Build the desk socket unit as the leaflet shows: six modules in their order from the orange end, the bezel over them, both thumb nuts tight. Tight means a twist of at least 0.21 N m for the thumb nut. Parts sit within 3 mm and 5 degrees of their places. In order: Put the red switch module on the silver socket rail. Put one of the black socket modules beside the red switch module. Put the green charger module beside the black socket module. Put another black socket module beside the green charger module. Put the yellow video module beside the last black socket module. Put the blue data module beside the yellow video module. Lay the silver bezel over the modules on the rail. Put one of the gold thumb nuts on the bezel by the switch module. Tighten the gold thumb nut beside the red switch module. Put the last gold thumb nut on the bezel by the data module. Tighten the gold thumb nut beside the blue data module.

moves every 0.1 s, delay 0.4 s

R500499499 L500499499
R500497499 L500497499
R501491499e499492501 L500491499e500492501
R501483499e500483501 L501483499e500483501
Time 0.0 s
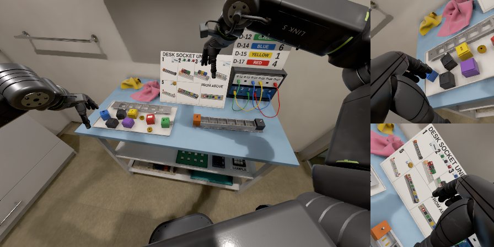C549 R522550358500600500477500597081t513490603i518589604m503590605r489590602l476588586e595525304 L417580329500600500523500403081t513510603i518411604m503410605r489410602l476412586e377552247 E487548

R501474498e500475501 L501474499e500475501
R500468498e498471501 L501468499e501471502
R500466498e498471500 L500466499e501471502
R500470499e498473500 L500470499e501473502
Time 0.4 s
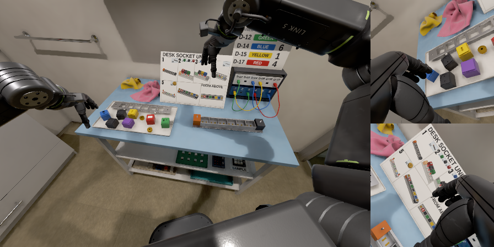C549 R522550358500600499477501597081t513490603i518589604m503590605r489590602l476588586e594525304 L417579329500600500523500403081t513510603i518411604m503410605r489410602l476412586e377552247 E487548

R500474499e499476501 L500474499e500476501
R501475499e499475501 L501475499e500476501
R501474499e499475501 L501474499e500475501
R501475499e499475501 L501476498e500475501
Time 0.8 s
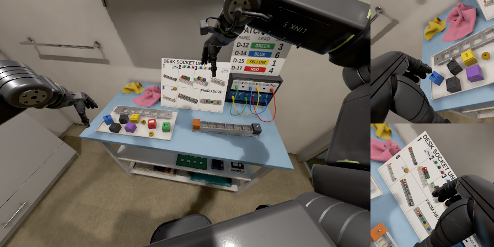C549 R522549358500600500477500597081t513490603i518589604m503590605r489590602l476588586e594525304 L417578329500600500523500403081t513510603i518411604m503410605r489410602l476412586e377552248 E487548

R500481499e500477501 L500481498e500477500
R500489499 L500489499
hold
hold
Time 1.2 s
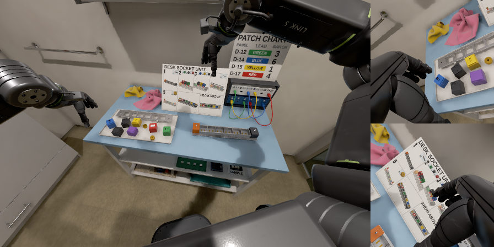C549 R522548358500600500477500597081t513490603i518589604m503590605r489590602l476588586e594525304 L417578329500600500523500403081t513510603i518411604m503410605r489410602l476412586e377552248 E487548

hold
hold
hold
hold
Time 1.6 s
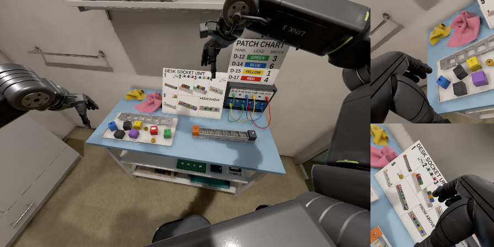C549 R522550358500600500477500597081t513490603i518589604m503590605r489590602l476588586e595525304 L417580329500600500523500403081t513510603i518411604m503410605r489410602l476412586e377552247 E487548

B501500494
B503501484
B506502472
B508503461
B510504451
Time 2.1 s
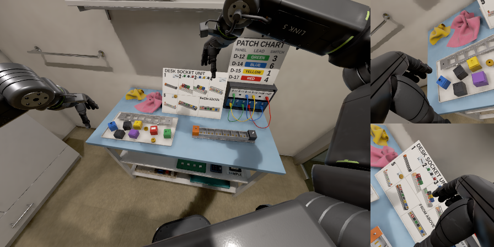C549 R522550358500600500477500597081t513490603i518589604m503590605r489590602l476588586e595525304 L417580329500600500523500403081t513510603i518411604m503410605r489410602l476412586e377552247 E487548

B512504442
B514504434
B515505428
B515505423
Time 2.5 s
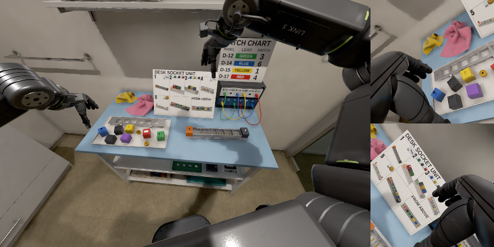C549 R522550359500600500477500597081t513490603i518589604m503590605r489590602l476588586e593525305 L417580329500600500523500403081t513510603i518411604m503410605r489410602l476412586e377552245 E487548

B516505420
B517505419
B517505420
B516505423
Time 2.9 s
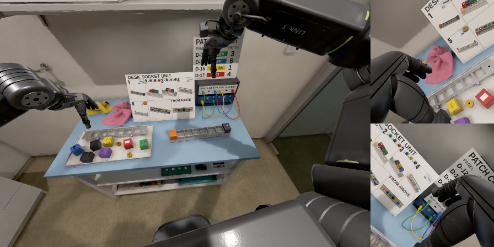C549 R522550358500600500477500597081t513490603i518589604m503590605r489590602l476588586e595525304 L417580329500600500523500403081t513510603i518411604m503410605r489410602l476412586e377552247 E487548

B515505427
B514504433
B512504440
B510503449
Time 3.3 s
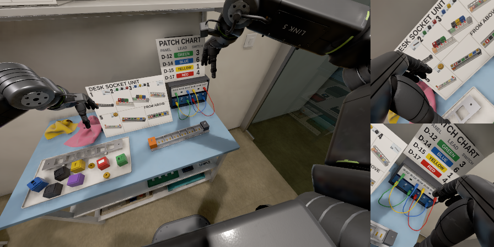C549 R522550358500600500477500597081t513490603i518589604m503590605r489590602l476588586e593525305 L417580329500600500523500403081t513510603i518411604m503410605r489410602l476412586e377552243 E487548

B508503459
B506502470
B504502481
hold
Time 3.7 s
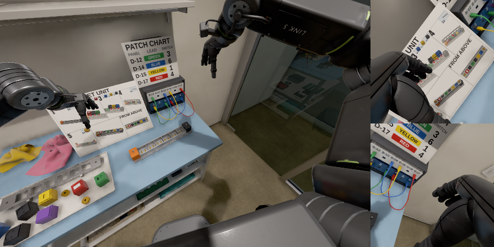C549 R522550358500600500477500597081t513490603i518589604m503590605r489590602l476588586e593525305 L417580329500600500523500403081t513510603i518411604m503410605r489410602l476412586e377552244 E487548

hold
hold
hold
hold
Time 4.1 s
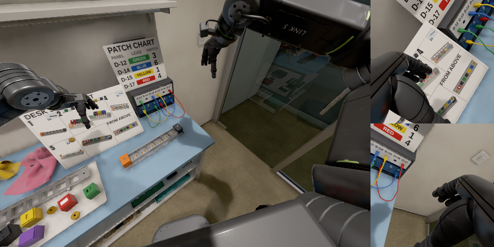C549 R522550358500600500477500597081t513490603i518589604m503590605r489590602l476588586e595525303 L417580329500600500523500403081t513510603i518411604m503410605r489410602l476412586e377552247 E487548

hold
B502496505
B506487519
B512476538
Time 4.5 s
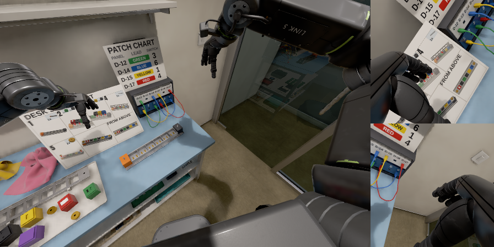C549 R522550358500600500477500597081t513490603i518589604m503590605r489590602l476588586e595525304 L417580329500600500523500403081t513510603i518411604m503410605r489410602l476412586e377552247 E487548

B518467553
B521461561
B521460562
B519464556
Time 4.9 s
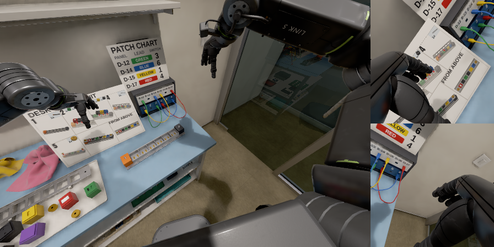C548 R522550359500600500477500597081t513490603i518589604m503590605r489590602l476588586e596525303 L418580330501600500523500403081t513510603i518411604m503410605r489410602l476412586e378552250 E487548

B515472544
B508484527
hold
hold
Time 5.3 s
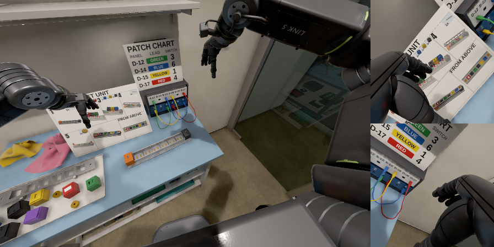C549 R522550358500600499477501597081t513490603i518589604m503590605r489590602l476588586e594525300 L417580329500600499523500403081t513510603i518411604m503410605r489410602l476412586e375552248 E487548

hold
hold
hold
hold
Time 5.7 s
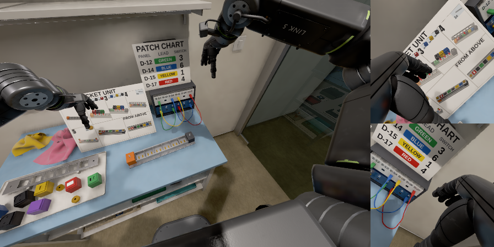C549 R522550358500600499477501597081t513490603i518589604m503590605r489590602l476588586e594524303 L417580329500600500523500403081t513510603i518411604m503410605r489410602l476412586e376552246 E487548

hold
hold
E501500
E516503
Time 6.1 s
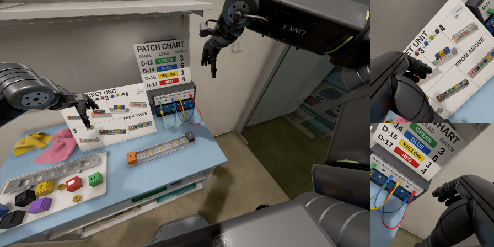C549 R522550358500600500477500597081t513490603i518589604m503590605r489590602l476588586e594524304 L417580329500600500523500403081t513510603i518411604m503410605r489410602l476412586e377552247 E487548

E544507
E578513
E605517
E617519
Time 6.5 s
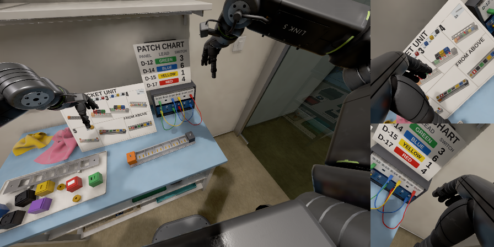C549 R522550358500600500477500597081t513490603i518589604m503590605r489590602l476588586e595525304 L418580329500600500523500403081t513510603i518411604m503410605r489410602l476412586e377552248 E487548

E610517
E584513
hold
hold
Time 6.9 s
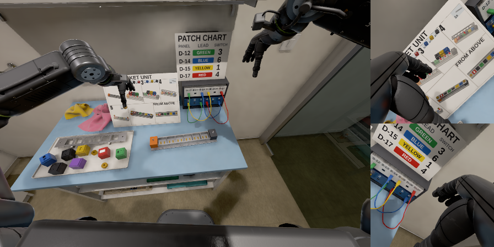C552 R562549346500600500509500600081t513490603i518589604m503590605r489590602l476588586e613523271 L453579352500600500491500400081t513510603i518411604m503410605r489410602l476412586e389551287 E505551

hold
hold
hold
hold
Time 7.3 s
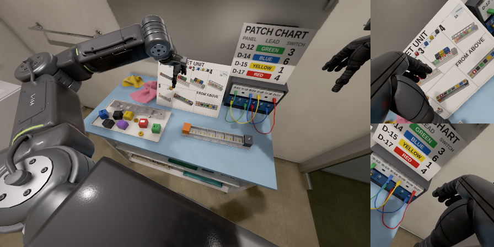C555 R597548320500600500542500591081t513490603i518589604m503590605r489590602l476588586e620522232 L497578362500600500458500409081t513510603i518411604m503410605r489410602l476412586e414550322 E525554

hold
R500498499 L500498499
R500493499e500493501 L500493499e501493501
R500484499e500485501 L500484499e501485501
R499475499e499477502 L500475499e501477501
R499470498e499474502 L499470498e502475501
R499469498e499473502 L499469498e502473501
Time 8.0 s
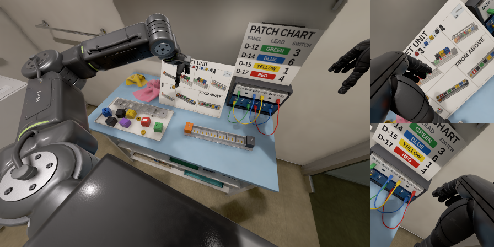C555 R598548318500600500544500590081t513490603i518589604m503590605r489590602l476588586e620522230 L499578362500600500457500410081t513510603i518411604m503410605r489410602l476412586e416550324 E526554

R500471499e499473502 L500471499e502473501
R500474499e500475501 L500474499e501474501
R500479499e501477501 L500479499e501476500
R500487499e501484501 L500487499e500483500
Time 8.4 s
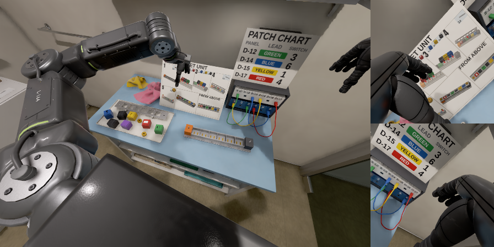C555 R598547318500600500544500590081t513490603i518589604m503590605r489590602l476588586e620522230 L499577362500600500457500410081t513510603i518411604m503410605r489410602l476412586e416549324 E526554

Le499492500
hold
hold
hold
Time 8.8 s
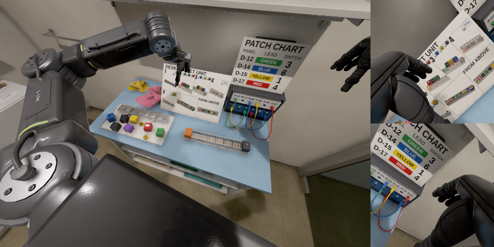C555 R598547318500600500544500590081t513490603i518589604m503590605r489590602l476588586e620522230 L499576362500600500457500410081t513510603i518411604m503410605r489410602l476412586e416549324 E526554

R499499498
L499498498r500506501l500501500
Li501500500m501500500r500528499l501515506
Li502500500r501552479l504541500
Lm502500500r502547457l506552478
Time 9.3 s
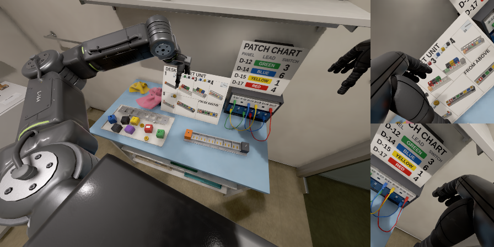C555 R598548318500600500543500590081t513490603i518589604m503590605r489590602l476588586e620523230 L499578362500600500457500410081t513510603i518411604m503410605r489410602l476412586e416550323 E526554

Lr500526460l504536462
Lr500504477l501513467
Lr501499491l500500485
Lr500499497l500500495
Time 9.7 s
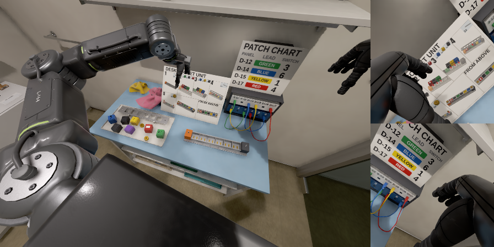C555 R598548318500600500543500590081t513490603i518589604m503590605r489590602l476588586e620523230 L499578362500600500457500410081t513510603i519411604m504410605r491442599l478431592e416550323 E526554

L499501499500499500500t500495501i500508501m500505500r501500498l501500497
L497505498500496500500t500490501m500511500
L494510497500492500500t500492501i500507500m500512500r500500499e497497498
L491514496500489500500t500494500i500505500m500505500e496493497
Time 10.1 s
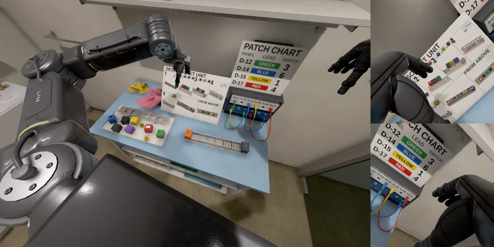C555 R598548318500600500544500590081t513490603i518589604m503590605r489590602l476588586e620523230 L499578362500600500457500410081t513511603i520411604m505410605r491466558l481467553e416550323 E526554

L488518496500486500500t500497500i500502500e494491496
L485521495500483500500t500487501i500506501m500505500r500500498l500500499e495490496
L483524494500480500500t500498500i500501500m500501500r500500499l500499500e498487497
L483525493500479500500t500490500i500506500m500505500r500500499l500500499e500484498
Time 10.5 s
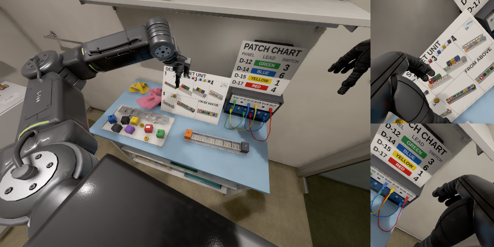C555 R598548318500600500544500590081t513490603i518589604m503590605r489590602l476588586e620523230 L498580361500600500461500408070t513502604i520419605m505420605r492466556l482467550e415550323 E526554

L483525493500479500500t500504500i500499500m500499500r500500501l500500501e503481499
L483525493500480501500t500504500e504480500
L482525493500480501500e507480501
L481525493500480501500e507480501
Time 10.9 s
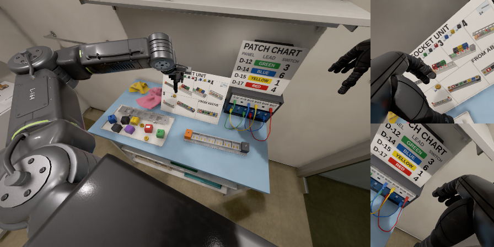C555 R598548318500600500544500590081t513490603i518589604m503590605r489590602l476588586e620522230 L494586360500600500476500403058t513495605i520424606m505424605r491466555l482467550e413546322 E526554

L481525492500479500500e509481502
L481526492500479500500e513484504
L481525493500480501500e516487506
L482525494500481501500e517491507
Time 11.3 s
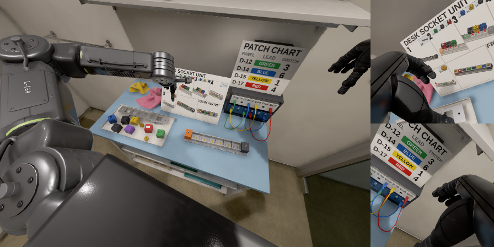C555 R598548318500600500544500590081t513490603i518589604m503590605r489590602l476588586e620523230 L487596358500600500504500400060t513497605i520424606m505424605r492466556l482467550e414539321 E526554

L485523495500482501500e515492507
L487520495500484500500e513495506
L489516496500487500500e511497505
L491512497500490500500e508498504
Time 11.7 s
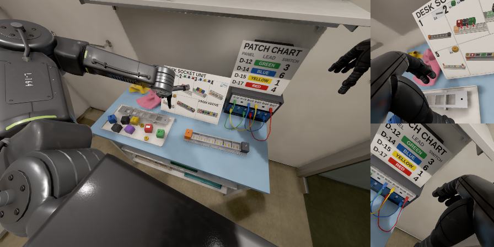C555 R598548318500600500544500590081t513490603i518589604m503590605r489590602l476588586e620522230 L481605356501600500529500404061t513498605i520424606m505423605r491466556l482467551e417534322 E526554

L494508498500493501500
L497504498
L499501498500499500500
hold
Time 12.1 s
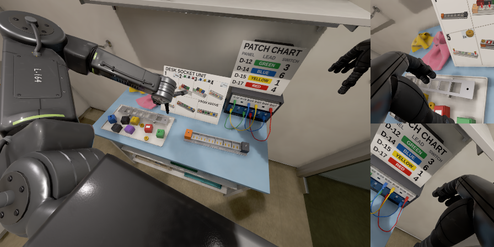C555 R598548318500600500544500590081t513490603i518589604m503590605r489590602l476588586e620522230 L476613354500600500548500412061t513498605i520424606m505423605r491466556l482467551e421532324 E526554

hold
hold
hold
hold
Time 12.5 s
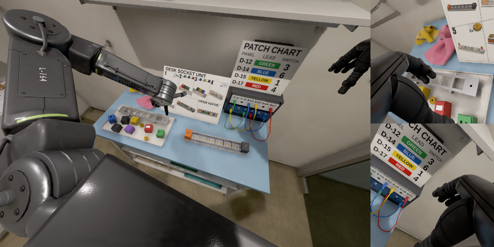C555 R598548318500600500544500590081t513490603i518589604m503590605r489590602l476588586e620522230 L474615354500600500553500415061t513498605i520424606m505423605r491466556l482467551e423532325 E526554

L500498498
hold
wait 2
L497503500500497500500m500502500
L493507500500494500500t500498500l500500499e503501502
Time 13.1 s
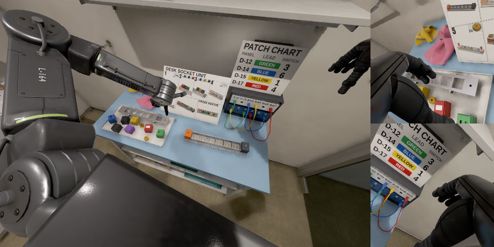C555 R598548318500600500544500590081t513490603i518589604m503590605r489590602l476588586e620522230 L474615354500600500553500415061t513498605i520424606m505423605r491466556l482467551e422532324 E526554

L489512501500490500500t500488500i500505500m500507499r500500498l501500498e507503504
L486515501500487500500t500500499i500499500m500501500r500500499l501500500e507503504
L483518502500484500500t500491500i500505500m500505500r500500499l500500499e508506505
L482520502500482500500t500505500i500499500m500497501r500500501l500500501e507508505
L481522502500481501500t500504500m500497500e507511506
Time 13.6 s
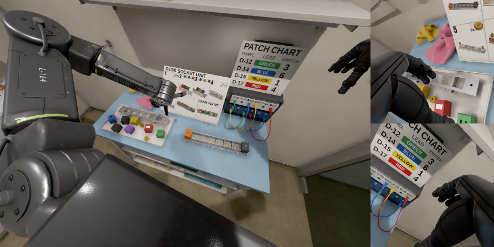C555 R598548318500600500544500590081t513490603i518589604m503590605r489590602l476588586e620522230 L473616354500600500555500417060t513497605i520424606m505425605r491466556l482467550e423532325 E526554

L480524502500480501500e506513506
L480523503500480500500
L480523503501480500500
L480523503501480500500
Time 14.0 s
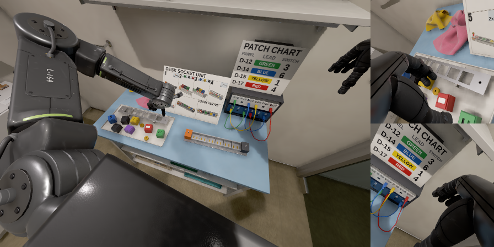C555 R598548318500600500544500590081t513490603i518589604m503590605r489590602l476588586e620522230 L468622355501600500569499428050t513491605i520427606m505429605r492466555l482467549e424534326 E526554

L480523502500480500500
L480523502500480500500
L481523502500480500500
L482523502500481500500e506514504
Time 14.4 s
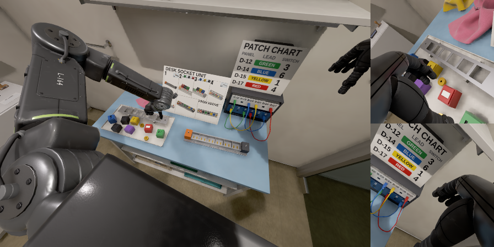C555 R598548318500600500544500590081t513490603i518589604m503590605r489590602l476588586e620522230 L462630356500600499583499444058t513496605i520425606m505425605r492466555l482467550e426539327 E526554

L483522502500482500500
L485519501501484500500
L486516501501486501500
L489511501500490501500
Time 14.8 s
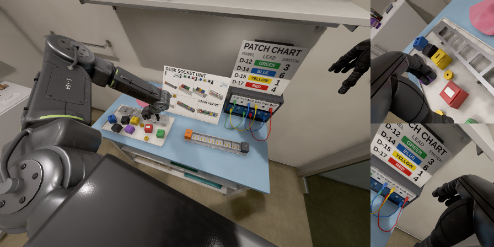C555 R598548318500600500544500590081t513490603i518589604m503590605r489590602l476588586e620522230 L454639357500600500595499469058t513496605i520425606m505425605r492466555l482467550e426545328 E526554

L492508500500493500500
L495504500500496500500
hold
hold
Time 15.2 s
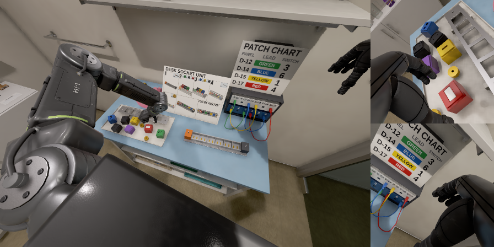C555 R598548318500600500543500590081t513490603i518589604m503590605r489590602l476588586e620523230 L449647358500600500599500489058t513496605i520425606m505425605r492466555l482467550e427549329 E526554

hold
L498502499
L495506499
L492512498500501500500
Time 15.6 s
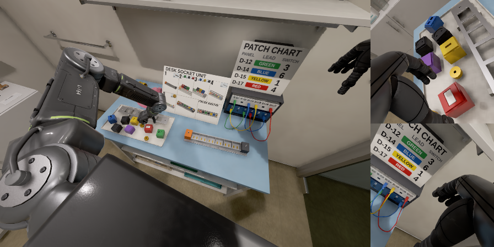C555 R598548318500600500544500590081t513490603i518589604m503590605r489590602l476588586e620523230 L447649359500600500600500496058t513496605i520425606m505425605r492466555l482467550e428551329 E526554

L491516497
L492521497e499517499
L494523498e499520498
L496522498e500521498
L497519499e499518497
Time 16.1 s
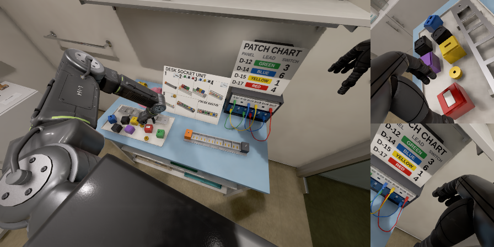C555 R598548318500600500544500590081t513490603i518589604m503590605r489590602l476588586e620523230 L446651359500600500600500496058t513496605i520425606m505425605r492466555l482467550e427552329 E526554

L498515499
L499510499
L499505499501501499500
L500502499
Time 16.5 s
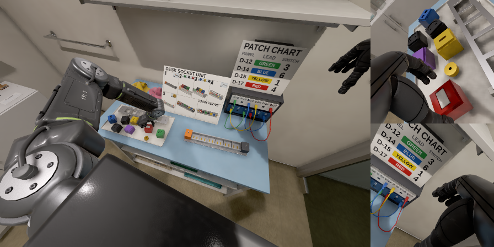C555 R598548318500600500543500590081t513490603i518589604m503590605r489590602l476588586e620523230 L443659358500600499600500495058t513496605i520425606m505425605r492466555l482467550e427559329 E526554

hold
L500500499500500500500
hold
L500499499
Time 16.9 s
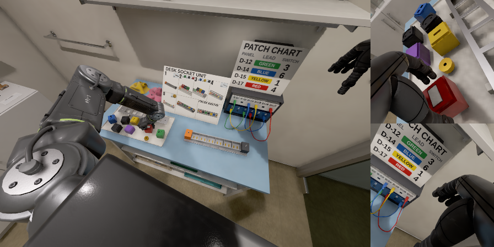C555 R598548318500600500544500590081t513490603i518589604m503590605r489590602l476588586e620523230 L443664358500600499600500495058t513496605i520425606m505425605r492466555l482467550e427563328 E526554

Lt500498500m500503500
L500499499t500493500i500506500m500508500
L500500499t500489500i500510500m500512500
Lt500489500m500511500
Lt500495500i500509500m500505500
Lt500502500m500499500
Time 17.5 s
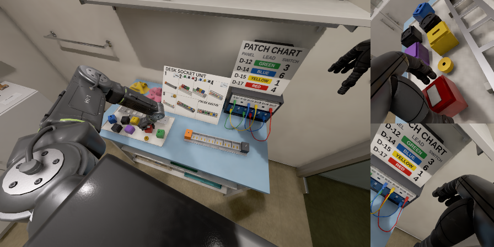C555 R598548318500600500544500590081t513490603i518589604m503590605r489590602l476588586e620523230 L442664358500600500600500495058t513496605i520425606m505426605r492466555l482467550e427563328 E526554

Lt501489498i500506499m500507498r500500499l500500499
Lt502473493i499511497m499513496r500500497l500500498
Lt504462487i498516495m499518494l501500498
Lt503466488m499516494l501500498
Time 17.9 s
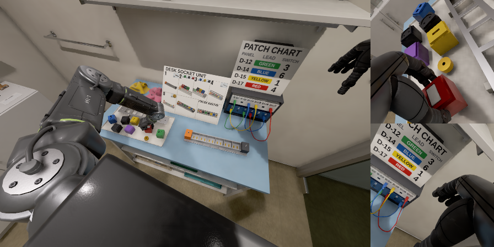C555 R598548318500600500544500590081t513490603i518589604m503590605r489590602l476588586e620523230 L443664358500600500600500495039t513487605i520435606m505436606r492466555l482467550e427563328 E526554

Lt503467489i499518496m500518494r500500498l501500498
Lt502470490i499517496m500517494r500500498
L500498500t501474493i499514497m500515496r500500498l500500498
L501491500t501478495i499512498m499512497r500500498l500500498
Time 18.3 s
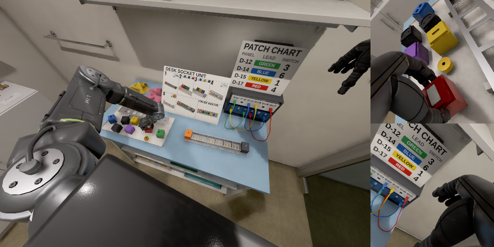C555 R598548318500600500544500590081t513490603i518589604m503590605r489590602l476588586e620523230 L443664358500600500600500495036t513486604i519437605m505437605r492466553l482467548e428563328 E526554

L501482500t501481496i499510498m499511497r500500498
L502471499500501500500t500484497i499509499m500510498r500500498l500499498
L504463498500503500500t500486498i499508499m500509498r500499498
L511464496500509500500i500507499e491478498
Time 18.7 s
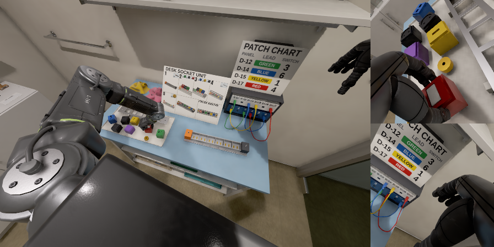C555 R598548318500600500544500590081t513490603i518589604m503590605r489590602l476588586e620523230 L443664358500600500600500495036t513486604i520437605m506437605r492466551l483467546e428563328 E526554

L518470495500515500500t501482497i500508499l500499499
L523480494500519500500t501481496r500499499
L525488495500521501500t501480496i499508498m500509497
L526495495500521500500t501482496
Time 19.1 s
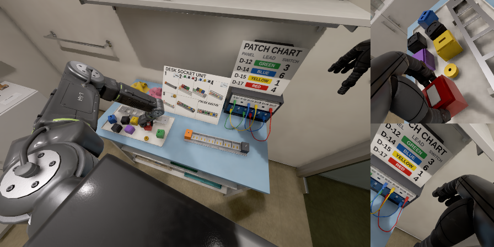C555 R598548318500600500543500590081t513490603i518589604m503590605r489590602l476588586e620523230 L443656358500600500600500493037t512487605i520437606m506437606r492466549l482466544e424558327 E526554

L527498495500521500500r499499499
L527499494500521500500t502479495i499509498m499511497
L526499493500521500500t502475494i499511498m499512496
L527499493500520500500t502474494i499512498m499513496e515496507
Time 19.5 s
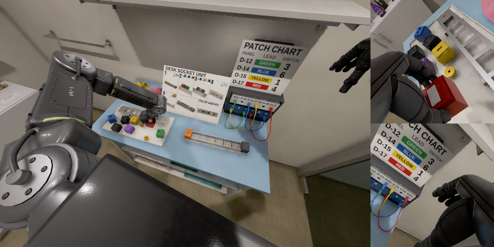C555 R598547318500600500544500590081t513490603i518589604m503590605r489590602l476588586e620522230 L450646357500600500596500473037t512487605i520437606m506437606r492465547l482465543e423552327 E526554

L528498494500520500500
L529498494500520500500t502475494
L529499493500521499500t502477495i499511498m500512497
L530499493500521499500
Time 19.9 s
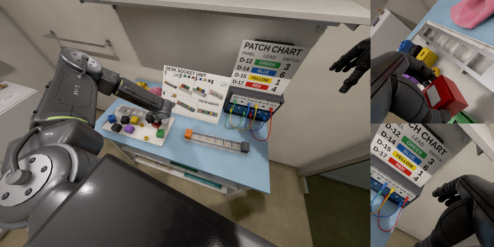C555 R598547318500600500544500590081t513490603i518589604m503590605r489590602l476588586e620522230 L460646355500600500586500449037t513487604i520438605m506437605r491464547l482465543e427552329 E526554

L530500493500521499500t502479496i499509498m499511497
L531500494500521500500t502481496m499510497e519499505
L531500494500521500500t502482496i499508498e520498505
L532499494500521500500m500509497e522496505
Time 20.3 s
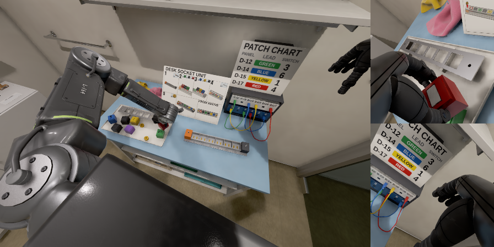C555 R598548318500600500543500590081t513490603i518589604m503590605r489590602l476588586e620522230 L470647354500600500571500430036t513487605i520438606m506437605r491464547l482465543e432551331 E526554

L533500494500521499500t501480496i499509498m500510497e519499504
L532500494500521499500t501477495i499510498m500511497e514503504
Re500501502 L532500494500520499500t501475494i499511498m499512496e509508502
L532499493500520500500
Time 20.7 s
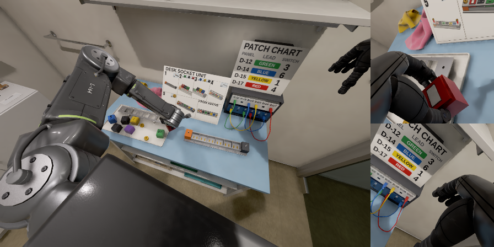C555 R598548318500600500544500590081t513490603i518589604m503590605r489590602l476588586e620522230 L481647352499600500551500414037t513487605i520437605m505437606r491464547l482465543e439551333 E526554

L532498493500520500500
L533499492500521499500e513506501
L533499492500521499500e506508501
L532499493500520499500t501477495e506512500
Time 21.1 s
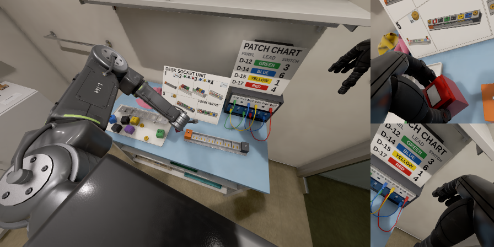C555 R598548318500600500544500590081t513490603i518589604m503590605r489590602l476588586e620522230 L492647350500600500527500404037t513487604i520438605m506438605r491464547l482465543e444552334 E526554

L529501494500519499500e503516499
L526505495500517499500e502517499
L522512495500514499500t501479495i499510498m500511496e504522498
L517513496500511500500e507517499
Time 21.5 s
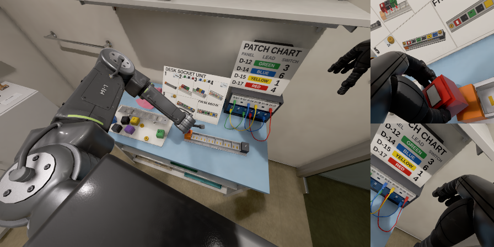C555 R598548318500600500544500590081t513490603i518589604m503590605r489590602l476588586e620523230 L504647348500600500502500400036t513487604i520438605m505438605r491464547l482465543e448554334 E526554

L514510496500508500500e508512499
L508506497e507506500
L503503498500502499500t501477495m500511497
L500500499
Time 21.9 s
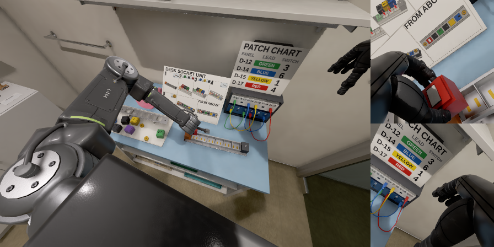C555 R598548318500600500544500590081t513490603i518589604m503590605r489590602l476588586e620523230 L514649346500600500481499402037t513487604i520438605m505438605r491464547l482465543e450560334 E526554

hold
hold
hold
Lt501478495
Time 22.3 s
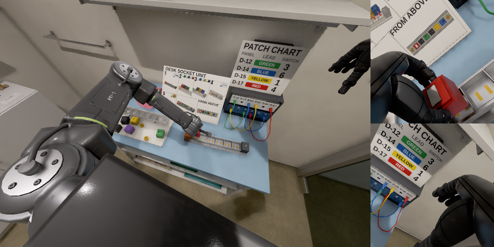C555 R598548318500600500544500590081t513490603i518589604m503590605r489590602l476588586e620523230 L518652345499600499474499403037t513487604i520438605m506438605r491464547l482465543e452562334 E526554

L499500499501500500500
L497502499502500501500
L497505499502500502500
L497507499502500503500
L498509499
L498509499
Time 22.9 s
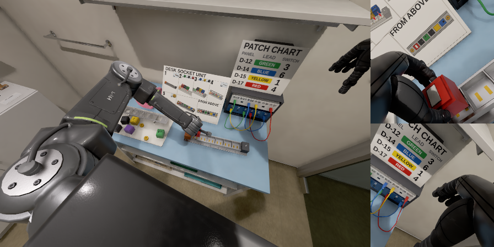C555 R598548318500600500544500590081t513490603i518589604m503590605r489590602l476588586e620523230 L518651345500600499474499403037t513487604i520438605m506438605r491464547l482465543e451562334 E526554

L498508499
L498506499
L499504499
L499502499
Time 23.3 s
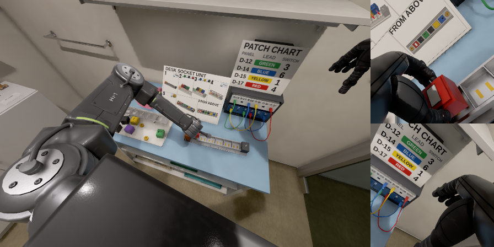C555 R598548318500600500544500590081t513490603i518589604m503590605r489590602l476588586e620523230 L517654345497600502474501403037t513487604i520438605m506438605r491464547l482465543e453564334 E526554

hold
Lt502479496
hold
hold
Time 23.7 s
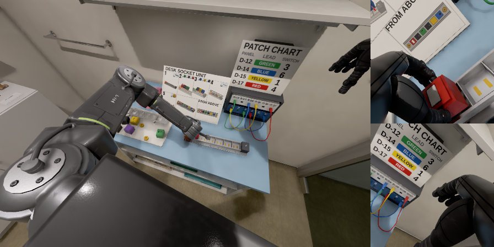C555 R598548318500600500544500590081t513490603i518589604m503590605r489590602l476588586e620523230 L517656345497600502474501403037t513487604i520438605m506438605r491464547l482465543e453566334 E526554

L499500499500499500500
hold
L500501500t502478495i499509498
L500502500
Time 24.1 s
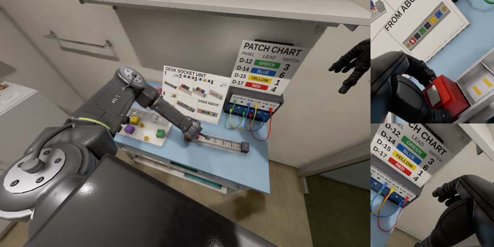C555 R598548318500600500544500590081t513490603i518589604m503590605r489590602l476588586e620523230 L517657345497600502474501403037t513487604i520438605m506438605r491464547l482465543e453566334 E526554

L500503499
L500504499t501477495i499510498
L500504499e499508498
L500505499e497511497
L499505499e497510497
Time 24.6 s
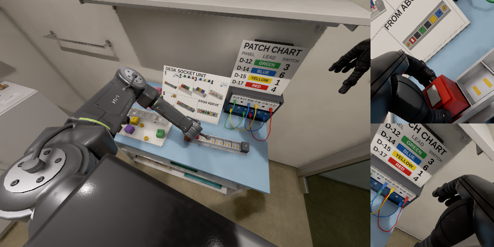C555 R598548318500600500544500590081t513490603i518589604m503590605r489590602l476588586e620523230 L517657345497600502475501403037t513487604i520438605m506438605r491464547l482465543e454567333 E526554

L499505500e499508498
L499505499
L499504499
L499504499
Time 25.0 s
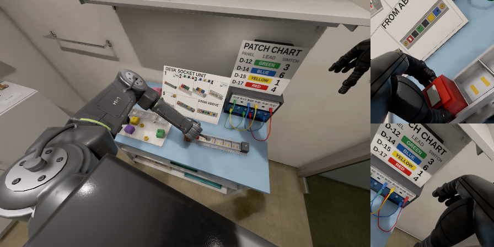C555 R598548318500600500543500590081t513490603i518589604m503590605r489590602l476588586e620523230 L517659345497600502475501403037t513487604i520438605m506438605r491464547l482465543e453569333 E526554

L500504500
L500504500
L500504499
L499503499
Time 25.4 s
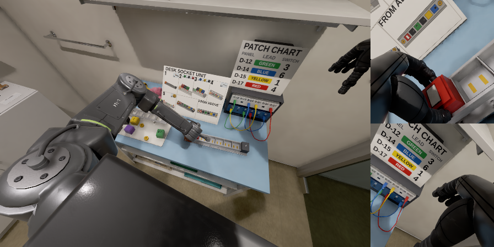C555 R598548318500600500544500590081t513490603i518589604m503590605r489590602l476588586e620523230 L517661345497600502475501403037t513487604i520438605m506438605r491464547l482465543e453571332 E526554

L499502499
L499502499
hold
L499499500
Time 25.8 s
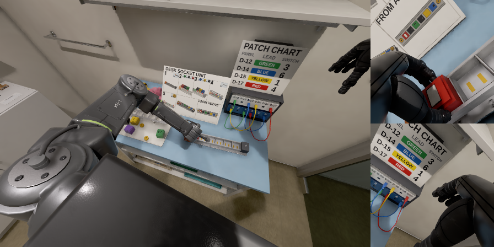C555 R598548318500600500544500590081t513490603i518589604m503590605r489590602l476588586e620523230 L517663345497600502475501403037t513487604i520438605m506438605r491464547l482465543e453573332 E526554

hold
hold
L500500499
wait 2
Lt503474493i498511498m499513495
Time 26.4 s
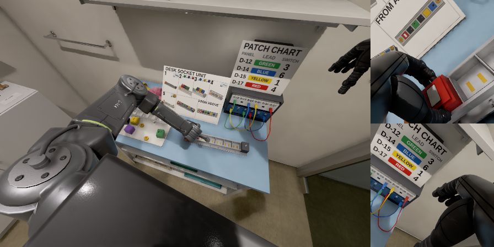C555 R598548318500600500544500590081t513490603i518589604m503590605r489590602l476588586e620523230 L517663345497600502475501403037t513487604i520438605m506438605r491464547l482465543e453573332 E526554

L499502499t504463487i498517496m499519493
L499503499t505462486i498518495m499519492
L499505499t505462486i498519495m499520492
hold
hold
L499506500
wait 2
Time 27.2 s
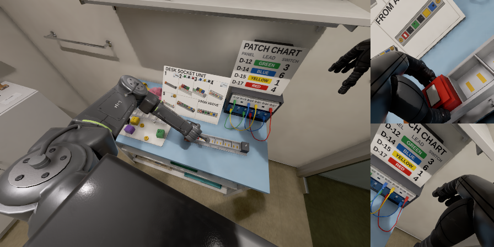C555 R598548318500600500544500590081t513490603i518589604m503590605r489590602l476588586e620523231 L517663345497600502475501403036t513486604i519438605m506438605r491464547l482465543e453573332 E526554

hold
hold
L499505500
hold
hold
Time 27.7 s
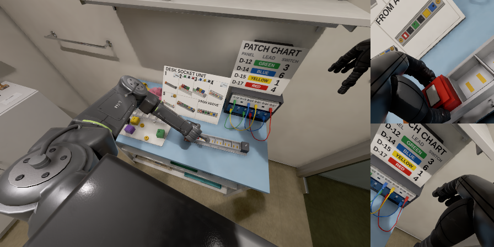C555 R598548319500600500544500590081t513490603i518589604m503590605r489590602l476588586e620523231 L517663346497600503475502403036t513486604i519438605m506438605r491464547l482465543e453573333 E526554

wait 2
L499500500t503478495i499510498m499511496
L499501499t500498500i500501500m500501500
Lt500501500i500499500m500499500
Lt500501500i500498500m500499500
Lt500501500i500498500m500498500
Lt500502500i500497500m500497500
Lt500507499i500493500m500491500r500501502l500501502
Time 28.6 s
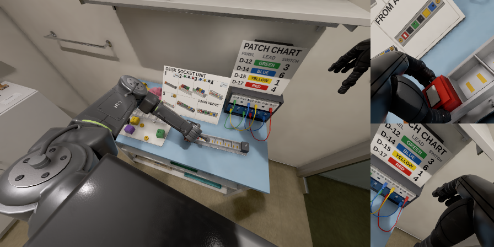C555 R598548318500600500544500590081t513490603i518589604m503590605r489590602l476588586e620523230 L517663345497600502475501403038t512488605i519437605m506437605r491464547l482465543e453573332 E526554

Lt500508499i500491500m500488500r500501505l500501503
Lt500504500i500494500l501502503
Li501498500m500498500l501501504
Lt500498501r500500502
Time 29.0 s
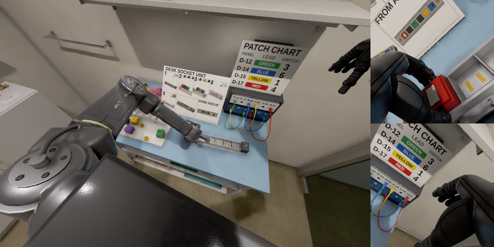C555 R598548318500600500544500590081t513490603i518589604m503590605r489590602l476588586e620523230 L517663345497600502475501403043t512490604i519434605m506435605r491464547l482465543e453573332 E526554

Lt500496500i500503500m499503500r500501504l500500503
L499498500t501496500i500502500m499501500
L499498500499500499500t501485499i499507500m500507500r500500501l501500500
L499497500499500498500t500499500i500501500m500501500r500500501l500500501
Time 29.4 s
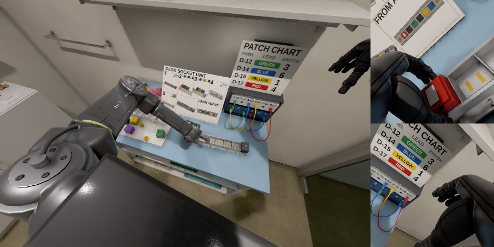C555 R598548318500600500543500590081t513490603i518589604m503590605r489590602l476588586e620523230 L517663345497600502475501403057t512496604i520427605m506425605r491465552l482467547e453573332 E526554

L499497499499500497500t500489499i500506500m500506500r500500499l500500499
L499497500499500498500t500504500i500498500m500500501r500500501l500500501
L499498500499500498500i500498500
L499498500t500506500m500499500
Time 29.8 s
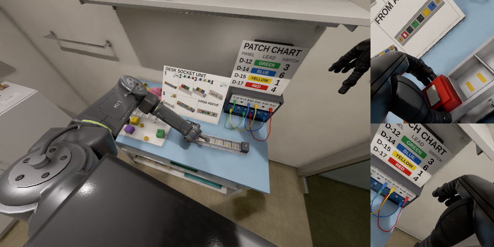C555 R598548318500600500544500590081t513490603i518589604m503590605r489590602l476588586e620523230 L517663345497600501475501403044t513488604i519432605m505430605r491466555l482467549e453573332 E526554

Lt500502500
hold
Lt500499500
hold
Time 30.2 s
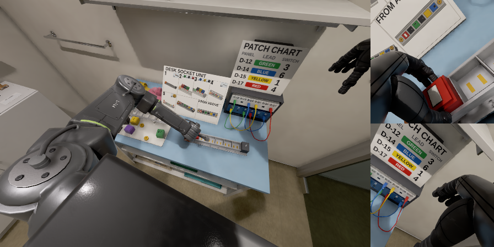C555 R598548318500600500544500590081t513490603i518589604m503590605r489590602l476588586e620523230 L517662345500600500475500403047t513491604i520431605m505431606r491466556l482467550e451573332 E526554

Lt500497500i500503500m500503500
Lt500495500i500505500m500505500
Lt500495500m500505500
Lt500495500i500505500m500505500
Lt500501500i500505500m500505500
Lt499500500i500501500m500501500
Lt501485498i500506499m500506498r500500499l501500499
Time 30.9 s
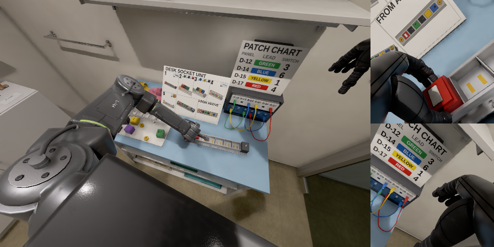C555 R598548318500600500544500590081t513490603i518589604m503590605r489590602l476588586e620523230 L517662345500600500475500403043t513489604i520433605m505433605r491466556l482467550e451573332 E526554

Lt502470493i499512497m500512496r500500497l501500498
Lt504462487i498517496m499517494
Li498517495l501500498
Lt504463487i498520495m499519493r500500498l501500498
Lr500500498
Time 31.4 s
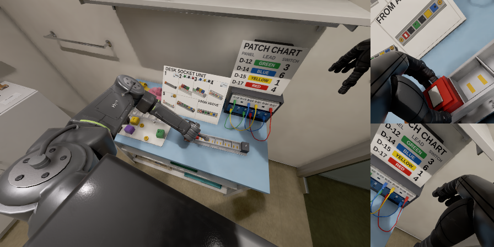C555 R598548318500600500544500590081t513490603i518589604m503590605r489590602l476588586e620523230 L517662345500600500475500403039t512488604i520437605m505437605r491466556l482467550e451573332 E526554

Lt504463486r500500498l500500498
hold
Lr500500498l500500498
hold
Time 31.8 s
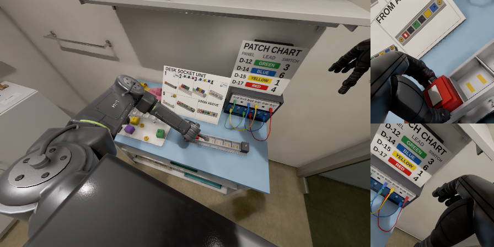C555 R598548318500600500544500590081t513490603i518589604m503590605r489590602l476588586e620523230 L517662345500600500475500403036t513486605i519437605m505437605r492466552l483467547e451573332 E526554

hold
Lr500499498l500499499
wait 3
L499501500
L499504500
L499507500r500499499l500499499
L499509500
L499509500
hold
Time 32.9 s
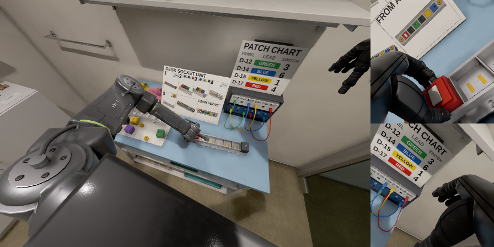C555 R598548318500600500544500590081t513490603i518589604m503590605r489590602l476588586e620523230 L517662345500600500475500403036t513486605i519438605m505438605r492466548l482466544e451573332 E526554

L499509500
L499510499
hold
L498510499
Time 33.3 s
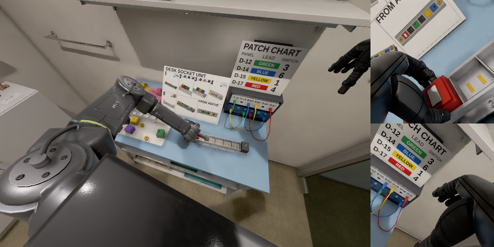C555 R598548318500600500544500590081t513490603i518589604m503590605r489590602l476588586e620523231 L517663346501600500475501403036t512486604i519438605m505438605r492465547l482465543e451573333 E526554

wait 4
L499501500
L498501499
L498500499
L498498499
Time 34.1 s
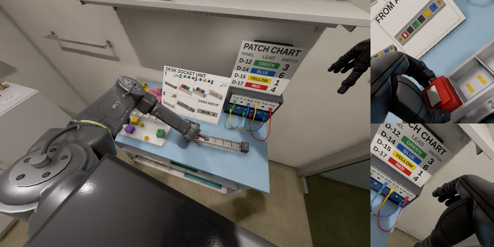C555 R598548319500600500544500590081t513490603i518589604m503590605r489590602l476588586e620523232 L517663346501600500475501403036t512487604i519439605m505439604r492465547l482465543e451574333 E526554

L499497499
L499497499
hold
hold
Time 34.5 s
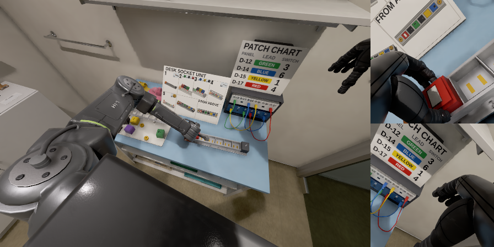C555 R598548319500600500544500590081t513490603i518589604m503590605r489590602l476588586e620523231 L517662346500600500475500403036t512487604i519439605m505439604r492465547l482465543e451573332 E526554

hold
hold
hold
L499500499t502480496i499510498m500510497
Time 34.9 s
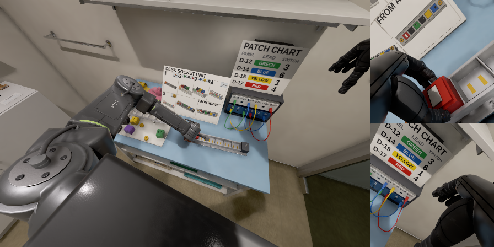C555 R598548318500600500543500590081t513490603i518589604m503590605r489590602l476588586e620523230 L517662345500600500475500403036t512487604i519438605m505438605r492465547l482465543e450573332 E526554

L499501498t499500500i500501500m500501500
Lt500501500i500499500m500499500
Lt500501500i500498500m500498500
L499500499t500501500i500498500m500498500
Lt500502500i500498500m500498500
Lt500506500i500493500m500492500r500501503l500500502
Lt500507500i500491500m500491500l500501503
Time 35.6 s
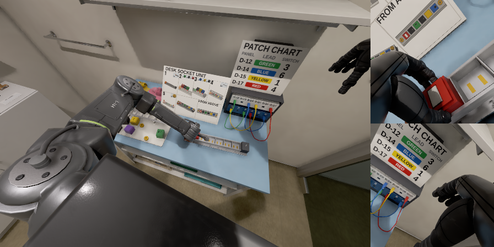C555 R598548318500600500544500590081t513490603i518589604m503590605r489590602l476588586e620523230 L517662345500600500475500403039t512489605i519437606m505437605r492465547l482465543e450573332 E526554

Lt500505500m500494500r500502504l500502505
L499499499t501501500i500497500r500501505
L499492499t501501500i500498500m500498500r500500504l500500502
L499483499499499500500l501500501
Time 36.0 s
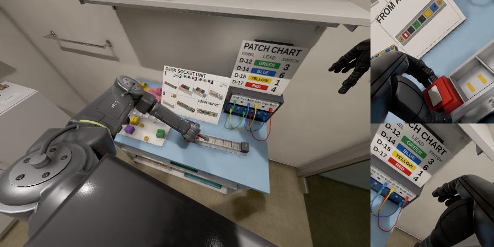C555 R598548318500600500544500590081t513490603i518589604m503590605r489590602l476588586e620523230 L517662345500600500475500403049t512493605i520431606m505431605r492466549l482465544e450573332 E526554

L494474499499497500500r500500501l501500501e492482504
L486469500500495501500r500500501
L471472502500490501500t500499500l500500501
L457479504500485500500l500500501
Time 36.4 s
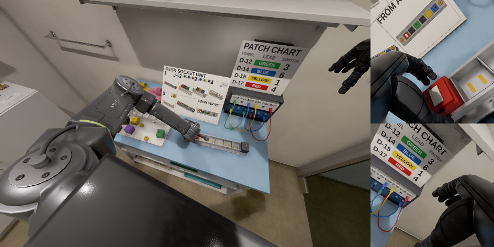C555 R598548318500600500544500590081t513490603i518589604m503590605r489590602l476588586e620523230 L517661345500600500475500403057t513496605i520426606m505426605r492467554l482467548e450573332 E526554

L446489506500481500500e461492493
L441496506500480500500e459494490
L440500506500479501500e463495489
L440501505500479501500
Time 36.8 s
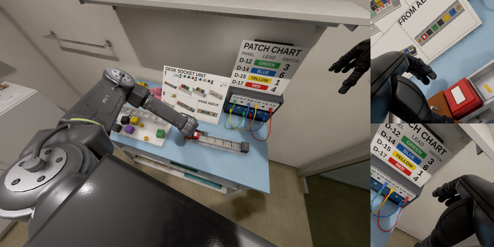C555 R598548318500600500544500590081t513490603i518589604m503590605r489590602l476588586e620523230 L510651345500600500483499401058t513496605i520425606m505425605r492466555l482467549e445566333 E526554

L441501505500479501500
L441500505500479500500
L441500505500479500500e467495482
L441499505500479501500
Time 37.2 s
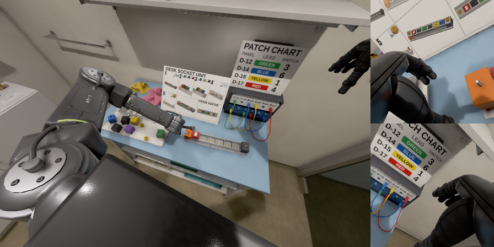C555 R598548318500600500543500590081t513490603i518589604m503590605r489590602l476588586e620523230 L493650347500600499504499400058t513496605i520425606m505425605r492466555l482467550e430564329 E526554

L442500505500479501500
L441501505500479501500
L441501505500479501500
L440500506500479501500
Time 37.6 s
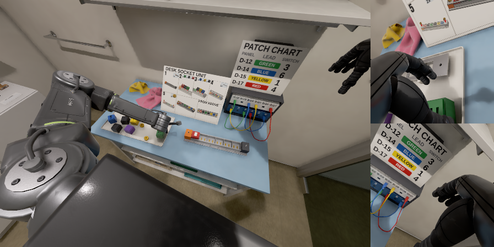C555 R598548318500600500543500590081t513490603i518589604m503590605r489590602l476588586e620523230 L470650350501600499532499405058t513496605i520425606m505425605r492466555l482467550e417563323 E526554

L440499507501479501500
L440499506501479500500
L441499506500479500500
L442498506500480500500
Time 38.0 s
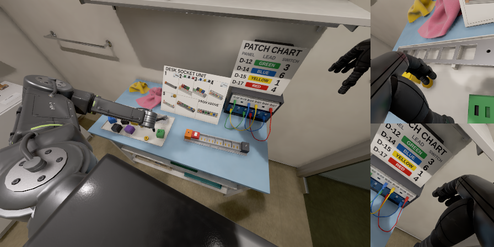C555 R598548318500600500543500590081t513490603i518589604m503590605r489590602l476588586e620523230 L449650352500600499555499417058t513496605i520425606m505425605r492466555l482467550e405561315 E526554

L442499505500480501500
L441499504500480501500
L441500504500480501500
L442500504501481501500
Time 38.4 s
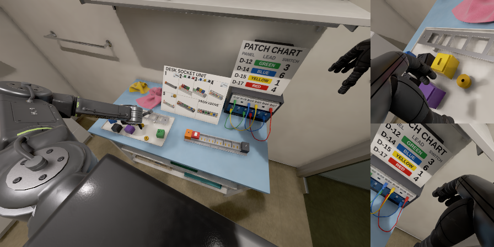C555 R598548318500600500543500590081t513490603i518589604m503590605r489590602l476588586e620523230 L428650355501600499575499433058t513496605i520425606m505425605r492466555l482467550e397559307 E526554

L445505503501482501500
L450511503501484501500
L463519502500489501500
L477524501500493501500
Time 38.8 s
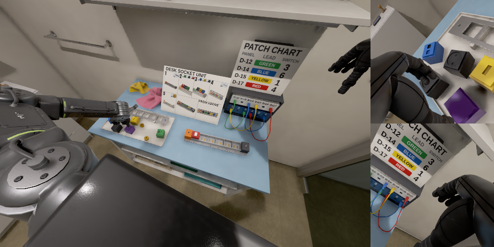C555 R598548318500600500544500590081t513490603i518589604m503590605r489590602l476588586e620523230 L408650357500600499588499453058t513496605i520425606m505425605r492466555l482467550e393558301 E526554

L491524500
L498520499
L501512499
hold
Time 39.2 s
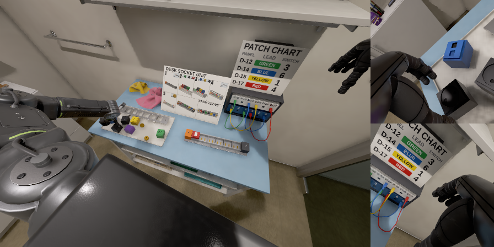C555 R598548318500600500544500590081t513490603i518589604m503590605r489590602l476588586e621523230 L391655358500600499595500470058t513496605i520425606m505425605r492466555l482467550e392558300 E526554

L501501498
hold
hold
hold
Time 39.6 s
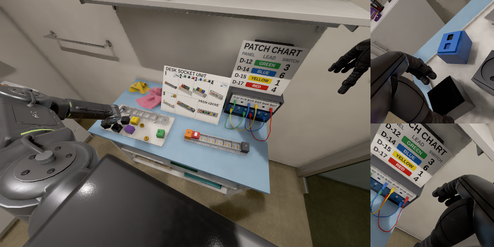C555 R598548318500600500544500590081t513490603i518589604m503590605r489590602l476588586e620523230 L390662358500600499596500471058t513496605i520425606m505425605r492466555l482467550e395561304 E526554

hold
hold
L501498499
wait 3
L501500500t500498500m500502500
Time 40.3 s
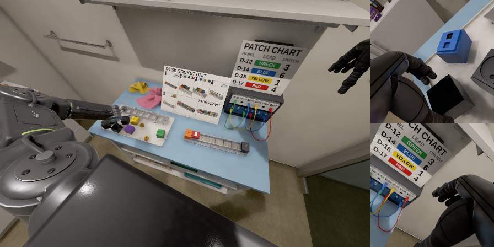C555 R598548318500600500544500590081t513490603i518589604m503590605r489590602l476588586e620523230 L390662358500600499596500471058t513496605i520425606m505425605r492466555l482467550e396561304 E526554

L502501501t500492500i500506500m500508500
L503502502501501499500t500488500i500510500m500512500
L504502503t500489500i500510500m500512500
L503501502t500495500i500510500m500505500
L503501501t500503500i500506500m500499500
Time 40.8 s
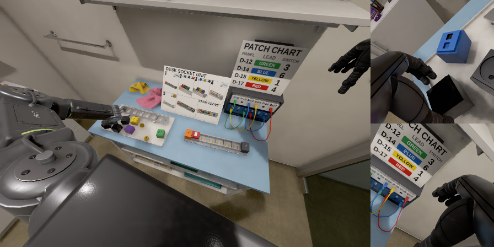C555 R598548318500600500544500590081t513490603i518589604m503590605r489590602l476588586e620523230 L390662358500600499596500471056t513495605i520426606m505426605r492466555l482467550e396561304 E526554

Lt500488498i500506499m500506498r500500499
Lt502472493i499511497m500513496r500500498l500500498
Lt504461486i498516495m500518494r500500497
Lt504463487l501500498
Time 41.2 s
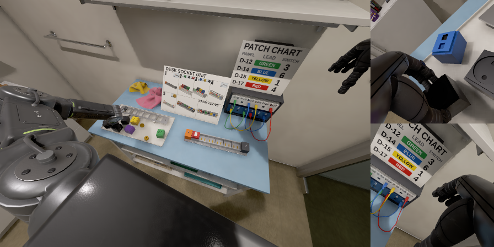C555 R598548318500600500544500590081t513490603i518589604m503590605r489590602l476588586e620523230 L391663359500600500595500470039t513488605i520436606m505436606r492466555l482467550e396562305 E526554

Lt504463486i498519495m499519493r500500498l501499498
Lt504464487m499519494r500500498
Lt503466489i499517496m499518495r500500498l500500498
Lt503470490i499516496m500516495r500500498l500500498
Lt503473492i499514497m500514496r500500498
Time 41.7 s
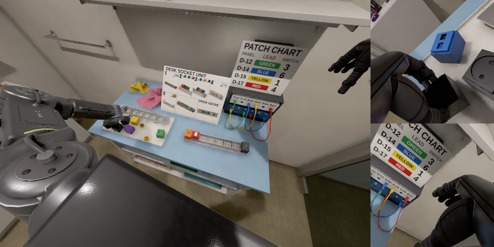C555 R598548318500600500544500590081t513490603i518589604m503590605r489590602l476588586e620523230 L392663359500600500595500470036t513485604i519437605m506437605r492466552l482467548e397562306 E526554

L500498499t502477494i499511498m500512496r500499498l500500498
L500492499t502479495i499510498m499511497l500499498
L500483499t501480495
L501471499500501500500t501480496m500510497r499499499
L505464499500502500500t501478495m500511497
L519463498500507500500t502474493i499513497m500513496
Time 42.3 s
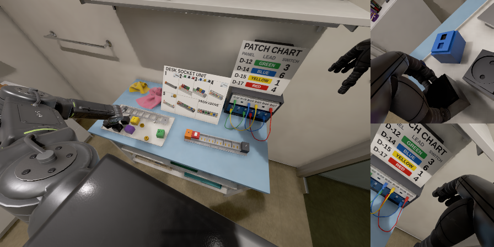C555 R598548318500600500544500590081t513490603i518589604m503590605r489590602l476588586e620523230 L392663359500600500595500470036t513486604i520437605m505437605r492466549l482466544e397562305 E526554

L535467495500512500500t502472492r500499499
L549477493500516500500t502470491i499514497m500515495
L557487493500518500500t502469491i499515497
L560495492500519500500
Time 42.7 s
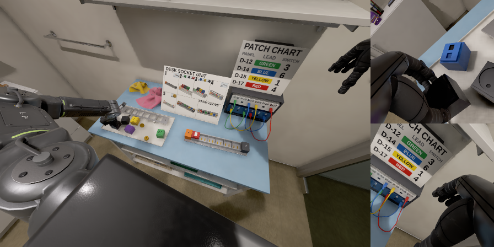C555 R598548318500600500544500590081t513490603i518589604m503590605r489590602l476588586e620523230 L393653359500600500595500469037t513486604i520437605m505437605r491465548l482465543e393559301 E526554

L560499491500520499500t502470491
L558500491500520499500t502472492i499514497m499514495e511503517
L558500491500519499500t502474493i499513497m499514496e515504520
L558498491500519500500t502475493i499512497m499513496e518503523
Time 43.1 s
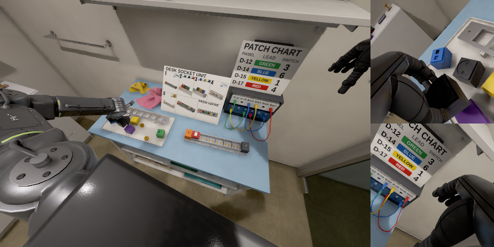C555 R598548318500600500544500590081t513490603i518589604m503590605r489590602l476588586e620523231 L409646358500600500587500451036t513486604i520437605m506437605r492464547l482465543e391557298 E526554

L558498490500518500500t502475494
L558498491500519500500t502476494i498511498m500512496
L558499491500518499500
L558499492500518499500
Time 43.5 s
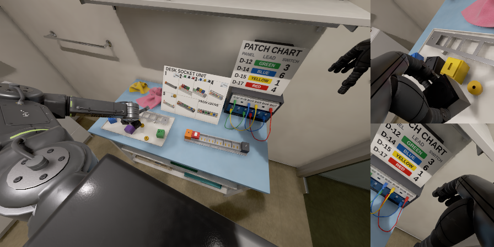C555 R598548318500600500544500590081t513490603i518589604m503590605r489590602l476588586e620523230 L430646355500600500574500432036t513486604i520437605m505437605r492464547l482465543e395558304 E526554

L558499492500518499500t501475493i499512497e530505526
L558499492500519500500
L558500491500519500500
L558499490500518500500t502473493i499513498m499513496
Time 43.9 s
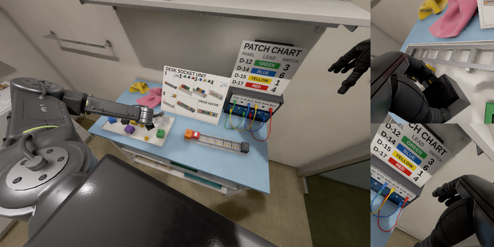C555 R598548318500600500544500590081t513490603i518589604m503590605r489590602l476588586e620523230 L450646352500600500557500418036t514486604i519437605m506437605r492464547l482465543e402560312 E526554

L558499490500518499500
L556498491500518499500e539506519
L555499491500518499500e540503518
L555498492500518500500t501474493
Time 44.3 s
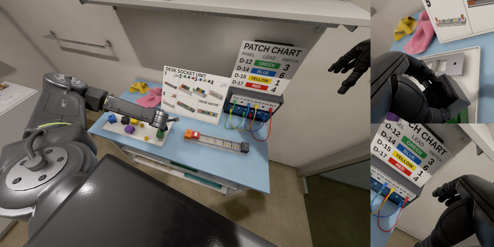C555 R598548318500600500544500590081t513490603i518589604m503590605r489590602l476588586e620523230 L471646350500600500536500407036t513486604i520437605m506437605r492464547l482465543e413563321 E526554

L556498492500518500500
L557498491500518499500t501475494i499512497
L557498491500517499500e542505509
L555498491501517499500e543501508
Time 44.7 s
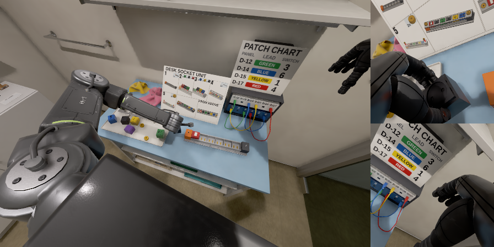C555 R598548318500600500544500590081t513490603i518589604m503590605r489590602l476588586e620523230 L490646347500600500516500401036t514486604i520437606m505437605r492464547l482465543e426565328 E526554

L552499491501516499500
L544503493500514499500
L535508495500511499500t502473493
L525510497500508499500
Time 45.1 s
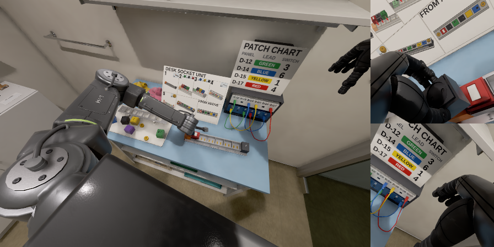C555 R598548318500600500544500590081t513490603i518589604m503590605r489590602l476588586e620523230 L511646344500600500494500400036t513486604i520437605m505437605r492464547l482465543e440567332 E526554

L517510498500506500500
L509507499
hold
L500500499
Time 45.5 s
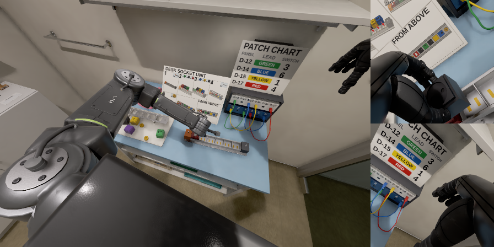C555 R598548318500600500544500590081t513490603i518589604m503590605r489590602l476588586e620523230 L526647342500600500478500403036t513486605i520437605m505437605r492464547l482465543e453568333 E526554

hold
hold
hold
hold
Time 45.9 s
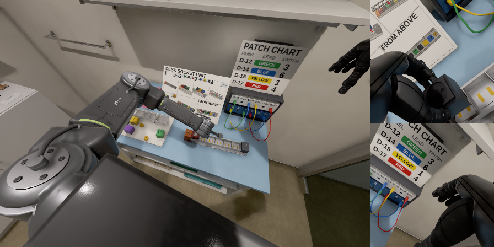C555 R598548318500600500544500590081t513490603i518589604m503590605r489590602l476588586e620523230 L529650342500600500474500403036t513486605i520437605m505437605r492464547l482465543e457570333 E526554

L498500500
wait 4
L498500499
hold
L497502499
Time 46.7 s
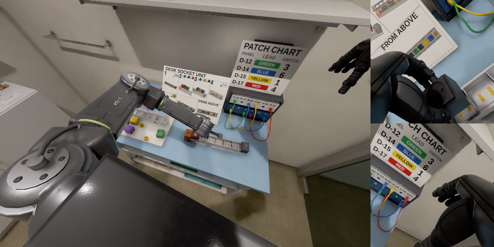C555 R598548318500600500544500590081t513490603i518589604m503590605r489590602l476588586e620523230 L529650342500600500474500403036t513486605i520437605m505437605r492464547l482465543e457570333 E526554

L496502499
L496504499501501500500
L497505499
L498506499
L498506499500500500500
L498506499
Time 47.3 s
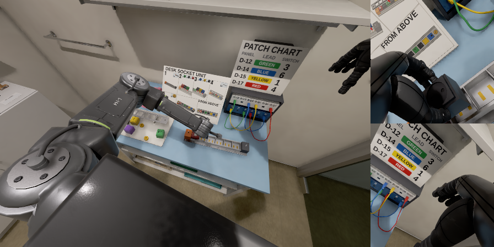C555 R598548318500600500544500590081t513490603i518589604m503590605r489590602l476588586e620523230 L528650342500600500474500403036t513486605i520437605m505437605r492464547l482465543e456570333 E526554

L498506499e504500500
L499506499e505500500
L500506499e504503499
L500506499e503506498
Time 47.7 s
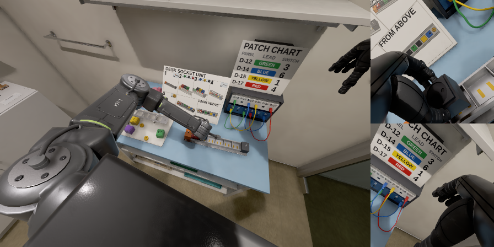C555 R598548318500600500544500590081t513490603i518589604m503590605r489590602l476588586e620523230 L528653342500600500473500404036t513486605i520437605m505437605r492464547l482465543e456572332 E526554

L500506499e503506498
L500506499e503504499
L500507499
L499507499
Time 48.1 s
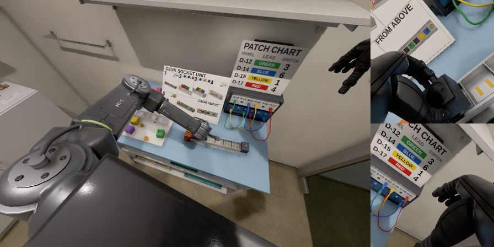C555 R598548318500600500544500590081t513490603i518589604m503590605r489590602l476588586e620523230 L528655342500600500473500404036t513486605i520437605m505437605r492464547l482465543e457572332 E526554

L499506499
L499506499
L499506499
L499506500
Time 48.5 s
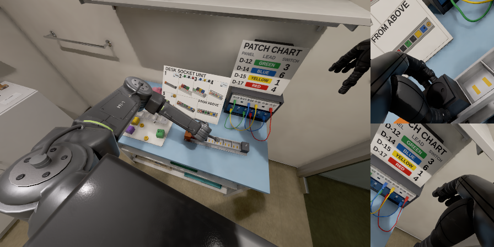C555 R598548318500600500544500590081t513490603i518589604m503590605r489590602l476588586e620523230 L528658342500600500473500404036t513486605i520437605m505437605r492464547l482465543e458574332 E526554

L499506500
L499505500
L499505499
hold
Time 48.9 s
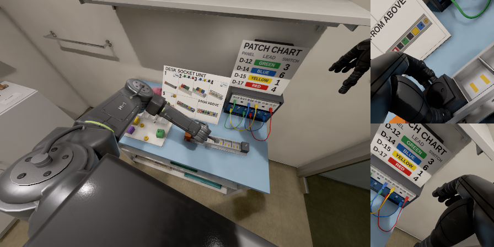C555 R598548318500600500544500590081t513490603i518589604m503590605r489590602l476588586e620523230 L528660342500600500473500404036t513486605i520437605m505437605r492464547l482465543e458575331 E526554

L499502499
L499499499
hold
hold
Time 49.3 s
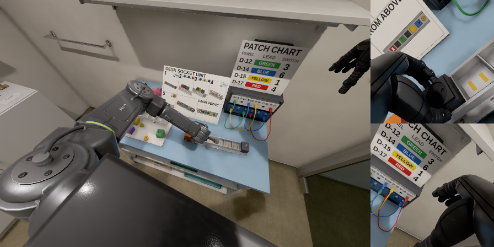C555 R598548318500600500544500590081t513490603i518589604m503590605r489590602l476588586e620523230 L528662342500600500473500404036t513486605i520437605m505437605r492464547l482465543e459577331 E526554

hold
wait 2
Lt501482497i499508499m500509498
Lt500496500i500502500m500502500
Lt500501500i500499500m500499500
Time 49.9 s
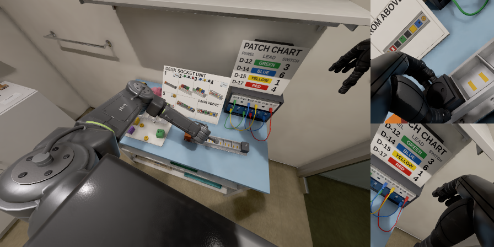C555 R598548318500600500544500590081t513490603i518589604m503590605r489590602l476588586e620523230 L528662342500600500473500404036t513486605i520437605m505437605r492464547l482465543e458577331 E526554

Lt500501500i500499500m500499500
Lt500501500i500498500m500498500
Lt500502500i500498500m500498500
Lt500506500i500494500m500493500r500500501l500500501
Lt500508500i500491500m500491500r500503503l501502502
Lr500502505l500501504
Lt500503500r500501503l500501503
Lr500500502
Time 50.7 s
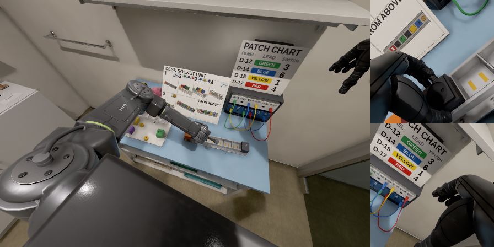C555 R598548318500600500544500590081t513490603i518589604m503590605r489590602l476588586e620523230 L528662342500600500473500404043t513490605i520434605m505434606r492464547l482465543e458577331 E526554

Lr500500502l500500501
Ll500500501
Lr500500502l500500501
Lr500500502l500500501
Ll500500501
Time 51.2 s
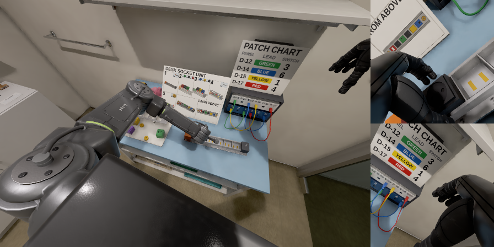C555 R598548318500600500544500590081t513490603i518589604m503590605r489590602l476588586e620523230 L528662342500600500473500404058t513497605i520426606m505426606r492466552l482467547e458577331 E526554

L499497499r500500502l501500501
L499490499r500500501l501500501
L497481500500499500500l500500501
L490472501499497500500l500500501
L480470501499493500500
L470475501500487500500e477486503
L463483502500482500500e478488502
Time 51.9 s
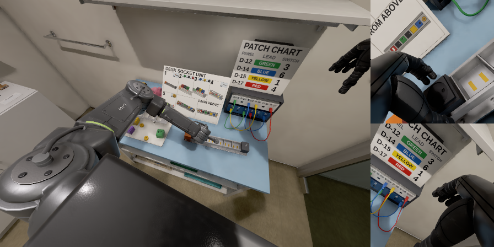C555 R598548318500600500544500590081t513490603i518589604m503590605r489590602l476588586e620523230 L528661342500600500473500404058t513497605i520426605m505426606r492467555l482467549e458576331 E526554

L463491503500480500500e484490501
L466497503500479501500e491489502
L471499503500479501500e497489502
L474500503500479501500e503487503
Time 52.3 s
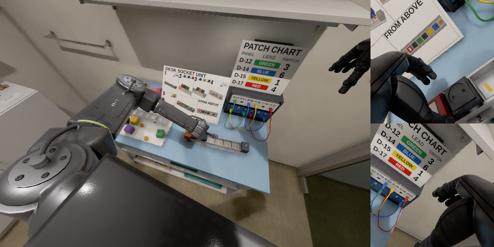C555 R598548318500600500543500590081t513490603i518589604m503590605r489590602l476588586e620523230 L522652342500600500481500402058t513497605i520426605m505426606r492466555l482467550e452571332 E526554

L476500503500479500500e508482504
L477501502500478500500e513478505
L479500501500478501500e515480504
L480500502500478501500e516483503
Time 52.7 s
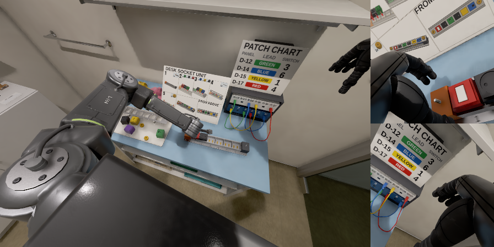C555 R598548318500600500544500590081t513490603i518589604m503590605r489590602l476588586e620523230 L511649343500600500505500400058t513497605i520426605m505426606r492466555l482467550e447568333 E526554

L481499502500479501500e514486502
L481499502500479501500e510486502
L482499501500479501500e510490501
L482500501500478500500e506490501
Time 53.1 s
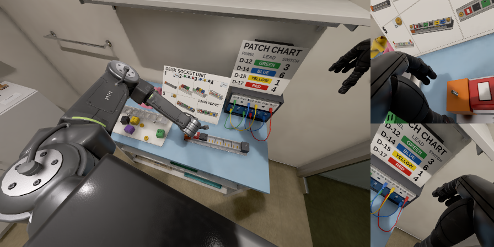C555 R598548318500600500544500590081t513490603i518589604m503590605r489590602l476588586e620523230 L503650344501600500530500405058t513497605i520426605m505426606r492466555l482467550e450561334 E526554

L482500501500479500500e505494500
Re500501502 L481500501500479500500e502495501
L480500501500479501500e501497500
L480500501500479501500e498498500
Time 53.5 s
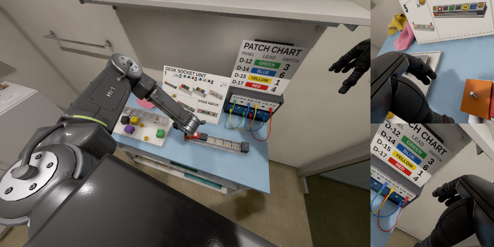C555 R598548318500600500544500590081t513490603i518589604m503590605r489590602l476588586e620523230 L496649345500600500553500416058t513497605i520426605m505426606r492466555l482467550e453556335 E526554

L479499502500479500500e496498500
L477500501500479500500e493497500
L474500502500479500500e488498500
Re499499501 L472499503500479500500e485499499
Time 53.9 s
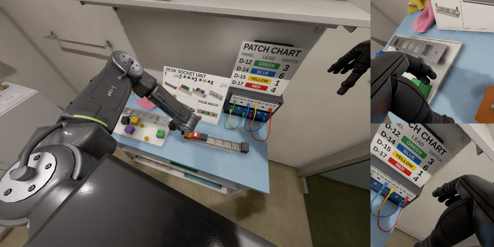C555 R598548318500600500544500590081t513490603i518589604m503590605r489590602l476588586e620523230 L490650346500600500573500432058t513497605i520426605m505426606r492466555l482467550e454555335 E526554

L469500503500479500500e480501498
L465502502500480501500
L461509502499481501500
L461517502499484500500e472517494
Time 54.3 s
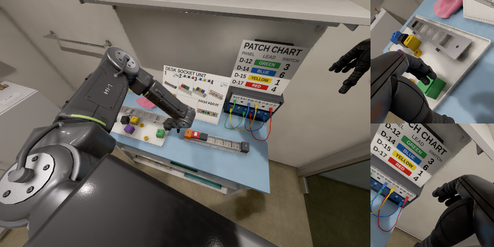C555 R598547318500600500544500590081t513490603i518589604m503590605r489590602l476588586e620523230 L482649346500600500588500453058t513497605i520426605m505426606r492466555l482467550e451552335 E526554

L469524502500489500500e479525494
L480527501501494500500e488525495
L490524499e498522497
L497518499
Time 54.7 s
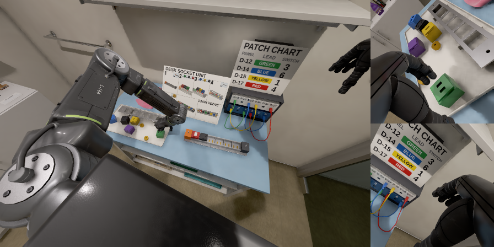C555 R598548318500600500543500590081t513490603i518589604m503590605r489590602l476588586e620522230 L471651348500600500597500476058t513497605i520426605m505426606r492466555l482467550e443554334 E526554

L500510498500500500500
hold
hold
hold
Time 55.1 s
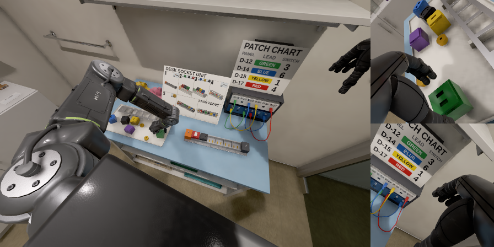C555 R598548318500600500544500590081t513490603i518589604m503590605r489590602l476588586e620522230 L462660348500600500599500487058t513497605i520426605m505426606r492466555l482467550e437561332 E526554

hold
hold
L501499499
hold
hold
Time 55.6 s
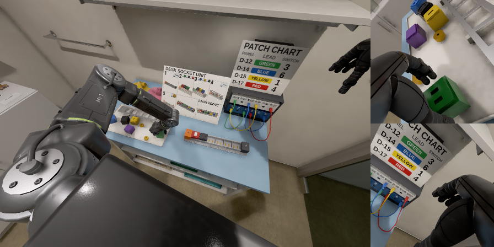C555 R598548318500600500544500590081t513490603i518589604m503590605r489590602l476588586e620522230 L462662348500600500599500487058t513497605i520426605m505426606r492466555l482467550e438564332 E526554

hold
L500501501m500501500
L501502502t500495500i500506500m500507500
Lt500489500i500511500m500512500
Li500511500m500512500
Lt499490500m500506500
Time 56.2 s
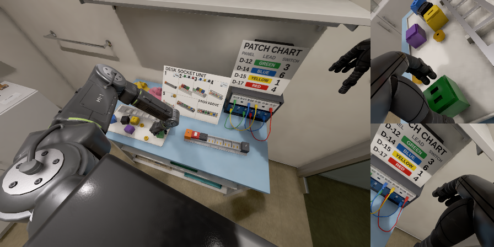C555 R598548318500600500544500590081t513490603i518589604m503590605r489590602l476588586e620522230 L463662348500600500599500487058t513497605i520426605m505426606r492466555l482467550e438564332 E526554

Lt499502500i500505500m500501500
Lt500488498i500506499m500507498r500500499
Lt502474493i499512497m500514495r500500498l500500498
Lt504462487i498517495m499518493r500500497l501500498
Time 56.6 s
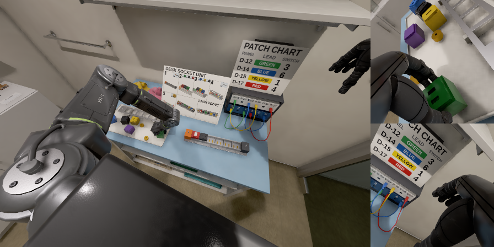C555 R598548318500600500544500590081t513490603i518589604m503590605r489590602l476588586e620522230 L463663349500600500599500487040t513489605i520435606m505436606r492466555l482467550e439564332 E526554

Lt504464488
Li498519495m499520493r500500498l501500498
L500498499t503467489i499518495m500519493r500500498
L499491499t502470491i499516496m500517494r500500498l500500498
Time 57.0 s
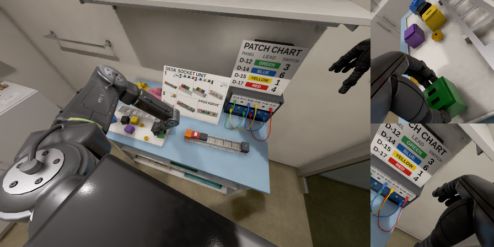C555 R598548318500600500544500590081t513490603i518589604m503590605r489590602l476588586e620522230 L463663349500600500599500487037t512487605i520438605m505438605r492466555l482467549e439564332 E526554

L499482500t502474493i499514497m500514496r500500498l500500498
L500471500t501477494i499512497m500512496r500500498e497479502
L504464499500502500500t501479496i499511498m500511497r500500498l500500498e501470503
L518463496500507500500t501481496i499510498r500499498l500499498e514465506
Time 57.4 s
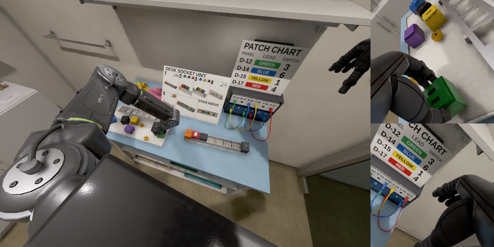C555 R598548318500600500544500590081t513490603i518589604m503590605r489590602l476588586e620522230 L463663349500600500599500487036t513487605i520438605m504438605r492467552l483467547e439564332 E526554

Re500502502 L532467494500513500500e527469507
L540478493500517501500i499509498m500510497e535481507
Re500501502 L541488494500519501500t501476494i499512497m500512496r500499499l500499500e534490505
L538497494500520500500t502472493i499513497m500514495e531498503
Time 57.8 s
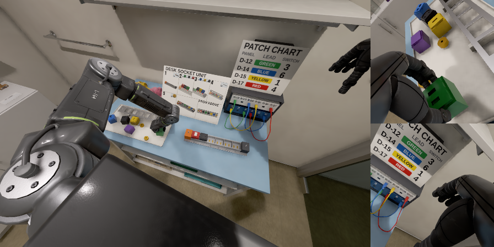C555 R598548318500600500543500590081t513490603i518589604m503590605r489590602l476588586e620522230 L463655349500600500599500486036t513487605i520438605m505438605r492467549l482467544e437558332 E526554

Re499503501 L534500495500520500500t502471492i498514497m500515495e527500502
L530499495500520500500t502470492r499499499e524501501
L528499494500521500500t502471492e520498501
L526501494500521499500t502472492i499514497e520500500
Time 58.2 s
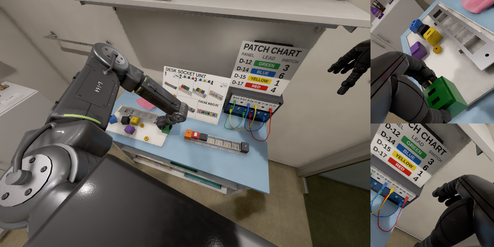C555 R598549318500600500543500590081t513490603i518589604m503590605r489590602l476588586e620523230 L475647347500600500595500468036t513487604i520438605m505438605r492466548l482466543e446550334 E526554

L525499494500521499500t502473493i499513497m499514495r500499500
L524499495500520500500t501474494
L524498496500520500500t501475494i499512497m499513496
L523498496500520500500t501476494
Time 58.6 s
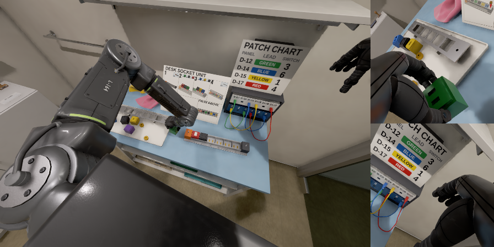C555 R598547318500600500544500590081t513490603i518589604m503590605r489590602l476588586e620522230 L487646346499600500584501446036t513487605i519438605m506438605r491465547l482465543e455548335 E526554

L522499496500521499500t501477495i499511498m500512497
L522499496500521499500
L523499496500521499500t501478495m500512496e514497498
L523499496500520500500e514496498
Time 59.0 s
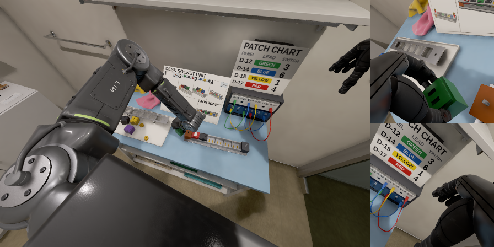C555 R598548318500600500544500590081t513490603i518589604m503590605r489590602l476588586e620522230 L495646344499600500570500429036t513487605i520438605m505438605r491464547l482465543e461548335 E526554

L524499496500520500500e514495498
L524499495500520500500
L525499495500521499500e507502499
L525499495500521499500e502506500
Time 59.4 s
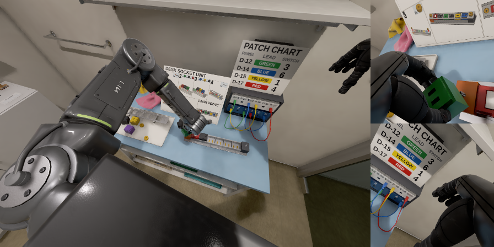C555 R598548318500600500544500590081t513490603i518589604m503590605r489590602l476588586e620522230 L504646343500600500547500412036t513487605i520438605m505438606r491464547l482465543e465547334 E526554

L527498495500521499500e502507500
L529498495500520499500e506507499
L532499495500520499500e506511499
L535499494500520499500
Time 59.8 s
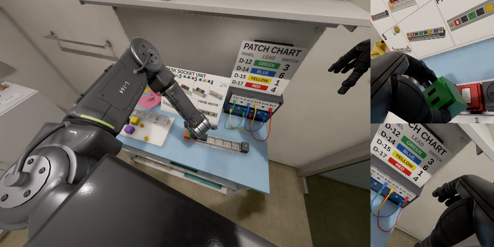C555 R598548318500600500543500590081t513490603i518589604m503590605r489590602l476588586e620523230 L513646342499600500524500403036t513487604i520438605m505438606r491464547l482465543e470547334 E526554

L536501493500519500500e511512498
L534505494500516499500e511518497
L530511495500512499500e509524497
L523513496500508499500e506526497
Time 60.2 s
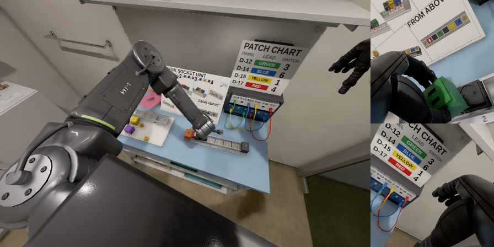C555 R598548318500600500544500590081t513490603i518589604m503590605r489590602l476588586e620522230 L523645340500600500499500400036t513487604i520438605m505438606r491464547l482465543e472549333 E526554

L516512497500505499500e504523497
L508508498500503499500
hold
hold
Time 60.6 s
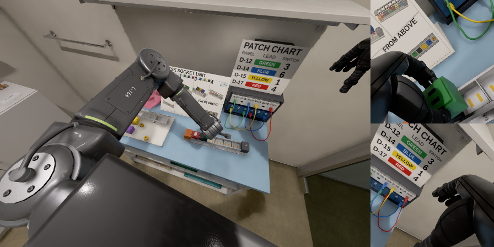C555 R598547318500600500544500590081t513490603i518589604m503590605r489590602l476588586e620522230 L536647339499600500479499402036t513487604i520438605m505438606r491464547l482465543e475554333 E526554

hold
hold
hold
hold
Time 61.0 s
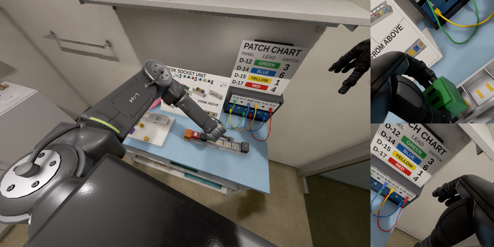C555 R598548318500600500543500590081t513490603i518589604m503590605r489590602l476588586e620523230 L540651338500600499474499403036t513487604i520438605m505438606r491464547l482465543e476560332 E526554

L498499500
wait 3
L499500499
L499500499501500500500
L500501500501501501500
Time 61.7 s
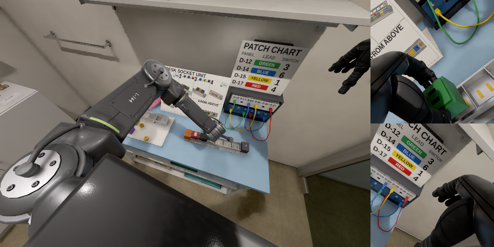C555 R598548318500600500544500590081t513490603i518589604m503590605r489590602l476588586e620523230 L540651338500600499474500403036t513487604i520438605m505438606r491464547l482465543e476560332 E526554

L500502501
L501503501501501501500
L501504500502501501500
L500505500
L500506500501501500500
L499506500
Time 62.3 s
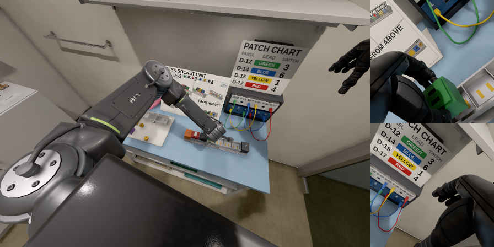C555 R598548318500600500544500590081t513490603i518589604m503590605r489590602l476588586e620523230 L540651338499600500473500404036t513487604i520438605m505438606r491464547l482465543e476561332 E526554

L499506499
L499505499e499509499
L499505499e496512499
L499506500e495513499
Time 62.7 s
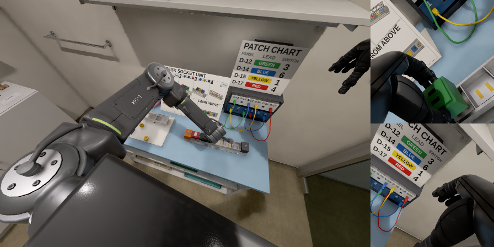C555 R598548318500600500544500590081t513490603i518589604m503590605r489590602l476588586e620523230 L541653339498600502473501404036t513487604i520438605m505438606r491464547l482465543e477562331 E526554

L498506500
L498506500
L499506499
L499506499
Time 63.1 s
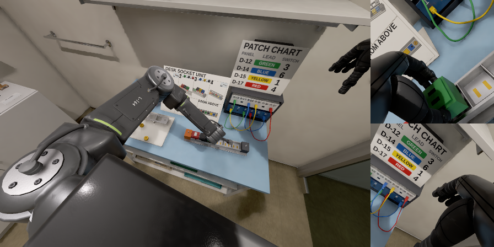C555 R598548318500600500544500590081t513490603i518589604m503590605r489590602l476588586e620523230 L541655339499600502472501404036t513487604i520438605m505438606r491464547l482465543e477565331 E526554

L499507499t501476495
L499506500
L499506500
L498506499
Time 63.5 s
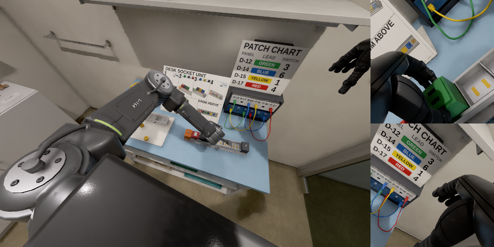C555 R598548318500600500544500590081t513490603i518589604m503590605r489590602l476588586e620523230 L541658339499600502472501404036t513488604i520438605m505439605r491464547l482465543e476568331 E526554

L498505499t501475494i499512497m500512496
L499505499
L499504500
L499504499
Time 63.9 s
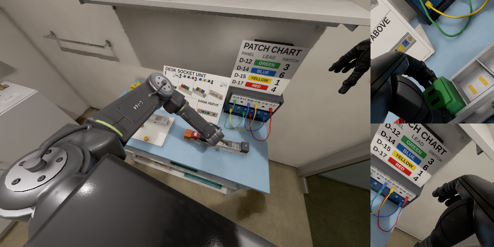C555 R598548318500600500544500590081t513490603i518589604m503590605r489590602l476588586e620522230 L541660339499600502472501404037t513488604i520438605m505439605r491464547l482465543e477570330 E526554

L498503499
hold
L499499500
Lm499513495
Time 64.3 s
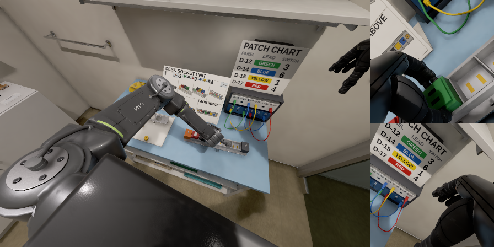C555 R598548318500600500544500590081t513490603i518589604m503590605r489590602l476588586e620523230 L541662339499600502472501404036t513488604i520439605m505439605r491464547l482465543e477571329 E526554

hold
hold
hold
hold
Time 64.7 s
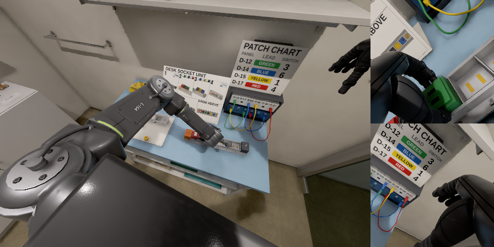C555 R598548318500600500544500590081t513490603i518589604m503590605r489590602l476588586e620523230 L541662339499600502472501404036t513487604i520438605m505439605r491464547l482465543e477571330 E526554

L498500499t500487498i500506499m500506498
Lt499500500i500501500m500501500
Lt500501500i500499500m500499500
Lt500501500i500498500m500499500
Lt500501500i500498500m500498500
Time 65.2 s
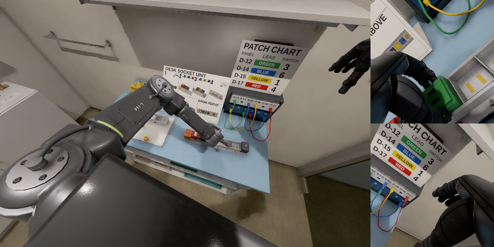C555 R598548318500600500544500590081t513490603i518589604m503590605r489590602l476588586e620522230 L541662339499600502472501404036t513488604i520439605m505439605r491464547l482465543e477571329 E526554

Lt500502500i500497500m500498500
Lt500507500i500492500m500490500r500502502l500500501
Lt500505500i500492500m500491500r500502503l501502503
Lt500502500r500502506l501502504
Ll500501502
Ll500500501
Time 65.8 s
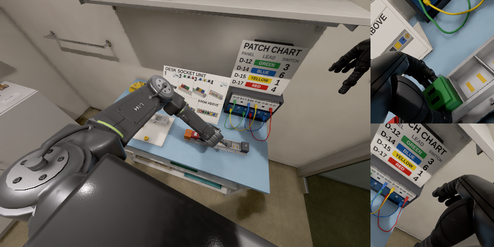C555 R598548318500600500544500590081t513490603i518589604m503590605r489590602l476588586e620522230 L540662339499600502472501404042t513491604i520435605m505436606r491464547l482465543e477571329 E526554

Lr500500502l500500501
Lr500500502
Ll500500501
Ll500500501
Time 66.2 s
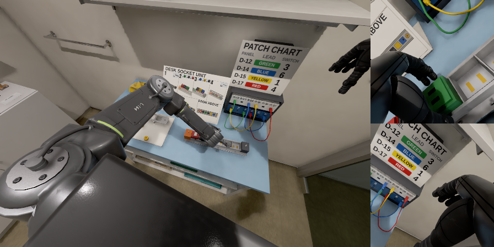C555 R598548318500600500544500590081t513490603i518589604m503590605r489590602l476588586e620522230 L540662339499600502472501404055t513495604i520428605m505427606r492466553l482467547e477571329 E526554

Ll500500501
L499495499l500500501
L499487500499500499500l500500501
L495478501498498498500
L489470504498495499500
L478471506499491499500l501500501e480478509
L467476509500486500500
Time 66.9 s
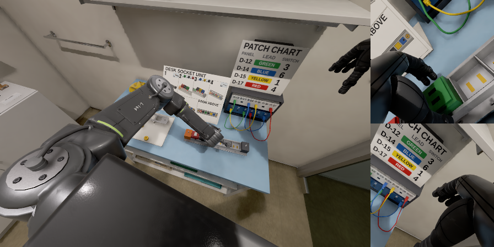C555 R598548318500600500544500590081t513490603i518589604m503590605r489590602l476588586e620522230 L541662339499600502472501404055t513494604i520428605m505427606r492466555l482467549e477571329 E526554

L457485511500482500500
L452493513500479500500
L448497514500479500500e468498503
L446499514500479501500e466497502
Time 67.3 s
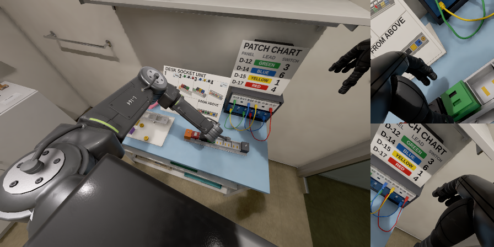C555 R598548318500600500543500590081t513490603i518589604m503590605r489590602l476588586e620523230 L536652340500600500479500402055t513494604i520428605m505427606r492466555l482467550e472566332 E526554

L445499513500479501500e466495501
L445500513500479501500e464498499
L446500512500479500500e466497498
L446501511500479500500
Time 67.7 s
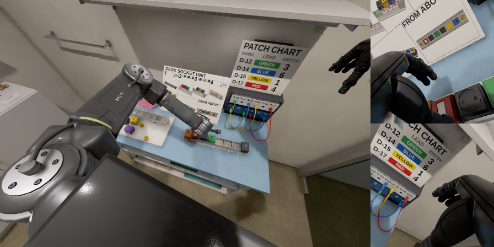C555 R598548318500600500543500590081t513490603i518589604m503590605r489590602l476588586e620523230 L520650345501600500503500400055t513494604i520428605m505427606r492466555l482467550e460563334 E526554

L446500511500479501500
L446500512500479501500
L445500512500479501500e467496492
L445499513500479500500
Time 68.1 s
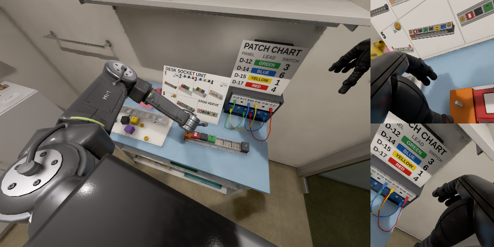C555 R598548318500600500544500590081t513490603i518589604m503590605r489590602l476588586e620522230 L501649349501600500528500404055t513494604i520428605m505427606r492466555l482467550e448561334 E526554

L445498514500479500500
L445499515500479500500
L445500515500479501500e472497488
L445501515500479501500e477498489
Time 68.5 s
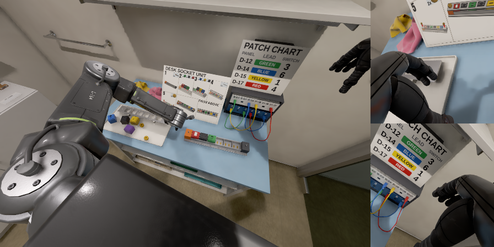C555 R598547318500600500543500590081t513490603i518589604m503590605r489590602l476588586e620522230 L482650354500600500551500414055t513494604i520428605m505427606r492466555l482467550e435561331 E526554

L445501514500479501500e477497488
L444501513500479500500e477498487
L443500512500479500500e477498486
L442500512500479500500e480499487
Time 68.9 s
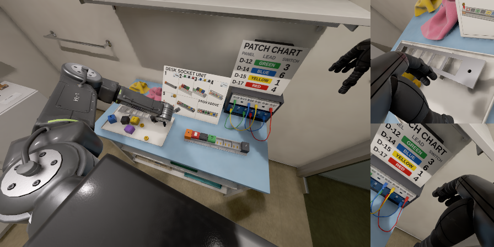C555 R598548318500600500543500590081t513490603i518589604m503590605r489590602l476588586e620523230 L463650359501600500571500430055t513494604i520428605m505427606r492466555l482467550e423560327 E526554

L443499513500480501500e484499489
L444500514501480501500e488500491
L445500514501480501500e491501493
L445500514501479500500e494501495
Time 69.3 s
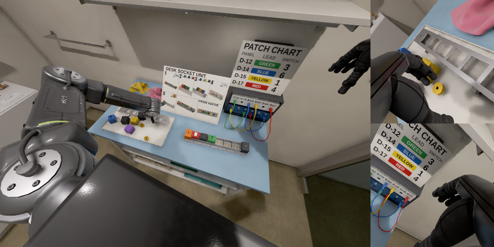C555 R598548318500600500543500590081t513490603i518589604m503590605r489590602l476588586e620523230 L443650364501600500587499451055t513494604i520428605m505427606r492466555l482467550e414559322 E526554

L445501513500479501500
L448503512500480501500
L455508510500483501500
L464514508501487500500
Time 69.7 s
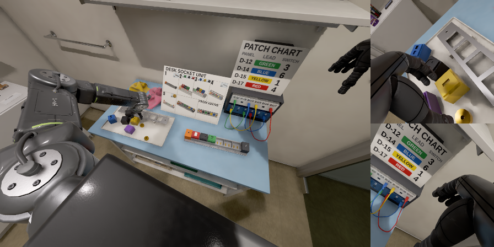C555 R598548318500600500544500590081t513490603i518589604m503590605r489590602l476588586e620523230 L423651369501600500596499474055t513494604i520428605m505427606r492466555l482467550e409559318 E526554

L476517506501491500500
L487517502
L496513500500498501500
hold
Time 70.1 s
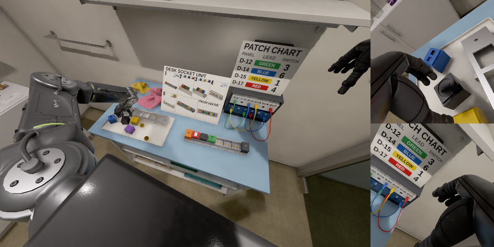C555 R598548318500600500543500590081t513490603i518589604m503590605r489590602l476588586e620523230 L406653374501600500600499497055t513494604i520428605m505427606r492466555l482467550e409560318 E526554

L501502499
hold
hold
hold
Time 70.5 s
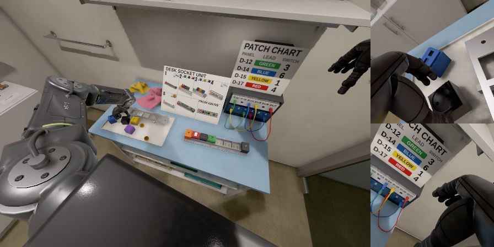C555 R598548318500600500544500590081t513490603i518589604m503590605r489590602l476588586e620523230 L401659375501600500600500503055t513494604i520428605m505427606r492466555l482467550e412565319 E526554

hold
L502499498
L502498498
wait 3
L500501499
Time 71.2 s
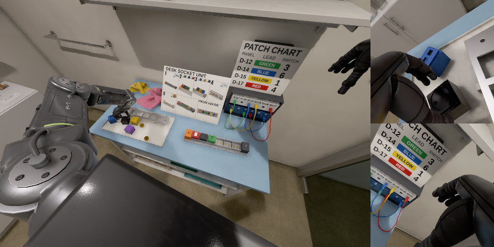C555 R598548318500600500544500590081t513490603i518589604m503590605r489590602l476588586e620523230 L401659375500600500600500503055t513494604i520428605m505427606r492466555l482467550e413565320 E526554

L500502499
L499505499
L499506498
L500507498
L500507498
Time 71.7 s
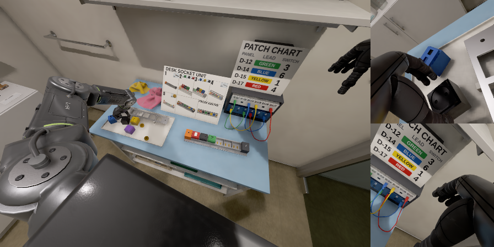C555 R598548318500600500544500590081t513490603i518589604m503590605r489590602l476588586e620523230 L401659375500600500600500503055t513494604i520428605m505427606r492466555l482467550e413565320 E526554

L500505499
L500503499
L500501499
hold
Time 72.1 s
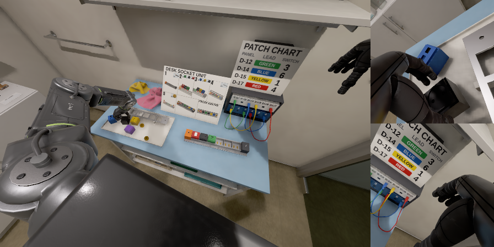C555 R598548318500600500544500590081t513490603i518589604m503590605r489590602l476588586e620523230 L401662375500600500600500503055t513494604i520428605m505427606r492466555l482467550e414567320 E526554

hold
hold
Lt500494500i500505500m500506500
Lt500489500i500511500m500511500
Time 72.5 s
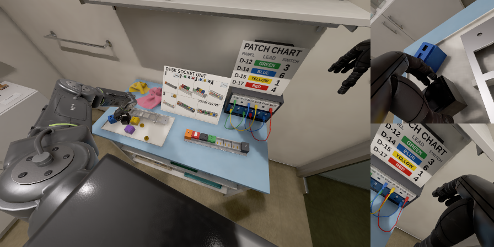C555 R598548318500600500544500590081t513490603i518589604m503590605r489590602l476588586e620523230 L401663375500600500600500503055t513494604i520428605m505427606r492466555l482467550e415568320 E526554

Lt500488500i500512500m500512500
Lt500496500i500502500m500502499
Lt501484497i499506499m500506498r500500498l500500498
Lt502470491i498512497m500512495
Lt503464487i498518495m500517494r500500497l500500498
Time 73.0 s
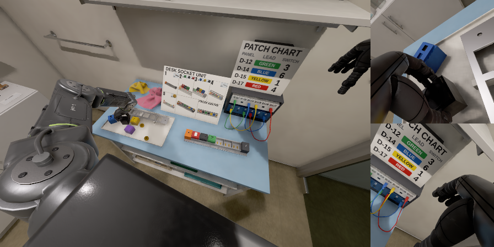C555 R598548318500600500544500590081t513490603i518589604m503590605r489590602l476588586e620523230 L401663375500600500600500503040t513488605i520435606m505435606r492466555l482467550e415568320 E526554

Lt503466488l500500498
Lt503465487i499520495m499520494r500500498
Lm499519494r500500498l501500498
Lt503467488i498518495m499518494r500500498
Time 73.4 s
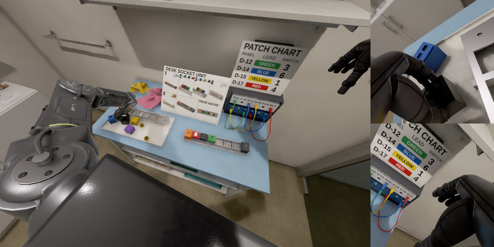C555 R598548318500600500544500590081t513490603i518589604m503590605r489590602l476588586e620523230 L401663375500600500600500503036t513484604i520435605m505435605r492466554l482467548e415568320 E526554

Lt503470490i498516496m500516495r500500498l500499498
Lt502473492i498515497m500514496r500500498l500500498
Lt502475493i499514497m500513496r500499498l500500498
L500495499t502476494i499513498l500499498
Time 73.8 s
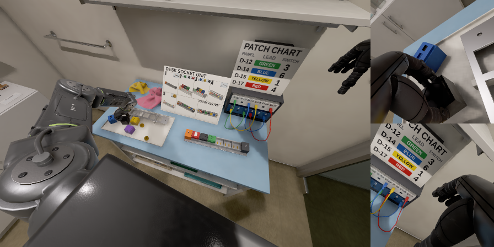C555 R598548318500600500544500590081t513490603i518589604m503590605r489590602l476588586e620523230 L401663375500600500600500503036t513484605i520436605m505436605r492467551l482467546e415568320 E526554

L500487498t502477494i499512498m500512497l500499499
L501476498500501500500r500499499
L503466497t501478494l500499500
L511462496500505500500t501476494
L525464492500511500500t502475493i499513497m499513496r499499499
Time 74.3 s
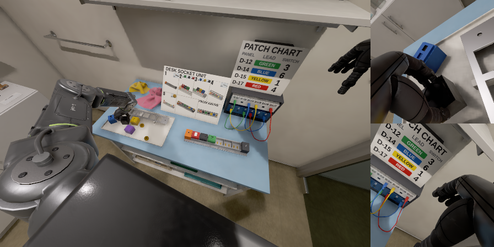C555 R598548318500600500544500590081t513490603i518589604m503590605r489590602l476588586e620523230 L401663375500600500600500503036t513485605i520436605m505436605r492466548l482466543e415568320 E526554

L538473490500516500500t502474493i499514497m499514496
L547483488500519500500
L552492487500520499500t502473492r500499500
L555498485500521499500
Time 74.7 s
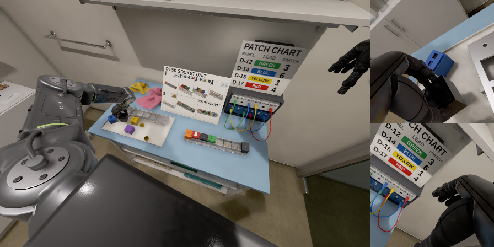C555 R598548318500600500544500590081t513490603i518589604m503590605r489590602l476588586e620523230 L402653375500600500600500501036t513485604i520436605m506436605r492465548l482465543e409562317 E526554

L557500484500521499500
L558501484500520500500
L557500485500520500500e517500514
L557500485500520500500
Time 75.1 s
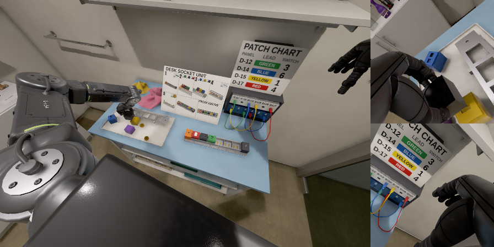C555 R598548318500600500544500590081t513490603i518589604m503590605r489590602l476588586e620523230 L416646371500600500598500480036t513485604i520436605m505436605r491464547l482465543e405558315 E526554

L556500485500520499500
L555501484499519499500e524502516
L554501483499519499500e529499518
L554499483500519500500e532495519
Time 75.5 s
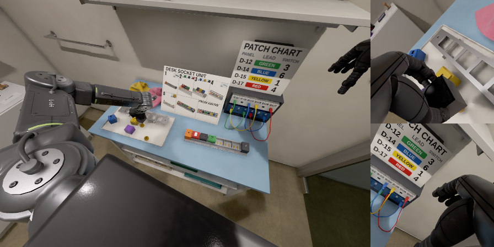C555 R598548318500600500544500590081t513490603i518589604m503590605r489590602l476588586e620523230 L434647367500600500591500459036t513485604i520436605m505436605r491464547l482465543e409559318 E526554

L555498483500519500500e535494519
L557498482500518500500e541496519
L557498482500518500500e541496517
L556498483500518500500e540500514
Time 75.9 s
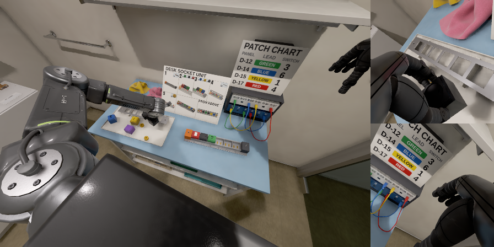C555 R598548318500600500544500590081t513490603i518589604m503590605r489590602l476588586e620522230 L456647361500600500577500436036t513485604i520436605m505436605r491464547l482465543e417559323 E526554

L555498484500519499500e539502511
L555498485500519499500e540503509
L555498485500519499500e541503507
L554499485499518500500e541500506
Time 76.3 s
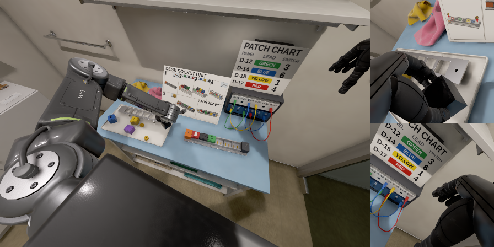C555 R598548318500600500544500590081t513490603i518589604m503590605r489590602l476588586e620522230 L475646355500600500561500420036t513485604i520436605m505436605r491464547l482465543e430557330 E526554

L554499485499518500500e549495504
L555498484500518499500e549494502
L555497484500519499500e547496499
L554499483500519499500e541501497
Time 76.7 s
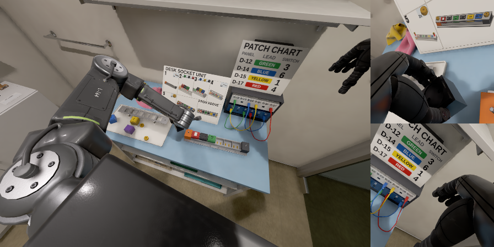C555 R598548318500600500544500590081t513490603i518589604m503590605r489590602l476588586e620523230 L495646350500600500541500409036t513485604i520436605m505436605r491464547l482465543e444558334 E526554

L554498484500519499500e540501495
L554498484500519499500
L554498485500519499500
L553499485500519500500
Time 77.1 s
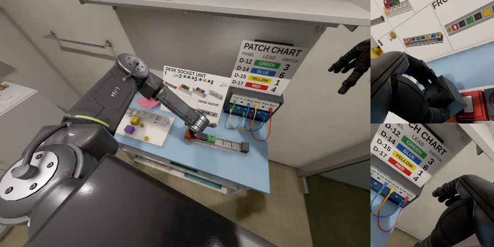C555 R598548318500600500544500590081t513490603i518589604m503590605r489590602l476588586e620523230 L514646345500600500520500402036t513485604i520436605m505436605r491464547l482465543e460557335 E526554

L547503487500517499500
L539509489500514499500
L529512493501511499500
L520513495501508499500e512518493
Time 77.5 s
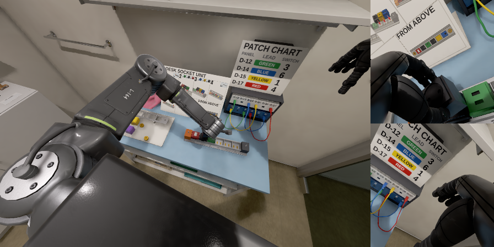C555 R598548318500600500544500590081t513490603i518589604m503590605r489590602l476588586e620523230 L534646340500600500497500400036t513485604i520436605m505436605r491464547l482465543e474557333 E526554

L511510497500505499500e504515496
L504506498
hold
hold
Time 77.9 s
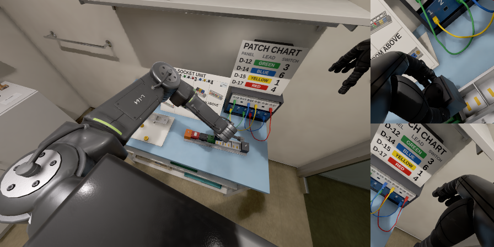C555 R598548318500600500544500590081t513490603i518589604m503590605r489590602l476588586e620523230 L549648336500600500478500402036t513485604i520436605m505436605r491464547l482465543e483561329 E526554

hold
hold
hold
L498500500
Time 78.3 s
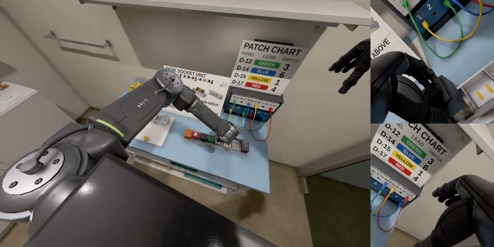C555 R598548318500600500544500590081t513490603i518589604m503590605r489590602l476588586e620522230 L552651335500600500474500403036t513485604i520436605m505436605r491464547l482465543e485565328 E526554

L497500501
hold
hold
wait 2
L499500499
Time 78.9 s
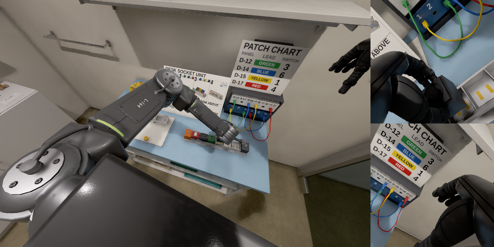C555 R598548318500600500544500590081t513490603i518589604m503590605r489590602l476588586e620522230 L552651335500600500474500403036t513485604i520436605m505436605r491464547l482465543e484565328 E526554

L499501498
L499502498
L499503498501501500500e498508499
L499504498e496511499
L499505499e497514498
L498506499
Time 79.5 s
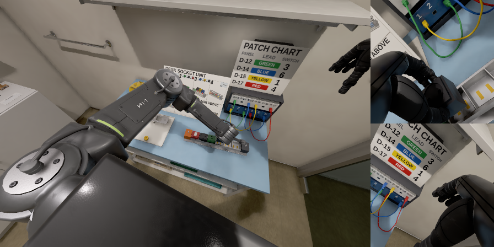C555 R598548318500600500544500590081t513490603i518589604m503590605r489590602l476588586e620522230 L552652335500600500474500403036t513485604i520436605m505436605r491464547l482465543e484565328 E526554

L498506500
L498506499
L499506499
L499505499
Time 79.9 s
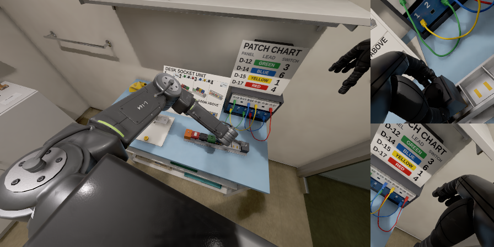C555 R598548318500600500543500590081t513490603i518589604m503590605r489590602l476588586e620523230 L552653335500600500473500404036t513485604i520436605m505436605r491464547l482465543e483568328 E526554

L499506500
L499506500
L499506499
L498506499
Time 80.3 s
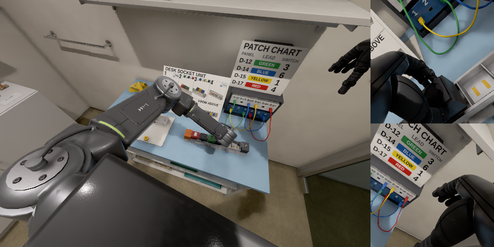C555 R598548318500600500544500590081t513490603i518589604m503590605r489590602l476588586e620523230 L552656335500600500473500404036t513485604i520436605m505436605r491464547l482465543e483571327 E526554

L498507500
L498498500
L499494500
hold
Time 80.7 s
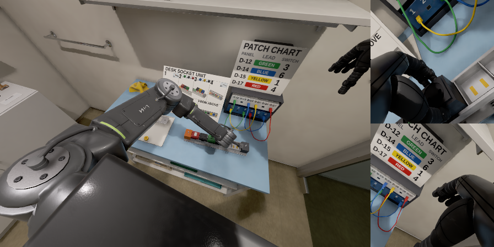C555 R598548318500600500544500590081t513490603i518589604m503590605r489590602l476588586e620523230 L552658335500600500473500404036t514485604i520436605m505436605r491464547l482465543e484572327 E526554

hold
hold
hold
hold
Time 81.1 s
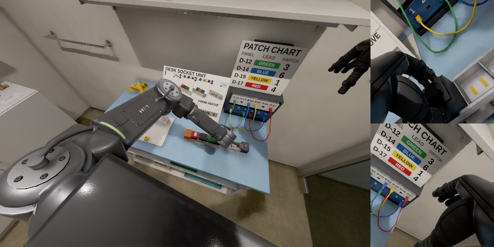C555 R598548318500600500544500590081t513490603i518589604m503590605r489590602l476588586e620523230 L552658335500600500473500404036t513485604i520436605m505436605r491464547l482465543e484573327 E526554

L498500500499499501500t502474492m500513496
L498501500
L499502500
L499503499
L498503499
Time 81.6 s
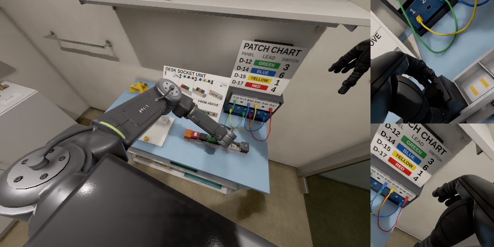C555 R598548318500600500544500590081t513490603i518589604m503590605r489590602l476588586e620523230 L552658335500600500473500404036t513485604i520436605m505436605r491464547l482465543e483573327 E526554

L498503499
L498504500
L499504499
L498504499
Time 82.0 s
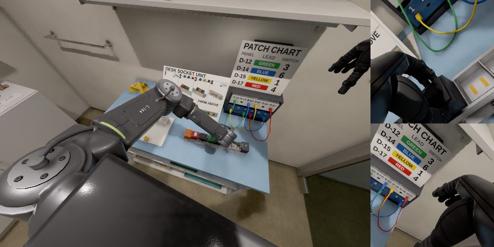C555 R598548318500600500544500590081t513490603i518589604m503590605r489590602l476588586e620523230 L552659335499600499474499403036t513485604i520436605m506436605r491464547l482465543e484573326 E526554

L498503499
L498503500
L498504500e498508498
L498504500e496510498
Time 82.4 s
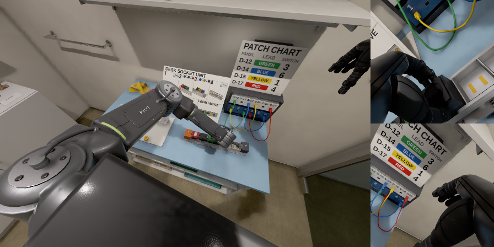C555 R598548318500600500544500590081t513490603i518589604m503590605r489590602l476588586e620523230 L552660335499600499474499403036t513485604i520436605m506436605r491464547l482465543e484574326 E526554

L498503500e495510498
L498503500
hold
L498502500
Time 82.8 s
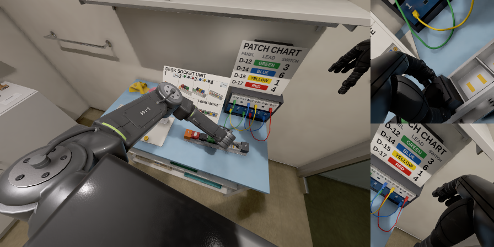C555 R598548318500600500544500590081t513490603i518589604m503590605r489590602l476588586e619523230 L552662335499600499474499403036t514485604i520436605m506436605r491464547l482465543e484575326 E526554

hold
hold
L498500500t501478495i499511498m499511497
L498499499t500491499i500504500m500504500
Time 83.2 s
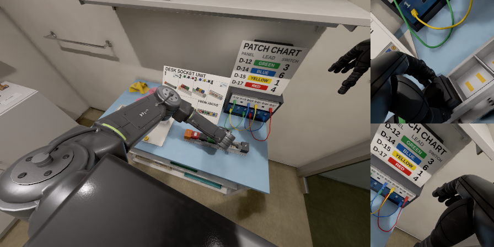C555 R598548318500600500543500590081t513490603i518589604m503590605r489590602l476588586e620523230 L552663335499600499474499403036t514485604i520436605m506436605r491464547l482465543e483578325 E526554

Lt500501500i500499500m500499500
Lt500501500i500499500m500499500
Lt500501500i500498500m500498500
Lt500502500i500498500m500498500
Lt500506500i500495500m500495500r500500501l500500501
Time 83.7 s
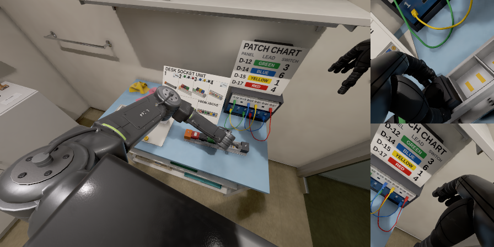C555 R598548318500600500544500590081t513490603i518589604m503590605r489590602l476588586e620523230 L552663335499600500474499403038t514486604i521436605m506436606r491464547l482465543e483578325 E526554

Lt499509500i499491500m500491500r500502503l500502502
Li499493500m500493500r500503504l501503503
L499498500t499504500r500501504l500501503
L499492500r500500503l500500503
L498484501r500500503l500500503
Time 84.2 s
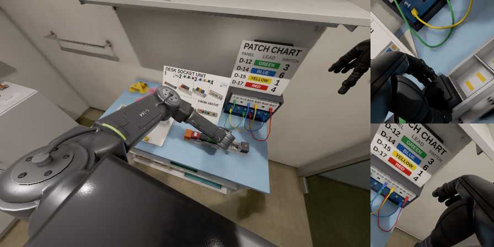C555 R598548318500600500543500590081t513490603i518589604m503590605r489590602l476588586e620523230 L552663335499600499474499403045t514489604i521432605m506432606r491464547l482465543e483578325 E526554

L493475502500498499500l501501502
L486469503500496499500r500500502l501500502
L472472506500490500500e479480513
L459479509500485500500t500499500r500500501l500500501e479476513
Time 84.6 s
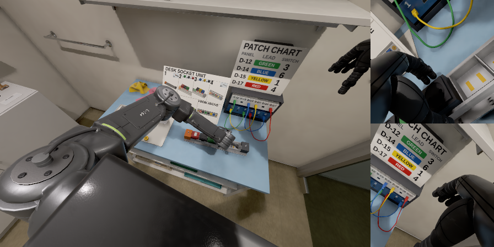C555 R598548318500600500544500590081t513490603i518589604m503590605r489590602l476588586e620523230 L552662335499600499474499403059t513497605i520425605m506425606r492466552l482467547e482578325 E526554

L449488513500482500500e478475512
L445495515500481501500e475474511
L444498516499480501500e474484508
L445500516499480501500e472485507
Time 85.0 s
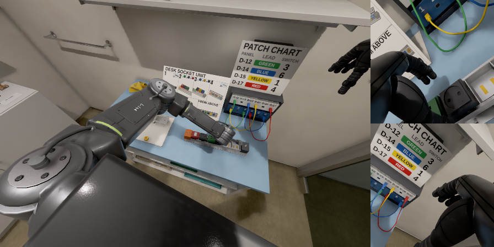C555 R598548318500600500543500590081t513490603i518589604m503590605r489590602l476588586e620523230 L548653336500600500479500402059t513497605i520425605m506425606r492466555l482467550e477572329 E526554

L446499515500480501500e475487505
L447499515500480501500e473488504
L446499514500480501500e469493502
L444500513500481500500e464494501
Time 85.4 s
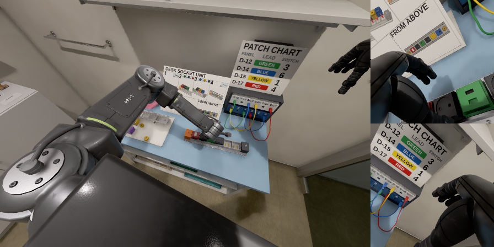C555 R598548318500600500543500590081t513490603i518589604m503590605r489590602l476588586e620523230 L530650341500600500501500400058t513496605i520425605m506425606r492466555l482467550e468564333 E526554

L442500513500481501500
L442500513500481501500
L444500515500481501500
L446500515500482500500e464497494
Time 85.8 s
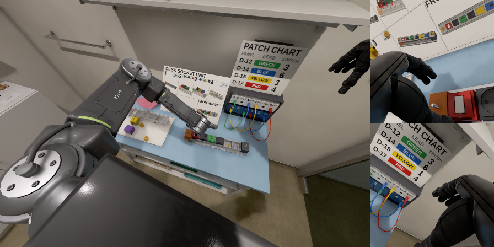C555 R598548318500600500543500590081t513490603i518589604m503590605r489590602l476588586e620523230 L512649347500600499525499403058t513496605i520425605m506425606r492466555l482467550e458560334 E526554

L447500515500482500500e466495493
L446499514500482501500e468495492
L446499514500481501500e467498490
L445500514500481501500
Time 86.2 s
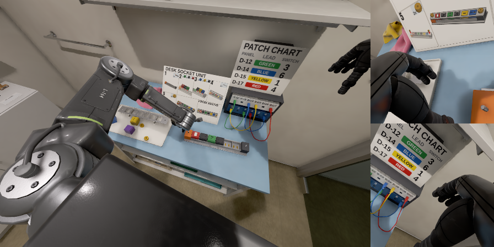C555 R598548318500600500543500590081t513490603i518589604m503590605r489590602l476588586e620523230 L492650351500600499546499411058t513496605i520425605m506425606r492466555l482467550e444559334 E526554

L445501515501482500500
L445501514501482501500
L445501514500482501500
L445501513500482501500
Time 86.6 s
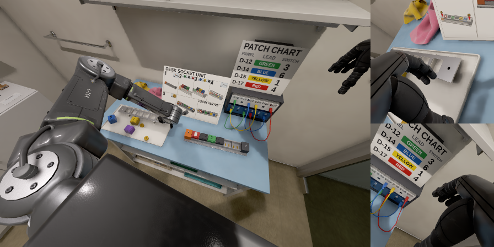C555 R598548318500600500544500590081t513490603i518589604m503590605r489590602l476588586e620523230 L473650357500600499565499424058t513496605i520425605m506425606r492466555l482467550e431557331 E526554

L445501515500482500500
L445500516501482500500e484500490
L446499516501482500500e486498491
L447499514501482501500e491499494
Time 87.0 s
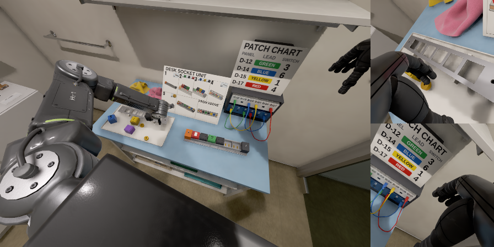C555 R598548318500600500543500590081t513490603i518589604m503590605r489590602l476588586e620523230 L454650362500600499580500440058t513496605i520425605m506425606r492466555l482467550e420557326 E526554

L450504512500483501500
L455511511500484501500
L468520508500489501500
L481525504501494501500e509519504
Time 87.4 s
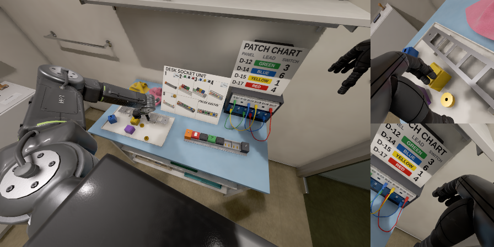C555 R598548318500600500543500590081t513490603i518589604m503590605r489590602l476588586e620523230 L435651368501600499591499459058t513496605i520425605m506425606r492466555l482467550e413558321 E526554

L492525501501498500500
L497521499
L499512499
hold
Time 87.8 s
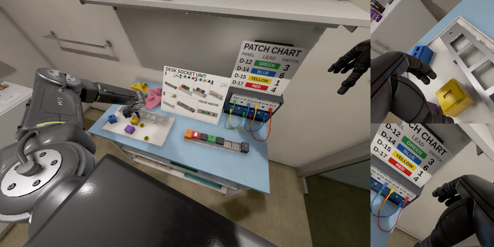C555 R598548318500600500543500590081t513490603i518589604m503590605r489590602l476588586e620523230 L419655372500600499597500477058t513496605i520425605m506425606r492466555l482467550e412560320 E526554

hold
hold
hold
hold
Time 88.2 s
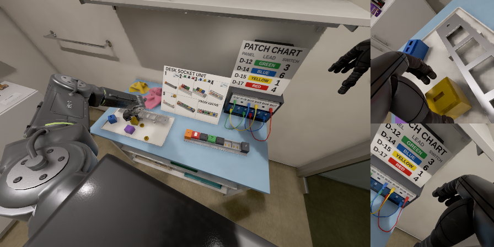C555 R598548318500600500544500590081t513490603i518589604m503590605r489590602l476588586e620523230 L416662373500600499598500479058t513496605i520425605m506425606r492466555l482467550e414565321 E526554

L502499498
hold
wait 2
L501500500t500498500i500502500m500502500
L502502501t500492500i500507500m500508500
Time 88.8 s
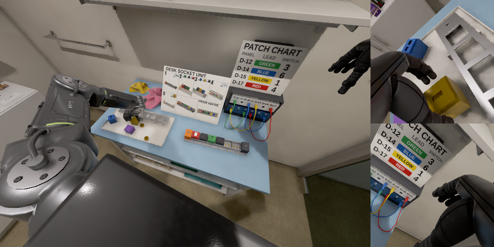C555 R598548318500600500544500590081t513490603i518589604m503590605r489590602l476588586e620523230 L417663373500600500598500479058t513496605i520425605m506425606r492466555l482467550e414565321 E526554

L502502501t500488500i500511500m500512500
Lt500489500i500511500m500512500
Lt500497500i500502500m499502500
Lt501485497i499505499m499506498r500500499l500500499
Lt502471492i499512497m499512495r500500497l501500498
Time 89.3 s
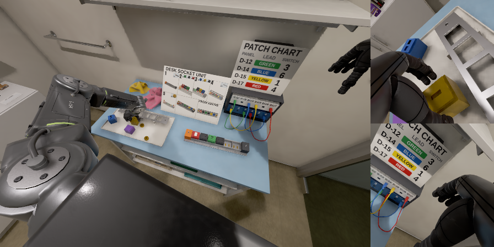C555 R598548318500600500544500590081t513490603i518589604m503590605r489590602l476588586e620523230 L417663373500600500598500479053t513493605i520428605m506428606r492466555l482467550e415565321 E526554

Lt503465488i499517496m500517494
Li499517496m500517494l501500498
Lt503464486i498520495m499520493r500500498l501500498
Lr500500498
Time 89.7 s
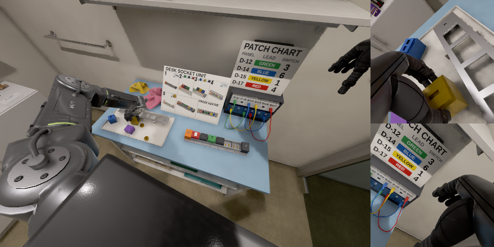C555 R598548318500600500544500590081t513490603i518589604m503590605r489590602l476588586e620523230 L417663373500600500598500479039t513486605i520435605m505435606r492466555l482467550e415565322 E526554

L500497499t503467488i498518496m499518494r500500498l500500498
L500491499t503470490i499517497m500517495r500500498l500500498
L500483499t502472491i499516497m500516495r500500498
L501472498t502474492i499515497m500515496r500499498l500499498
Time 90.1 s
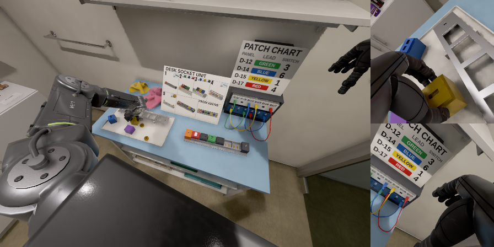C555 R598548318500600500544500590081t513490603i518589604m503590605r489590602l476588586e620523230 L417663373500600500598500479036t513484604i520436605m505436605r492466552l483467547e415565322 E526554

L505465497500502500500t502475493i499514497m500514496
L517462494500506500500t502477493i499513497m500513496
L530466491500512500500t502477494r500499499l500499499
L543477487500516500500t501478495i499512498m500512497
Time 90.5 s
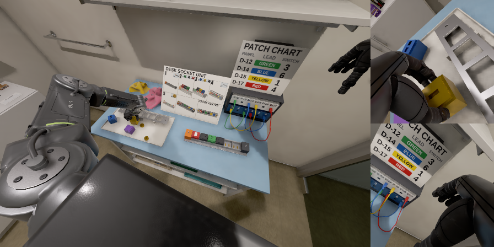C555 R598548318500600500544500590081t513490603i518589604m503590605r489590602l476588586e620523230 L417661373500600500598500479036t513484604i520436605m505436605r492466550l482467545e414564321 E526554

L550488485499518500500t502475494m500513497e508494507
L554496485499518500500t502474493i499513497m499513496r499499499e514497511
L555499486500518500500m499513496l500499500e519498514
L555500485500518500500
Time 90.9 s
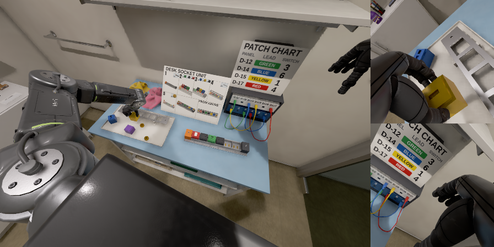C555 R598548318500600500544500590081t513490603i518589604m503590605r489590602l476588586e620523230 L422649372500600500596500473036t512485604i520436605m505436605r492465548l482466543e409559318 E526554

L554500483500518500500
L553500483499518499500
L552500484499517499500e528503515
L553500484500517499500e532501516
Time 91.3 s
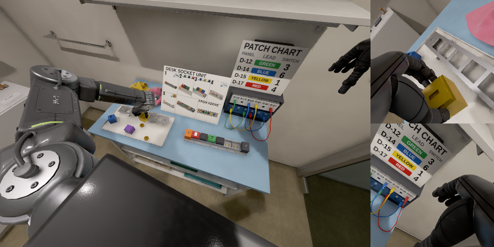C555 R598548318500600500544500590081t513490603i518589604m503590605r489590602l476588586e620523230 L440646367500600500588500453036t512485604i520436605m505436605r491464547l482465543e412557321 E526554

L555500483500517500500e536497517
L555499482500517500500e539497516
L554498482500516499500e539497514
L553497482500516499500e541498512
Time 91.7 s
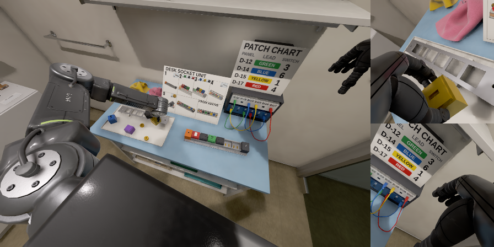C555 R598548318500600500544500590081t513490603i518589604m503590605r489590602l476588586e620523230 L459647362499600499576500435036t512485604i520436605m505436605r491464547l482465543e420558325 E526554

L553498482500516499500t503473493e540499510
L554498482500516500500e545497509
L555498483500516500500e550494507
L555498484500516500500e551494504
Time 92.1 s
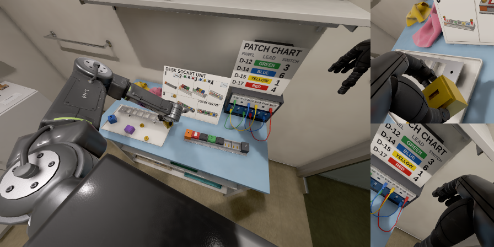C555 R598548318500600500544500590081t513490603i518589604m503590605r489590602l476588586e620523230 L478647356499600500561500421036t512485604i520436605m505436605r491464547l482465543e433558331 E526554

L554498485499516499500e546498501
L553500484499517499500e540501499
L552500484500517499500e539503497
L552499485500516499500e539504495
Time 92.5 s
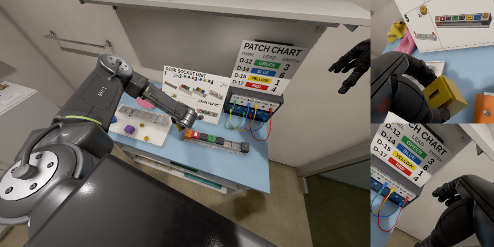C555 R598548318500600500544500590081t513490603i518589604m503590605r489590602l476588586e620523230 L497646351499600500544500410036t513485605i520436605m505436605r491464547l482465543e448556334 E526554

L553499485500516499500e539505493
L553499484500516499500e539507491
L552499484500517500500e535511490
L552499484500517499500e533511489
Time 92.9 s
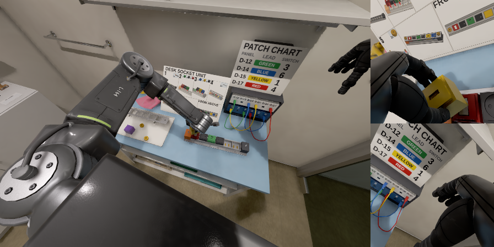C555 R598548318500600500544500590081t513490603i518589604m503590605r489590602l476588586e620523230 L516646345499600499525499403036t513485605i520436605m505436605r491464547l482465543e464556334 E526554

L552500485500517499500
L551500485500516499500
L548502485500515499500
L541505487500513499500e528509485
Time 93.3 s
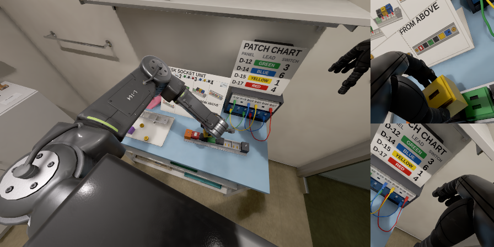C555 R598548318500600500544500590081t513490603i518589604m503590605r489590602l476588586e620523230 L535646340499600499506499400036t513485605i520436605m505436605r491464547l482465543e477558332 E526554

L532510490500511499500
L522512493501508499500
L514511495501506499500e508515492
L507507496
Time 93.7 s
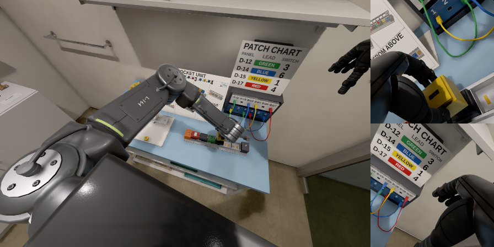C555 R598548318500600500544500590081t513490603i518589604m503590605r489590602l476588586e620523230 L554647335499600499486499401036t513485605i520436605m505436605r491464547l482465543e488562327 E526554

L502503498
hold
hold
hold
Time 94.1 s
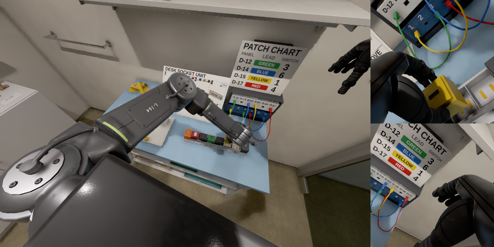C555 R598548318500600500544500590081t513490603i518589604m503590605r489590602l476588586e619523230 L563651332499600499475499403036t513485605i520436605m505436605r491464547l482465543e495565323 E526554

hold
L497499500
L497500501
hold
L498500500
hold
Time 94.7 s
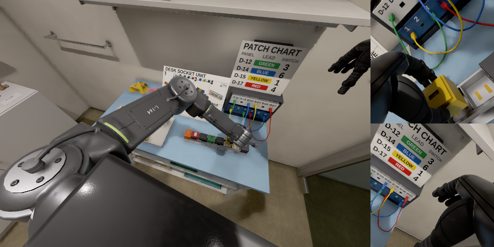C555 R598548318500600500543500590081t513490603i518589604m503590605r489590602l476588586e620523230 L565652332499600500474500403036t513485605i520436605m505436605r491464547l482465543e495567322 E526554

hold
L498499499
L498500499
L498501499
L498502499
L498503499
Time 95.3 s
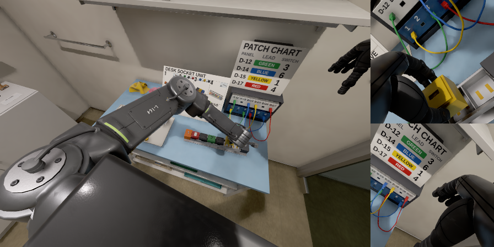C555 R598548318500600500544500590081t513490603i518589604m503590605r489590602l476588586e620523230 L564652332500600500474500403036t513485605i520436605m505436605r491464547l482465543e495567322 E526554

L498504499e499507499
L499505499e499511498
L499505499e498514498
L499505499e498511498
L499505500e499509498
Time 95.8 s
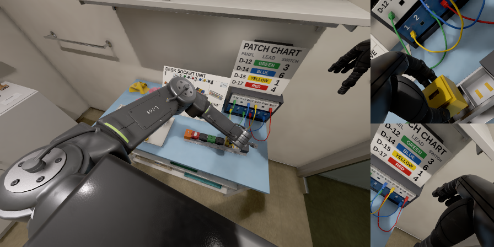C555 R598548318500600500544500590081t513490603i518589604m503590605r489590602l476588586e620523230 L564653332500600500474500403036t513485605i520436605m505436605r491464547l482465543e495568322 E526554

L499505500
L499505499
L499505499
L498506499
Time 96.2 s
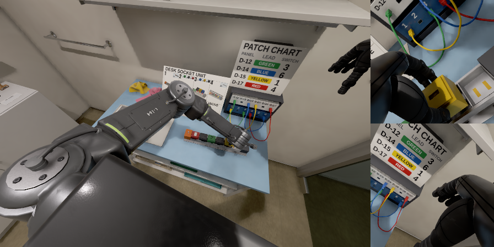C555 R598548318500600500544500590081t513490603i518589604m503590605r489590602l476588586e620523230 L564655332499600500474499403036t513485605i520436605m505436605r491464547l482465543e494571322 E526554

L498506500
L498505500
L499506499
L500507499
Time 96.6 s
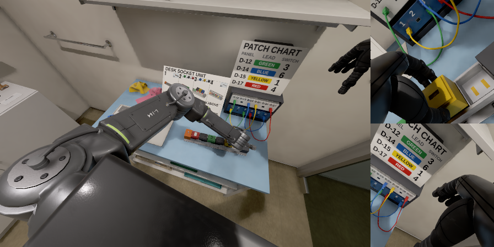C555 R598548318500600500544500590081t513490603i518589604m503590605r489590602l476588586e620523230 L564657332499600500474500403036t513485605i520436605m505436605r491464547l482465543e494573321 E526554

L500506499
L499504499
L498504499
L498505499
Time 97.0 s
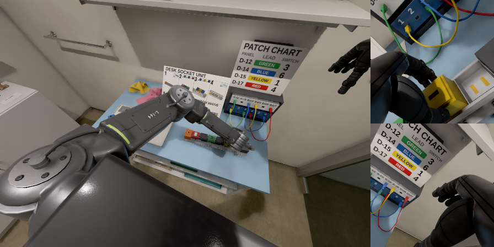C555 R598548318500600500543500590081t513490603i518589604m503590605r489590602l476588586e620523230 L564659332500600500474500403036t512485605i520436605m505436605r491464547l482465543e494575321 E526554

L498505499e499508497
L499504499e497510497
Le497509498
L498502499
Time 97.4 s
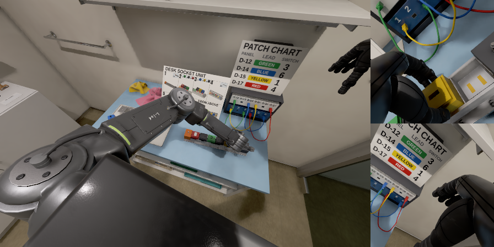C555 R598548318500600500544500590081t513490603i518589604m503590605r489590602l476588586e620523230 L564661332500600500474500403036t512485605i520436605m505436605r491464547l482465543e494576320 E526554

hold
hold
L499501500t502479495i498510498m500510497
L499500500t501493499i499503500m500504499
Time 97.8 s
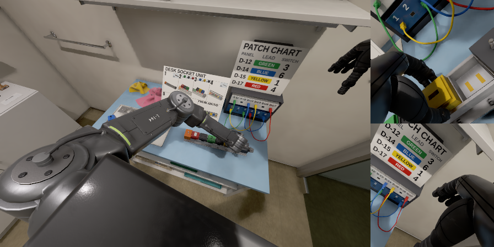C555 R598548318500600500543500590081t513490603i518589604m503590605r489590602l476588586e620523230 L564663332499600500474500403036t512485605i520436605m505436605r491464547l482465543e493579319 E526554

Lt500501500i500499500m500499500
L498500500t500501500i501499500m500499500
Lt500501500i501498500m500498500
Lt500502500i500498500m500498500
Lt500506500i500495500m500495500r500501501l500501501
Lt500510500i500490500m500491500l500500502
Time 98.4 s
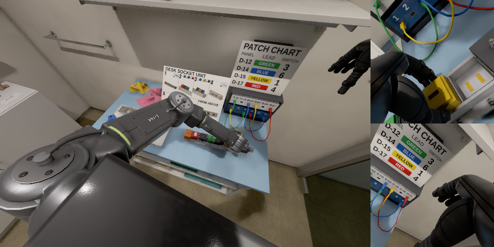C555 R598548318500600500544500590081t513490603i518589604m503590605r489590602l476588586e620523230 L564663332499600500474500403039t512487605i520435605m506435605r491464547l482465543e493579319 E526554

Lt500507500i500493500m500493500r500501505l500501503
L499498500r500501504l501502505
L499491500
L498483501r500500502l500500502
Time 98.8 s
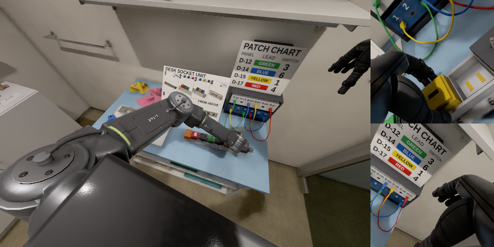C555 R598548318500600500544500590081t513490603i518589604m503590605r489590602l476588586e620523230 L564663332499600500474500403048t512491605i520431605m506431605r491465548l481465543e493579319 E526554

L492475502500499499500l500500501
L484472503500496500500r500500502l500500501
L469475507500491500500e476482518
L456482510499487500500r500500502l501500501e471487518
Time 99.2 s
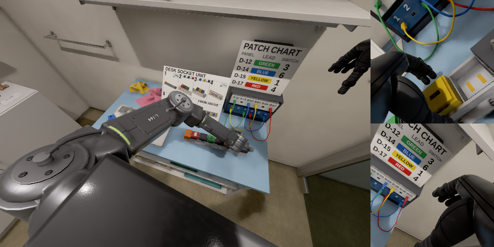C555 R598548318500600500544500590081t513490603i518589604m503590605r489590602l476588586e620523230 L564661332500600500474500403058t512496605i520425605m506425605r491466552l482467548e493579320 E526554

L448490513499485500500e465488518
L445495513500483500500e470485515
L443497513500482501500e475474514
L441498513500482501500e480468512
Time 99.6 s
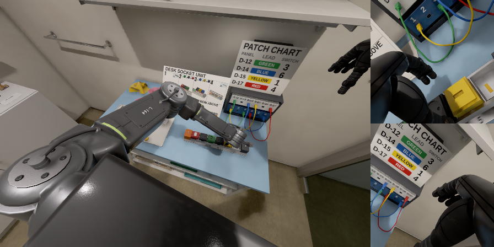C555 R598548318500600500543500590081t513490603i518589604m503590605r489590602l476588586e620523230 L557652334500600500480500402059t512497605i520425605m506425605r491466554l482467549e488574324 E526554

L441499514500482501500e478474510
L441499514500481501500e470483509
L441500514499481501500e465492507
L441500513499481501500e463497505
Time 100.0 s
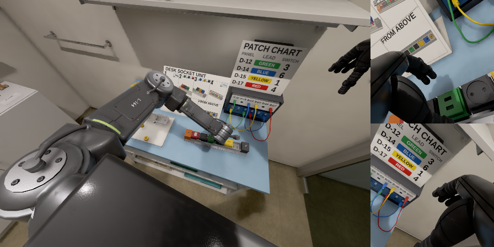C555 R598548318500600500543500590081t513490603i518589604m503590605r489590602l476588586e620523230 L541651338501600500498500400059t512497605i520425605m506425605r491466555l482467550e477568330 E526554

L441500513500481501500e461498503
L442500512500481501500e460496502
L443500513500481501500e461497500
L443500513500481501500e461498498
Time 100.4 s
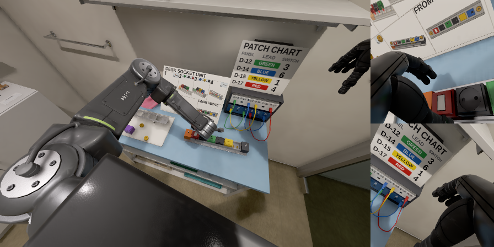C555 R598548318500600500544500590081t513490603i518589604m503590605r489590602l476588586e620523230 L519650343501600500522499402059t512497605i520425605m506425605r491466555l482467550e467560334 E526554

L444500514500481501500e460498496
L444500513500481500500e461497494
L444500513500481500500e464496493
L444499513500480501500e463496491
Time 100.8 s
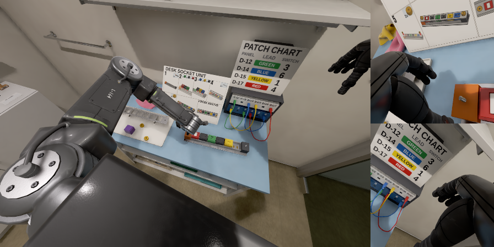C555 R598548318500600500544500590081t513490603i518589604m503590605r489590602l476588586e620523230 L499651348501600499544499410059t512497605i520425605m506425605r491466555l482467550e453559335 E526554

L444499513500480501500e465496490
L444499513500480501500e463500487
L444500513500480500500e465501486
L444499513500480501500e469501486
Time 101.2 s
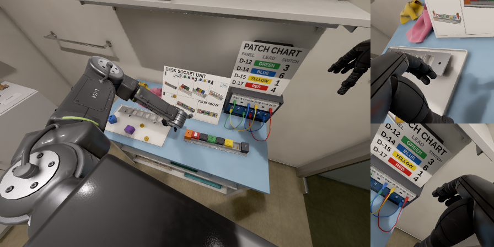C555 R598548318500600500543500590081t513490603i518589604m503590605r489590602l476588586e620523230 L479651353501600499563499423059t512497605i520425605m506425605r491466555l482467550e438558333 E526554

L445498513500480501500e472499486
L445498512500480501500e476498487
L445498512501480500500e478499487
L444497512501480500500e479497487
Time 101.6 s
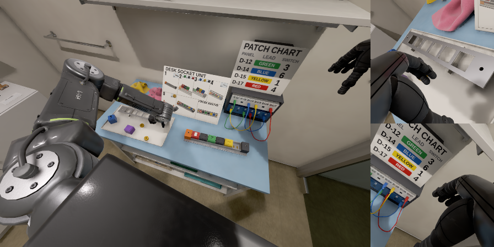C555 R598548318500600500544500590081t513490603i518589604m503590605r489590602l476588586e620523230 L459651358501600499580499441059t512497605i520425605m506425605r491466555l482467550e425557328 E526554

L444498513501480501500
L445499512500480501500
L446500512500480501500
L447500512500480501500
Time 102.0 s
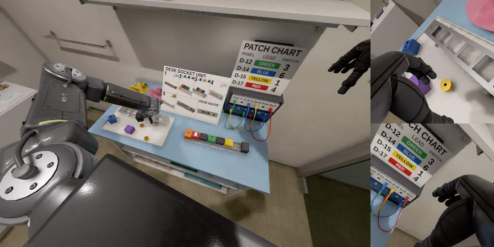C555 R598548318500600500543500590081t513490603i518589604m503590605r489590602l476588586e620523230 L440650362501600499592499462059t512497605i520425605m506425605r491466555l482467550e415557323 E526554

L447499513501480501500
L447499514501479501500
L446499514501479500500e506506505
L446499514500480500500
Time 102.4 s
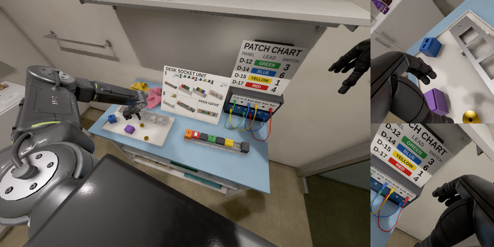C555 R598548318500600500544500590081t513490603i518589604m503590605r489590602l476588586e620523230 L421650367500600499599499486059t512497605i520425605m506425605r491466555l482467550e409557319 E526554

L448498513500481501500
L451499512500482501500
L457499511501483501500
L463499509501486501500
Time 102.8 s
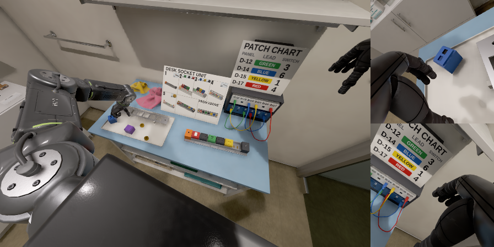C555 R598548318500600500544500590081t513490603i518589604m503590605r489590602l476588586e620523230 L402650372501600499599499511059t512497605i520425605m506425605r491466555l482467550e409559318 E526554

L472499506501489501500
L480499503500492501500
hold
hold
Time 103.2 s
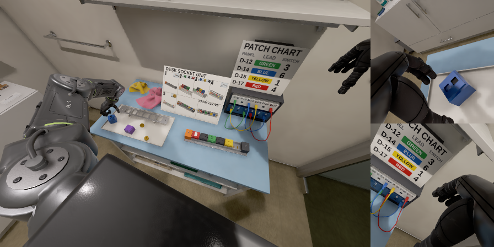C555 R598548318500600500544500590081t513490603i518589604m503590605r489590602l476588586e620523230 L385650377501600499594499533059t512497605i520425605m506425605r491466555l482467550e414564321 E526554

L500499499
hold
hold
L501499498
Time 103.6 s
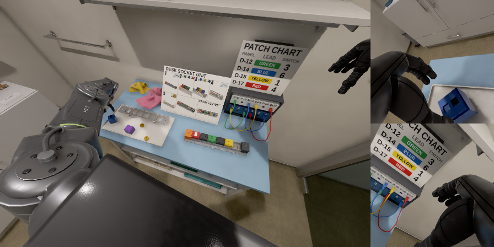C555 R598548318500600500544500590081t513490603i518589604m503590605r489590602l476588586e620523230 L378650378501600499591500541059t512497605i520425605m506425605r491466555l482467550e422574323 E526554

hold
hold
hold
R500504498e500505501 L501503498e501504501
R500512498e500513501 L501511498e501512501
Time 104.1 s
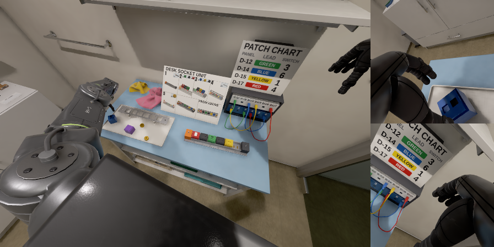C555 R598548318500600500544500590081t513490603i518589604m503590605r489590602l476588586e620523230 L377651379500600499591500541059t512497605i520425605m506425605r491466555l482467550e423575323 E526554

R501521498e500522501 L501520498e502522501
R501526499e500526501 L501526498e504530500
R501527499e500527501 L501526499e503530500
R500522498e499523501 L500520498e500523500
R500512498e499514501 L500511498e499512500
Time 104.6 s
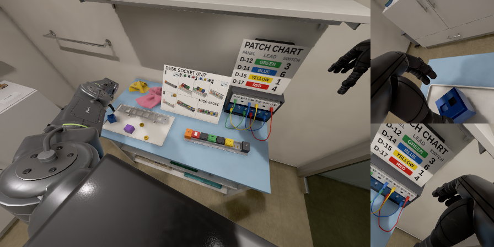C555 R598548318500600500543500590081t513490603i518589604m503590605r489590602l476588586e620522230 L378651379500600499591500541059t512497605i520425605m506425605r491466555l482467550e423574323 E526554

hold
hold
hold
hold
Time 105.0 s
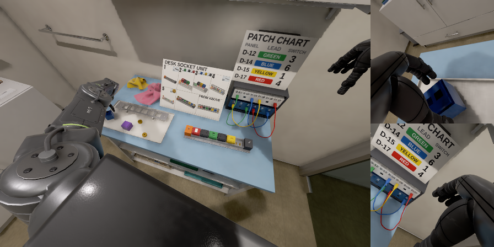C555 R598548318500600500544500590081t513490603i518589604m503590605r489590602l476588586e620522230 L377651379500600499591500541059t512497605i520425605m506425605r491466555l482467550e423574323 E526554

L502500496t500498500i500503500m500502500
L503501494t500493500i500509500m500508500
L503501494t500488500i500513500m500512500
Lt500489500i500511500m500512500
Lt500491500i500505500m500505500
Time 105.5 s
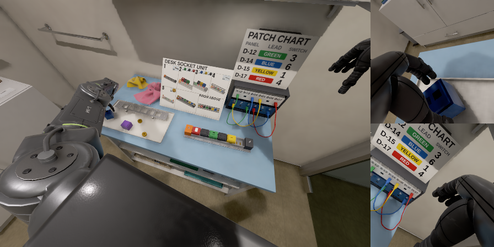C555 R598548318500600500544500590081t513490603i518589604m503590605r489590602l476588586e620522230 L377650379500600499591500541059t512497605i520425605m506425605r491466555l482467550e423574323 E526554

Lt501500500i500501500m500501500
Lt501486498i499507499m499506498r500500499l500500499
Lt502473493i498514497m499513495r500500498l500500498
Lt503464487i498519495m499518493
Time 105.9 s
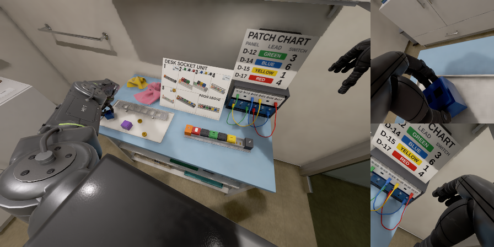C555 R598548318500600500544500590081t513490603i518589604m503590605r489590602l476588586e620522230 L378651377500600499591500541039t512488605i520436605m506436606r491466555l482467550e420572323 E526554

Lr500500498l501500498
Lt504464487i498521494m500519493r500500498l501500498
R501500498 Lt504465488i498520495m500519494r500500498
Lt503468489i498519495m499517494r500500498l500500498
L501494499t502473493i498515497m499514496r500500498
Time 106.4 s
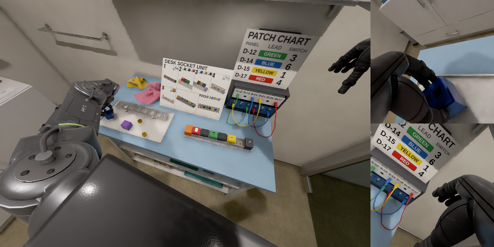C555 R598548318500600500544500590081t513490603i518589604m503590605r489590602l476588586e620522230 L378651377500600499591500541036t512486604i520437605m505437605r491466553l482467548e420572323 E526554

L501486499t502477494i498513497m499512496r500500498l500500498
L501475498t502480495i499511497m500511497r500499498
L502466498501501500500t502482497i499510498m500510498r500499498l500499498
L508462496500505500500m500509498
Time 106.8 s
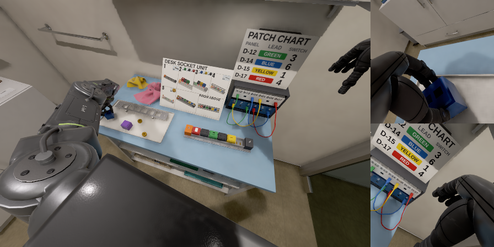C555 R598548318500600500544500590081t513490603i518589604m503590605r489590602l476588586e620522230 L378651377500600499591500541036t512486604i520438605m506437605r492466551l482467546e420572323 E526554

L520465493500511499500t502477495i499512498m499511497r500499499
L533473490500517499500t502476494r500499499l500499499
L543484488500519499500t502475494i499513497m500512496
L548493486500520500500t502474494e484487487
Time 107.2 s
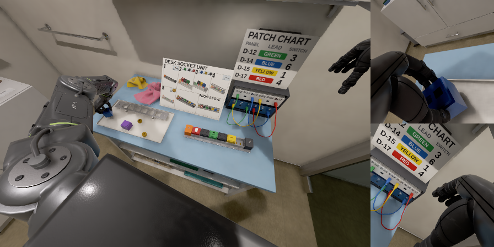C555 R598548318500600500544500590081t513490603i518589604m503590605r489590602l476588586e620522230 L378644377500600499591500541037t512487604i520438605m506438605r492465549l482466544e415565321 E526554

L551498485500520500500m500513496e491489493
Re500500501 L553499484500521500500e497488497
L555500484500521499500e503489502
L557499484499520499500e507489506
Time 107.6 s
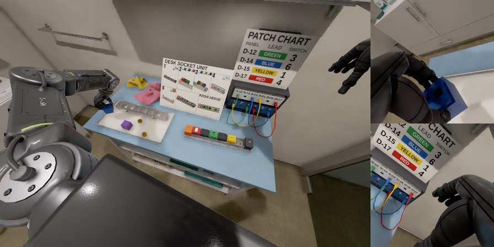C555 R598548318500600500544500590081t513490603i518589604m503590605r489590602l476588586e620522230 L388635375500600500597500525036t512487604i520438606m505438605r492464547l482465543e404555314 E526554

L557499485499519499500t502476494i498512497m499512496e511489510
L557499485499518499500e515489513
L557499485499518499500e519489516
L558499485499518499500e521491517
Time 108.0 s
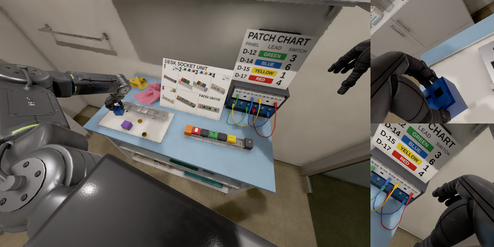C555 R598548318500600500544500590081t513490603i518589604m503590605r489590602l476588586e620523230 L406635370499600500600501500036t512487605i521438605m506438605r492464547l482465543e402551312 E526554

L557499485500517500500t502474494e525492519
L556499485500517500500e528493520
L556499485500517500500e533492521
L556499485499516499500e534493520
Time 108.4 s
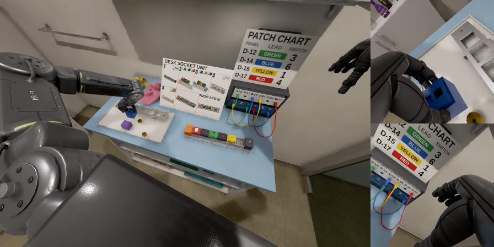C555 R598548318500600500544500590081t513490603i518589604m503590605r489590602l476588586e620522230 L426634366500600500598500478036t512487604i520438605m506438605r492464547l482465543e406547316 E526554

L555501485499516499500e536496519
L555501485499516499500e538496518
L555502485500516499500e540498517
L555500485500515499500t502475494e544499516
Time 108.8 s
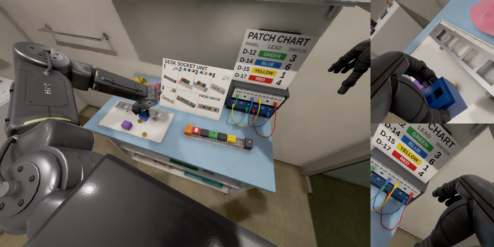C555 R598548318500600500544500590081t513490603i518589604m503590605r489590602l476588586e620523230 L446634361500600500591501458036t512487605i520438605m505438605r492464547l482465543e415544322 E526554

L555500485500515500500e545499514
L555498486500515500500e545499511
L555499485500516499500e544500509
L556498485500516499500e549495506
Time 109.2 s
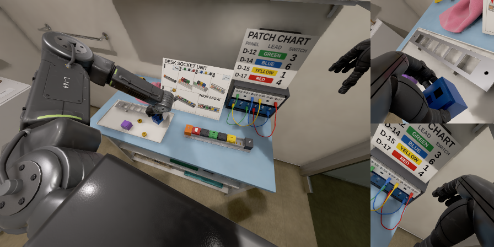C555 R598548318500600500544500590081t513490603i518589604m503590605r489590602l476588586e620522230 L465634356500600500581500441036t512487605i520438605m505438605r492464547l482465543e428542329 E526554

L556499485500515499500e554492503
L556499484500515500500e554495500
L556498485500516500500e547499498
L556497485499516499500e543501496
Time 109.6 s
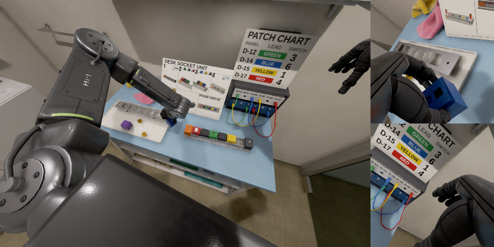C555 R598548318500600500544500590081t513490603i518589604m503590605r489590602l476588586e620522230 L484634351500600500569500427036t512487604i520438605m505438605r492464547l482465543e444542333 E526554

L555498485499516499500e544498493
L555498486500516499500e543499491
L555498487500517499500e543502489
L555499486500517499500
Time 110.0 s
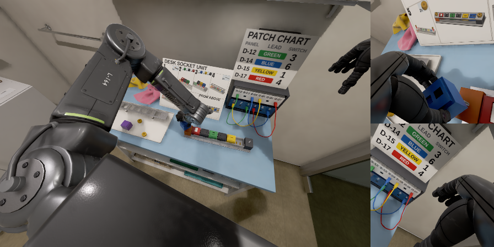C555 R598548318500600500544500590081t513490603i518589604m503590605r489590602l476588586e620522230 L504634346499600500554500416036t512487604i520438605m505438605r492464547l482465543e462540334 E526554

L554499486500517499500
L554499485500517499500
L555499485501518499500e534508485
L555498485501519499500
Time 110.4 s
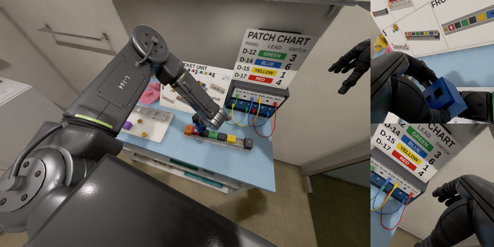C555 R598548318500600500544500590081t513490603i518589604m503590605r489590602l476588586e620522230 L524634342500600499536499407036t512487604i520438605m505438605r492464547l482465543e477540331 E526554

L555498485500520499500e525518488
L552498486500519499500e517527492
Re500500501 L548500488500519499500e512534494
L542504490501517499500e511533492
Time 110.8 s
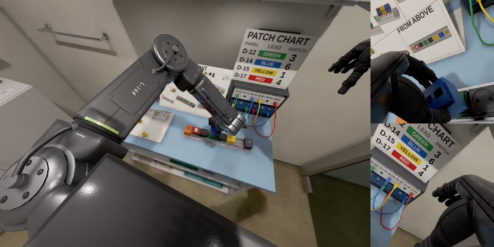C555 R598548318500600500544500590081t513490603i518589604m503590605r489590602l476588586e620523230 L544634337499600499516499401036t512487604i520438605m505438605r492464547l482465543e490543327 E526554

L534509492501515499500e509533492
L527512494500512499500e507529492
L519512496500510499500e504525494
L512509498
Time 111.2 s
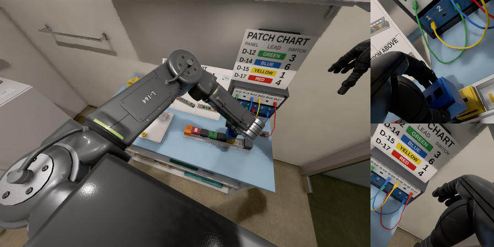C555 R598548318500600500544500590081t513490603i518589604m503590605r489590602l476588586e619523230 L563634332499600499493499400036t512487604i520438605m505438605r492464547l482465543e497551323 E526554

L505505499501503499500
hold
hold
L498499500500500499500
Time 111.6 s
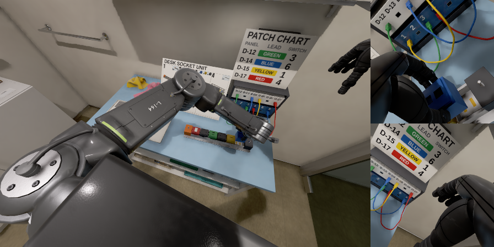C555 R598548318500600500544500590081t513490603i518589604m503590605r489590602l476588586e619522230 L574637329499600499477499403036t512487604i520438605m505438605r492464547l482465543e501561320 E526554

hold
hold
hold
L499500500t501475494e500506499
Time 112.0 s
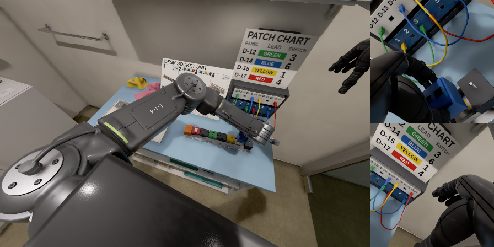C555 R598548318500600500544500590081t513490603i518589604m503590605r489590602l476588586e619522230 L576639329499600500474499403036t512487604i520438605m505438605r492464547l482465543e502562319 E526554

L499501500e499509499
L499503500501500500500e500512498
L499504500e500513498
L499504500e500513498
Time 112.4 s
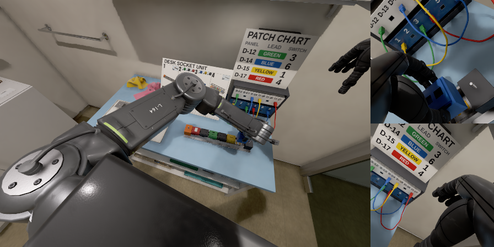C555 R598548318500600500544500590081t513490603i518589604m503590605r489590602l476588586e619522230 L576639329500600499474499403036t512487604i520438605m505438605r492464547l482465543e501563319 E526554

L499505500e499512498
L499505499e499512498
L498505499e499512498
L498505499e498512498
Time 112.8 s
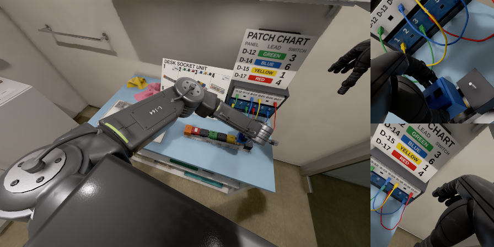C555 R598548318500600500544500590081t513490603i518589604m503590605r489590602l476588586e620522230 L576640329500600500474500403036t511487604i520438605m505438605r492464547l482465543e501566319 E526554

L498505499e497512498
L498505499e500513497
L499505499e499512497
L499505499e500512496
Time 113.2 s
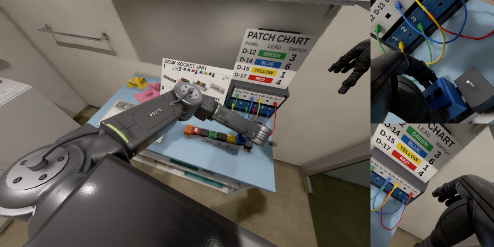C555 R598548318500600500544500590081t513490603i518589604m503590605r489590602l476588586e619522230 L576642329500600500474500403036t511487604i520438605m505438605r492464547l482465543e500570319 E526554

L498505500e499511497
L498505500e499510497
L498505500e499510497
L499506499e501512495
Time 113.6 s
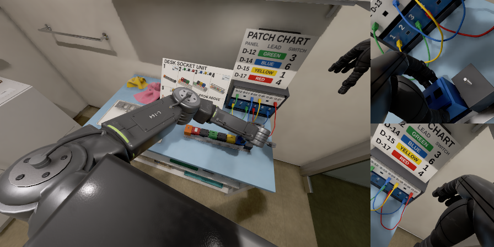C555 R598548318500600500544500590081t513490603i518589604m503590605r489590602l476588586e620522230 L576644329500600500474500403036t511487604i520438605m505438605r492464547l482465543e499574318 E526554

L498507500e500513495
L498499500e500499500
hold
hold
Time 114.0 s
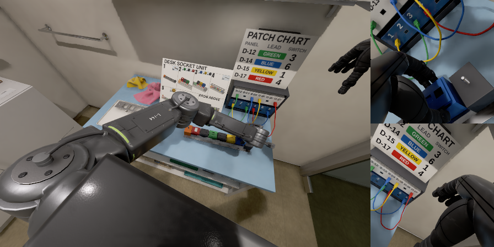C555 R598548318500600500544500590081t513490603i518589604m503590605r489590602l476588586e619522230 L576646329500600500474500403036t512487604i520438605m506438605r492464547l482465543e498577317 E526554

hold
hold
hold
hold
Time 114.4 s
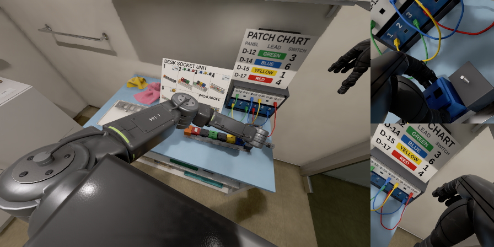C555 R598548318500600500544500590081t513490603i518589604m503590605r489590602l476588586e619522230 L576646329500600500474500403036t512487604i520438605m505438605r492464547l482465543e498578317 E526554

L499499500500499500500
L499499499e501506497
L499500499e500509496
L499502499t502474494i499513497e500510496
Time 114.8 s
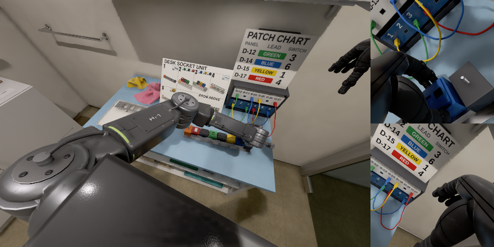C555 R598548318500600500544500590081t513490603i518589604m503590605r489590602l476588586e619522230 L576646329500600500474500403036t512487604i520438605m505438605r492464547l482465543e498578317 E526554

L499503499e500509496
L499503499e499510496
L499504499e500510495
L499504500e500510495
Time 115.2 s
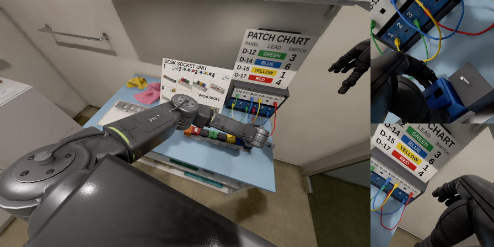C555 R598548318500600500543500590081t513490603i518589604m503590605r489590602l476588586e619522230 L576646329500600500475500403036t512487604i520438605m505438605r492464547l482465543e498579316 E526554

L499504500e500507496
L498503500501500500500
L498503500
L498503500
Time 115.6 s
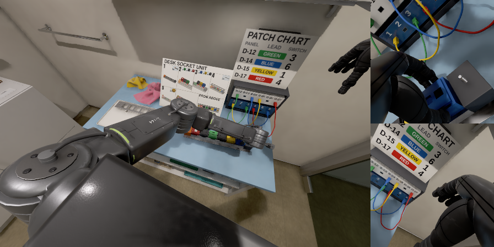C555 R598548318500600500543500590081t513490603i518589604m503590605r489590602l476588586e620522230 L577648329500600500475500403036t512487604i520438605m505438605r492464547l482465543e497582315 E526554

L498504500t503475494
L498503499
L499503499
L499502499
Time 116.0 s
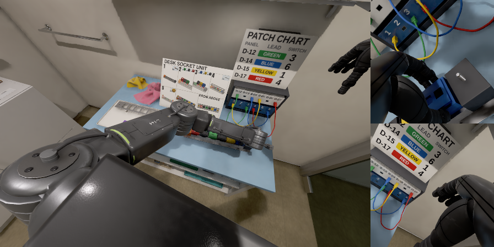C555 R598548318500600500544500590081t513490603i518589604m503590605r489590602l476588586e620522230 L576649329499600501475501403036t512487605i520438605m505438605r492464547l482465543e497584314 E526554

L499502500
hold
hold
hold
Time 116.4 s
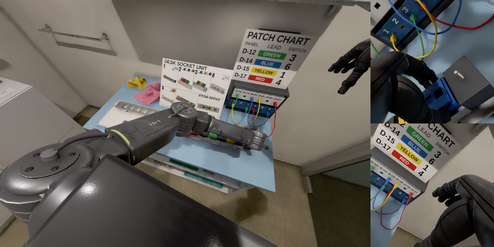C555 R598548318500600500544500590081t513490603i518589604m503590605r489590602l476588586e620522230 L576650329500600501475501403036t512487605i520438605m506438605r492464547l482465543e497585314 E526554

L499500500t502478496i499511498m499510498
Lt501491499i499504499m500504499
L499499499t500501500i500499500m500499500
Lt500501500i500499500
Lt500501500i500498500m500498500
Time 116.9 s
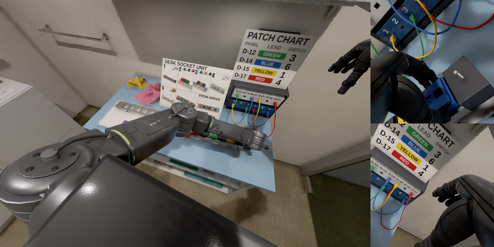C555 R598548318500600500544500590081t513490603i518589604m503590605r489590602l476588586e620522230 L577651329500600501475501403037t512488605i520438605m505438605r492464547l482465543e498585314 E526554

Lt500502500i500498500m500498500
Lt500504500i500495500m500495500
Lt501508500i500490500m500490500r500502502l500501501
Lt501511500i500486500m500486500r500502505l501502505
L498498500i500488500m500488500r500501504l500501503
L498492500499500500500l500501502
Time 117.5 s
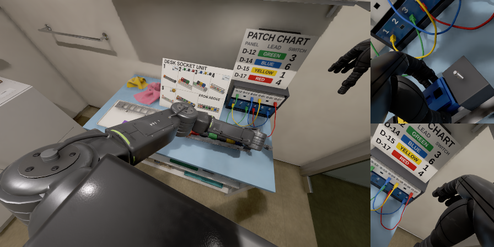C555 R598548318500600500543500590081t513490603i518589604m503590605r489590602l476588586e620522230 L576651329500600501475501403041t512490605i520436605m505436605r492464547l482465543e497585313 E526554

L498484501r500500502l501501502
L492476503e492486513
L483473505r500500502l501501502e485477521
L470477510r500500502e478469528
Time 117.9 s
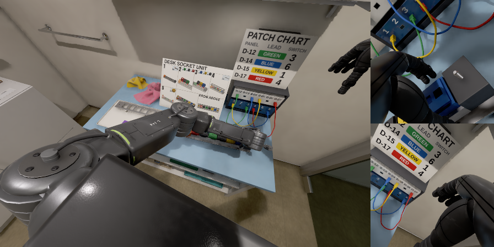C555 R598548318500600500544500590081t513490603i518589604m503590605r489590602l476588586e620522230 L576650329500600501475501403066t513501605i520422606m505422606r492466551l482467546e497585314 E526554

L458485516l500500501e472464530
L450492520r500500502e468461529
L447496521e461465526
L446497520l500499501e461467522
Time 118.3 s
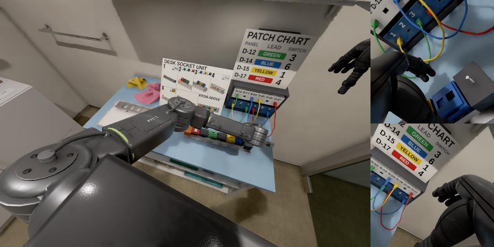C555 R598548318500600500543500590081t513490603i518589604m503590605r489590602l476588586e619522230 L574644330500600500475500403070t513502605i520419605m505419605r492466553l483468548e495581318 E526554

L445498520e457475518
L445499521e456482514
L444500522e451488511
L445501522500501501500e450490508
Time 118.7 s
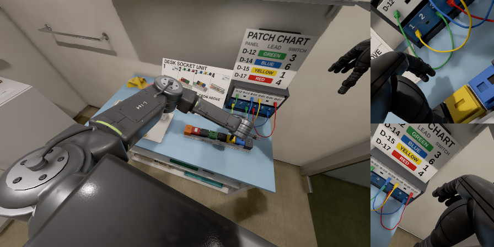C555 R598548318500600500543500590081t513490603i518589604m503590605r489590602l476588586e620522230 L559640336500600501475501403070t513502605i520419605m505419605r492466555l482468549e483568328 E526554

L445501521e448497504
L446500521500501500500e446496501
L446500521
L446499521
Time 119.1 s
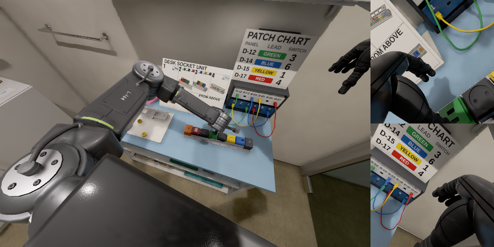C555 R598548318500600500543500590081t513490603i518589604m503590605r489590602l476588586e620522230 L541639343500600500475500403070t513502605i520419605m505419605r492466556l482467550e468561334 E526554

L446499521
L446499520500501501500e451493489
L446499519e453490487
L446499518500501500500e457491485
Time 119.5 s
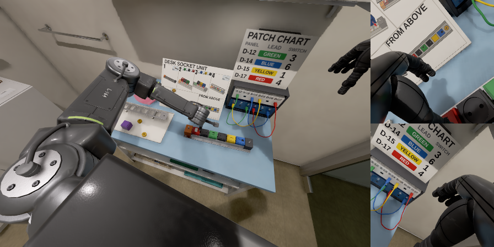C555 R598548318500600500543500590081t513490603i518589604m503590605r489590602l476588586e620523230 L522640351500600500474500404070t513502605i520419605m505419605r492466556l482467550e449559334 E526554

L447499518e455497481
L447499518500501500500e456501478
L447500519
L446500521
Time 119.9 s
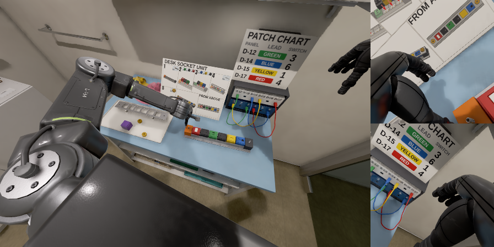C555 R598548318500600500543500590081t513490603i518589604m503590605r489590602l476588586e620523230 L503640358500600500473500404070t513502605i520419605m505419605r492466556l482467550e431557331 E526554

L446500521
L447500521
L447500520500501500500
L447499520
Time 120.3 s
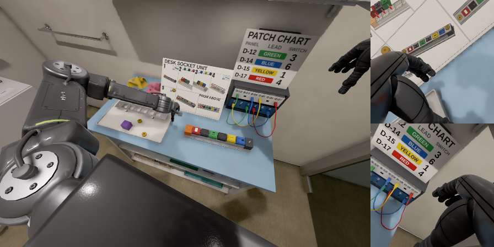C555 R598548318500600500544500590081t513490603i518589604m503590605r489590602l476588586e620522230 L485639365500600500472500404070t513502605i520419605m505419605r492466556l482467550e416556323 E526554

L446499519
L446499520e485502484
L446500520e488503487
L448503519
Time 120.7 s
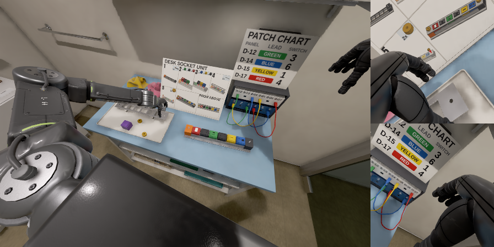C555 R598548318500600500543500590081t513490603i518589604m503590605r489590602l476588586e620522230 L466640373500600500471500404070t513502605i520419605m505419605r492466556l482467550e405555315 E526554

L452508518
L460514514
L468519511
L477518508e507510507
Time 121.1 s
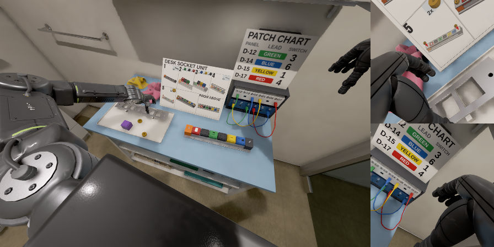C555 R598548318500600500543500590081t513490603i518589604m503590605r489590602l476588586e620522230 L447640380500600499470500404070t513502605i520419605m505419605r492466556l482467550e399556309 E526554

L484514506
L491508503
hold
hold
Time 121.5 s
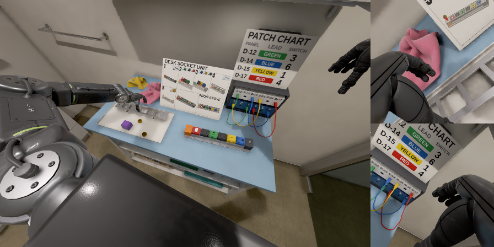C555 R598548318500600500544500590081t513490603i518589604m503590605r489590602l476588586e620522230 L432645386500600499470500404070t513502605i520419605m505419605r492466556l482467550e399557309 E526554

hold
hold
hold
L501499498
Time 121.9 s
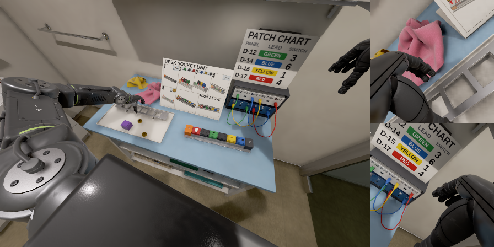C555 R598548318500600500544500590081t513490603i518589604m503590605r489590602l476588586e620522230 L428649388500600500471500404070t513502605i520419605m505419605r492466556l482467550e400559310 E526554

L502499498
hold
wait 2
L501501499
L501503499
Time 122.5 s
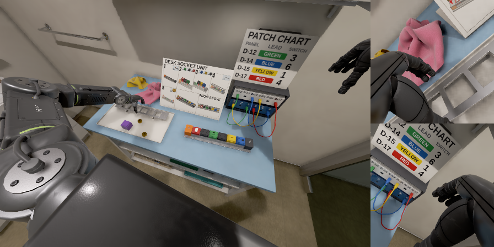C555 R598548318500600500544500590081t513490603i518589604m503590605r489590602l476588586e620522230 L428649387500600500470500404070t513502605i520419605m505419605r492466556l482467550e400559310 E526554

L500507499
L500509499
L500510499
L501510499
L501508499
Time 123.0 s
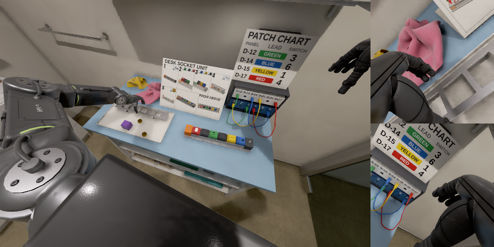C555 R598548318500600500544500590081t513490603i518589604m503590605r489590602l476588586e620522230 L428649388500600500471500404070t513502605i520419605m505419605r492466556l482467550e401559310 E526554

L500505499
L500502499
hold
hold
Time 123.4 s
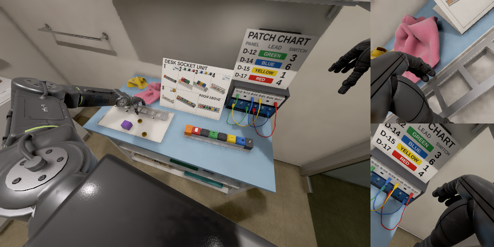C555 R598548318500600500544500590081t513490603i518589604m503590605r489590602l476588586e620522230 L428653388500600500471500404070t513502605i520419605m505419605r492466556l482467550e402561312 E526554

hold
Lt500495500i500505500m500505500
Lt500489500i500511500m500511500
Lt500489500i500511500m500512500
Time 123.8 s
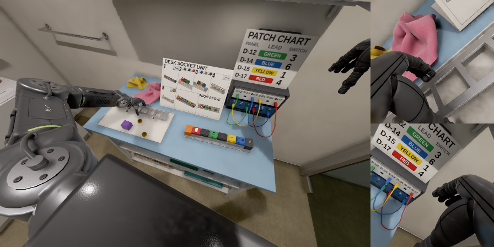C555 R598548318500600500544500590081t513490603i518589604m503590605r489590602l476588586e620522230 L428655388500600500471500404070t513502605i520419605m505419605r492466556l482467550e403561313 E526554

Lt500497500i500501500m500501500
Lt500486500i499504500m500504499r500500498l500500499
Lt501471496i499511499m500511497l500500498
Lt502463492i498518498m499517496r500500497
Lt503465492l501500498
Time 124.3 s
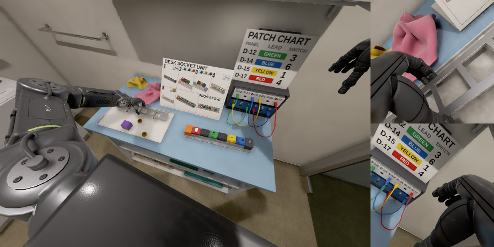C555 R598548318500600500544500590081t513490603i518589604m503590605r489590602l476588586e620522230 L428655388500600500471500404055t513495605i520428605m505428606r492466556l482467550e403561313 E526554

Lt503463490i499521497m499520495r500500498l501500498
Lr500500498
Lr500500498l500500498
Lt503466491i498519497m500519496r500500498l500500498
Lt502470493i498516498m500516497r500500498
Lt502474495i499514499m500513498r500500498l500499498
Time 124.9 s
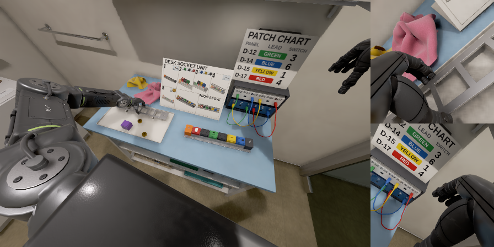C555 R598548318500600500544500590081t513490603i518589604m503590605r489590602l476588586e620522230 L428655388500600500471500404052t512492605i520428605m505427605r492466552l483467547e403561313 E526554

L501496499t502479497i500511499m500511498r500499498
L501490499t501481498i500510500m500509499
L501482499t501482498i499509500l500499499
L501475498t501482498r499499499
L506469496t501477497i499512499m500511498
L514467492t502470494i499516498m499515497
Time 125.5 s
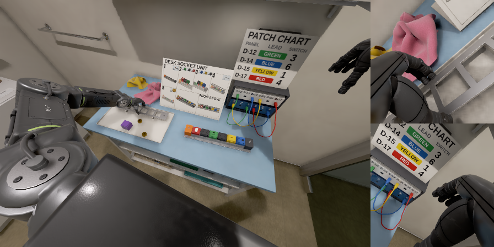C555 R598548318500600500544500590081t513490603i518589604m503590605r489590602l476588586e620522230 L428655388500600500471500404052t513493605i520428605m505428605r492466549l482466544e403561312 E526554

L523469489t502466493i499518498m499517497r500499499
L530475487m499517496
L536483485i499517498
L539490484t502468493i499516498m500515497
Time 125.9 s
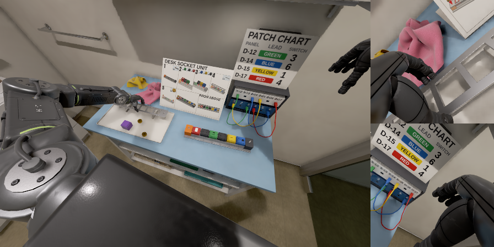C555 R598548318500600500544500590081t513490603i518589604m503590605r489590602l476588586e620522230 L429647387500600500471500404053t513493604i520428605m506428605r491465547l482465543e400559309 E526554

L541496482t502470494i499514498m500514497
L540499482t502472495i499513499m500513498
L540500481t502474496m500512498
L539500482t502476496i499512499m500511498
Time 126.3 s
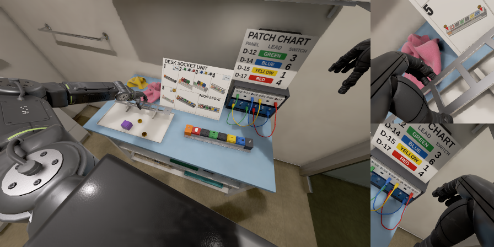C555 R598548318500600500544500590081t513490603i518589604m503590605r489590602l476588586e620522230 L436639385500600500471500404052t513493605i520429605m505429605r492464547l482465543e397556306 E526554

L539499482t501477497i499512499
L538500482
L539499482i499511499
L539499482
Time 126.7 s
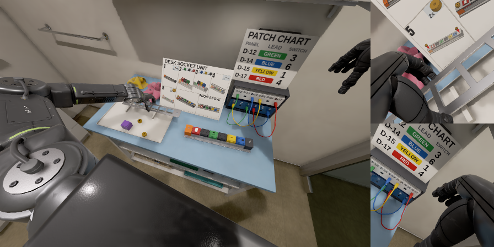C555 R598548318500600500544500590081t513490603i518589604m503590605r489590602l476588586e620522230 L452638378500600500471500404052t513493605i520428605m505428605r492464547l482465543e399557308 E526554

L540498482t501476496i499512499e519502517
L540497482500499500500t502471495i499514499m499513497
L540497482t502469494i499515499m499515497
L539500482
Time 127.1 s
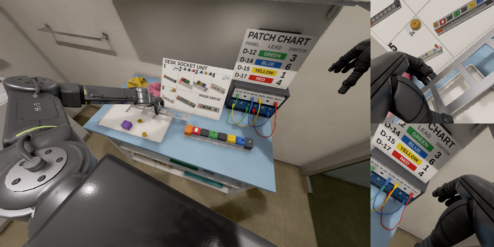C555 R598548318500600500544500590081t513490603i518589604m503590605r489590602l476588586e620522230 L465638372500600500471500404053t513494605i520428605m505428605r492464547l482465543e402559312 E526554

L539500482i499516498m500515497
L539500482t502470494i499515498m500514497
L539499482t502471495
L538499481500499500500t502473496i499513499m500513498e531506516
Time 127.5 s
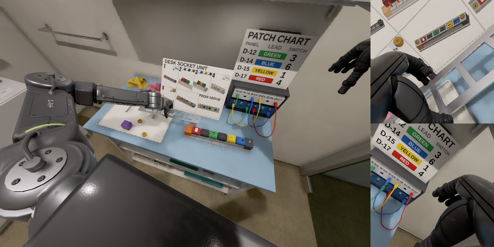C555 R598548318500600500544500590081t513490603i518589604m503590605r489590602l476588586e620522230 L479638366500600500472500404052t513493604i520428605m505428605r492464547l482465543e409560318 E526554

L539499481t502474496m500512498e533505516
L539499481t501475496i499512499
L539499482t501476497m500511498
L539499483
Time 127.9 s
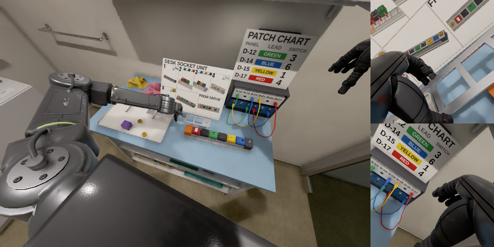C555 R598548318500600500544500590081t513490603i518589604m503590605r489590602l476588586e620522230 L493638360499600500472500404052t513493605i520429605m505428605r492464547l482465543e418563324 E526554

L539499483
L539499483500499499500e539507508
L539498482t502469494i499515499m499515497e540505507
L539497482t502467493i499516499m499516497e543498507
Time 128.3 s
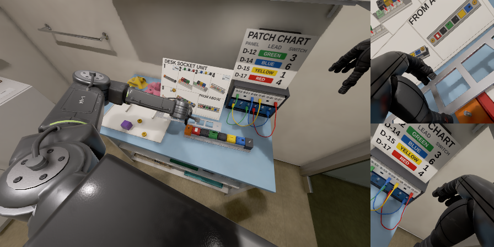C555 R598548318500600500544500590081t513490603i518589604m503590605r489590602l476588586e620522230 L507638354499600500473500404052t513493605i520428605m505428605r492464547l482465543e429566329 E526554

L539497482t503466492i499517498m499516496e545490507
L538498482e550485505
L537499482t502467493e550482503
L535500482t502470494i499516498m500515497e549481500
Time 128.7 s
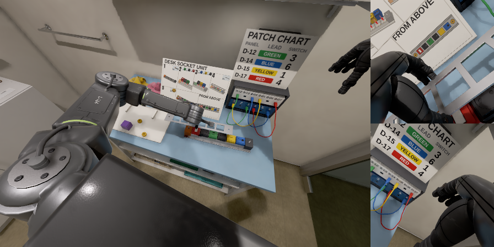C555 R598548318500600500544500590081t513490603i518589604m503590605r489590602l476588586e620522230 L521638349500600500474500404052t513493605i520429605m505428605r492464547l482465543e443569332 E526554

L531502483t502472495i499514498m500513497e545486497
L526505486t501475496i499512499m500512498e535496495
L520507489t501477497i499511499m500511498e527504494
L515507492t501479497i499510499m500510498
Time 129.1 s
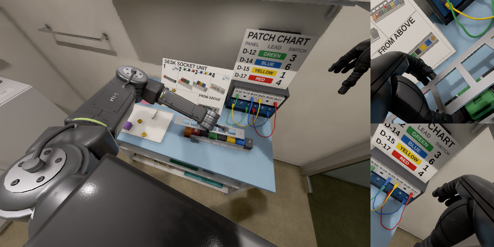C555 R598548318500600500544500590081t513490603i518589604m503590605r489590602l476588586e620522230 L533638343500600500474500404052t513493605i520428605m505428605r492464547l482465543e459565334 E526554

L510504495t501480498m500509499
Lt501479497m500510498
Lt501476497i499512500m500512498
L499499499t502469494i499515499m500515497
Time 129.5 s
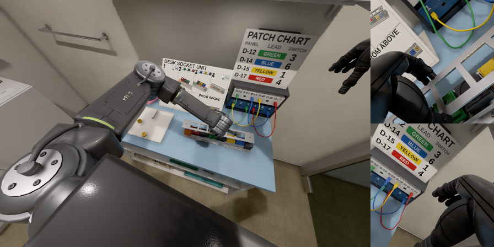C555 R598548318500600500544500590081t513490603i518589604m503590605r489590602l476588586e620522230 L544640338500600500474500403052t513493605i520428605m505428605r492464547l482465543e472562333 E526554

Lt502468493i499517498m499516496
Lt502466493m499517496
Lt502467493
Lt502468493i499516498m500515497
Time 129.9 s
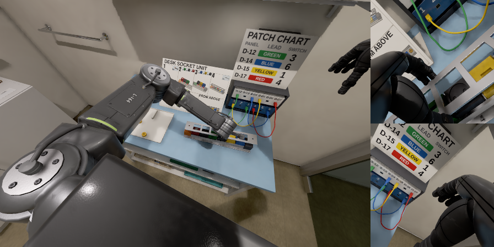C555 R598548318500600500543500590081t513490603i518589604m503590605r489590602l476588586e620522230 L547641337500600500474500404053t513493604i520428605m505428605r492464547l482465543e475563332 E526554

L497500500t502470495i499514499m500514498
Lt501472495i499513499m500513498
Lt501474496i499512499m500512498
Lt501476496
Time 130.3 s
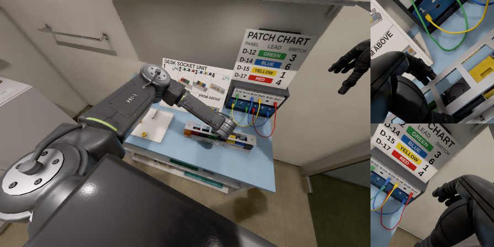C555 R598548318500600500544500590081t513490603i518589604m503590605r489590602l476588586e620522230 L547641336500600500474500404052t513493605i520429605m505429605r492464547l482465543e475563332 E526554

Lt502476497m499511498
Lt502477497i499511499
hold
L499499500t502476496i499512499
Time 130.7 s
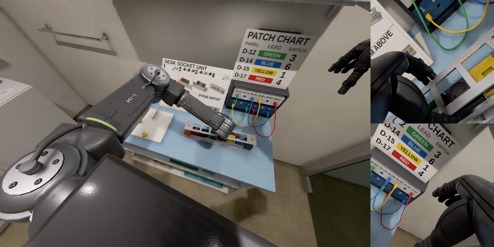C555 R598548318500600500544500590081t513490603i518589604m503590605r489590602l476588586e620522230 L547642337500600500474500404052t512493605i520429605m505428605r492464547l482465543e475563332 E526554

L499500500t502471495i499514499m500514497
L498501500500500501500t502469494i499516499m500515497
L498502500t502468494
L498502499500499501500t502469494i499516498
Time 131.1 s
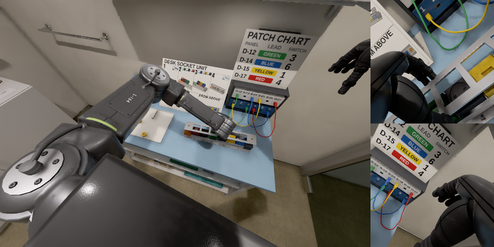C555 R598548318500600500544500590081t513490603i518589604m503590605r489590602l476588586e620522230 L547642337500600500474500404053t513494605i520428605m505428605r492464547l482465543e475563332 E526554

L499502499t501470494i499515498
L499502499
L499502500t501471495i499514499m500514497
Lt502473495m500513497
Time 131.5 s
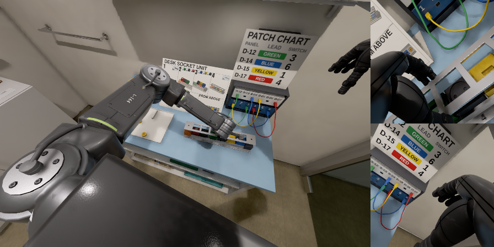C555 R598548318500600500544500590081t513490603i518589604m503590605r489590602l476588586e620522230 L547642337499600500474500404052t513493605i520428606m505428605r492464547l482465543e475563332 E526554

Lt502474496i499513499
Lm500512498
hold
Lt501475496i500512499
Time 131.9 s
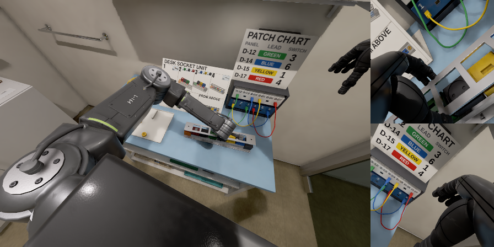C555 R598548318500600500544500590081t513490603i518589604m503590605r489590602l476588586e620522230 L547643337499600500474499403052t512493605i520429605m505428605r492464547l482465543e475564331 E526554

hold
hold
hold
L499499499
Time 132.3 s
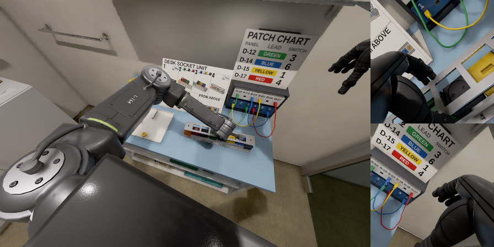C555 R598548318500600500544500590081t513490603i518589604m503590605r489590602l476588586e620522230 L547643337499600500474499403052t512493605i520428605m505428605r492464547l482465543e475564331 E526554

L499500498
hold
L498500499501500499500
L499501499
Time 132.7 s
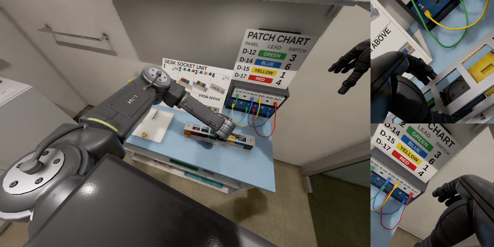C555 R598548318500600500544500590081t513490603i518589604m503590605r489590602l476588586e620522230 L547643337499600500474500403052t512493605i521428605m506428606r492464547l482465543e475564331 E526554

Lt503475496
L499502499500500500500
L499502500
L499502500
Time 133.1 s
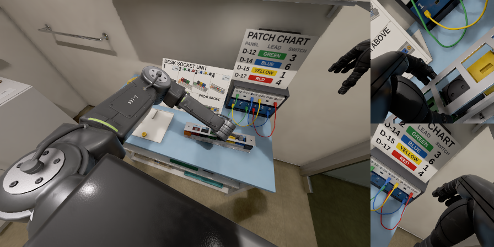C555 R598548318500600500544500590081t513490603i518589604m503590605r489590602l476588586e620522230 L546644337499600500474500403052t512493605i521428605m506428606r492464547l482465543e475565331 E526554

L499501500
L498501499
L498501499
L499501499
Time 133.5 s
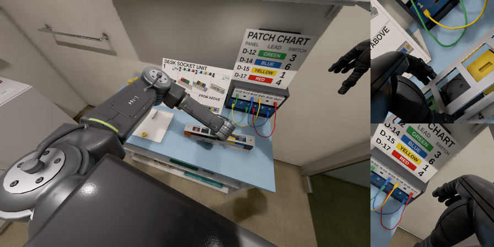C555 R598548318500600500544500590081t513490603i518589604m503590605r489590602l476588586e620522230 L547645337499600500474500403052t513493605i521428605m506428606r492464547l482465543e475565331 E526554

hold
L499500500
hold
hold
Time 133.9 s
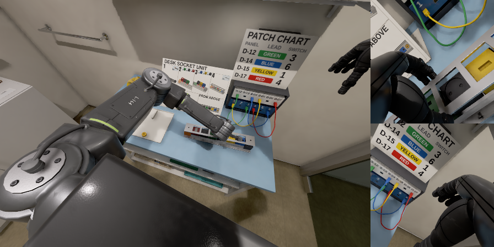C555 R598548318500600500544500590081t513490603i518589604m503590605r489590602l476588586e620522230 L546646337499600500474500403052t513493605i521428605m506428606r492464547l482465543e475566331 E526554

L498499499
L498499498
L498499498500501500500
hold
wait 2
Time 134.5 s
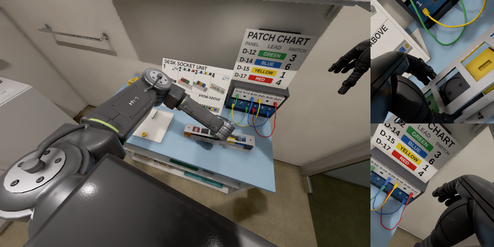C555 R598548318500600500544500590081t513490603i518589604m503590605r489590602l476588586e620522230 L546646337499600500474500403052t513493605i521428605m506428606r492464547l482465543e475566331 E526554

hold
L499500499
hold
L500501499500500501500
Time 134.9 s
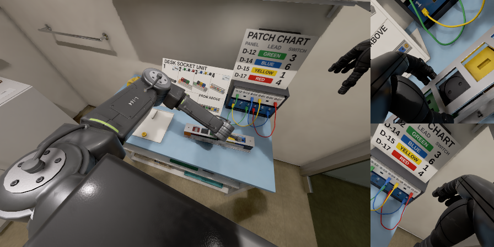C555 R598548318500600500544500590081t513490603i518589604m503590605r489590602l476588586e620522230 L546646336499600500474500404052t513493605i521428605m506428606r492464547l482465543e475566331 E526554

L500501500501500502500
L500501500
L499501499
L499501499t500475496i498513499
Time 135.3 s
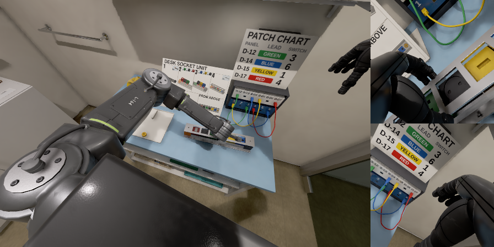C555 R598548318500600500544500590081t513490603i518589604m503590605r489590602l476588586e620522230 L546646336499600500474500404052t513493605i521428605m506428606r492464547l482465543e475566331 E526554

L499502499
L499502499
L499502499
L499502499
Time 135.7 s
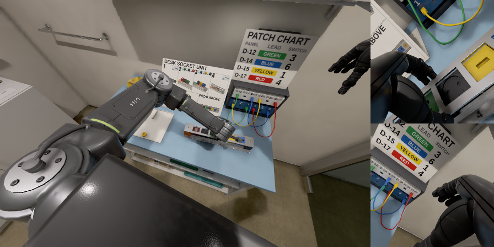C555 R598548318500600500544500590081t513490603i518589604m503590605r489590602l476588586e620522230 L546647337497600501474500404052t514493605i521428605m506428606r492464547l482465543e476567331 E526554

hold
L499502499
hold
L499501500
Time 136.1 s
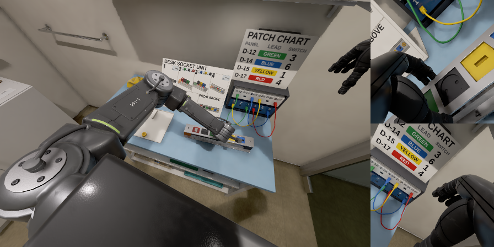C555 R598548318500600500544500590081t513490603i518589604m503590605r489590602l476588586e620522230 L547648336497600501474500404052t513493605i520428605m505428606r492464547l482465543e477568330 E526554

L499501500
hold
hold
L499501500
hold
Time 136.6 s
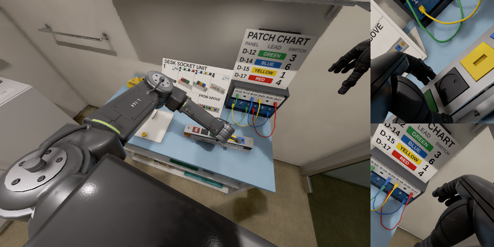C555 R598548318500600500544500590081t513490603i518589604m503590605r489590602l476588586e620522230 L547649336497600501474501404052t513493605i520428605m505428605r492464547l482465543e477568330 E526554

hold
L498501500t501487499i500506500m500506499
L498500500t500499500i500500501m500500501
Lt500501500i500499500m500499500
Lt500501500i500499500m500498500
Lt500501500i500498500m500498500
Lt500502500i500497500m500497500
Lt500509500i500492500m500492500r500501503l500500502
Lt500507500i500494500m500494500l500501503
Lt500503500r500501506l500502505
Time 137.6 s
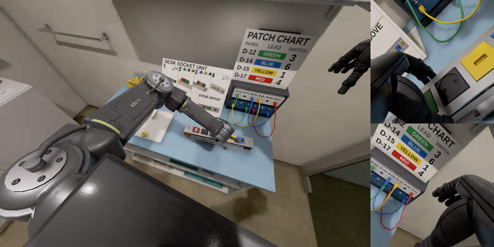C555 R598548318500600500543500590081t513490603i518589604m503590605r489590602l476588586e620522230 L546649337497600501474500404057t513496604i520427606m505426606r492464547l482465543e477568330 E526554

Lr500501504
Lm500500499r500500503l500500503
L499498499r500500502l500500501
L499491499499500498500l501500501e499493502
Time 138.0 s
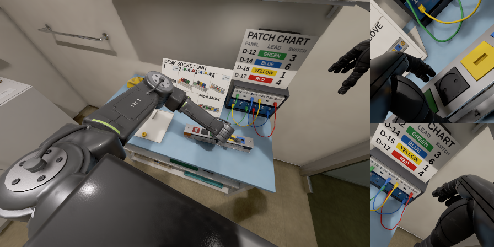C555 R598548318500600500544500590081t513490603i518589604m503590605r489590602l476588586e620522230 L546649337497600501474500404071t513503604i520419606m506419606r492465550l482466545e477568330 E526554

L497482500498500497500
L488474501r500500501l500500501
L477472501499500498500l500500501
L462478502
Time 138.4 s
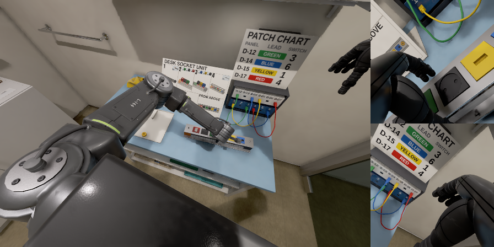C555 R598548318500600500544500590081t513490603i518589604m503590605r489590602l476588586e620522230 L546649336497600501474500404070t513502605i520419606m505419605r492466554l482467549e477568330 E526554

L450487502e455485508
L442495502e451488505
L439499502e447489502
L438501502
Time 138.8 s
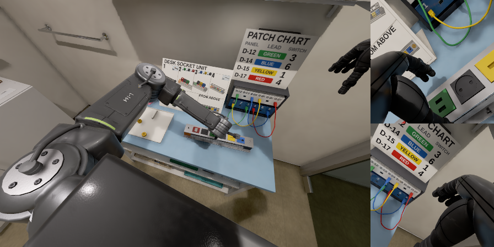C555 R598548318500600500543500590081t513490603i518589604m503590605r489590602l476588586e620522230 L542640337500600500473500404070t513502605i520419606m506419605r492466555l482467550e471563333 E526554

L438502502
L440501502
L442500501e443494486
L442500501e440497480
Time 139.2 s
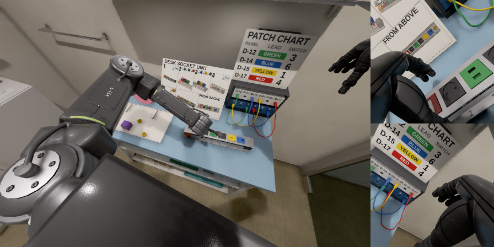C555 R598548318500600500543500590081t513490603i518589604m503590605r489590602l476588586e620522230 L523638338501600500473500404070t513502605i520419606m506419605r492466555l482467550e454558335 E526554

L442501501e434506471
L441501502e432509463
L439502502e435508456
L439501503e441501453
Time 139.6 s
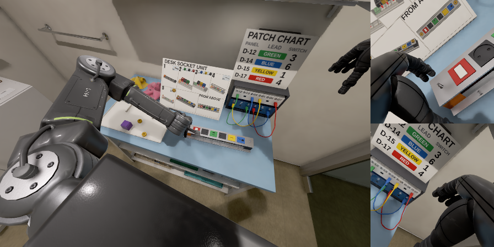C555 R598548318500600500543500590081t513490603i518589604m503590605r489590602l476588586e620523230 L502639339501600500473500404070t513502605i520419606m506419605r492466555l482467550e434557331 E526554

L440501503
L441501502
L441502502
L442504503
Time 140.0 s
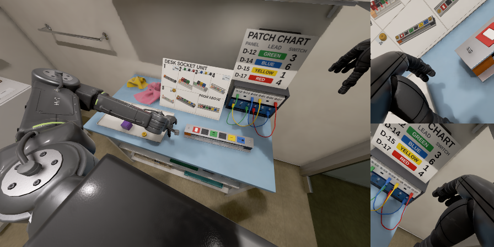C555 R598548318500600500543500590081t513490603i518589604m503590605r489590602l476588586e620522230 L484639339501600499473500404070t513502605i520419606m506419605r492466555l482467550e410559319 E526554

L446506504
L455512503
L464517501
L474517500
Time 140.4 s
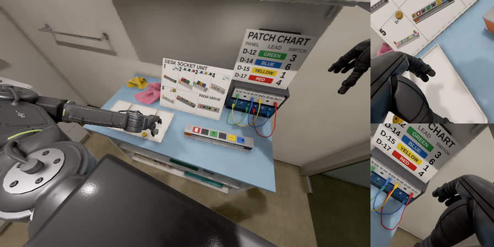C555 R598548318500600500543500590081t513490603i518589604m503590605r489590602l476588586e620523230 L461640341501600499473500404070t513502605i520419606m505419605r492466555l482467550e393557302 E526554

L482514500
L490508500
hold
L499500499
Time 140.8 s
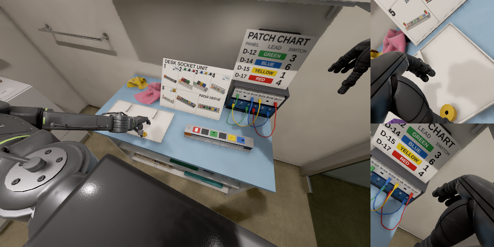C555 R598548319500600500544500590081t513490603i518589604m503590605r489590602l476588586e620523231 L445644342501600499473500404070t513502605i520419606m506419605r492466555l482467550e386555290 E526554

hold
hold
hold
hold
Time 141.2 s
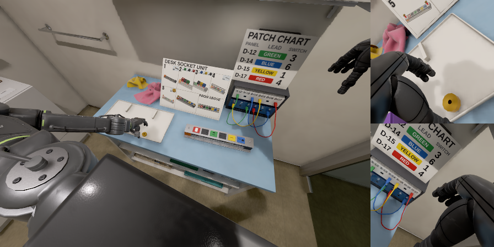C555 R598548318500600500544500590081t513490603i518589604m503590605r489590602l476588586e620523230 L441647342501600499474500404070t513502605i520419606m506419605r492466555l482467550e386555289 E526554

L502499499
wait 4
Lt500501500i499499500m499505500
Lt500503500i497496499m499522494
Lt500506499i495494498m499539475
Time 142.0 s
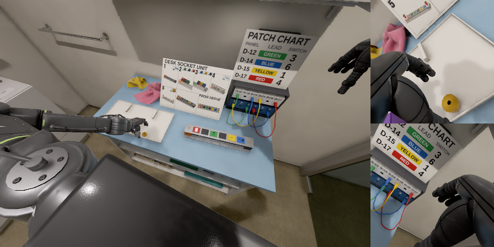C555 R598548318500600500544500590081t513490603i518589604m503590605r489590602l476588586e620523230 L442647342501600499474500404070t513502605i520419606m506419605r492466555l482467550e386555289 E526554

Lt500507499i494493498m500536462
hold
hold
Lm501502494
Lm500500496
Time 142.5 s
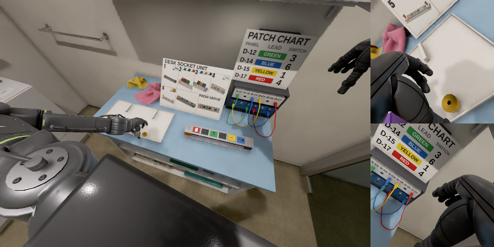C555 R598548318500600500544500590081t513490603i518589604m503590605r489590602l476588586e620523230 L442647342501600499474500404063t513506604i517416605m504444597r492466555l482467550e386555289 E526554

hold
hold
hold
hold
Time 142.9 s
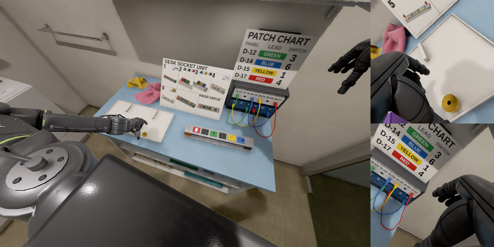C555 R598548318500600500544500590081t513490603i518589604m503590605r489590602l476588586e620523230 L442647342501600499474500404060t513511603i513411604m505464565r492466555l482467550e386555289 E526554

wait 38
L500500499500503500500t500490501i500511502
L500500499500507500500t500485501i500516502
L500501499500512500500t500485501i500515501
L500501498500515500500t500488500i500511500
L500501498500518500500t500495500i500503500
L501501499501521500500t501483499i501515499m501500498r500500499l500500499
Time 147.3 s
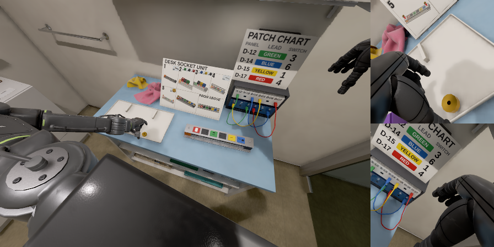C555 R598548318500600500544500590081t513490603i518589604m503590605r489590602l476588586e620523230 L442648342500600499472499404052t513505604i513417605m505463563r492466555l482467550e386555289 E526554

L501502499500523500500t500496500i500503500m501500500r500501501l501500500
L501502499500523500500t500488498i501512498m500500499r500501500l500500499
L500502499500523500500t499504500i499496500m500500501r500500501l500500501
L500502499500522500500
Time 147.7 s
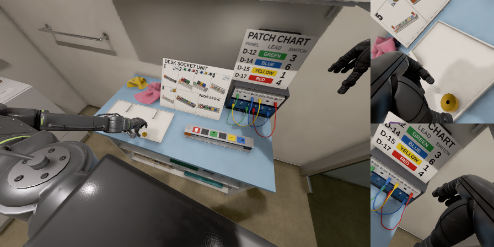C555 R598548318500600500544500590081t513490603i518589604m503590605r489590602l476588586e620523230 L442648342500600499454499411032t513491605i513430606m505463563r492466555l482467550e386555288 E526554

L500501499501521500500
L500501499501520500500
L500501499501520500500
L501502499500522500500
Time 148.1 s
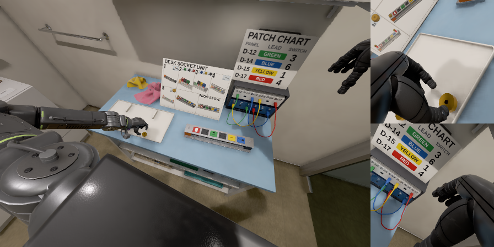C555 R598548318500600500544500590081t513490603i518589604m503590605r489590602l476588586e620523230 L442649342500600499431499427020t513483604i513438605m505463562r492466555l482467550e386554289 E526554

L501501499500523499500
L501501499500524499500
L501501499500524499500
L500501499500523500500
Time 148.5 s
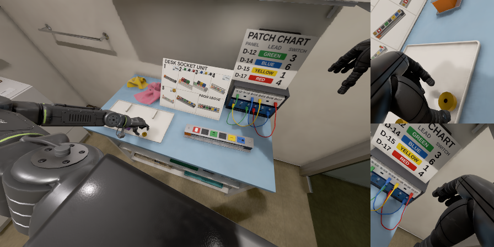C555 R598548318500600500544500590081t513490603i518589604m503590605r489590602l476588586e620523230 L442650342499600499416499446026t512487604i512434605m505463563r492466556l482467550e387553292 E526554

L500502499500523500500
L500502499500523500500
L501502498500523500500
L501502499500522500500
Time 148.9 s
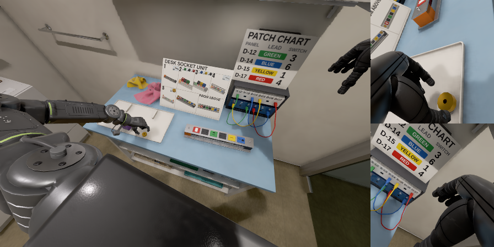C555 R598548318500600500544500590081t513490603i518589604m503590605r489590602l476588586e620523230 L442651342500600499404500472026t512487604i512434605m505463563r492466556l482467550e388555294 E526554

L501501499500520500500
L500501499500517500500
L500501499500514500500
L500501499500511500500
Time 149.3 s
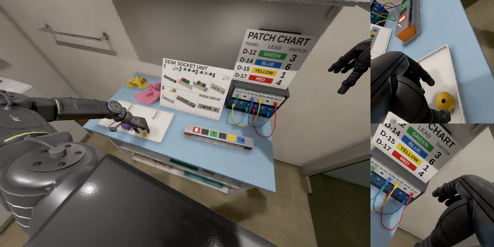C555 R598548318500600500544500590081t513490603i518589604m503590605r489590602l476588586e620522230 L442652342500600499400500500026t512487604i512434605m505463563r492466556l482467550e391558298 E526554

L500500499500507500500
hold
hold
hold
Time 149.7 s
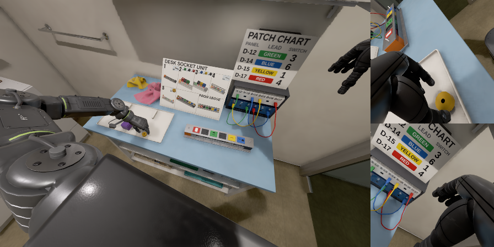C555 R598548318500600500544500590081t513490603i518589604m503590605r489590602l476588586e620522230 L442652342500600499402500520026t512487604i512434605m505463563r492466556l482467550e393560301 E526554

L500501499501500500500
L499502499
L499505500501500501500
L498507500
L499508499
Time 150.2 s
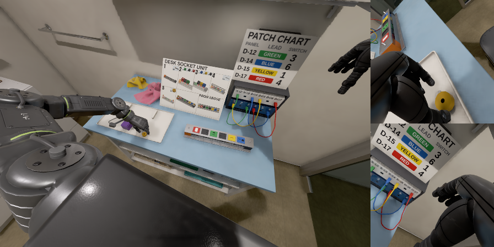C555 R598548318500600500544500590081t513490603i518589604m503590605r489590602l476588586e620522230 L442653342500600499403500525026t512487604i512434605m505463563r492466556l482467550e394561302 E526554

L500507499
L501505499
L501504499
L500502499
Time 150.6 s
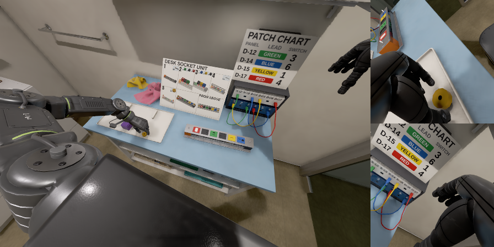C555 R598548318500600500544500590081t513490603i518589604m503590605r489590602l476588586e620522230 L441655342499600500403499525026t512487604i512434605m505463563r492466556l482467550e394561302 E526554

hold
hold
hold
Lt500494500i500506500
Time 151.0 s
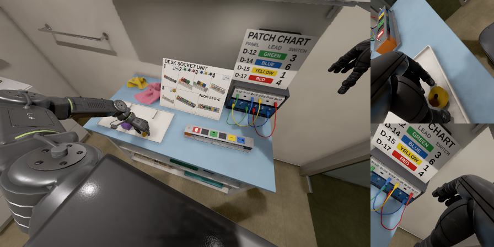C555 R598548318500600500544500590081t513490603i518589604m503590605r489590602l476588586e620522230 L442657342499600500403499525026t512487604i512434605m505463563r492466556l482467550e395562303 E526554

Lt500489500i500511500
Lt501494499i501505499m500500499r500500499l500500499
Lt501483496i502516496m500500498r500500498l500500498
Lt500501500i500501500m499500500r500501500l501500500
Lt501488497i502514497m500500499r500500499l501500499
Lt503475491i504526490m500500497r500500498l500500498
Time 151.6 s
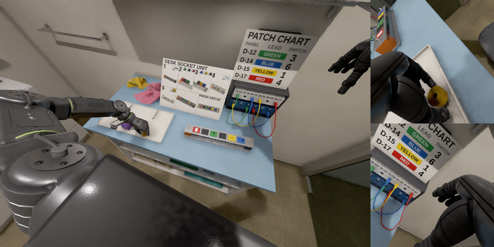C555 R598548318500600500544500590081t513490603i518589604m503590605r489590602l476588586e620522230 L442657342499600500403499525019t512482604i512439605m505463563r492466556l482467550e395563303 E526554

Lt504466485i505532484l500500498
Lt504467485i504531484m500500497r500500498l500500498
Lt505467485i503531484m500500497r500500498l501499498
Lt506469487i503530486r500500498
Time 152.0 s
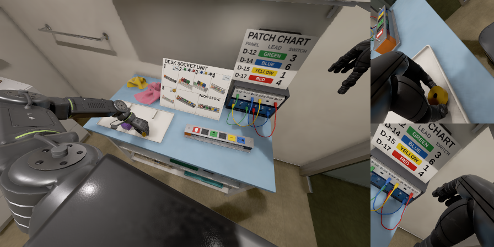C555 R598548318500600500544500590081t513490603i518589604m503590605r489590602l476588586e620522230 L442657342499600500403499525013t512479604i513442605m505463562r492467555l482467549e395563303 E526554

Lt506472489i504527488m500500497r500500498l500500498
Lt505475491i503524491r500500498l500500498
Lt505478493i503521493m500500498r500500498
L500494499t503482494i503517494m500499498r500499498l500499498
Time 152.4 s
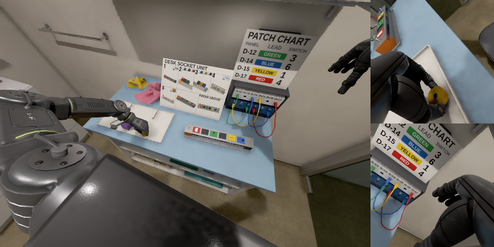C555 R598548318500600500544500590081t513490603i518589604m503590605r489590602l476588586e620522230 L442657342499600500403499525011t511477604i514444605m505463557r492466552l482467547e395563303 E526554

L500487499t502484496i502515495
L502477499500499500500t501486496i501514495
L505468499500497500500t500486496r499499499l500499499
L514463499500493500500t500484496
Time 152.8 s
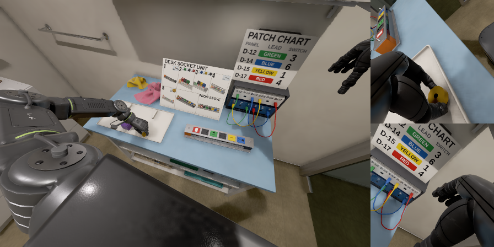C555 R598548318500600500544500590081t513490603i518589604m503590605r489590602l476588586e620522230 L442657342499600500403499525011t513478604i514444605m505463554r492466549l482466544e395562303 E526554

L526463501500487499500t501482495i502517495
L536469502500483499500t502479493i503520493r500499499
L541476502500481499500
L543484501500480500500t501478493i503521493
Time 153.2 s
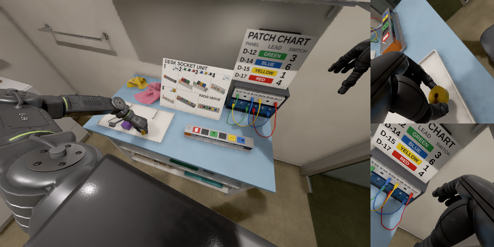C555 R598548318500600500544500590081t513490603i518589604m503590605r489590602l476588586e620522230 L442650342499600500403499524012t514478604i513444605m505462553r492465548l482465543e393559300 E526554

L544490502500479500500t502479493
L545494502500479499500
L545497502501479499500t501482494i503519494
L546498501501479499500t501484495i503517495
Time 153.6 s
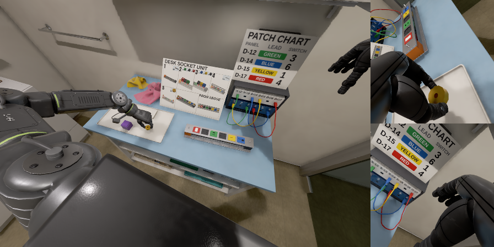C555 R598548318500600500544500590081t513490603i518589604m503590605r489590602l476588586e620523230 L453639343499600500400499506012t514478604i513444605m505462553r491464547l482465542e391556298 E526554

L547498501501479499500t500485496i502515495e518510522
L548497502500479499500t500487497i502514496e522511525
L548496502500480500500t500488497
L547497502500480500500i502513497
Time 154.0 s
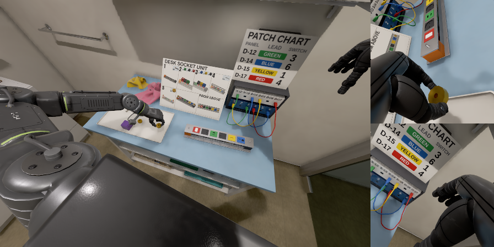C555 R598548318500600500544500590081t513490603i518589604m503590605r489590602l476588586e620522230 L468637344499600500402499481012t514478604i512444605m505462553r491464547l482465542e393558302 E526554

L546498503501480499500i502512497
L543499503501481499500t500488497
L538499502501484499500t500489497
L531499501501487500500i502511497
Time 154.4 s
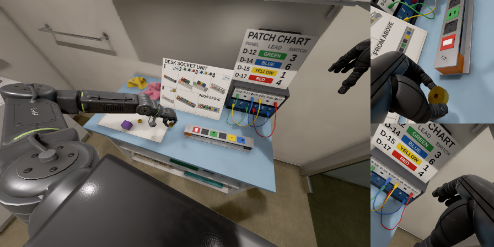C555 R598548318500600500544500590081t513490603i518589604m503590605r489590602l476588586e620522230 L485636345499600500410499457013t513478605i512444605m505462553r491464547l482465542e400562310 E526554

L524500500501490500500
L516500500501493500500
Lt501487497i501513496
Li501514496
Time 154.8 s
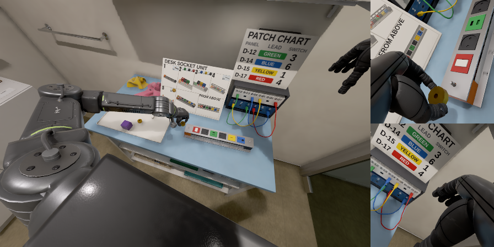C555 R598548318500600500544500590081t513490603i518589604m503590605r489590602l476588586e620522230 L500636347500600500421500438013t513478604i513444606m505462553r491464547l482465542e411569318 E526554

Lt502486496i502514496
hold
Li502513496
Lt501487497
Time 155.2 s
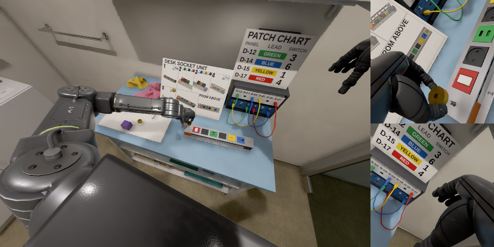C555 R598548318500600500544500590081t513490603i518589604m503590605r489590602l476588586e620522230 L507636347500600501428500431013t512478604i513444605m505462553r491464547l482465542e417573321 E526554

hold
L499500499t500486496i502514496
hold
hold
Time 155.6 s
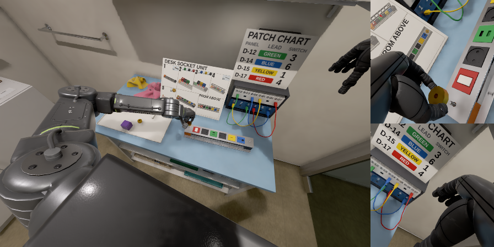C555 R598548318500600500544500590081t513490603i518589604m503590605r489590602l476588586e620522230 L507636347500600501428500431012t513478604i513444605m505462553r491464547l482465542e417573321 E526554

hold
L499501499
L499502499499500500500
L499504500
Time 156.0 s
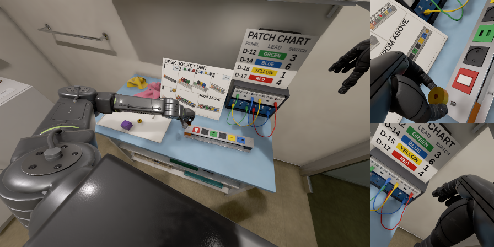C555 R598548318500600500544500590081t513490603i518589604m503590605r489590602l476588586e620522230 L507636347500600501428500431013t512478604i512444605m505462553r491464547l482465542e417573321 E526554

L500505500
L500506500499500499500
L500507499
L500507500
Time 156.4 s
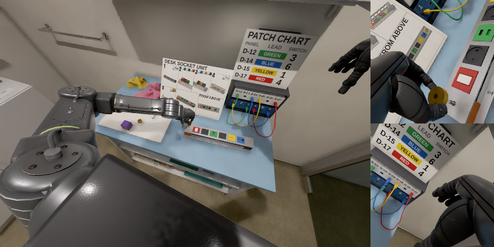C555 R598548318500600500544500590081t513490603i518589604m503590605r489590602l476588586e620522230 L506636347500600501428500431013t512478604i512444605m505462553r491464547l482465542e417573321 E526554

L500506500500500499500
L500505500
L500503499
L499502499
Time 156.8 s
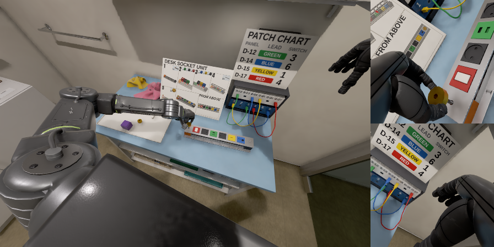C555 R598548318500600500544500590081t513490603i518589604m503590605r489590602l476588586e620522230 L506639347500600499428500431013t512478604i512444605m505462553r491464547l482465542e417574321 E526554

hold
hold
hold
L500499499
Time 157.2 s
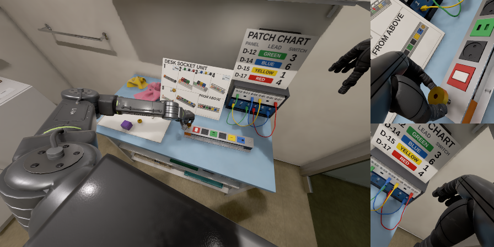C555 R598548318500600500544500590081t513490603i518589604m503590605r489590602l476588586e620522230 L507641348501600499428500431013t512478604i512444605m505462553r491464547l482465542e417575320 E526554

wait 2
L500500499
L500501499
hold
L500501500
L500501500
hold
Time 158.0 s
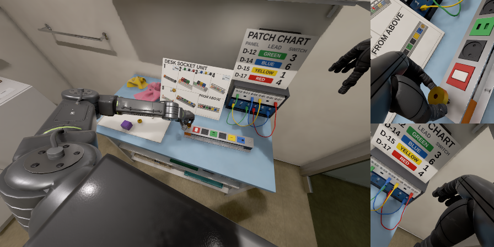C555 R598548318500600500544500590081t513490603i518589604m503590605r489590602l476588586e620522230 L506641348501600499428500431013t512478604i512444605m505462553r491464547l482465542e417575320 E526554

L500501499
L499501499
L499501499
L499501499
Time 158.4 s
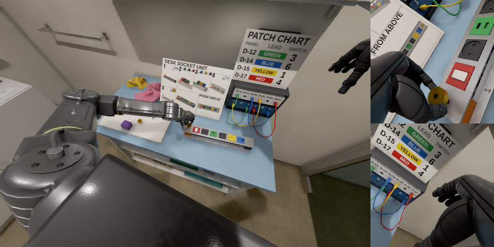C555 R598548318500600500544500590081t513490603i518589604m503590605r489590602l476588586e620522230 L507642348501600499428500431013t512478604i512444605m505462553r491464547l482465542e418575320 E526554

L500501498
L500501498
L500501499
hold
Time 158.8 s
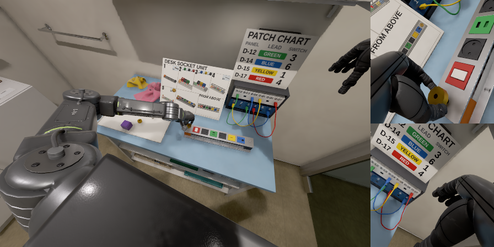C555 R598548318500600500544500590081t513490603i518589604m503590605r489590602l476588586e620522230 L506643348501600499428500431012t512478604i512444605m505462553r491464547l482465542e418576320 E526554

hold
hold
hold
hold
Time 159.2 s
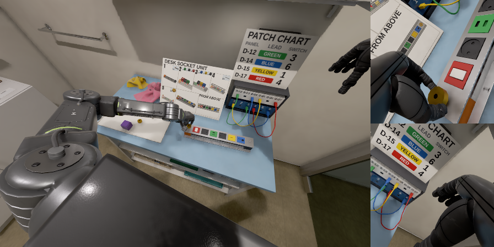C555 R598548318500600500544500590081t513490603i518589604m503590605r489590602l476588586e620522230 L507643348501600499428500431012t512478604i512444605m505462553r491464547l482465542e418576320 E526554

L500500499
hold
hold
L499500499
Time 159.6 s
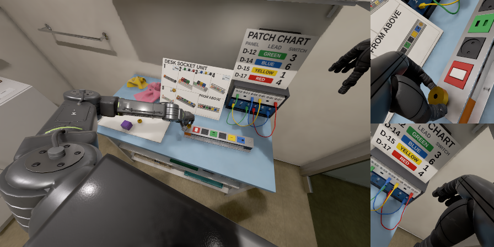C555 R598548318500600500544500590081t513490603i518589604m503590605r489590602l476588586e620522230 L507643348501600499428500431013t512478604i512444605m505462553r491464547l482465542e418576320 E526554

L499501499
hold
hold
L500501499
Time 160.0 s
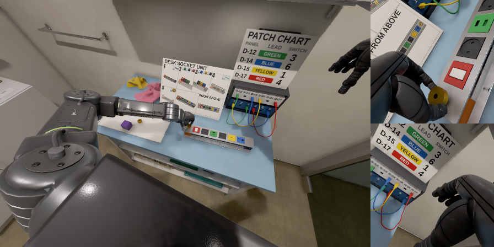C555 R598548318500600500544500590081t513490603i518589604m503590605r489590602l476588586e620522230 L507644348501600499428500431013t512478604i512444605m505462553r491464547l482465542e418576320 E526554

hold
hold
L499500499
L499500499
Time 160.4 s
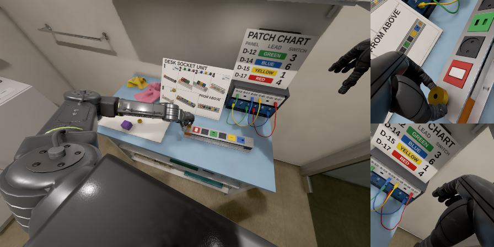C555 R598548318500600500544500590081t513490603i518589604m503590605r489590602l476588586e620522230 L506644348501600499428500431013t512478604i512444605m505462553r491464547l482465542e418576320 E526554

hold
L500501499499500500500
Lt502485496
hold
L500499499
hold
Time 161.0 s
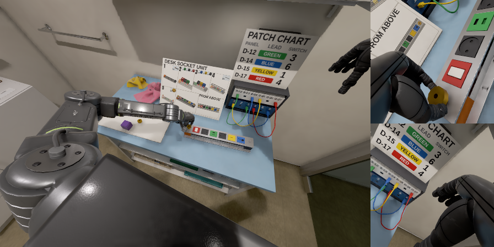C555 R598548318500600500544500590081t513490603i518589604m503590605r489590602l476588586e620522230 L506645348501600499428500431012t512478604i512444605m505462553r491464547l482465542e418577320 E526554

hold
hold
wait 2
Lt500492498i501508498m500500501r500500501
Lt500502500i500498500l500500501
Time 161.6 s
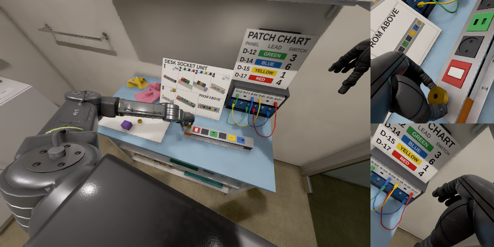C555 R598548318500600500544500590081t513490603i518589604m503590605r489590602l476588586e620522230 L507645348501600498428500431013t512478604i512444605m505462553r491464547l482465542e418576320 E526554

Lt500505500i500495500m500500502r500501502l500501502
Lm500500502
Lm500500502r500500502
Lm500500502l501500501
hold
Lt500497500i500504500m500500502r500500501
Lt501491499i501509499l500500501
Lt501486498i501513498
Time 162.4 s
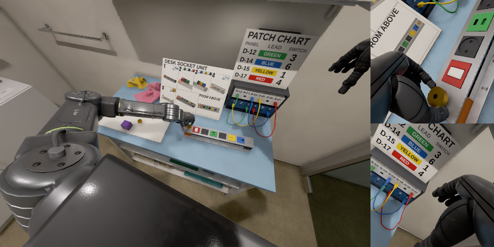C555 R598548318500600500544500590081t513490603i518589604m503590605r489590602l476588586e620522230 L507645348501600498428500431020t512483604i512439605m505462556r492465550l482466544e418576320 E526554

Lt498487498i502512498r500501501
hold
Lt498489497i503512497
Lt497488497i503512496
Lt497487497i504512496m500500501l500500501
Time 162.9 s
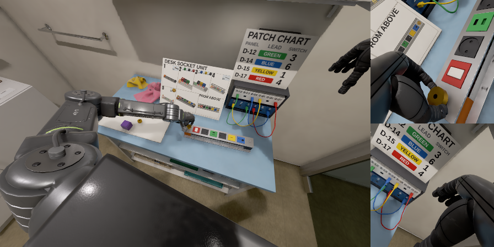C555 R598548318500600500544500590081t513490603i518589604m503590605r489590602l476588586e620522230 L507645348501600498428500431013t513479604i513443605m505463558r492465551l482466545e418576320 E526554

Lt497486498i504513497
Lt497485498i503513497
Lt499485498i502513497
Lt501485498i500513496
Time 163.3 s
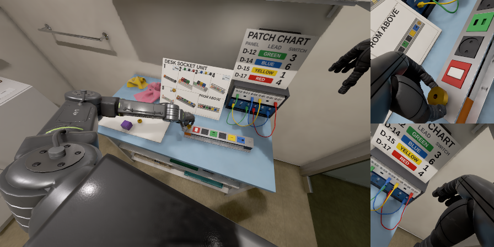C555 R598548318500600500544500590081t513490603i518589604m503590605r489590602l476588586e620522230 L507645348501600498428500431013t510478604i514444606m505462558r492466551l482466546e418576320 E526554

Lt497496500i503503500
Lt496499500i503500500
Lt496501500i504498500
Lt498503500i501497500
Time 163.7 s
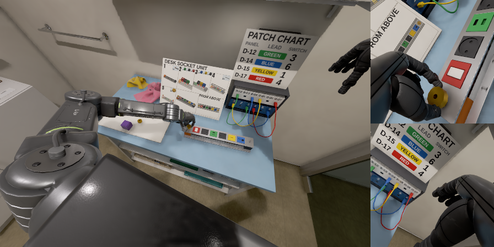C555 R598548318500600500544500590081t513490603i518589604m503590605r489590602l476588586e620522230 L507645348501600498428500431008t502476605i522447606m505463559r492466551l482466547e418576320 E526554

L499500499t505506500i496494500
Lt511507500i489493500
Lt514506500i486494500
Lt511502499i490499499
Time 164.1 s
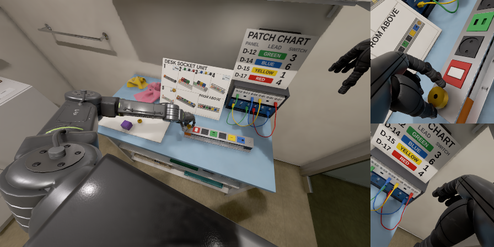C555 R598548318500600500544500590081t513490603i518589604m503590605r489590602l476588586e620522230 L507645348501600498428500431006t497474605i527448606m505463559r492466551l482466547e418576320 E526554

Lt506496499i495505499
Lt503489498i500511498
L500499499t501487498i501513498
Lt499488498r500500501
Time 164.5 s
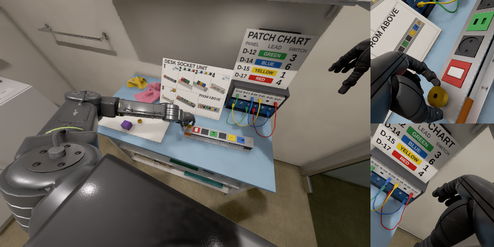C555 R598548318500600500544500590081t513490603i518589604m503590605r489590602l476588586e620522230 L507645348501600498428500431017t506481605i518440606m505463559r492466551l482466547e418577320 E526554

Lt498488497i503512497
Lt497488497
Lt497487497i504513496
Lt498486498i504513497
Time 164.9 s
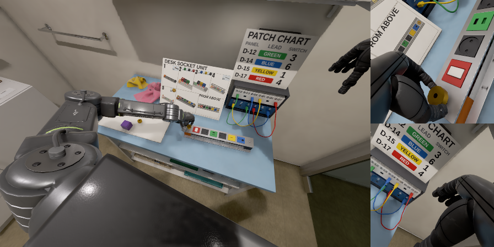C555 R598548318500600500544500590081t513490603i518589604m503590605r489590602l476588586e620522230 L507645348501600498428500431013t512479605i513443606m505463559r492466551l482466547e418577320 E526554

Lt498485498i504513497
Lt499485498i502514497
Li500514496
Lt502486498
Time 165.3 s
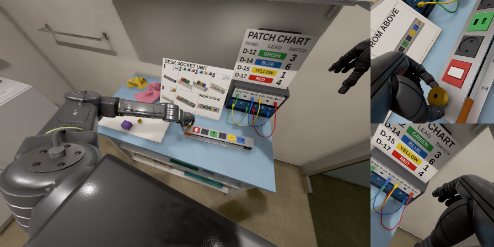C555 R598548318500600500544500590081t513490603i518589604m503590605r489590602l476588586e620522230 L507645348501600498428500431012t507478604i517444606m505462559r492466552l482466547e418576320 E526554

Lt497499500i503502499
Lt495501500i504499500
Lt497502500i503498500
Lt502505500i498495500
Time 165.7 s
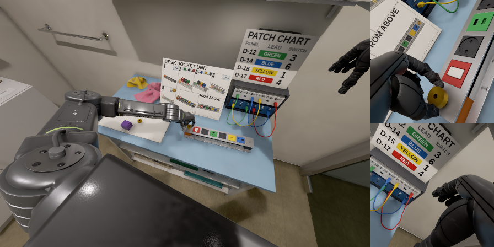C555 R598548318500600500544500590081t513490603i518589604m503590605r489590602l476588586e620522230 L507645348501600498428500431006t500474604i524448606m505462559r492466552l482466547e418577320 E526554

Lt509507500i492493500
Lt513507500i487493500
Lt512504500i488497500
Lt508499499i493502499
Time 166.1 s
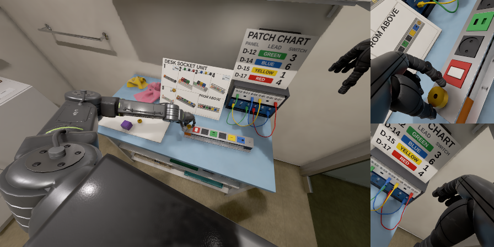C555 R598548318500600500544500590081t513490603i518589604m503590605r489590602l476588586e620522230 L507645348501600498428500431007t496475604i528448606m505462559r492466552l482466547e418577320 E526554

Lt504492498i498509498
Lt502487498i501513498
Lt499488498i502512498
hold
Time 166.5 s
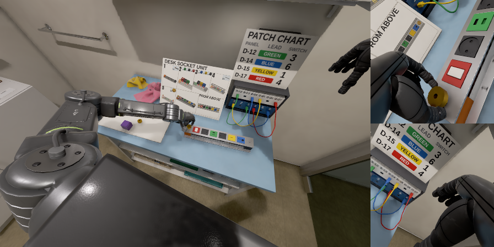C555 R598548318500600500544500590081t513490603i518589604m503590605r489590602l476588586e620522230 L507645348501600498428500431017t510482605i514440606m505462559r492466552l482466547e418576320 E526554

Lt498488498i502512497
Lt497488498i503512497
Lt497487498i504513497
Lt497486497i504513496
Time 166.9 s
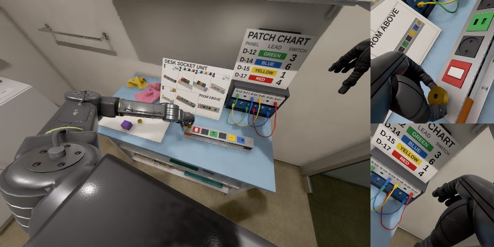C555 R598548318500600500544500590081t513490603i518589604m503590605r489590602l476588586e620522230 L507645348501600498428500431013t511479604i513444606m505463559r492466552l482466547e418576320 E526554

Lt498485498i503514497
Lt499485498
Lt501485498i500514496
Lt497497499i503503499
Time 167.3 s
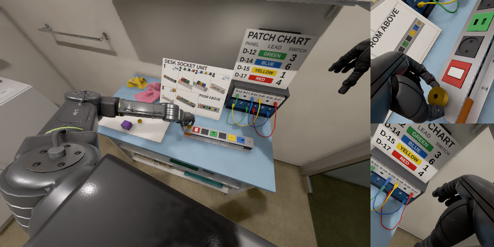C555 R598548318500600500544500590081t513490603i518589604m503590605r489590602l476588586e620522230 L507645348501600498428500431011t506478605i518444606m505462559r492466552l482466547e418576320 E526554

Lt496500500i504500500
Lt496502500i503498500
Lt500504500i500496500
Lt506506500i494494500
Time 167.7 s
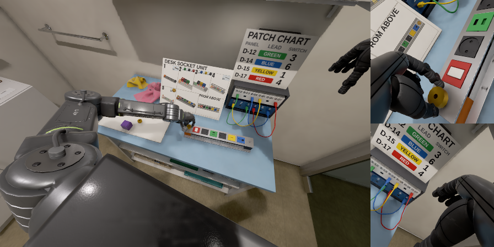C555 R598548318500600500544500590081t513490603i518589604m503590605r489590602l476588586e620522230 L507645348501600498428500431005t500473604i525448606m505462559r492466552l482466547e418576320 E526554

Lt512508500i488493500
Lt514506500i487495500
Lt510501499i491500499
Lt505494499i496506499
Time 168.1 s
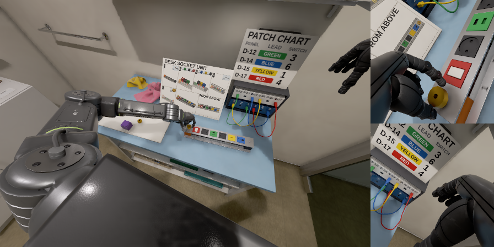C555 R598548318500600500544500590081t513490603i518589604m503590605r489590602l476588586e620522230 L507645348501600498428500431009t497476604i527446606m505462559r492466552l482466547e418576320 E526554

Lt502488498i500512498
Lt501487498i501512498
Lt498489498i502512498
Lt498489498i503512497
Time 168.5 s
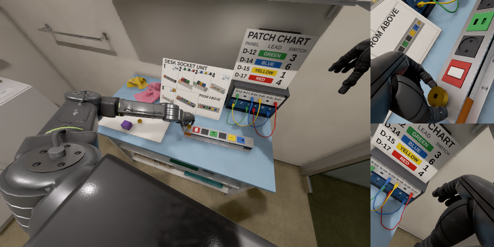C555 R598548318500600500544500590081t513490603i518589604m503590605r489590602l476588586e620522230 L507645348501600498428500431017t511481604i513441605m505463559r492466552l482466547e418577320 E526554

Lt497488498i504512497
Lt497487497i504512496
Lt497486497i503513496
Lt498486498i503513497
Lt499485498i502513497
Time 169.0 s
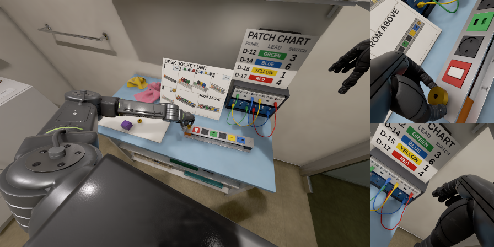C555 R598548318500600500544500590081t513490603i518589604m503590605r489590602l476588586e620522230 L507645348501600498428500431013t511479604i514444606m505463559r492466552l482466547e418576320 E526554

Li501513497
Lt502486498i498513496
Lt497499500i503501500
Lt496502500i504498500
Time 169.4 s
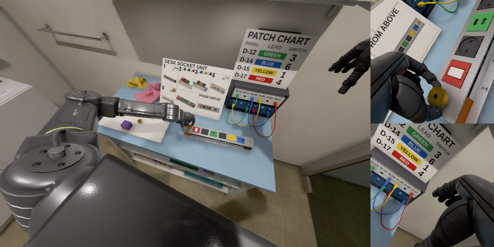C555 R598548318500600500544500590081t513490603i518589604m503590605r489590602l476588586e620522230 L507645348501600498428500431010t504477604i520446606m505462559r492466552l482466547e418577320 E526554

Lt497503500i502497500
Lt503506500i497494500
Lt510508500i491493500
Lt514507500i487493500
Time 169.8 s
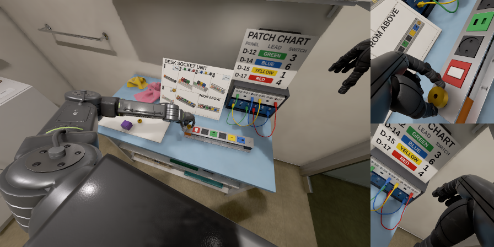C555 R598548318500600500544500590081t513490603i518589604m503590605r489590602l476588586e620522230 L507645348501600498428500431004t499473604i526449606m505462559r492466552l482466547e418576320 E526554

Lt512503500i489498500
Lt507497499i494504499
Lt503490498i498510498
Lt501487498i500513498
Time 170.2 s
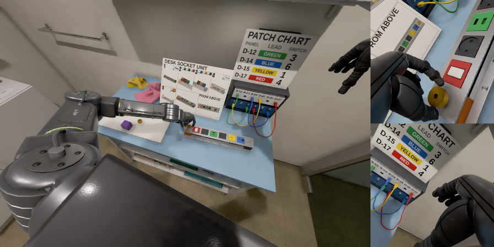C555 R598548318500600500544500590081t513490603i518589604m503590605r489590602l476588586e620522230 L507645348501600498428500431013t501478604i524443606m505462559r492466552l482466547e418576320 E526554

Lt498488498i501512497
Li503512497
Lt498488498
Lt497487498i504512497
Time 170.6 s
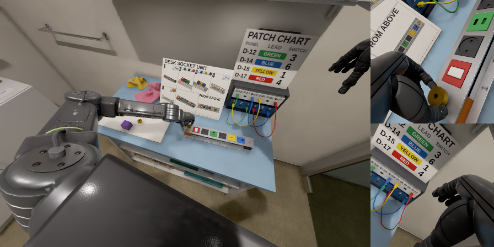C555 R598548318500600500544500590081t513490603i518589604m503590605r489590602l476588586e620522230 L507645348501600498428500431015t512480604i513442605m505463559r492466552l482466547e418577320 E526554

Lt497486498i504513497
Lt497485498i504513497
Lt499485498i503514497
hold
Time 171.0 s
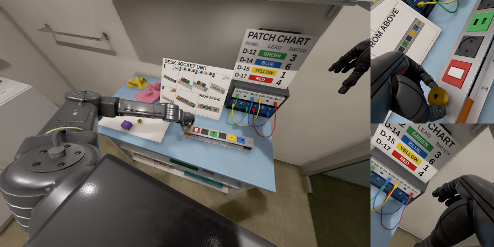C555 R598548318500600500544500590081t513490603i518589604m503590605r489590602l476588586e620522230 L507645348501600498428500431013t509479605i515444606m505463559r492466552l482466547e418576320 E526554

Lt502486498i499513496
Lt497498500i502502500
Lt495501500i504499500
hold
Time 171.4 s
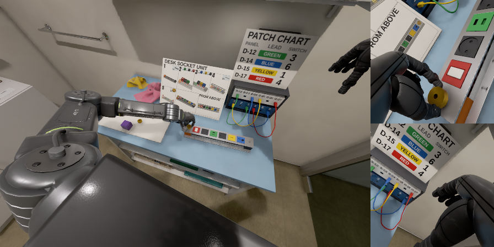C555 R598548318500600500544500590081t513490603i518589604m503590605r489590602l476588586e620522230 L507645348501600498428499431008t502475605i523447606m505462559r492466552l482466547e418576320 E526554

Lt501504499i500496499
L500500499t508507500i493493500
Lt513508500i488493500
Lt513506500i487495500
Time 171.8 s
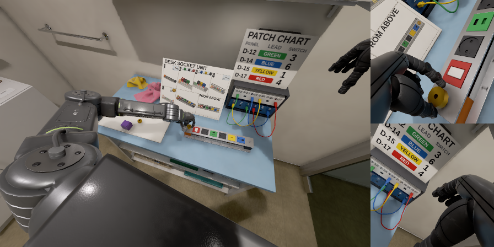C555 R598548318500600500544500590081t513490603i518589604m503590605r489590602l476588586e620522230 L507645348501600498428500431006t498474605i526448606m505462559r492466552l482466547e418576320 E526554

Lt509500499i492501499
Lt504492499i497508499
Lt502487498i500513498
Lt498488498i501512498
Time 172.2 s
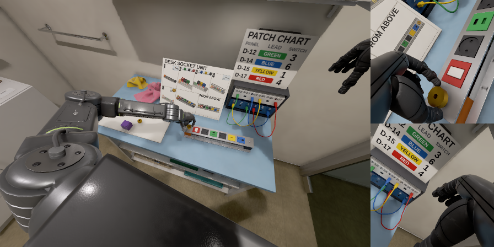C555 R598548318500600500544500590081t513490603i518589604m503590605r489590602l476588586e620522230 L507645348501600498428500431017t506481605i519441606m505462559r492466552l482466547e418577320 E526554

hold
Lt498488498i503512497
Lt498488498i504512497
Lt497487497i504512496
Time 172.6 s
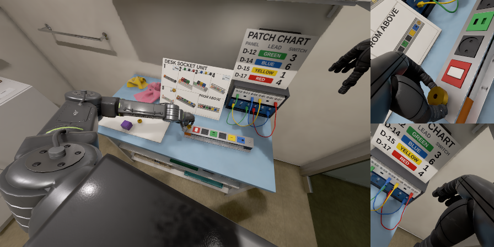C555 R598548318500600500544500590081t513490603i518589604m503590605r489590602l476588586e620522230 L507645348501600498428500431013t511479604i513444606m505463559r492466552l482466547e418577320 E526554

Lt497486497i503513496
Lt498485498i503513497
Lt499484498i502513497
Li500513497
Lt497496500i503503500
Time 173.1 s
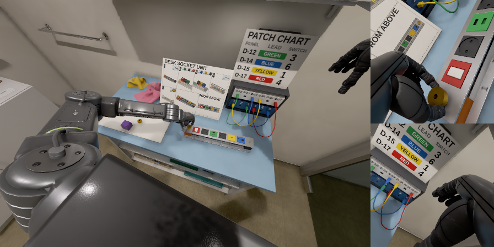C555 R598548318500600500544500590081t513490603i518589604m503590605r489590602l476588586e620522230 L507645348501600498428500431012t509479605i516444606m505462559r492466552l482466547e418577320 E526554

Lt496499500i503500500
Lt495501500i504499500
Lt499502499i502497499
Lt505506500i496494500
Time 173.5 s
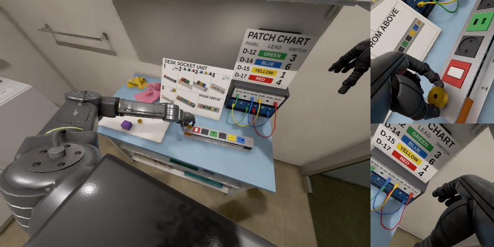C555 R598548318500600500544500590081t513490603i518589604m503590605r489590602l476588586e620522230 L507645348501600498428500431007t501475605i524448606m505462559r492466552l482466547e418577320 E526554

Lt511508500i489493500
Lt514507500i486494500
Lt511502499i490499499
Lt506495499i495505499
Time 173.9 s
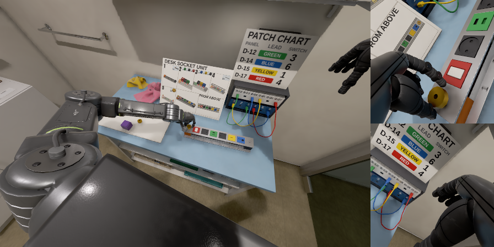C555 R598548318500600500544500590081t513490603i518589604m503590605r489590602l476588586e620522230 L507645348501600498428500431008t496475604i528447606m505462559r492466552l482466547e418577320 E526554

Lt502489498i499511498
Lt501487498i501513498
Lt499488498
Lt498488498i503512497
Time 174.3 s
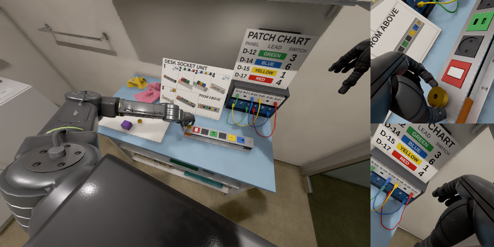C555 R598548318500600500544500590081t513490603i518589604m503590605r489590602l476588586e620522230 L507645348501600498428500431018t510482604i514440605m505462559r492466552l482466547e418577320 E526554

Lt497488498
Lt497487497i504512496
Lt497486497i504512496
Lt498485498i504513497
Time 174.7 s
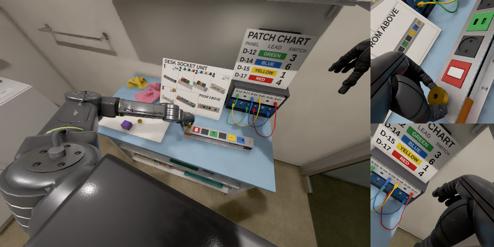C555 R598548318500600500544500590081t513490603i518589604m503590605r489590602l476588586e620522230 L507645348501600498428500431013t511479604i513444606m505463559r492466552l482466547e418577320 E526554

Lt499485498i503513497
Lt501485498i501513497
Lt502486498i499513496
Lt497498500i503501500
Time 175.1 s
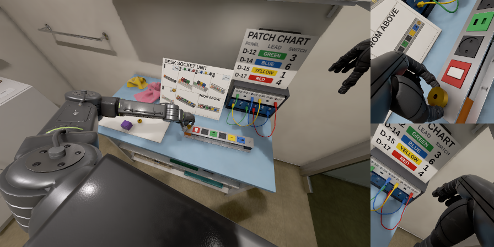C555 R598548318500600500544500590081t513490603i518589604m503590605r489590602l476588586e620522230 L507645348501600498428500431011t505478604i519445605m505462559r492466552l482466547e418577320 E526554

Lt496501500i504498500
Lt497502500i503497500
Lt502505500i498495500
Lt508507500i491493500
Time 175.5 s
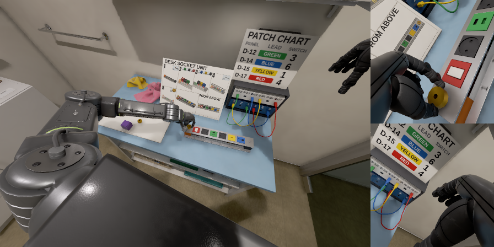C555 R598548318500600500544500590081t513490603i518589604m503590605r489590602l476588586e620522230 L507645348501600498428500431005t500473604i525449605m505462559r492466552l482466547e418577320 E526554

Lt513507500i486493500
Lt512504500i488497500
Lt508499499i493502499
Lt504492499i498509499
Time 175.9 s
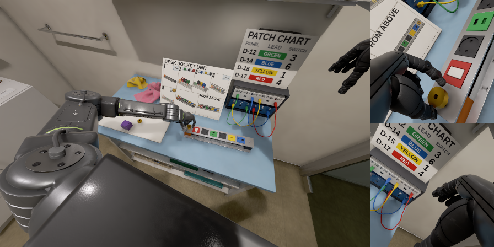C555 R598548318500600500544500590081t513490603i518589604m503590605r489590602l476588586e620522230 L507645348501600498428500431010t498477604i526445605m505462559r492466552l482466547e418577320 E526554

Lt502487498i501513498
Lt499488498i502512498
Li502512497
Lt498488498i502512497
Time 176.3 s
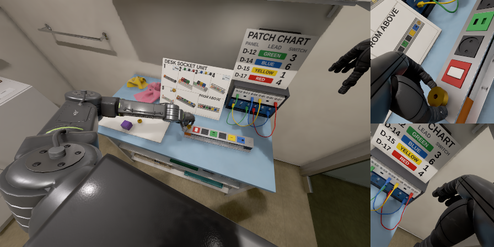C555 R598548318500600500544500590081t513490603i518589604m503590605r489590602l476588586e620522230 L507645348501600498428500431016t511481604i513442605m505463559r492466552l482466547e418577320 E526554

Lt498487497i503512496
Lt497486497i504512496
Lt497485498i504513497
Lt498485498i503513497
Lt500484498i502514497
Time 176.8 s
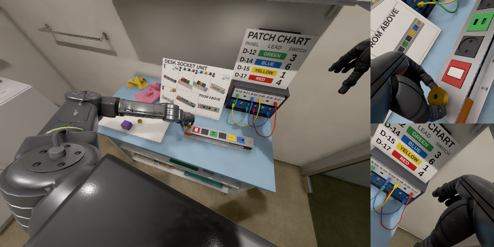C555 R598548318500600500544500590081t513490603i518589604m503590605r489590602l476588586e620522230 L507645348501600498428500431013t510479605i514444606m505463559r492466552l482466547e418577320 E526554

Lt501485498
Lt497496500i503503500
Lt496500500i504500500
Lt496501500i504499500
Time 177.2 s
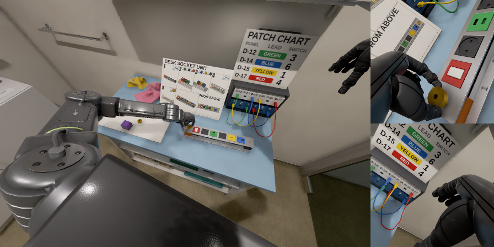C555 R598548318500600500544500590081t513490603i518589604m503590605r489590602l476588586e620522230 L507645348501600498428500431009t503476605i521446606m505462559r492466552l482466547e418577320 E526554

Lt499503499i500497499
Lt506506500i494493500
Lt512508500i488492500
Lt514507500i487494500
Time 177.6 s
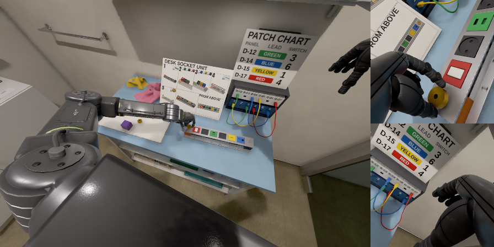C555 R598548318500600500544500590081t513490603i518589604m503590605r489590602l476588586e620522230 L507645348501600498428500431007t497475605i527448606m505462559r492466552l482466547e418577320 E526554

Lt510501499i491500499
Lt505494499i496507499
Lt503488498i500512498
Lt502487498i501512498
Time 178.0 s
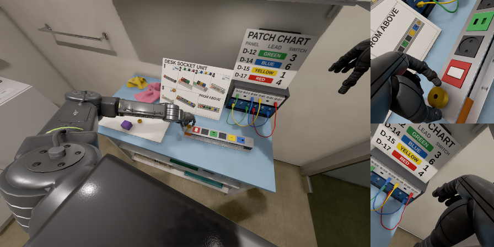C555 R598548318500600500544500590081t513490603i518589604m503590605r489590602l476588586e620522230 L507645348501600498428500431015t502479605i522442606m505462559r492466552l482466547e418577320 E526554

Lt499488498i502511498
Lt498488498
Lt497488498i503512497
Lt497487497i504512496
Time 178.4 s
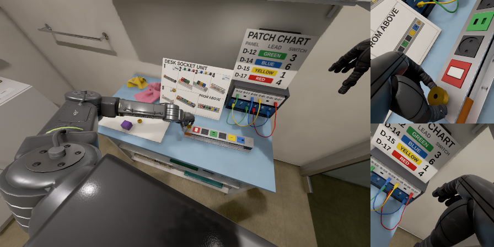C555 R598548318500600500544500590081t513490603i518589604m503590605r489590602l476588586e620522230 L507645348501600498428500431013t512479604i513444605m505463559r492466552l482466547e418577320 E526554

Lt497486497i504513496
Lt497485498i503513497
L499500499t499485498i502513497
Lt501485498i501513497
Lt502486498
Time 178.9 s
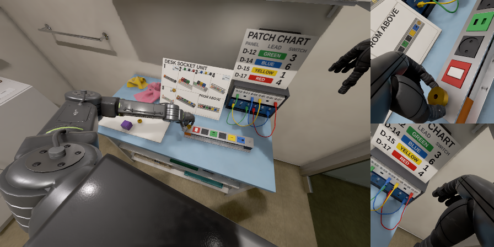C555 R598548318500600500544500590081t513490603i518589604m503590605r489590602l476588586e620522230 L507645348501600498428500431012t508478605i516444606m505462559r492466552l482466547e418577320 E526554

Lt496499500i503501500
Lt495502500i504498500
Lt497503500i502497500
Lt503506500i497494500
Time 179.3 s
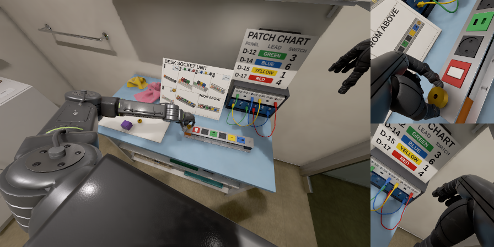C555 R598548318500600500544500590081t513490603i518589604m503590605r489590602l476588586e620522230 L507645348501600498428500431006t501474604i524448606m505462559r492466552l482466547e418577320 E526554

Lt510507500i490493500
Lt514507500i486494500
Lt512503499i489498499
Lt507497499i494504499
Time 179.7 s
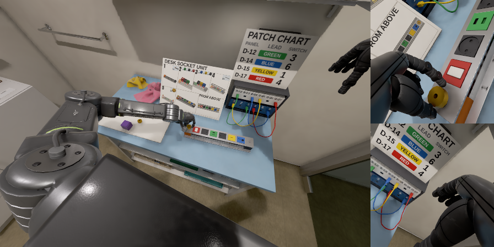C555 R598548318500600500544500590081t513490603i518589604m503590605r489590602l476588586e620522230 L507645348501600498428499431007t496475604i528447606m505462559r492466552l482466547e418577320 E526554

Lt503490498i499510498
Lt502487498i501513498
Lt499488498
Li502512498
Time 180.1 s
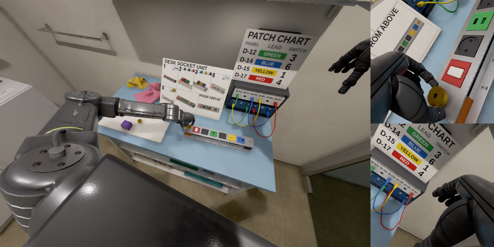C555 R598548318500600500544500590081t513490603i518589604m503590605r489590602l476588586e620522230 L507645348501600498428500431018t510482605i514440606m505462559r492466552l482466547e418577320 E526554

Lt498489498i503512497
Lt498488498
Lt498488497i503512496
Lt498487497i503512496
hold
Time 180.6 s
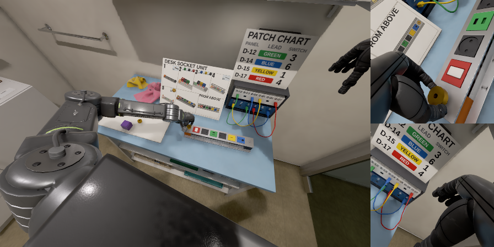C555 R598548318500600500544500590081t513490603i518589604m503590605r489590602l476588586e620522230 L507645348501600498428500431013t511479604i513443606m505463559r492466552l482466547e418577320 E526554

Lt500487498i502512497
Lt501487498i501512497
Lt498500500i502501500
Lt498503500i502497500
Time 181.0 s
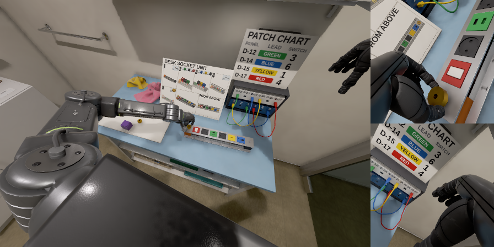C555 R598548318500600500544500590081t513490603i518589604m503590605r489590602l476588586e620522230 L507645348501600498428500431012t507478604i516444605m505462559r492466552l482466547e418577320 E526554

Lt498504500
Lt501504500i499497500
Lt505504500i496497500
Lt508503500i493497500
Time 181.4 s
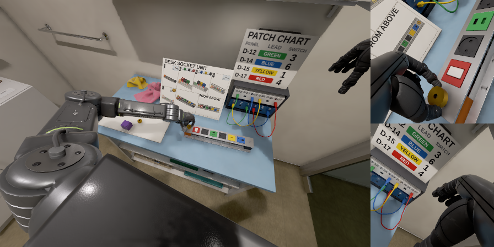C555 R598548318500600500544500590081t513490603i518589604m503590605r489590602l476588586e620522230 L507645348501600498428500431010t504477604i520445606m505462559r492466552l482466547e418577320 E526554

Lt508502500i493498500
Lt505497499i495503499
Lt503491499i499509499
Lt501487498i500513498
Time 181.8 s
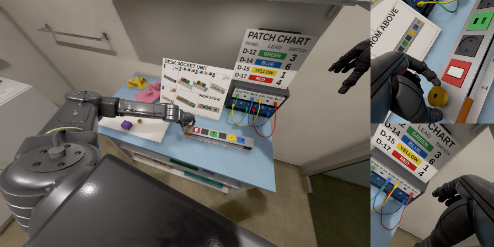C555 R598548318500600500544500590081t513490603i518589604m503590605r489590602l476588586e620522230 L507645348501600498428500431016t503481604i521442606m505462559r492466552l482466547e418577320 E526554

Lt499488498i502513498
hold
Li502512497
Lt499489498
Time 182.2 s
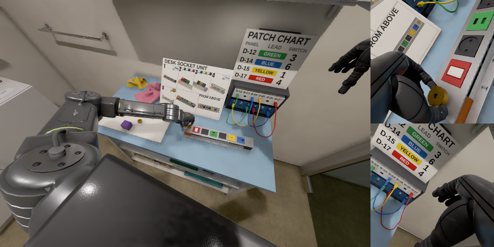C555 R598548318500600500544500590081t513490603i518589604m503590605r489590602l476588586e620522230 L507645348501600498428500431015t512480604i513442605m505463559r492466552l482466547e418577320 E526554

hold
Li502511497
Lt499488497
hold
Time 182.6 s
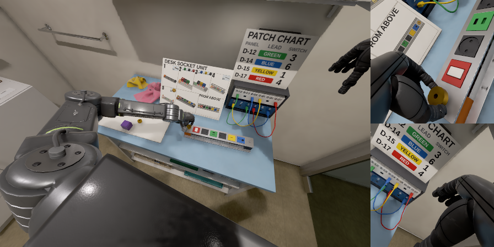C555 R598548318500600500544500590081t513490603i518589604m503590605r489590602l476588586e620522230 L507645348501600498428500431013t511479604i513443606m505463559r492466552l482466547e418577320 E526554

hold
Lt502489498
Lt502494499i501506498
Lt500501500i501499499
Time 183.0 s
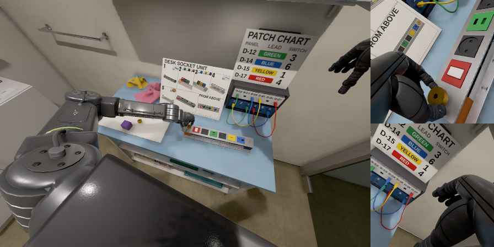C555 R598548318500600500544500590081t513490603i518589604m503590605r489590602l476588586e620522230 L507645348501600498428500431013t510479605i514444606m505463559r492466552l482466547e418577320 E526554

Lt500504500i501496500
hold
Lt501503500i499498500
Lt502502500i497499500
Lt503501500
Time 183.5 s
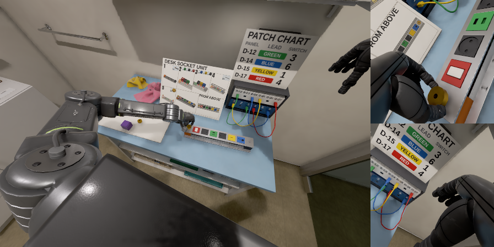C555 R598548318500600500544500590081t513490603i518589604m503590605r489590602l476588586e620522230 L507645348501600498428500431014t510479605i515443605m505462559r492466552l482466547e418577320 E526554

Lt500499500i501500500
Lt501500500i500499500m500501503r500500502l500500501
Lm500501504l500501502
Lt501498500i498501500r500500503l501502503
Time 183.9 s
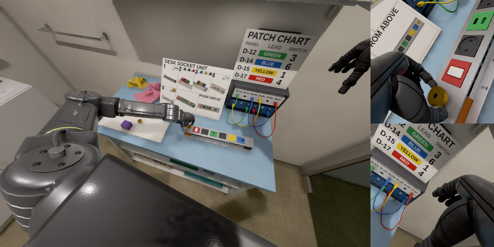C555 R598548318500600500544500590081t513490603i518589604m503590605r489590602l476588586e620522230 L507645348501600498428500431019t511483605i514439606m505462559r492466552l482466547e418577320 E526554

Lt501494500i499505500
Li500506500
Lt500495500i500506500
Lt500498499i500503499
Lt501494498i501507498m500500499r500500499
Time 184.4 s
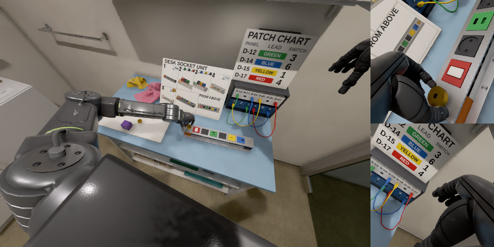C555 R598548318500600500544500590081t513490603i518589604m503590605r489590602l476588586e620522230 L507645348501600498428500431018t512482605i513439606m505464562r492466555l482467549e418577320 E526554

Lt501490497i501510497m500500497r500500497l500500498
Lt501490498
Li501509498m500500497l501500498
Lm500500497r500500498l501499498
Lr500500498
hold
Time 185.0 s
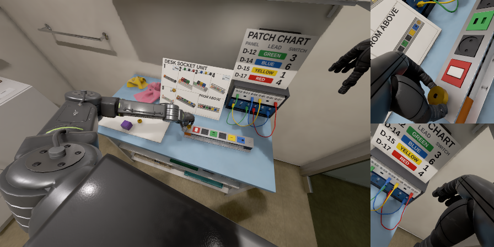C555 R598548318500600500544500590081t513490603i518589604m503590605r489590602l476588586e620522230 L507645348501600498428500431013t513479604i512443605m506463561r492466554l482468549e418577320 E526554

Lm500500497r500500498l500500498
hold
hold
Lm500499498r500500498l500500498
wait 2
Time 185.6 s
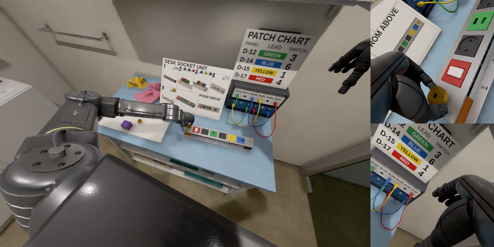C555 R598548318500600500544500590081t513490603i518589604m503590605r489590602l476588586e620522230 L507645348501600498428500431012t513478604i512443605m506463557r492466551l483467546e418577320 E526554

hold
Lm500500499r500499499l500499500
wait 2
Lt500493498i501507498m500500501r500500501l500500501
Lt500502500i500498500m500500502r500501502l500501501
Lt500505500i500495500m500500503r500501502l500501502
Lr500501502
Lm500500502r500500502l501500502
hold
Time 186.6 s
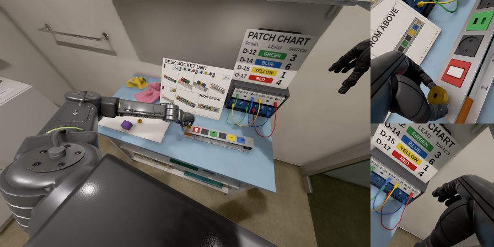C555 R598548318500600500544500590081t513490603i518589604m503590605r489590602l476588586e620522230 L507645348501600498428500431013t512479604i512443605m506462553r492465548l482466544e418577320 E526554

Lm500500502r500500501
Lt500496500i500504500r500500501
Lt501491499i501509499l500500501
Lt501486498i502513498r500500501
Lt498488498i502512498
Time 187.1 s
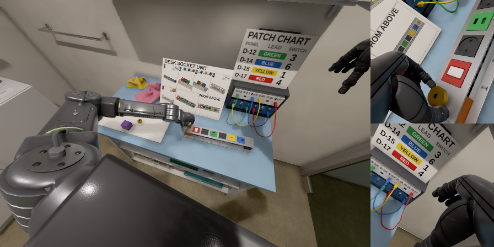C555 R598548318500600500544500590081t513490603i518589604m503590605r489590602l476588586e620522230 L507645348501600498428500431020t512483604i512438605m506463556r492466551l483467546e418577320 E526554

Lm500500501
Lt497489497i502511497
Lt497488498i504512497r500500501
Lt496487498i504512497
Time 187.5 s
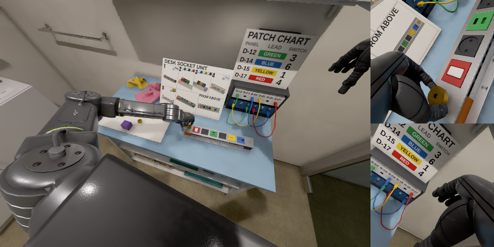C555 R598548318500600500544500590081t513490603i518589604m503590605r489590602l476588586e620522230 L507645348501600498428500431013t513478604i513443605m506463557r492466552l482467547e418577320 E526554

Lt497486498i504513497
Lt498486498i503513497
Lt499485498i501513497
Li500513496
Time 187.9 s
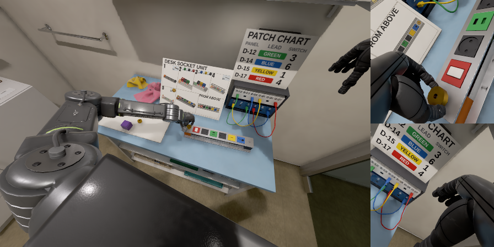C555 R598548318500600500544500590081t513490603i518589604m503590605r489590602l476588586e620522230 L507645348501600498428500431012t509478605i516444606m506463558r492466553l482467547e418577320 E526554

Lt497497500i503503500
Lt496500500i504500500
Lt496502500i504498500
L500500499t499503499i501496499
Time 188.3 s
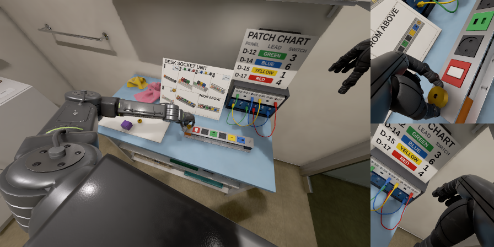C555 R598548318500600500544500590081t513490603i518589604m503590605r489590602l476588586e620522230 L507645348501600498428500431007t501474605i523447606m506463558r492466553l482467547e418577320 E526554

Lt505506500i495493500
Lt511508500i488492500
Lt514507500i486494500
Lt511502499i490500499
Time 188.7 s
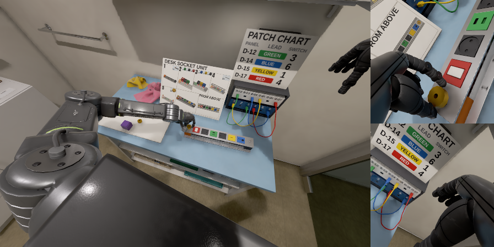C555 R598548318500600500544500590081t513490603i518589604m503590605r489590602l476588586e620522230 L507645348501600498428500431007t496475605i528447606m506463558r492466553l482467547e418577320 E526554

Lt506495499i496506499
Lt502489498i499512498
Lt501487498i501512498
Lt498488498i502511498
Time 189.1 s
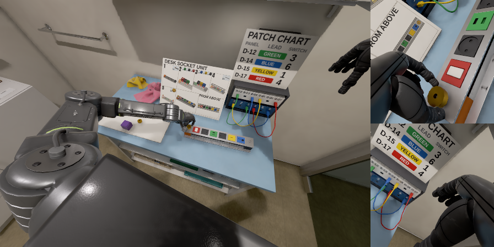C555 R598548318500600500544500590081t513490603i518589604m503590605r489590602l476588586e620522230 L507645348501600498428500431019t509482605i515439606m506463558r492466553l482467547e418577320 E526554

Li503511498
Lt497488497i504512497
Lt497487498i504512497
Lt497487498i504513497
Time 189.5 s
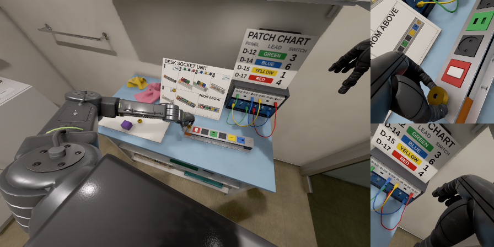C555 R598548318500600500544500590081t513490603i518589604m503590605r489590602l476588586e620522230 L507645348501600498428500431013t512479604i513443605m506463558r492466553l482467547e418577320 E526554

Lt498486498i503513497
Lt499485498i501513497
Li500513496
Lt502486498
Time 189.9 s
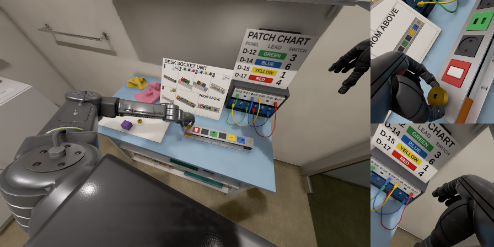C555 R598548318500600500544500590081t513490603i518589604m503590605r489590602l476588586e620522230 L507645348501600498428500431012t507478605i518444606m506463558r492466553l482467547e418577320 E526554

Lt496499500i503501500
Lt495502500i504498500
Lt497503500i503496500
Lt503505500i498494500
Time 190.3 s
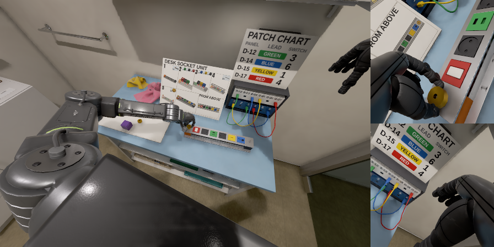C555 R598548318500600500544500590081t513490603i518589604m503590605r489590602l476588586e620522230 L507645348501600498428500431006t500474604i525448605m506463558r492466553l482467547e418577320 E526554

Lt510507500i491492500
Lt514507500i486493500
Lt512504500i488497500
Lt507498499i493504499
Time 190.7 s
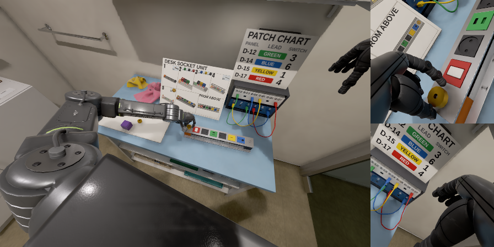C555 R598548318500600500544500590081t513490603i518589604m503590605r489590602l476588586e620522230 L507645348501600498428500431008t496475604i528446605m506463558r492466553l482467547e418577320 E526554

Lt503491498i498510498
Lt502487498i501513498
Lt499488498i502512498
hold
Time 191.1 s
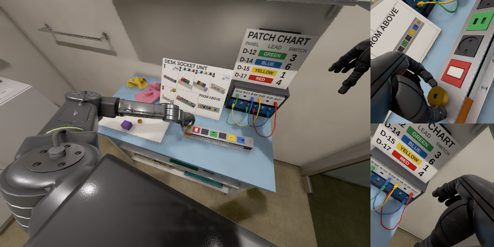C555 R598548318500600500544500590081t513490603i518589604m503590605r489590602l476588586e620522230 L507645348501600498428500431018t511482605i514439605m506463558r492466553l482467547e418577320 E526554

Lt498488497i503511497
Lt498488497i504512497
Lt497487498i504512497
Lt497486498i503513497
Lt498485498i502513497
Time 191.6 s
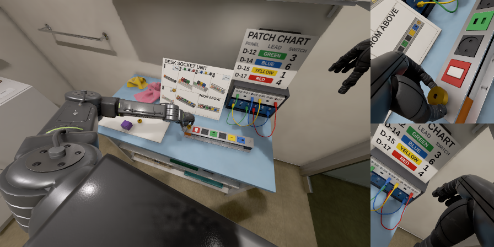C555 R598548318500600500544500590081t513490603i518589604m503590605r489590602l476588586e620522230 L507645348501600498428500431013t511479605i513443605m506463558r492466553l482467547e418577320 E526554

Lt499485498i501513497
Lt501485498i500513496
Lt497497500i503503500
Lt496500500i504499500
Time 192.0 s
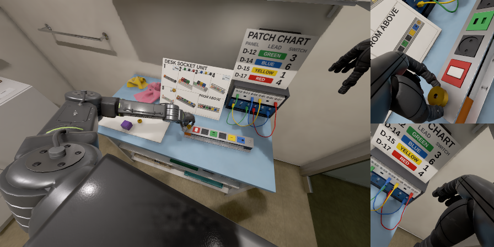C555 R598548318500600500544500590081t513490603i518589604m503590605r489590602l476588586e620522230 L507645348501600498428500431011t505477605i519445606m506463558r492466553l482467547e418577320 E526554

Lt496502500i503498500
Lt500504500i500496500
Lt507507500i494493500
Lt513507500i488493500
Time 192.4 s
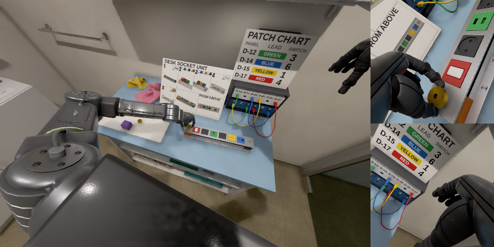C555 R598548318500600500544500590081t513490603i518589604m503590605r489590602l476588586e620522230 L507645348501600498428500431005t499474604i525448606m506463558r492466553l482467547e418577320 E526554

Lt514506500i487495500
Lt509500499i491501499
Lt505493499i497507499
Lt502488498i500512498
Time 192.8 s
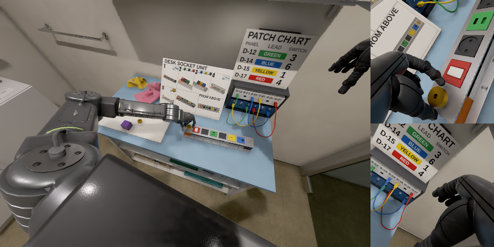C555 R598548318500600500544500590081t513490603i518589604m503590605r489590602l476588586e620522230 L507645348501600498428500431010t497476605i527445606m506463558r492466553l482467547e418577320 E526554

Lt499488498i501512498
hold
Lt498489497i503511497
Lt497488497
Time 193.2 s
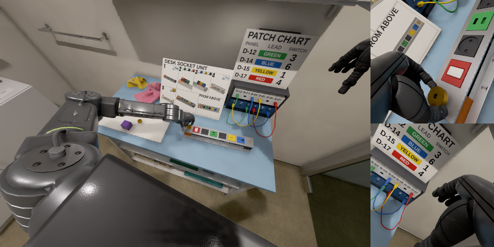C555 R598548318500600500544500590081t513490603i518589604m503590605r489590602l476588586e620522230 L507645348501600498428500431015t512480604i513442605m506463558r492466553l482467547e418577320 E526554

Lt496487498i504512497
Lt497486498i504512497
Lt498486498i504513497
Lt499485498i502513497
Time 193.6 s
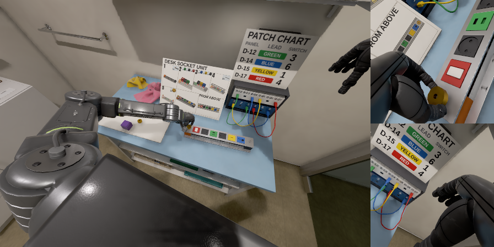C555 R598548318500600500544500590081t513490603i518589604m503590605r489590602l476588586e620522230 L507645348501600498428500431013t510478604i514444606m506463558r492466553l482467547e418577320 E526554

Li500513497
Lt497497500i503503500
Lt496499500i503500500
Lt495501500i504498500
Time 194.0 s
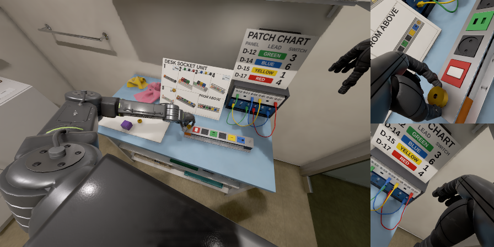C555 R598548318500600500544500590081t513490603i518589604m503590605r489590602l476588586e620522230 L507645348501600498428500431009t503476605i522446606m506463558r492466553l482467547e418577320 E526554

Lt498502500i502497500
Lt504506500i496494500
Lt511508500i489492500
Lt514507500i486493500
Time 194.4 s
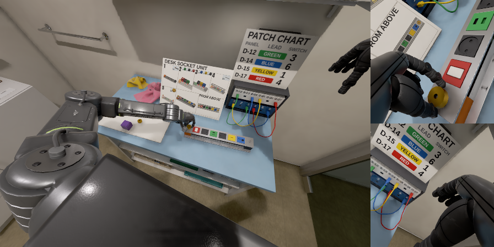C555 R598548318500600500544500590081t513490603i518589604m503590605r489590602l476588586e620522230 L507645348501600498428500431006t497474605i527448606m506463558r492466553l482467547e418577320 E526554

Lt511503499i489498499
Lt507496499i495505499
Lt503490498i499511498
Lt502487498i501513498
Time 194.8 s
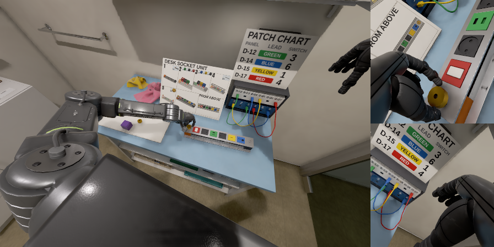C555 R598548318500600500544500590081t513490603i518589604m503590605r489590602l476588586e620522230 L507645348501600498428500431013t501478605i523442606m506463558r492466553l482467547e418577320 E526554

Lt499488498
Lt498488498i502511498
Lt497488497i503512497
Lt497488497i504512496
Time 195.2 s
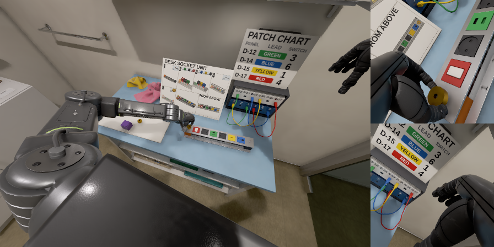C555 R598548318500600500544500590081t513490603i518589604m503590605r489590602l476588586e620522230 L507645348501600498428500431014t512479604i513443605m506463558r492466553l482467547e418577320 E526554

Lt497487497i505513496
Lt497486498i504513497
Lt498485498i503513497
Lt499485498i501513497
Lt501485499i499513497
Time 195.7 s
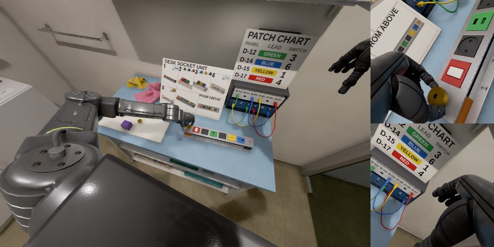C555 R598548318500600500544500590081t513490603i518589604m503590605r489590602l476588586e620522230 L507645348501600498428500431012t508478604i516444605m506463558r492466553l482467547e418577320 E526554

Lt497498500i503502500
Lt496501500i505498500
Lt497502500
Lt501505500i499495500
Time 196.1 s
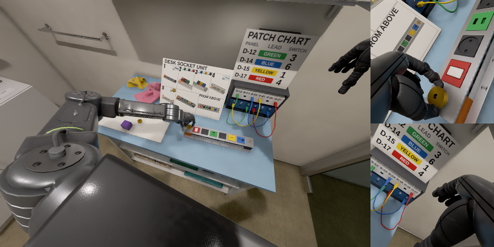C555 R598548318500600500544500590081t513490603i518589604m503590605r489590602l476588586e620522230 L507645348501600498428500431006t500474604i524448606m506463558r492466553l482467547e418577320 E526554

Lt508507500i492493500
Lt514508500i487493500
Lt513506500i487495500
Lt508499499i492502499
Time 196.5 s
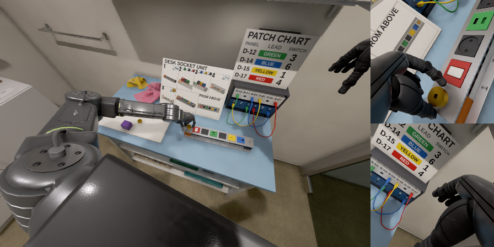C555 R598548318500600500544500590081t513490603i518589604m503590605r489590602l476588586e620522230 L507645348501600498428500431008t496475605i529447606m506463558r492466553l482467547e418577320 E526554

Lt504492498i497509498
Lt502487498i500513498
Lt499488498i502512498
hold
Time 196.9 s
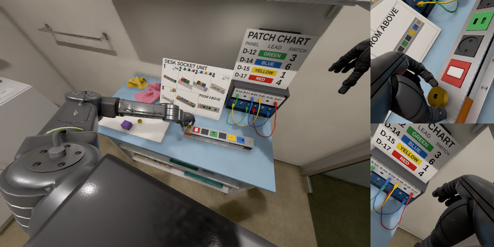C555 R598548318500600500544500590081t513490603i518589604m503590605r489590602l476588586e620522230 L507645348501600498428500431019t510483605i514439606m506463558r492466553l482467547e418577320 E526554

Lt498489497i503511497
Lt497488498i503511497
Lt497487498i504512497
Lt497486498i504512497
Lt498485498i503513497
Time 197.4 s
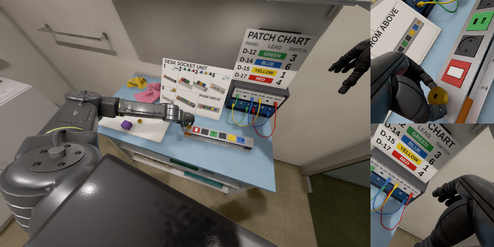C555 R598548318500600500544500590081t513490603i518589604m503590605r489590602l476588586e620522230 L507645348501600498428500431013t511479604i514444606m506463558r492466553l482467547e418577320 E526554

Lt499485498i501513497
Li500513497
Lt497497500i503503500
Lt496500500i504500500
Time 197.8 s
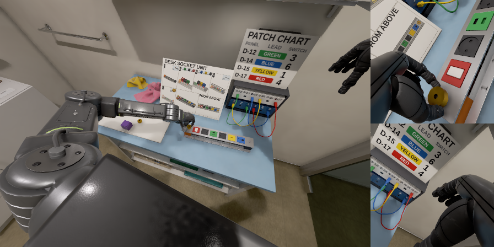C555 R598548318500600500544500590081t513490603i518589604m503590605r489590602l476588586e620522230 L507645348501600498428500431011t506477605i519445606m506463558r492466553l482467547e418577320 E526554

Lt496502500i504498500
L500500499t499503500i500496500
Lt506506500i495493500
Lt512507500i488492500
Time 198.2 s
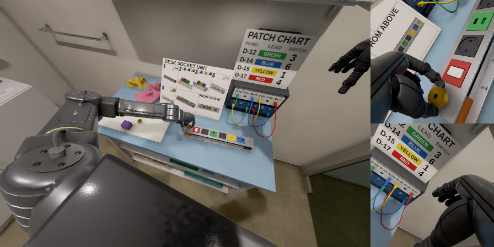C555 R598548318500600500544500590081t513490603i518589604m503590605r489590602l476588586e620522230 L507645348501600498428500431005t499474605i526449606m506463558r492466553l482467547e418577320 E526554

Lt514507499i486494499
Lt510502499i490499499
Lt506495499i496506499
Lt503489498i500512498
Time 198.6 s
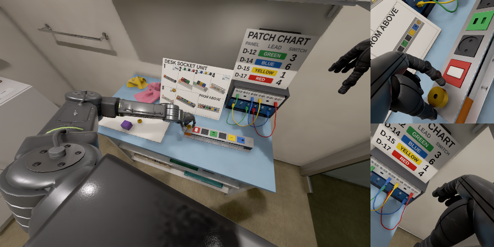C555 R598548318500600500544500590081t513490603i518589604m503590605r489590602l476588586e620522230 L507645348501600498428500431011t498477605i526444606m506463558r492466553l482467547e418577320 E526554

Lt501487498i501513498
Lt498489498
Lt497489498i502511498
Lt497488497i504511497
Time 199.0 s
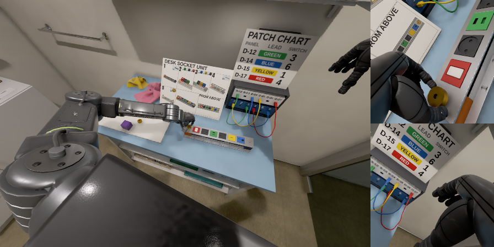C555 R598548318500600500544500590081t513490603i518589604m503590605r489590602l476588586e620522230 L507645348501600498428500431016t512481604i513441605m506463558r492466553l482467547e418577320 E526554

Lt497487498i505512497
Lt497486498i505512497
Lt497485498i503512497
Lt499485498i502513497
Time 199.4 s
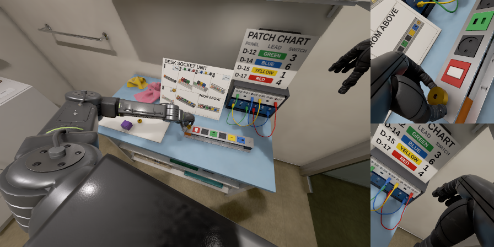C555 R598548318500600500544500590081t513490603i518589604m503590605r489590602l476588586e620522230 L507645348501600498428500431013t511479604i513444606m506463558r492466553l482467547e418577320 E526554

Lt500485498i500513497
hold
Lt497499500i503500500
Lt495502500i504497500
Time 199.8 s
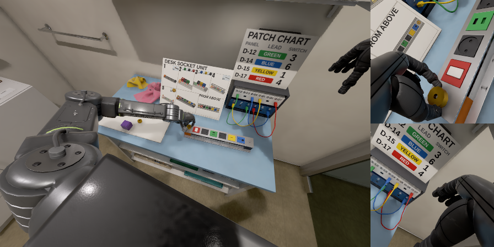C555 R598548318500600500544500590081t513490603i518589604m503590605r489590602l476588586e620522230 L507645348501600498428500431009t503476605i522446606m506463558r492466553l482467547e418577320 E526554

Lt497503500i503496500
Lt503505500i498494500
Lt510507500i491493500
Lt514507500i486494500
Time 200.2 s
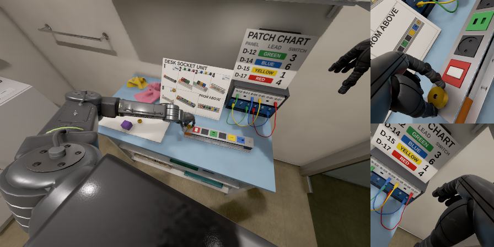C555 R598548318500600500544500590081t513490603i518589604m503590605r489590602l476588586e620522230 L507645348501600498428500431005t498474605i526449606m506463558r492466553l482467547e418577320 E526554

Lt512504499i488497499
Lt507498499i493503499
Lt503491498i498509498
Lt502487498i501513498
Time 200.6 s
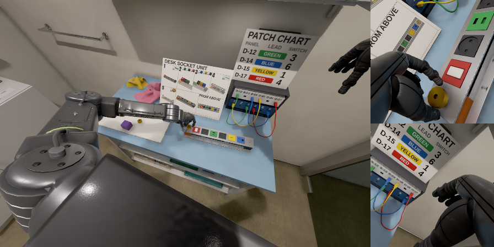C555 R598548318500600500544500590081t513490603i518589604m503590605r489590602l476588586e620522230 L507645348501600498428500431015t503479605i522441606m506463558r492466553l482467547e418577320 E526554

Lt499488498i502512498
hold
Lt497488497i503511497
Li504512497
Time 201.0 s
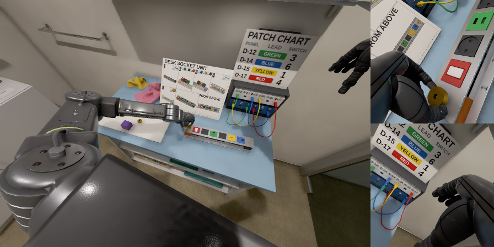C555 R598548318500600500544500590081t513490603i518589604m503590605r489590602l476588586e620522230 L507645348501600498428500431014t512479604i512443605m506463558r492466553l482467547e418577320 E526554

Lt497487498i505512497
Lt497486498i504513497
Lt498485498i503513497
Lt499485498i501513497
Lt502485499i500513497
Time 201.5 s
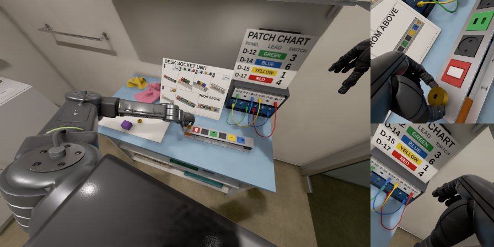C555 R598548318500600500544500590081t513490603i518589604m503590605r489590602l476588586e620522230 L507645348501600498428500431013t508479604i516444605m506463558r492466553l482467547e418577320 E526554

Lt497497500i503502500
Lt496501500i504499500
Lt496502500i503497500
Lt500504500i500495500
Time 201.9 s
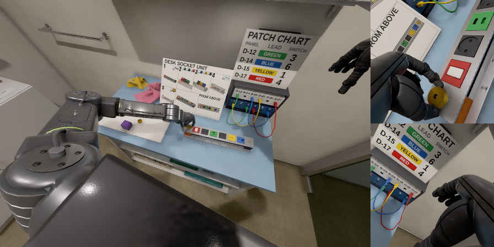C555 R598548318500600500544500590081t513490603i518589604m503590605r489590602l476588586e620522230 L507645348501600498428500431006t500474604i524448606m506463558r492466553l482467547e418577320 E526554

Lt507507500i493493500
Lt514507500i488493500
Lt514506500i487495500
Lt509501499i491500499
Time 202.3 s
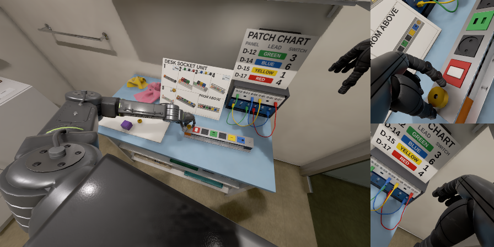C555 R598548318500600500544500590081t513490603i518589604m503590605r489590602l476588586e620522230 L507645348501600498428500431008t496475604i528447606m506463558r492466553l482467547e418577320 E526554

Lt504493499i496507499
Lt502488498i500512498
Lt499488498i502512498
hold
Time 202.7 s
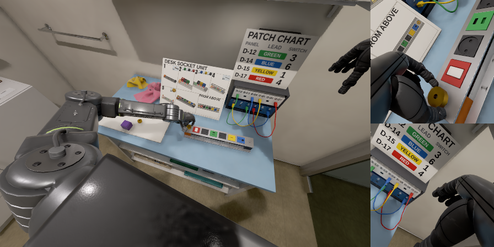C555 R598548318500600500544500590081t513490603i518589604m503590605r489590602l476588586e620522230 L507645348501600498428500431018t508481605i517440606m506463558r492466553l482467547e418577320 E526554

Lt498489497i502511497
Lt498488497i503511497
Lt497487498i504512497
Lt497486498i505512497
Lt497485498i503513497
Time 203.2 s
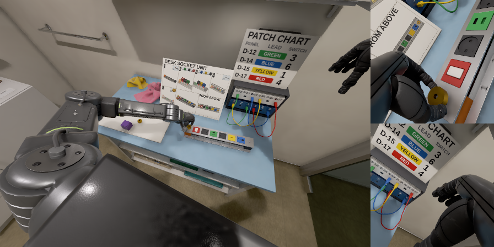C555 R598548318500600500544500590081t513490603i518589604m503590605r489590602l476588586e620522230 L507645348501600498428500431013t511479604i513443605m506463558r492466553l482467547e418577320 E526554

Lt499485498i502513497
Lt500485498i500513497
Lt497496500i503503500
Lt496499500i503500500
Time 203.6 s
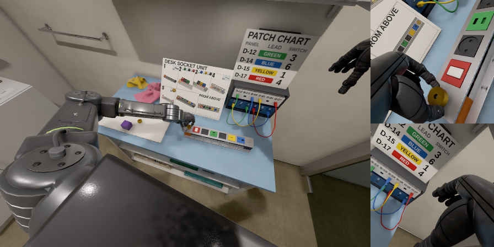C555 R598548318500600500544500590081t513490603i518589604m503590605r489590602l476588586e620522230 L507645348501600498428500431011t506478605i519445606m506463558r492466553l482467547e418577320 E526554

Lt496501500i504498500
Lt499502500i502497500
L499500499t504505500i496494500
Lt511508500i490493500
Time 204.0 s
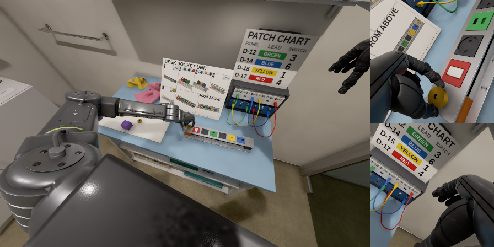C555 R598548318500600500544500590081t513490603i518589604m503590605r489590602l476588586e620522230 L507645348501600498428500431006t499474605i525448606m506463558r492466553l482467547e418577320 E526554

Lt514507500i486494500
Lt511503499i489498499
Lt506496499i494504499
Lt503490498i499511498
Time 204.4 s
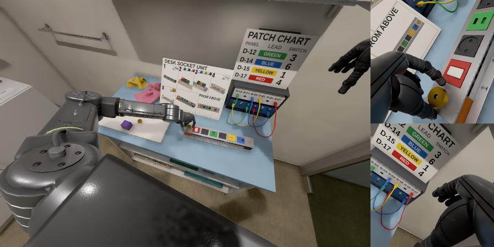C555 R598548318500600500543500590081t513490603i518589604m503590605r489590602l476588586e620522230 L507645348501600498428500431010t497476605i527445606m506463558r492466553l482467547e418577320 E526554

Lt502487498i501513498
Lt499489498i502512498
Lt498489498
Lt497489498i503511497
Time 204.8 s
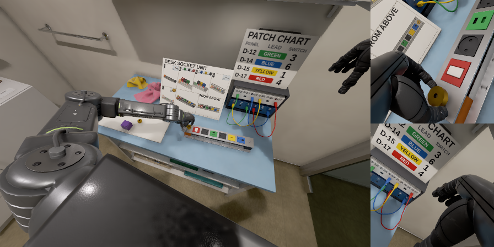C555 R598548318500600500544500590081t513490603i518589604m503590605r489590602l476588586e620522230 L507645348501600498428500431016t511481604i513441605m506463558r492466553l482467547e418577320 E526554

Lt497488498i504512497
Lt497487498i505512497
Lt497486498i504513497
Lt498485498i503513497
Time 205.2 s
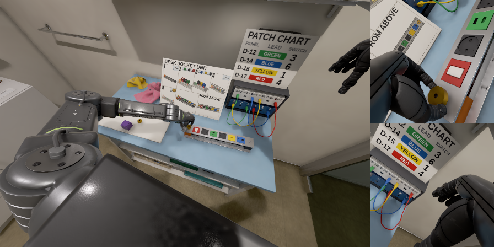C555 R598548318500600500544500590081t513490603i518589604m503590605r489590602l476588586e620522230 L507645348501600498428500431013t511478604i513443606m506463558r492466553l482467547e418577320 E526554

Li501513496
Lt501486498i499513496
Lt497499500i503502500
Lt495502500i504499500
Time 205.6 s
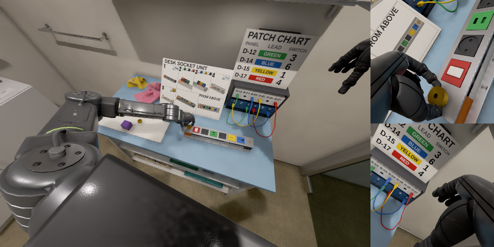C555 R598548318500600500544500590081t513490603i518589604m503590605r489590602l476588586e620522230 L507645348501600498428500431009t504476605i521445606m506463558r492466553l482467547e418577320 E526554

Lt496503500i503498500
Lt501505500i499495500
Lt508507500i492493500
Lt514507500i487493500
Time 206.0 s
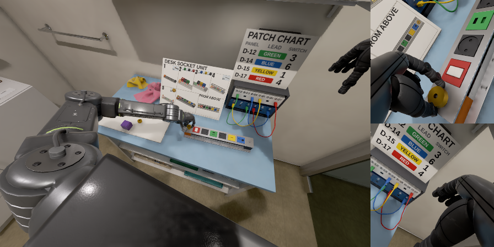C555 R598548318500600500544500590081t513490603i518589604m503590605r489590602l476588586e620522230 L507645348501600498428500431005t498473605i526448606m506463558r492466553l482467547e418577320 E526554

Lt513506500i487495500
Lt509499499i493502499
Lt504492498i497509498
Lt502487498i500513498
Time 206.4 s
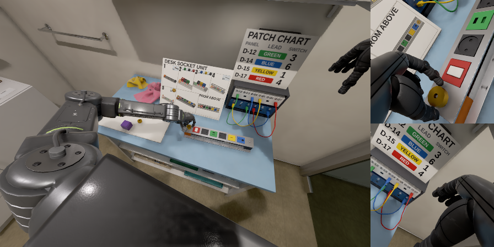C555 R598548318500600500544500590081t513490603i518589604m503590605r489590602l476588586e620522230 L507645348501600498428500431014t501479605i523442606m506463558r492466553l482467547e418577320 E526554

Lt499488498i502512498
Lt498489498
Lt498488497i503512497
Lt498488498i504512497
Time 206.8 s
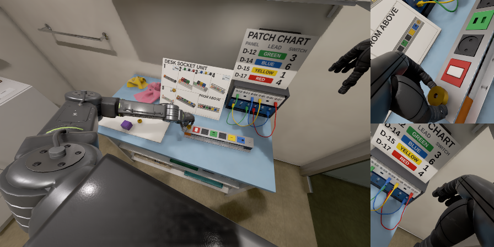C555 R598548318500600500544500590081t513490603i518589604m503590605r489590602l476588586e620522230 L507645348501600498428500431014t512479604i512442605m506463558r492466553l482467547e418577320 E526554

Lt497487498i504512497
Lt498486498i504513497
L500500499t498486498i502513497
Lt500486498i502514497
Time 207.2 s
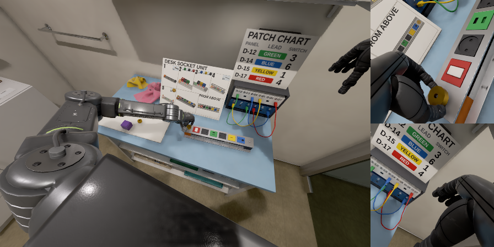C555 R598548318500600500544500590081t513490603i518589604m503590605r489590602l476588586e620522230 L507645348501600498428500431013t509478604i514443606m506463558r492466553l482467547e418577320 E526554

Lt501486498
Lt497497500i503503500
Lt496500500i503499500
Lt496502500i504498500
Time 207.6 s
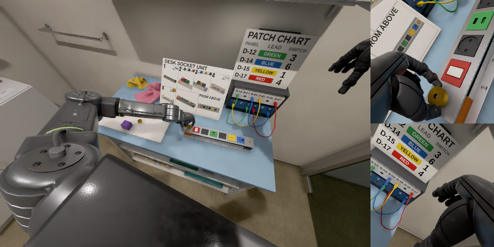C555 R598548318500600500544500590081t513490603i518589604m503590605r489590602l476588586e620522230 L507645348501600498428500431009t503476605i521445606m506463558r492466553l482467547e418577320 E526554

Lt499504500i501496499
Lt506507500i495493499
Lt512508500i488492500
Lt514506500i486494500
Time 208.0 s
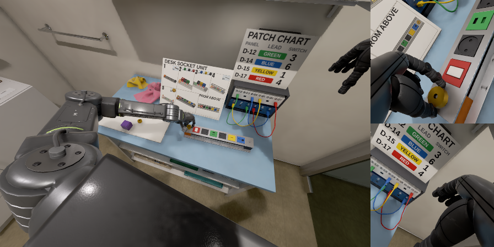C555 R598548318500600500544500590081t513490603i518589604m503590605r489590602l476588586e620522230 L507645348501600498428500431006t497474604i527448606m506463558r492466553l482467547e418577320 E526554

Lt510502500i490499500
Lt506495499i496506499
Lt503489498i500512498
Lt502487498i501513498
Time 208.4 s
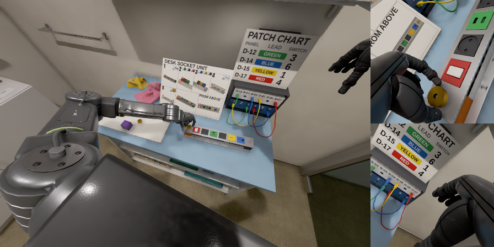C555 R598548318500600500544500590081t513490603i518589604m503590605r489590602l476588586e620522230 L507645348501600498428500431017t505481605i520440605m506463558r492466553l482467547e418577320 E526554

Lt498488498
Li502511498
Lt497488497i503511497
Lt497487497i504512497
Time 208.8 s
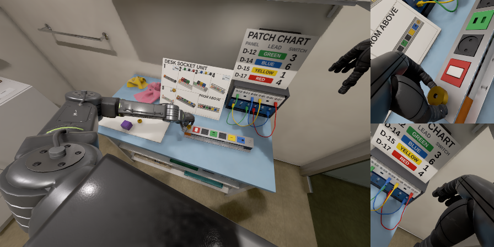C555 R598548318500600500544500590081t513490603i518589604m503590605r489590602l476588586e620522230 L507645348501600498428500431013t512479604i513443605m506463558r492466553l482467547e418577320 E526554

Lt497487498i505513497
Lt497486498i504513497
Lt498485498i502513497
Lt500485498i500513496
Li499513496
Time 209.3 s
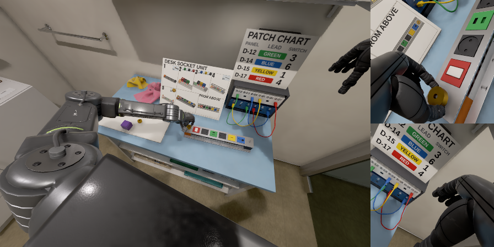C555 R598548318500600500544500590081t513490603i518589604m503590605r489590602l476588586e620522230 L507645348501600498428500431012t509478604i515444606m506463558r492466553l482467547e418577320 E526554

Lt496499500i503501500
Lt495501500i505499500
Lt497503500i503497500
Lt503505500i498495500
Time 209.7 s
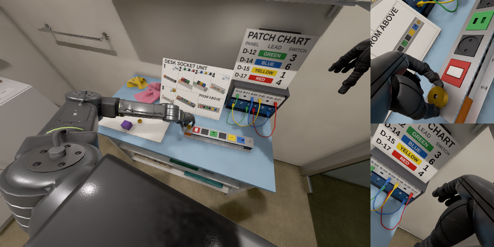C555 R598548318500600500544500590081t513490603i518589604m503590605r489590602l476588586e620522230 L507645348501600498428500431006t501474605i524447606m506463558r492466553l482467547e418577320 E526554

Lt510507500i491493500
Lt514507500i486493500
Lt512504499i488497499
Lt507498499i493503499
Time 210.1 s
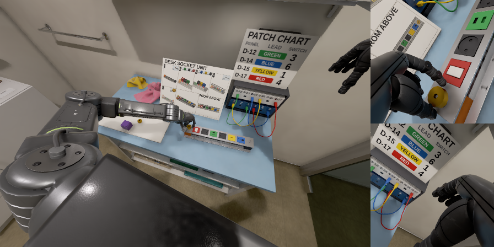C555 R598548318500600500544500590081t513490603i518589604m503590605r489590602l476588586e620522230 L507645348501600498428500431007t496475605i528447606m506463558r492466553l482467547e418577320 E526554

Lt503491498i498510498
Lt502487498i501513498
Lt499488498i502512498
Lt498489498
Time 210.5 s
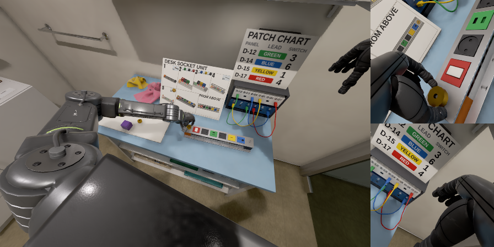C555 R598548318500600500544500590081t513490603i518589604m503590605r489590602l476588586e620522230 L507645348501600498428500431018t511482604i514440605m506463558r492466553l482467547e418577320 E526554

Lt497489497i503511497
Lt497488498i504512497
Lt497487498i505512497
Lt497486498i504512497
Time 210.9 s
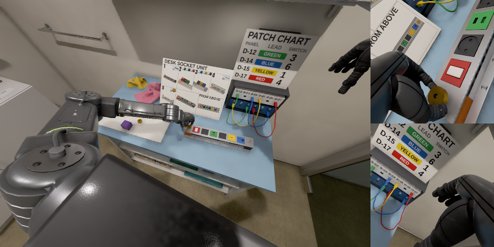C555 R598548318500600500544500590081t513490603i518589604m503590605r489590602l476588586e620522230 L507645348501600498428500431013t512479604i513443605m506463558r492466553l482467547e418577320 E526554

Lt498485498i502513497
Li501513497
Lt501486499i499513497
Lt497498500i502502500
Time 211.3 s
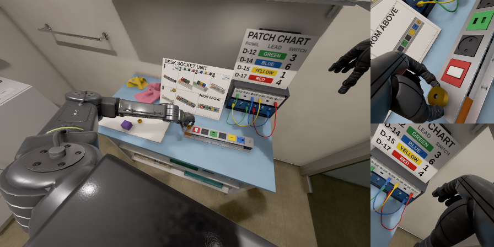C555 R598548318500600500544500590081t513490603i518589604m503590605r489590602l476588586e620522230 L507645348501600498428500431011t506477605i519445606m506463558r492466553l482467547e418577320 E526554

Lt496501500i504498500
Lt497502500
Lt500504500i500495500
Lt507507500i494493500
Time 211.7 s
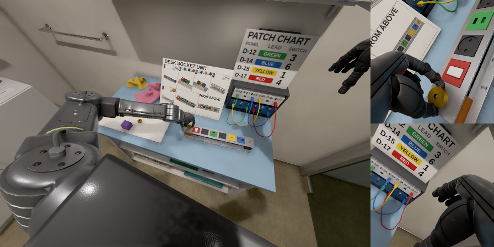C555 R598548318500600500544500590081t513490603i518589604m503590605r489590602l476588586e620522230 L507645348501600498428500431004t499473605i525449606m506463558r492466553l482467547e418577320 E526554

Lt513508500i488493500
Lt514506500i487495500
Lt509501499i491500499
Lt504493499i496507499
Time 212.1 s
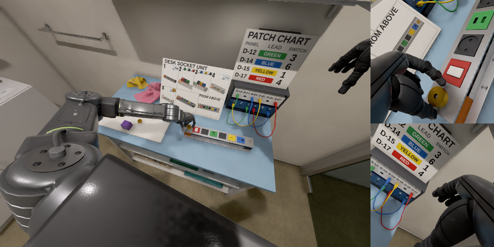C555 R598548318500600500544500590081t513490603i518589604m503590605r489590602l476588586e620522230 L507645348501600498428500431009t497476605i527445606m506463558r492466553l482467547e418577320 E526554

Lt502488498i500512498
Lt499488498i501513498
Li502512497
Lt498488497i503511497
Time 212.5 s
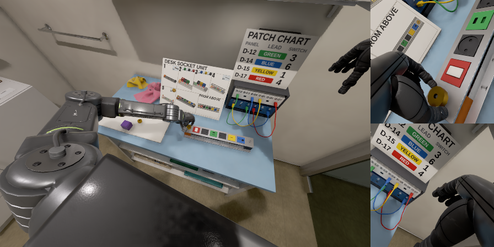C555 R598548318500600500544500590081t513490603i518589604m503590605r489590602l476588586e620522230 L507645348501600498428500431017t512481604i513440605m506463558r492466553l482467547e418577320 E526554

Lt498488497i504512497
Lt497487498i504512497
Lt498486498i504513497
Lt498485498i503513497
Lt499485498i501513497
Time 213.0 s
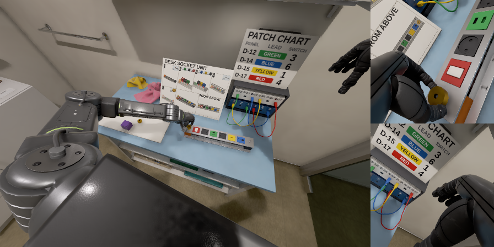C555 R598548318500600500544500590081t513490603i518589604m503590605r489590602l476588586e620522230 L507645348501600498428500431013t511479605i513443605m506463558r492466553l482467547e418577320 E526554

Li500513496
Lt497497500i503503500
Lt497500500i504500500
Lt495501500i504498500
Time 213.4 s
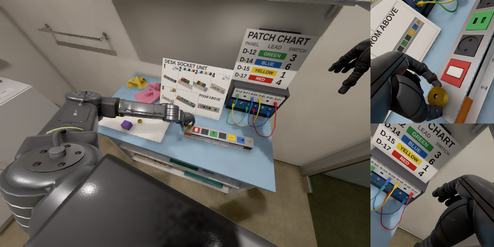C555 R598548318500600500544500590081t513490603i518589604m503590605r489590602l476588586e620522230 L507645348501600498428500431009t504476605i521446606m506463558r492466553l482467547e418577320 E526554

Lt498502500i502497500
Lt504506500i496494500
Lt511507500i489493500
Lt514507500i486494500
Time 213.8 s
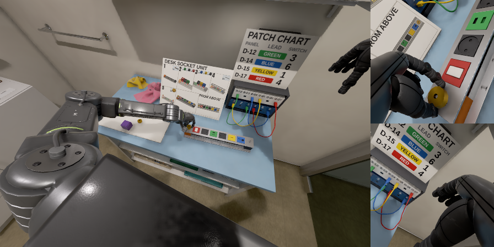C555 R598548318500600500544500590081t513490603i518589604m503590605r489590602l476588586e620522230 L507645348501600498428500431006t498474605i526448606m506463558r492466553l482467547e418577320 E526554

Lt511503499i489498499
Lt507496499i495504499
Lt503490498i499511498
Lt502487498i501513498
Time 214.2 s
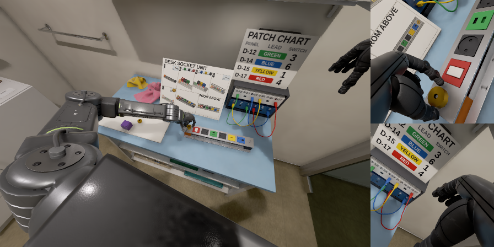C555 R598548318500600500544500590081t513490603i518589604m503590605r489590602l476588586e620522230 L507645348501600498428500431014t501479605i523442606m506463558r492466553l482467547e418577320 E526554

Lt499489498
Lt498489498i502511498
Lt497488498i503511497
Lt497488498i504512497
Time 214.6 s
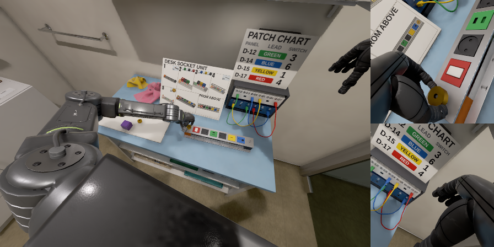C555 R598548318500600500544500590081t513490603i518589604m503590605r489590602l476588586e620522230 L507645348501600498428500431014t512479604i513443605m506463558r492466553l482467547e418577320 E526554

Lt497487498i505512497
Lt497486498i504513497
Lt498485498i503513497
Lt500485498i501513497
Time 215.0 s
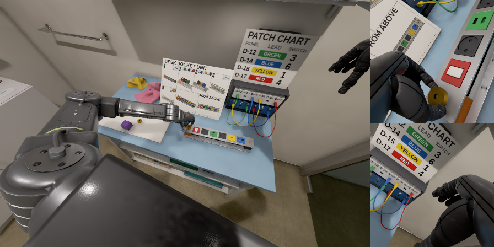C555 R598548318500600500544500590081t513490603i518589604m503590605r489590602l476588586e620522230 L507645348501600498428500431013t510478605i515444606m506463558r492466553l482467547e418577320 E526554

Li499513496
Lt497498500i503501500
Lt495501500i503498500
L500500499t496502500i503497500
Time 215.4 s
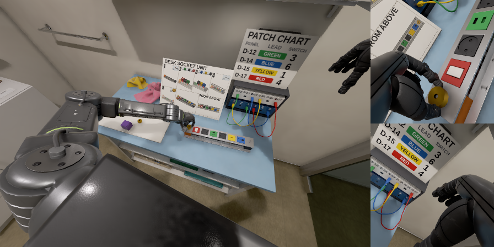C555 R598548318500600500544500590081t513490603i518589604m503590605r489590602l476588586e620522230 L507645348501600498428500431008t502475605i523447606m506463558r492466553l482467547e418577320 E526554

Lt501505500i498495500
Lt508507500i492493500
Lt514508500i487493500
Lt514506500i488495500
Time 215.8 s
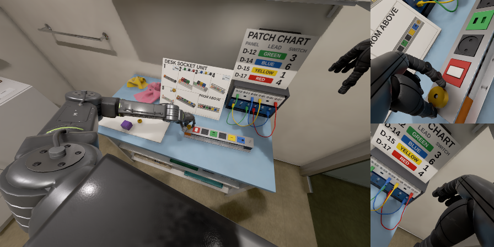C555 R598548318500600500544500590081t513490603i518589604m503590605r489590602l476588586e620522230 L507645348501600498428500431007t496474605i528448606m506463558r492466553l482467547e418577320 E526554

Lt509499499i493502499
Lt504492498i497509498
Lt501487498i500513498
Lt498488498i501512498
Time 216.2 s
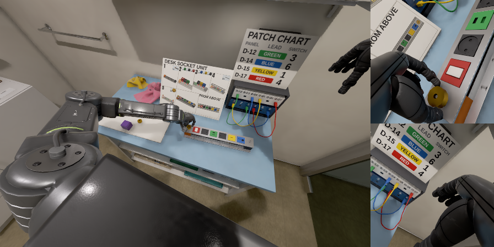C555 R598548318500600500544500590081t513490603i518589604m503590605r489590602l476588586e620522230 L507646348501600498428500431018t507481605i518440606m506463558r492466553l482467547e418577320 E526554

Li502511498
Lt498489497i503511497
Lt497488497i504511497
Lt496487498i504512497
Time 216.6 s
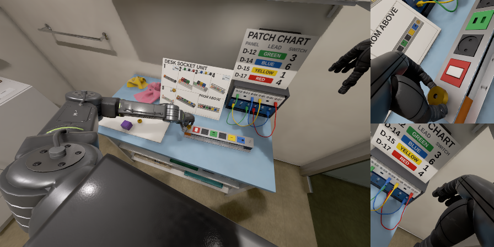C555 R598548318500600500544500590081t513490603i518589604m503590605r489590602l476588586e620522230 L507646348501600498428500431013t512479604i513443605m506463558r492466553l482467547e418577320 E526554

Lt497486498i504512497
Lt498485498i503513497
Lt499485498
Li500513497
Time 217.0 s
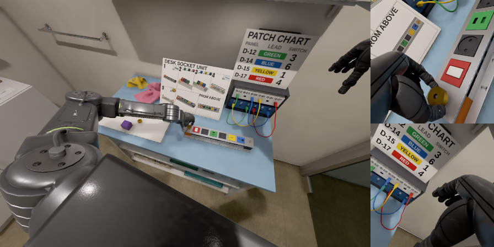C555 R598548318500600500544500590081t513490603i518589604m503590605r489590602l476588586e620522230 L507645348501600498428500431012t509478604i516444605m506463558r492466553l482467547e418577320 E526554

Lt497497500i503503500
Lt496500500i504500500
Lt495501500i504498500
Lt499503500i501496500
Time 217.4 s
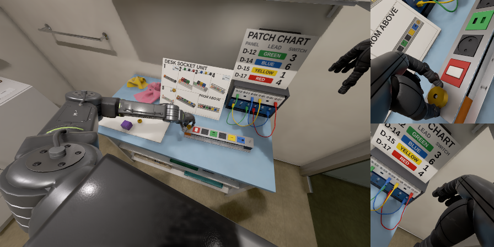C555 R598548318500600500544500590081t513490603i518589604m503590605r489590602l476588586e620522230 L507645348501600498428500431007t501474605i523447606m506463558r492466553l482467547e418577320 E526554

Lt505506500i495493500
Lt512508500i488492500
Lt514507500i486494500
Lt510502499i490499499
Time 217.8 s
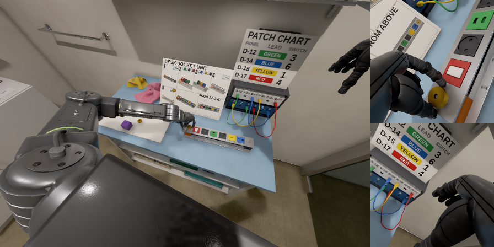C555 R598548318500600500544500590081t513490603i518589604m503590605r489590602l476588586e620522230 L507646348501600498428500431007t496475604i528447606m506463558r492466553l482467547e418577320 E526554

Lt506495499i496506499
Lt503488498i500512498
Lt502487498i501513498
Lt499488498i502512498
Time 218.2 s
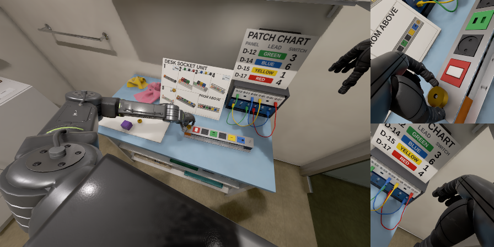C555 R598548318500600500544500590081t513490603i518589604m503590605r489590602l476588586e620522230 L507646348501600498428500431018t507481605i517439606m506463558r492466553l482467547e418577320 E526554

Lt498489497
Lt497488497i503512497
Lt497487497i504512496
Lt497486498i505513497
Lt497485498
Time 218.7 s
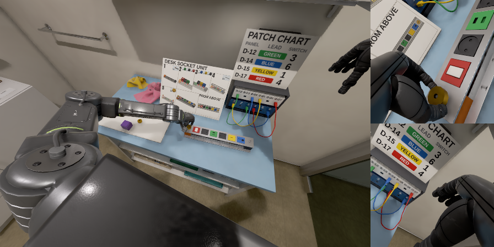C555 R598548318500600500544500590081t513490603i518589604m503590605r489590602l476588586e620522230 L507645348501600498428500431013t511479605i513443606m506463558r492466553l482467547e418577320 E526554

Lt499485498i502513497
Lt500485498i500513496
Li499513496
Lt497499500i503501500
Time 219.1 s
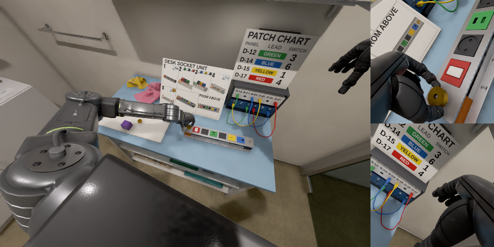C555 R598548318500600500544500590081t513490603i518589604m503590605r489590602l476588586e620522230 L507646348501600498428500431011t505478605i520445606m506463558r492466553l482467547e418577320 E526554

Lt495502500i504498500
Lt497503500i503497500
Lt502505500i497494500
Lt510507500i491492500
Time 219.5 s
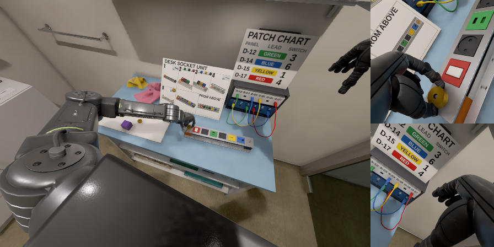C555 R598548318500600500544500590081t513490603i518589604m503590605r489590602l476588586e620522230 L507646348501600498428499431004t499473604i525449605m506463558r492466553l482467547e418577320 E526554

Lt514507500i486493500
Lt512504500i488497500
Lt507498499i493503499
Lt504491498i499510498
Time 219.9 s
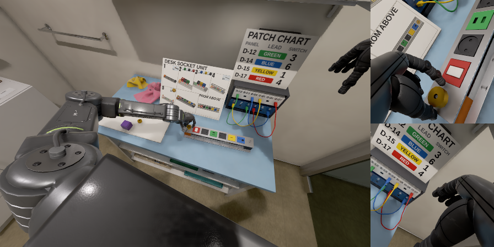C555 R598548318500600500544500590081t513490603i518589604m503590605r489590602l476588586e620522230 L507646348501600498428500431011t498477605i526444606m506463558r492466553l482467547e418577320 E526554

Lt502487498i501513498
Lt499488498i502512498
Lt498489498
Lt498489497i503511497
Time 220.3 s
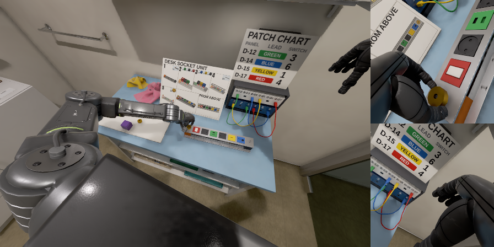C555 R598548318500600500544500590081t513490603i518589604m503590605r489590602l476588586e620522230 L507646348501600498428500431016t512480604i513441605m506463558r492466553l482467547e418577320 E526554

Lt497488498i503512497
Lt497487498i504512497
Lt497486498i504513497
Lt498485498i503513497
Lt499485498i501513497
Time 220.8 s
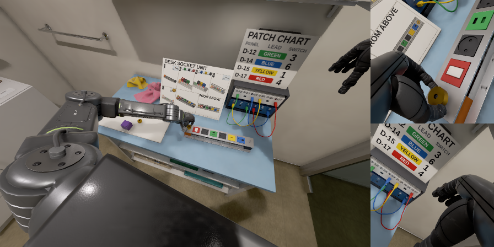C555 R598548318500600500544500590081t513490603i518589604m503590605r489590602l476588586e620522230 L507645348501600498428500431013t510478604i514444606m506463558r492466553l482467547e418577320 E526554

Li499513496
Lt497497500i503502500
Lt496500500i505499500
Lt496502500i504498500
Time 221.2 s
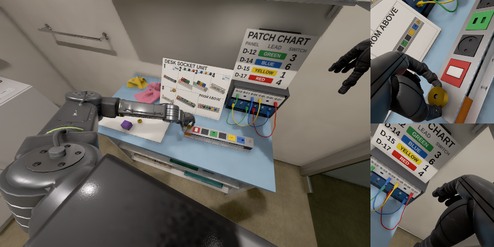C555 R598548318500600500544500590081t513490603i518589604m503590605r489590602l476588586e620522230 L507645348501600498428500431009t503476605i521446606m506463558r492466553l482467547e418577320 E526554

Lt500504500i500496500
L500500499t507507500i493493500
Lt513508500i488493500
Lt514506500i487495500
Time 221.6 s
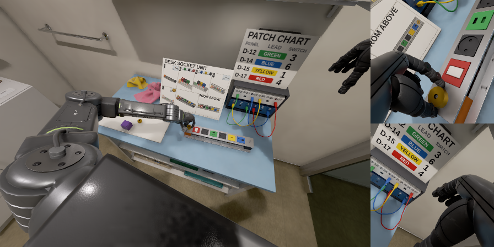C555 R598548318500600500544500590081t513490603i518589604m503590605r489590602l476588586e620522230 L507645348501600498428500431006t497474605i526448606m506463558r492466553l482467547e418577320 E526554

Lt509501499i491501499
Lt505493499i496507499
Lt502488498i500512498
Lt499488498i502512498
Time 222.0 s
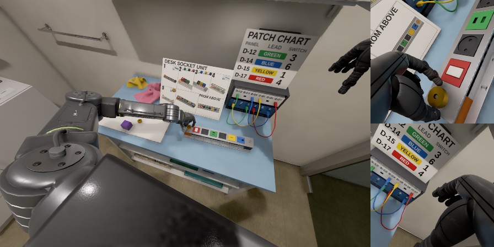C555 R598548318500600500544500590081t513490603i518589604m503590605r489590602l476588586e620522230 L507646348501600498428500431015t503480605i521441606m506463558r492466553l482467547e418577320 E526554

hold
Lt498489497i503511497
Lt497488497i503511497
Lt497487498i504512497
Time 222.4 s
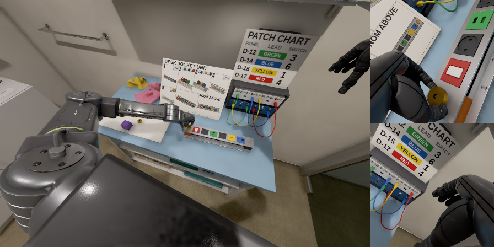C555 R598548318500600500544500590081t513490603i518589604m503590605r489590602l476588586e620522230 L507646348501600498428500431014t512479604i513443605m506463558r492466553l482467547e419577320 E526554

Lt497486498i503512497
Lt498485498i503513497
Lt499485498i502513497
Lt501485498
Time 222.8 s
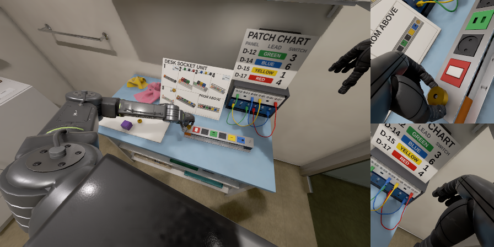C555 R598548318500600500544500590081t513490603i518589604m503590605r489590602l476588586e620522230 L507646348501600498428500431013t509479604i515444605m506463558r492466553l482467547e418577320 E526554

Lt497497500i503502500
Lt496500500i503500500
Lt496501500i505498500
Lt498502500i502497500
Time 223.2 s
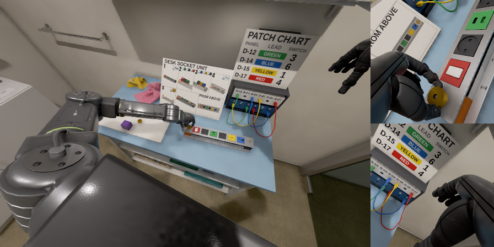C555 R598548318500600500544500590081t513490603i518589604m503590605r489590602l476588586e620522230 L507646348501600498428500431008t502475605i523447606m506463558r492466553l482467547e419577320 E526554

Lt504506500i496494500
Lt511507500i489493500
Lt514507500i486494500
Lt511503499i489498499
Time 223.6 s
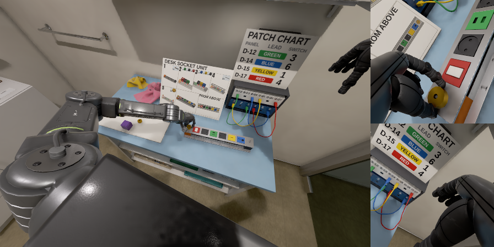C555 R598548318500600500544500590081t513490603i518589604m503590605r489590602l476588586e620522230 L507646348501600498428500431007t497474605i527448606m506463558r492466553l482467547e419577320 E526554

Lt507496499i495504499
Lt503490498i499510498
Lt502487498i501513498
Lt499488498
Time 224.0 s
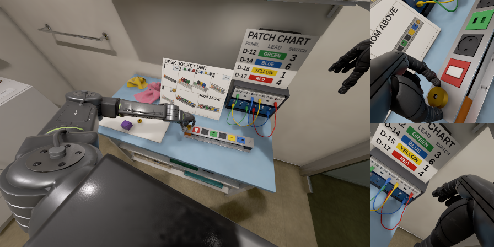C555 R598548318500600500544500590081t513490603i518589604m503590605r489590602l476588586e620522230 L507646348501600498428500431017t506481605i518440606m506463558r492466553l482467547e419577320 E526554

Lt498489498i502511498
Lt498488497i504511497
Lt497487498i504512497
Lt497486498i504512497
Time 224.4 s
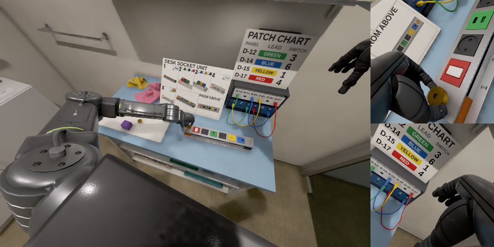C555 R598548318500600500544500590081t513490603i518589604m503590605r489590602l476588586e620522230 L507646348501600498428500431014t512479604i513443605m506463558r492466553l482467547e419577320 E526554

Lt497486498i503513497
Lt498485498i503513497
Lt499485498i501513497
Lt501485498i499513496
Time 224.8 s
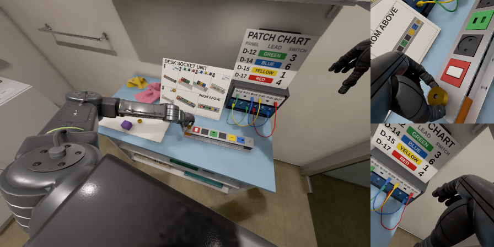C555 R598548318500600500544500590081t513490603i518589604m503590605r489590602l476588586e620522230 L507646348501600498428500431013t508479604i516444606m506463558r492466553l482467547e418577320 E526554

Lt497498500i503502500
Lt496501500i505499500
Lt497502500i504498500
Lt501504500i499495500
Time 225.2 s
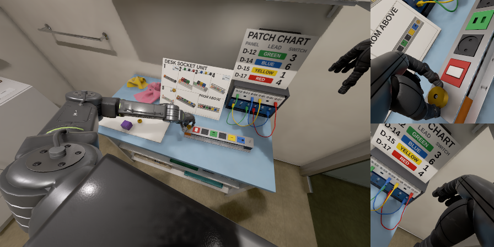C555 R598548318500600500544500590081t513490603i518589604m503590605r489590602l476588586e620522230 L507646348501600498428500431007t501475605i523447606m506463558r492466553l482467547e419577320 E526554

Lt508507500i492493500
Lt514507500i487493500
Lt513506499i487495499
Lt508499499i492501499
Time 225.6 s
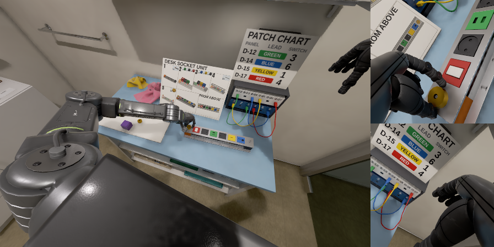C555 R598548318500600500544500590081t513490603i518589604m503590605r489590602l476588586e620522230 L507646348501600498428500431007t497475605i528448606m506463558r492466553l482467547e419577320 E526554

Lt503492499i497508499
Lt502487498i501513498
Lt499488498i502512498
hold
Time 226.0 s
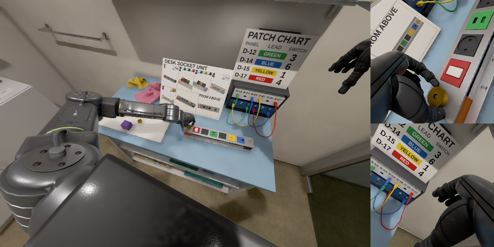C555 R598548318500600500544500590081t513490603i518589604m503590605r489590602l476588586e620522230 L507646348501600498428500431018t509482605i516439606m506463558r492466553l482467547e419577320 E526554

Lt498488497i503511497
Lt497488497
Lt496487498i504512497
Lt496486498i504512497
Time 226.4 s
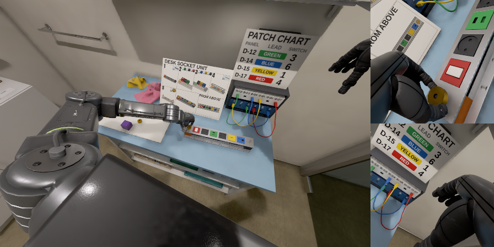C555 R598548318500600500544500590081t513490603i518589604m503590605r489590602l476588586e620522230 L507646348501600498428500431013t512479605i513443605m506463558r492466553l482467547e419577320 E526554

Lt497485498i504513497
Lt498484498i502514497
hold
Lt494495499i503502500
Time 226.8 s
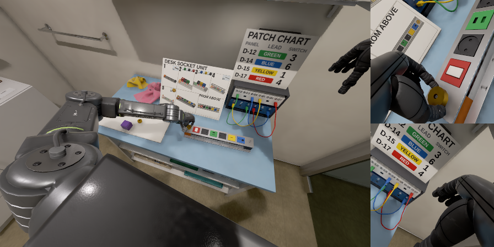C555 R598548318500600500544500590081t513490603i518589604m503590605r489590602l476588586e620522230 L507646348501600498428500431013t509479605i516444605m506463558r492466553l482467547e419577320 E526554

Lt492497499i504499500
Lt492498499i505498500
Lt498502499i501496500
Lt505506500i495493500
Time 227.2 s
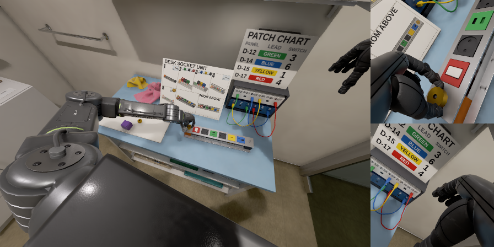C555 R598548318500600500544500590081t513490603i518589604m503590605r489590602l476588586e620522231 L507645348501600498428499431008t504477606i524448606m506463558r492466553l482467547e419577321 E526554

Lt511508500i488492500
Lt514507500i486494500
Lt510502499i490500499
Lt506495499i496506499
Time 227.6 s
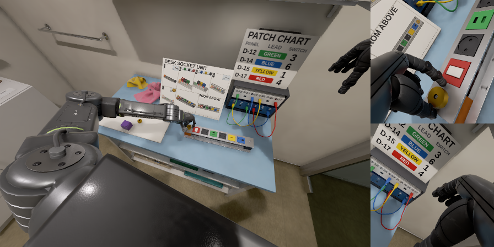C555 R598548318500600500543500590081t513490603i518589604m503590605r489590602l476588586e620522230 L507646348501600498428499431008t496475605i528446606m506463558r492466553l482467547e419577320 E526554

Lt503488498i500512498
Lt502487498i501513498
Lt499488498
Lt498488497i502511497
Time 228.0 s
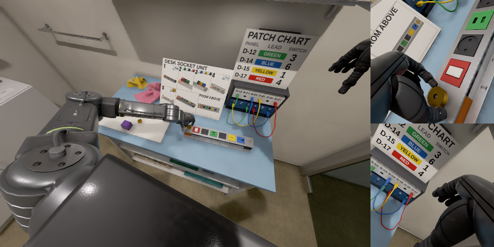C555 R598548318500600500544500590081t513490603i518589604m503590605r489590602l476588586e620522230 L507646348501600498428500431019t511482605i514439606m506463558r492466553l482467547e418577320 E526554

Lt497488498i503511497
Lt497487498i504512497
Lt497486498i505512497
Lt496485498i504513497
Lt496485498i503513497
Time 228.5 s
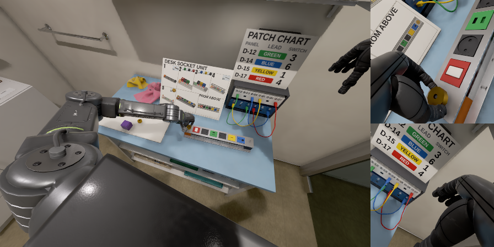C555 R598548318500600500544500590081t513490603i518589604m503590605r489590602l476588586e620522230 L507646348501600498428500431013t511479604i513444606m506463558r492466553l482467547e418577320 E526554

Lt497484498i501514497
Lt498484497
Lt492496498i503500499
Lt491498498i505497499
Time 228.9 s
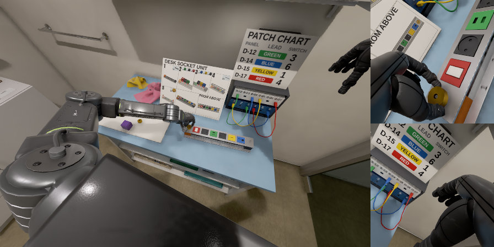C555 R598548318500600500544500590081t513490603i518589604m503590605r489590602l476588586e620522230 L507646348501600498428500431011t507478606i521445606m506463558r492466553l482467547e419577320 E526554

Lt493500499i504496500
Lt501504499i498494500
Lt510507500i491493500
Lt514507500i486494500
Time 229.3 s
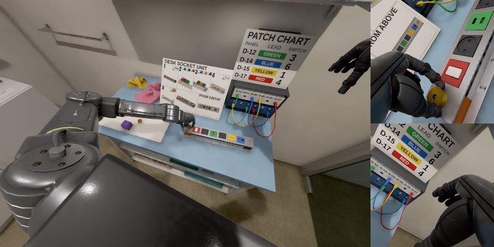C555 R598548318500600500544500590081t513490603i518589604m503590605r489590602l476588586e620522231 L507646348501600498428499431008t500476605i526448605m506463558r492466553l482467547e419577321 E526554

Lt512504500i488497500
Lt507498499i493503500
Lt503491498i498510498
Lt502487498i501513498
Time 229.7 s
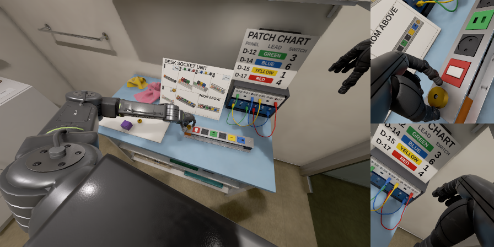C555 R598548318500600500543500590081t513490603i518589604m503590605r489590602l476588586e620522230 L507646348501600498428500431013t500478605i524442605m506463558r492466553l482467547e419577320 E526554

Lt499488498i502512498
Lt498488498
L500499499i503511497
Lt498487498i504512497
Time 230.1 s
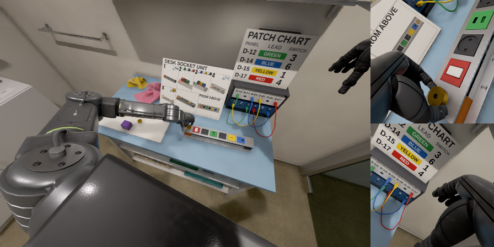C555 R598548318500600500544500590081t513490603i518589604m503590605r489590602l476588586e620522230 L507646348501600498428500431015t512480604i513442605m506463558r492466553l482467547e419577320 E526554

Lt497487498i505512497
Lt496486498i504513497
Lt496485498i502513497
Lt497484498i501513497
Li500513496
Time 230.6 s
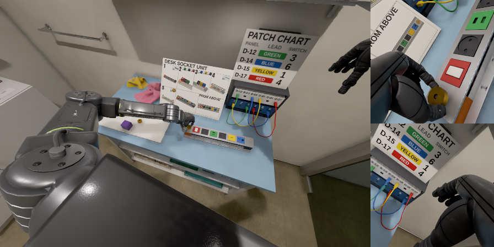C555 R598548318500600500544500590081t513490603i518589604m503590605r489590602l476588586e620522230 L507646348501600498428500431013t510479605i516444606m506463558r492466553l482467547e418577320 E526554

Lt493495498i504503499
Lt492498498i505499500
Lt492499498i504497500
L499499500t499502499i500495500
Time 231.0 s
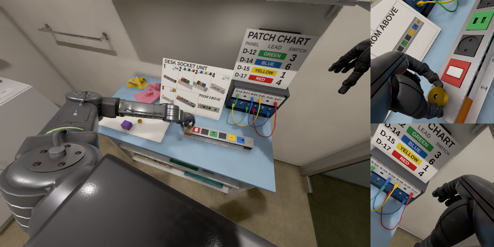C555 R598548318500600500544500590081t513490603i518589604m503590605r489590602l476588586e620522230 L507646347501600498428499431009t505477606i523448606m506463558r492466553l482467547e419577320 E526554

Lt506506500i493493500
Lt513508500i488493500
Lt514506500i487495500
L500499499t509500500i491500500
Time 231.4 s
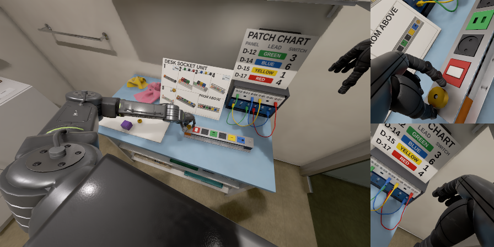C555 R598548318500600500544500590081t513490603i518589604m503590605r489590602l476588586e620522230 L507646348501600498428499431008t496475604i528447605m506463558r492466553l482467547e419577320 E526554

Lt504493499i496507499
Lt502488498i500512498
Lt499488498i502513498
hold
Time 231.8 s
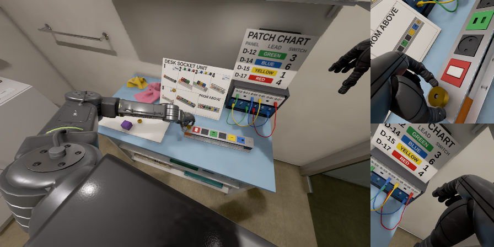C555 R598548318500600500543500590081t513490603i518589604m503590605r489590602l476588586e620522230 L507645348501600498428500431018t508482604i517440606m506463558r492466553l482467547e418577320 E526554

Lt498488498i503511497
Lt498488497i503512496
Lt497487497i504512496
Lt497486498i504512497
Lt496485498i503513497
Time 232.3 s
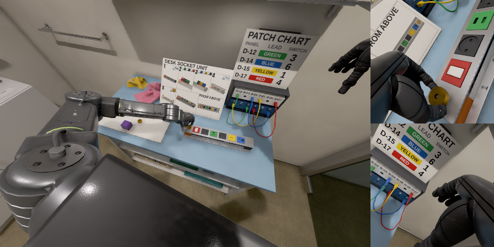C555 R598548318500600500544500590081t513490603i518589604m503590605r489590602l476588586e620522230 L507645348501600498428500431013t511479604i513443606m506463558r492466553l482467547e418577320 E526554

Lt497485498i502513497
Lt498484498i501513497
Lt493495499i504504500
Lt492497499i504500500
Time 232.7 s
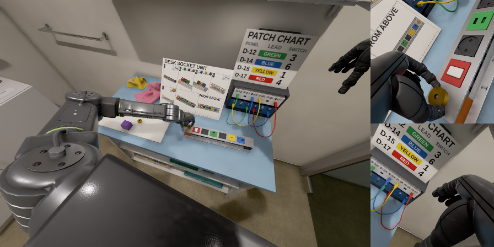C555 R598548318500600500544500590081t513490603i518589604m503590605r489590602l476588586e620522230 L507645348501600498428500431011t508478605i519445605m506463558r492466553l482467547e418577320 E526554

Lt491499499i504498500
Lt497501499i502496499
Lt504505500i496494500
Lt511507500i489492500
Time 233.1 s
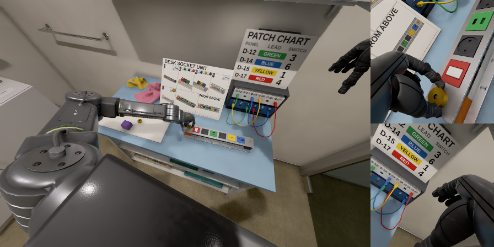C555 R598548318500600500544500590081t513490603i518589604m503590605r489590602l476588586e620522231 L507645348501600498428499431008t502476606i526449606m506463558r492466553l482467547e418577321 E526554

Lt514507500i486494500
Lt511503499i489498499
Lt507496499i495505499
Lt503490498i499511498
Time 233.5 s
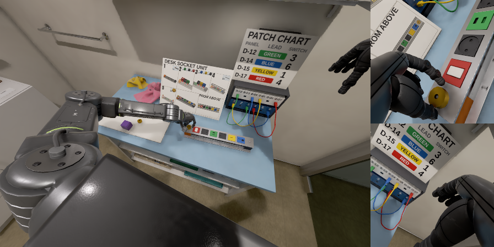C555 R598548318500600500543500590081t513490603i518589604m503590605r489590602l476588586e620522230 L507645348501600498428500431012t499477605i525443605m506463558r492466553l482467547e418577320 E526554

Lt502487498i501513498
Lt499488498
Lt498488498i503511498
L500499499t497488497
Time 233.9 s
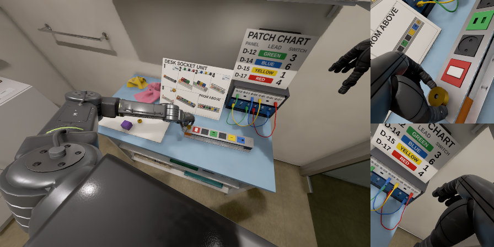C555 R598548318500600500544500590081t513490603i518589604m503590605r489590602l476588586e620522230 L507645348501600498428500431015t512480604i513442605m506463558r492466553l482467547e418577320 E526554

Lt497487497i504512497
Lt497487498i504513497
Lt496486498i504513497
Lt497485498i503513497
Lt497484498i501513497
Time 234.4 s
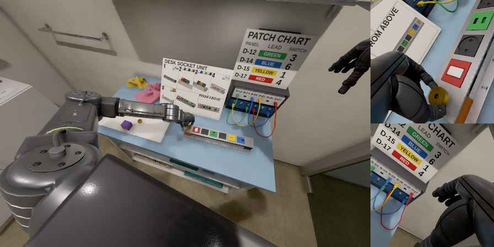C555 R598548318500600500544500590081t513490603i518589604m503590605r489590602l476588586e620522230 L507645348501600498428500431013t510479605i515443606m506463558r492466553l482467547e418577320 E526554

Li500513497
Lt493496499i504502500
Lt491498498i505498499
Lt493499499
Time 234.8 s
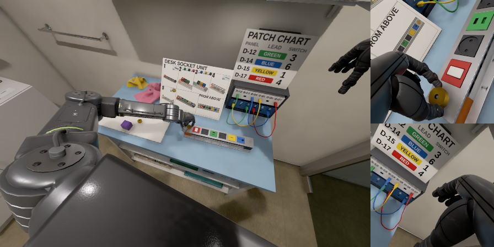C555 R598548318500600500544500590081t513490603i518589604m503590605r489590602l476588586e620522230 L507645348501600498428500431011t506477605i521446606m506463558r492466553l482467547e418577320 E526554

Lt500503499i499495500
Lt508507500i492493501
Lt514508500i487493501
Lt513506500i487495500
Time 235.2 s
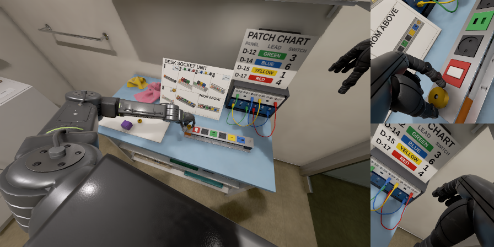C555 R598548318500600500544500590081t513490603i518589604m503590605r489590602l476588586e620522230 L507645348501600498428499431007t497475605i527448605m506463558r492466553l482467547e418577320 E526554

L500499499t508499499i492502499
Lt504492498i498508498
Lt502487498i501513498
Lt499488498i502512498
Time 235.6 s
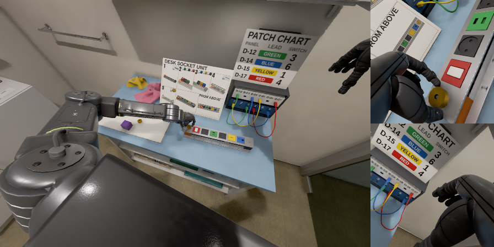C555 R598548318500600500543500590081t513490603i518589604m503590605r489590602l476588586e620522230 L507645348501600498428500431018t507481605i518440606m506463558r492466553l482467547e418577320 E526554

Lt498488498
Li502511497
Lt497487498i503512497
Lt497487498i504512497
Lt496486498i504513497
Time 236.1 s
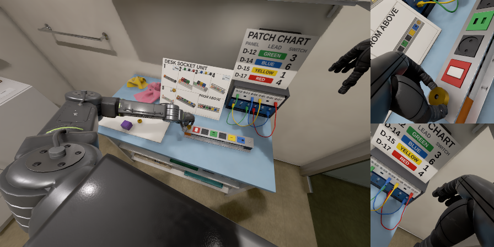C555 R598548318500600500544500590081t513490603i518589604m503590605r489590602l476588586e620522230 L507645348501600498428500431014t511479604i513443606m506463558r492466553l482467547e418577320 E526554

Lt497485498i504513497
Lt497484498i502513497
Li500513496
Lt493495499i502502500
Lt492497498i504499500
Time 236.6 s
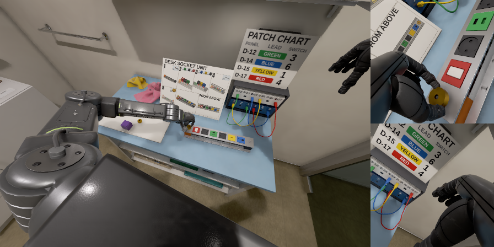C555 R598548318500600500544500590081t513490603i518589604m503590605r489590602l476588586e620522230 L507645348501600498428500431012t508478605i519445606m506463558r492466553l482467547e418577320 E526554

L499500501t492499498i504497500
Lt498502499i501496500
Lt505506500i495493500
Lt512508500i489493500
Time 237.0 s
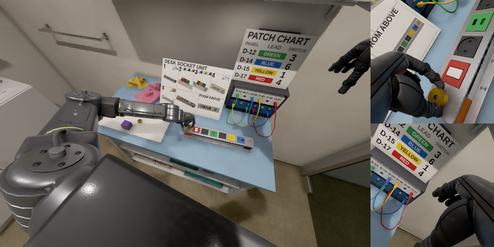C555 R598548318500600500544500590081t513490603i518589604m503590605r489590602l476588586e620522231 L507645348501600498428499431008t504476606i524449605m506463558r492466553l482467547e418577321 E526554

Lt515506500i487494500
Lt511502500i491499500
Lt505495499i495506499
Lt502489498i499512498
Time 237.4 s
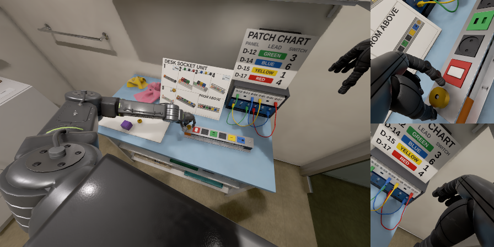C555 R598548318500600500543500590081t513490603i518589604m503590605r489590602l476588586e620522230 L507645348501600498428500431011t498477604i526444606m506463558r492466553l482467547e418577320 E526554

Lt501487498i501513498
Lt498488498i502511498
Li503511497
Lt497488497
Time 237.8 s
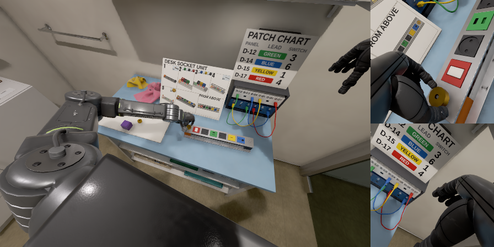C555 R598548318500600500544500590081t513490603i518589604m503590605r489590602l476588586e620522230 L507645348501600498428500431017t512481604i513441606m506463558r492466553l482467547e418577320 E526554

Lt497487497i504512496
Lt496486498i504513497
Lt496485498i504513497
Lt497485498i503513497
Lt498484498i502513497
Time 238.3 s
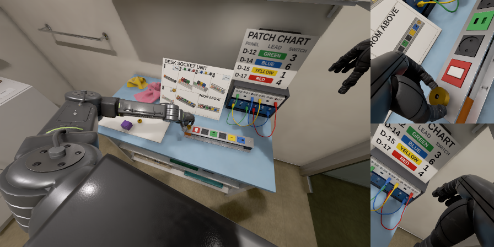C555 R598548318500600500544500590081t513490603i518589604m503590605r489590602l476588586e620522230 L507645348501600498428500431013t510479605i514443606m506463558r492466553l482467547e418577320 E526554

Li500513497
Lt498490498i499508498
Lt494495498i501501499
Lt491499498i504497500
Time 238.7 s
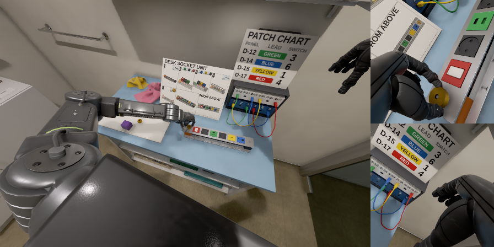C555 R598548318500600500544500590081t513490603i518589604m503590605r489590602l476588586e620522230 L507645348501600498428500431010t506477606i523446606m506463558r492466553l482467547e418577320 E526554

Lt494501499i502496500
Lt502505500i497493500
Lt511507500i490492500
Lt514507500i486494500
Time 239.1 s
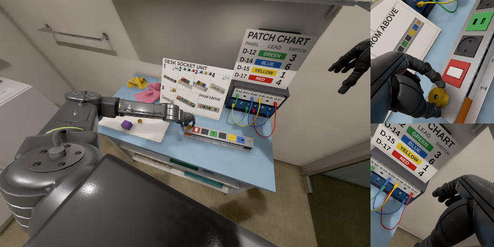C555 R598548318500600500544500590081t513490603i518589604m503590605r489590602l476588586e620522231 L507645348501600498428499431008t502476606i526449605m506463558r492466553l482467547e418577321 E526554

Lt499499500i501501500
Lt501500500i499500500m500501502r500500501
Lt505501500i496499500m499501504r499500502l500500501
hold
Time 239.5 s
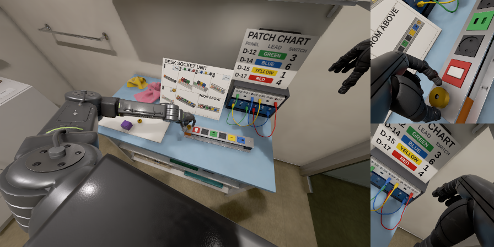C555 R598548318500600500544500590081t513490603i518589604m503590605r489590602l476588586e620522230 L507645348501600498428500431016t504480605i521441605m506463558r492466553l482467547e418577320 E526554

Lt505504500i496498500m500500502l500500501
Li498497500l500500501
Ll500500501
L499500499l500500501
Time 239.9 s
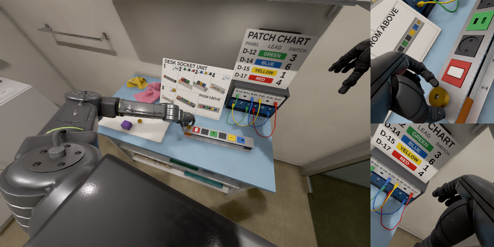C555 R598548318500600500544500590081t513490603i518589604m503590605r489590602l476588586e620522230 L507645348501600498428500431017t509481605i516439606m505464561r492466555l482467548e418577320 E526554

hold
L500501499
L500501499
hold
hold
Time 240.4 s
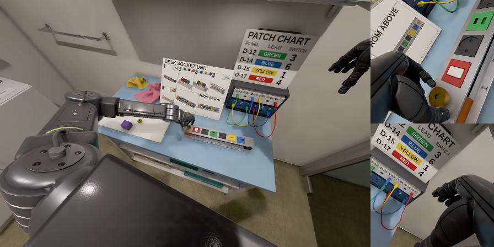C555 R598548318500600500544500590081t513490603i518589604m503590605r489590602l476588586e620522230 L507645348501600498428500431022t512484605i513436606m505463562r491466555l482467549e418577320 E526554

L500500499
L500501499
hold
L499501499
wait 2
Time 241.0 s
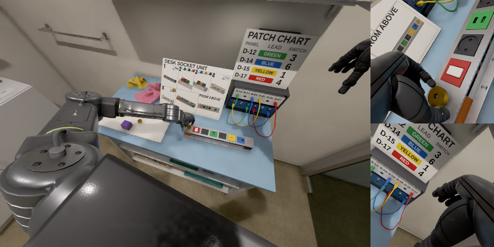C555 R598548318500600500544500590081t513490603i518589604m503590605r489590602l476588586e620522230 L507646348501600498428500431022t512484605i513436606m505463562r491466555l482467549e418577320 E526554

hold
L500500499
hold
Li500501499
hold
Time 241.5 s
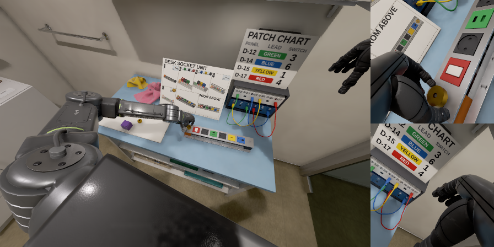C555 R598548318500600500544500590081t513490603i518589604m503590605r489590602l476588586e620522230 L507646348501600498428500431022t512485605i513437605m505463562r491466555l482467549e418577320 E526554

hold
L500499499t501501499i500499500
L500498499
L500497499
L499497499
L499497499
L499497499
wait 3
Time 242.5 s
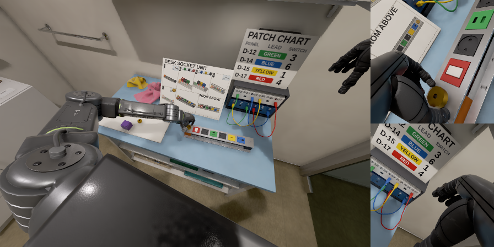C555 R598548318500600500544500590081t513490603i518589604m503590605r489590602l476588586e620522230 L507646348501600498428500431023t513485604i513436605m505463562r491466555l482467549e418577320 E526554

Lt500498500i500502500
Lt500495500i500504500
hold
Li500503500
Lt500497500i500503500
Lt500497500i500503500
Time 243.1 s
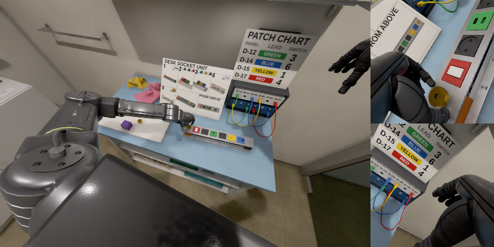C555 R598548318500600500544500590081t513490603i518589604m503590605r489590602l476588586e620522230 L506645348501600498428500431023t513485604i513436605m505463562r491466555l482467549e418577320 E526554

Li500503500
Lt500501500i500500501
Lt500495499i501505499m500500499r500500499
Lt500490498i501510498m500500497r500500497l500500498
Lt501488497i502512496l501500498
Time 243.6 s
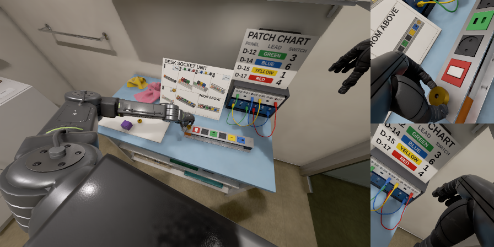C555 R598548318500600500544500590081t513490603i518589604m503590605r489590602l476588586e620522230 L506645348501600498428500431015t513480604i513441605m505463562r491466555l482467549e418577320 E526554

Lm500500497
Lt501487497i502513497m500500497r500500498l501499498
L500499499r500500498l500500498
Lm500500497r500500498l500500498
Lr500500498l500500498
hold
Lm500500498r500499498l500499498
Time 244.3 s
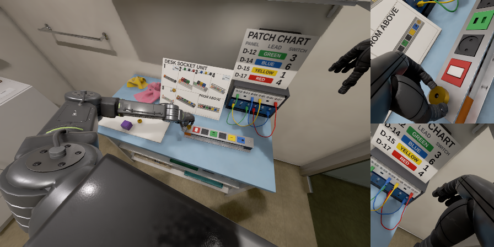C555 R598548318500600500544500590081t513490603i518589604m503590605r489590602l476588586e620522230 L506645348501600498428500431012t514478604i513443605m506463558r491466552l482466547e418577320 E526554

hold
hold
Lm500499499r500499499
hold
hold
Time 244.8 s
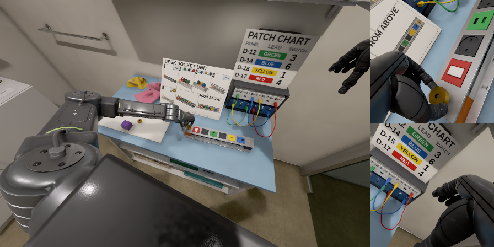C555 R598548318500600500544500590081t513490603i518589604m503590605r489590602l476588586e620522230 L506645348501600498428500431012t514478604i513443605m506463554r492466549l482465544e418577320 E526554

Lt500494499i500506499
Lt501500500i500501500m500501500
Lt500501500i500499500
Lt500501500i501498500
Lt500502500i501498500
Lt500503500i500497500
hold
Lm500500504r500501502l500500501
Lt499501500m500500505r500501505l500501504
Lm500500505
Lm500500505l500501502
Lt500501500m500500504r500500502l500500501
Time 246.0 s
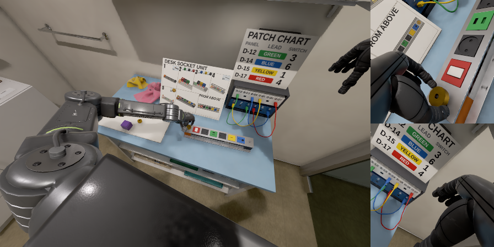C555 R598548318500600500544500590081t513490603i518589604m503590605r489590602l476588586e620522230 L506645348501600498428500431019t513482604i513439606m506463553r492465548l482465543e418577320 E526554

Li499500500l500500501
Lr500500502
Lm500500501r500500502l500500501
Ll501501502
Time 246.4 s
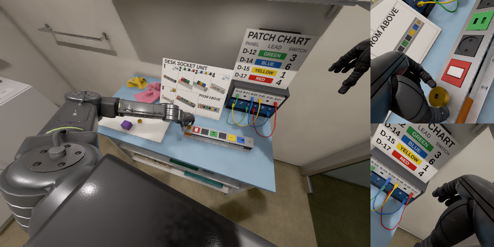C555 R598548318500600500544500590081t513490603i518589604m503590605r489590602l476588586e620522230 L506645348501600498428500431020t513483604i513438606m506464559r492466552l482466547e418577320 E526554

L500499499500493500500
L500499499500481500500
L500500499500470500500
L500500499500470500500
L500499499500481500500
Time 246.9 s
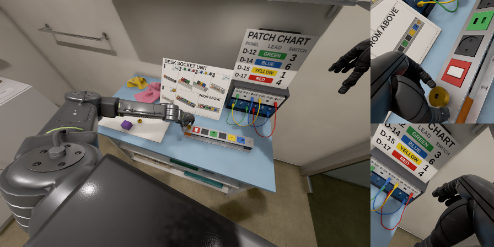C555 R598548318500600500544500590081t513490603i518589604m503590605r489590602l476588586e620522230 L506645348501600498428500431020t513484604i512438606m506464562r492466555l482467549e418577320 E526554

hold
hold
hold
hold
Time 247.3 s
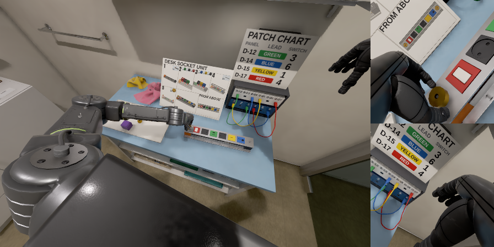C555 R598548318500600500544500590081t513490603i518589604m503590605r489590602l476588586e620522230 L507645348502600498452499412020t513484604i512438606m506464562r492466555l482467550e421581320 E526554

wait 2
Lt500495500i500506500
hold
Li501507500
Lt500496500i500503500
L499500499t500496499i501506498
Lt500491498i501511497m500500498r500500498l500499499
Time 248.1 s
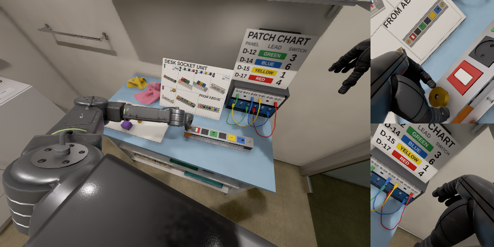C555 R598548318500600500544500590081t513490603i518589604m503590605r489590602l476588586e620522230 L507645348502600498456499410019t513483604i512439606m506464562r492466555l482467550e422582320 E526554

Lt501487496i502515495m500500497l501500498
L499499499t501488497r500500497l501500498
Lt501487497i502515496m500500497l500500498
Lm500500497r500500498l500500498
Lr500500498l500500498
Lm500500497r500500498
Lr500500498l500499498
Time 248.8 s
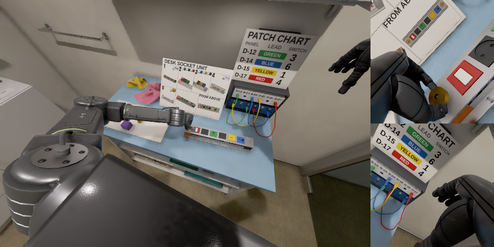C555 R598548318500600500544500590081t513490603i518589604m503590605r489590602l476588586e620522230 L506645348502600498455499410012t513479604i513444605m506464560r492466553l483467548e421582320 E526554

hold
Lm500500498r500500498l500499498
hold
hold
L500499499500503500500m500499499r500499499l500499499
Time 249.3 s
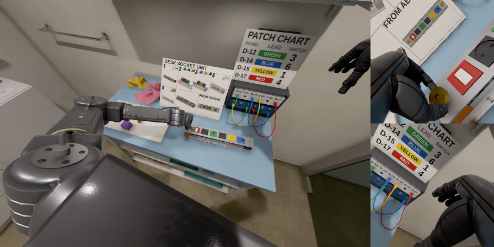C555 R598548318500600500544500590081t513490603i518589604m503590605r489590602l476588586e620522230 L506645348502600498455499411012t513478604i512444606m506463555r492466550l482466545e421582320 E526554

L500499499500509500500
L499499499500515500500
L499499499501518500500
L499499499501519500500r499499499
L500499499500519500500
L500499499500519499500
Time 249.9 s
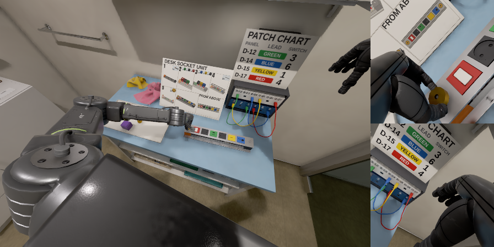C555 R598548318500600500544500590081t513490603i518589604m503590605r489590602l476588586e620522230 L507645348501600498452499412013t513479604i512444605m506463553r492466548l482465543e421581320 E526554

L500499499500519499500t497488497r500499500
L500499499500519499500
L500499499500516500500t495488496
hold
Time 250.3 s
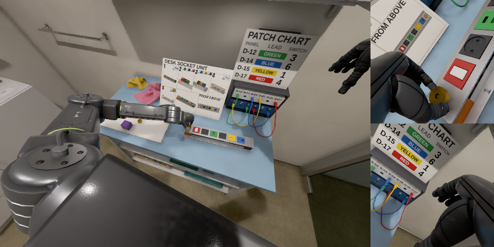C555 R598548318500600500544500590081t513490603i518589604m503590605r489590602l476588586e620522230 L506645348501600499436499423012t515478604i512444606m506462553r492465547l482465543e419579319 E526554

Lt494488496
hold
hold
Lt496494499i501508498
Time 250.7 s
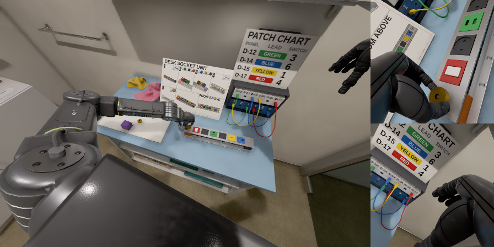C555 R598548318500600500544500590081t513490603i518589604m503590605r489590602l476588586e620522230 L507645348501600498419500441012t517478604i512444606m506462553r491464547l482465542e418576320 E526554

Lt500499500i500499500
Lt500501500
Lt500501500i500498500
Lt499502500i500498500
Lt499503500i500498500
Lt500504500i500497500
Lt499502500i500497500m500501503r500500501l500501502
Lt498501500m500501506r500503503
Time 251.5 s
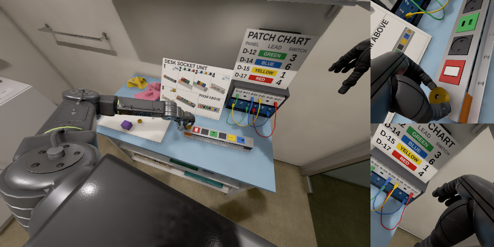C555 R598548318500600500544500590081t513490603i518589604m503590605r489590602l476588586e620522230 L507645348501600498417500444015t517480604i512442606m506462553r491464547l482465542e418575320 E526554

Lt497500500m500501506r500502505l500502505
Lm499500505r500501503l500500503
Lm499500504r500500502l500500502
Lt499500500r500500502l501500501
Ll500500501
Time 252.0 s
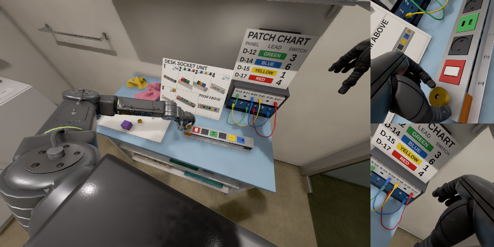C555 R598548318500600500544500590081t513490603i518589604m503590605r489590602l476588586e620522230 L507645348501600498417500444020t515483604i512437606m506464557r492466549l482466544e418575320 E526554

Lr500500502l500500501
Lr500500502l500500501
hold
L500500499500495500500l501500501
L499500499500485500500r500500501
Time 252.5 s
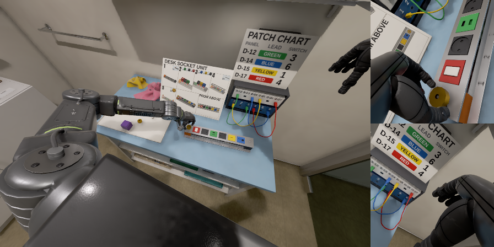C555 R598548318500600500544500590081t513490603i518589604m503590605r489590602l476588586e620522230 L507645348501600498417500444020t513483604i512437606m505464562r492466554l481466548e418575320 E526554

L499500499500477500500
L499500498500473501500l500501501
L500499498500472501500
L500499498500471501500
L500499499500476500500
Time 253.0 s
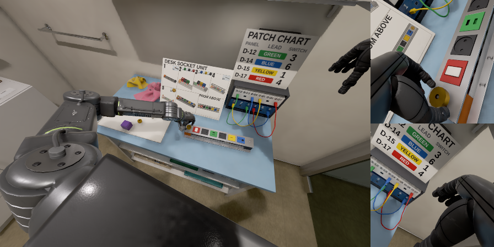C555 R598548318500600500544500590081t513490603i518589604m503590605r489590602l476588586e620522230 L506645348501600498423499436020t513483604i512437606m505464562r492466555l482466549e418576320 E526554

hold
L500500499
hold
hold
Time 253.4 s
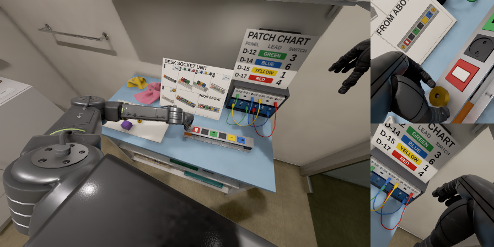C555 R598548318500600500544500590081t513490603i518589604m503590605r489590602l476588586e620522230 L506645347501600498449498414020t513483604i512437606m505464562r492466556l482467550e420581319 E526554

hold
hold
L500499499500499500500
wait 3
Lt500495500i501507500
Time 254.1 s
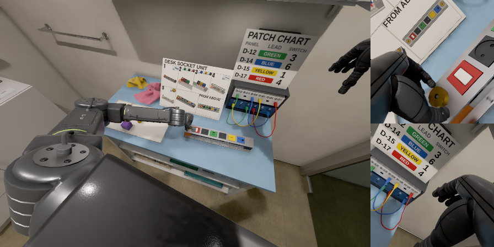C555 R598548318500600500544500590081t513490603i518589604m503590605r489590602l476588586e620522230 L507645348501600498456498410020t513483604i512437606m505464562r492466556l482467550e422583319 E526554

hold
Li500507499
Li500503499
Lt500496499i500507498r500500499
Lt500491498i501511498m500500498r500500498l500499498
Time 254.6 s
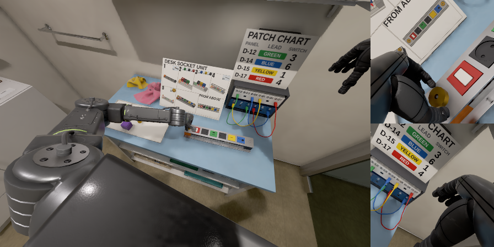C555 R598548318500600500544500590081t513490603i518589604m503590605r489590602l476588586e620522230 L507645348501600498457498410019t513482604i512438606m505464562r492466556l482467550e422583319 E526554

Lt501489497i502513497m500500497r500500497l501500498
Lt501489497i502513496l501500498
Lt501488497i502514496m500500497r500500498l501500498
Lr500500498
Lt500493499i501509498m500500497r500500498l500500498
Lt499495499i500507498r500500498l500500498
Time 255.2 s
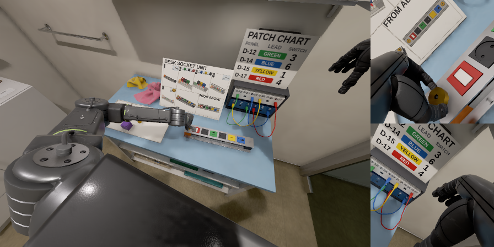C555 R598548318500600500544500590081t513490603i518589604m503590605r489590602l476588586e620522230 L507645347501600498457498410012t513479604i513443605m505464559r492466553l482467548e422583319 E526554

Lm500499498r500499498
Lt500495499l500499499
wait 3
L499499499500506500500
L499500499500515500500
L499500499501523500500t500493498i501509498r500499499
L499499499501527499500t500491498i502510498m500500499l500499499
L499499499501528499500t499490498i502512497r500499498
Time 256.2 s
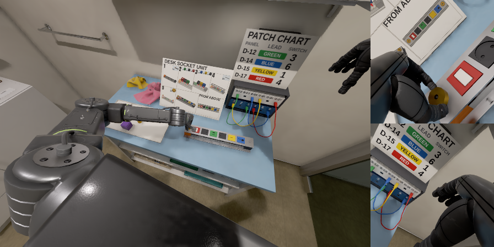C555 R598548318500600500544500590081t513490603i518589604m503590605r489590602l476588586e620522230 L507645347501600498457498410014t513479604i512443605m505463555r492466550l482466545e422583319 E526554

L500499499500529499500t498490498i502514497m500499498l500499499
L500499499500524499500t498488497i502515496
Ll500500499
Lt496488497
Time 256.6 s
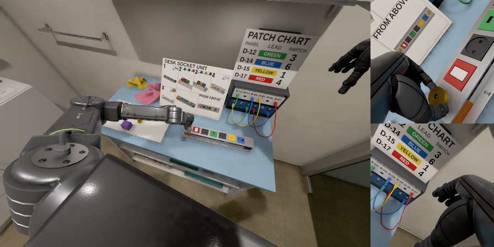C555 R598548318500600500544500590081t513490603i518589604m503590605r489590602l476588586e620522230 L507645347500600498437499422013t514479604i512443605m505463555r492465549l482466544e419581319 E526554

L499499499500501500500
hold
hold
L500499499t497494498i501508498
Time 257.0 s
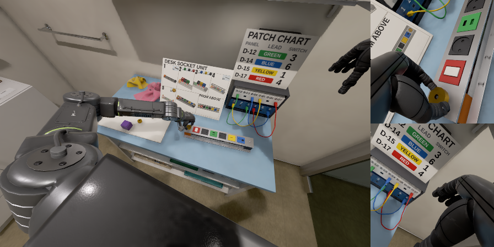C555 R598548318500600500544500590081t513490603i518589604m503590605r489590602l476588586e620522230 L507645347501600498418500443013t516478604i512444605m505462553r492464548l482465543e417577319 E526554

Lt501500500i500501500
Lt500501500i500499500
Lt500501500i500498500
L499500499t499502500i500498500
Lt499503500i500497500
Lt498504500i500496500m500501503r500500501l500501503
Lt497502500m500502506r500501505
Lt497501500m500502506l501501505
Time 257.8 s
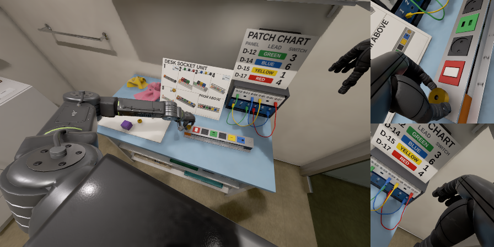C555 R598548318500600500544500590081t513490603i518589604m503590605r489590602l476588586e620522230 L507645347501600498417500444015t517480604i512442606m505462553r492464547l482465543e417577320 E526554

L500499499m500500505r500501502
Lm500499504r500500502l500500502
Lm500500502l500500501
Lm500500502l500500501
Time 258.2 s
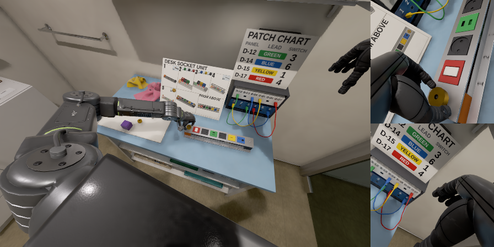C555 R598548318500600500544500590081t513490603i518589604m503590605r489590602l476588586e620522230 L507645347501600498417500444020t515483604i512438606m505463556r492465549l481466545e417577320 E526554

Lr500500502
Ll500500501
hold
Lr500501501
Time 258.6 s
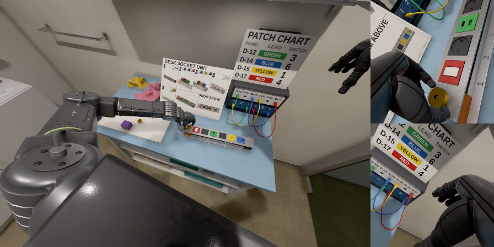C555 R598548318500600500544500590081t513490603i518589604m503590605r489590602l476588586e620522230 L507645347501600498417500444021t513484604i512437606m505464562r492466554l482466549e417577320 E526554

L499500499500495500500l500501501
L499500499500485500500
L499499499500477500500
L500499500500473500500
L500499499500472500500
L500499499500471500500
L500499499500476500500
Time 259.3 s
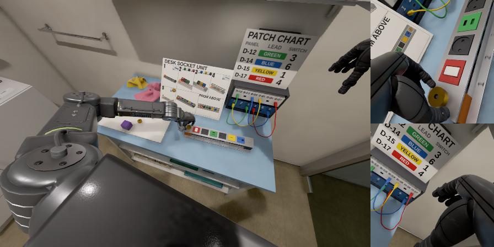C555 R598548318500600500544500590081t513490603i518589604m503590605r489590602l476588586e620522230 L507645347501600498421499439021t513484604i512437606m505464562r492466555l482467550e417578319 E526554

hold
hold
L499499499500499501500
hold
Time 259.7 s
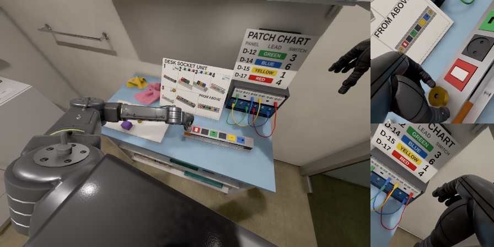C555 R598548318500600500544500590081t513490603i518589604m503590605r489590602l476588586e620522230 L506645347502600498446499416021t513484604i512437606m505464562r492467555l482467550e420583318 E526554

hold
hold
hold
Lt499495500i500507500
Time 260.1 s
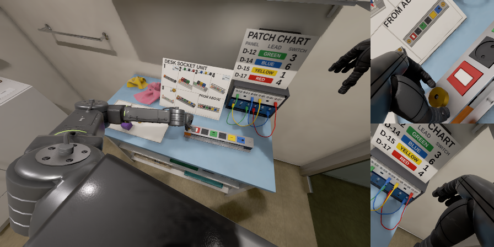C555 R598548318500600500544500590081t513490603i518589604m503590605r489590602l476588586e620522230 L507645348502600498457499410021t513484604i512437606m505464562r492467555l482467550e421585318 E526554

hold
Lt500495500i501507500
Lt500496500i500503499
Lt501496499i501507498
Lt501491498i501512497m500500498r500500498l501500498
Lt501487496i502516495m500500497
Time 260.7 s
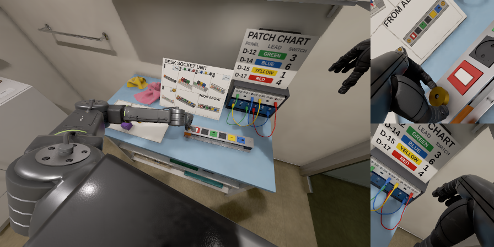C555 R598548318500600500544500590081t513490603i518589604m503590605r489590602l476588586e620522230 L506645348501600498457498410017t513481604i512440606m505464562r492467555l482467550e421585318 E526554

Li502515496r500500497
Lt501487497i502515496m500500497l501500498
Lt501491498i502511497r500500498
Lt501495499i501508498m500500497r500500498l500500498
Lr500500498l500500498
Lm500500498
Lm500499499r499499499l500499499
hold
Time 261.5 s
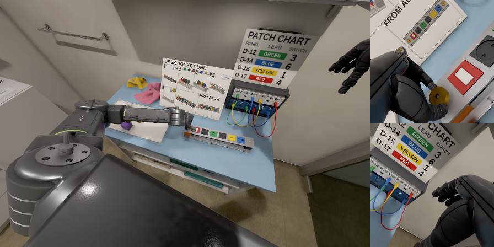C555 R598548318500600500544500590081t513490603i518589604m503590605r489590602l476588586e620522230 L506645348501600498457498410013t512479604i512443605m505463558r492467552l483467547e421585318 E526554

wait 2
L499500499500505500500
L499500499501514500500
L499500499501523499500
L500499499500527499500t500494499r500499499
L499499499500529499500t499492499i501510498l500499499
L500499499500529499500t499491498i502511497m500500499
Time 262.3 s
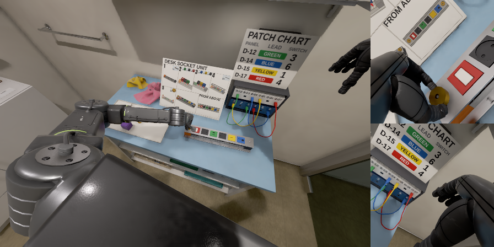C555 R598548318500600500544500590081t513490603i518589604m503590605r489590602l476588586e620522230 L506645348501600498455498410014t513479604i512443605m505463555r491466550l482466545e421584318 E526554

L499499499501523499500t498490498i502513497m500500498r500499499l500499499
L500499499500514499500t498489497i503515496r500499498l500500499
Lt497488497i503516496
Lr500499499l500500499
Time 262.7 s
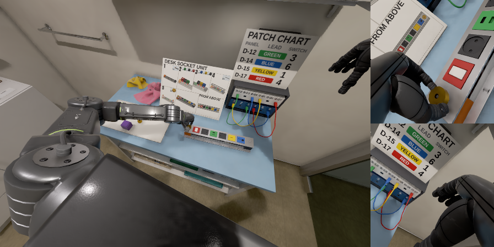C555 R598548318500600500544500590081t513490603i518589604m503590605r489590602l476588586e620522230 L507645348501600498431499428013t514479604i512443605m505463555r491465549l482466545e418581318 E526554

Lt495488496
hold
Lt497494498i501508498
Lt500500501i500501500
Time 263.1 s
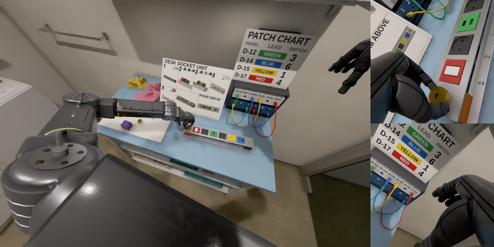C555 R598548318500600500544500590081t513490603i518589604m503590605r489590602l476588586e620522230 L506645348501600498418500443012t516478604i512444606m505463553r492464547l482465544e417578319 E526554

Lt500501500i500499500
Lt500501500i500498500
Lt500502500
Lt500503500i501498500
Lt499504500i501496500m500501503r500500501l500501503
Lt497503500m500501506r500503503
Lm500501506r500503504l501501505
Lm500500505r500501505
Lt499500500i500501500r500500504l501501503
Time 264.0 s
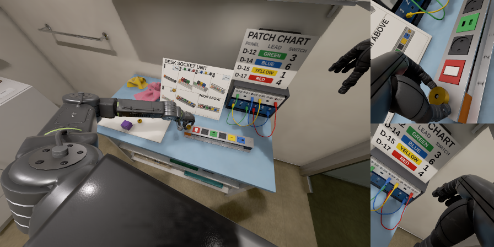C555 R598548318500600500544500590081t513490603i518589604m503590605r489590602l476588586e620522230 L506645348501600498417500444018t516482605i513440606m505463553r492464547l481465543e417578319 E526554

Lm500499502l500501502
Lr500500502l500500501
Lm500500501r500500502l500500501
hold
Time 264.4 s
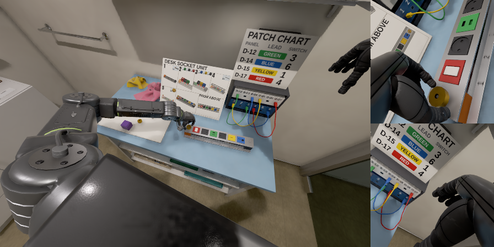C555 R598548318500600500544500590081t513490603i518589604m503590605r489590602l476588586e620522230 L507645348501600498417500444021t513484605i513437606m505464560r492466552l482467548e417578319 E526554

hold
L500499499500495500500
L500499499500485500500
L500499499500477500500
L499500499500473500500
L500499499500472501500
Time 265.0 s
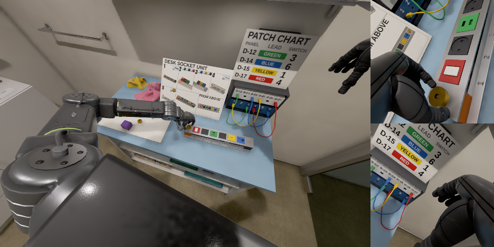C555 R598548318500600500544500590081t513490603i518589604m503590605r489590602l476588586e620522230 L506645348501600498417500444021t513484605i513438606m505464562r492466555l482467550e417578319 E526554

L500499499500471501500
L500499499500476501500
hold
hold
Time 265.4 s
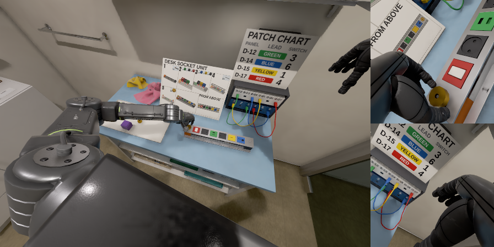C555 R598548318500600500544500590081t513490603i518589604m503590605r489590602l476588586e620522230 L506645348502600497435499424021t513484605i513438606m505464562r492466556l482467550e418581318 E526554

L499500499501499500500
hold
hold
L500499500500500500500
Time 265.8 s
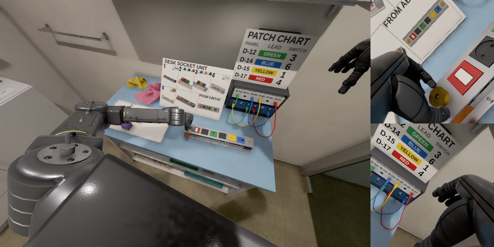C555 R598548318500600500544500590081t513490603i518589604m503590605r489590602l476588586e620522230 L506645348502600498456498410021t513484605i513438606m505464562r492466556l482467550e421586317 E526554

hold
hold
hold
Lt500497500i500505500
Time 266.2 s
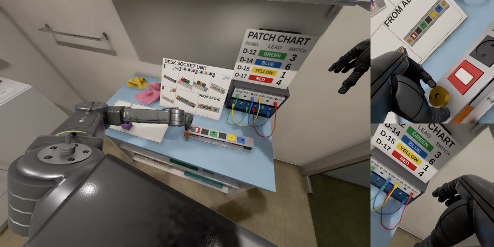C555 R598548318500600500544500590081t513490603i518589604m503590605r489590602l476588586e620522230 L506645348502600498457499410021t513484605i513438606m505464562r492466556l482467550e421586317 E526554

Lt500495500i500507500
Lt500495500i500507500
Lt500495500i500507500
Lt500496499i500506498
Lt500491498i501511497m500500498r500500498l500500498
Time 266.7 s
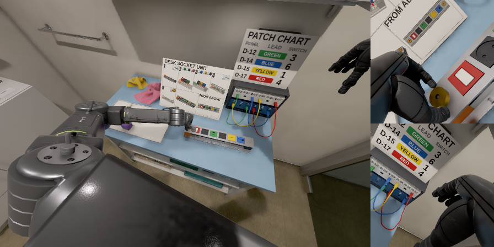C555 R598548318500600500544500590081t513490603i518589604m503590605r489590602l476588586e620522230 L506645348502600498457499410019t513483605i513439606m505464562r492466556l482467550e421586317 E526554

Lt500486496i502515494m500500497l501500498
Lt501486496r500500497
Lt501491498i502510497m500500497l501499498
Lt501495499i501507499r500500498
Lm500500497r500500498l500500498
Lr500500498l500500498
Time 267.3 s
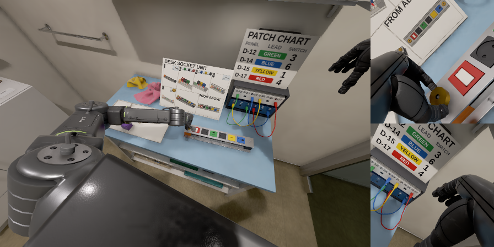C555 R598548318500600500544500590081t513490603i518589604m503590605r489590602l476588586e620522230 L506645348502600498457499410013t512480604i512444605m505463560r492466554l482467549e421586317 E526554

Lm500500498r500499498
hold
hold
hold
hold
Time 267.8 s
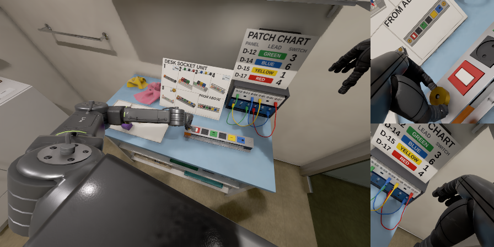C555 R598548318500600500544500590081t513490603i518589604m503590605r489590602l476588586e620522230 L506645348502600498457499410014t513480604i512444606m506463556r492466551l482467546e421586317 E526554

L500499498500505500500
L500499498500514500500
L500500499500523500500
L500500499500528499500t500494499i501509498
L499499499500529499500t500493498i502510497m500499499r500499499l500499499
L499499498500529499500t499491498i502511497
L499499499501523499500t498491498i502513496m500499498r500499498l500499499
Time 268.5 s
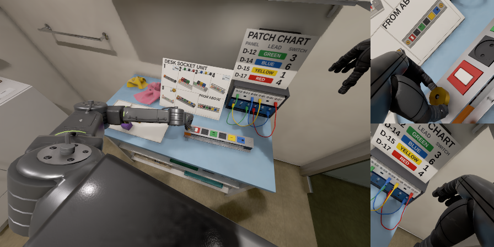C555 R598548318500600500544500590081t513490603i518589604m503590605r489590602l476588586e620522230 L506645348501600498451499413014t513480604i512443606m506463555r492465550l482466545e420585317 E526554

L500499499500514499500t497490498i502514496l500499499
Lt497489497i503516495r499499498
Lt496488497l500500499
hold
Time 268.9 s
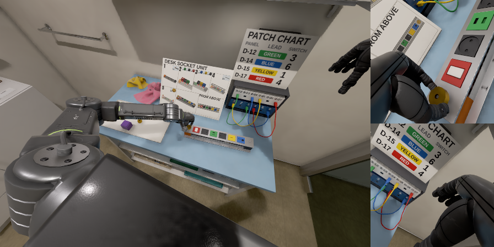C555 R598548318500600500544500590081t513490603i518589604m503590605r489590602l476588586e620522230 L506645348501600498425499434013t515479604i512444606m506463555r492465549l482466545e417580318 E526554

hold
Lt497494499i501508498e499508496
Lt500499500i500500501
Lt500501500i500499500
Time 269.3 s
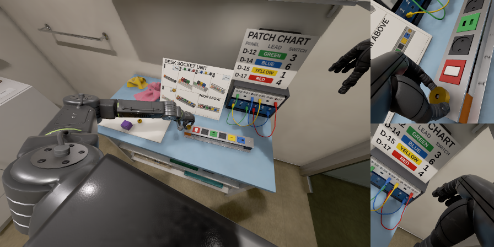C555 R598548318500600500544500590081t513490603i518589604m503590605r489590602l476588586e620522230 L507645348501600497418500443013t516479604i512444606m506462553r491464547l482465543e417579318 E526554

Lt500502500i500499500
Lt499502500i500499499
Lt499503500i500498500
Lt500503500i500496500
Lt500502500i501496500m500500501r500500501l500500501
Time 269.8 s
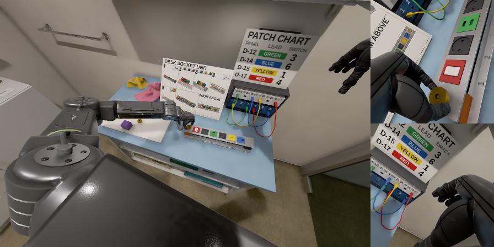C555 R598548318500600500544500590081t513490603i518589604m503590605r489590602l476588586e620522230 L507645348502600497418500443014t516480604i512443606m506462553r491464547l482465543e416581317 E526554

Lt498501500m500501504l500500503
Lm500500505r500502505l500501503
Lt498500500m500500505r500501503l501502504
Lm500500505r500501505l501501503
Lt499500500r500501504
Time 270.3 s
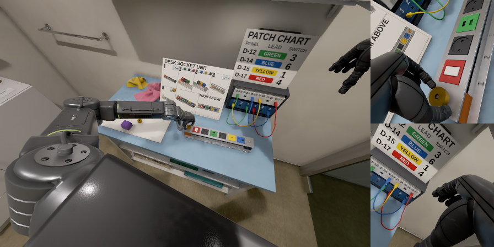C555 R598548318500600500544500590081t513490603i518589604m503590605r489590602l476588586e620522230 L507645348502600497417500444021t516483604i513438606m506462554r491464547l481465544e416581317 E526554

Lr500501504l500500501
Lm500500501r500500502l500500501
Lr500500501
hold
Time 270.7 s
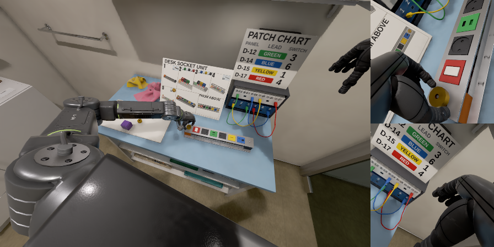C555 R598548318500600500544500590081t513490603i518589604m503590605r489590602l476588586e620522230 L507645348502600497417500444021t514484604i513437606m506463560r491465552l482467548e416581317 E526554

L500499499501499500500
L500499499501497500500l500500501
L500500499501494500500
L500500499501491501500i500501500
L500500499501489501500l501501500
L500500498501487501500
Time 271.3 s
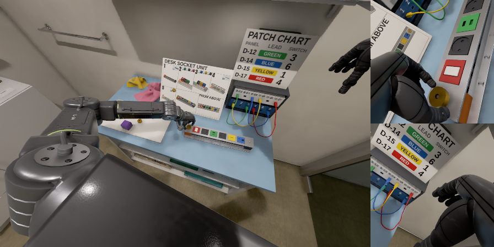C555 R598548318500600500544500590081t513490603i518589604m503590605r489590602l476588586e620522230 L507645348501600498418500443021t513484604i513437606m506463562r491466555l482467549e416581317 E526554

L500501498501488501500
L500501499501489501500
L500501499501491500500
L500500499501493500500
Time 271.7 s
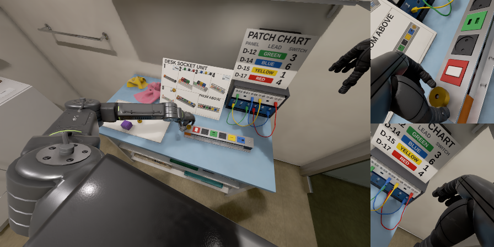C555 R598548318500600500544500590081t513490603i518589604m503590605r489590602l476588586e620522230 L507645348501600499423500436021t513484604i513438606m506463562r491466555l482467550e417582317 E526554

L500499499501495500500
hold
hold
hold
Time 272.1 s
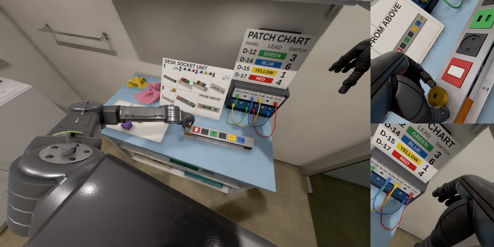C555 R598548318500600500544500590081t513490603i518589604m503590605r489590602l476588586e620522230 L507646348500600500433500426020t513484604i513438606m506463562r491466555l482467550e418585316 E526554

Lt500497500i500504500
Lt500492500i500509500
Lt500495500i500505500
Lt500490498i501510497m500501499r500500499l500500499
Lt502477492i503522491m500500497r500500498l500500498
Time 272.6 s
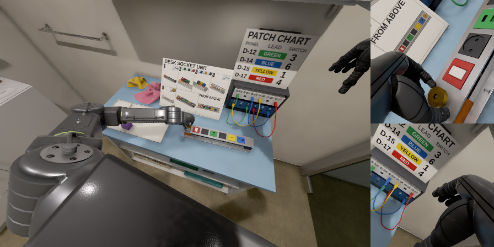C555 R598548318500600500544500590081t513490603i518589604m503590605r489590602l476588586e620522230 L507646348500600500436500423020t513484604i513438606m506463562r491466555l482467550e418586316 E526554

L499500499t504466484i506533483r500500497
Lt504466484m500500497l501500498
Lt504465484i507533483m500500497r500500498l501499498
Lt504466484r500500498
Lm500500497r500500498l500500498
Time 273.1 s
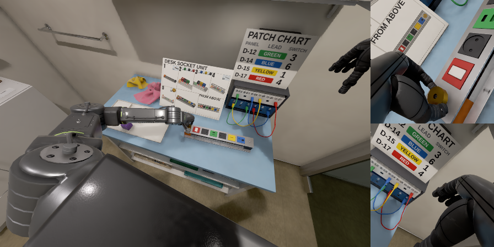C555 R598548318500600500544500590081t513490603i518589604m503590605r489590602l476588586e620522230 L507646348500600500436500423012t513478604i512444605m506463560r491466554l482467548e418586316 E526554

Lr500500498l500500498
hold
Lm500500498r500499498l500499498
hold
hold
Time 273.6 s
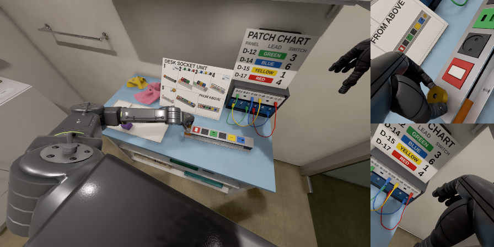C555 R598548318500600500544500590081t513490603i518589604m503590605r489590602l476588586e620522230 L507646348500600500436500423011t513477604i512444605m506463556r492466551l482467546e418586316 E526554

L500499499500501500500m500499499r500499499l500499499
L500499499500503500500
L500499499500504500500
L500499499500505500500
L500499499500505500500r500499499
L500499499500505500500
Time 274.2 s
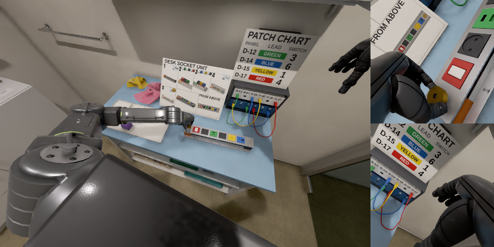C555 R598548318500600500544500590081t513490603i518589604m503590605r489590602l476588586e620522230 L507646348500600500435500424011t513477604i512445605m506462553r492465548l482465543e418586316 E526554

L500499499500505500500
L500499499500505500500
L500499499500505500500
L500499499500505500500
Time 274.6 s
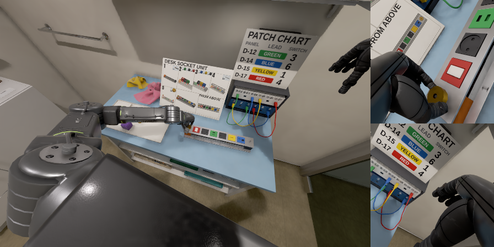C555 R598548318500600500544500590081t513490603i518589604m503590605r489590602l476588586e620522230 L507646347500600500431500427011t514477604i512444605m506462553r492464547l482465543e418585316 E526554

L500499499500505500500t501466484
L500499499500505500500
L500499499500505500500
L500499499500505500500
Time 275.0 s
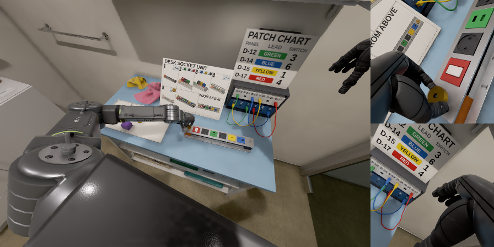C555 R598548318500600500544500590081t513490603i518589604m503590605r489590602l476588586e620522230 L507646348500600500427500432011t515477604i512445605m506462553r492464547l482465543e418584316 E526554

L500499499500506500500
L500499499501506500500
Lt498466484
L500499498500503500500
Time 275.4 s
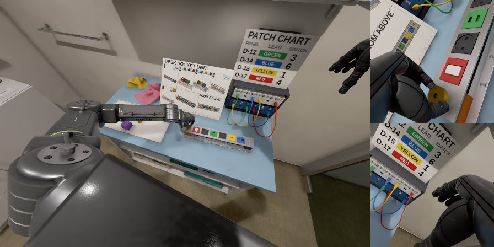C555 R598548318500600500544500590081t513490603i518589604m503590605r489590602l476588586e620522230 L507646348500600500423500436011t516477604i512445605m506462553r492464547l482465543e417583316 E526554

hold
L501499498500502500500
L501499498500502500500
hold
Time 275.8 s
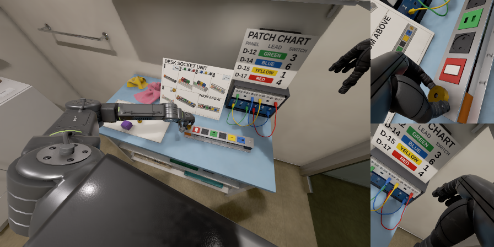C555 R598548318500600500544500590081t513490603i518589604m503590605r489590602l476588586e620522230 L507646348500600501420500440011t517477604i512445605m506462553r492464547l482465543e417582316 E526554

L500499499500503500500
Lt496466484i506534482
hold
L500499498500502500500
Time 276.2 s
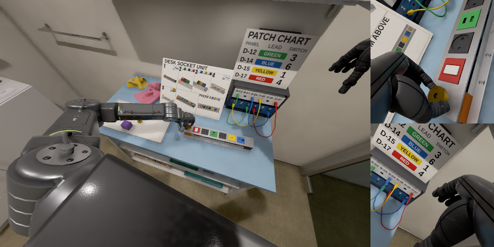C555 R598548318500600500544500590081t513490603i518589604m503590605r489590602l476588586e620522230 L507646348500600500419500442011t516477604i512445605m506462553r492464547l482465543e417582317 E526554

hold
L500499499500503500500
hold
L500499499500503500500
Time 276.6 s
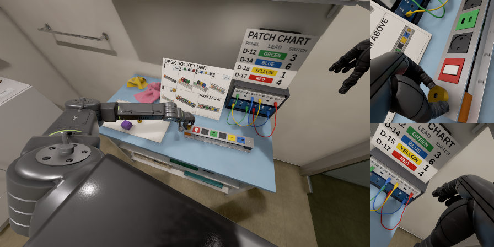C555 R598548318500600500544500590081t513490603i518589604m503590605r489590602l476588586e620522230 L507646348500600500418500443011t516477604i513444605m506462553r492464547l482465543e417582317 E526554

hold
L500499499500502500500
L500499499500502500500
hold
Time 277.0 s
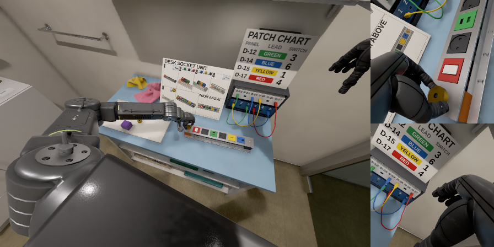C555 R598548318500600500544500590081t513490603i518589604m503590605r489590602l476588586e620522230 L507646348500600500416500445011t515477604i513444605m506462553r492464547l482465543e417582317 E526554

L500499499500503500500t496466484
hold
L500499499500503500500
hold
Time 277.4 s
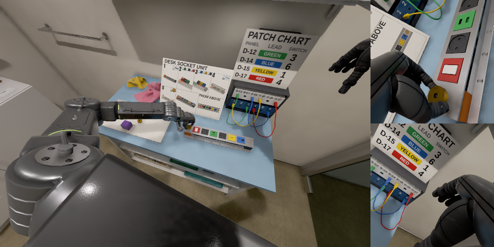C555 R598548318500600500544500590081t513490603i518589604m503590605r489590602l476588586e620522230 L507646348500600500416500446011t515477604i513444605m506462553r492464547l482465543e417581317 E526554

L500499499500502500500
L500499499500502500500
L500499499500503500500
hold
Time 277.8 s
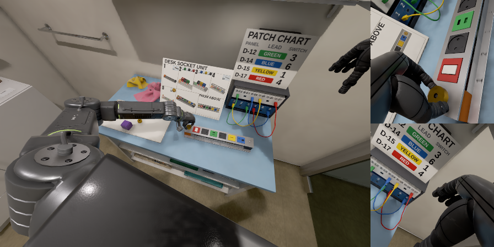C555 R598548318500600500544500590081t513490603i518589604m503590605r489590602l476588586e620522230 L507646348500600500414500448011t515477604i513444605m506462553r492464547l482465543e417581317 E526554

hold
L500499499501502500500t495466483
L500499498501503500500
hold
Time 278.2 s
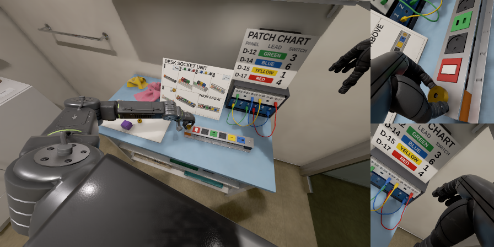C555 R598548318500600500544500590081t513490603i518589604m503590605r489590602l476588586e620522230 L507646348500600500413500450011t515477604i513444605m506462553r492464547l482465543e417581317 E526554

L500500499500503500500
hold
hold
L500499499500502500500
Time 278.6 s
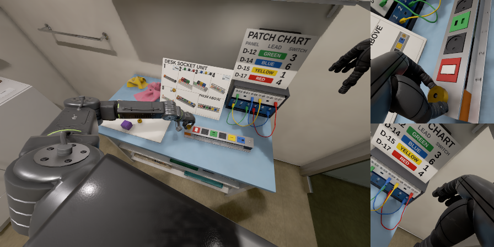C555 R598548318500600500544500590081t513490603i518589604m503590605r489590602l476588586e620522230 L507646348499600501412500452011t514477604i513444605m506462553r492464547l482465543e417581317 E526554

L500499499500500500500
hold
hold
hold
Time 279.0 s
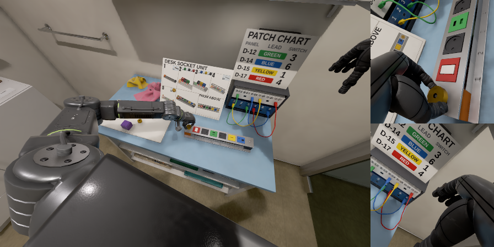C555 R598548318500600500544500590081t513490603i518589604m503590605r489590602l476588586e620522230 L507646348500600501412500453011t514477604i513444605m506462553r492464547l482465543e417580318 E526554

hold
Lt496471487i505531485
Lt497487496i502514496
Lt500501500i500499500
hold
Lt499501500i500498500
Lt499501500i500498500
Lt499504500i500496500
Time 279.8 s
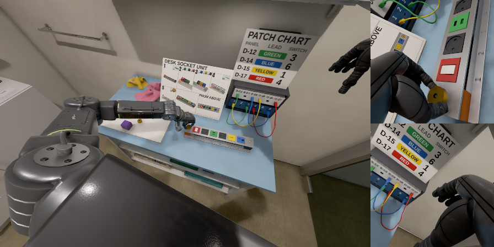C555 R598548318500600500544500590081t513490603i518589604m503590605r489590602l476588586e620522230 L507646348500600501412500452012t514478604i513444605m506462553r492464547l482465543e417580317 E526554

Lt499509500i500492500m500501504r500501504l500501501
Lt499507500i500494500m500502506r500501503l500502505
Lt499504500i500497500m500501506r500502506l500501503
Lm499500505r500501504
Lm499500504r500501504l501501502
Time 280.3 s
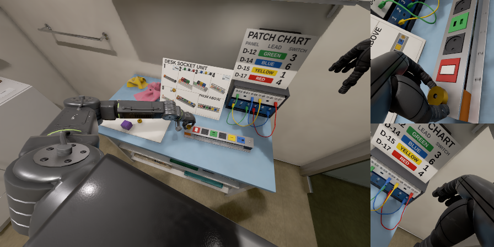C555 R598548318500600500544500590081t513490603i518589604m503590605r489590602l476588586e620522230 L507646348500600501412500453017t514481604i513440605m506462553r492464547l482465543e417580318 E526554

Lt500499500l501501503
Lm500500501
hold
Ll500500501
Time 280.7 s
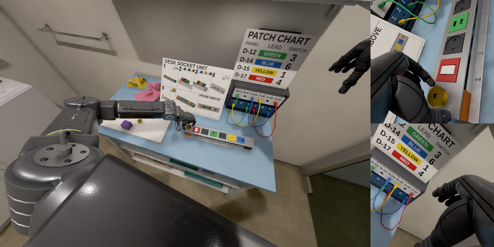C555 R598548318500600500544500590081t513490603i518589604m503590605r489590602l476588586e620522230 L507646348500600501412500453026t513488604i512434605m506464560r492466553l482466546e417580318 E526554

Ll500500501
L499493499
L497485499
L490478502500498500500
L480477504500495500500
L465481507500490500500
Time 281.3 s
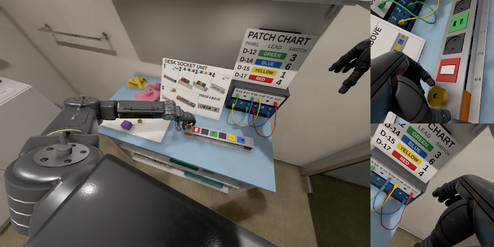C555 R598548318500600500544500590081t513490603i518589604m503590605r489590602l476588586e620522230 L507646348500600501412500453025t513487604i513434605m505464562r492467555l482468549e417580318 E526554

L453486509500486500500
L445492510499484500500
L442496510499484500500
L442498511500485500500
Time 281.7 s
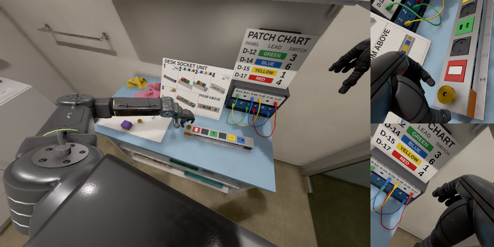C555 R598548318500600500544500590081t513490603i518589604m503590605r489590602l476588586e620522230 L504640348499600501413500451025t513487604i513434605m505464562r492467555l482467550e413577317 E526554

L443499511500486500500
L444500511500487500500
L445501511500487500500
L444503511500487500500
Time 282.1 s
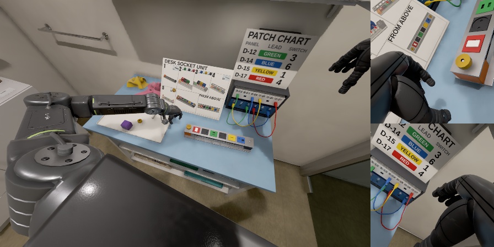C555 R598548318500600500543500590081t513490603i518589604m503590605r489590602l476588586e620522230 L486636352500600500423500436025t513487604i513434605m505464562r492467555l482467550e402569310 E526554

L442504511500487501500
L442506512500487501500
L443508514500487501500
L446513516500487500500
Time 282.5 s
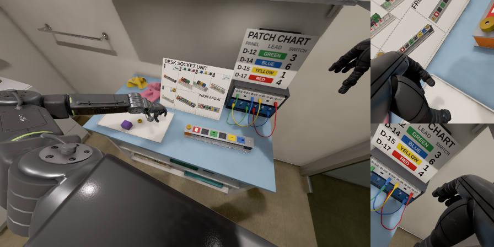C555 R598548318500600500543500590081t513490603i518589604m503590605r489590602l476588586e620522230 L466636356500600500434500424025t513487604i513434605m505464562r492467555l482467550e393561302 E526554

L451518516500488500500
L462524514500490500500
L474527511501493501500
L486526507
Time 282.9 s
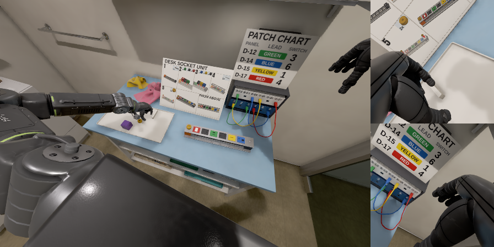C555 R598548318500600500543500590081t513490603i518589604m503590605r489590602l476588586e620522230 L449638360500600500446500416025t513487604i513434605m505464562r492467555l482467550e389554296 E526554

L494521503
L499514500
L500506499500500500500
L501501499
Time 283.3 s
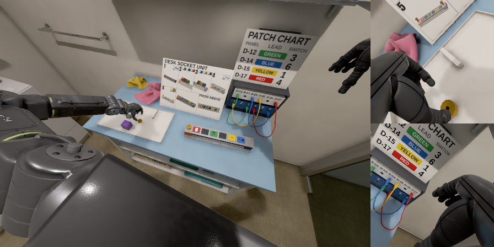C555 R598548318500600500544500590081t513490603i518589604m503590605r489590602l476588586e620522230 L432646366501600499458500409025t513487604i513434605m505464562r492467555l482467550e390556296 E526554

hold
hold
hold
hold
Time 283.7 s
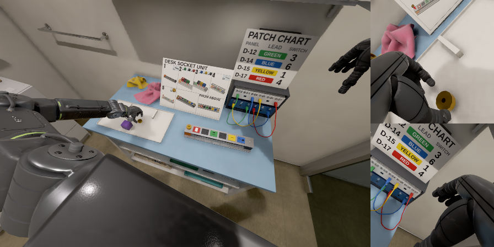C555 R598548318500600500544500590081t513490603i518589604m503590605r489590602l476588586e620522230 L430652367500600500459500409025t513487604i513434605m505464562r492467555l482467550e391559298 E526554

hold
L501498499
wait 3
L500500498500499500500
L500502498500498500500
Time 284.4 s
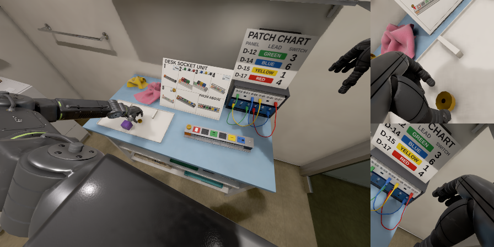C555 R598548318500600500544500590081t513490603i518589604m503590605r489590602l476588586e620522230 L430652367500600500459500409025t513487604i513434605m505464562r492467555l482467550e391559298 E526554

L500504497
L499505497500498500500
L499506497
L500507497
L501506498
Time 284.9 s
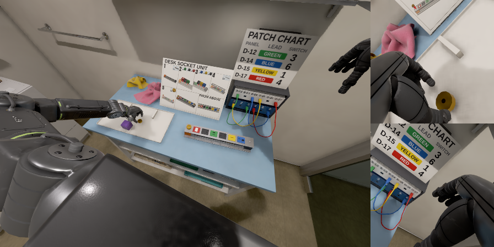C555 R598548318500600500544500590081t513490603i518589604m503590605r489590602l476588586e620522230 L430652367500600500460500408025t513487604i513434605m505464562r492467555l482467550e391560298 E526554

L501505499
L500503499
L500502499
hold
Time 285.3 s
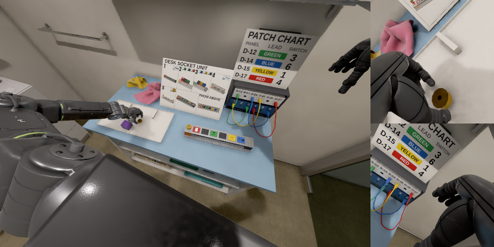C555 R598548318500600500544500590081t513490603i518589604m503590605r489590602l476588586e620522230 L430655367500600499462500408025t513487604i513434605m505464562r492467555l482467550e391561298 E526554

L500500499
hold
hold
Lt500497500i500503500
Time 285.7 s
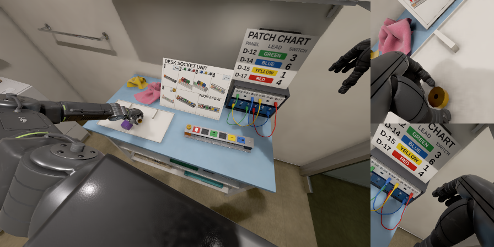C555 R598548318500600500544500590081t513490603i518589604m503590605r489590602l476588586e620522230 L430657367500600499462500408025t513487604i513434605m505464562r492467555l482467550e392562299 E526554

Lt500492500i500509500
Lt500497500i500504500
Lt501485497i502514497m500500499r500499499l500500499
Lt500497500i500504500m500500501r500500501l500500501
Lt499500500i499499500m500500501l500500501
Lt500489497i501512497m500500499r499500500l500499500
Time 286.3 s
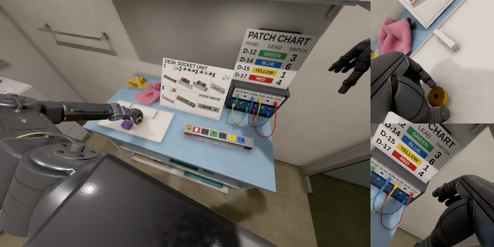C555 R598548318500600500544500590081t513490603i518589604m503590605r489590602l476588586e620522230 L430657367500600500462500408018t513482605i513440605m505464562r492467555l482467550e392562299 E526554

Lt502475491i504525490m500500497r500500497l501500498
Lt504467485i506533484l501500498
Lt504468486i505531484m500500497l501500498
Lt505468486i504532484m500500497r500500498l500500498
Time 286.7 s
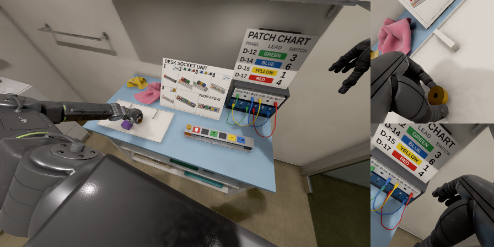C555 R598548318500600500544500590081t513490603i518589604m503590605r489590602l476588586e620522230 L430657367500600500462500408014t513480604i513442605m505464562r492466556l482467550e392562299 E526554

Lt505469486i505531485r500500498l500500498
Lt504472489i504527488m500500497r500500498l500500498
Lt504475491i504524490r500500498l500500498
L500498498t503479493i503521492m500500497r500500498
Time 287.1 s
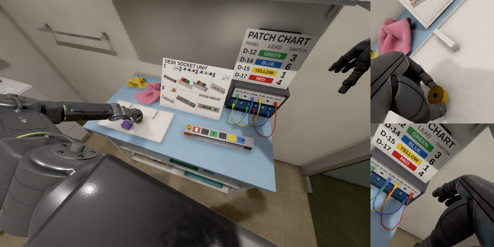C555 R598548318500600500544500590081t513490603i518589604m503590605r489590602l476588586e620522230 L430657367500600499462500408011t512477604i513444605m505464559r492466553l483467548e392562299 E526554

L500491498t503480493i502520493r500500498l500499498
L500482498t502481494i503518494m500499498r500499498
L503470497
L508463496t501482495m500499499l500499499
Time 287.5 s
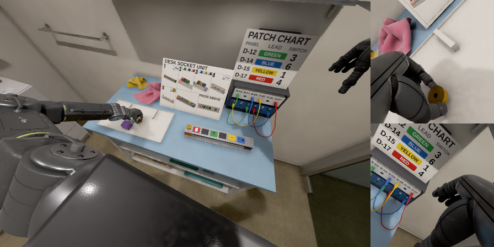C555 R598548318500600500544500590081t513490603i518589604m503590605r489590602l476588586e620522230 L430657367500600500462500408011t513478604i513444605m505464555r492467550l482467545e392562299 E526554

L521461491501501500500r499499499
L535465487501503500500t502481494i501519493
L547472483500504500500
L552479481500504500500
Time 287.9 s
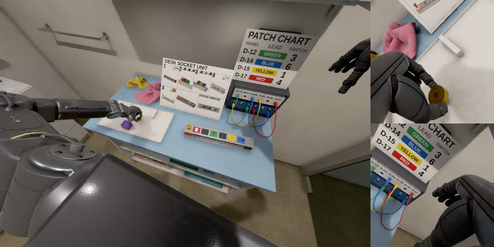C555 R598548318500600500544500590081t513490603i518589604m503590605r489590602l476588586e620522230 L430652366500600500462500408012t513478604i514444605m505463553r492466548l482466544e391559297 E526554

L555484481500504500500
L556488482500504500500
L556491483500504500500
L556493484500504500500e516521521
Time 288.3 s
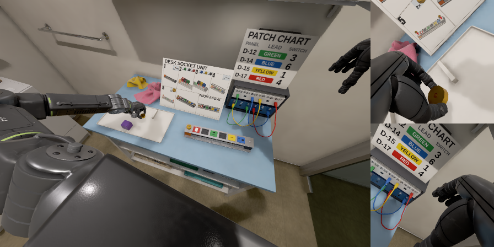C555 R598548318500600500544500590081t513490603i518589604m503590605r489590602l476588586e620522230 L442639362500600500459500409012t513478604i513444605m505463553r491465547l482465543e389554295 E526554

L556494484500504500500
L557494484500505500500
L557495484500505499500
L557495485500504499500
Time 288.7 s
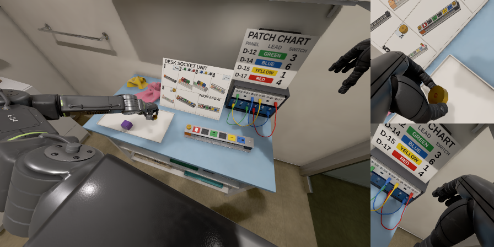C555 R598548318500600500544500590081t513490603i518589604m503590605r489590602l476588586e620522230 L462635356499600500455500411012t513478604i513444605m505463553r491465547l482465543e392558299 E526554

L558495486500504499500
L559495485500504500500
L559496485500505500500
L558498484500504500500
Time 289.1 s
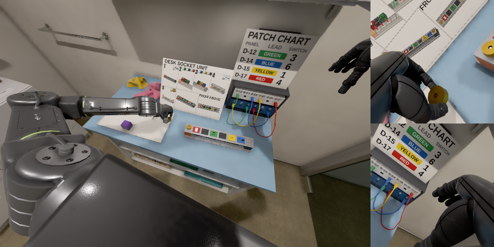C555 R598548318500600500544500590081t513490603i518589604m503590605r489590602l476588586e620522230 L479633352499600500451500413012t513478604i513444605m505463553r491465547l482465543e399567307 E526554

L558499484500504500500e550522521
L558500484500504500500e553519519
L557500485501505500500
L556500484501505499500
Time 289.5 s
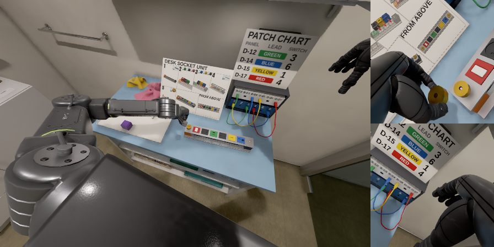C555 R598548318500600500544500590081t513490603i518589604m503590605r489590602l476588586e620522230 L502632347499600500446500416012t513478604i513444605m505463553r491465547l482465543e412577316 E526554

L555500484500505499500
L555500484500505499500e554509507
L555500485500505499500e555498509
L556500486501505499500e555494507
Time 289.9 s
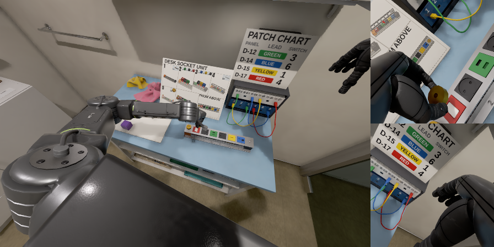C555 R598548318500600500544500590081t513490603i518589604m503590605r489590602l476588586e620522230 L522632342499600500442500419012t513478604i513444605m505463553r491465547l482465543e430584323 E526554

L557500487500505500500
L557500486500505500500
L558500485500505499500
L557500485501505499500
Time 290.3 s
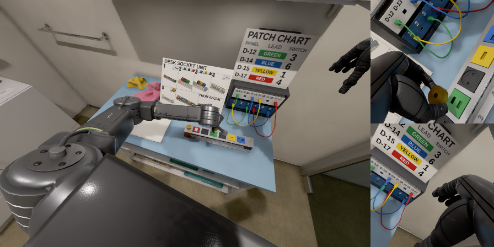C555 R598547318500600500544500590081t513490603i518589604m503590605r489590602l476588586e620522230 L542633336500600500437500422012t513478604i513444605m505463553r491465547l482465543e449588326 E526554

L555500486501504499500
L552501488500504499500e550495484
L544504489500503499500
L535506490
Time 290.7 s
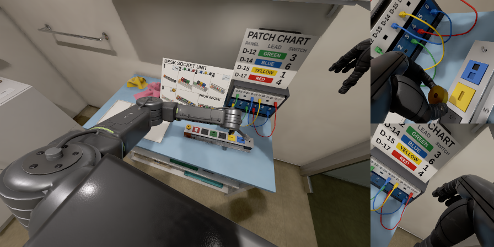C555 R598548318500600500544500590081t513490603i518589604m503590605r489590602l476588586e620522230 L563633332499600500432499426012t513478604i513444605m505463553r491465547l482465543e469587325 E526554

L525507492501502499500e526497487
L517507494e519495491
L509504497
hold
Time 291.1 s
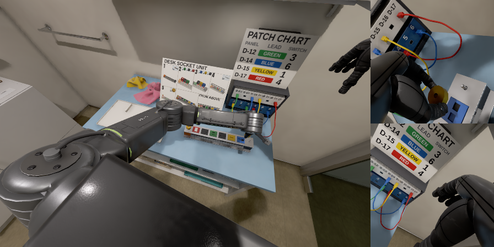C555 R598548318500600500544500590081t513490603i518589604m503590605r489590602l476588586e619522230 L580634328499600500429499430012t513478604i513444605m505463553r491465547l482465543e486586319 E526554

hold
hold
hold
hold
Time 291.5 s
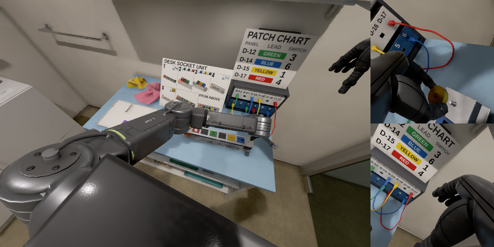C555 R598548318500600500544500590081t513490603i518589604m503590605r489590602l476588586e619522230 L587637326499600501428500431012t513478604i513444605m505463553r491465547l482465543e494585316 E526554

L498500500
L497500500
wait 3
L499500500
L499501500
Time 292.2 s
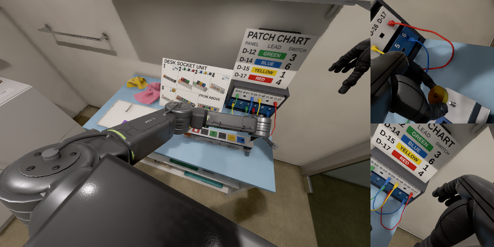C555 R598548318500600500544500590081t513490603i518589604m503590605r489590602l476588586e619522230 L587637326500600501428500431012t513478604i513444605m505463553r491465547l482465543e494585316 E526554

L498504500499500500500
L498505500
L498507500
L498507500
L499506499
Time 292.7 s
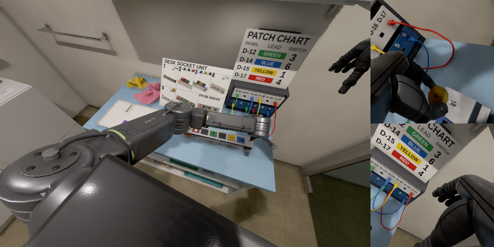C555 R598548318500600500544500590081t513490603i518589604m503590605r489590602l476588586e619522230 L587637326500600501428500431012t513478604i513444605m505463553r491465547l482465543e494585316 E526554

L499505499500500499500
L499504500
hold
L498501500
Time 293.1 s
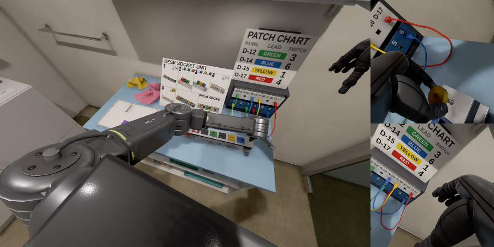C555 R598548318500600500544500590081t513490603i518589604m503590605r489590602l476588586e619522230 L586640326499600500428499431012t513478604i513444605m505463553r491465547l482465543e494586315 E526554

hold
hold
hold
hold
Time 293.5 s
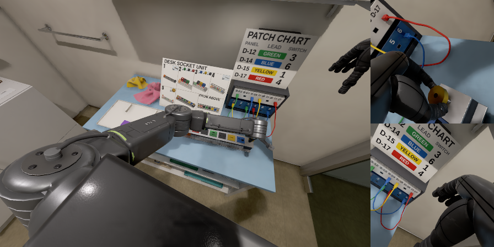C555 R598548318500600500544500590081t513490603i518589604m503590605r489590602l476588586e619522230 L587642326500600500428500431012t513478604i513444605m505463553r491465547l482465543e494587315 E526554

hold
L498499499
L498500498
hold
L499501498
hold
L499501499
hold
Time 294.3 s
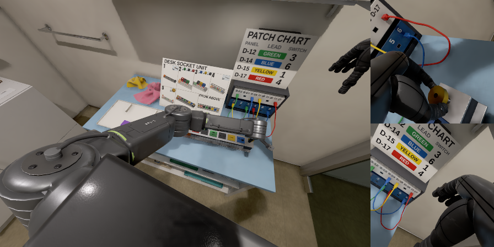C555 R598548318500600500544500590081t513490603i518589604m503590605r489590602l476588586e619522230 L586642326500600500428500431012t513478604i513444605m505463553r491465547l482465543e494588315 E526554

L498501499
L498501499
L498501499t501482494r500499499
L498501500
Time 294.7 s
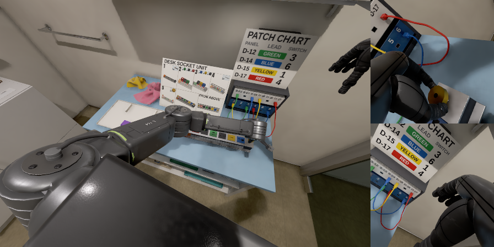C555 R598548318500600500544500590081t513490603i518589604m503590605r489590602l476588586e619522230 L586643326500600500428500431012t513478604i513444605m505463553r491465547l482465543e494588314 E526554

L498501499
L498501499
L499501499
L499501500
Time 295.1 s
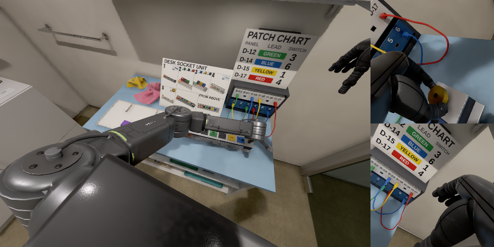C555 R598548318500600500544500590081t513490603i518589604m503590605r489590602l476588586e619522230 L586643326500600500428500431012t513478604i513444605m505463553r491465547l482465543e494588314 E526554

L498501500
L498501499
L498501499
L498501499
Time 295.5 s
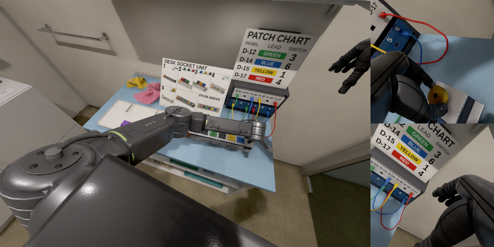C555 R598548318500600500544500590081t513490603i518589604m503590605r489590602l476588586e619522230 L586644326500600500428500430012t513478604i513444605m505463553r491464547l482465543e494589314 E526554

L498498499
hold
hold
hold
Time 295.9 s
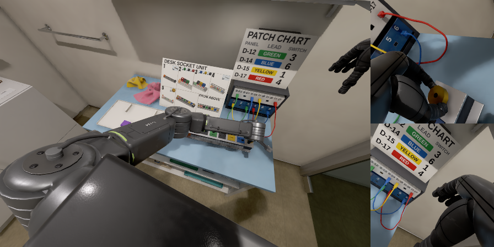C555 R598548318500600500544500590081t513490603i518589604m503590605r489590602l476588586e619522230 L586645326500600500428500431012t513478604i513444605m505463553r491464547l482465543e494589314 E526554

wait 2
Lt501491498i501508498
Lt500501500i500499500m500500501r500500501l500500501
Lt500505500i500496500m500500502r500501502l500501502
Lm500500503r500501502
Lt501503500i499498500r500500502
Lm500500502l501500501
Lt502500500r500500501l501500501
Lt501497500i500503500m500500501r500500501
Lt501492499i501508499m500500501l500500501
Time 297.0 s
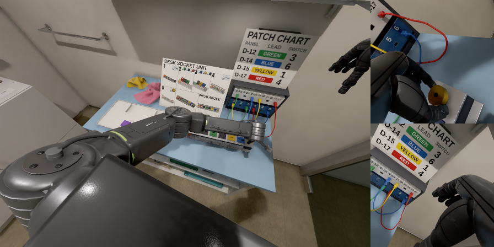C555 R598548318500600500544500590081t513490603i518589604m503590605r489590602l476588586e619522230 L586645326500600500428500431017t513481604i513440605m505463554r492465549l482466544e494589314 E526554

Lt500487498i502513498r500500501
Lt497488497i502513497m500500501l500500501
hold
Lt497489498i503512497m500500501
Lt497489498i504512497
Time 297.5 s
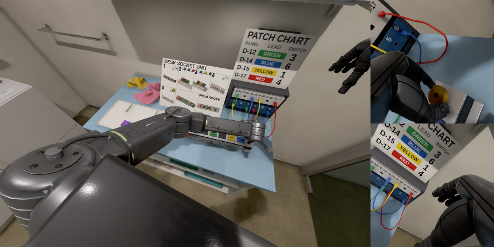C555 R598548318500600500544500590081t513490603i518589604m503590605r489590602l476588586e619522230 L586645326500600500428500431013t515478604i512442605m505463557r492465550l482466546e494589314 E526554

Lt496488498i505513497
Lt496487497
Lt496486497i503514496
Lt498486497i502515496r500500501
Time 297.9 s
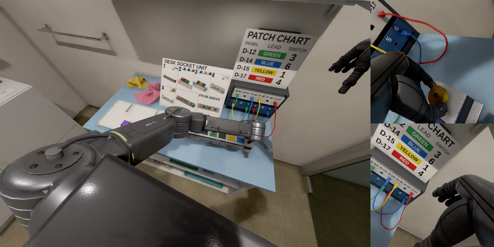C555 R598548318500600500544500590081t513490603i518589604m503590605r489590602l476588586e619522230 L586645326500600500428500430012t512477604i514442605m505463557r492465551l482466547e494589314 E526554

Lt499486498
Lt496496500i503504500
Lt496499500i503501500
Lt495501500i503499500
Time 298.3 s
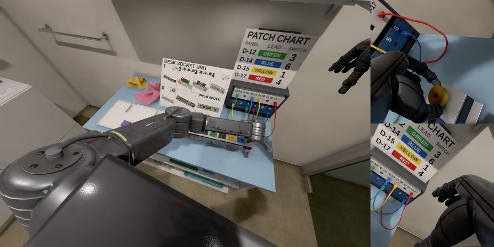C555 R598548318500600500544500590081t513490603i518589604m503590605r489590602l476588586e619522230 L586644326500600500428500430009t505475604i522444605m505463558r492465551l482466547e494589314 E526554

Lt498503500i501498499l500500501
Lt504506500i495495500
Lt512508500i489493500
Lt516507500i486494500
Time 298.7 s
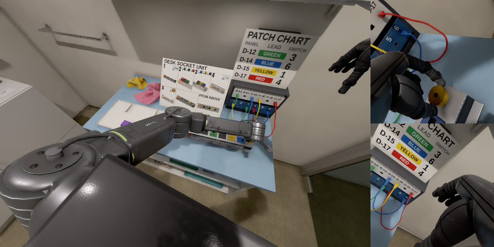C555 R598548318500600500544500590081t513490603i518589604m503590605r489590602l476588586e619522230 L586644326500600500428500430005t499473604i527447606m505463558r492465552l482466547e494589314 E526554

Lt512503500i489499500
Lt507496499i495505499
Lt502489498i499511498
Lt501487497i502513497
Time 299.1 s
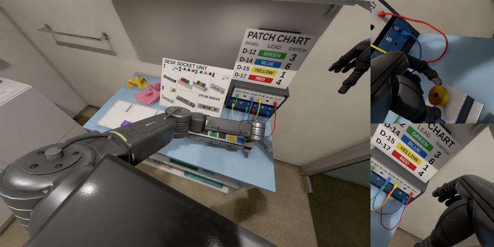C555 R598548318500600500544500590081t513490603i518589604m503590605r489590602l476588586e619522230 L586645326500600500428500431015t505479604i520441605m505463558r492465552l482466548e494589314 E526554

Lt498489498m500500501
Lt497489498
Lt496489497i503512497
Lt496488497i504513497
Lt496487497i505513497
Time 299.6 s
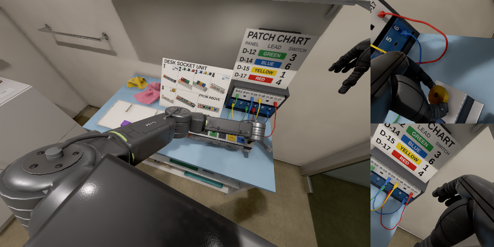C555 R598548318500600500544500590081t513490603i518589604m503590605r489590602l476588586e619522230 L586645326500600500428500431012t514478604i512442605m505463558r492465552l482466548e494589314 E526554

Lt497487498i504514497
Lt498486498i503514497
Lt500486498i501514496
Lt501486498i499514496
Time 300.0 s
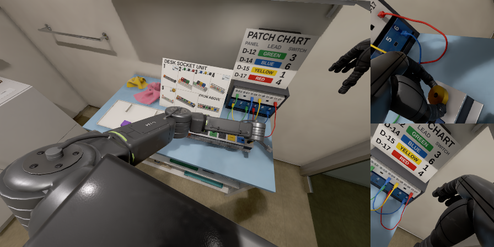C555 R598548318500600500544500590081t513490603i518589604m503590605r489590602l476588586e619522230 L586645326500600500428500430012t510477604i515443605m505463559r492465552l482466548e494589314 E526554

Lt496498500i502502500
Lt495502500i503499500
Li502498500
Lt501505500i498496500
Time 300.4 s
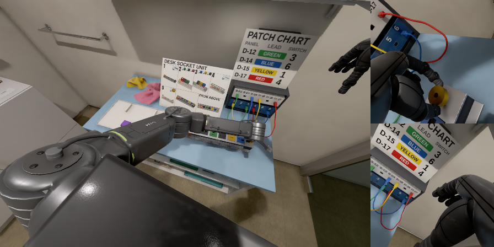C555 R598548318500600500544500590081t513490603i518589604m503590605r489590602l476588586e619522230 L586644326500600500428500430006t503474604i524446605m505463559r492465552l482466548e494589314 E526554

Lt509508500i491493500
Lt515508500i486493500
Lt515505500i487496500
Lt509499499i493502499
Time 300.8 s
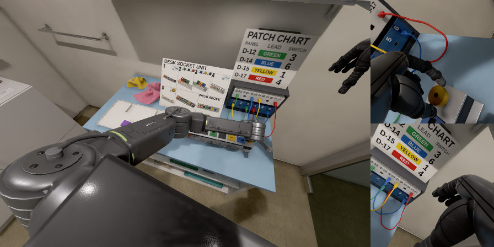C555 R598548318500600500544500590081t513490603i518589604m503590605r489590602l476588586e619522230 L586645326500600500428500430006t497474604i528447605m505463559r492465552l482466548e494589314 E526554

Lt503492498i498509498
Lt501487498i501513498
Lt498488498i502513498
hold
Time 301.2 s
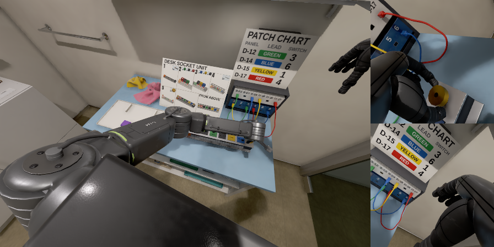C555 R598548318500600500544500590081t513490603i518589604m503590605r489590602l476588586e619522230 L586645326500600500428500431018t511481604i515439605m505463559r492465552l482466548e494589314 E526554

Lt497489498i503512497
Lt496489497i503513496
L498500500t496488497i504513496
Lt496487497i504514496
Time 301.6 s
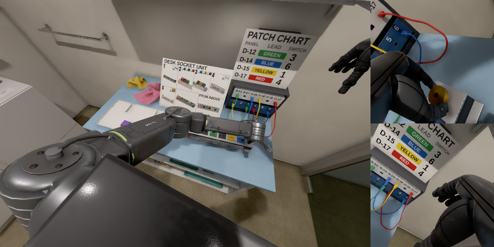C555 R598548318500600500544500590081t513490603i518589604m503590605r489590602l476588586e619522230 L586644326500600500428500431012t514478604i513442605m505463559r492465552l482466548e494589314 E526554

Lt497486498i504514497
Lt498485498i502514497
Li500514496
Lt496497500i502504499
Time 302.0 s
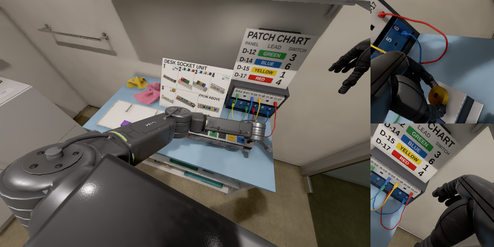C555 R598548318500600500544500590081t513490603i518589604m503590605r489590602l476588586e619522230 L586644326500600500428500430012t509477604i516443605m505463559r492465552l482466548e494589314 E526554

Lt495500500i503501500
Lt495502500i504500500
Lt499504500i501498500
Lt506507500i494494500
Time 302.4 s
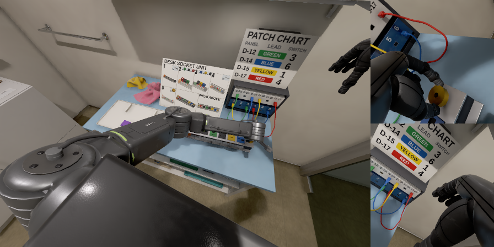C555 R598548318500600500544500590081t513490603i518589604m503590605r489590602l476588586e619522230 L586644326500600500428500430006t502473604i525446606m505463559r492465552l482466548e494589314 E526554

Lt513508500i487493500
Lt515506500i485495500
Lt511501499i490500499
Lt506494499i496506499
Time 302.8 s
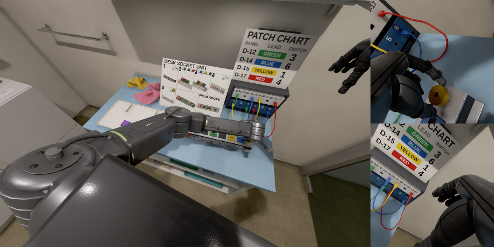C555 R598548318500600500544500590081t513490603i518589604m503590605r489590602l476588586e619522230 L586645326500600500428500430007t497475604i529446605m505463559r492465552l482466548e493589314 E526554

Lt502488498i500512498
Lt501487498i502513498
Lt498489497
Lt497489497i503512497
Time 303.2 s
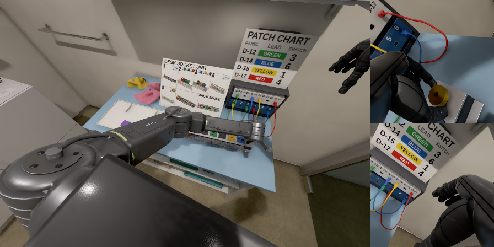C555 R598548318500600500544500590081t513490603i518589604m503590605r489590602l476588586e619522230 L586645326500600500428500431017t513481604i513440605m505463559r492465552l482466548e494589314 E526554

Lt496489497i503513496
Lt496488497i504513496
Lt496487497i504514496
Lt496486498i504514497
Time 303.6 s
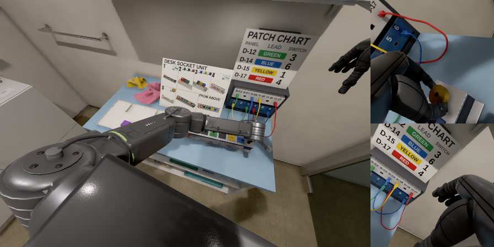C555 R598548318500600500544500590081t513490603i518589604m503590605r489590602l476588586e620522230 L586645326500600500428500431012t513477604i513442606m505463559r492465552l482466548e494589314 E526554

Lt498485498i503515497
Lt499485498
Li499515496
Lt497499500i503503499
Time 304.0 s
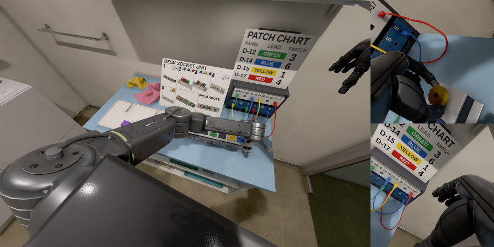C555 R598548318500600500544500590081t513490603i518589604m503590605r489590602l476588586e619522230 L586645326500600500428500430011t507477604i518443605m505463559r492465552l482466548e493589314 E526554

Lt496503500i504500499
Lt497504500i502498499
Lt503506500i497495500
Lt510508500i490493500
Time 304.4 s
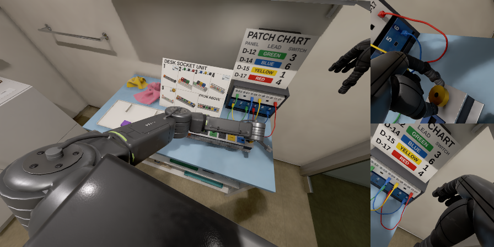C555 R598548318500600500543500590081t513490603i518589604m503590605r489590602l476588586e619522230 L586645326500600500428500430004t500471604i526447606m505463559r492465552l482466548e494589314 E526554

Lt515507500i485494500
Lt513503500i488498500
Lt508497499i494504499
Lt503491499i499510499
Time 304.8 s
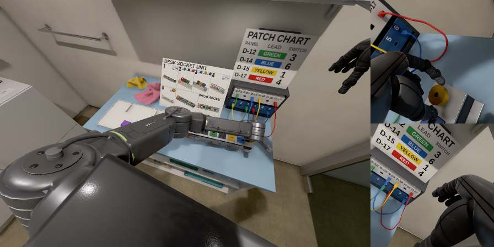C555 R598548318500600500544500590081t513490603i518589604m503590605r489590602l476588586e619522230 L586645326500600500428500431011t499476604i526443605m505463559r492465552l482466548e494589314 E526554

Lt501487498i501513498
Lt498489498i502512498
Li502512497
Lt497489497i503512497
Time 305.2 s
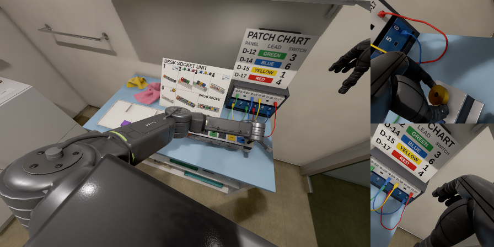C555 R598548318500600500544500590081t513490603i518589604m503590605r489590602l476588586e619522230 L586645326500600500428500431015t514479604i513441605m505463559r492465552l482466548e494589314 E526554

Lt496489497i503513496
Lt495488497i504513496
Lt496487498i504514497
Lt497486498i504514497
Lt499485498i502515497
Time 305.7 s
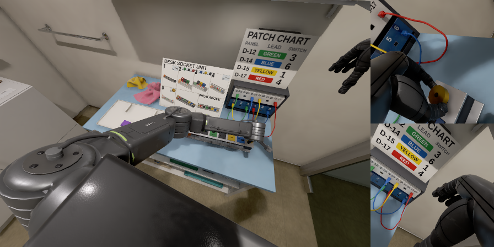C555 R598548318500600500544500590081t513490603i518589604m503590605r489590602l476588586e619522230 L586645326500600500428500431012t513477604i514442605m505463559r492465552l482466548e494589314 E526554

Lt500486498
Lt496498500i502504499
Lt495501500i503501499
Lt496502500i503499499
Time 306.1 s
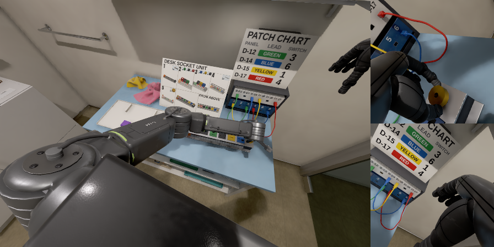C555 R598548318500600500544500590081t513490603i518589604m503590605r489590602l476588586e619522230 L586645326500600500428500430009t505475604i522444606m505463559r492465552l482466548e493589314 E526554

Lt500505500i499497500
Lt508507500i493494500
L499499499t514508500i487493500
Lt515506500i486495500
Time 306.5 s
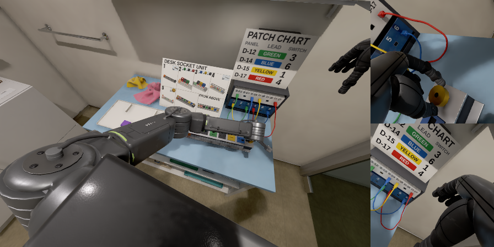C555 R598548318500600500544500590081t513490603i518589604m503590605r489590602l476588586e619522230 L586645326500600500428500430005t499473604i527447605m505463559r492465552l482466548e494589314 E526554

Lt510500499i491501499
Lt505493499i497508499
Lt501487498i500513498
Lt498488498i502513498
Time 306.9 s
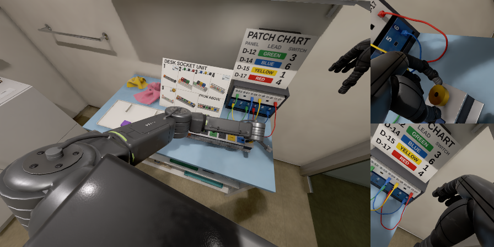C555 R598548318500600500544500590081t513490603i518589604m503590605r489590602l476588586e619522230 L586645326500600500428500431015t505479605i521441605m505463559r492465552l482466548e494589314 E526554

hold
Lt497489497i503512497
Lt496489497i503512496
Lt496488497i504513496
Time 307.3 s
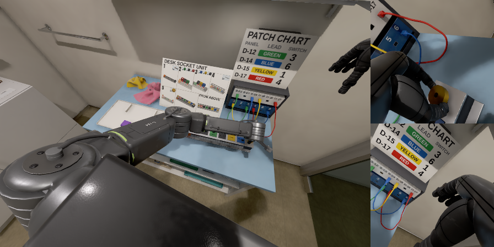C555 R598548318500600500544500590081t513490603i518589604m503590605r489590602l476588586e619522230 L586645326500600500428500431013t515478604i512442605m505463559r492465552l482466548e494589314 E526554

Lt496487497i505513496
Lt497486498i504514497
Lt498485498i502514497
Lt500486498i500514497
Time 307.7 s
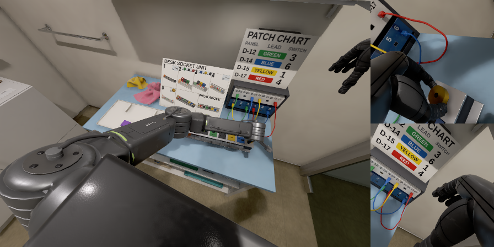C555 R598548318500600500544500590081t513490603i518589604m503590605r489590602l476588586e619522230 L586645326500600500428500430012t512477604i514443605m505463559r492465552l482466548e494589314 E526554

Lt496497500i502504500
Lt496500500i503502500
Lt495502500i503499500
Lt498503500i501498499
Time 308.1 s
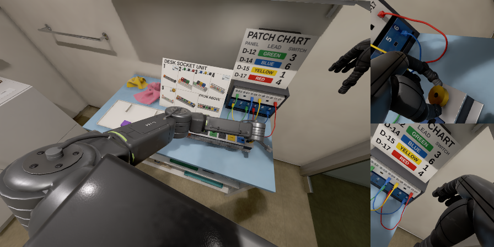C555 R598548318500600500544500590081t513490603i518589604m503590605r489590602l476588586e619522230 L586645326500600500428500430008t504474604i523445605m505463559r492465552l482466548e494589314 E526554

Lt504506500i495494499
Lt512507500i489493500
Lt516506500i486494500
Lt512502499i489499500
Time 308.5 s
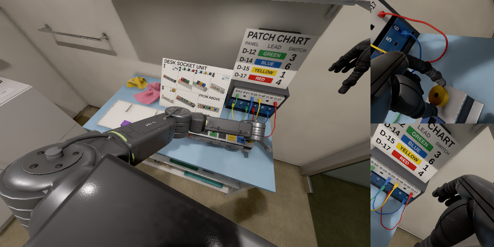C555 R598548318500600500544500590081t513490603i518589604m503590605r489590602l476588586e619522230 L586645326500600500428500430006t498474604i528447606m505463559r492465552l482466548e494589314 E526554

Lt506496499i495505499
Lt502490498i500511498
Lt501487498i502513498
Lt498489498
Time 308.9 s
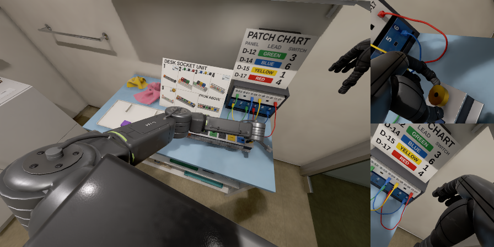C555 R598548318500600500544500590081t513490603i518589604m503590605r489590602l476588586e619522230 L586645326500600500428500431016t508480605i518440605m505463559r492465552l482466548e494589314 E526554

Li502512497
Lt497489497i503513496
L499500499t497488497i504513496
Lt496487497i504513496
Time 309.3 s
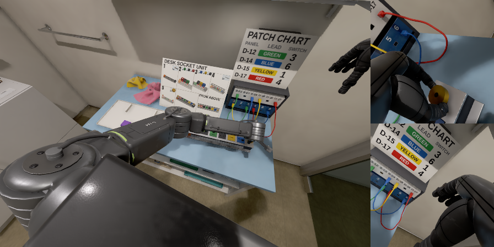C555 R598548318500600500544500590081t513490603i518589604m503590605r489590602l476588586e620522230 L586645326500600500428500431013t514478604i513442605m505463559r492465552l482466548e494589314 E526554

Lt497486498i504514497
Lt498485498i503514497
Li501514497
Lt502486498i499514496
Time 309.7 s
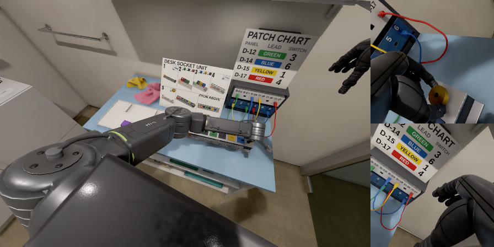C555 R598548318500600500544500590081t513490603i518589604m503590605r489590602l476588586e619522230 L586645326500600500428500430012t509477604i516443605m505463559r492465552l482466548e494589314 E526554

Lt497498500i503503499
Lt495501500i504500500
Lt497503500i503498500
Lt501505500i498496500
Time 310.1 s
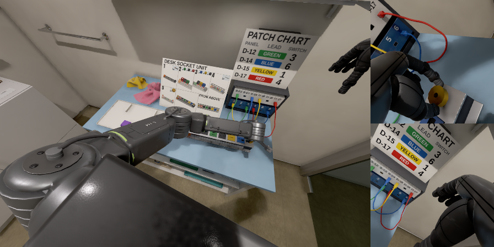C555 R598548318500600500544500590081t513490603i518589604m503590605r489590602l476588586e619522230 L586645326500600500428500430006t502473604i524446606m505463559r492465552l482466548e494589314 E526554

Lt509508500i491493500
Lt515507500i486493500
Lt515505500i487496500
Lt509499499i493502499
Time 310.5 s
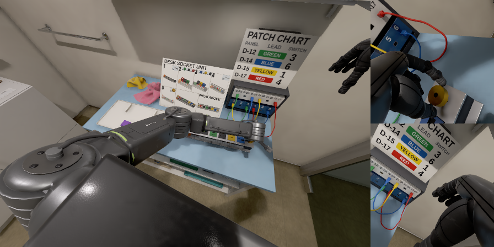C555 R598548318500600500544500590081t513490603i518589604m503590605r489590602l476588586e619522230 L586645326500600500428500430007t497474604i529446605m505463559r492465552l482466548e494589314 E526554

Lt503492498i498509498
Lt501487498i501513498
Lt498488498i502513498
Lt497489498
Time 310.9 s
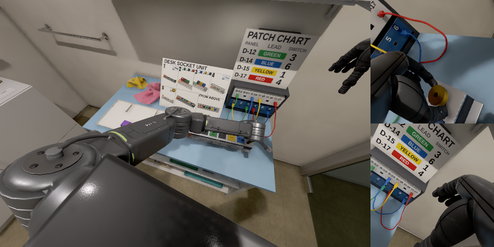C555 R598548318500600500544500590081t513490603i518589604m503590605r489590602l476588586e619522230 L586645326500600500428500431018t513481604i514439605m505463559r492465552l482466548e494589314 E526554

Lt497489497
Lt497488497i503513496
Lt496488497i504513496
Lt496487497i505514496
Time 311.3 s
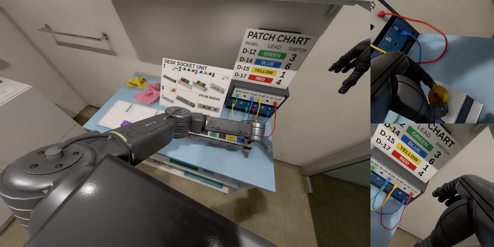C555 R598548318500600500544500590081t513490603i518589604m503590605r489590602l476588586e619522230 L586645326500600500428500431013t513478604i513442606m505463559r492465552l482466548e494589314 E526554

Lt496485498
Lt498485498i502515497
Lt500485498
Lt497497500i503504500
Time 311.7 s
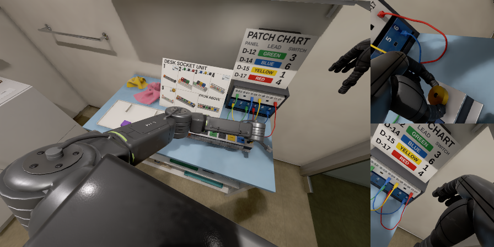C555 R598548318500600500544500590081t513490603i518589604m503590605r489590602l476588586e619522230 L586645326500600500428500430012t509477604i518443605m505463559r492465552l482466548e494589314 E526554

Lt496500500i503501499
Lt495502500i503499499
Lt499503499i500497499
Lt506506500i494494500
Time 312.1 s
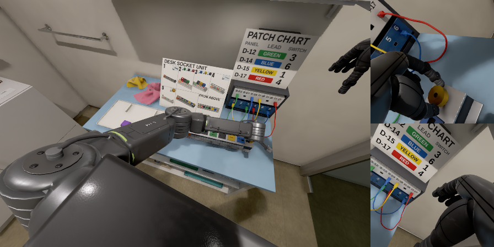C555 R598548318500600500544500590081t513490603i518589604m503590605r489590602l476588586e619522230 L586645326500600500428500430006t502473604i525447606m505463559r492465552l482466548e494589314 E526554

Lt513508500i488493500
Lt515506500i485495500
Lt511501500i490500500
Lt505494499i496506499
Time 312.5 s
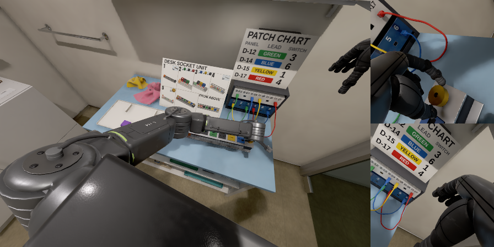C555 R598548318500600500544500590081t513490603i518589604m503590605r489590602l476588586e619522230 L586645326500600500428500430008t498475604i528445605m505463559r492465552l482466548e494589314 E526554

Lt502489498i501512498
Lt501488498i502513498
Lt498489498
Lt497489497i502512497
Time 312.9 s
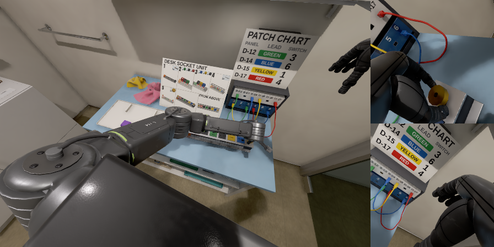C555 R598548318500600500544500590081t513490603i518589604m503590605r489590602l476588586e619522230 L586645326500600500428500431016t514481604i512440605m505463559r492465552l482466548e494589314 E526554

Lt496489497i503512497
Lt496488497i504513496
Lt496487497i505513496
Lt497486498i504514497
Lt498485498i503514497
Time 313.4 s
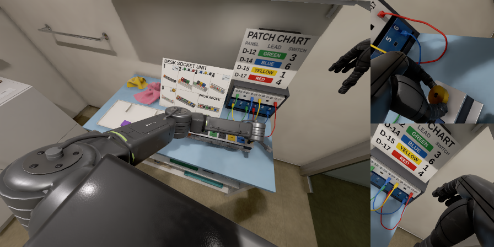C555 R598548318500600500544500590081t513490603i518589604m503590605r489590602l476588586e619522230 L586645326500600500428500431012t512477604i513442605m505463559r492465552l482466548e494589314 E526554

Li500514497
Lt501486498i498514496
Lt496499499i502502499
Lt495501500i504500500
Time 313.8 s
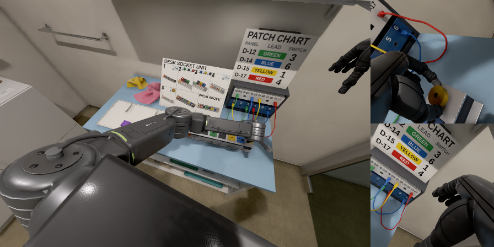C555 R598548318500600500544500590081t513490603i518589604m503590605r489590602l476588586e619522230 L586645326500600500428500430009t505476604i522444606m505463559r492465552l482466548e494589314 E526554

Lt497503500i502498500
Lt503506500i497495500
Lt511508500i490493500
Lt515507500i485494500
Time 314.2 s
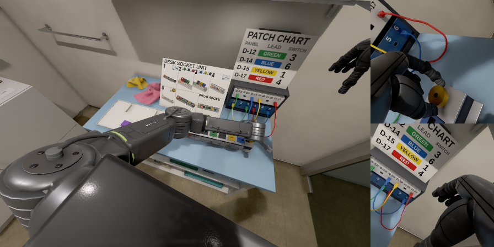C555 R598548318500600500544500590081t513490603i518589604m503590605r489590602l476588586e619522230 L586645326500600500428500430005t499473604i527447605m505463559r492465552l482466548e494589314 E526554

Lt513503500i488498500
Lt508497499i494503499
Lt503490498i499510498
Lt500487497i501513497
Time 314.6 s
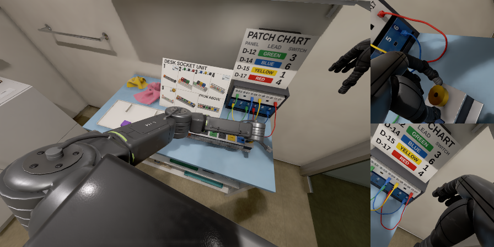C555 R598548318500600500544500590081t513490603i518589604m503590605r489590602l476588586e619522230 L586645326500600500428500431015t505479604i521441606m505463559r492465552l482466548e494589314 E526554

Lt498489498i502512498
Lt497490498i502512497
Lt497489498i503512497
Lt496489498i504513497
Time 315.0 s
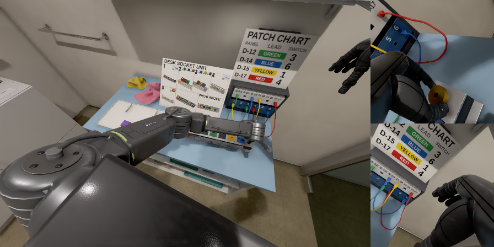C555 R598548318500600500544500590081t513490603i518589604m503590605r489590602l476588586e619522230 L586645326500600500428500431012t514478604i512442605m505463559r492465552l482466548e494589314 E526554

Lt496488498i505513497
Lt496487497i505514496
Lt497486497
Lt499485498i501514497
Lt500486498i499514496
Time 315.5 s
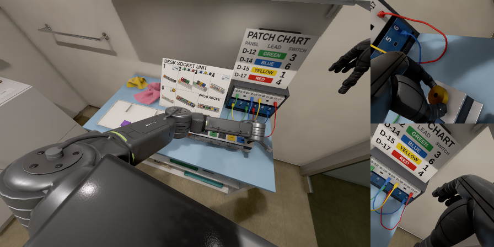C555 R598548318500600500544500590081t513490603i518589604m503590605r489590602l476588586e619522230 L586645326500600500428500430012t511477604i515443605m505463559r492465552l482466548e494589314 E526554

Lt496497500i503504500
Lt495501500i503500500
Lt496502500i503499500
Lt500505500i499496500
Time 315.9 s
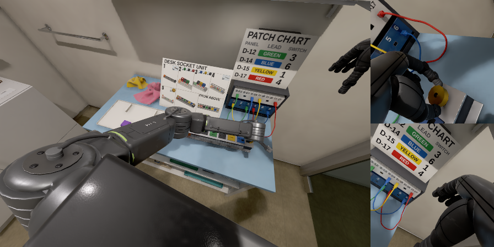C555 R598548318500600500544500590081t513490603i518589604m503590605r489590602l476588586e619522230 L586645326500600500428500430007t503474604i523446605m505463559r492465552l482466548e494589314 E526554

Lt508507500i493493500
Lt514508500i487493500
Lt515505500i486495500
Lt510500499i491501499
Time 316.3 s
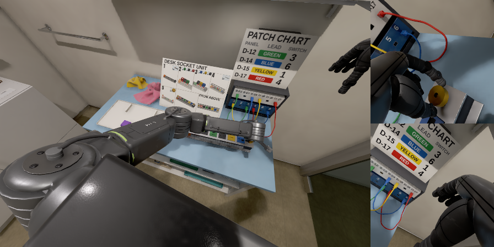C555 R598548318500600500544500590081t513490603i518589604m503590605r489590602l476588586e619522230 L586645326500600500428500430006t498473604i528447606m505463559r492465552l482466548e494589314 E526554

Lt505493499i497508499
Lt501488498i501513498
Lt498488498i502513498
Li502512497
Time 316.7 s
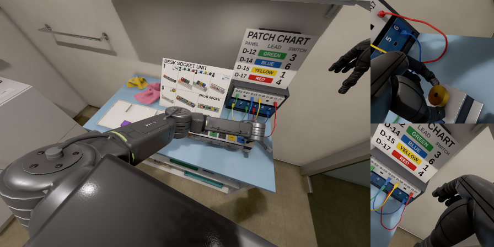C555 R598548318500600500544500590081t513490603i518589604m503590605r489590602l476588586e619522230 L586645326500600500428500431017t510481604i516439606m505463559r492465552l482466548e494589314 E526554

Lt497489497
Lt496489497i503512496
Lt496488497i505513496
Lt496487497i505513496
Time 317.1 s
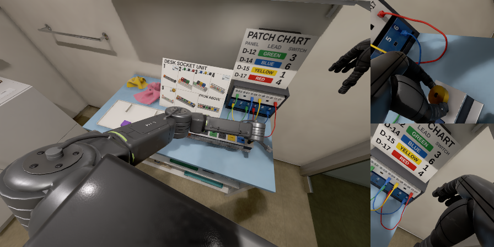C555 R598548318500600500544500590081t513490603i518589604m503590605r489590602l476588586e619522230 L586645326500600500428500431012t514478604i513442606m505463559r492465552l482466548e494589314 E526554

Lt497486498i504514497
Lt498485498i502514497
Li500514497
Lt497497500i503504500
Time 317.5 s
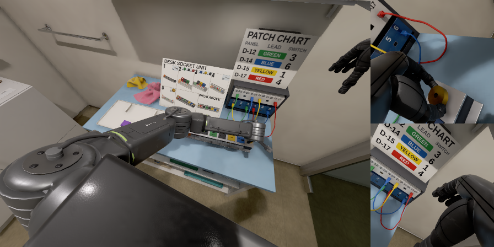C555 R598548318500600500544500590081t513490603i518589604m503590605r489590602l476588586e619522230 L586645326500600500428500430012t510477604i516443605m505463559r492465552l482466548e494589314 E526554

Lt496500500i503502499
Lt495502500i503499499
Lt498503500i501498499
Lt504506500i495494500
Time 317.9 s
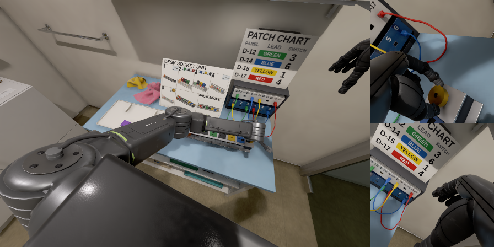C555 R598548318500600500544500590081t513490603i518589604m503590605r489590602l476588586e619522230 L586645326500600500428500430006t502473604i524447606m505463559r492465552l482466548e494589314 E526554

Lt512507500i489493500
Lt515506500i485494500
Lt512502499i489499500
Lt507496499i495505500
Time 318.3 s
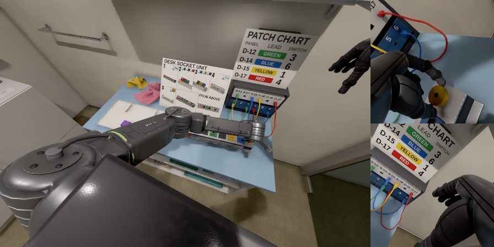C555 R598548318500600500544500590081t513490603i518589604m503590605r489590602l476588586e619522230 L586645326500600500428500430007t497475604i528446605m505463559r492465552l482466548e494589314 E526554

Lt503490498i500511498
Lt501487498i502513498
Lt498489498i502513497
Lt497489498
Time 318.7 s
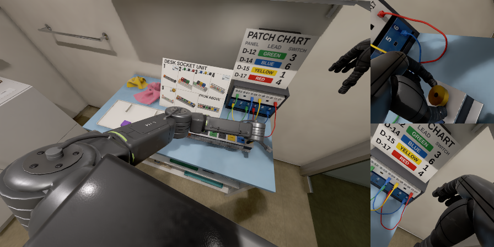C555 R598548318500600500544500590081t513490603i518589604m503590605r489590602l476588586e619522230 L586645326500600500428500431017t512481604i513439605m505463559r492465552l482466548e494589314 E526554

Li503513497
Lt496488497i504513496
Lt496487497i505514496
Lt497486497i505514496
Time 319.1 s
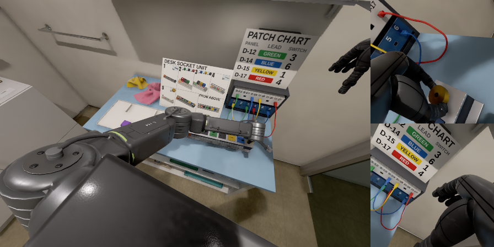C555 R598548318500600500544500590081t513490603i518589604m503590605r489590602l476588586e620522230 L586645326500600500428500431012t513478604i513442605m505463559r492465552l482466548e494589314 E526554

Lt498485498i503514497
Li501515497
Lt501486498
L498500500t497498500i503503499
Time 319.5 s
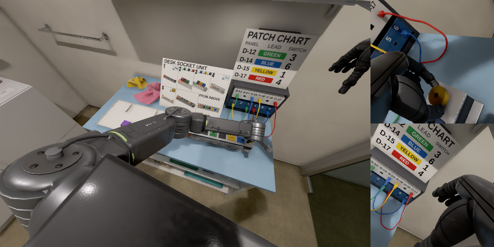C555 R598548318500600500544500590081t513490603i518589604m503590605r489590602l476588586e619522230 L586645326500600500428500430011t507477604i518443605m505463559r492465552l482466548e494589314 E526554

Lt496501500i504500499
Lt497503500i503499499
Lt501505500i498496500
Lt508508500i491493500
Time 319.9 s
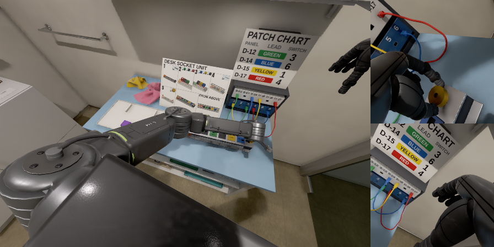C555 R598548318500600500544500590081t513490603i518589604m503590605r489590602l476588586e619522230 L586645326500600500428500430004t500472604i525447606m505463559r492465552l482466548e494589314 E526554

Lt515507500i486493500
Lt515505500i487496500
Lt509499499i493502499
Lt503492499i498509499
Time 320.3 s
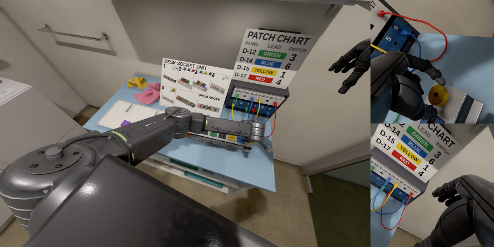C555 R598548318500600500544500590081t513490603i518589604m503590605r489590602l476588586e619522230 L586645326500600500428500431010t499476604i527444605m505463559r492465552l482466548e494589314 E526554

Lt501487498i501513498
Lt498489498i502513498
hold
Lt497489497
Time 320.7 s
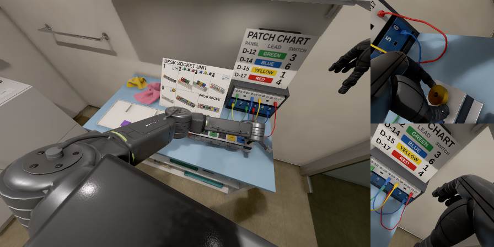C555 R598548318500600500544500590081t513490603i518589604m503590605r489590602l476588586e619522230 L586645326500600500428500431016t514480604i513440605m505463559r492465552l482466548e494589314 E526554

Lt496489497i503513496
Lt496488497i505513496
Lt496487498i505514497
Lt497486498i504514497
Lt498485498i501515497
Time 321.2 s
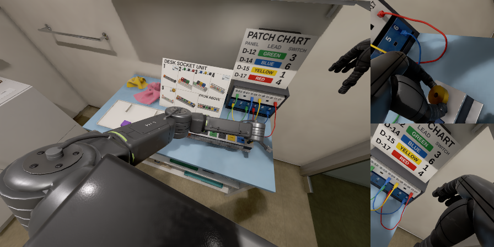C555 R598548318500600500544500590081t513490603i518589604m503590605r489590602l476588586e619522230 L586645326500600500428500431012t512477604i513442605m505463559r492465552l482466548e494589314 E526554

hold
Lt496497500i502504499
Lt495500500i503502499
Lt495501500i504500499
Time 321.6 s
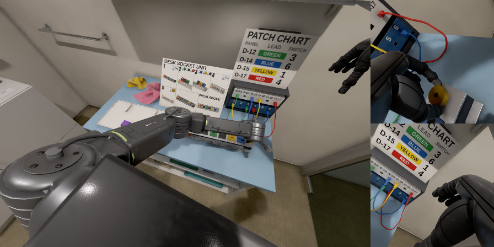C555 R598548318500600500544500590081t513490603i518589604m503590605r489590602l476588586e619522230 L586645326500600500428500430009t505475604i523444606m505463559r492465552l482466548e494589314 E526554

Lt499503499i501498499
Lt506506500i494494500
Lt513508500i487493500
Lt515506500i485495500
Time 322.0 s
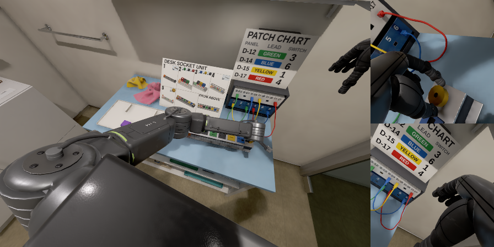C555 R598548318500600500544500590081t513490603i518589604m503590605r489590602l476588586e619522230 L586645326500600500428500430006t498474604i527446605m505463559r492465552l482466548e494589314 E526554

Lt511501500i490500500
Lt506495499i497506499
Lt502489498i501512498
Lt501487497i502513497
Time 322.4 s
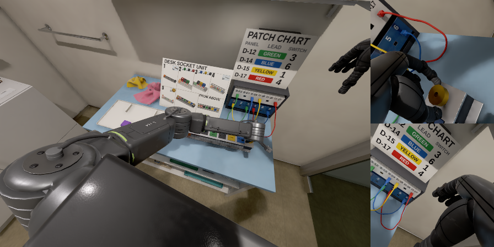C555 R598548318500600500544500590081t513490603i518589604m503590605r489590602l476588586e620522230 L586645326500600500428500431016t506480604i519440605m505463559r492465552l482466548e494589314 E526554

Lt498489498
Lt497490497i502512497
Lt496489497i503512497
Lt496488497i504513497
Lt496487498i504513497
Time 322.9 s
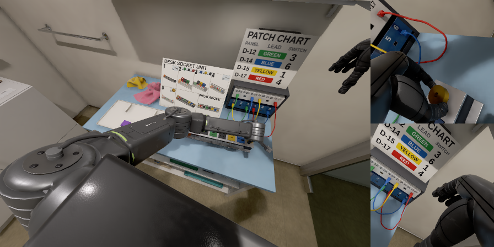C555 R598548318500600500544500590081t513490603i518589604m503590605r489590602l476588586e619522230 L586645326500600500428500431012t514478604i513442605m505463559r492465552l482466548e494589314 E526554

Lt497487498i504514497
Lt498486498i503515497
Lt499486498
Lt501486498i498514496
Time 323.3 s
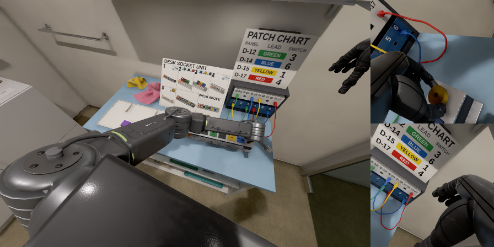C555 R598548318500600500544500590081t513490603i518589604m503590605r489590602l476588586e619522230 L586645326500600500428500430012t510477604i516443605m505463559r492465552l482466548e494589314 E526554

Lt496499500i502502499
Lt495502500i504500500
Lt497503500i502498500
Lt503506500i497495500
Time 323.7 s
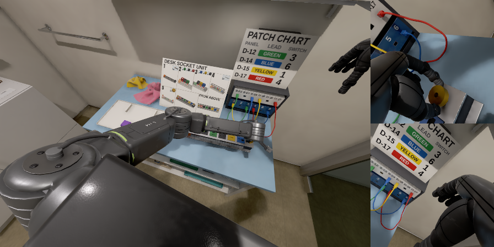C555 R598548318500600500544500590081t513490603i518589604m503590605r489590602l476588586e619522230 L586645326500600500428500430006t502473604i525446606m505463559r492465552l482466548e494589314 E526554

Lt511508500i490493500
Lt515507500i485494500
Lt513503499i488498499
Lt507497499i493503499
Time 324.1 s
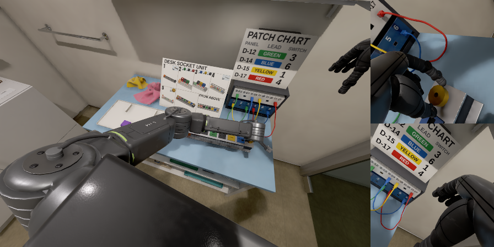C555 R598548318500600500544500590081t513490603i518589604m503590605r489590602l476588586e619522230 L586645326500600500428500430006t497474604i529447605m505463559r492465552l482466548e494589314 E526554

Lt503491498i499510498
Lt501488498i501513498
Lt498489498i502513498
hold
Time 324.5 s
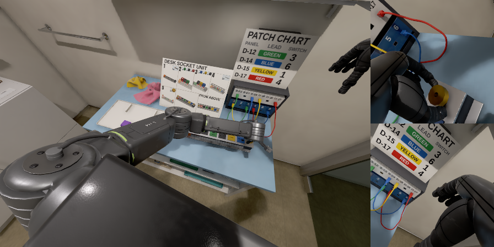C555 R598548318500600500544500590081t513490603i518589604m503590605r489590602l476588586e619522230 L586645326500600500428500431017t512481604i514440605m505463559r492465552l482466548e494589314 E526554

Lt497489498i504512497
Lt496489497
Lt496488497i505513496
Lt496487497i504514496
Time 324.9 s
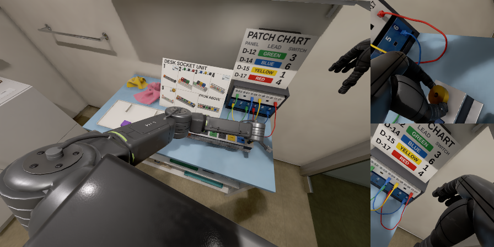C555 R598548318500600500544500590081t513490603i518589604m503590605r489590602l476588586e619522230 L586645326500600500428500431012t514477604i512442605m505463559r492465552l482466548e494589314 E526554

Lt497486498i503514497
Lt498486498i501514496
Lt500486498i499514496
Lt497498500i503504499
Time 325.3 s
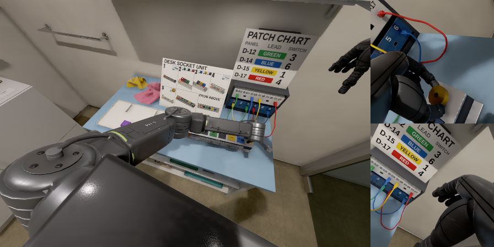C555 R598548318500600500544500590081t513490603i518589604m503590605r489590602l476588586e619522230 L586645326500600500428500430011t508477604i518443605m505463559r492465552l482466548e494589314 E526554

Lt496501500i504501500
Lt496502500i504499500
Lt500505500i499497500
Lt507507500i492493500
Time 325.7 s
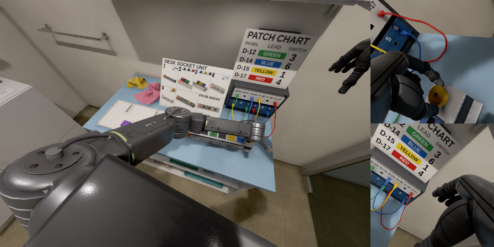C555 R598548318500600500544500590081t513490603i518589604m503590605r489590602l476588586e619522230 L586645326500600500428500430005t501472604i525447605m505463559r492465552l482466548e494589314 E526554

Lt514508500i486493500
Lt515505500i486495500
Lt510500499i492501499
Lt504493499i497508499
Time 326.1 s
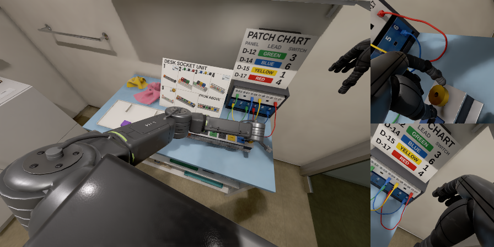C555 R598548318500600500544500590081t513490603i518589604m503590605r489590602l476588586e619522230 L586645326500600500428500430009t498476604i527445605m505463559r492465552l482466548e494589314 E526554

Lt501488498i501513498
Lt498488498i502513498
Li502512497
Lt497489498i502512497
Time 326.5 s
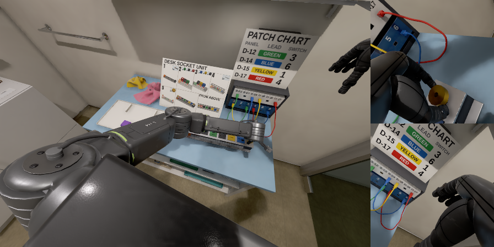C555 R598548318500600500544500590081t513490603i518589604m503590605r489590602l476588586e619522230 L586645326500600500428500431016t514480604i513440605m505463559r492465552l482466548e494589314 E526554

Lt497489497i503513496
Lt496488497i504513496
Lt496487497i505514496
Lt497486498i505514497
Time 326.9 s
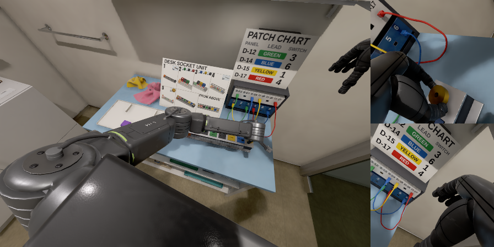C555 R598548318500600500544500590081t513490603i518589604m503590605r489590602l476588586e620522230 L586645326500600500428500430012t513478604i513442605m505463559r492465552l482466548e494589314 E526554

Lt498485498i503514497
Li500514496
Lt497497500i502504500
Lt496500500i503502500
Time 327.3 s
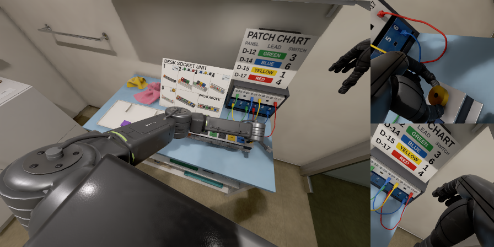C555 R598548318500600500544500590081t513490603i518589604m503590605r489590602l476588586e619522230 L586645326500600500428500430010t506476604i519444605m505463559r492465552l482466548e494589314 E526554

Lt495502500i503500500
Lt498503500i501498499
Lt504506500i495495499
Lt512508500i489493500
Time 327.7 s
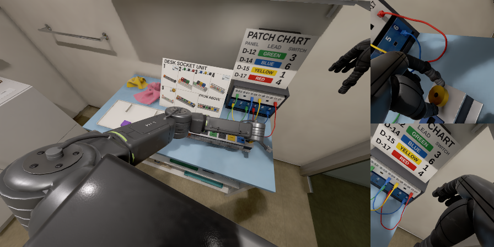C555 R598548318500600500544500590081t513490603i518589604m503590605r489590602l476588586e619522230 L586645326500600500428500430005t500473604i526447606m505463559r492465552l482466548e494589314 E526554

Lt516507500i486494500
Lt512502500i489498500
Lt507496499i495505499
Lt502489498i499511498
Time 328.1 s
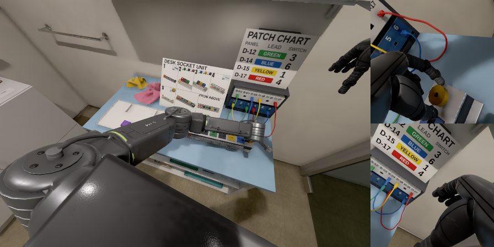C555 R598548318500600500544500590081t513490603i518589604m503590605r489590602l476588586e619522230 L586645326500600500428500431009t498476604i527445605m505463559r492465552l482466548e494589314 E526554

Lt501487498i501514498
Lt498489498
Lt498489497i503512497
Lt497489497i504513496
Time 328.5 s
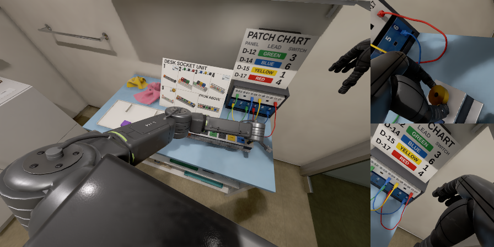C555 R598548318500600500544500590081t513490603i518589604m503590605r489590602l476588586e619522230 L586645326500600500428500431014t514479604i513441605m505463559r492465552l482466548e494589314 E526554

Lt496488497i504513496
Lt495487497i504513496
Lt496486498i504514497
Lt497485498i503515497
Li501515497
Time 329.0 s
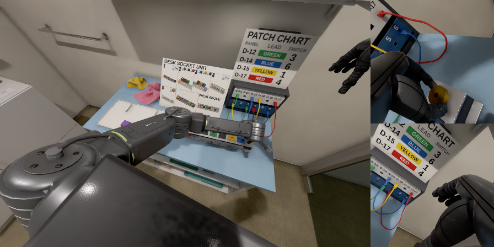C555 R598548318500600500544500590081t513490603i518589604m503590605r489590602l476588586e619522230 L586645326500600500428500431012t512477604i514442605m505463559r492465552l482466548e494589314 E526554

Lt501486498i499515496
Lt496498500i503504499
Lt495501500i504501499
Lt497503499i503499499
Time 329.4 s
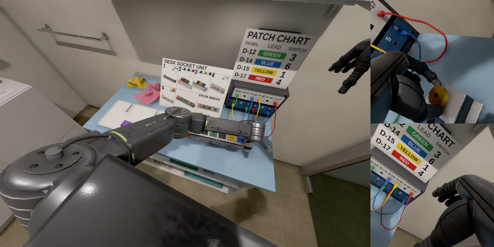C555 R598548318500600500544500590081t513490603i518589604m503590605r489590602l476588586e619522230 L586645326500600500428500430009t504475604i522444606m505463559r492465552l482466548e494589314 E526554

Lt502505500i498496500
Lt509508500i491493500
Lt514507500i485493500
Lt514505500i487496500
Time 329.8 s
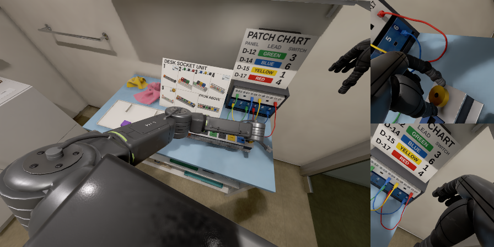C555 R598548318500600500544500590081t513490603i518589604m503590605r489590602l476588586e619522230 L586645326500600500428500430005t498473604i528447605m505463559r492465552l482466548e494589314 E526554

Lt509499499i493502499
Lt504492499i498509499
Lt501487498i501513498
Lt498489498i502513498
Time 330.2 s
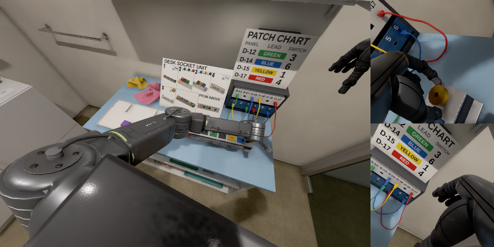C555 R598548318500600500543500590081t513490603i518589604m503590605r489590602l476588586e620522230 L586645326500600500428500431016t506480604i520440605m505463559r492465552l482466548e494589314 E526554

hold
Lt497489497i502512497
Lt496489497i503513496
Lt495488497i504513496
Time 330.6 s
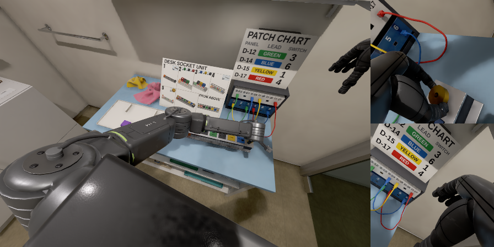C555 R598548318500600500544500590081t513490603i518589604m503590605r489590602l476588586e619522230 L586645326500600500428500431012t514477604i513442605m505463559r492465552l482466548e494589314 E526554

Lt496487497i505514496
Lt497486498i504514497
Lt498485498i502514497
Li499514496
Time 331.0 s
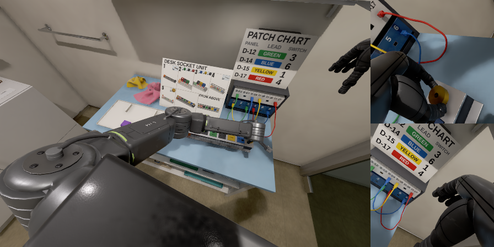C555 R598548318500600500544500590081t513490603i518589604m503590605r489590602l476588586e619522230 L586645326500600500428500430012t511477604i515443605m505463559r492465552l482466548e494589314 E526554

Lt496497500i502504499
L499500500t496500500i503501500
Lt495502500i503499500
Lt499504500i500497500
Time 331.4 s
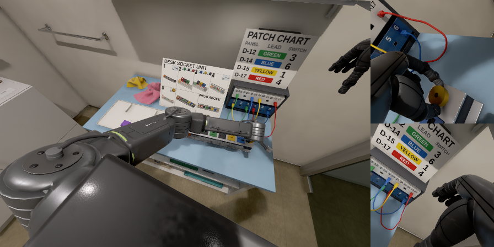C555 R598548318500600500544500590081t513490603i518589604m503590605r489590602l476588586e619522230 L586645326500600500428500430006t503473604i525446606m505463559r492465552l482466548e494589314 E526554

Lt506507500i494494500
Lt513508500i488493500
Lt516506500i486495500
Lt511501499i490500499
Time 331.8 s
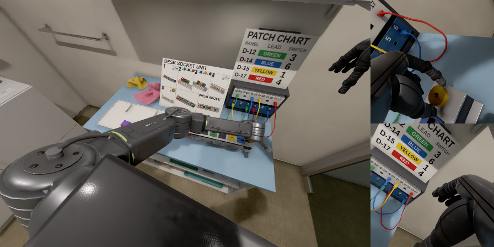C555 R598548318500600500544500590081t513490603i518589604m503590605r489590602l476588586e619522230 L586645326500600500428500431006t497474604i528446605m505463559r492465552l482466548e494589313 E526554

Lt506494499i496506499
Lt501489498i500512498
Lt500487498i501513498
Lt498489498
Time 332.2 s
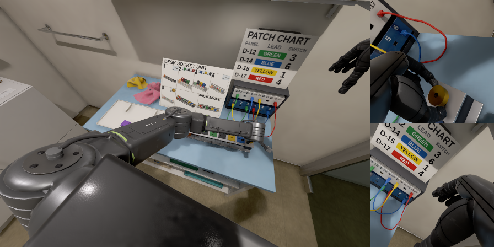C555 R598548318500600500544500590081t513490603i518589604m503590605r489590602l476588586e619522230 L586645326500600500428500431018t512481604i515439605m505463559r492465552l482466548e494589314 E526554

Lt497489497i503512497
Lt496489497i504512496
Lt496488497i505513496
Lt496487497i505513496
Lt497486498i504513497
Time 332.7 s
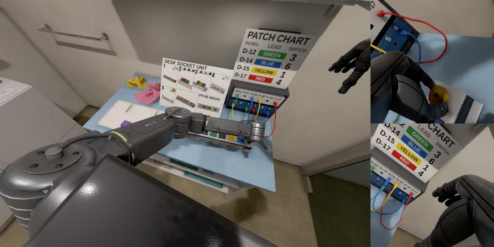C555 R598548318500600500544500590081t513490603i518589604m503590605r489590602l476588586e619522230 L586645326500600500428500431012t514478604i512443605m505463559r492465552l482466548e494589314 E526554

Lt498485498i502514497
Lt500485498i500514497
Lt501486498
Lt496499500i502502500
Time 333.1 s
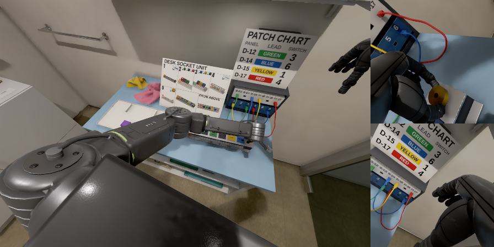C555 R598548318500600500544500590081t513490603i518589604m503590605r489590602l476588586e619522230 L586645326500600500428500430011t508477604i519444605m505463559r492465552l482466548e494589313 E526554

Lt495502500i503499500
Lt497503500i502498500
Lt503506500i497495500
Lt510508500i490493500
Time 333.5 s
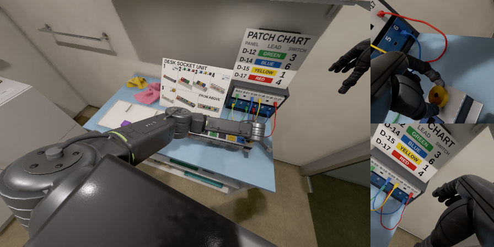C555 R598548318500600500544500590081t513490603i518589604m503590605r489590602l476588586e619522230 L586645326500600500428500430004t501472604i526448605m505463559r492465552l482466548e494589314 E526554

Lt515507500i486493500
Lt513503499i488497499
Lt508497499i494503499
Lt503491498i499510498
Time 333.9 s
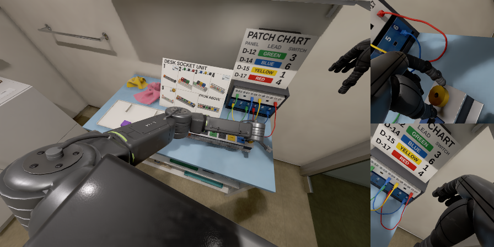C555 R598548318500600500544500590081t513490603i518589604m503590605r489590602l476588586e619522230 L586645326500600500428500431009t498475604i527445606m505463559r492465552l482466548e494589313 E526554

Lt501487498i501513498
Lt498489498i502512498
Lt497489498
Li503512497
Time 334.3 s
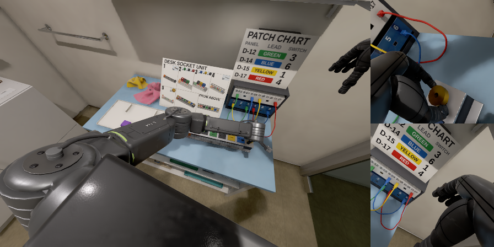C555 R598548318500600500544500590081t513490603i518589604m503590605r489590602l476588586e619522230 L586645326500600500428500431016t514480604i513440605m505463559r492465552l482466548e494589314 E526554

Lt497488497i504513496
Lt496487497i504513496
Lt496486498i504513497
Lt497485498i503514497
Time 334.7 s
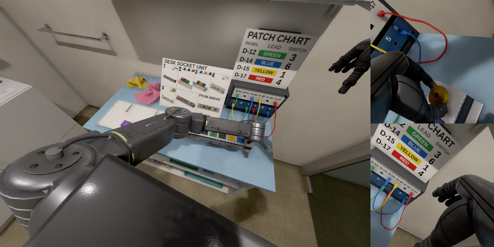C555 R598548318500600500544500590081t513490603i518589604m503590605r489590602l476588586e620522230 L586645326500600500428500430013t512478604i513442605m505463559r492465552l482466548e494589314 E526554

Lt499485498i502514497
Lt501486498i500514497
L498500500t497498500i502503499
Lt496501500i503500499
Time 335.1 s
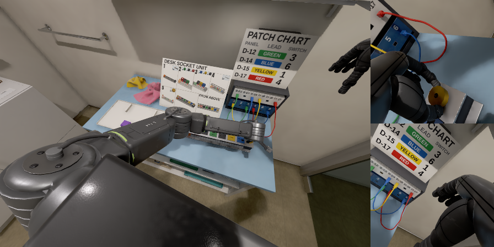C555 R598548318500600500544500590081t513490603i518589604m503590605r489590602l476588586e619522230 L586645326500600500428500430010t505476604i520444605m505463559r492465552l482466548e494589314 E526554

Lt496502500i503498500
Lt500505500i499496500
Lt508507500i493494500
Lt514508500i487493500
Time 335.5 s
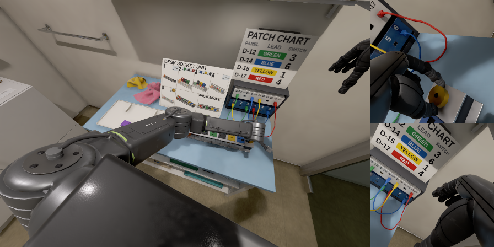C555 R598548318500600500544500590081t513490603i518589604m503590605r489590602l476588586e619522230 L586645326500600500428500430005t500473604i526447605m505463559r492465552l482466548e494589314 E526554

Lt515505500i486495500
Lt510500499i491501499
Lt504493499i497508499
Lt501488498i501513498
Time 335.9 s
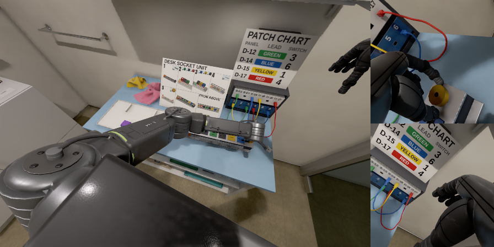C555 R598548318500600500544500590081t513490603i518589604m503590605r489590602l476588586e619522230 L586645326500600500428500430013t502478604i523442605m505463559r492465552l482466548e494589314 E526554

Lt498488498i502513498
Li502512497
Lt498489497i503512497
Lt497489497i504513497
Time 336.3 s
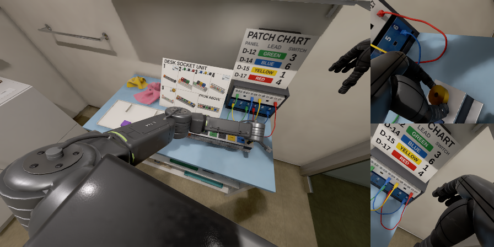C555 R598548318500600500544500590081t513490603i518589604m503590605r489590602l476588586e619522230 L586645326500600500428500431014t514479604i512442605m505463559r492465552l482466548e494589314 E526554

Lt496488497i504513496
Lt496487497i504514496
Lt497486498i503514497
Lt499485498i503514497
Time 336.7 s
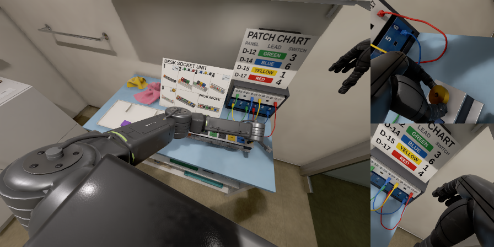C555 R598548318500600500544500590081t513490603i518589604m503590605r489590602l476588586e619522230 L586645326500600500428500430012t512478604i514442605m505463559r492465552l482466548e494589314 E526554

Li501514496
Lt497497500i503505499
Lt496500500i503502499
Lt495502500i503499500
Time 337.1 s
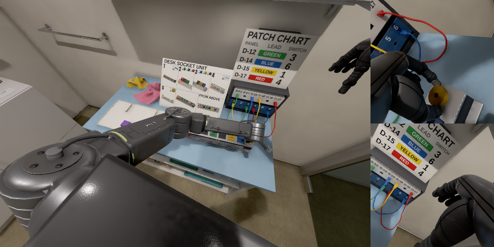C555 R598548318500600500544500590081t513490603i518589604m503590605r489590602l476588586e619522230 L586645326500600500428500430009t504475604i521445606m505463559r492465552l482466548e494589313 E526554

Lt498503500i501498500
Lt504506500i495495500
Lt512507500i489493500
Lt515506500i485494500
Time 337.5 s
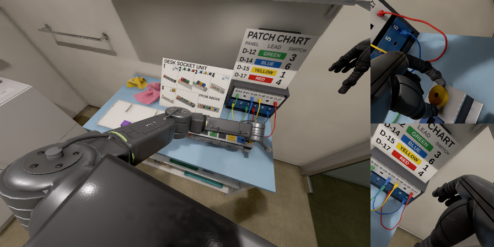C555 R598548318500600500544500590081t513490603i518589604m503590605r489590602l476588586e619522230 L586645326500600500428500430006t499473604i528447605m505463559r492465552l482466548e494589314 E526554

Lt512502500i489498500
Lt507496499i495505499
Lt503490498i500511498
Lt501487497i501513497
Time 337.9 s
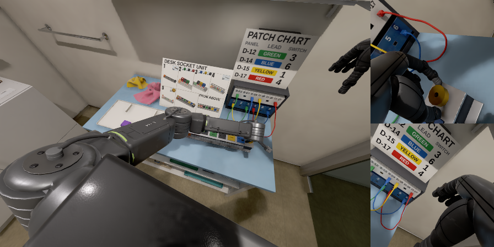C555 R598548318500600500543500590081t513490603i518589604m503590605r489590602l476588586e620522230 L586645326500600500428500431015t505479604i521441605m505463559r492465552l482466548e494589314 E526554

Lt498489498i502512498
Li502512497
Lt497489497i503512497
Lt496488497i504513496
Lt496487497i505513496
Lt496486498i504514497
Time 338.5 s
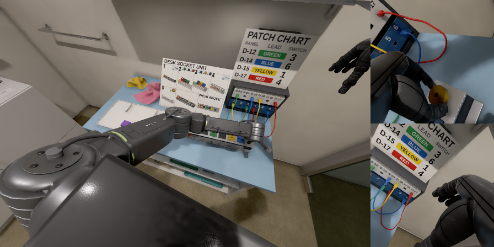C555 R598548318500600500544500590081t513490603i518589604m503590605r489590602l476588586e619522230 L586645326500600500428500431012t514478604i513442605m505463559r492465552l482466548e494589313 E526554

Lt497486498i502514497
Lt499485498i501515497
hold
Lt496498499i503503499
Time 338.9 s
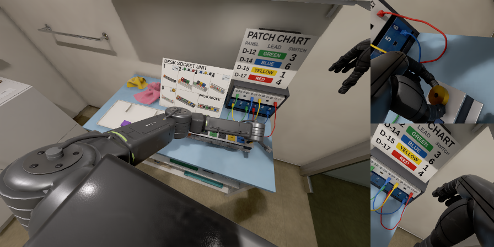C555 R598548318500600500544500590081t513490603i518589604m503590605r489590602l476588586e619522230 L586645326500600500428500430012t510477604i517443605m505463559r492465552l482466548e494589313 E526554

Lt495501500i503500499
Lt496503500i502499499
Lt502505500i498496500
Lt509507500i491493500
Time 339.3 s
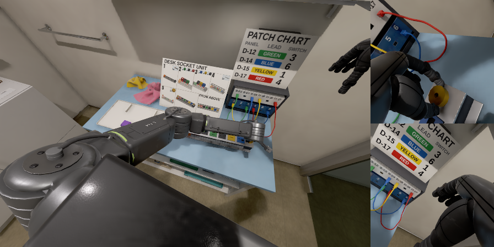C555 R598548318500600500544500590081t513490603i518589604m503590605r489590602l476588586e619522230 L586645326500600500428500430005t501473604i526447606m505463559r492465552l482466548e494589314 E526554

Lt515507500i486493500
Lt514505500i487496500
Lt509499499i493502499
Lt504492499i498509499
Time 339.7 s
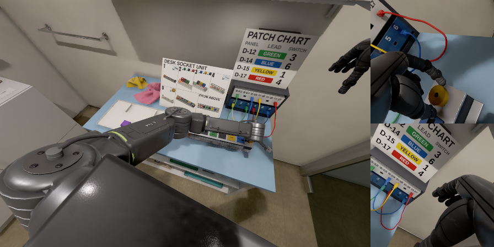C555 R598548318500600500544500590081t513490603i518589604m503590605r489590602l476588586e619522230 L586645326500600500428500431008t498475604i528446605m505463559r492465552l482466548e494589314 E526554

Lt501487498i501513498
Lt498489498i502513498
hold
Lt497489497
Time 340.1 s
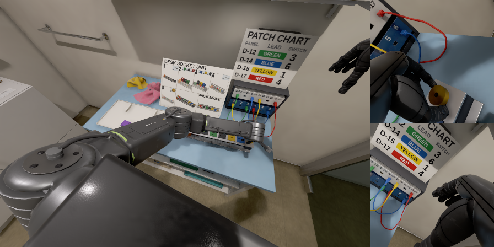C555 R598548318500600500544500590081t513490603i518589604m503590605r489590602l476588586e619522230 L586645326500600500428500431017t514481604i513440605m505463559r492465552l482466548e494589314 E526554

Lt496489497i503512496
Lt496488497i505513496
Lt496487498
Lt497486498i504514497
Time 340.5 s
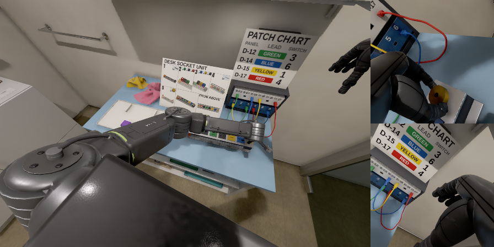C555 R598548318500600500544500590081t513490603i518589604m503590605r489590602l476588586e619522230 L586645326500600500428500431012t514478604i513443605m505463559r492465552l482466548e494589314 E526554

Lt498485498
Li500514497
Lt496497500i502504500
Lt495500500i503501500
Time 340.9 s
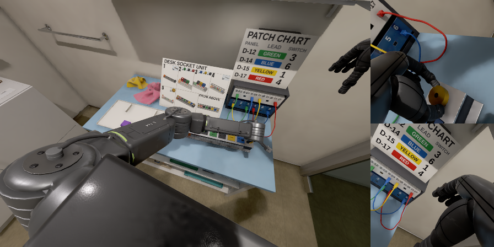C555 R598548318500600500544500590081t513490603i518589604m503590605r489590602l476588586e619522230 L586645326500600500428500430011t508477604i519444605m505463559r492465552l482466548e494589314 E526554

Lt495502500i503499499
Lt499504500i500497499
Lt506507500i494494500
Lt513508500i488493500
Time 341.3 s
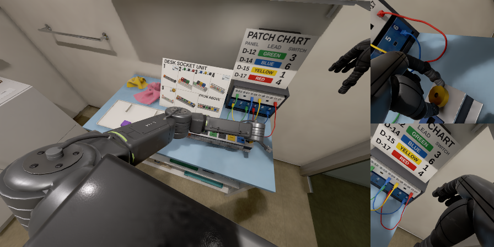C555 R598548318500600500544500590081t513490603i518589604m503590605r489590602l476588586e619522230 L586645326500600500428500430005t501473604i526447606m505463559r492465552l482466548e494589314 E526554

Lt516506500i486495500
Lt511501499i490500499
Lt505494498i496506499
Lt501489498i500512498
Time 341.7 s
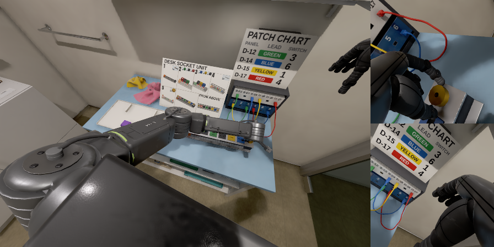C555 R598548318500600500543500590081t513490603i518589604m503590605r489590602l476588586e619522230 L586645326500600500428500431010t499476604i526444605m505463559r492465552l482466548e494589314 E526554

Lt501487498i502513498
Lt498489498
Lt497489497i503512497
L499500499t496489497i503512497
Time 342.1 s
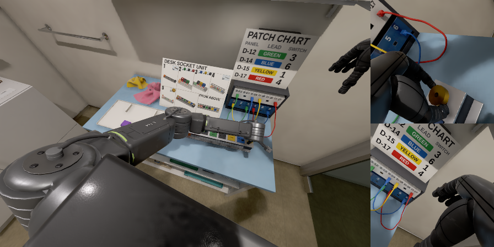C555 R598548318500600500544500590081t513490603i518589604m503590605r489590602l476588586e619522230 L586645326500600500428500431016t514481604i512440605m505463559r492465552l482466548e494589314 E526554

Lt496488498i504513497
Lt497487498i505513497
Lt497486498i504514497
Lt499486498i503514497
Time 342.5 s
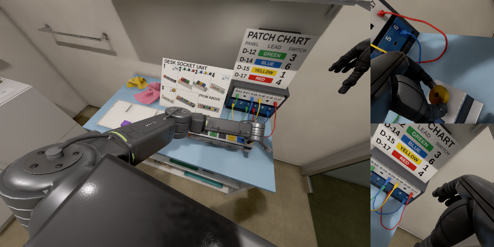C555 R598548318500600500543500590081t513490603i518589604m503590605r489590602l476588586e620522230 L586645326500600500428500430012t512478604i513442605m505463559r492465552l482466548e494589314 E526554

Lt500486498i500514497
Li499514496
Lt497499500i503502499
Lt495502500i504499499
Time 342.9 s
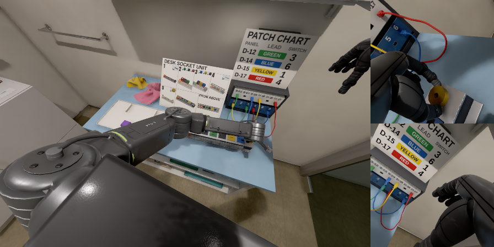C555 R598548318500600500544500590081t513490603i518589604m503590605r489590602l476588586e619522230 L586645326500600500428500430009t504475604i521444606m505463559r492465552l482466548e494589314 E526554

Lt497503500i502498500
Lt503506500i497495500
Lt511508500i490493500
Lt515507500i485494500
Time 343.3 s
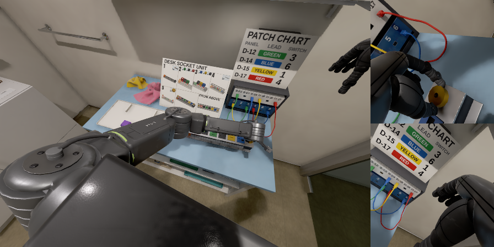C555 R598548318500600500544500590081t513490603i518589604m503590605r489590602l476588586e619522230 L586645326500600500428500430004t499472604i527447605m505463559r492465552l482466548e494589314 E526554

Lt513503500i488498500
Lt508497499i494503499
Lt503491498i499510498
Lt501487498i501513498
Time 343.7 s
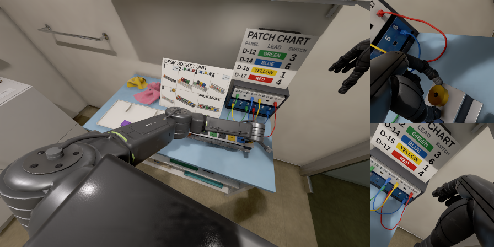C555 R598548318500600500544500590081t513490603i518589604m503590605r489590602l476588586e619522230 L586645326500600500428500431014t504479604i521441605m505463559r492465552l482466548e494589313 E526554

Lt498489498i502513498
hold
Lt497489497i503512497
Lt497489497
Lt497488497i503513496
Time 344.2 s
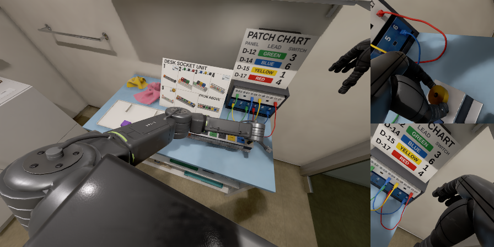C555 R598548318500600500544500590081t513490603i518589604m503590605r489590602l476588586e619522230 L586645326500600500428500431013t514478604i512442605m505463559r492465552l482466548e494589313 E526554

Li503513496
Lt498487497i503513496
Li503513496
Lt499487498
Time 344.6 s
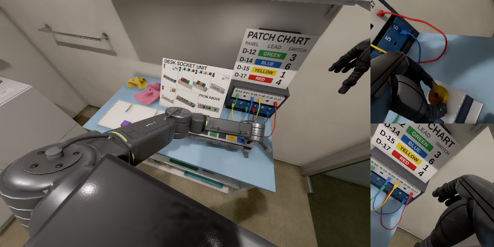C555 R598548318500600500544500590081t513490603i518589604m503590605r489590602l476588586e619522230 L586645326500600500428500430012t511478604i514442606m505463559r492465552l482466548e494589313 E526554

Lt498499500i502501500
Lt498503500i502498500
Lt498504500i502497500
Lt500504500i499497500
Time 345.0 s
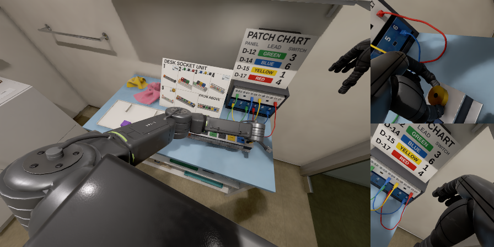C555 R598548318500600500544500590081t513490603i518589604m503590605r489590602l476588586e619522230 L586645326500600500428500430011t507477604i519444605m505463559r492465552l482466548e494589313 E526554

Lt505504500i495497500
Lt509503500i491498500
Lt510502500i492499500
Lt506498499i495502499
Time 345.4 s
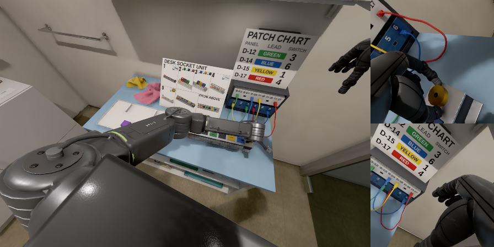C555 R598548318500600500544500590081t513490603i518589604m503590605r489590602l476588586e619522230 L586645326500600500428500430012t504478604i522442605m505463559r492465552l482466548e494589313 E526554

Lt503492499i499508499
Lt501487498i501513498
Lt498488498i502513498
hold
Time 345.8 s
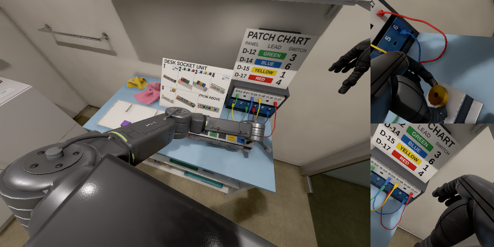C555 R598548318500600500544500590081t513490603i518589604m503590605r489590602l476588586e619522230 L586645326500600500428500431019t512482604i514439605m505463559r492465552l482466548e494589313 E526554

hold
Lt498490498
hold
Li502512497
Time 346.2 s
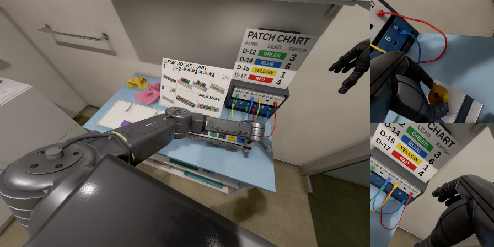C555 R598548318500600500544500590081t513490603i518589604m503590605r489590602l476588586e619522230 L586645326500600500428500431012t514478604i513442605m505463559r492465552l482466548e494589313 E526554

Lt498489497
hold
hold
Lt499500500i501501500
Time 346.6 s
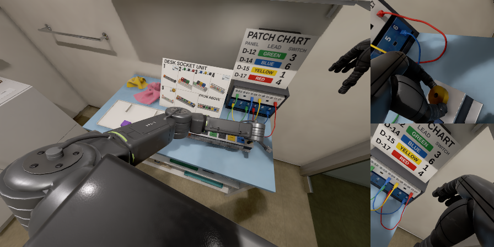C555 R598548318500600500544500590081t513490603i518589604m503590605r489590602l476588586e619522230 L586645326500600500428500430012t512478604i513442605m505463559r492465552l482466548e494589313 E526554

Lt500502500i501499499
Lt499504500i501497499
Lt500504500
Lt502503500i499498500
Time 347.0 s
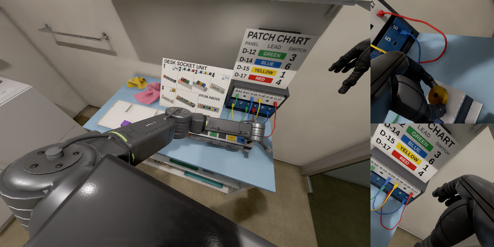C555 R598548318500600500544500590081t513490603i518589604m503590605r489590602l476588586e619522230 L586645326500600500428500430012t511477604i514442606m505463559r492465552l482466548e494589314 E526554

Lt503501500i497499500
Lt504500500i497500500
Lt503498500i498502500
Lt502494499i500506500
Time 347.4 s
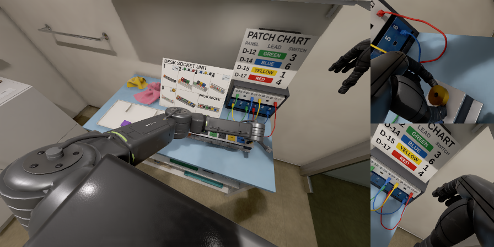C555 R598548318500600500544500590081t513490603i518589604m503590605r489590602l476588586e619522230 L586645326500600500428500430017t510481604i515440605m505463559r492465552l482466548e494589313 E526554

Lt500489498i501511499
Lt500487498i502513498
Lt498489498
Lt498490498
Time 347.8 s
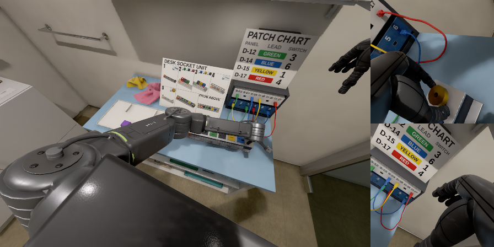C555 R598548318500600500544500590081t513490603i518589604m503590605r489590602l476588586e619522230 L586645326500600500428500431018t514482604i512439605m505463559r492465552l482466548e494589313 E526554

Lt498490497
Li501512497
hold
hold
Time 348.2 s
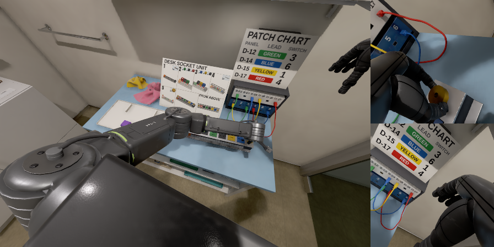C555 R598548318500600500544500590081t513490603i518589604m503590605r489590602l476588586e619522230 L586645326500600500428500431012t514477604i513442605m505463559r492465552l482466548e494589313 E526554

Li502512497
Lt498490498
hold
Lt501492498i501510498
Lt501498499i501503499
Lt500504500i500497500
Lt500505500
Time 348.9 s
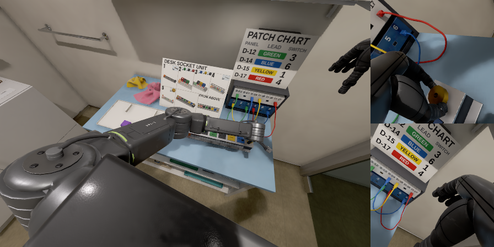C555 R598548318500600500544500590081t513490603i518589604m503590605r489590602l476588586e619522230 L586645326500600500428500430012t513477604i513442605m505463559r492465552l482466548e494589313 E526554

hold
Lt500502500
hold
hold
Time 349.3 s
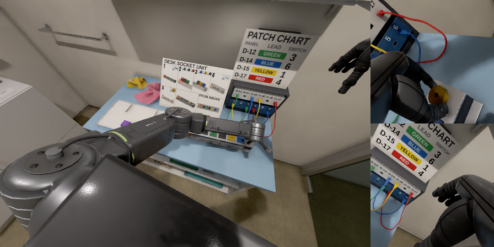C555 R598548318500600500544500590081t513490603i518589604m503590605r489590602l476588586e619522230 L586645326500600500428500430015t513480604i513441605m505463559r492465552l482466548e494589313 E526554

Lm500500501r500500501
Lt499500500m500501504r500500502l500501502
Lm500501503l501501502
Lt500497500i500504500m500500502r500501502
Lt500496500i500505500r500501502
Li500506500
Lt500496500i500500499
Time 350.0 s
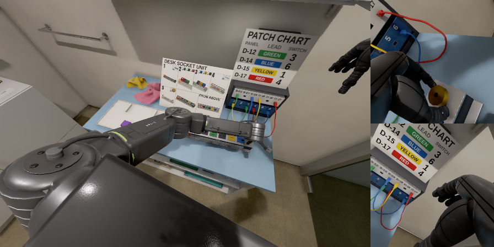C555 R598548318500600500544500590081t513490603i518589604m503590605r489590602l476588586e619522230 L586645326500600500428500431018t513482604i513439605m505464561r492465553l482467549e494589313 E526554

hold
Li500507499
Lt500494499i501512498m500500498r500500498l500500498
Lt500493498i501513497m500500497
Lr500500497
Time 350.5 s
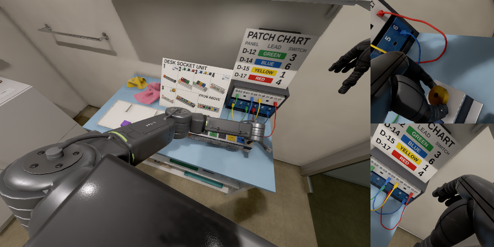C555 R598548318500600500544500590081t513490603i518589604m503590605r489590602l476588586e619522230 L586645326500600500428500431014t513479604i513442606m505463562r492466556l482467550e494589313 E526554

Lt501492498i502511497m500500497l501500498
Li502511498r500500498
Lm500500497r500500498l501500498
Lr500500498l500500498
hold
Lm500500498r500500498l500500498
hold
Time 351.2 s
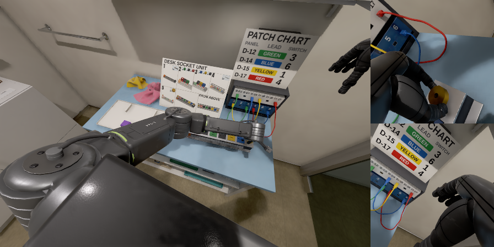C555 R598548318500600500544500590081t513490603i518589604m503590605r489590602l476588586e619522230 L586645326500600500428500431012t513478604i513443605m505463558r492466552l483467547e494589313 E526554

hold
Lm500499498r500499498l500499499
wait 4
Lr499499499l500499500
hold
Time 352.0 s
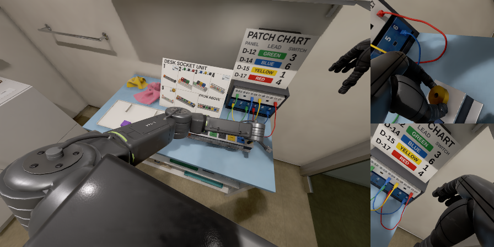C555 R598548318500600500544500590081t513490603i518589604m503590605r489590602l476588586e619522230 L586645326500600500428500431013t513478604i513443606m506462553r492466548l482466543e494589313 E526554

hold
Lt501493498i501507498m500500501r500500501l500500501
Lt500502500i500498500m500500502r500501502l500501501
Lt500505500i500495500l500501502
Lm500500502r500501502l501501502
Lt501503500i499498500m500500502
Lt502501500r500500502
Ll500500501
Lt501496500i500504500m500500501
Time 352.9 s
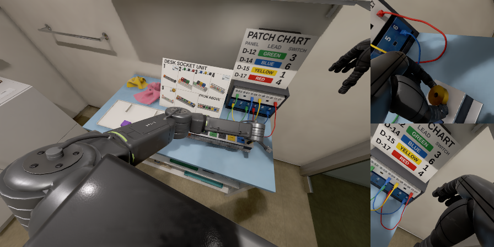C555 R598548318500600500544500590081t513490603i518589604m503590605r489590602l476588586e619522230 L586645326500600500428500431017t513481604i513439606m505462555r491466549l482466544e494589313 E526554

Lt500491499i501509499
Lt500487498i502514498m500500501r500500501
Lt497489498i502513498m500500501l501500501
hold
Lt497490498i503512497m500500501
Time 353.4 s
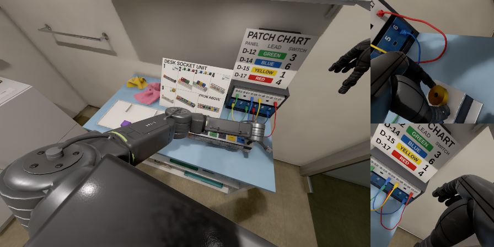C555 R598548318500600500544500590081t513490603i518589604m503590605r489590602l476588586e619522230 L586645326500600500428500431017t515481604i512440606m506462557r491466551l482467546e494589313 E526554

Lt496489498i504512497
Lt496488497i505513496
Lt495487497i504513496
Lt496486498i503514497
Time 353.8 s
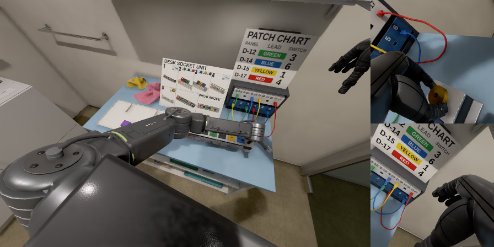C555 R598548318500600500544500590081t513490603i518589604m503590605r489590602l476588586e619522230 L586645326500600500428500431012t513478604i513443606m506463557r492466552l482467547e494589313 E526554

Lt498486498i502514497
Lt500486498i500514497
Lt496497500i502503500
Lt495501500i503500500
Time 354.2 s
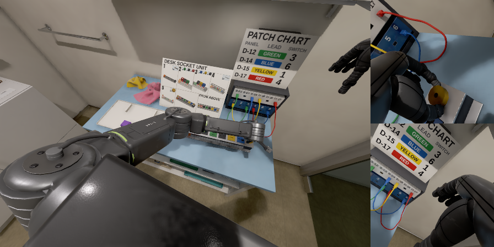C555 R598548318500600500544500590081t513490603i518589604m503590605r489590602l476588586e619522230 L586645326500600500428500430010t506476604i520444606m506463558r492466552l482467547e494589313 E526554

Lt495502500i503499500
Lt499504500i501497499
Lt506507500i494494499
Lt514508500i488492500
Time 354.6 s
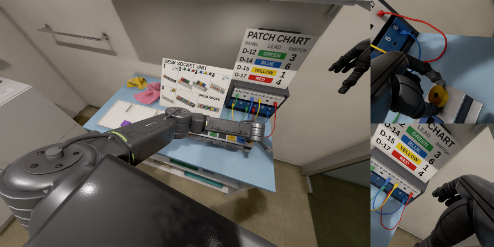C555 R598548318500600500544500590081t513490603i518589604m503590605r489590602l476588586e619522230 L586645326500600500428500430005t499472604i526447607m506463558r492466552l482467547e494589313 E526554

Lt516507500i485494500
Lt512502499i490499500
Lt506495499i496507499
Lt501488498i500512498
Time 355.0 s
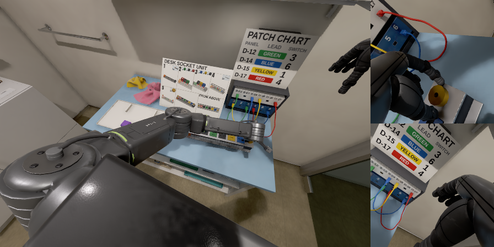C555 R598548318500600500544500590081t513490603i518589604m503590605r489590602l476588586e619522230 L586645326500600500428500431012t500478604i525442606m506463558r492466552l482467547e494589313 E526554

Lt500487498i501513498
Lt497490498
Lt497490498i503512498
Lt496490498i504512497
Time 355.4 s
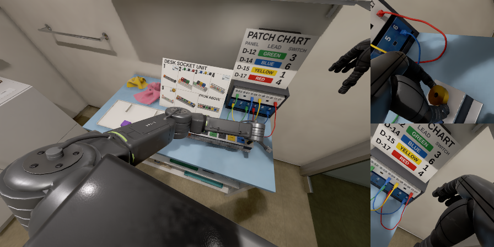C555 R598548318500600500544500590081t513490603i518589604m503590605r489590602l476588586e619522230 L586645326500600500428500431014t515479604i513441606m506463558r492466552l482467547e494589313 E526554

Lt496489498i505513497
Lt496487498i505513497
Lt496486498i504514497
Lt497486498
Lt499486498i500514497
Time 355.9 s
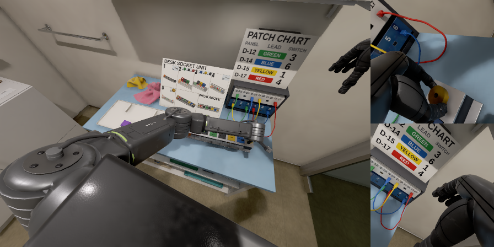C555 R598548318500600500544500590081t513490603i518589604m503590605r489590602l476588586e619522230 L586645326500600500428500431012t513477604i513442606m506463558r492466552l482467547e494589313 E526554

Li498514496
L498500500t496499500i503502500
Lt495502500i504499500
Lt497504500i503497500
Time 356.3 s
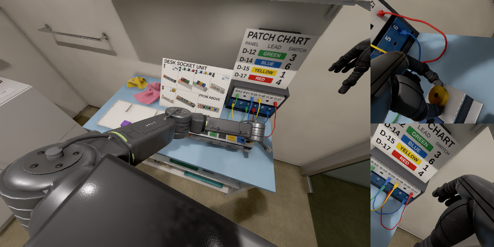C555 R598548318500600500544500590081t513490603i518589604m503590605r489590602l476588586e619522230 L586645326500600500428500430008t503474604i523445606m506463558r492466552l482467547e494589313 E526554

Lt503507499i497495499
Lt511508500i490492500
Lt515507500i485493500
Lt513503500i487497500
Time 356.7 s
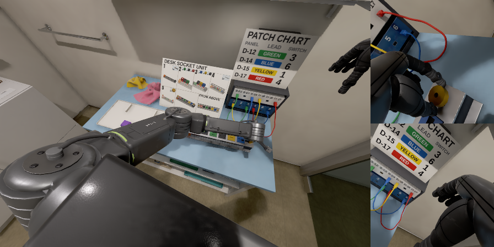C555 R598548318500600500544500590081t513490603i518589604m503590605r489590602l476588586e619522230 L586645326500600500428500430005t498473604i528447607m506463558r492466552l482467547e494589314 E526554

Lt507497499i493504499
Lt503491498i499510498
Lt501488498i501513498
Lt498489498i502512498
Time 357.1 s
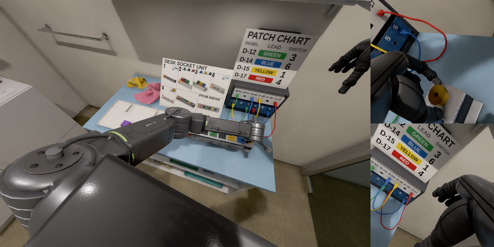C555 R598548318500600500544500590081t513490603i518589604m503590605r489590602l476588586e619522230 L586645326500600500428500431017t507481605i519439606m506463558r492466552l482467547e494589313 E526554

Li502512498
Lt497490497i504512497
Lt496489498i504513497
Lt496488498i505513497
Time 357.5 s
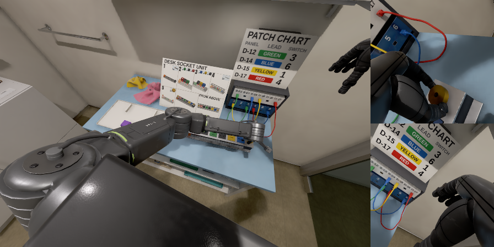C555 R598548318500600500544500590081t513490603i518589604m503590605r489590602l476588586e619522230 L586646326500600500428500431013t514478604i512442606m506463558r492466552l482467547e494589313 E526554

Lt496487498i504514497
Lt497486498i503514497
Lt499486498i501514496
Li500514496
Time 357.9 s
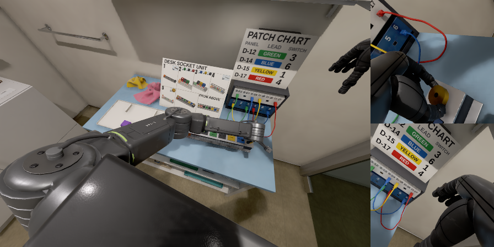C555 R598548318500600500544500590081t513490603i518589604m503590605r489590602l476588586e619522230 L586645326500600500428500430012t509477604i516443606m506463558r492466552l482467547e494589313 E526554

Lt496498500i503504500
Lt494501500i504501500
Lt495502500i503499500
Lt500505499i499496499
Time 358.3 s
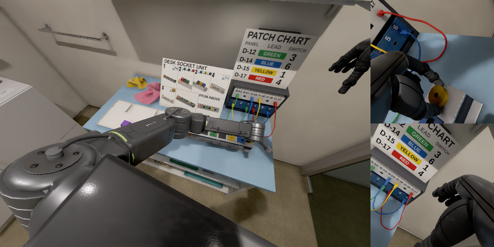C555 R598548318500600500544500590081t513490603i518589604m503590605r489590602l476588586e619522230 L586645326500600500428500430006t502473604i524446606m506463558r492466552l482467547e494589313 E526554

Lt508507500i493493500
Lt514508500i486493500
Lt515506500i485495500
Lt510500499i491501499
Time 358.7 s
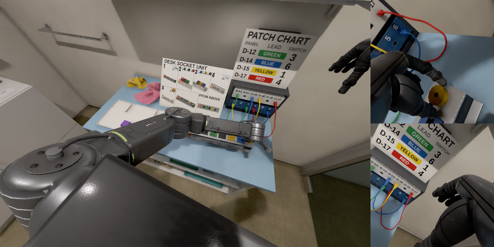C555 R598548318500600500544500590081t513490603i518589604m503590605r489590602l476588586e619522230 L586645326500600500428500430007t496474604i529446606m506463558r492466552l482467547e494589313 E526554

Lt505493499i497507499
Lt502488498i501513498
Lt498489498i502513498
hold
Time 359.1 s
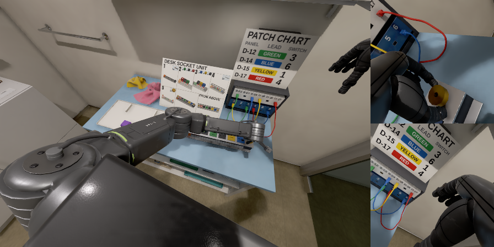C555 R598548318500600500544500590081t513490603i518589604m503590605r489590602l476588586e619522230 L586645326500600500428500431018t512482605i514439606m506463558r492466552l482467547e494589313 E526554

Lt497490497i502512497
Lt496489498i503512497
Lt496488498i505513497
Lt495487498i505513497
Lt495486498i504514497
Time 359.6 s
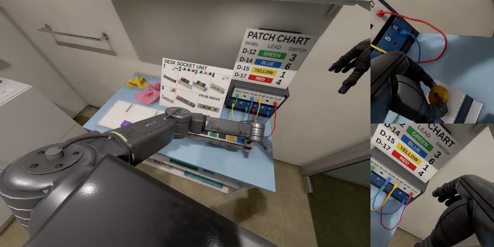C555 R598548318500600500544500590081t513490603i518589604m503590605r489590602l476588586e619522230 L586645326500600500428500431013t513478604i513442606m506463558r492466552l482467547e494589313 E526554

Lt496486498i503515497
Lt497486498
Lt499489498i499513497
Lt498492498i499508498
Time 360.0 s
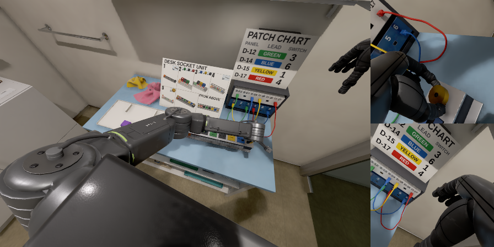C555 R598548318500600500544500590081t513490603i518589604m503590605r489590602l476588586e620522230 L586645326500600500428500430011t509476605i519443606m506463558r492466552l482467547e494589313 E526554

Lt493497498i502501499
Lt491500499i504498500
Lt495502499i501496500
Lt504507500i495494500
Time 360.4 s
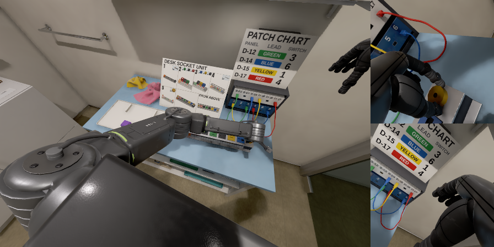C555 R598548318500600500544500590081t513490603i518589604m503590605r489590602l476588586e619522231 L586645325500600500428500430007t505475606i525448606m506463558r492466552l482467547e494589314 E526554

Lt512508500i489493500
Lt514507500i486494500
Lt499499500i501501500
Lt502500500i498500500m500501503r500500502l500500501
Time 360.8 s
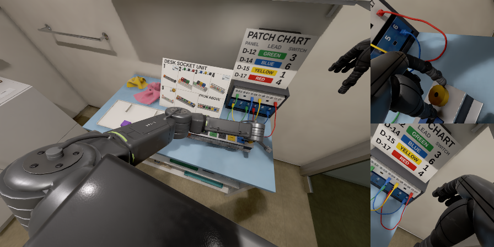C555 R598548318500600500544500590081t513490603i518589604m503590605r489590602l476588586e619522230 L586646326500600500428500430009t497475604i528445606m506463558r492466552l482467547e494589313 E526554

Lt504501500i496499499m500501504r500501503l500500503
Li493498499l500501502
Lt504500499i497501499r500500502l500500502
L499499499500499500500t501501500i498499500l500500501
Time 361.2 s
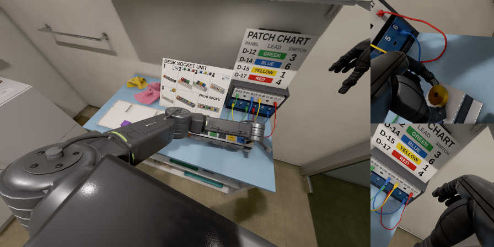C555 R598548318500600500544500590081t513490603i518589604m503590605r489590602l476588586e619522230 L586645326500600500428500431017t506481605i520440606m506463558r492466552l482467547e494589313 E526554

L499499499500497500500i499499500
L500499499500494500500t500502500
L500500500500491500500
L500500500500490500500
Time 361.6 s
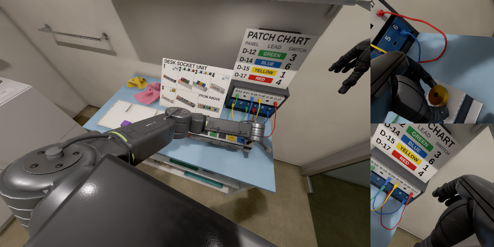C555 R598548318500600500544500590081t513490603i518589604m503590605r489590602l476588586e619522230 L586645326500600500428500430018t512482604i514439605m506464562r492467555l482467550e494589313 E526554

L500500499500491500500
L500499499500493500500
L499499499500494500500
hold
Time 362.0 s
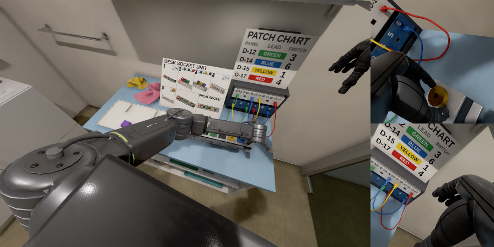C555 R598548318500600500544500590081t513490603i518589604m503590605r489590602l476588586e620522230 L586646326500600499432500426020t512483604i513438605m506464562r492466556l482467550e495590312 E526554

hold
hold
Lt500496500i500504500
Lt500490500i500510500
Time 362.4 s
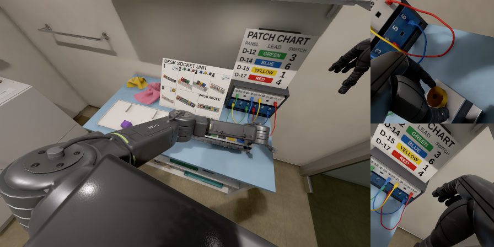C555 R598548318500600500544500590081t513490603i518589604m503590605r489590602l476588586e619522230 L587646326500600499441499420020t512484604i513438605m506464562r492466556l482467550e497590311 E526554

Lt501494499i501505499
Lt501483495i502516495m500500498r500500498l500500498
Lt503471489i505528488m500500497
Lt504466485i506533484r500500497l501500498
Li506532484m500500497l501500498
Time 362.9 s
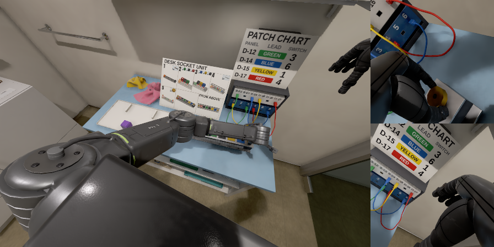C555 R598548318500600500544500590081t513490603i518589604m503590605r489590602l476588586e619522230 L587646325500600499441499419015t512480604i513442606m506464562r492466556l482467550e497590310 E526554

Lt504465484i506533484r500500498
Lm500500497r500500498l500500498
Li506533483r500500498l500500498
hold
Lm500500498r500500498l500499498
hold
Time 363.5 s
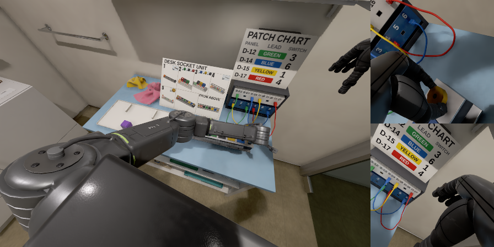C555 R598548318500600500544500590081t513490603i518589604m503590605r489590602l476588586e619522230 L587646325500600499441499419011t513477604i513444605m506463558r492466552l483467547e497590310 E526554

hold
L498499500500501500500t505465483m500499498r500499498l500499499
L498499500500503500500
L498499500500505500500
L498499500500505500500
L499499499500505499500
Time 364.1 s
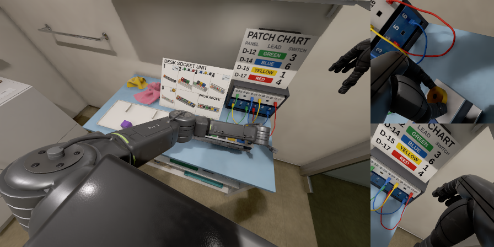C555 R598548318500600500544500590081t513490603i518589604m503590605r489590602l476588586e619522230 L587646325500600499441499419011t512477604i513444605m506463554r492466549l482466544e497590310 E526554

L499499499500505499500t503466483r500499499l500500499
L499499499500505500500
L499499500500505500500
L499499500500505500500
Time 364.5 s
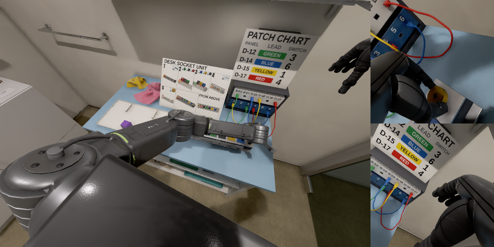C555 R598548318500600500544500590081t513490603i518589604m503590605r489590602l476588586e619522230 L587646326500600499437499422011t514477604i512444605m506462553r492466548l482465543e496590311 E526554

L499499500500505500500
L499499499500505500500
L499499499500505500500
L499499499500505499500t500466484r499499500
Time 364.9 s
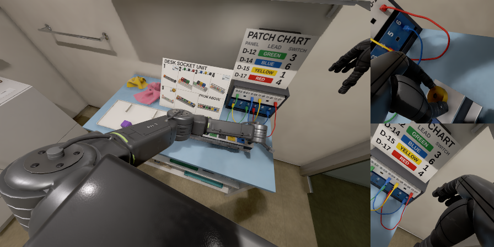C555 R598548318500600500544500590081t513490603i518589604m503590605r489590602l476588586e620522230 L587646326500600499433499426011t515477604i512444605m506462553r492465547l482465542e495590312 E526554

L499499499500505499500
L499499499500505500500
L499499499500506500500
L499499499500506500500
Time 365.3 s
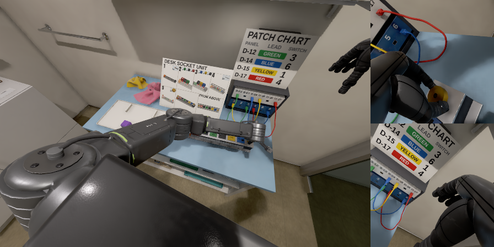C555 R598548318500600500544500590081t513490603i518589604m503590605r489590602l476588586e620522230 L587646326500600499428499430011t516477604i512444605m506462553r492465547l482465542e495590312 E526554

L499499499500505500500
L499499499500504500500t499466484
hold
L499499499500502500500
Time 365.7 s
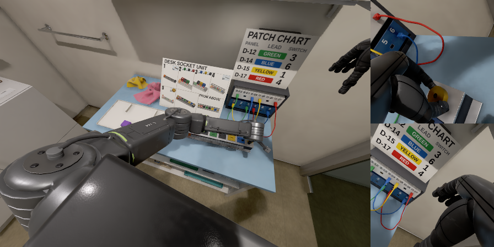C555 R598548318500600500544500590081t513490603i518589604m503590605r489590602l476588586e620522230 L587646325500600500424500435011t516477604i512444605m506462553r491464547l482465542e494590313 E526554

L499499499500502500500
L499499499500503500500t498466483
hold
L499499499500502499500
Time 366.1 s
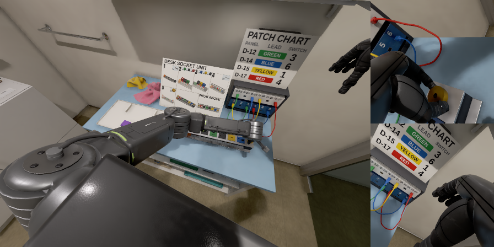C555 R598548318500600500544500590081t513490603i518589604m503590605r489590602l476588586e620522230 L587646325500600500422500438011t515477604i512444605m506462553r491464547l482465542e493589314 E526554

L499499500500502499500
hold
L499499500500502500500
L499499499500502500500t497466484i506534482
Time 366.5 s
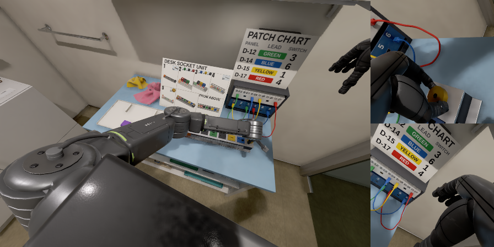C555 R598548318500600500544500590081t513490603i518589604m503590605r489590602l476588586e620522230 L587646325500600500420499439011t515477604i512444605m506462553r491464547l482465542e493589314 E526554

L499499499500503500500
hold
L499499500500502500500
L499499500500502500500
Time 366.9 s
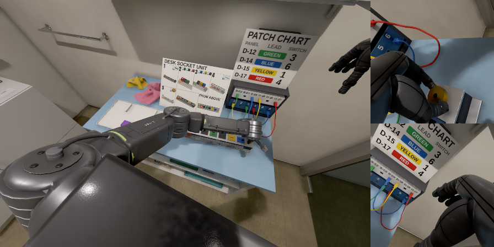C555 R598548318500600500544500590081t513490603i518589604m503590605r489590602l476588586e620522230 L587646326500600500419500441011t515477604i512444605m506462553r491464547l482465542e493589314 E526554

L499499500500503500500
hold
L499499500500502500500
L499499499500502500500
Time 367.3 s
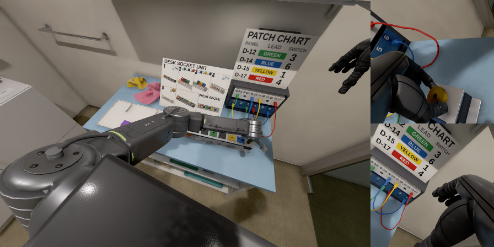C555 R598548318500600500544500590081t513490603i518589604m503590605r489590602l476588586e620522230 L587646326500600499418500442011t514477604i513444605m506462553r491464547l482465542e492589314 E526554

hold
L499499500500503500500
hold
L499499500500503500500
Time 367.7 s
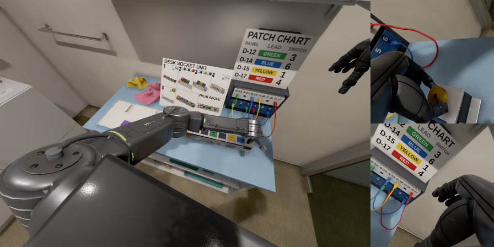C555 R598548318500600500544500590081t513490603i518589604m503590605r489590602l476588586e620522230 L587646326500600499417500444011t514477604i513444605m506462553r491464547l482465542e492589315 E526554

hold
L499499499500503500500e500496502
L499499499500505499500e500496503
L499499499500506499500
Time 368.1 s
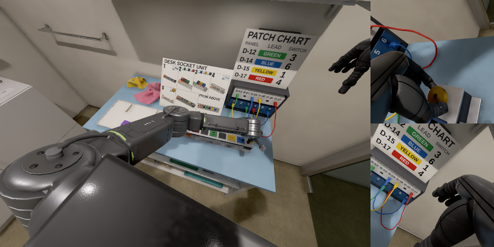C555 R598548318500600500544500590081t513490603i518589604m503590605r489590602l476588586e620522230 L587646326500600499416499446011t514477604i513444605m506462553r491464547l482465542e492589315 E526554

L499499499500506500500
L499499499500505500500
L499499499500505500500
L499499499500506500500
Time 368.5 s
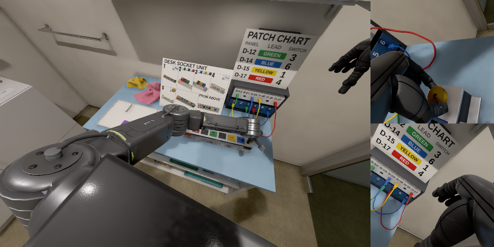C555 R598548318500600500544500590081t513490603i518589604m503590605r489590602l476588586e620522230 L587646326500600500414500449011t514477604i513444605m506462553r491464547l482465542e492588315 E526554

L499499499500506500500
L499499499500506500500t497466483
L499498499500506499500
L499498499500506499500
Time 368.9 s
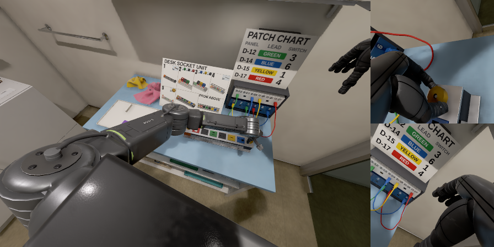C555 R598548318500600500544500590081t513490603i518589604m503590605r489590602l476588586e620522230 L587646326500600500411500454011t514477604i513444605m506462553r491464547l482465542e491588316 E526554

L499499499500506500500
hold
L498499502500503500500
hold
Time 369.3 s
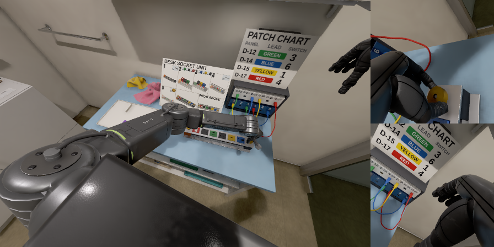C555 R598548318500600500544500590081t513490603i518589604m503590605r489590602l476588586e620522230 L587646325500600500409500460011t514477604i513444605m506462553r491464547l482465542e491587316 E526554

L497499502500502500500
L498499502500502500500t509481491i502510495
L499499502500502500500t507492498i500497505
L499499501500502500500t506496500i499494506
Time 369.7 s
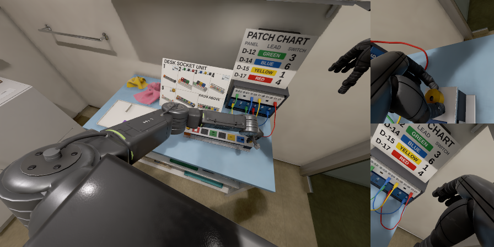C555 R598548318500600500544500590081t513490603i518589604m503590605r489590602l476588586e619522231 L587646325500600499407500464000t508470602i516455602m506462553r491464547l482465542e491587317 E526554

Lt505499500i499494504
Lt503516507i496479510m499501510r501502509l501502508
Lt503517507i497480509
L498498499t503521506i497477507
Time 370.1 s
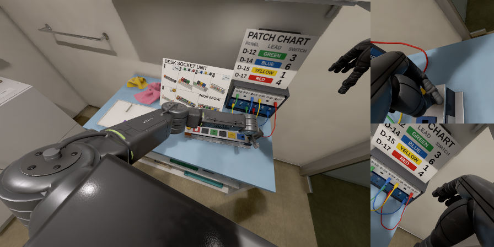C555 R598548318500600500544500590081t513490603i518589604m503590605r489590602l476588586e620522230 L587646325500600499406500466000t509455597i517471595m506462553r491464547l482465542e491587317 E526554

L499496499t502525505i497473506
L499493500t502530506i498470507
L499490500t503524502i499477502
L499488500500499500500
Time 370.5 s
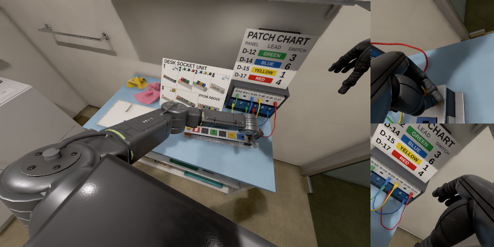C555 R598548318500600500544500590081t513490603i518589604m503590605r489590602l476588586e619522230 L587646325500600499406500467000t508457599i516466599m505464561r492466555l482467549e491587317 E526554

L499488502500494500500t502507500i499493499
L500489505500490500500i499498500
L500492507500487500500
L501494508500486500500
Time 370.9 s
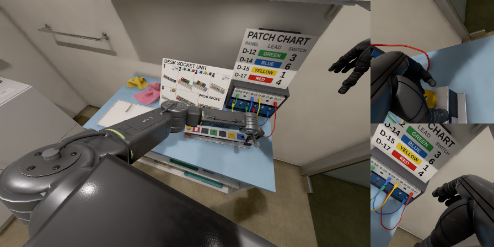C555 R598548318500600500543500590081t513490603i518589604m503590605r489590602l476588586e619522230 L587643325500600499406500467027t511488604i514433606m505463563r492466556l482467550e490586318 E526554

L500497508500486500500
L500498507501486500500
L500499506501488500500
L500499505501490500500
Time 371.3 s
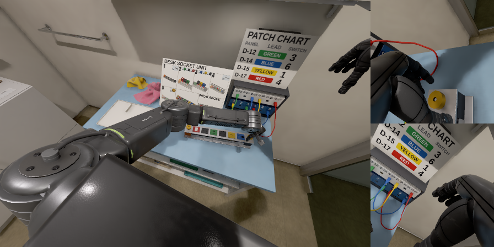C555 R598548318500600500544500590081t513490603i518589604m503590605r489590602l476588586e620522230 L587640327500600499410500456033t512492604i513429606m505463563r492466556l482467550e491585318 E526554

L499499504500493500500
L499499502500495500500
L499499501
hold
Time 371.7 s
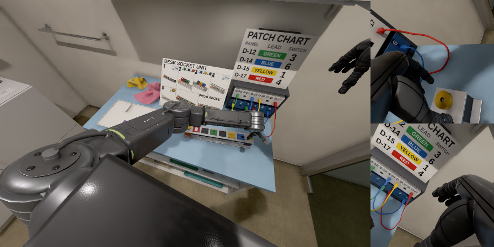C555 R598548318500600500544500590081t513490603i518589604m503590605r489590602l476588586e619522230 L588640330500600500418500442033t512492604i513429606m505463563r492466556l482467550e493585317 E526554

hold
hold
Lt500501500i500498500m500500501
Lt500505501i502493501m500498513
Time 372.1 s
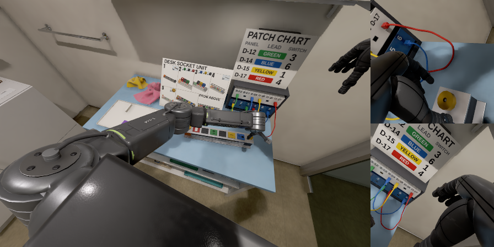C555 R598548318500600500544500590081t513490603i518589604m503590605r489590602l476588586e619522230 L588640331500600499422500438033t512492604i513429606m505463563r492466556l482467550e494585316 E526554

Lt500512500i505487500m499484532
Lt500515499i505486499m500464539
Lt500513498i505489498m501455527
Lm501465511
Lm501479501
hold
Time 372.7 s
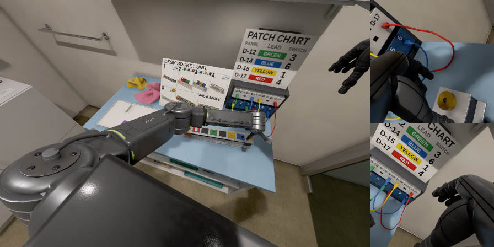C555 R598548318500600500544500590081t513490603i518589604m503590605r489590602l476588586e619522230 L588640331500600500422500438050t512501605i516419606m504456587r492466556l482467550e494585316 E526554

Lt500499500i500501500m500499499
L498500500t500494501i500506501m500508499
L498501500t500488501i500512501m500511500
L499502500t500485501i500514500m500512500
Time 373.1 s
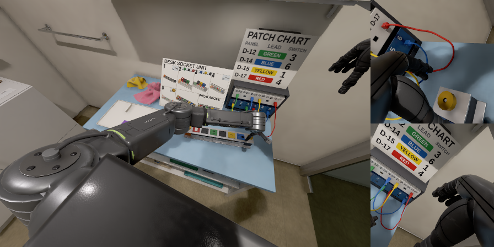C555 R598548318500600500544500590081t513490603i518589604m503590605r489590602l476588586e619522230 L588640331500600500422500438081t512511603i520411604m505413606r492466556l482467550e494585316 E526554

L499503499t500487500i500511500m500512500
L499504499500499499500t500488500i500511500m500512500
L499506500i500504500m500504500r500500499l500500499
L499506500t500497500m500501500
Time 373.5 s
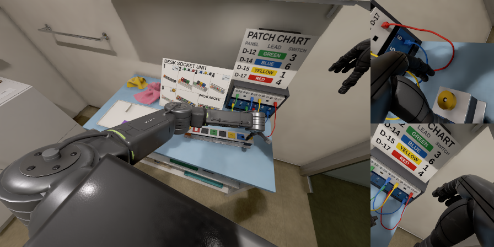C555 R598548318500600500544500590081t513490603i518589604m503590605r489590602l476588586e619522230 L588640331500600500422500438069t512502604i519421606m505420605r492466556l482467550e494585316 E526554

L499506500t500498500i500501500m500501500
L499506500t501486498i500508499m500508498r500500499l500500499
L499506500t500498500i500501500m500501500r500500501l500500501
L499505499t501488498i500506499m500506499r500500499l500500499
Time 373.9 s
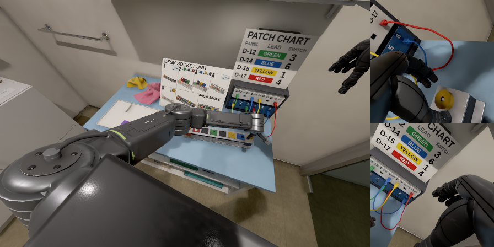C555 R598548318500600500544500590081t513490603i518589604m503590605r489590602l476588586e619522230 L588642331500600500422500437044t512488604i519432605m505432605r492466555l482467550e494586315 E526554

L498504499501500500500t500506501i500498501m500498501r500500501l500500501
L498503499
L499503500t500508501
L499502500t500504500m500499500
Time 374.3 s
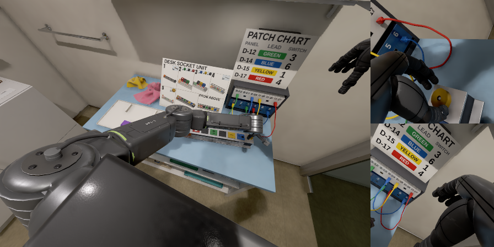C555 R598548318500600500544500590081t513490603i518589604m503590605r489590602l476588586e619522230 L588644331500600499422500437034t513482604i519435605m505435605r492466555l482467550e495587314 E526554

Lt500501500
hold
hold
Lt500494500i500507499m500505500
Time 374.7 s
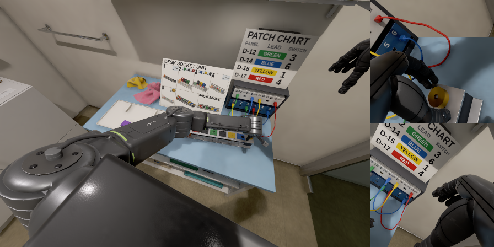C555 R598548318500600500544500590081t513490603i518589604m503590605r489590602l476588586e620522230 L588646331500600500422500437040t513487605i519434606m505434605r492466556l482467550e495588314 E526554

Lt500488500i500512499m500511500
Lt500488500i500513500m500512500
Lt500489500i500510500m500511500
Lt501491497i500501499m500501499r500500499l500500499
Lt502478491i499507496m500505496r500500497l500500498
Lt504466484i498514494m499511493l501500498
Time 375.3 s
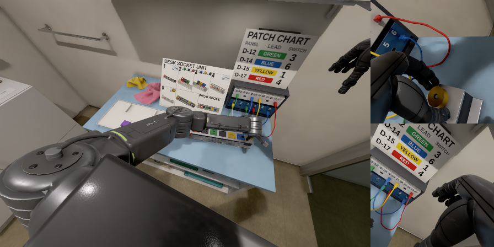C555 R598548318500600500544500590081t513490603i518589604m503590605r489590602l476588586e619522230 L588646331500600500422500437030t513482605i520440605m505439605r492466556l482467550e495588313 E526554

Lm499512494l501500498
Lt504466484i497518494m500515494r499500498l501500498
Lr499500498
Lr500500498l500500498
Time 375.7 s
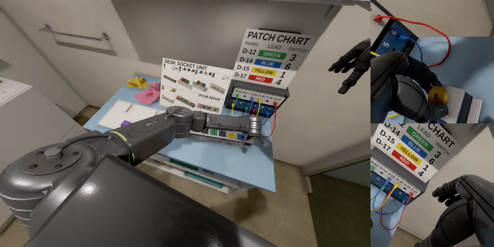C555 R598548318500600500544500590081t513490603i518589604m503590605r489590602l476588586e620522230 L588646331500600500422500437021t513479605i520445605m505445605r492466554l482467549e495588313 E526554

Lr500500498l500500498
hold
Lt504465483r500500498l500499498
hold
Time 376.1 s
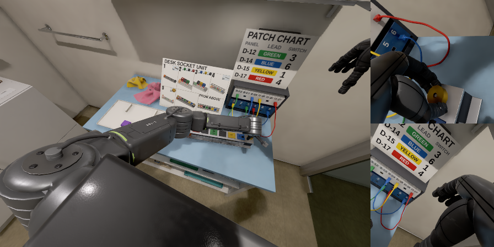C555 R598548318500600500544500590081t513490603i518589604m503590605r489590602l476588586e620522230 L588646331500600500422500437019t513478604i520445605m506446604r491466551l483467547e495588313 E526554

hold
Lr500499499l500499499
L499499500500501500500
L499499500500502500500
hold
L499499499500502500500r500499499
hold
L499499499500502500500
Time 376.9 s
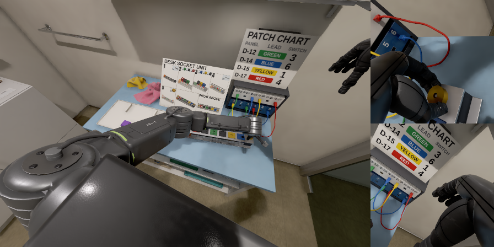C555 R598548318500600500544500590081t513490603i518589604m503590605r489590602l476588586e620522230 L588646331500600500422500437019t513478604i520445605m506446604r492465548l482466543e495588313 E526554

L499499500
L499499500500502500500
L499499500500502500500
L500499500500502500500
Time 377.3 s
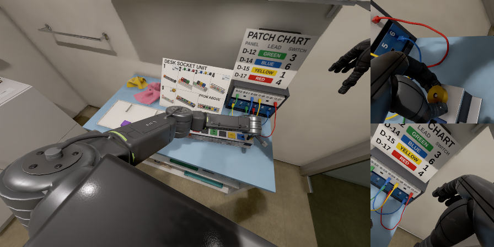C555 R598548318500600500544500590081t513490603i518589604m503590605r489590602l476588586e620522230 L588646331500600500421500439019t513477604i520445605m506446604r492464547l482465543e495588314 E526554

L500499500500502500500
hold
L500499499500502500500
hold
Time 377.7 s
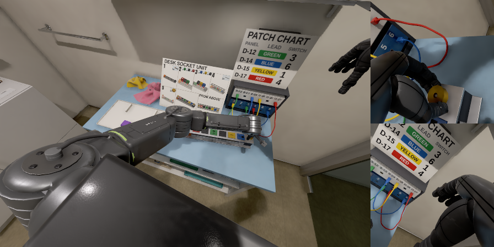C555 R598548318500600500544500590081t513490603i518589604m503590605r489590602l476588586e620522230 L588646331500600500420500441019t514478604i520445605m506446604r492464547l482465543e495588314 E526554

L500499499500502499500
L499499499500502499500
L499499499500502500500
L500499499500502500500
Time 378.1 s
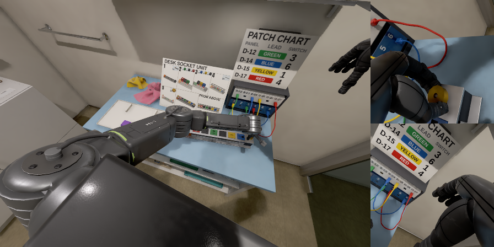C555 R598548318500600500544500590081t513490603i518589604m503590605r489590602l476588586e620522230 L588646331500600500418500442019t514478604i519445605m506446604r492464547l482465543e495588314 E526554

L500499499500502500500
L500499499500502500500
L500499499500502500500
L500499499500502500500t501465484i498518493m498513494r499499500e501496501
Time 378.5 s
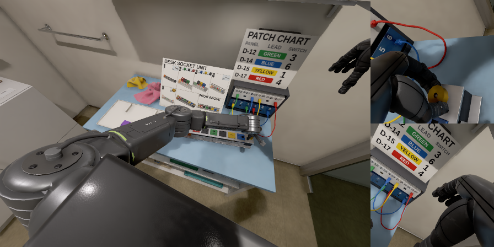C555 R598548318500600500544500590081t513490603i518589604m503590605r489590602l476588586e620522230 L588646331500600500417500444019t515478604i519445605m506446604r492464547l482465543e494588314 E526554

hold
L499499499500502500500
L499499499500502500500
L499499499500502500500
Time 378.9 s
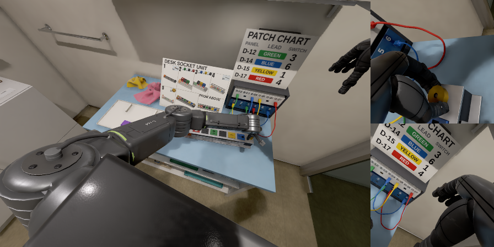C555 R598548318500600500544500590081t513490603i518589604m503590605r489590602l476588586e620522230 L588646332500600500416500445019t515478604i519445605m506446604r492464547l482465543e494588314 E526554

L499499499500502500500
L499499499500502499500
L499499499500502499500t500466484
L499499499500502500500
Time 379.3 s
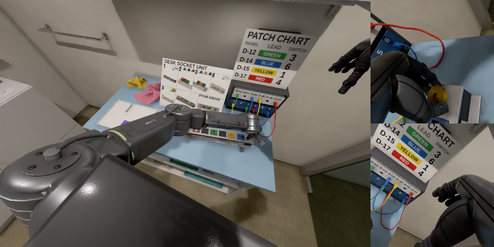C555 R598548318500600500544500590081t513490603i518589604m503590605r489590602l476588586e620522230 L588646331500600500415500447019t515477604i520445605m503447604r491464547l482465543e494587315 E526554

L499499500500502500500
L499499500500502500500
L499499500500502500500
L499499500500502500500
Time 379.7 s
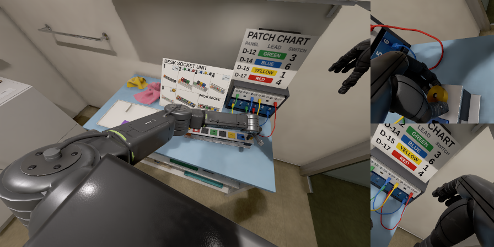C555 R598548318500600500543500590081t513490603i518589604m503590605r489590602l476588586e620522230 L588646331501600500414500449019t514477604i520445605m503447604r491464547l482465543e494587315 E526554

L499499500500502500500t499466484m501512495
hold
hold
L499499500500501500500
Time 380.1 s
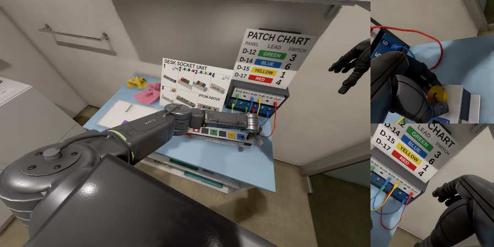C555 R598548318500600500544500590081t513490603i518589604m503590605r489590602l476588586e620522230 L588646331500600500413500450019t515477604i520445605m503447604r491464547l482465543e494587315 E526554

Lt498466484
hold
hold
L499499500500501500500
hold
L499499500500502500500t497466484
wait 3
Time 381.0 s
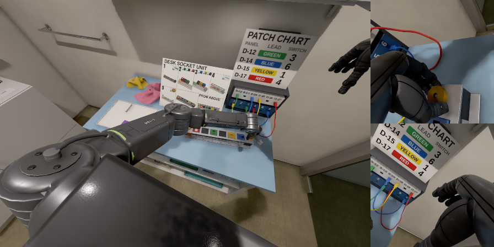C555 R598548318500600500544500590081t513490603i518589604m503590605r489590602l476588586e620522230 L588646331500600500412500452019t515478604i520445605m504447604r491464547l482465543e494587315 E526554

hold
hold
Lt496466484
L499498500500502500500
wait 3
Lt495466484
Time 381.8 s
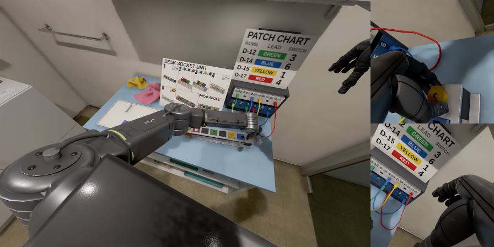C555 R598548318500600500544500590081t513490603i518589604m503590605r489590602l476588586e620522230 L588646331500600500412500453019t514478604i520445605m504447604r491464547l482465543e494587315 E526554

hold
L500499499501502499500
hold
hold
L499499500500500500500
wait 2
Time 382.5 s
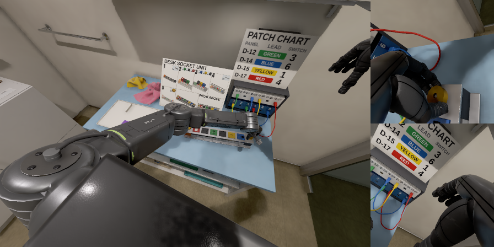C555 R598548318500600500544500590081t513490603i518589604m503590605r489590602l476588586e620522230 L588646331500600500411500454019t514478604i520445605m504447605r491464547l482465543e493587316 E526554

Lt494466484
hold
L499499500500500500500
hold
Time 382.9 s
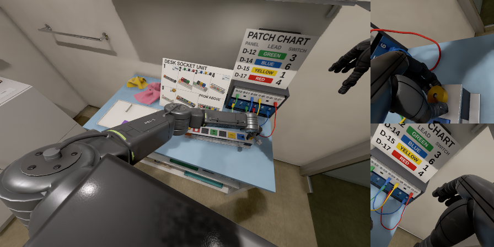C555 R598548318500600500544500590081t513490603i518589604m503590605r489590602l476588586e620522230 L588646331500600500411500454019t514478604i520445605m504447605r491464547l482465543e493587316 E526554

hold
hold
Lt498477492i499512496m501508497
Lt498494498i500503499m500502499
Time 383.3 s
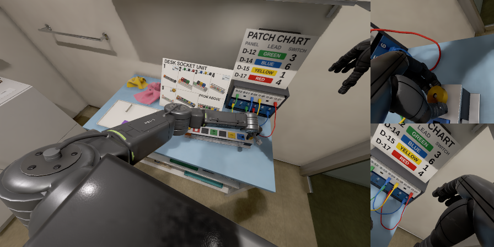C555 R598548318500600500544500590081t513490603i518589604m503590605r489590602l476588586e620522230 L588646331500600500412500453019t513478604i520445605m504447605r491464547l482465543e493587316 E526554

Lt500501500i500499500m500499500
Lt499501500i499498500m500498500
Lt498501500i499498500m500498500
L498499499t499501500i500498500m500497500
Lt499506499i500494500m500493500r500500501l500500501
Lt499511499i500488500m501488500r500502505l500501503
Lt499511500i500488500m501488500r500501503
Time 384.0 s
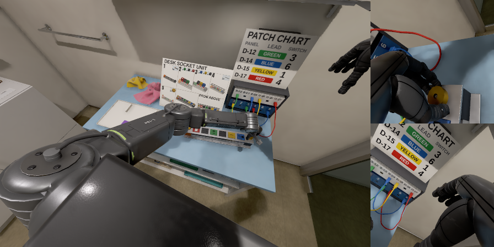C555 R598548318500600500543500590081t513490603i518589604m503590605r489590602l476588586e619522230 L588646331500600500411500453024t514481605i519443605m504445605r491464547l482465543e493587315 E526554

Lt500506500r501502504l501501504
Lm501496500r501502503l501501503
Ll501501503
Lr500500502
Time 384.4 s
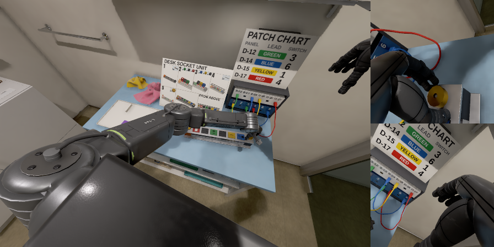C555 R598548318500600500544500590081t513490603i518589604m503590605r489590602l476588586e620522230 L588646331500600500411500454041t513488604i519434605m504435605r491465550l482466545e493587315 E526554

hold
Ll500500501
Lr500500501
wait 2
L499491499t500503500i500497500m500496500
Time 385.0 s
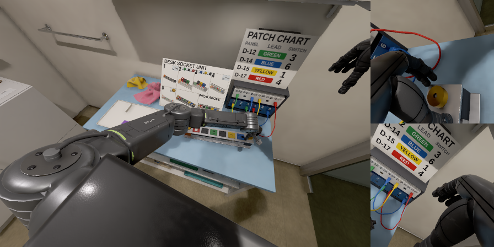C555 R598548318500600500544500590081t513490603i518589604m503590605r489590602l476588586e620522230 L588646331500600500411500454050t513492604i520429605m505429605r492467555l482468550e493587315 E526554

L498482499t500509500i500491500m500491500
L495470500t500514500i500486500m500486500
L488464501t500515499i500486499m500485500
L475462501
L462464502i500496499
L451470502e454489524
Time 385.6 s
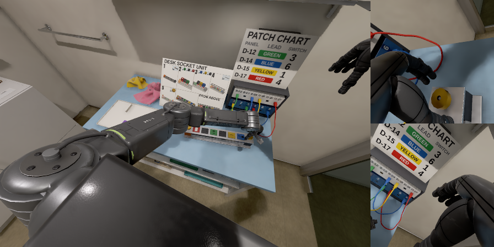C555 R598548318500600500544500590081t513490603i518589604m503590605r489590602l476588586e619522230 L588643331500600500411500454062t513498604i520423605m505423605r492467555l482468550e493586316 E526554

L446475503e450488522
L443482503
L442486504
L441488504
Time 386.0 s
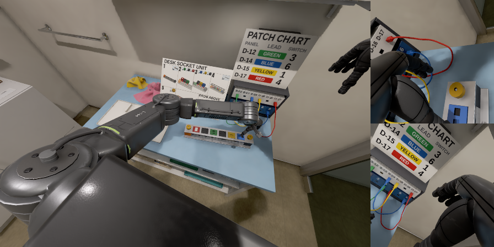C555 R598548318500600500543500590081t513490603i518589604m503590605r489590602l476588586e619522230 L579630332501600501411501454081t513510603i520411604m505411605r492467555l482467550e484582323 E526554

L441490505
L440492505
L439493505
L439494505
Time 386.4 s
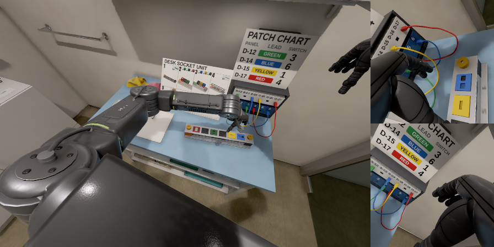C555 R598548318500600500543500590081t513490603i518589604m503590605r489590602l476588586e620522230 L560623333501600501411501454081t513510603i520411604m505410605r492467555l482467550e466579329 E526554

L439494505e441486490
L439495505e442481487
L439495505e441481482
L439495505e445480478
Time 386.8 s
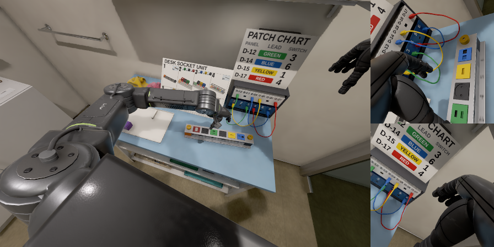C555 R598548318500600500543500590081t513490603i518589604m503590605r489590602l476588586e620522230 L540620335501600501411501454081t513510603i520411604m505410605r492467555l482467550e446577330 E526554

L440495506
L440496506
L440497506
L442497505
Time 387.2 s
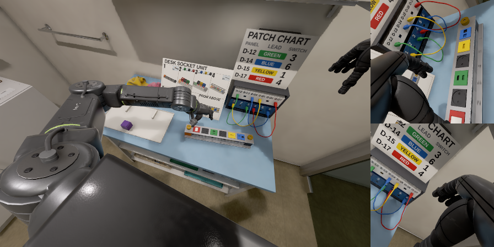C555 R598548318500600500543500590081t513490603i518589604m503590605r489590602l476588586e620522230 L519619337501600501411501454081t513510603i520411604m505410605r492467555l482467550e425571325 E526554

L445497504
L453498504
L460500504
L470501503
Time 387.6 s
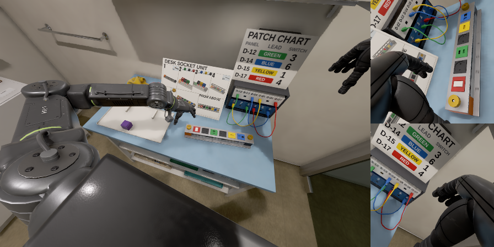C555 R598548318500600500543500590081t513490603i518589604m503590605r489590602l476588586e620522230 L498617339501600500411501454081t513510603i520411604m505410605r492467555l482467550e406564315 E526554

L477501502
L486500501
hold
hold
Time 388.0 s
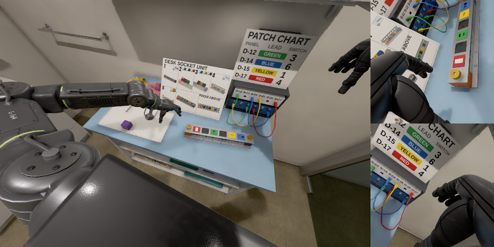C555 R598548318500600500544500590081t513490603i518589604m503590605r489590602l476588586e620522230 L482617341501600500411501454081t513510603i520411604m505410605r492467555l482467550e394557304 E526554

hold
hold
hold
L501499498
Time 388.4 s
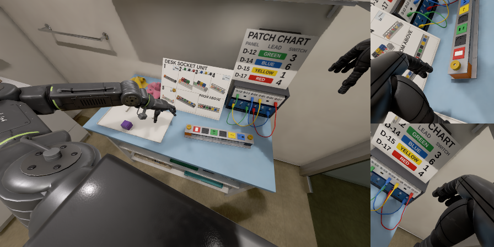C555 R598548318500600500544500590081t513490603i518589604m503590605r489590602l476588586e620522230 L477617342500600500411500454081t513510603i520411604m505410605r492467555l482467550e391555299 E526554

L502499498
hold
hold
hold
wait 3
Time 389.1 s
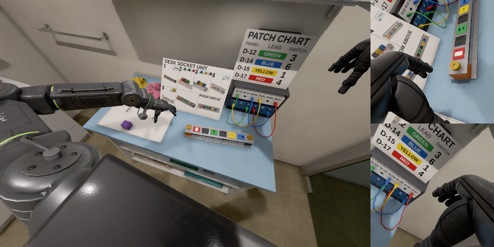C555 R598548318500600500544500590081t513490603i518589604m503590605r489590602l476588586e620522230 L478617341500600500411500454081t513510603i520411604m505410605r492467555l482467550e392555300 E526554

hold
hold
hold
hold
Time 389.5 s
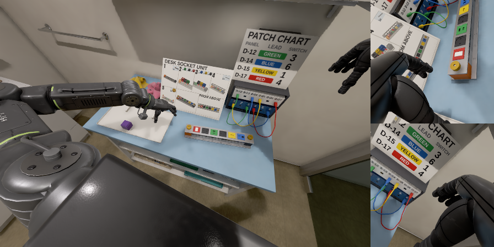C555 R598548318500600500544500590081t513490603i518589604m503590605r489590602l476588586e620522230 L478617341500600500411500454081t513510603i520411604m505410605r492467555l482467550e392555300 E526554

hold
hold
hold
hold
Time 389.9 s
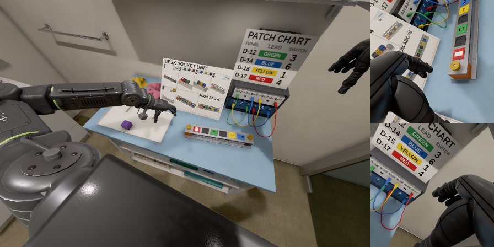C555 R598548318500600500544500590081t513490603i518589604m503590605r489590602l476588586e620522230 L478617341500600500411500454081t513510603i520411604m505410605r492467555l482467550e392555300 E526554

done
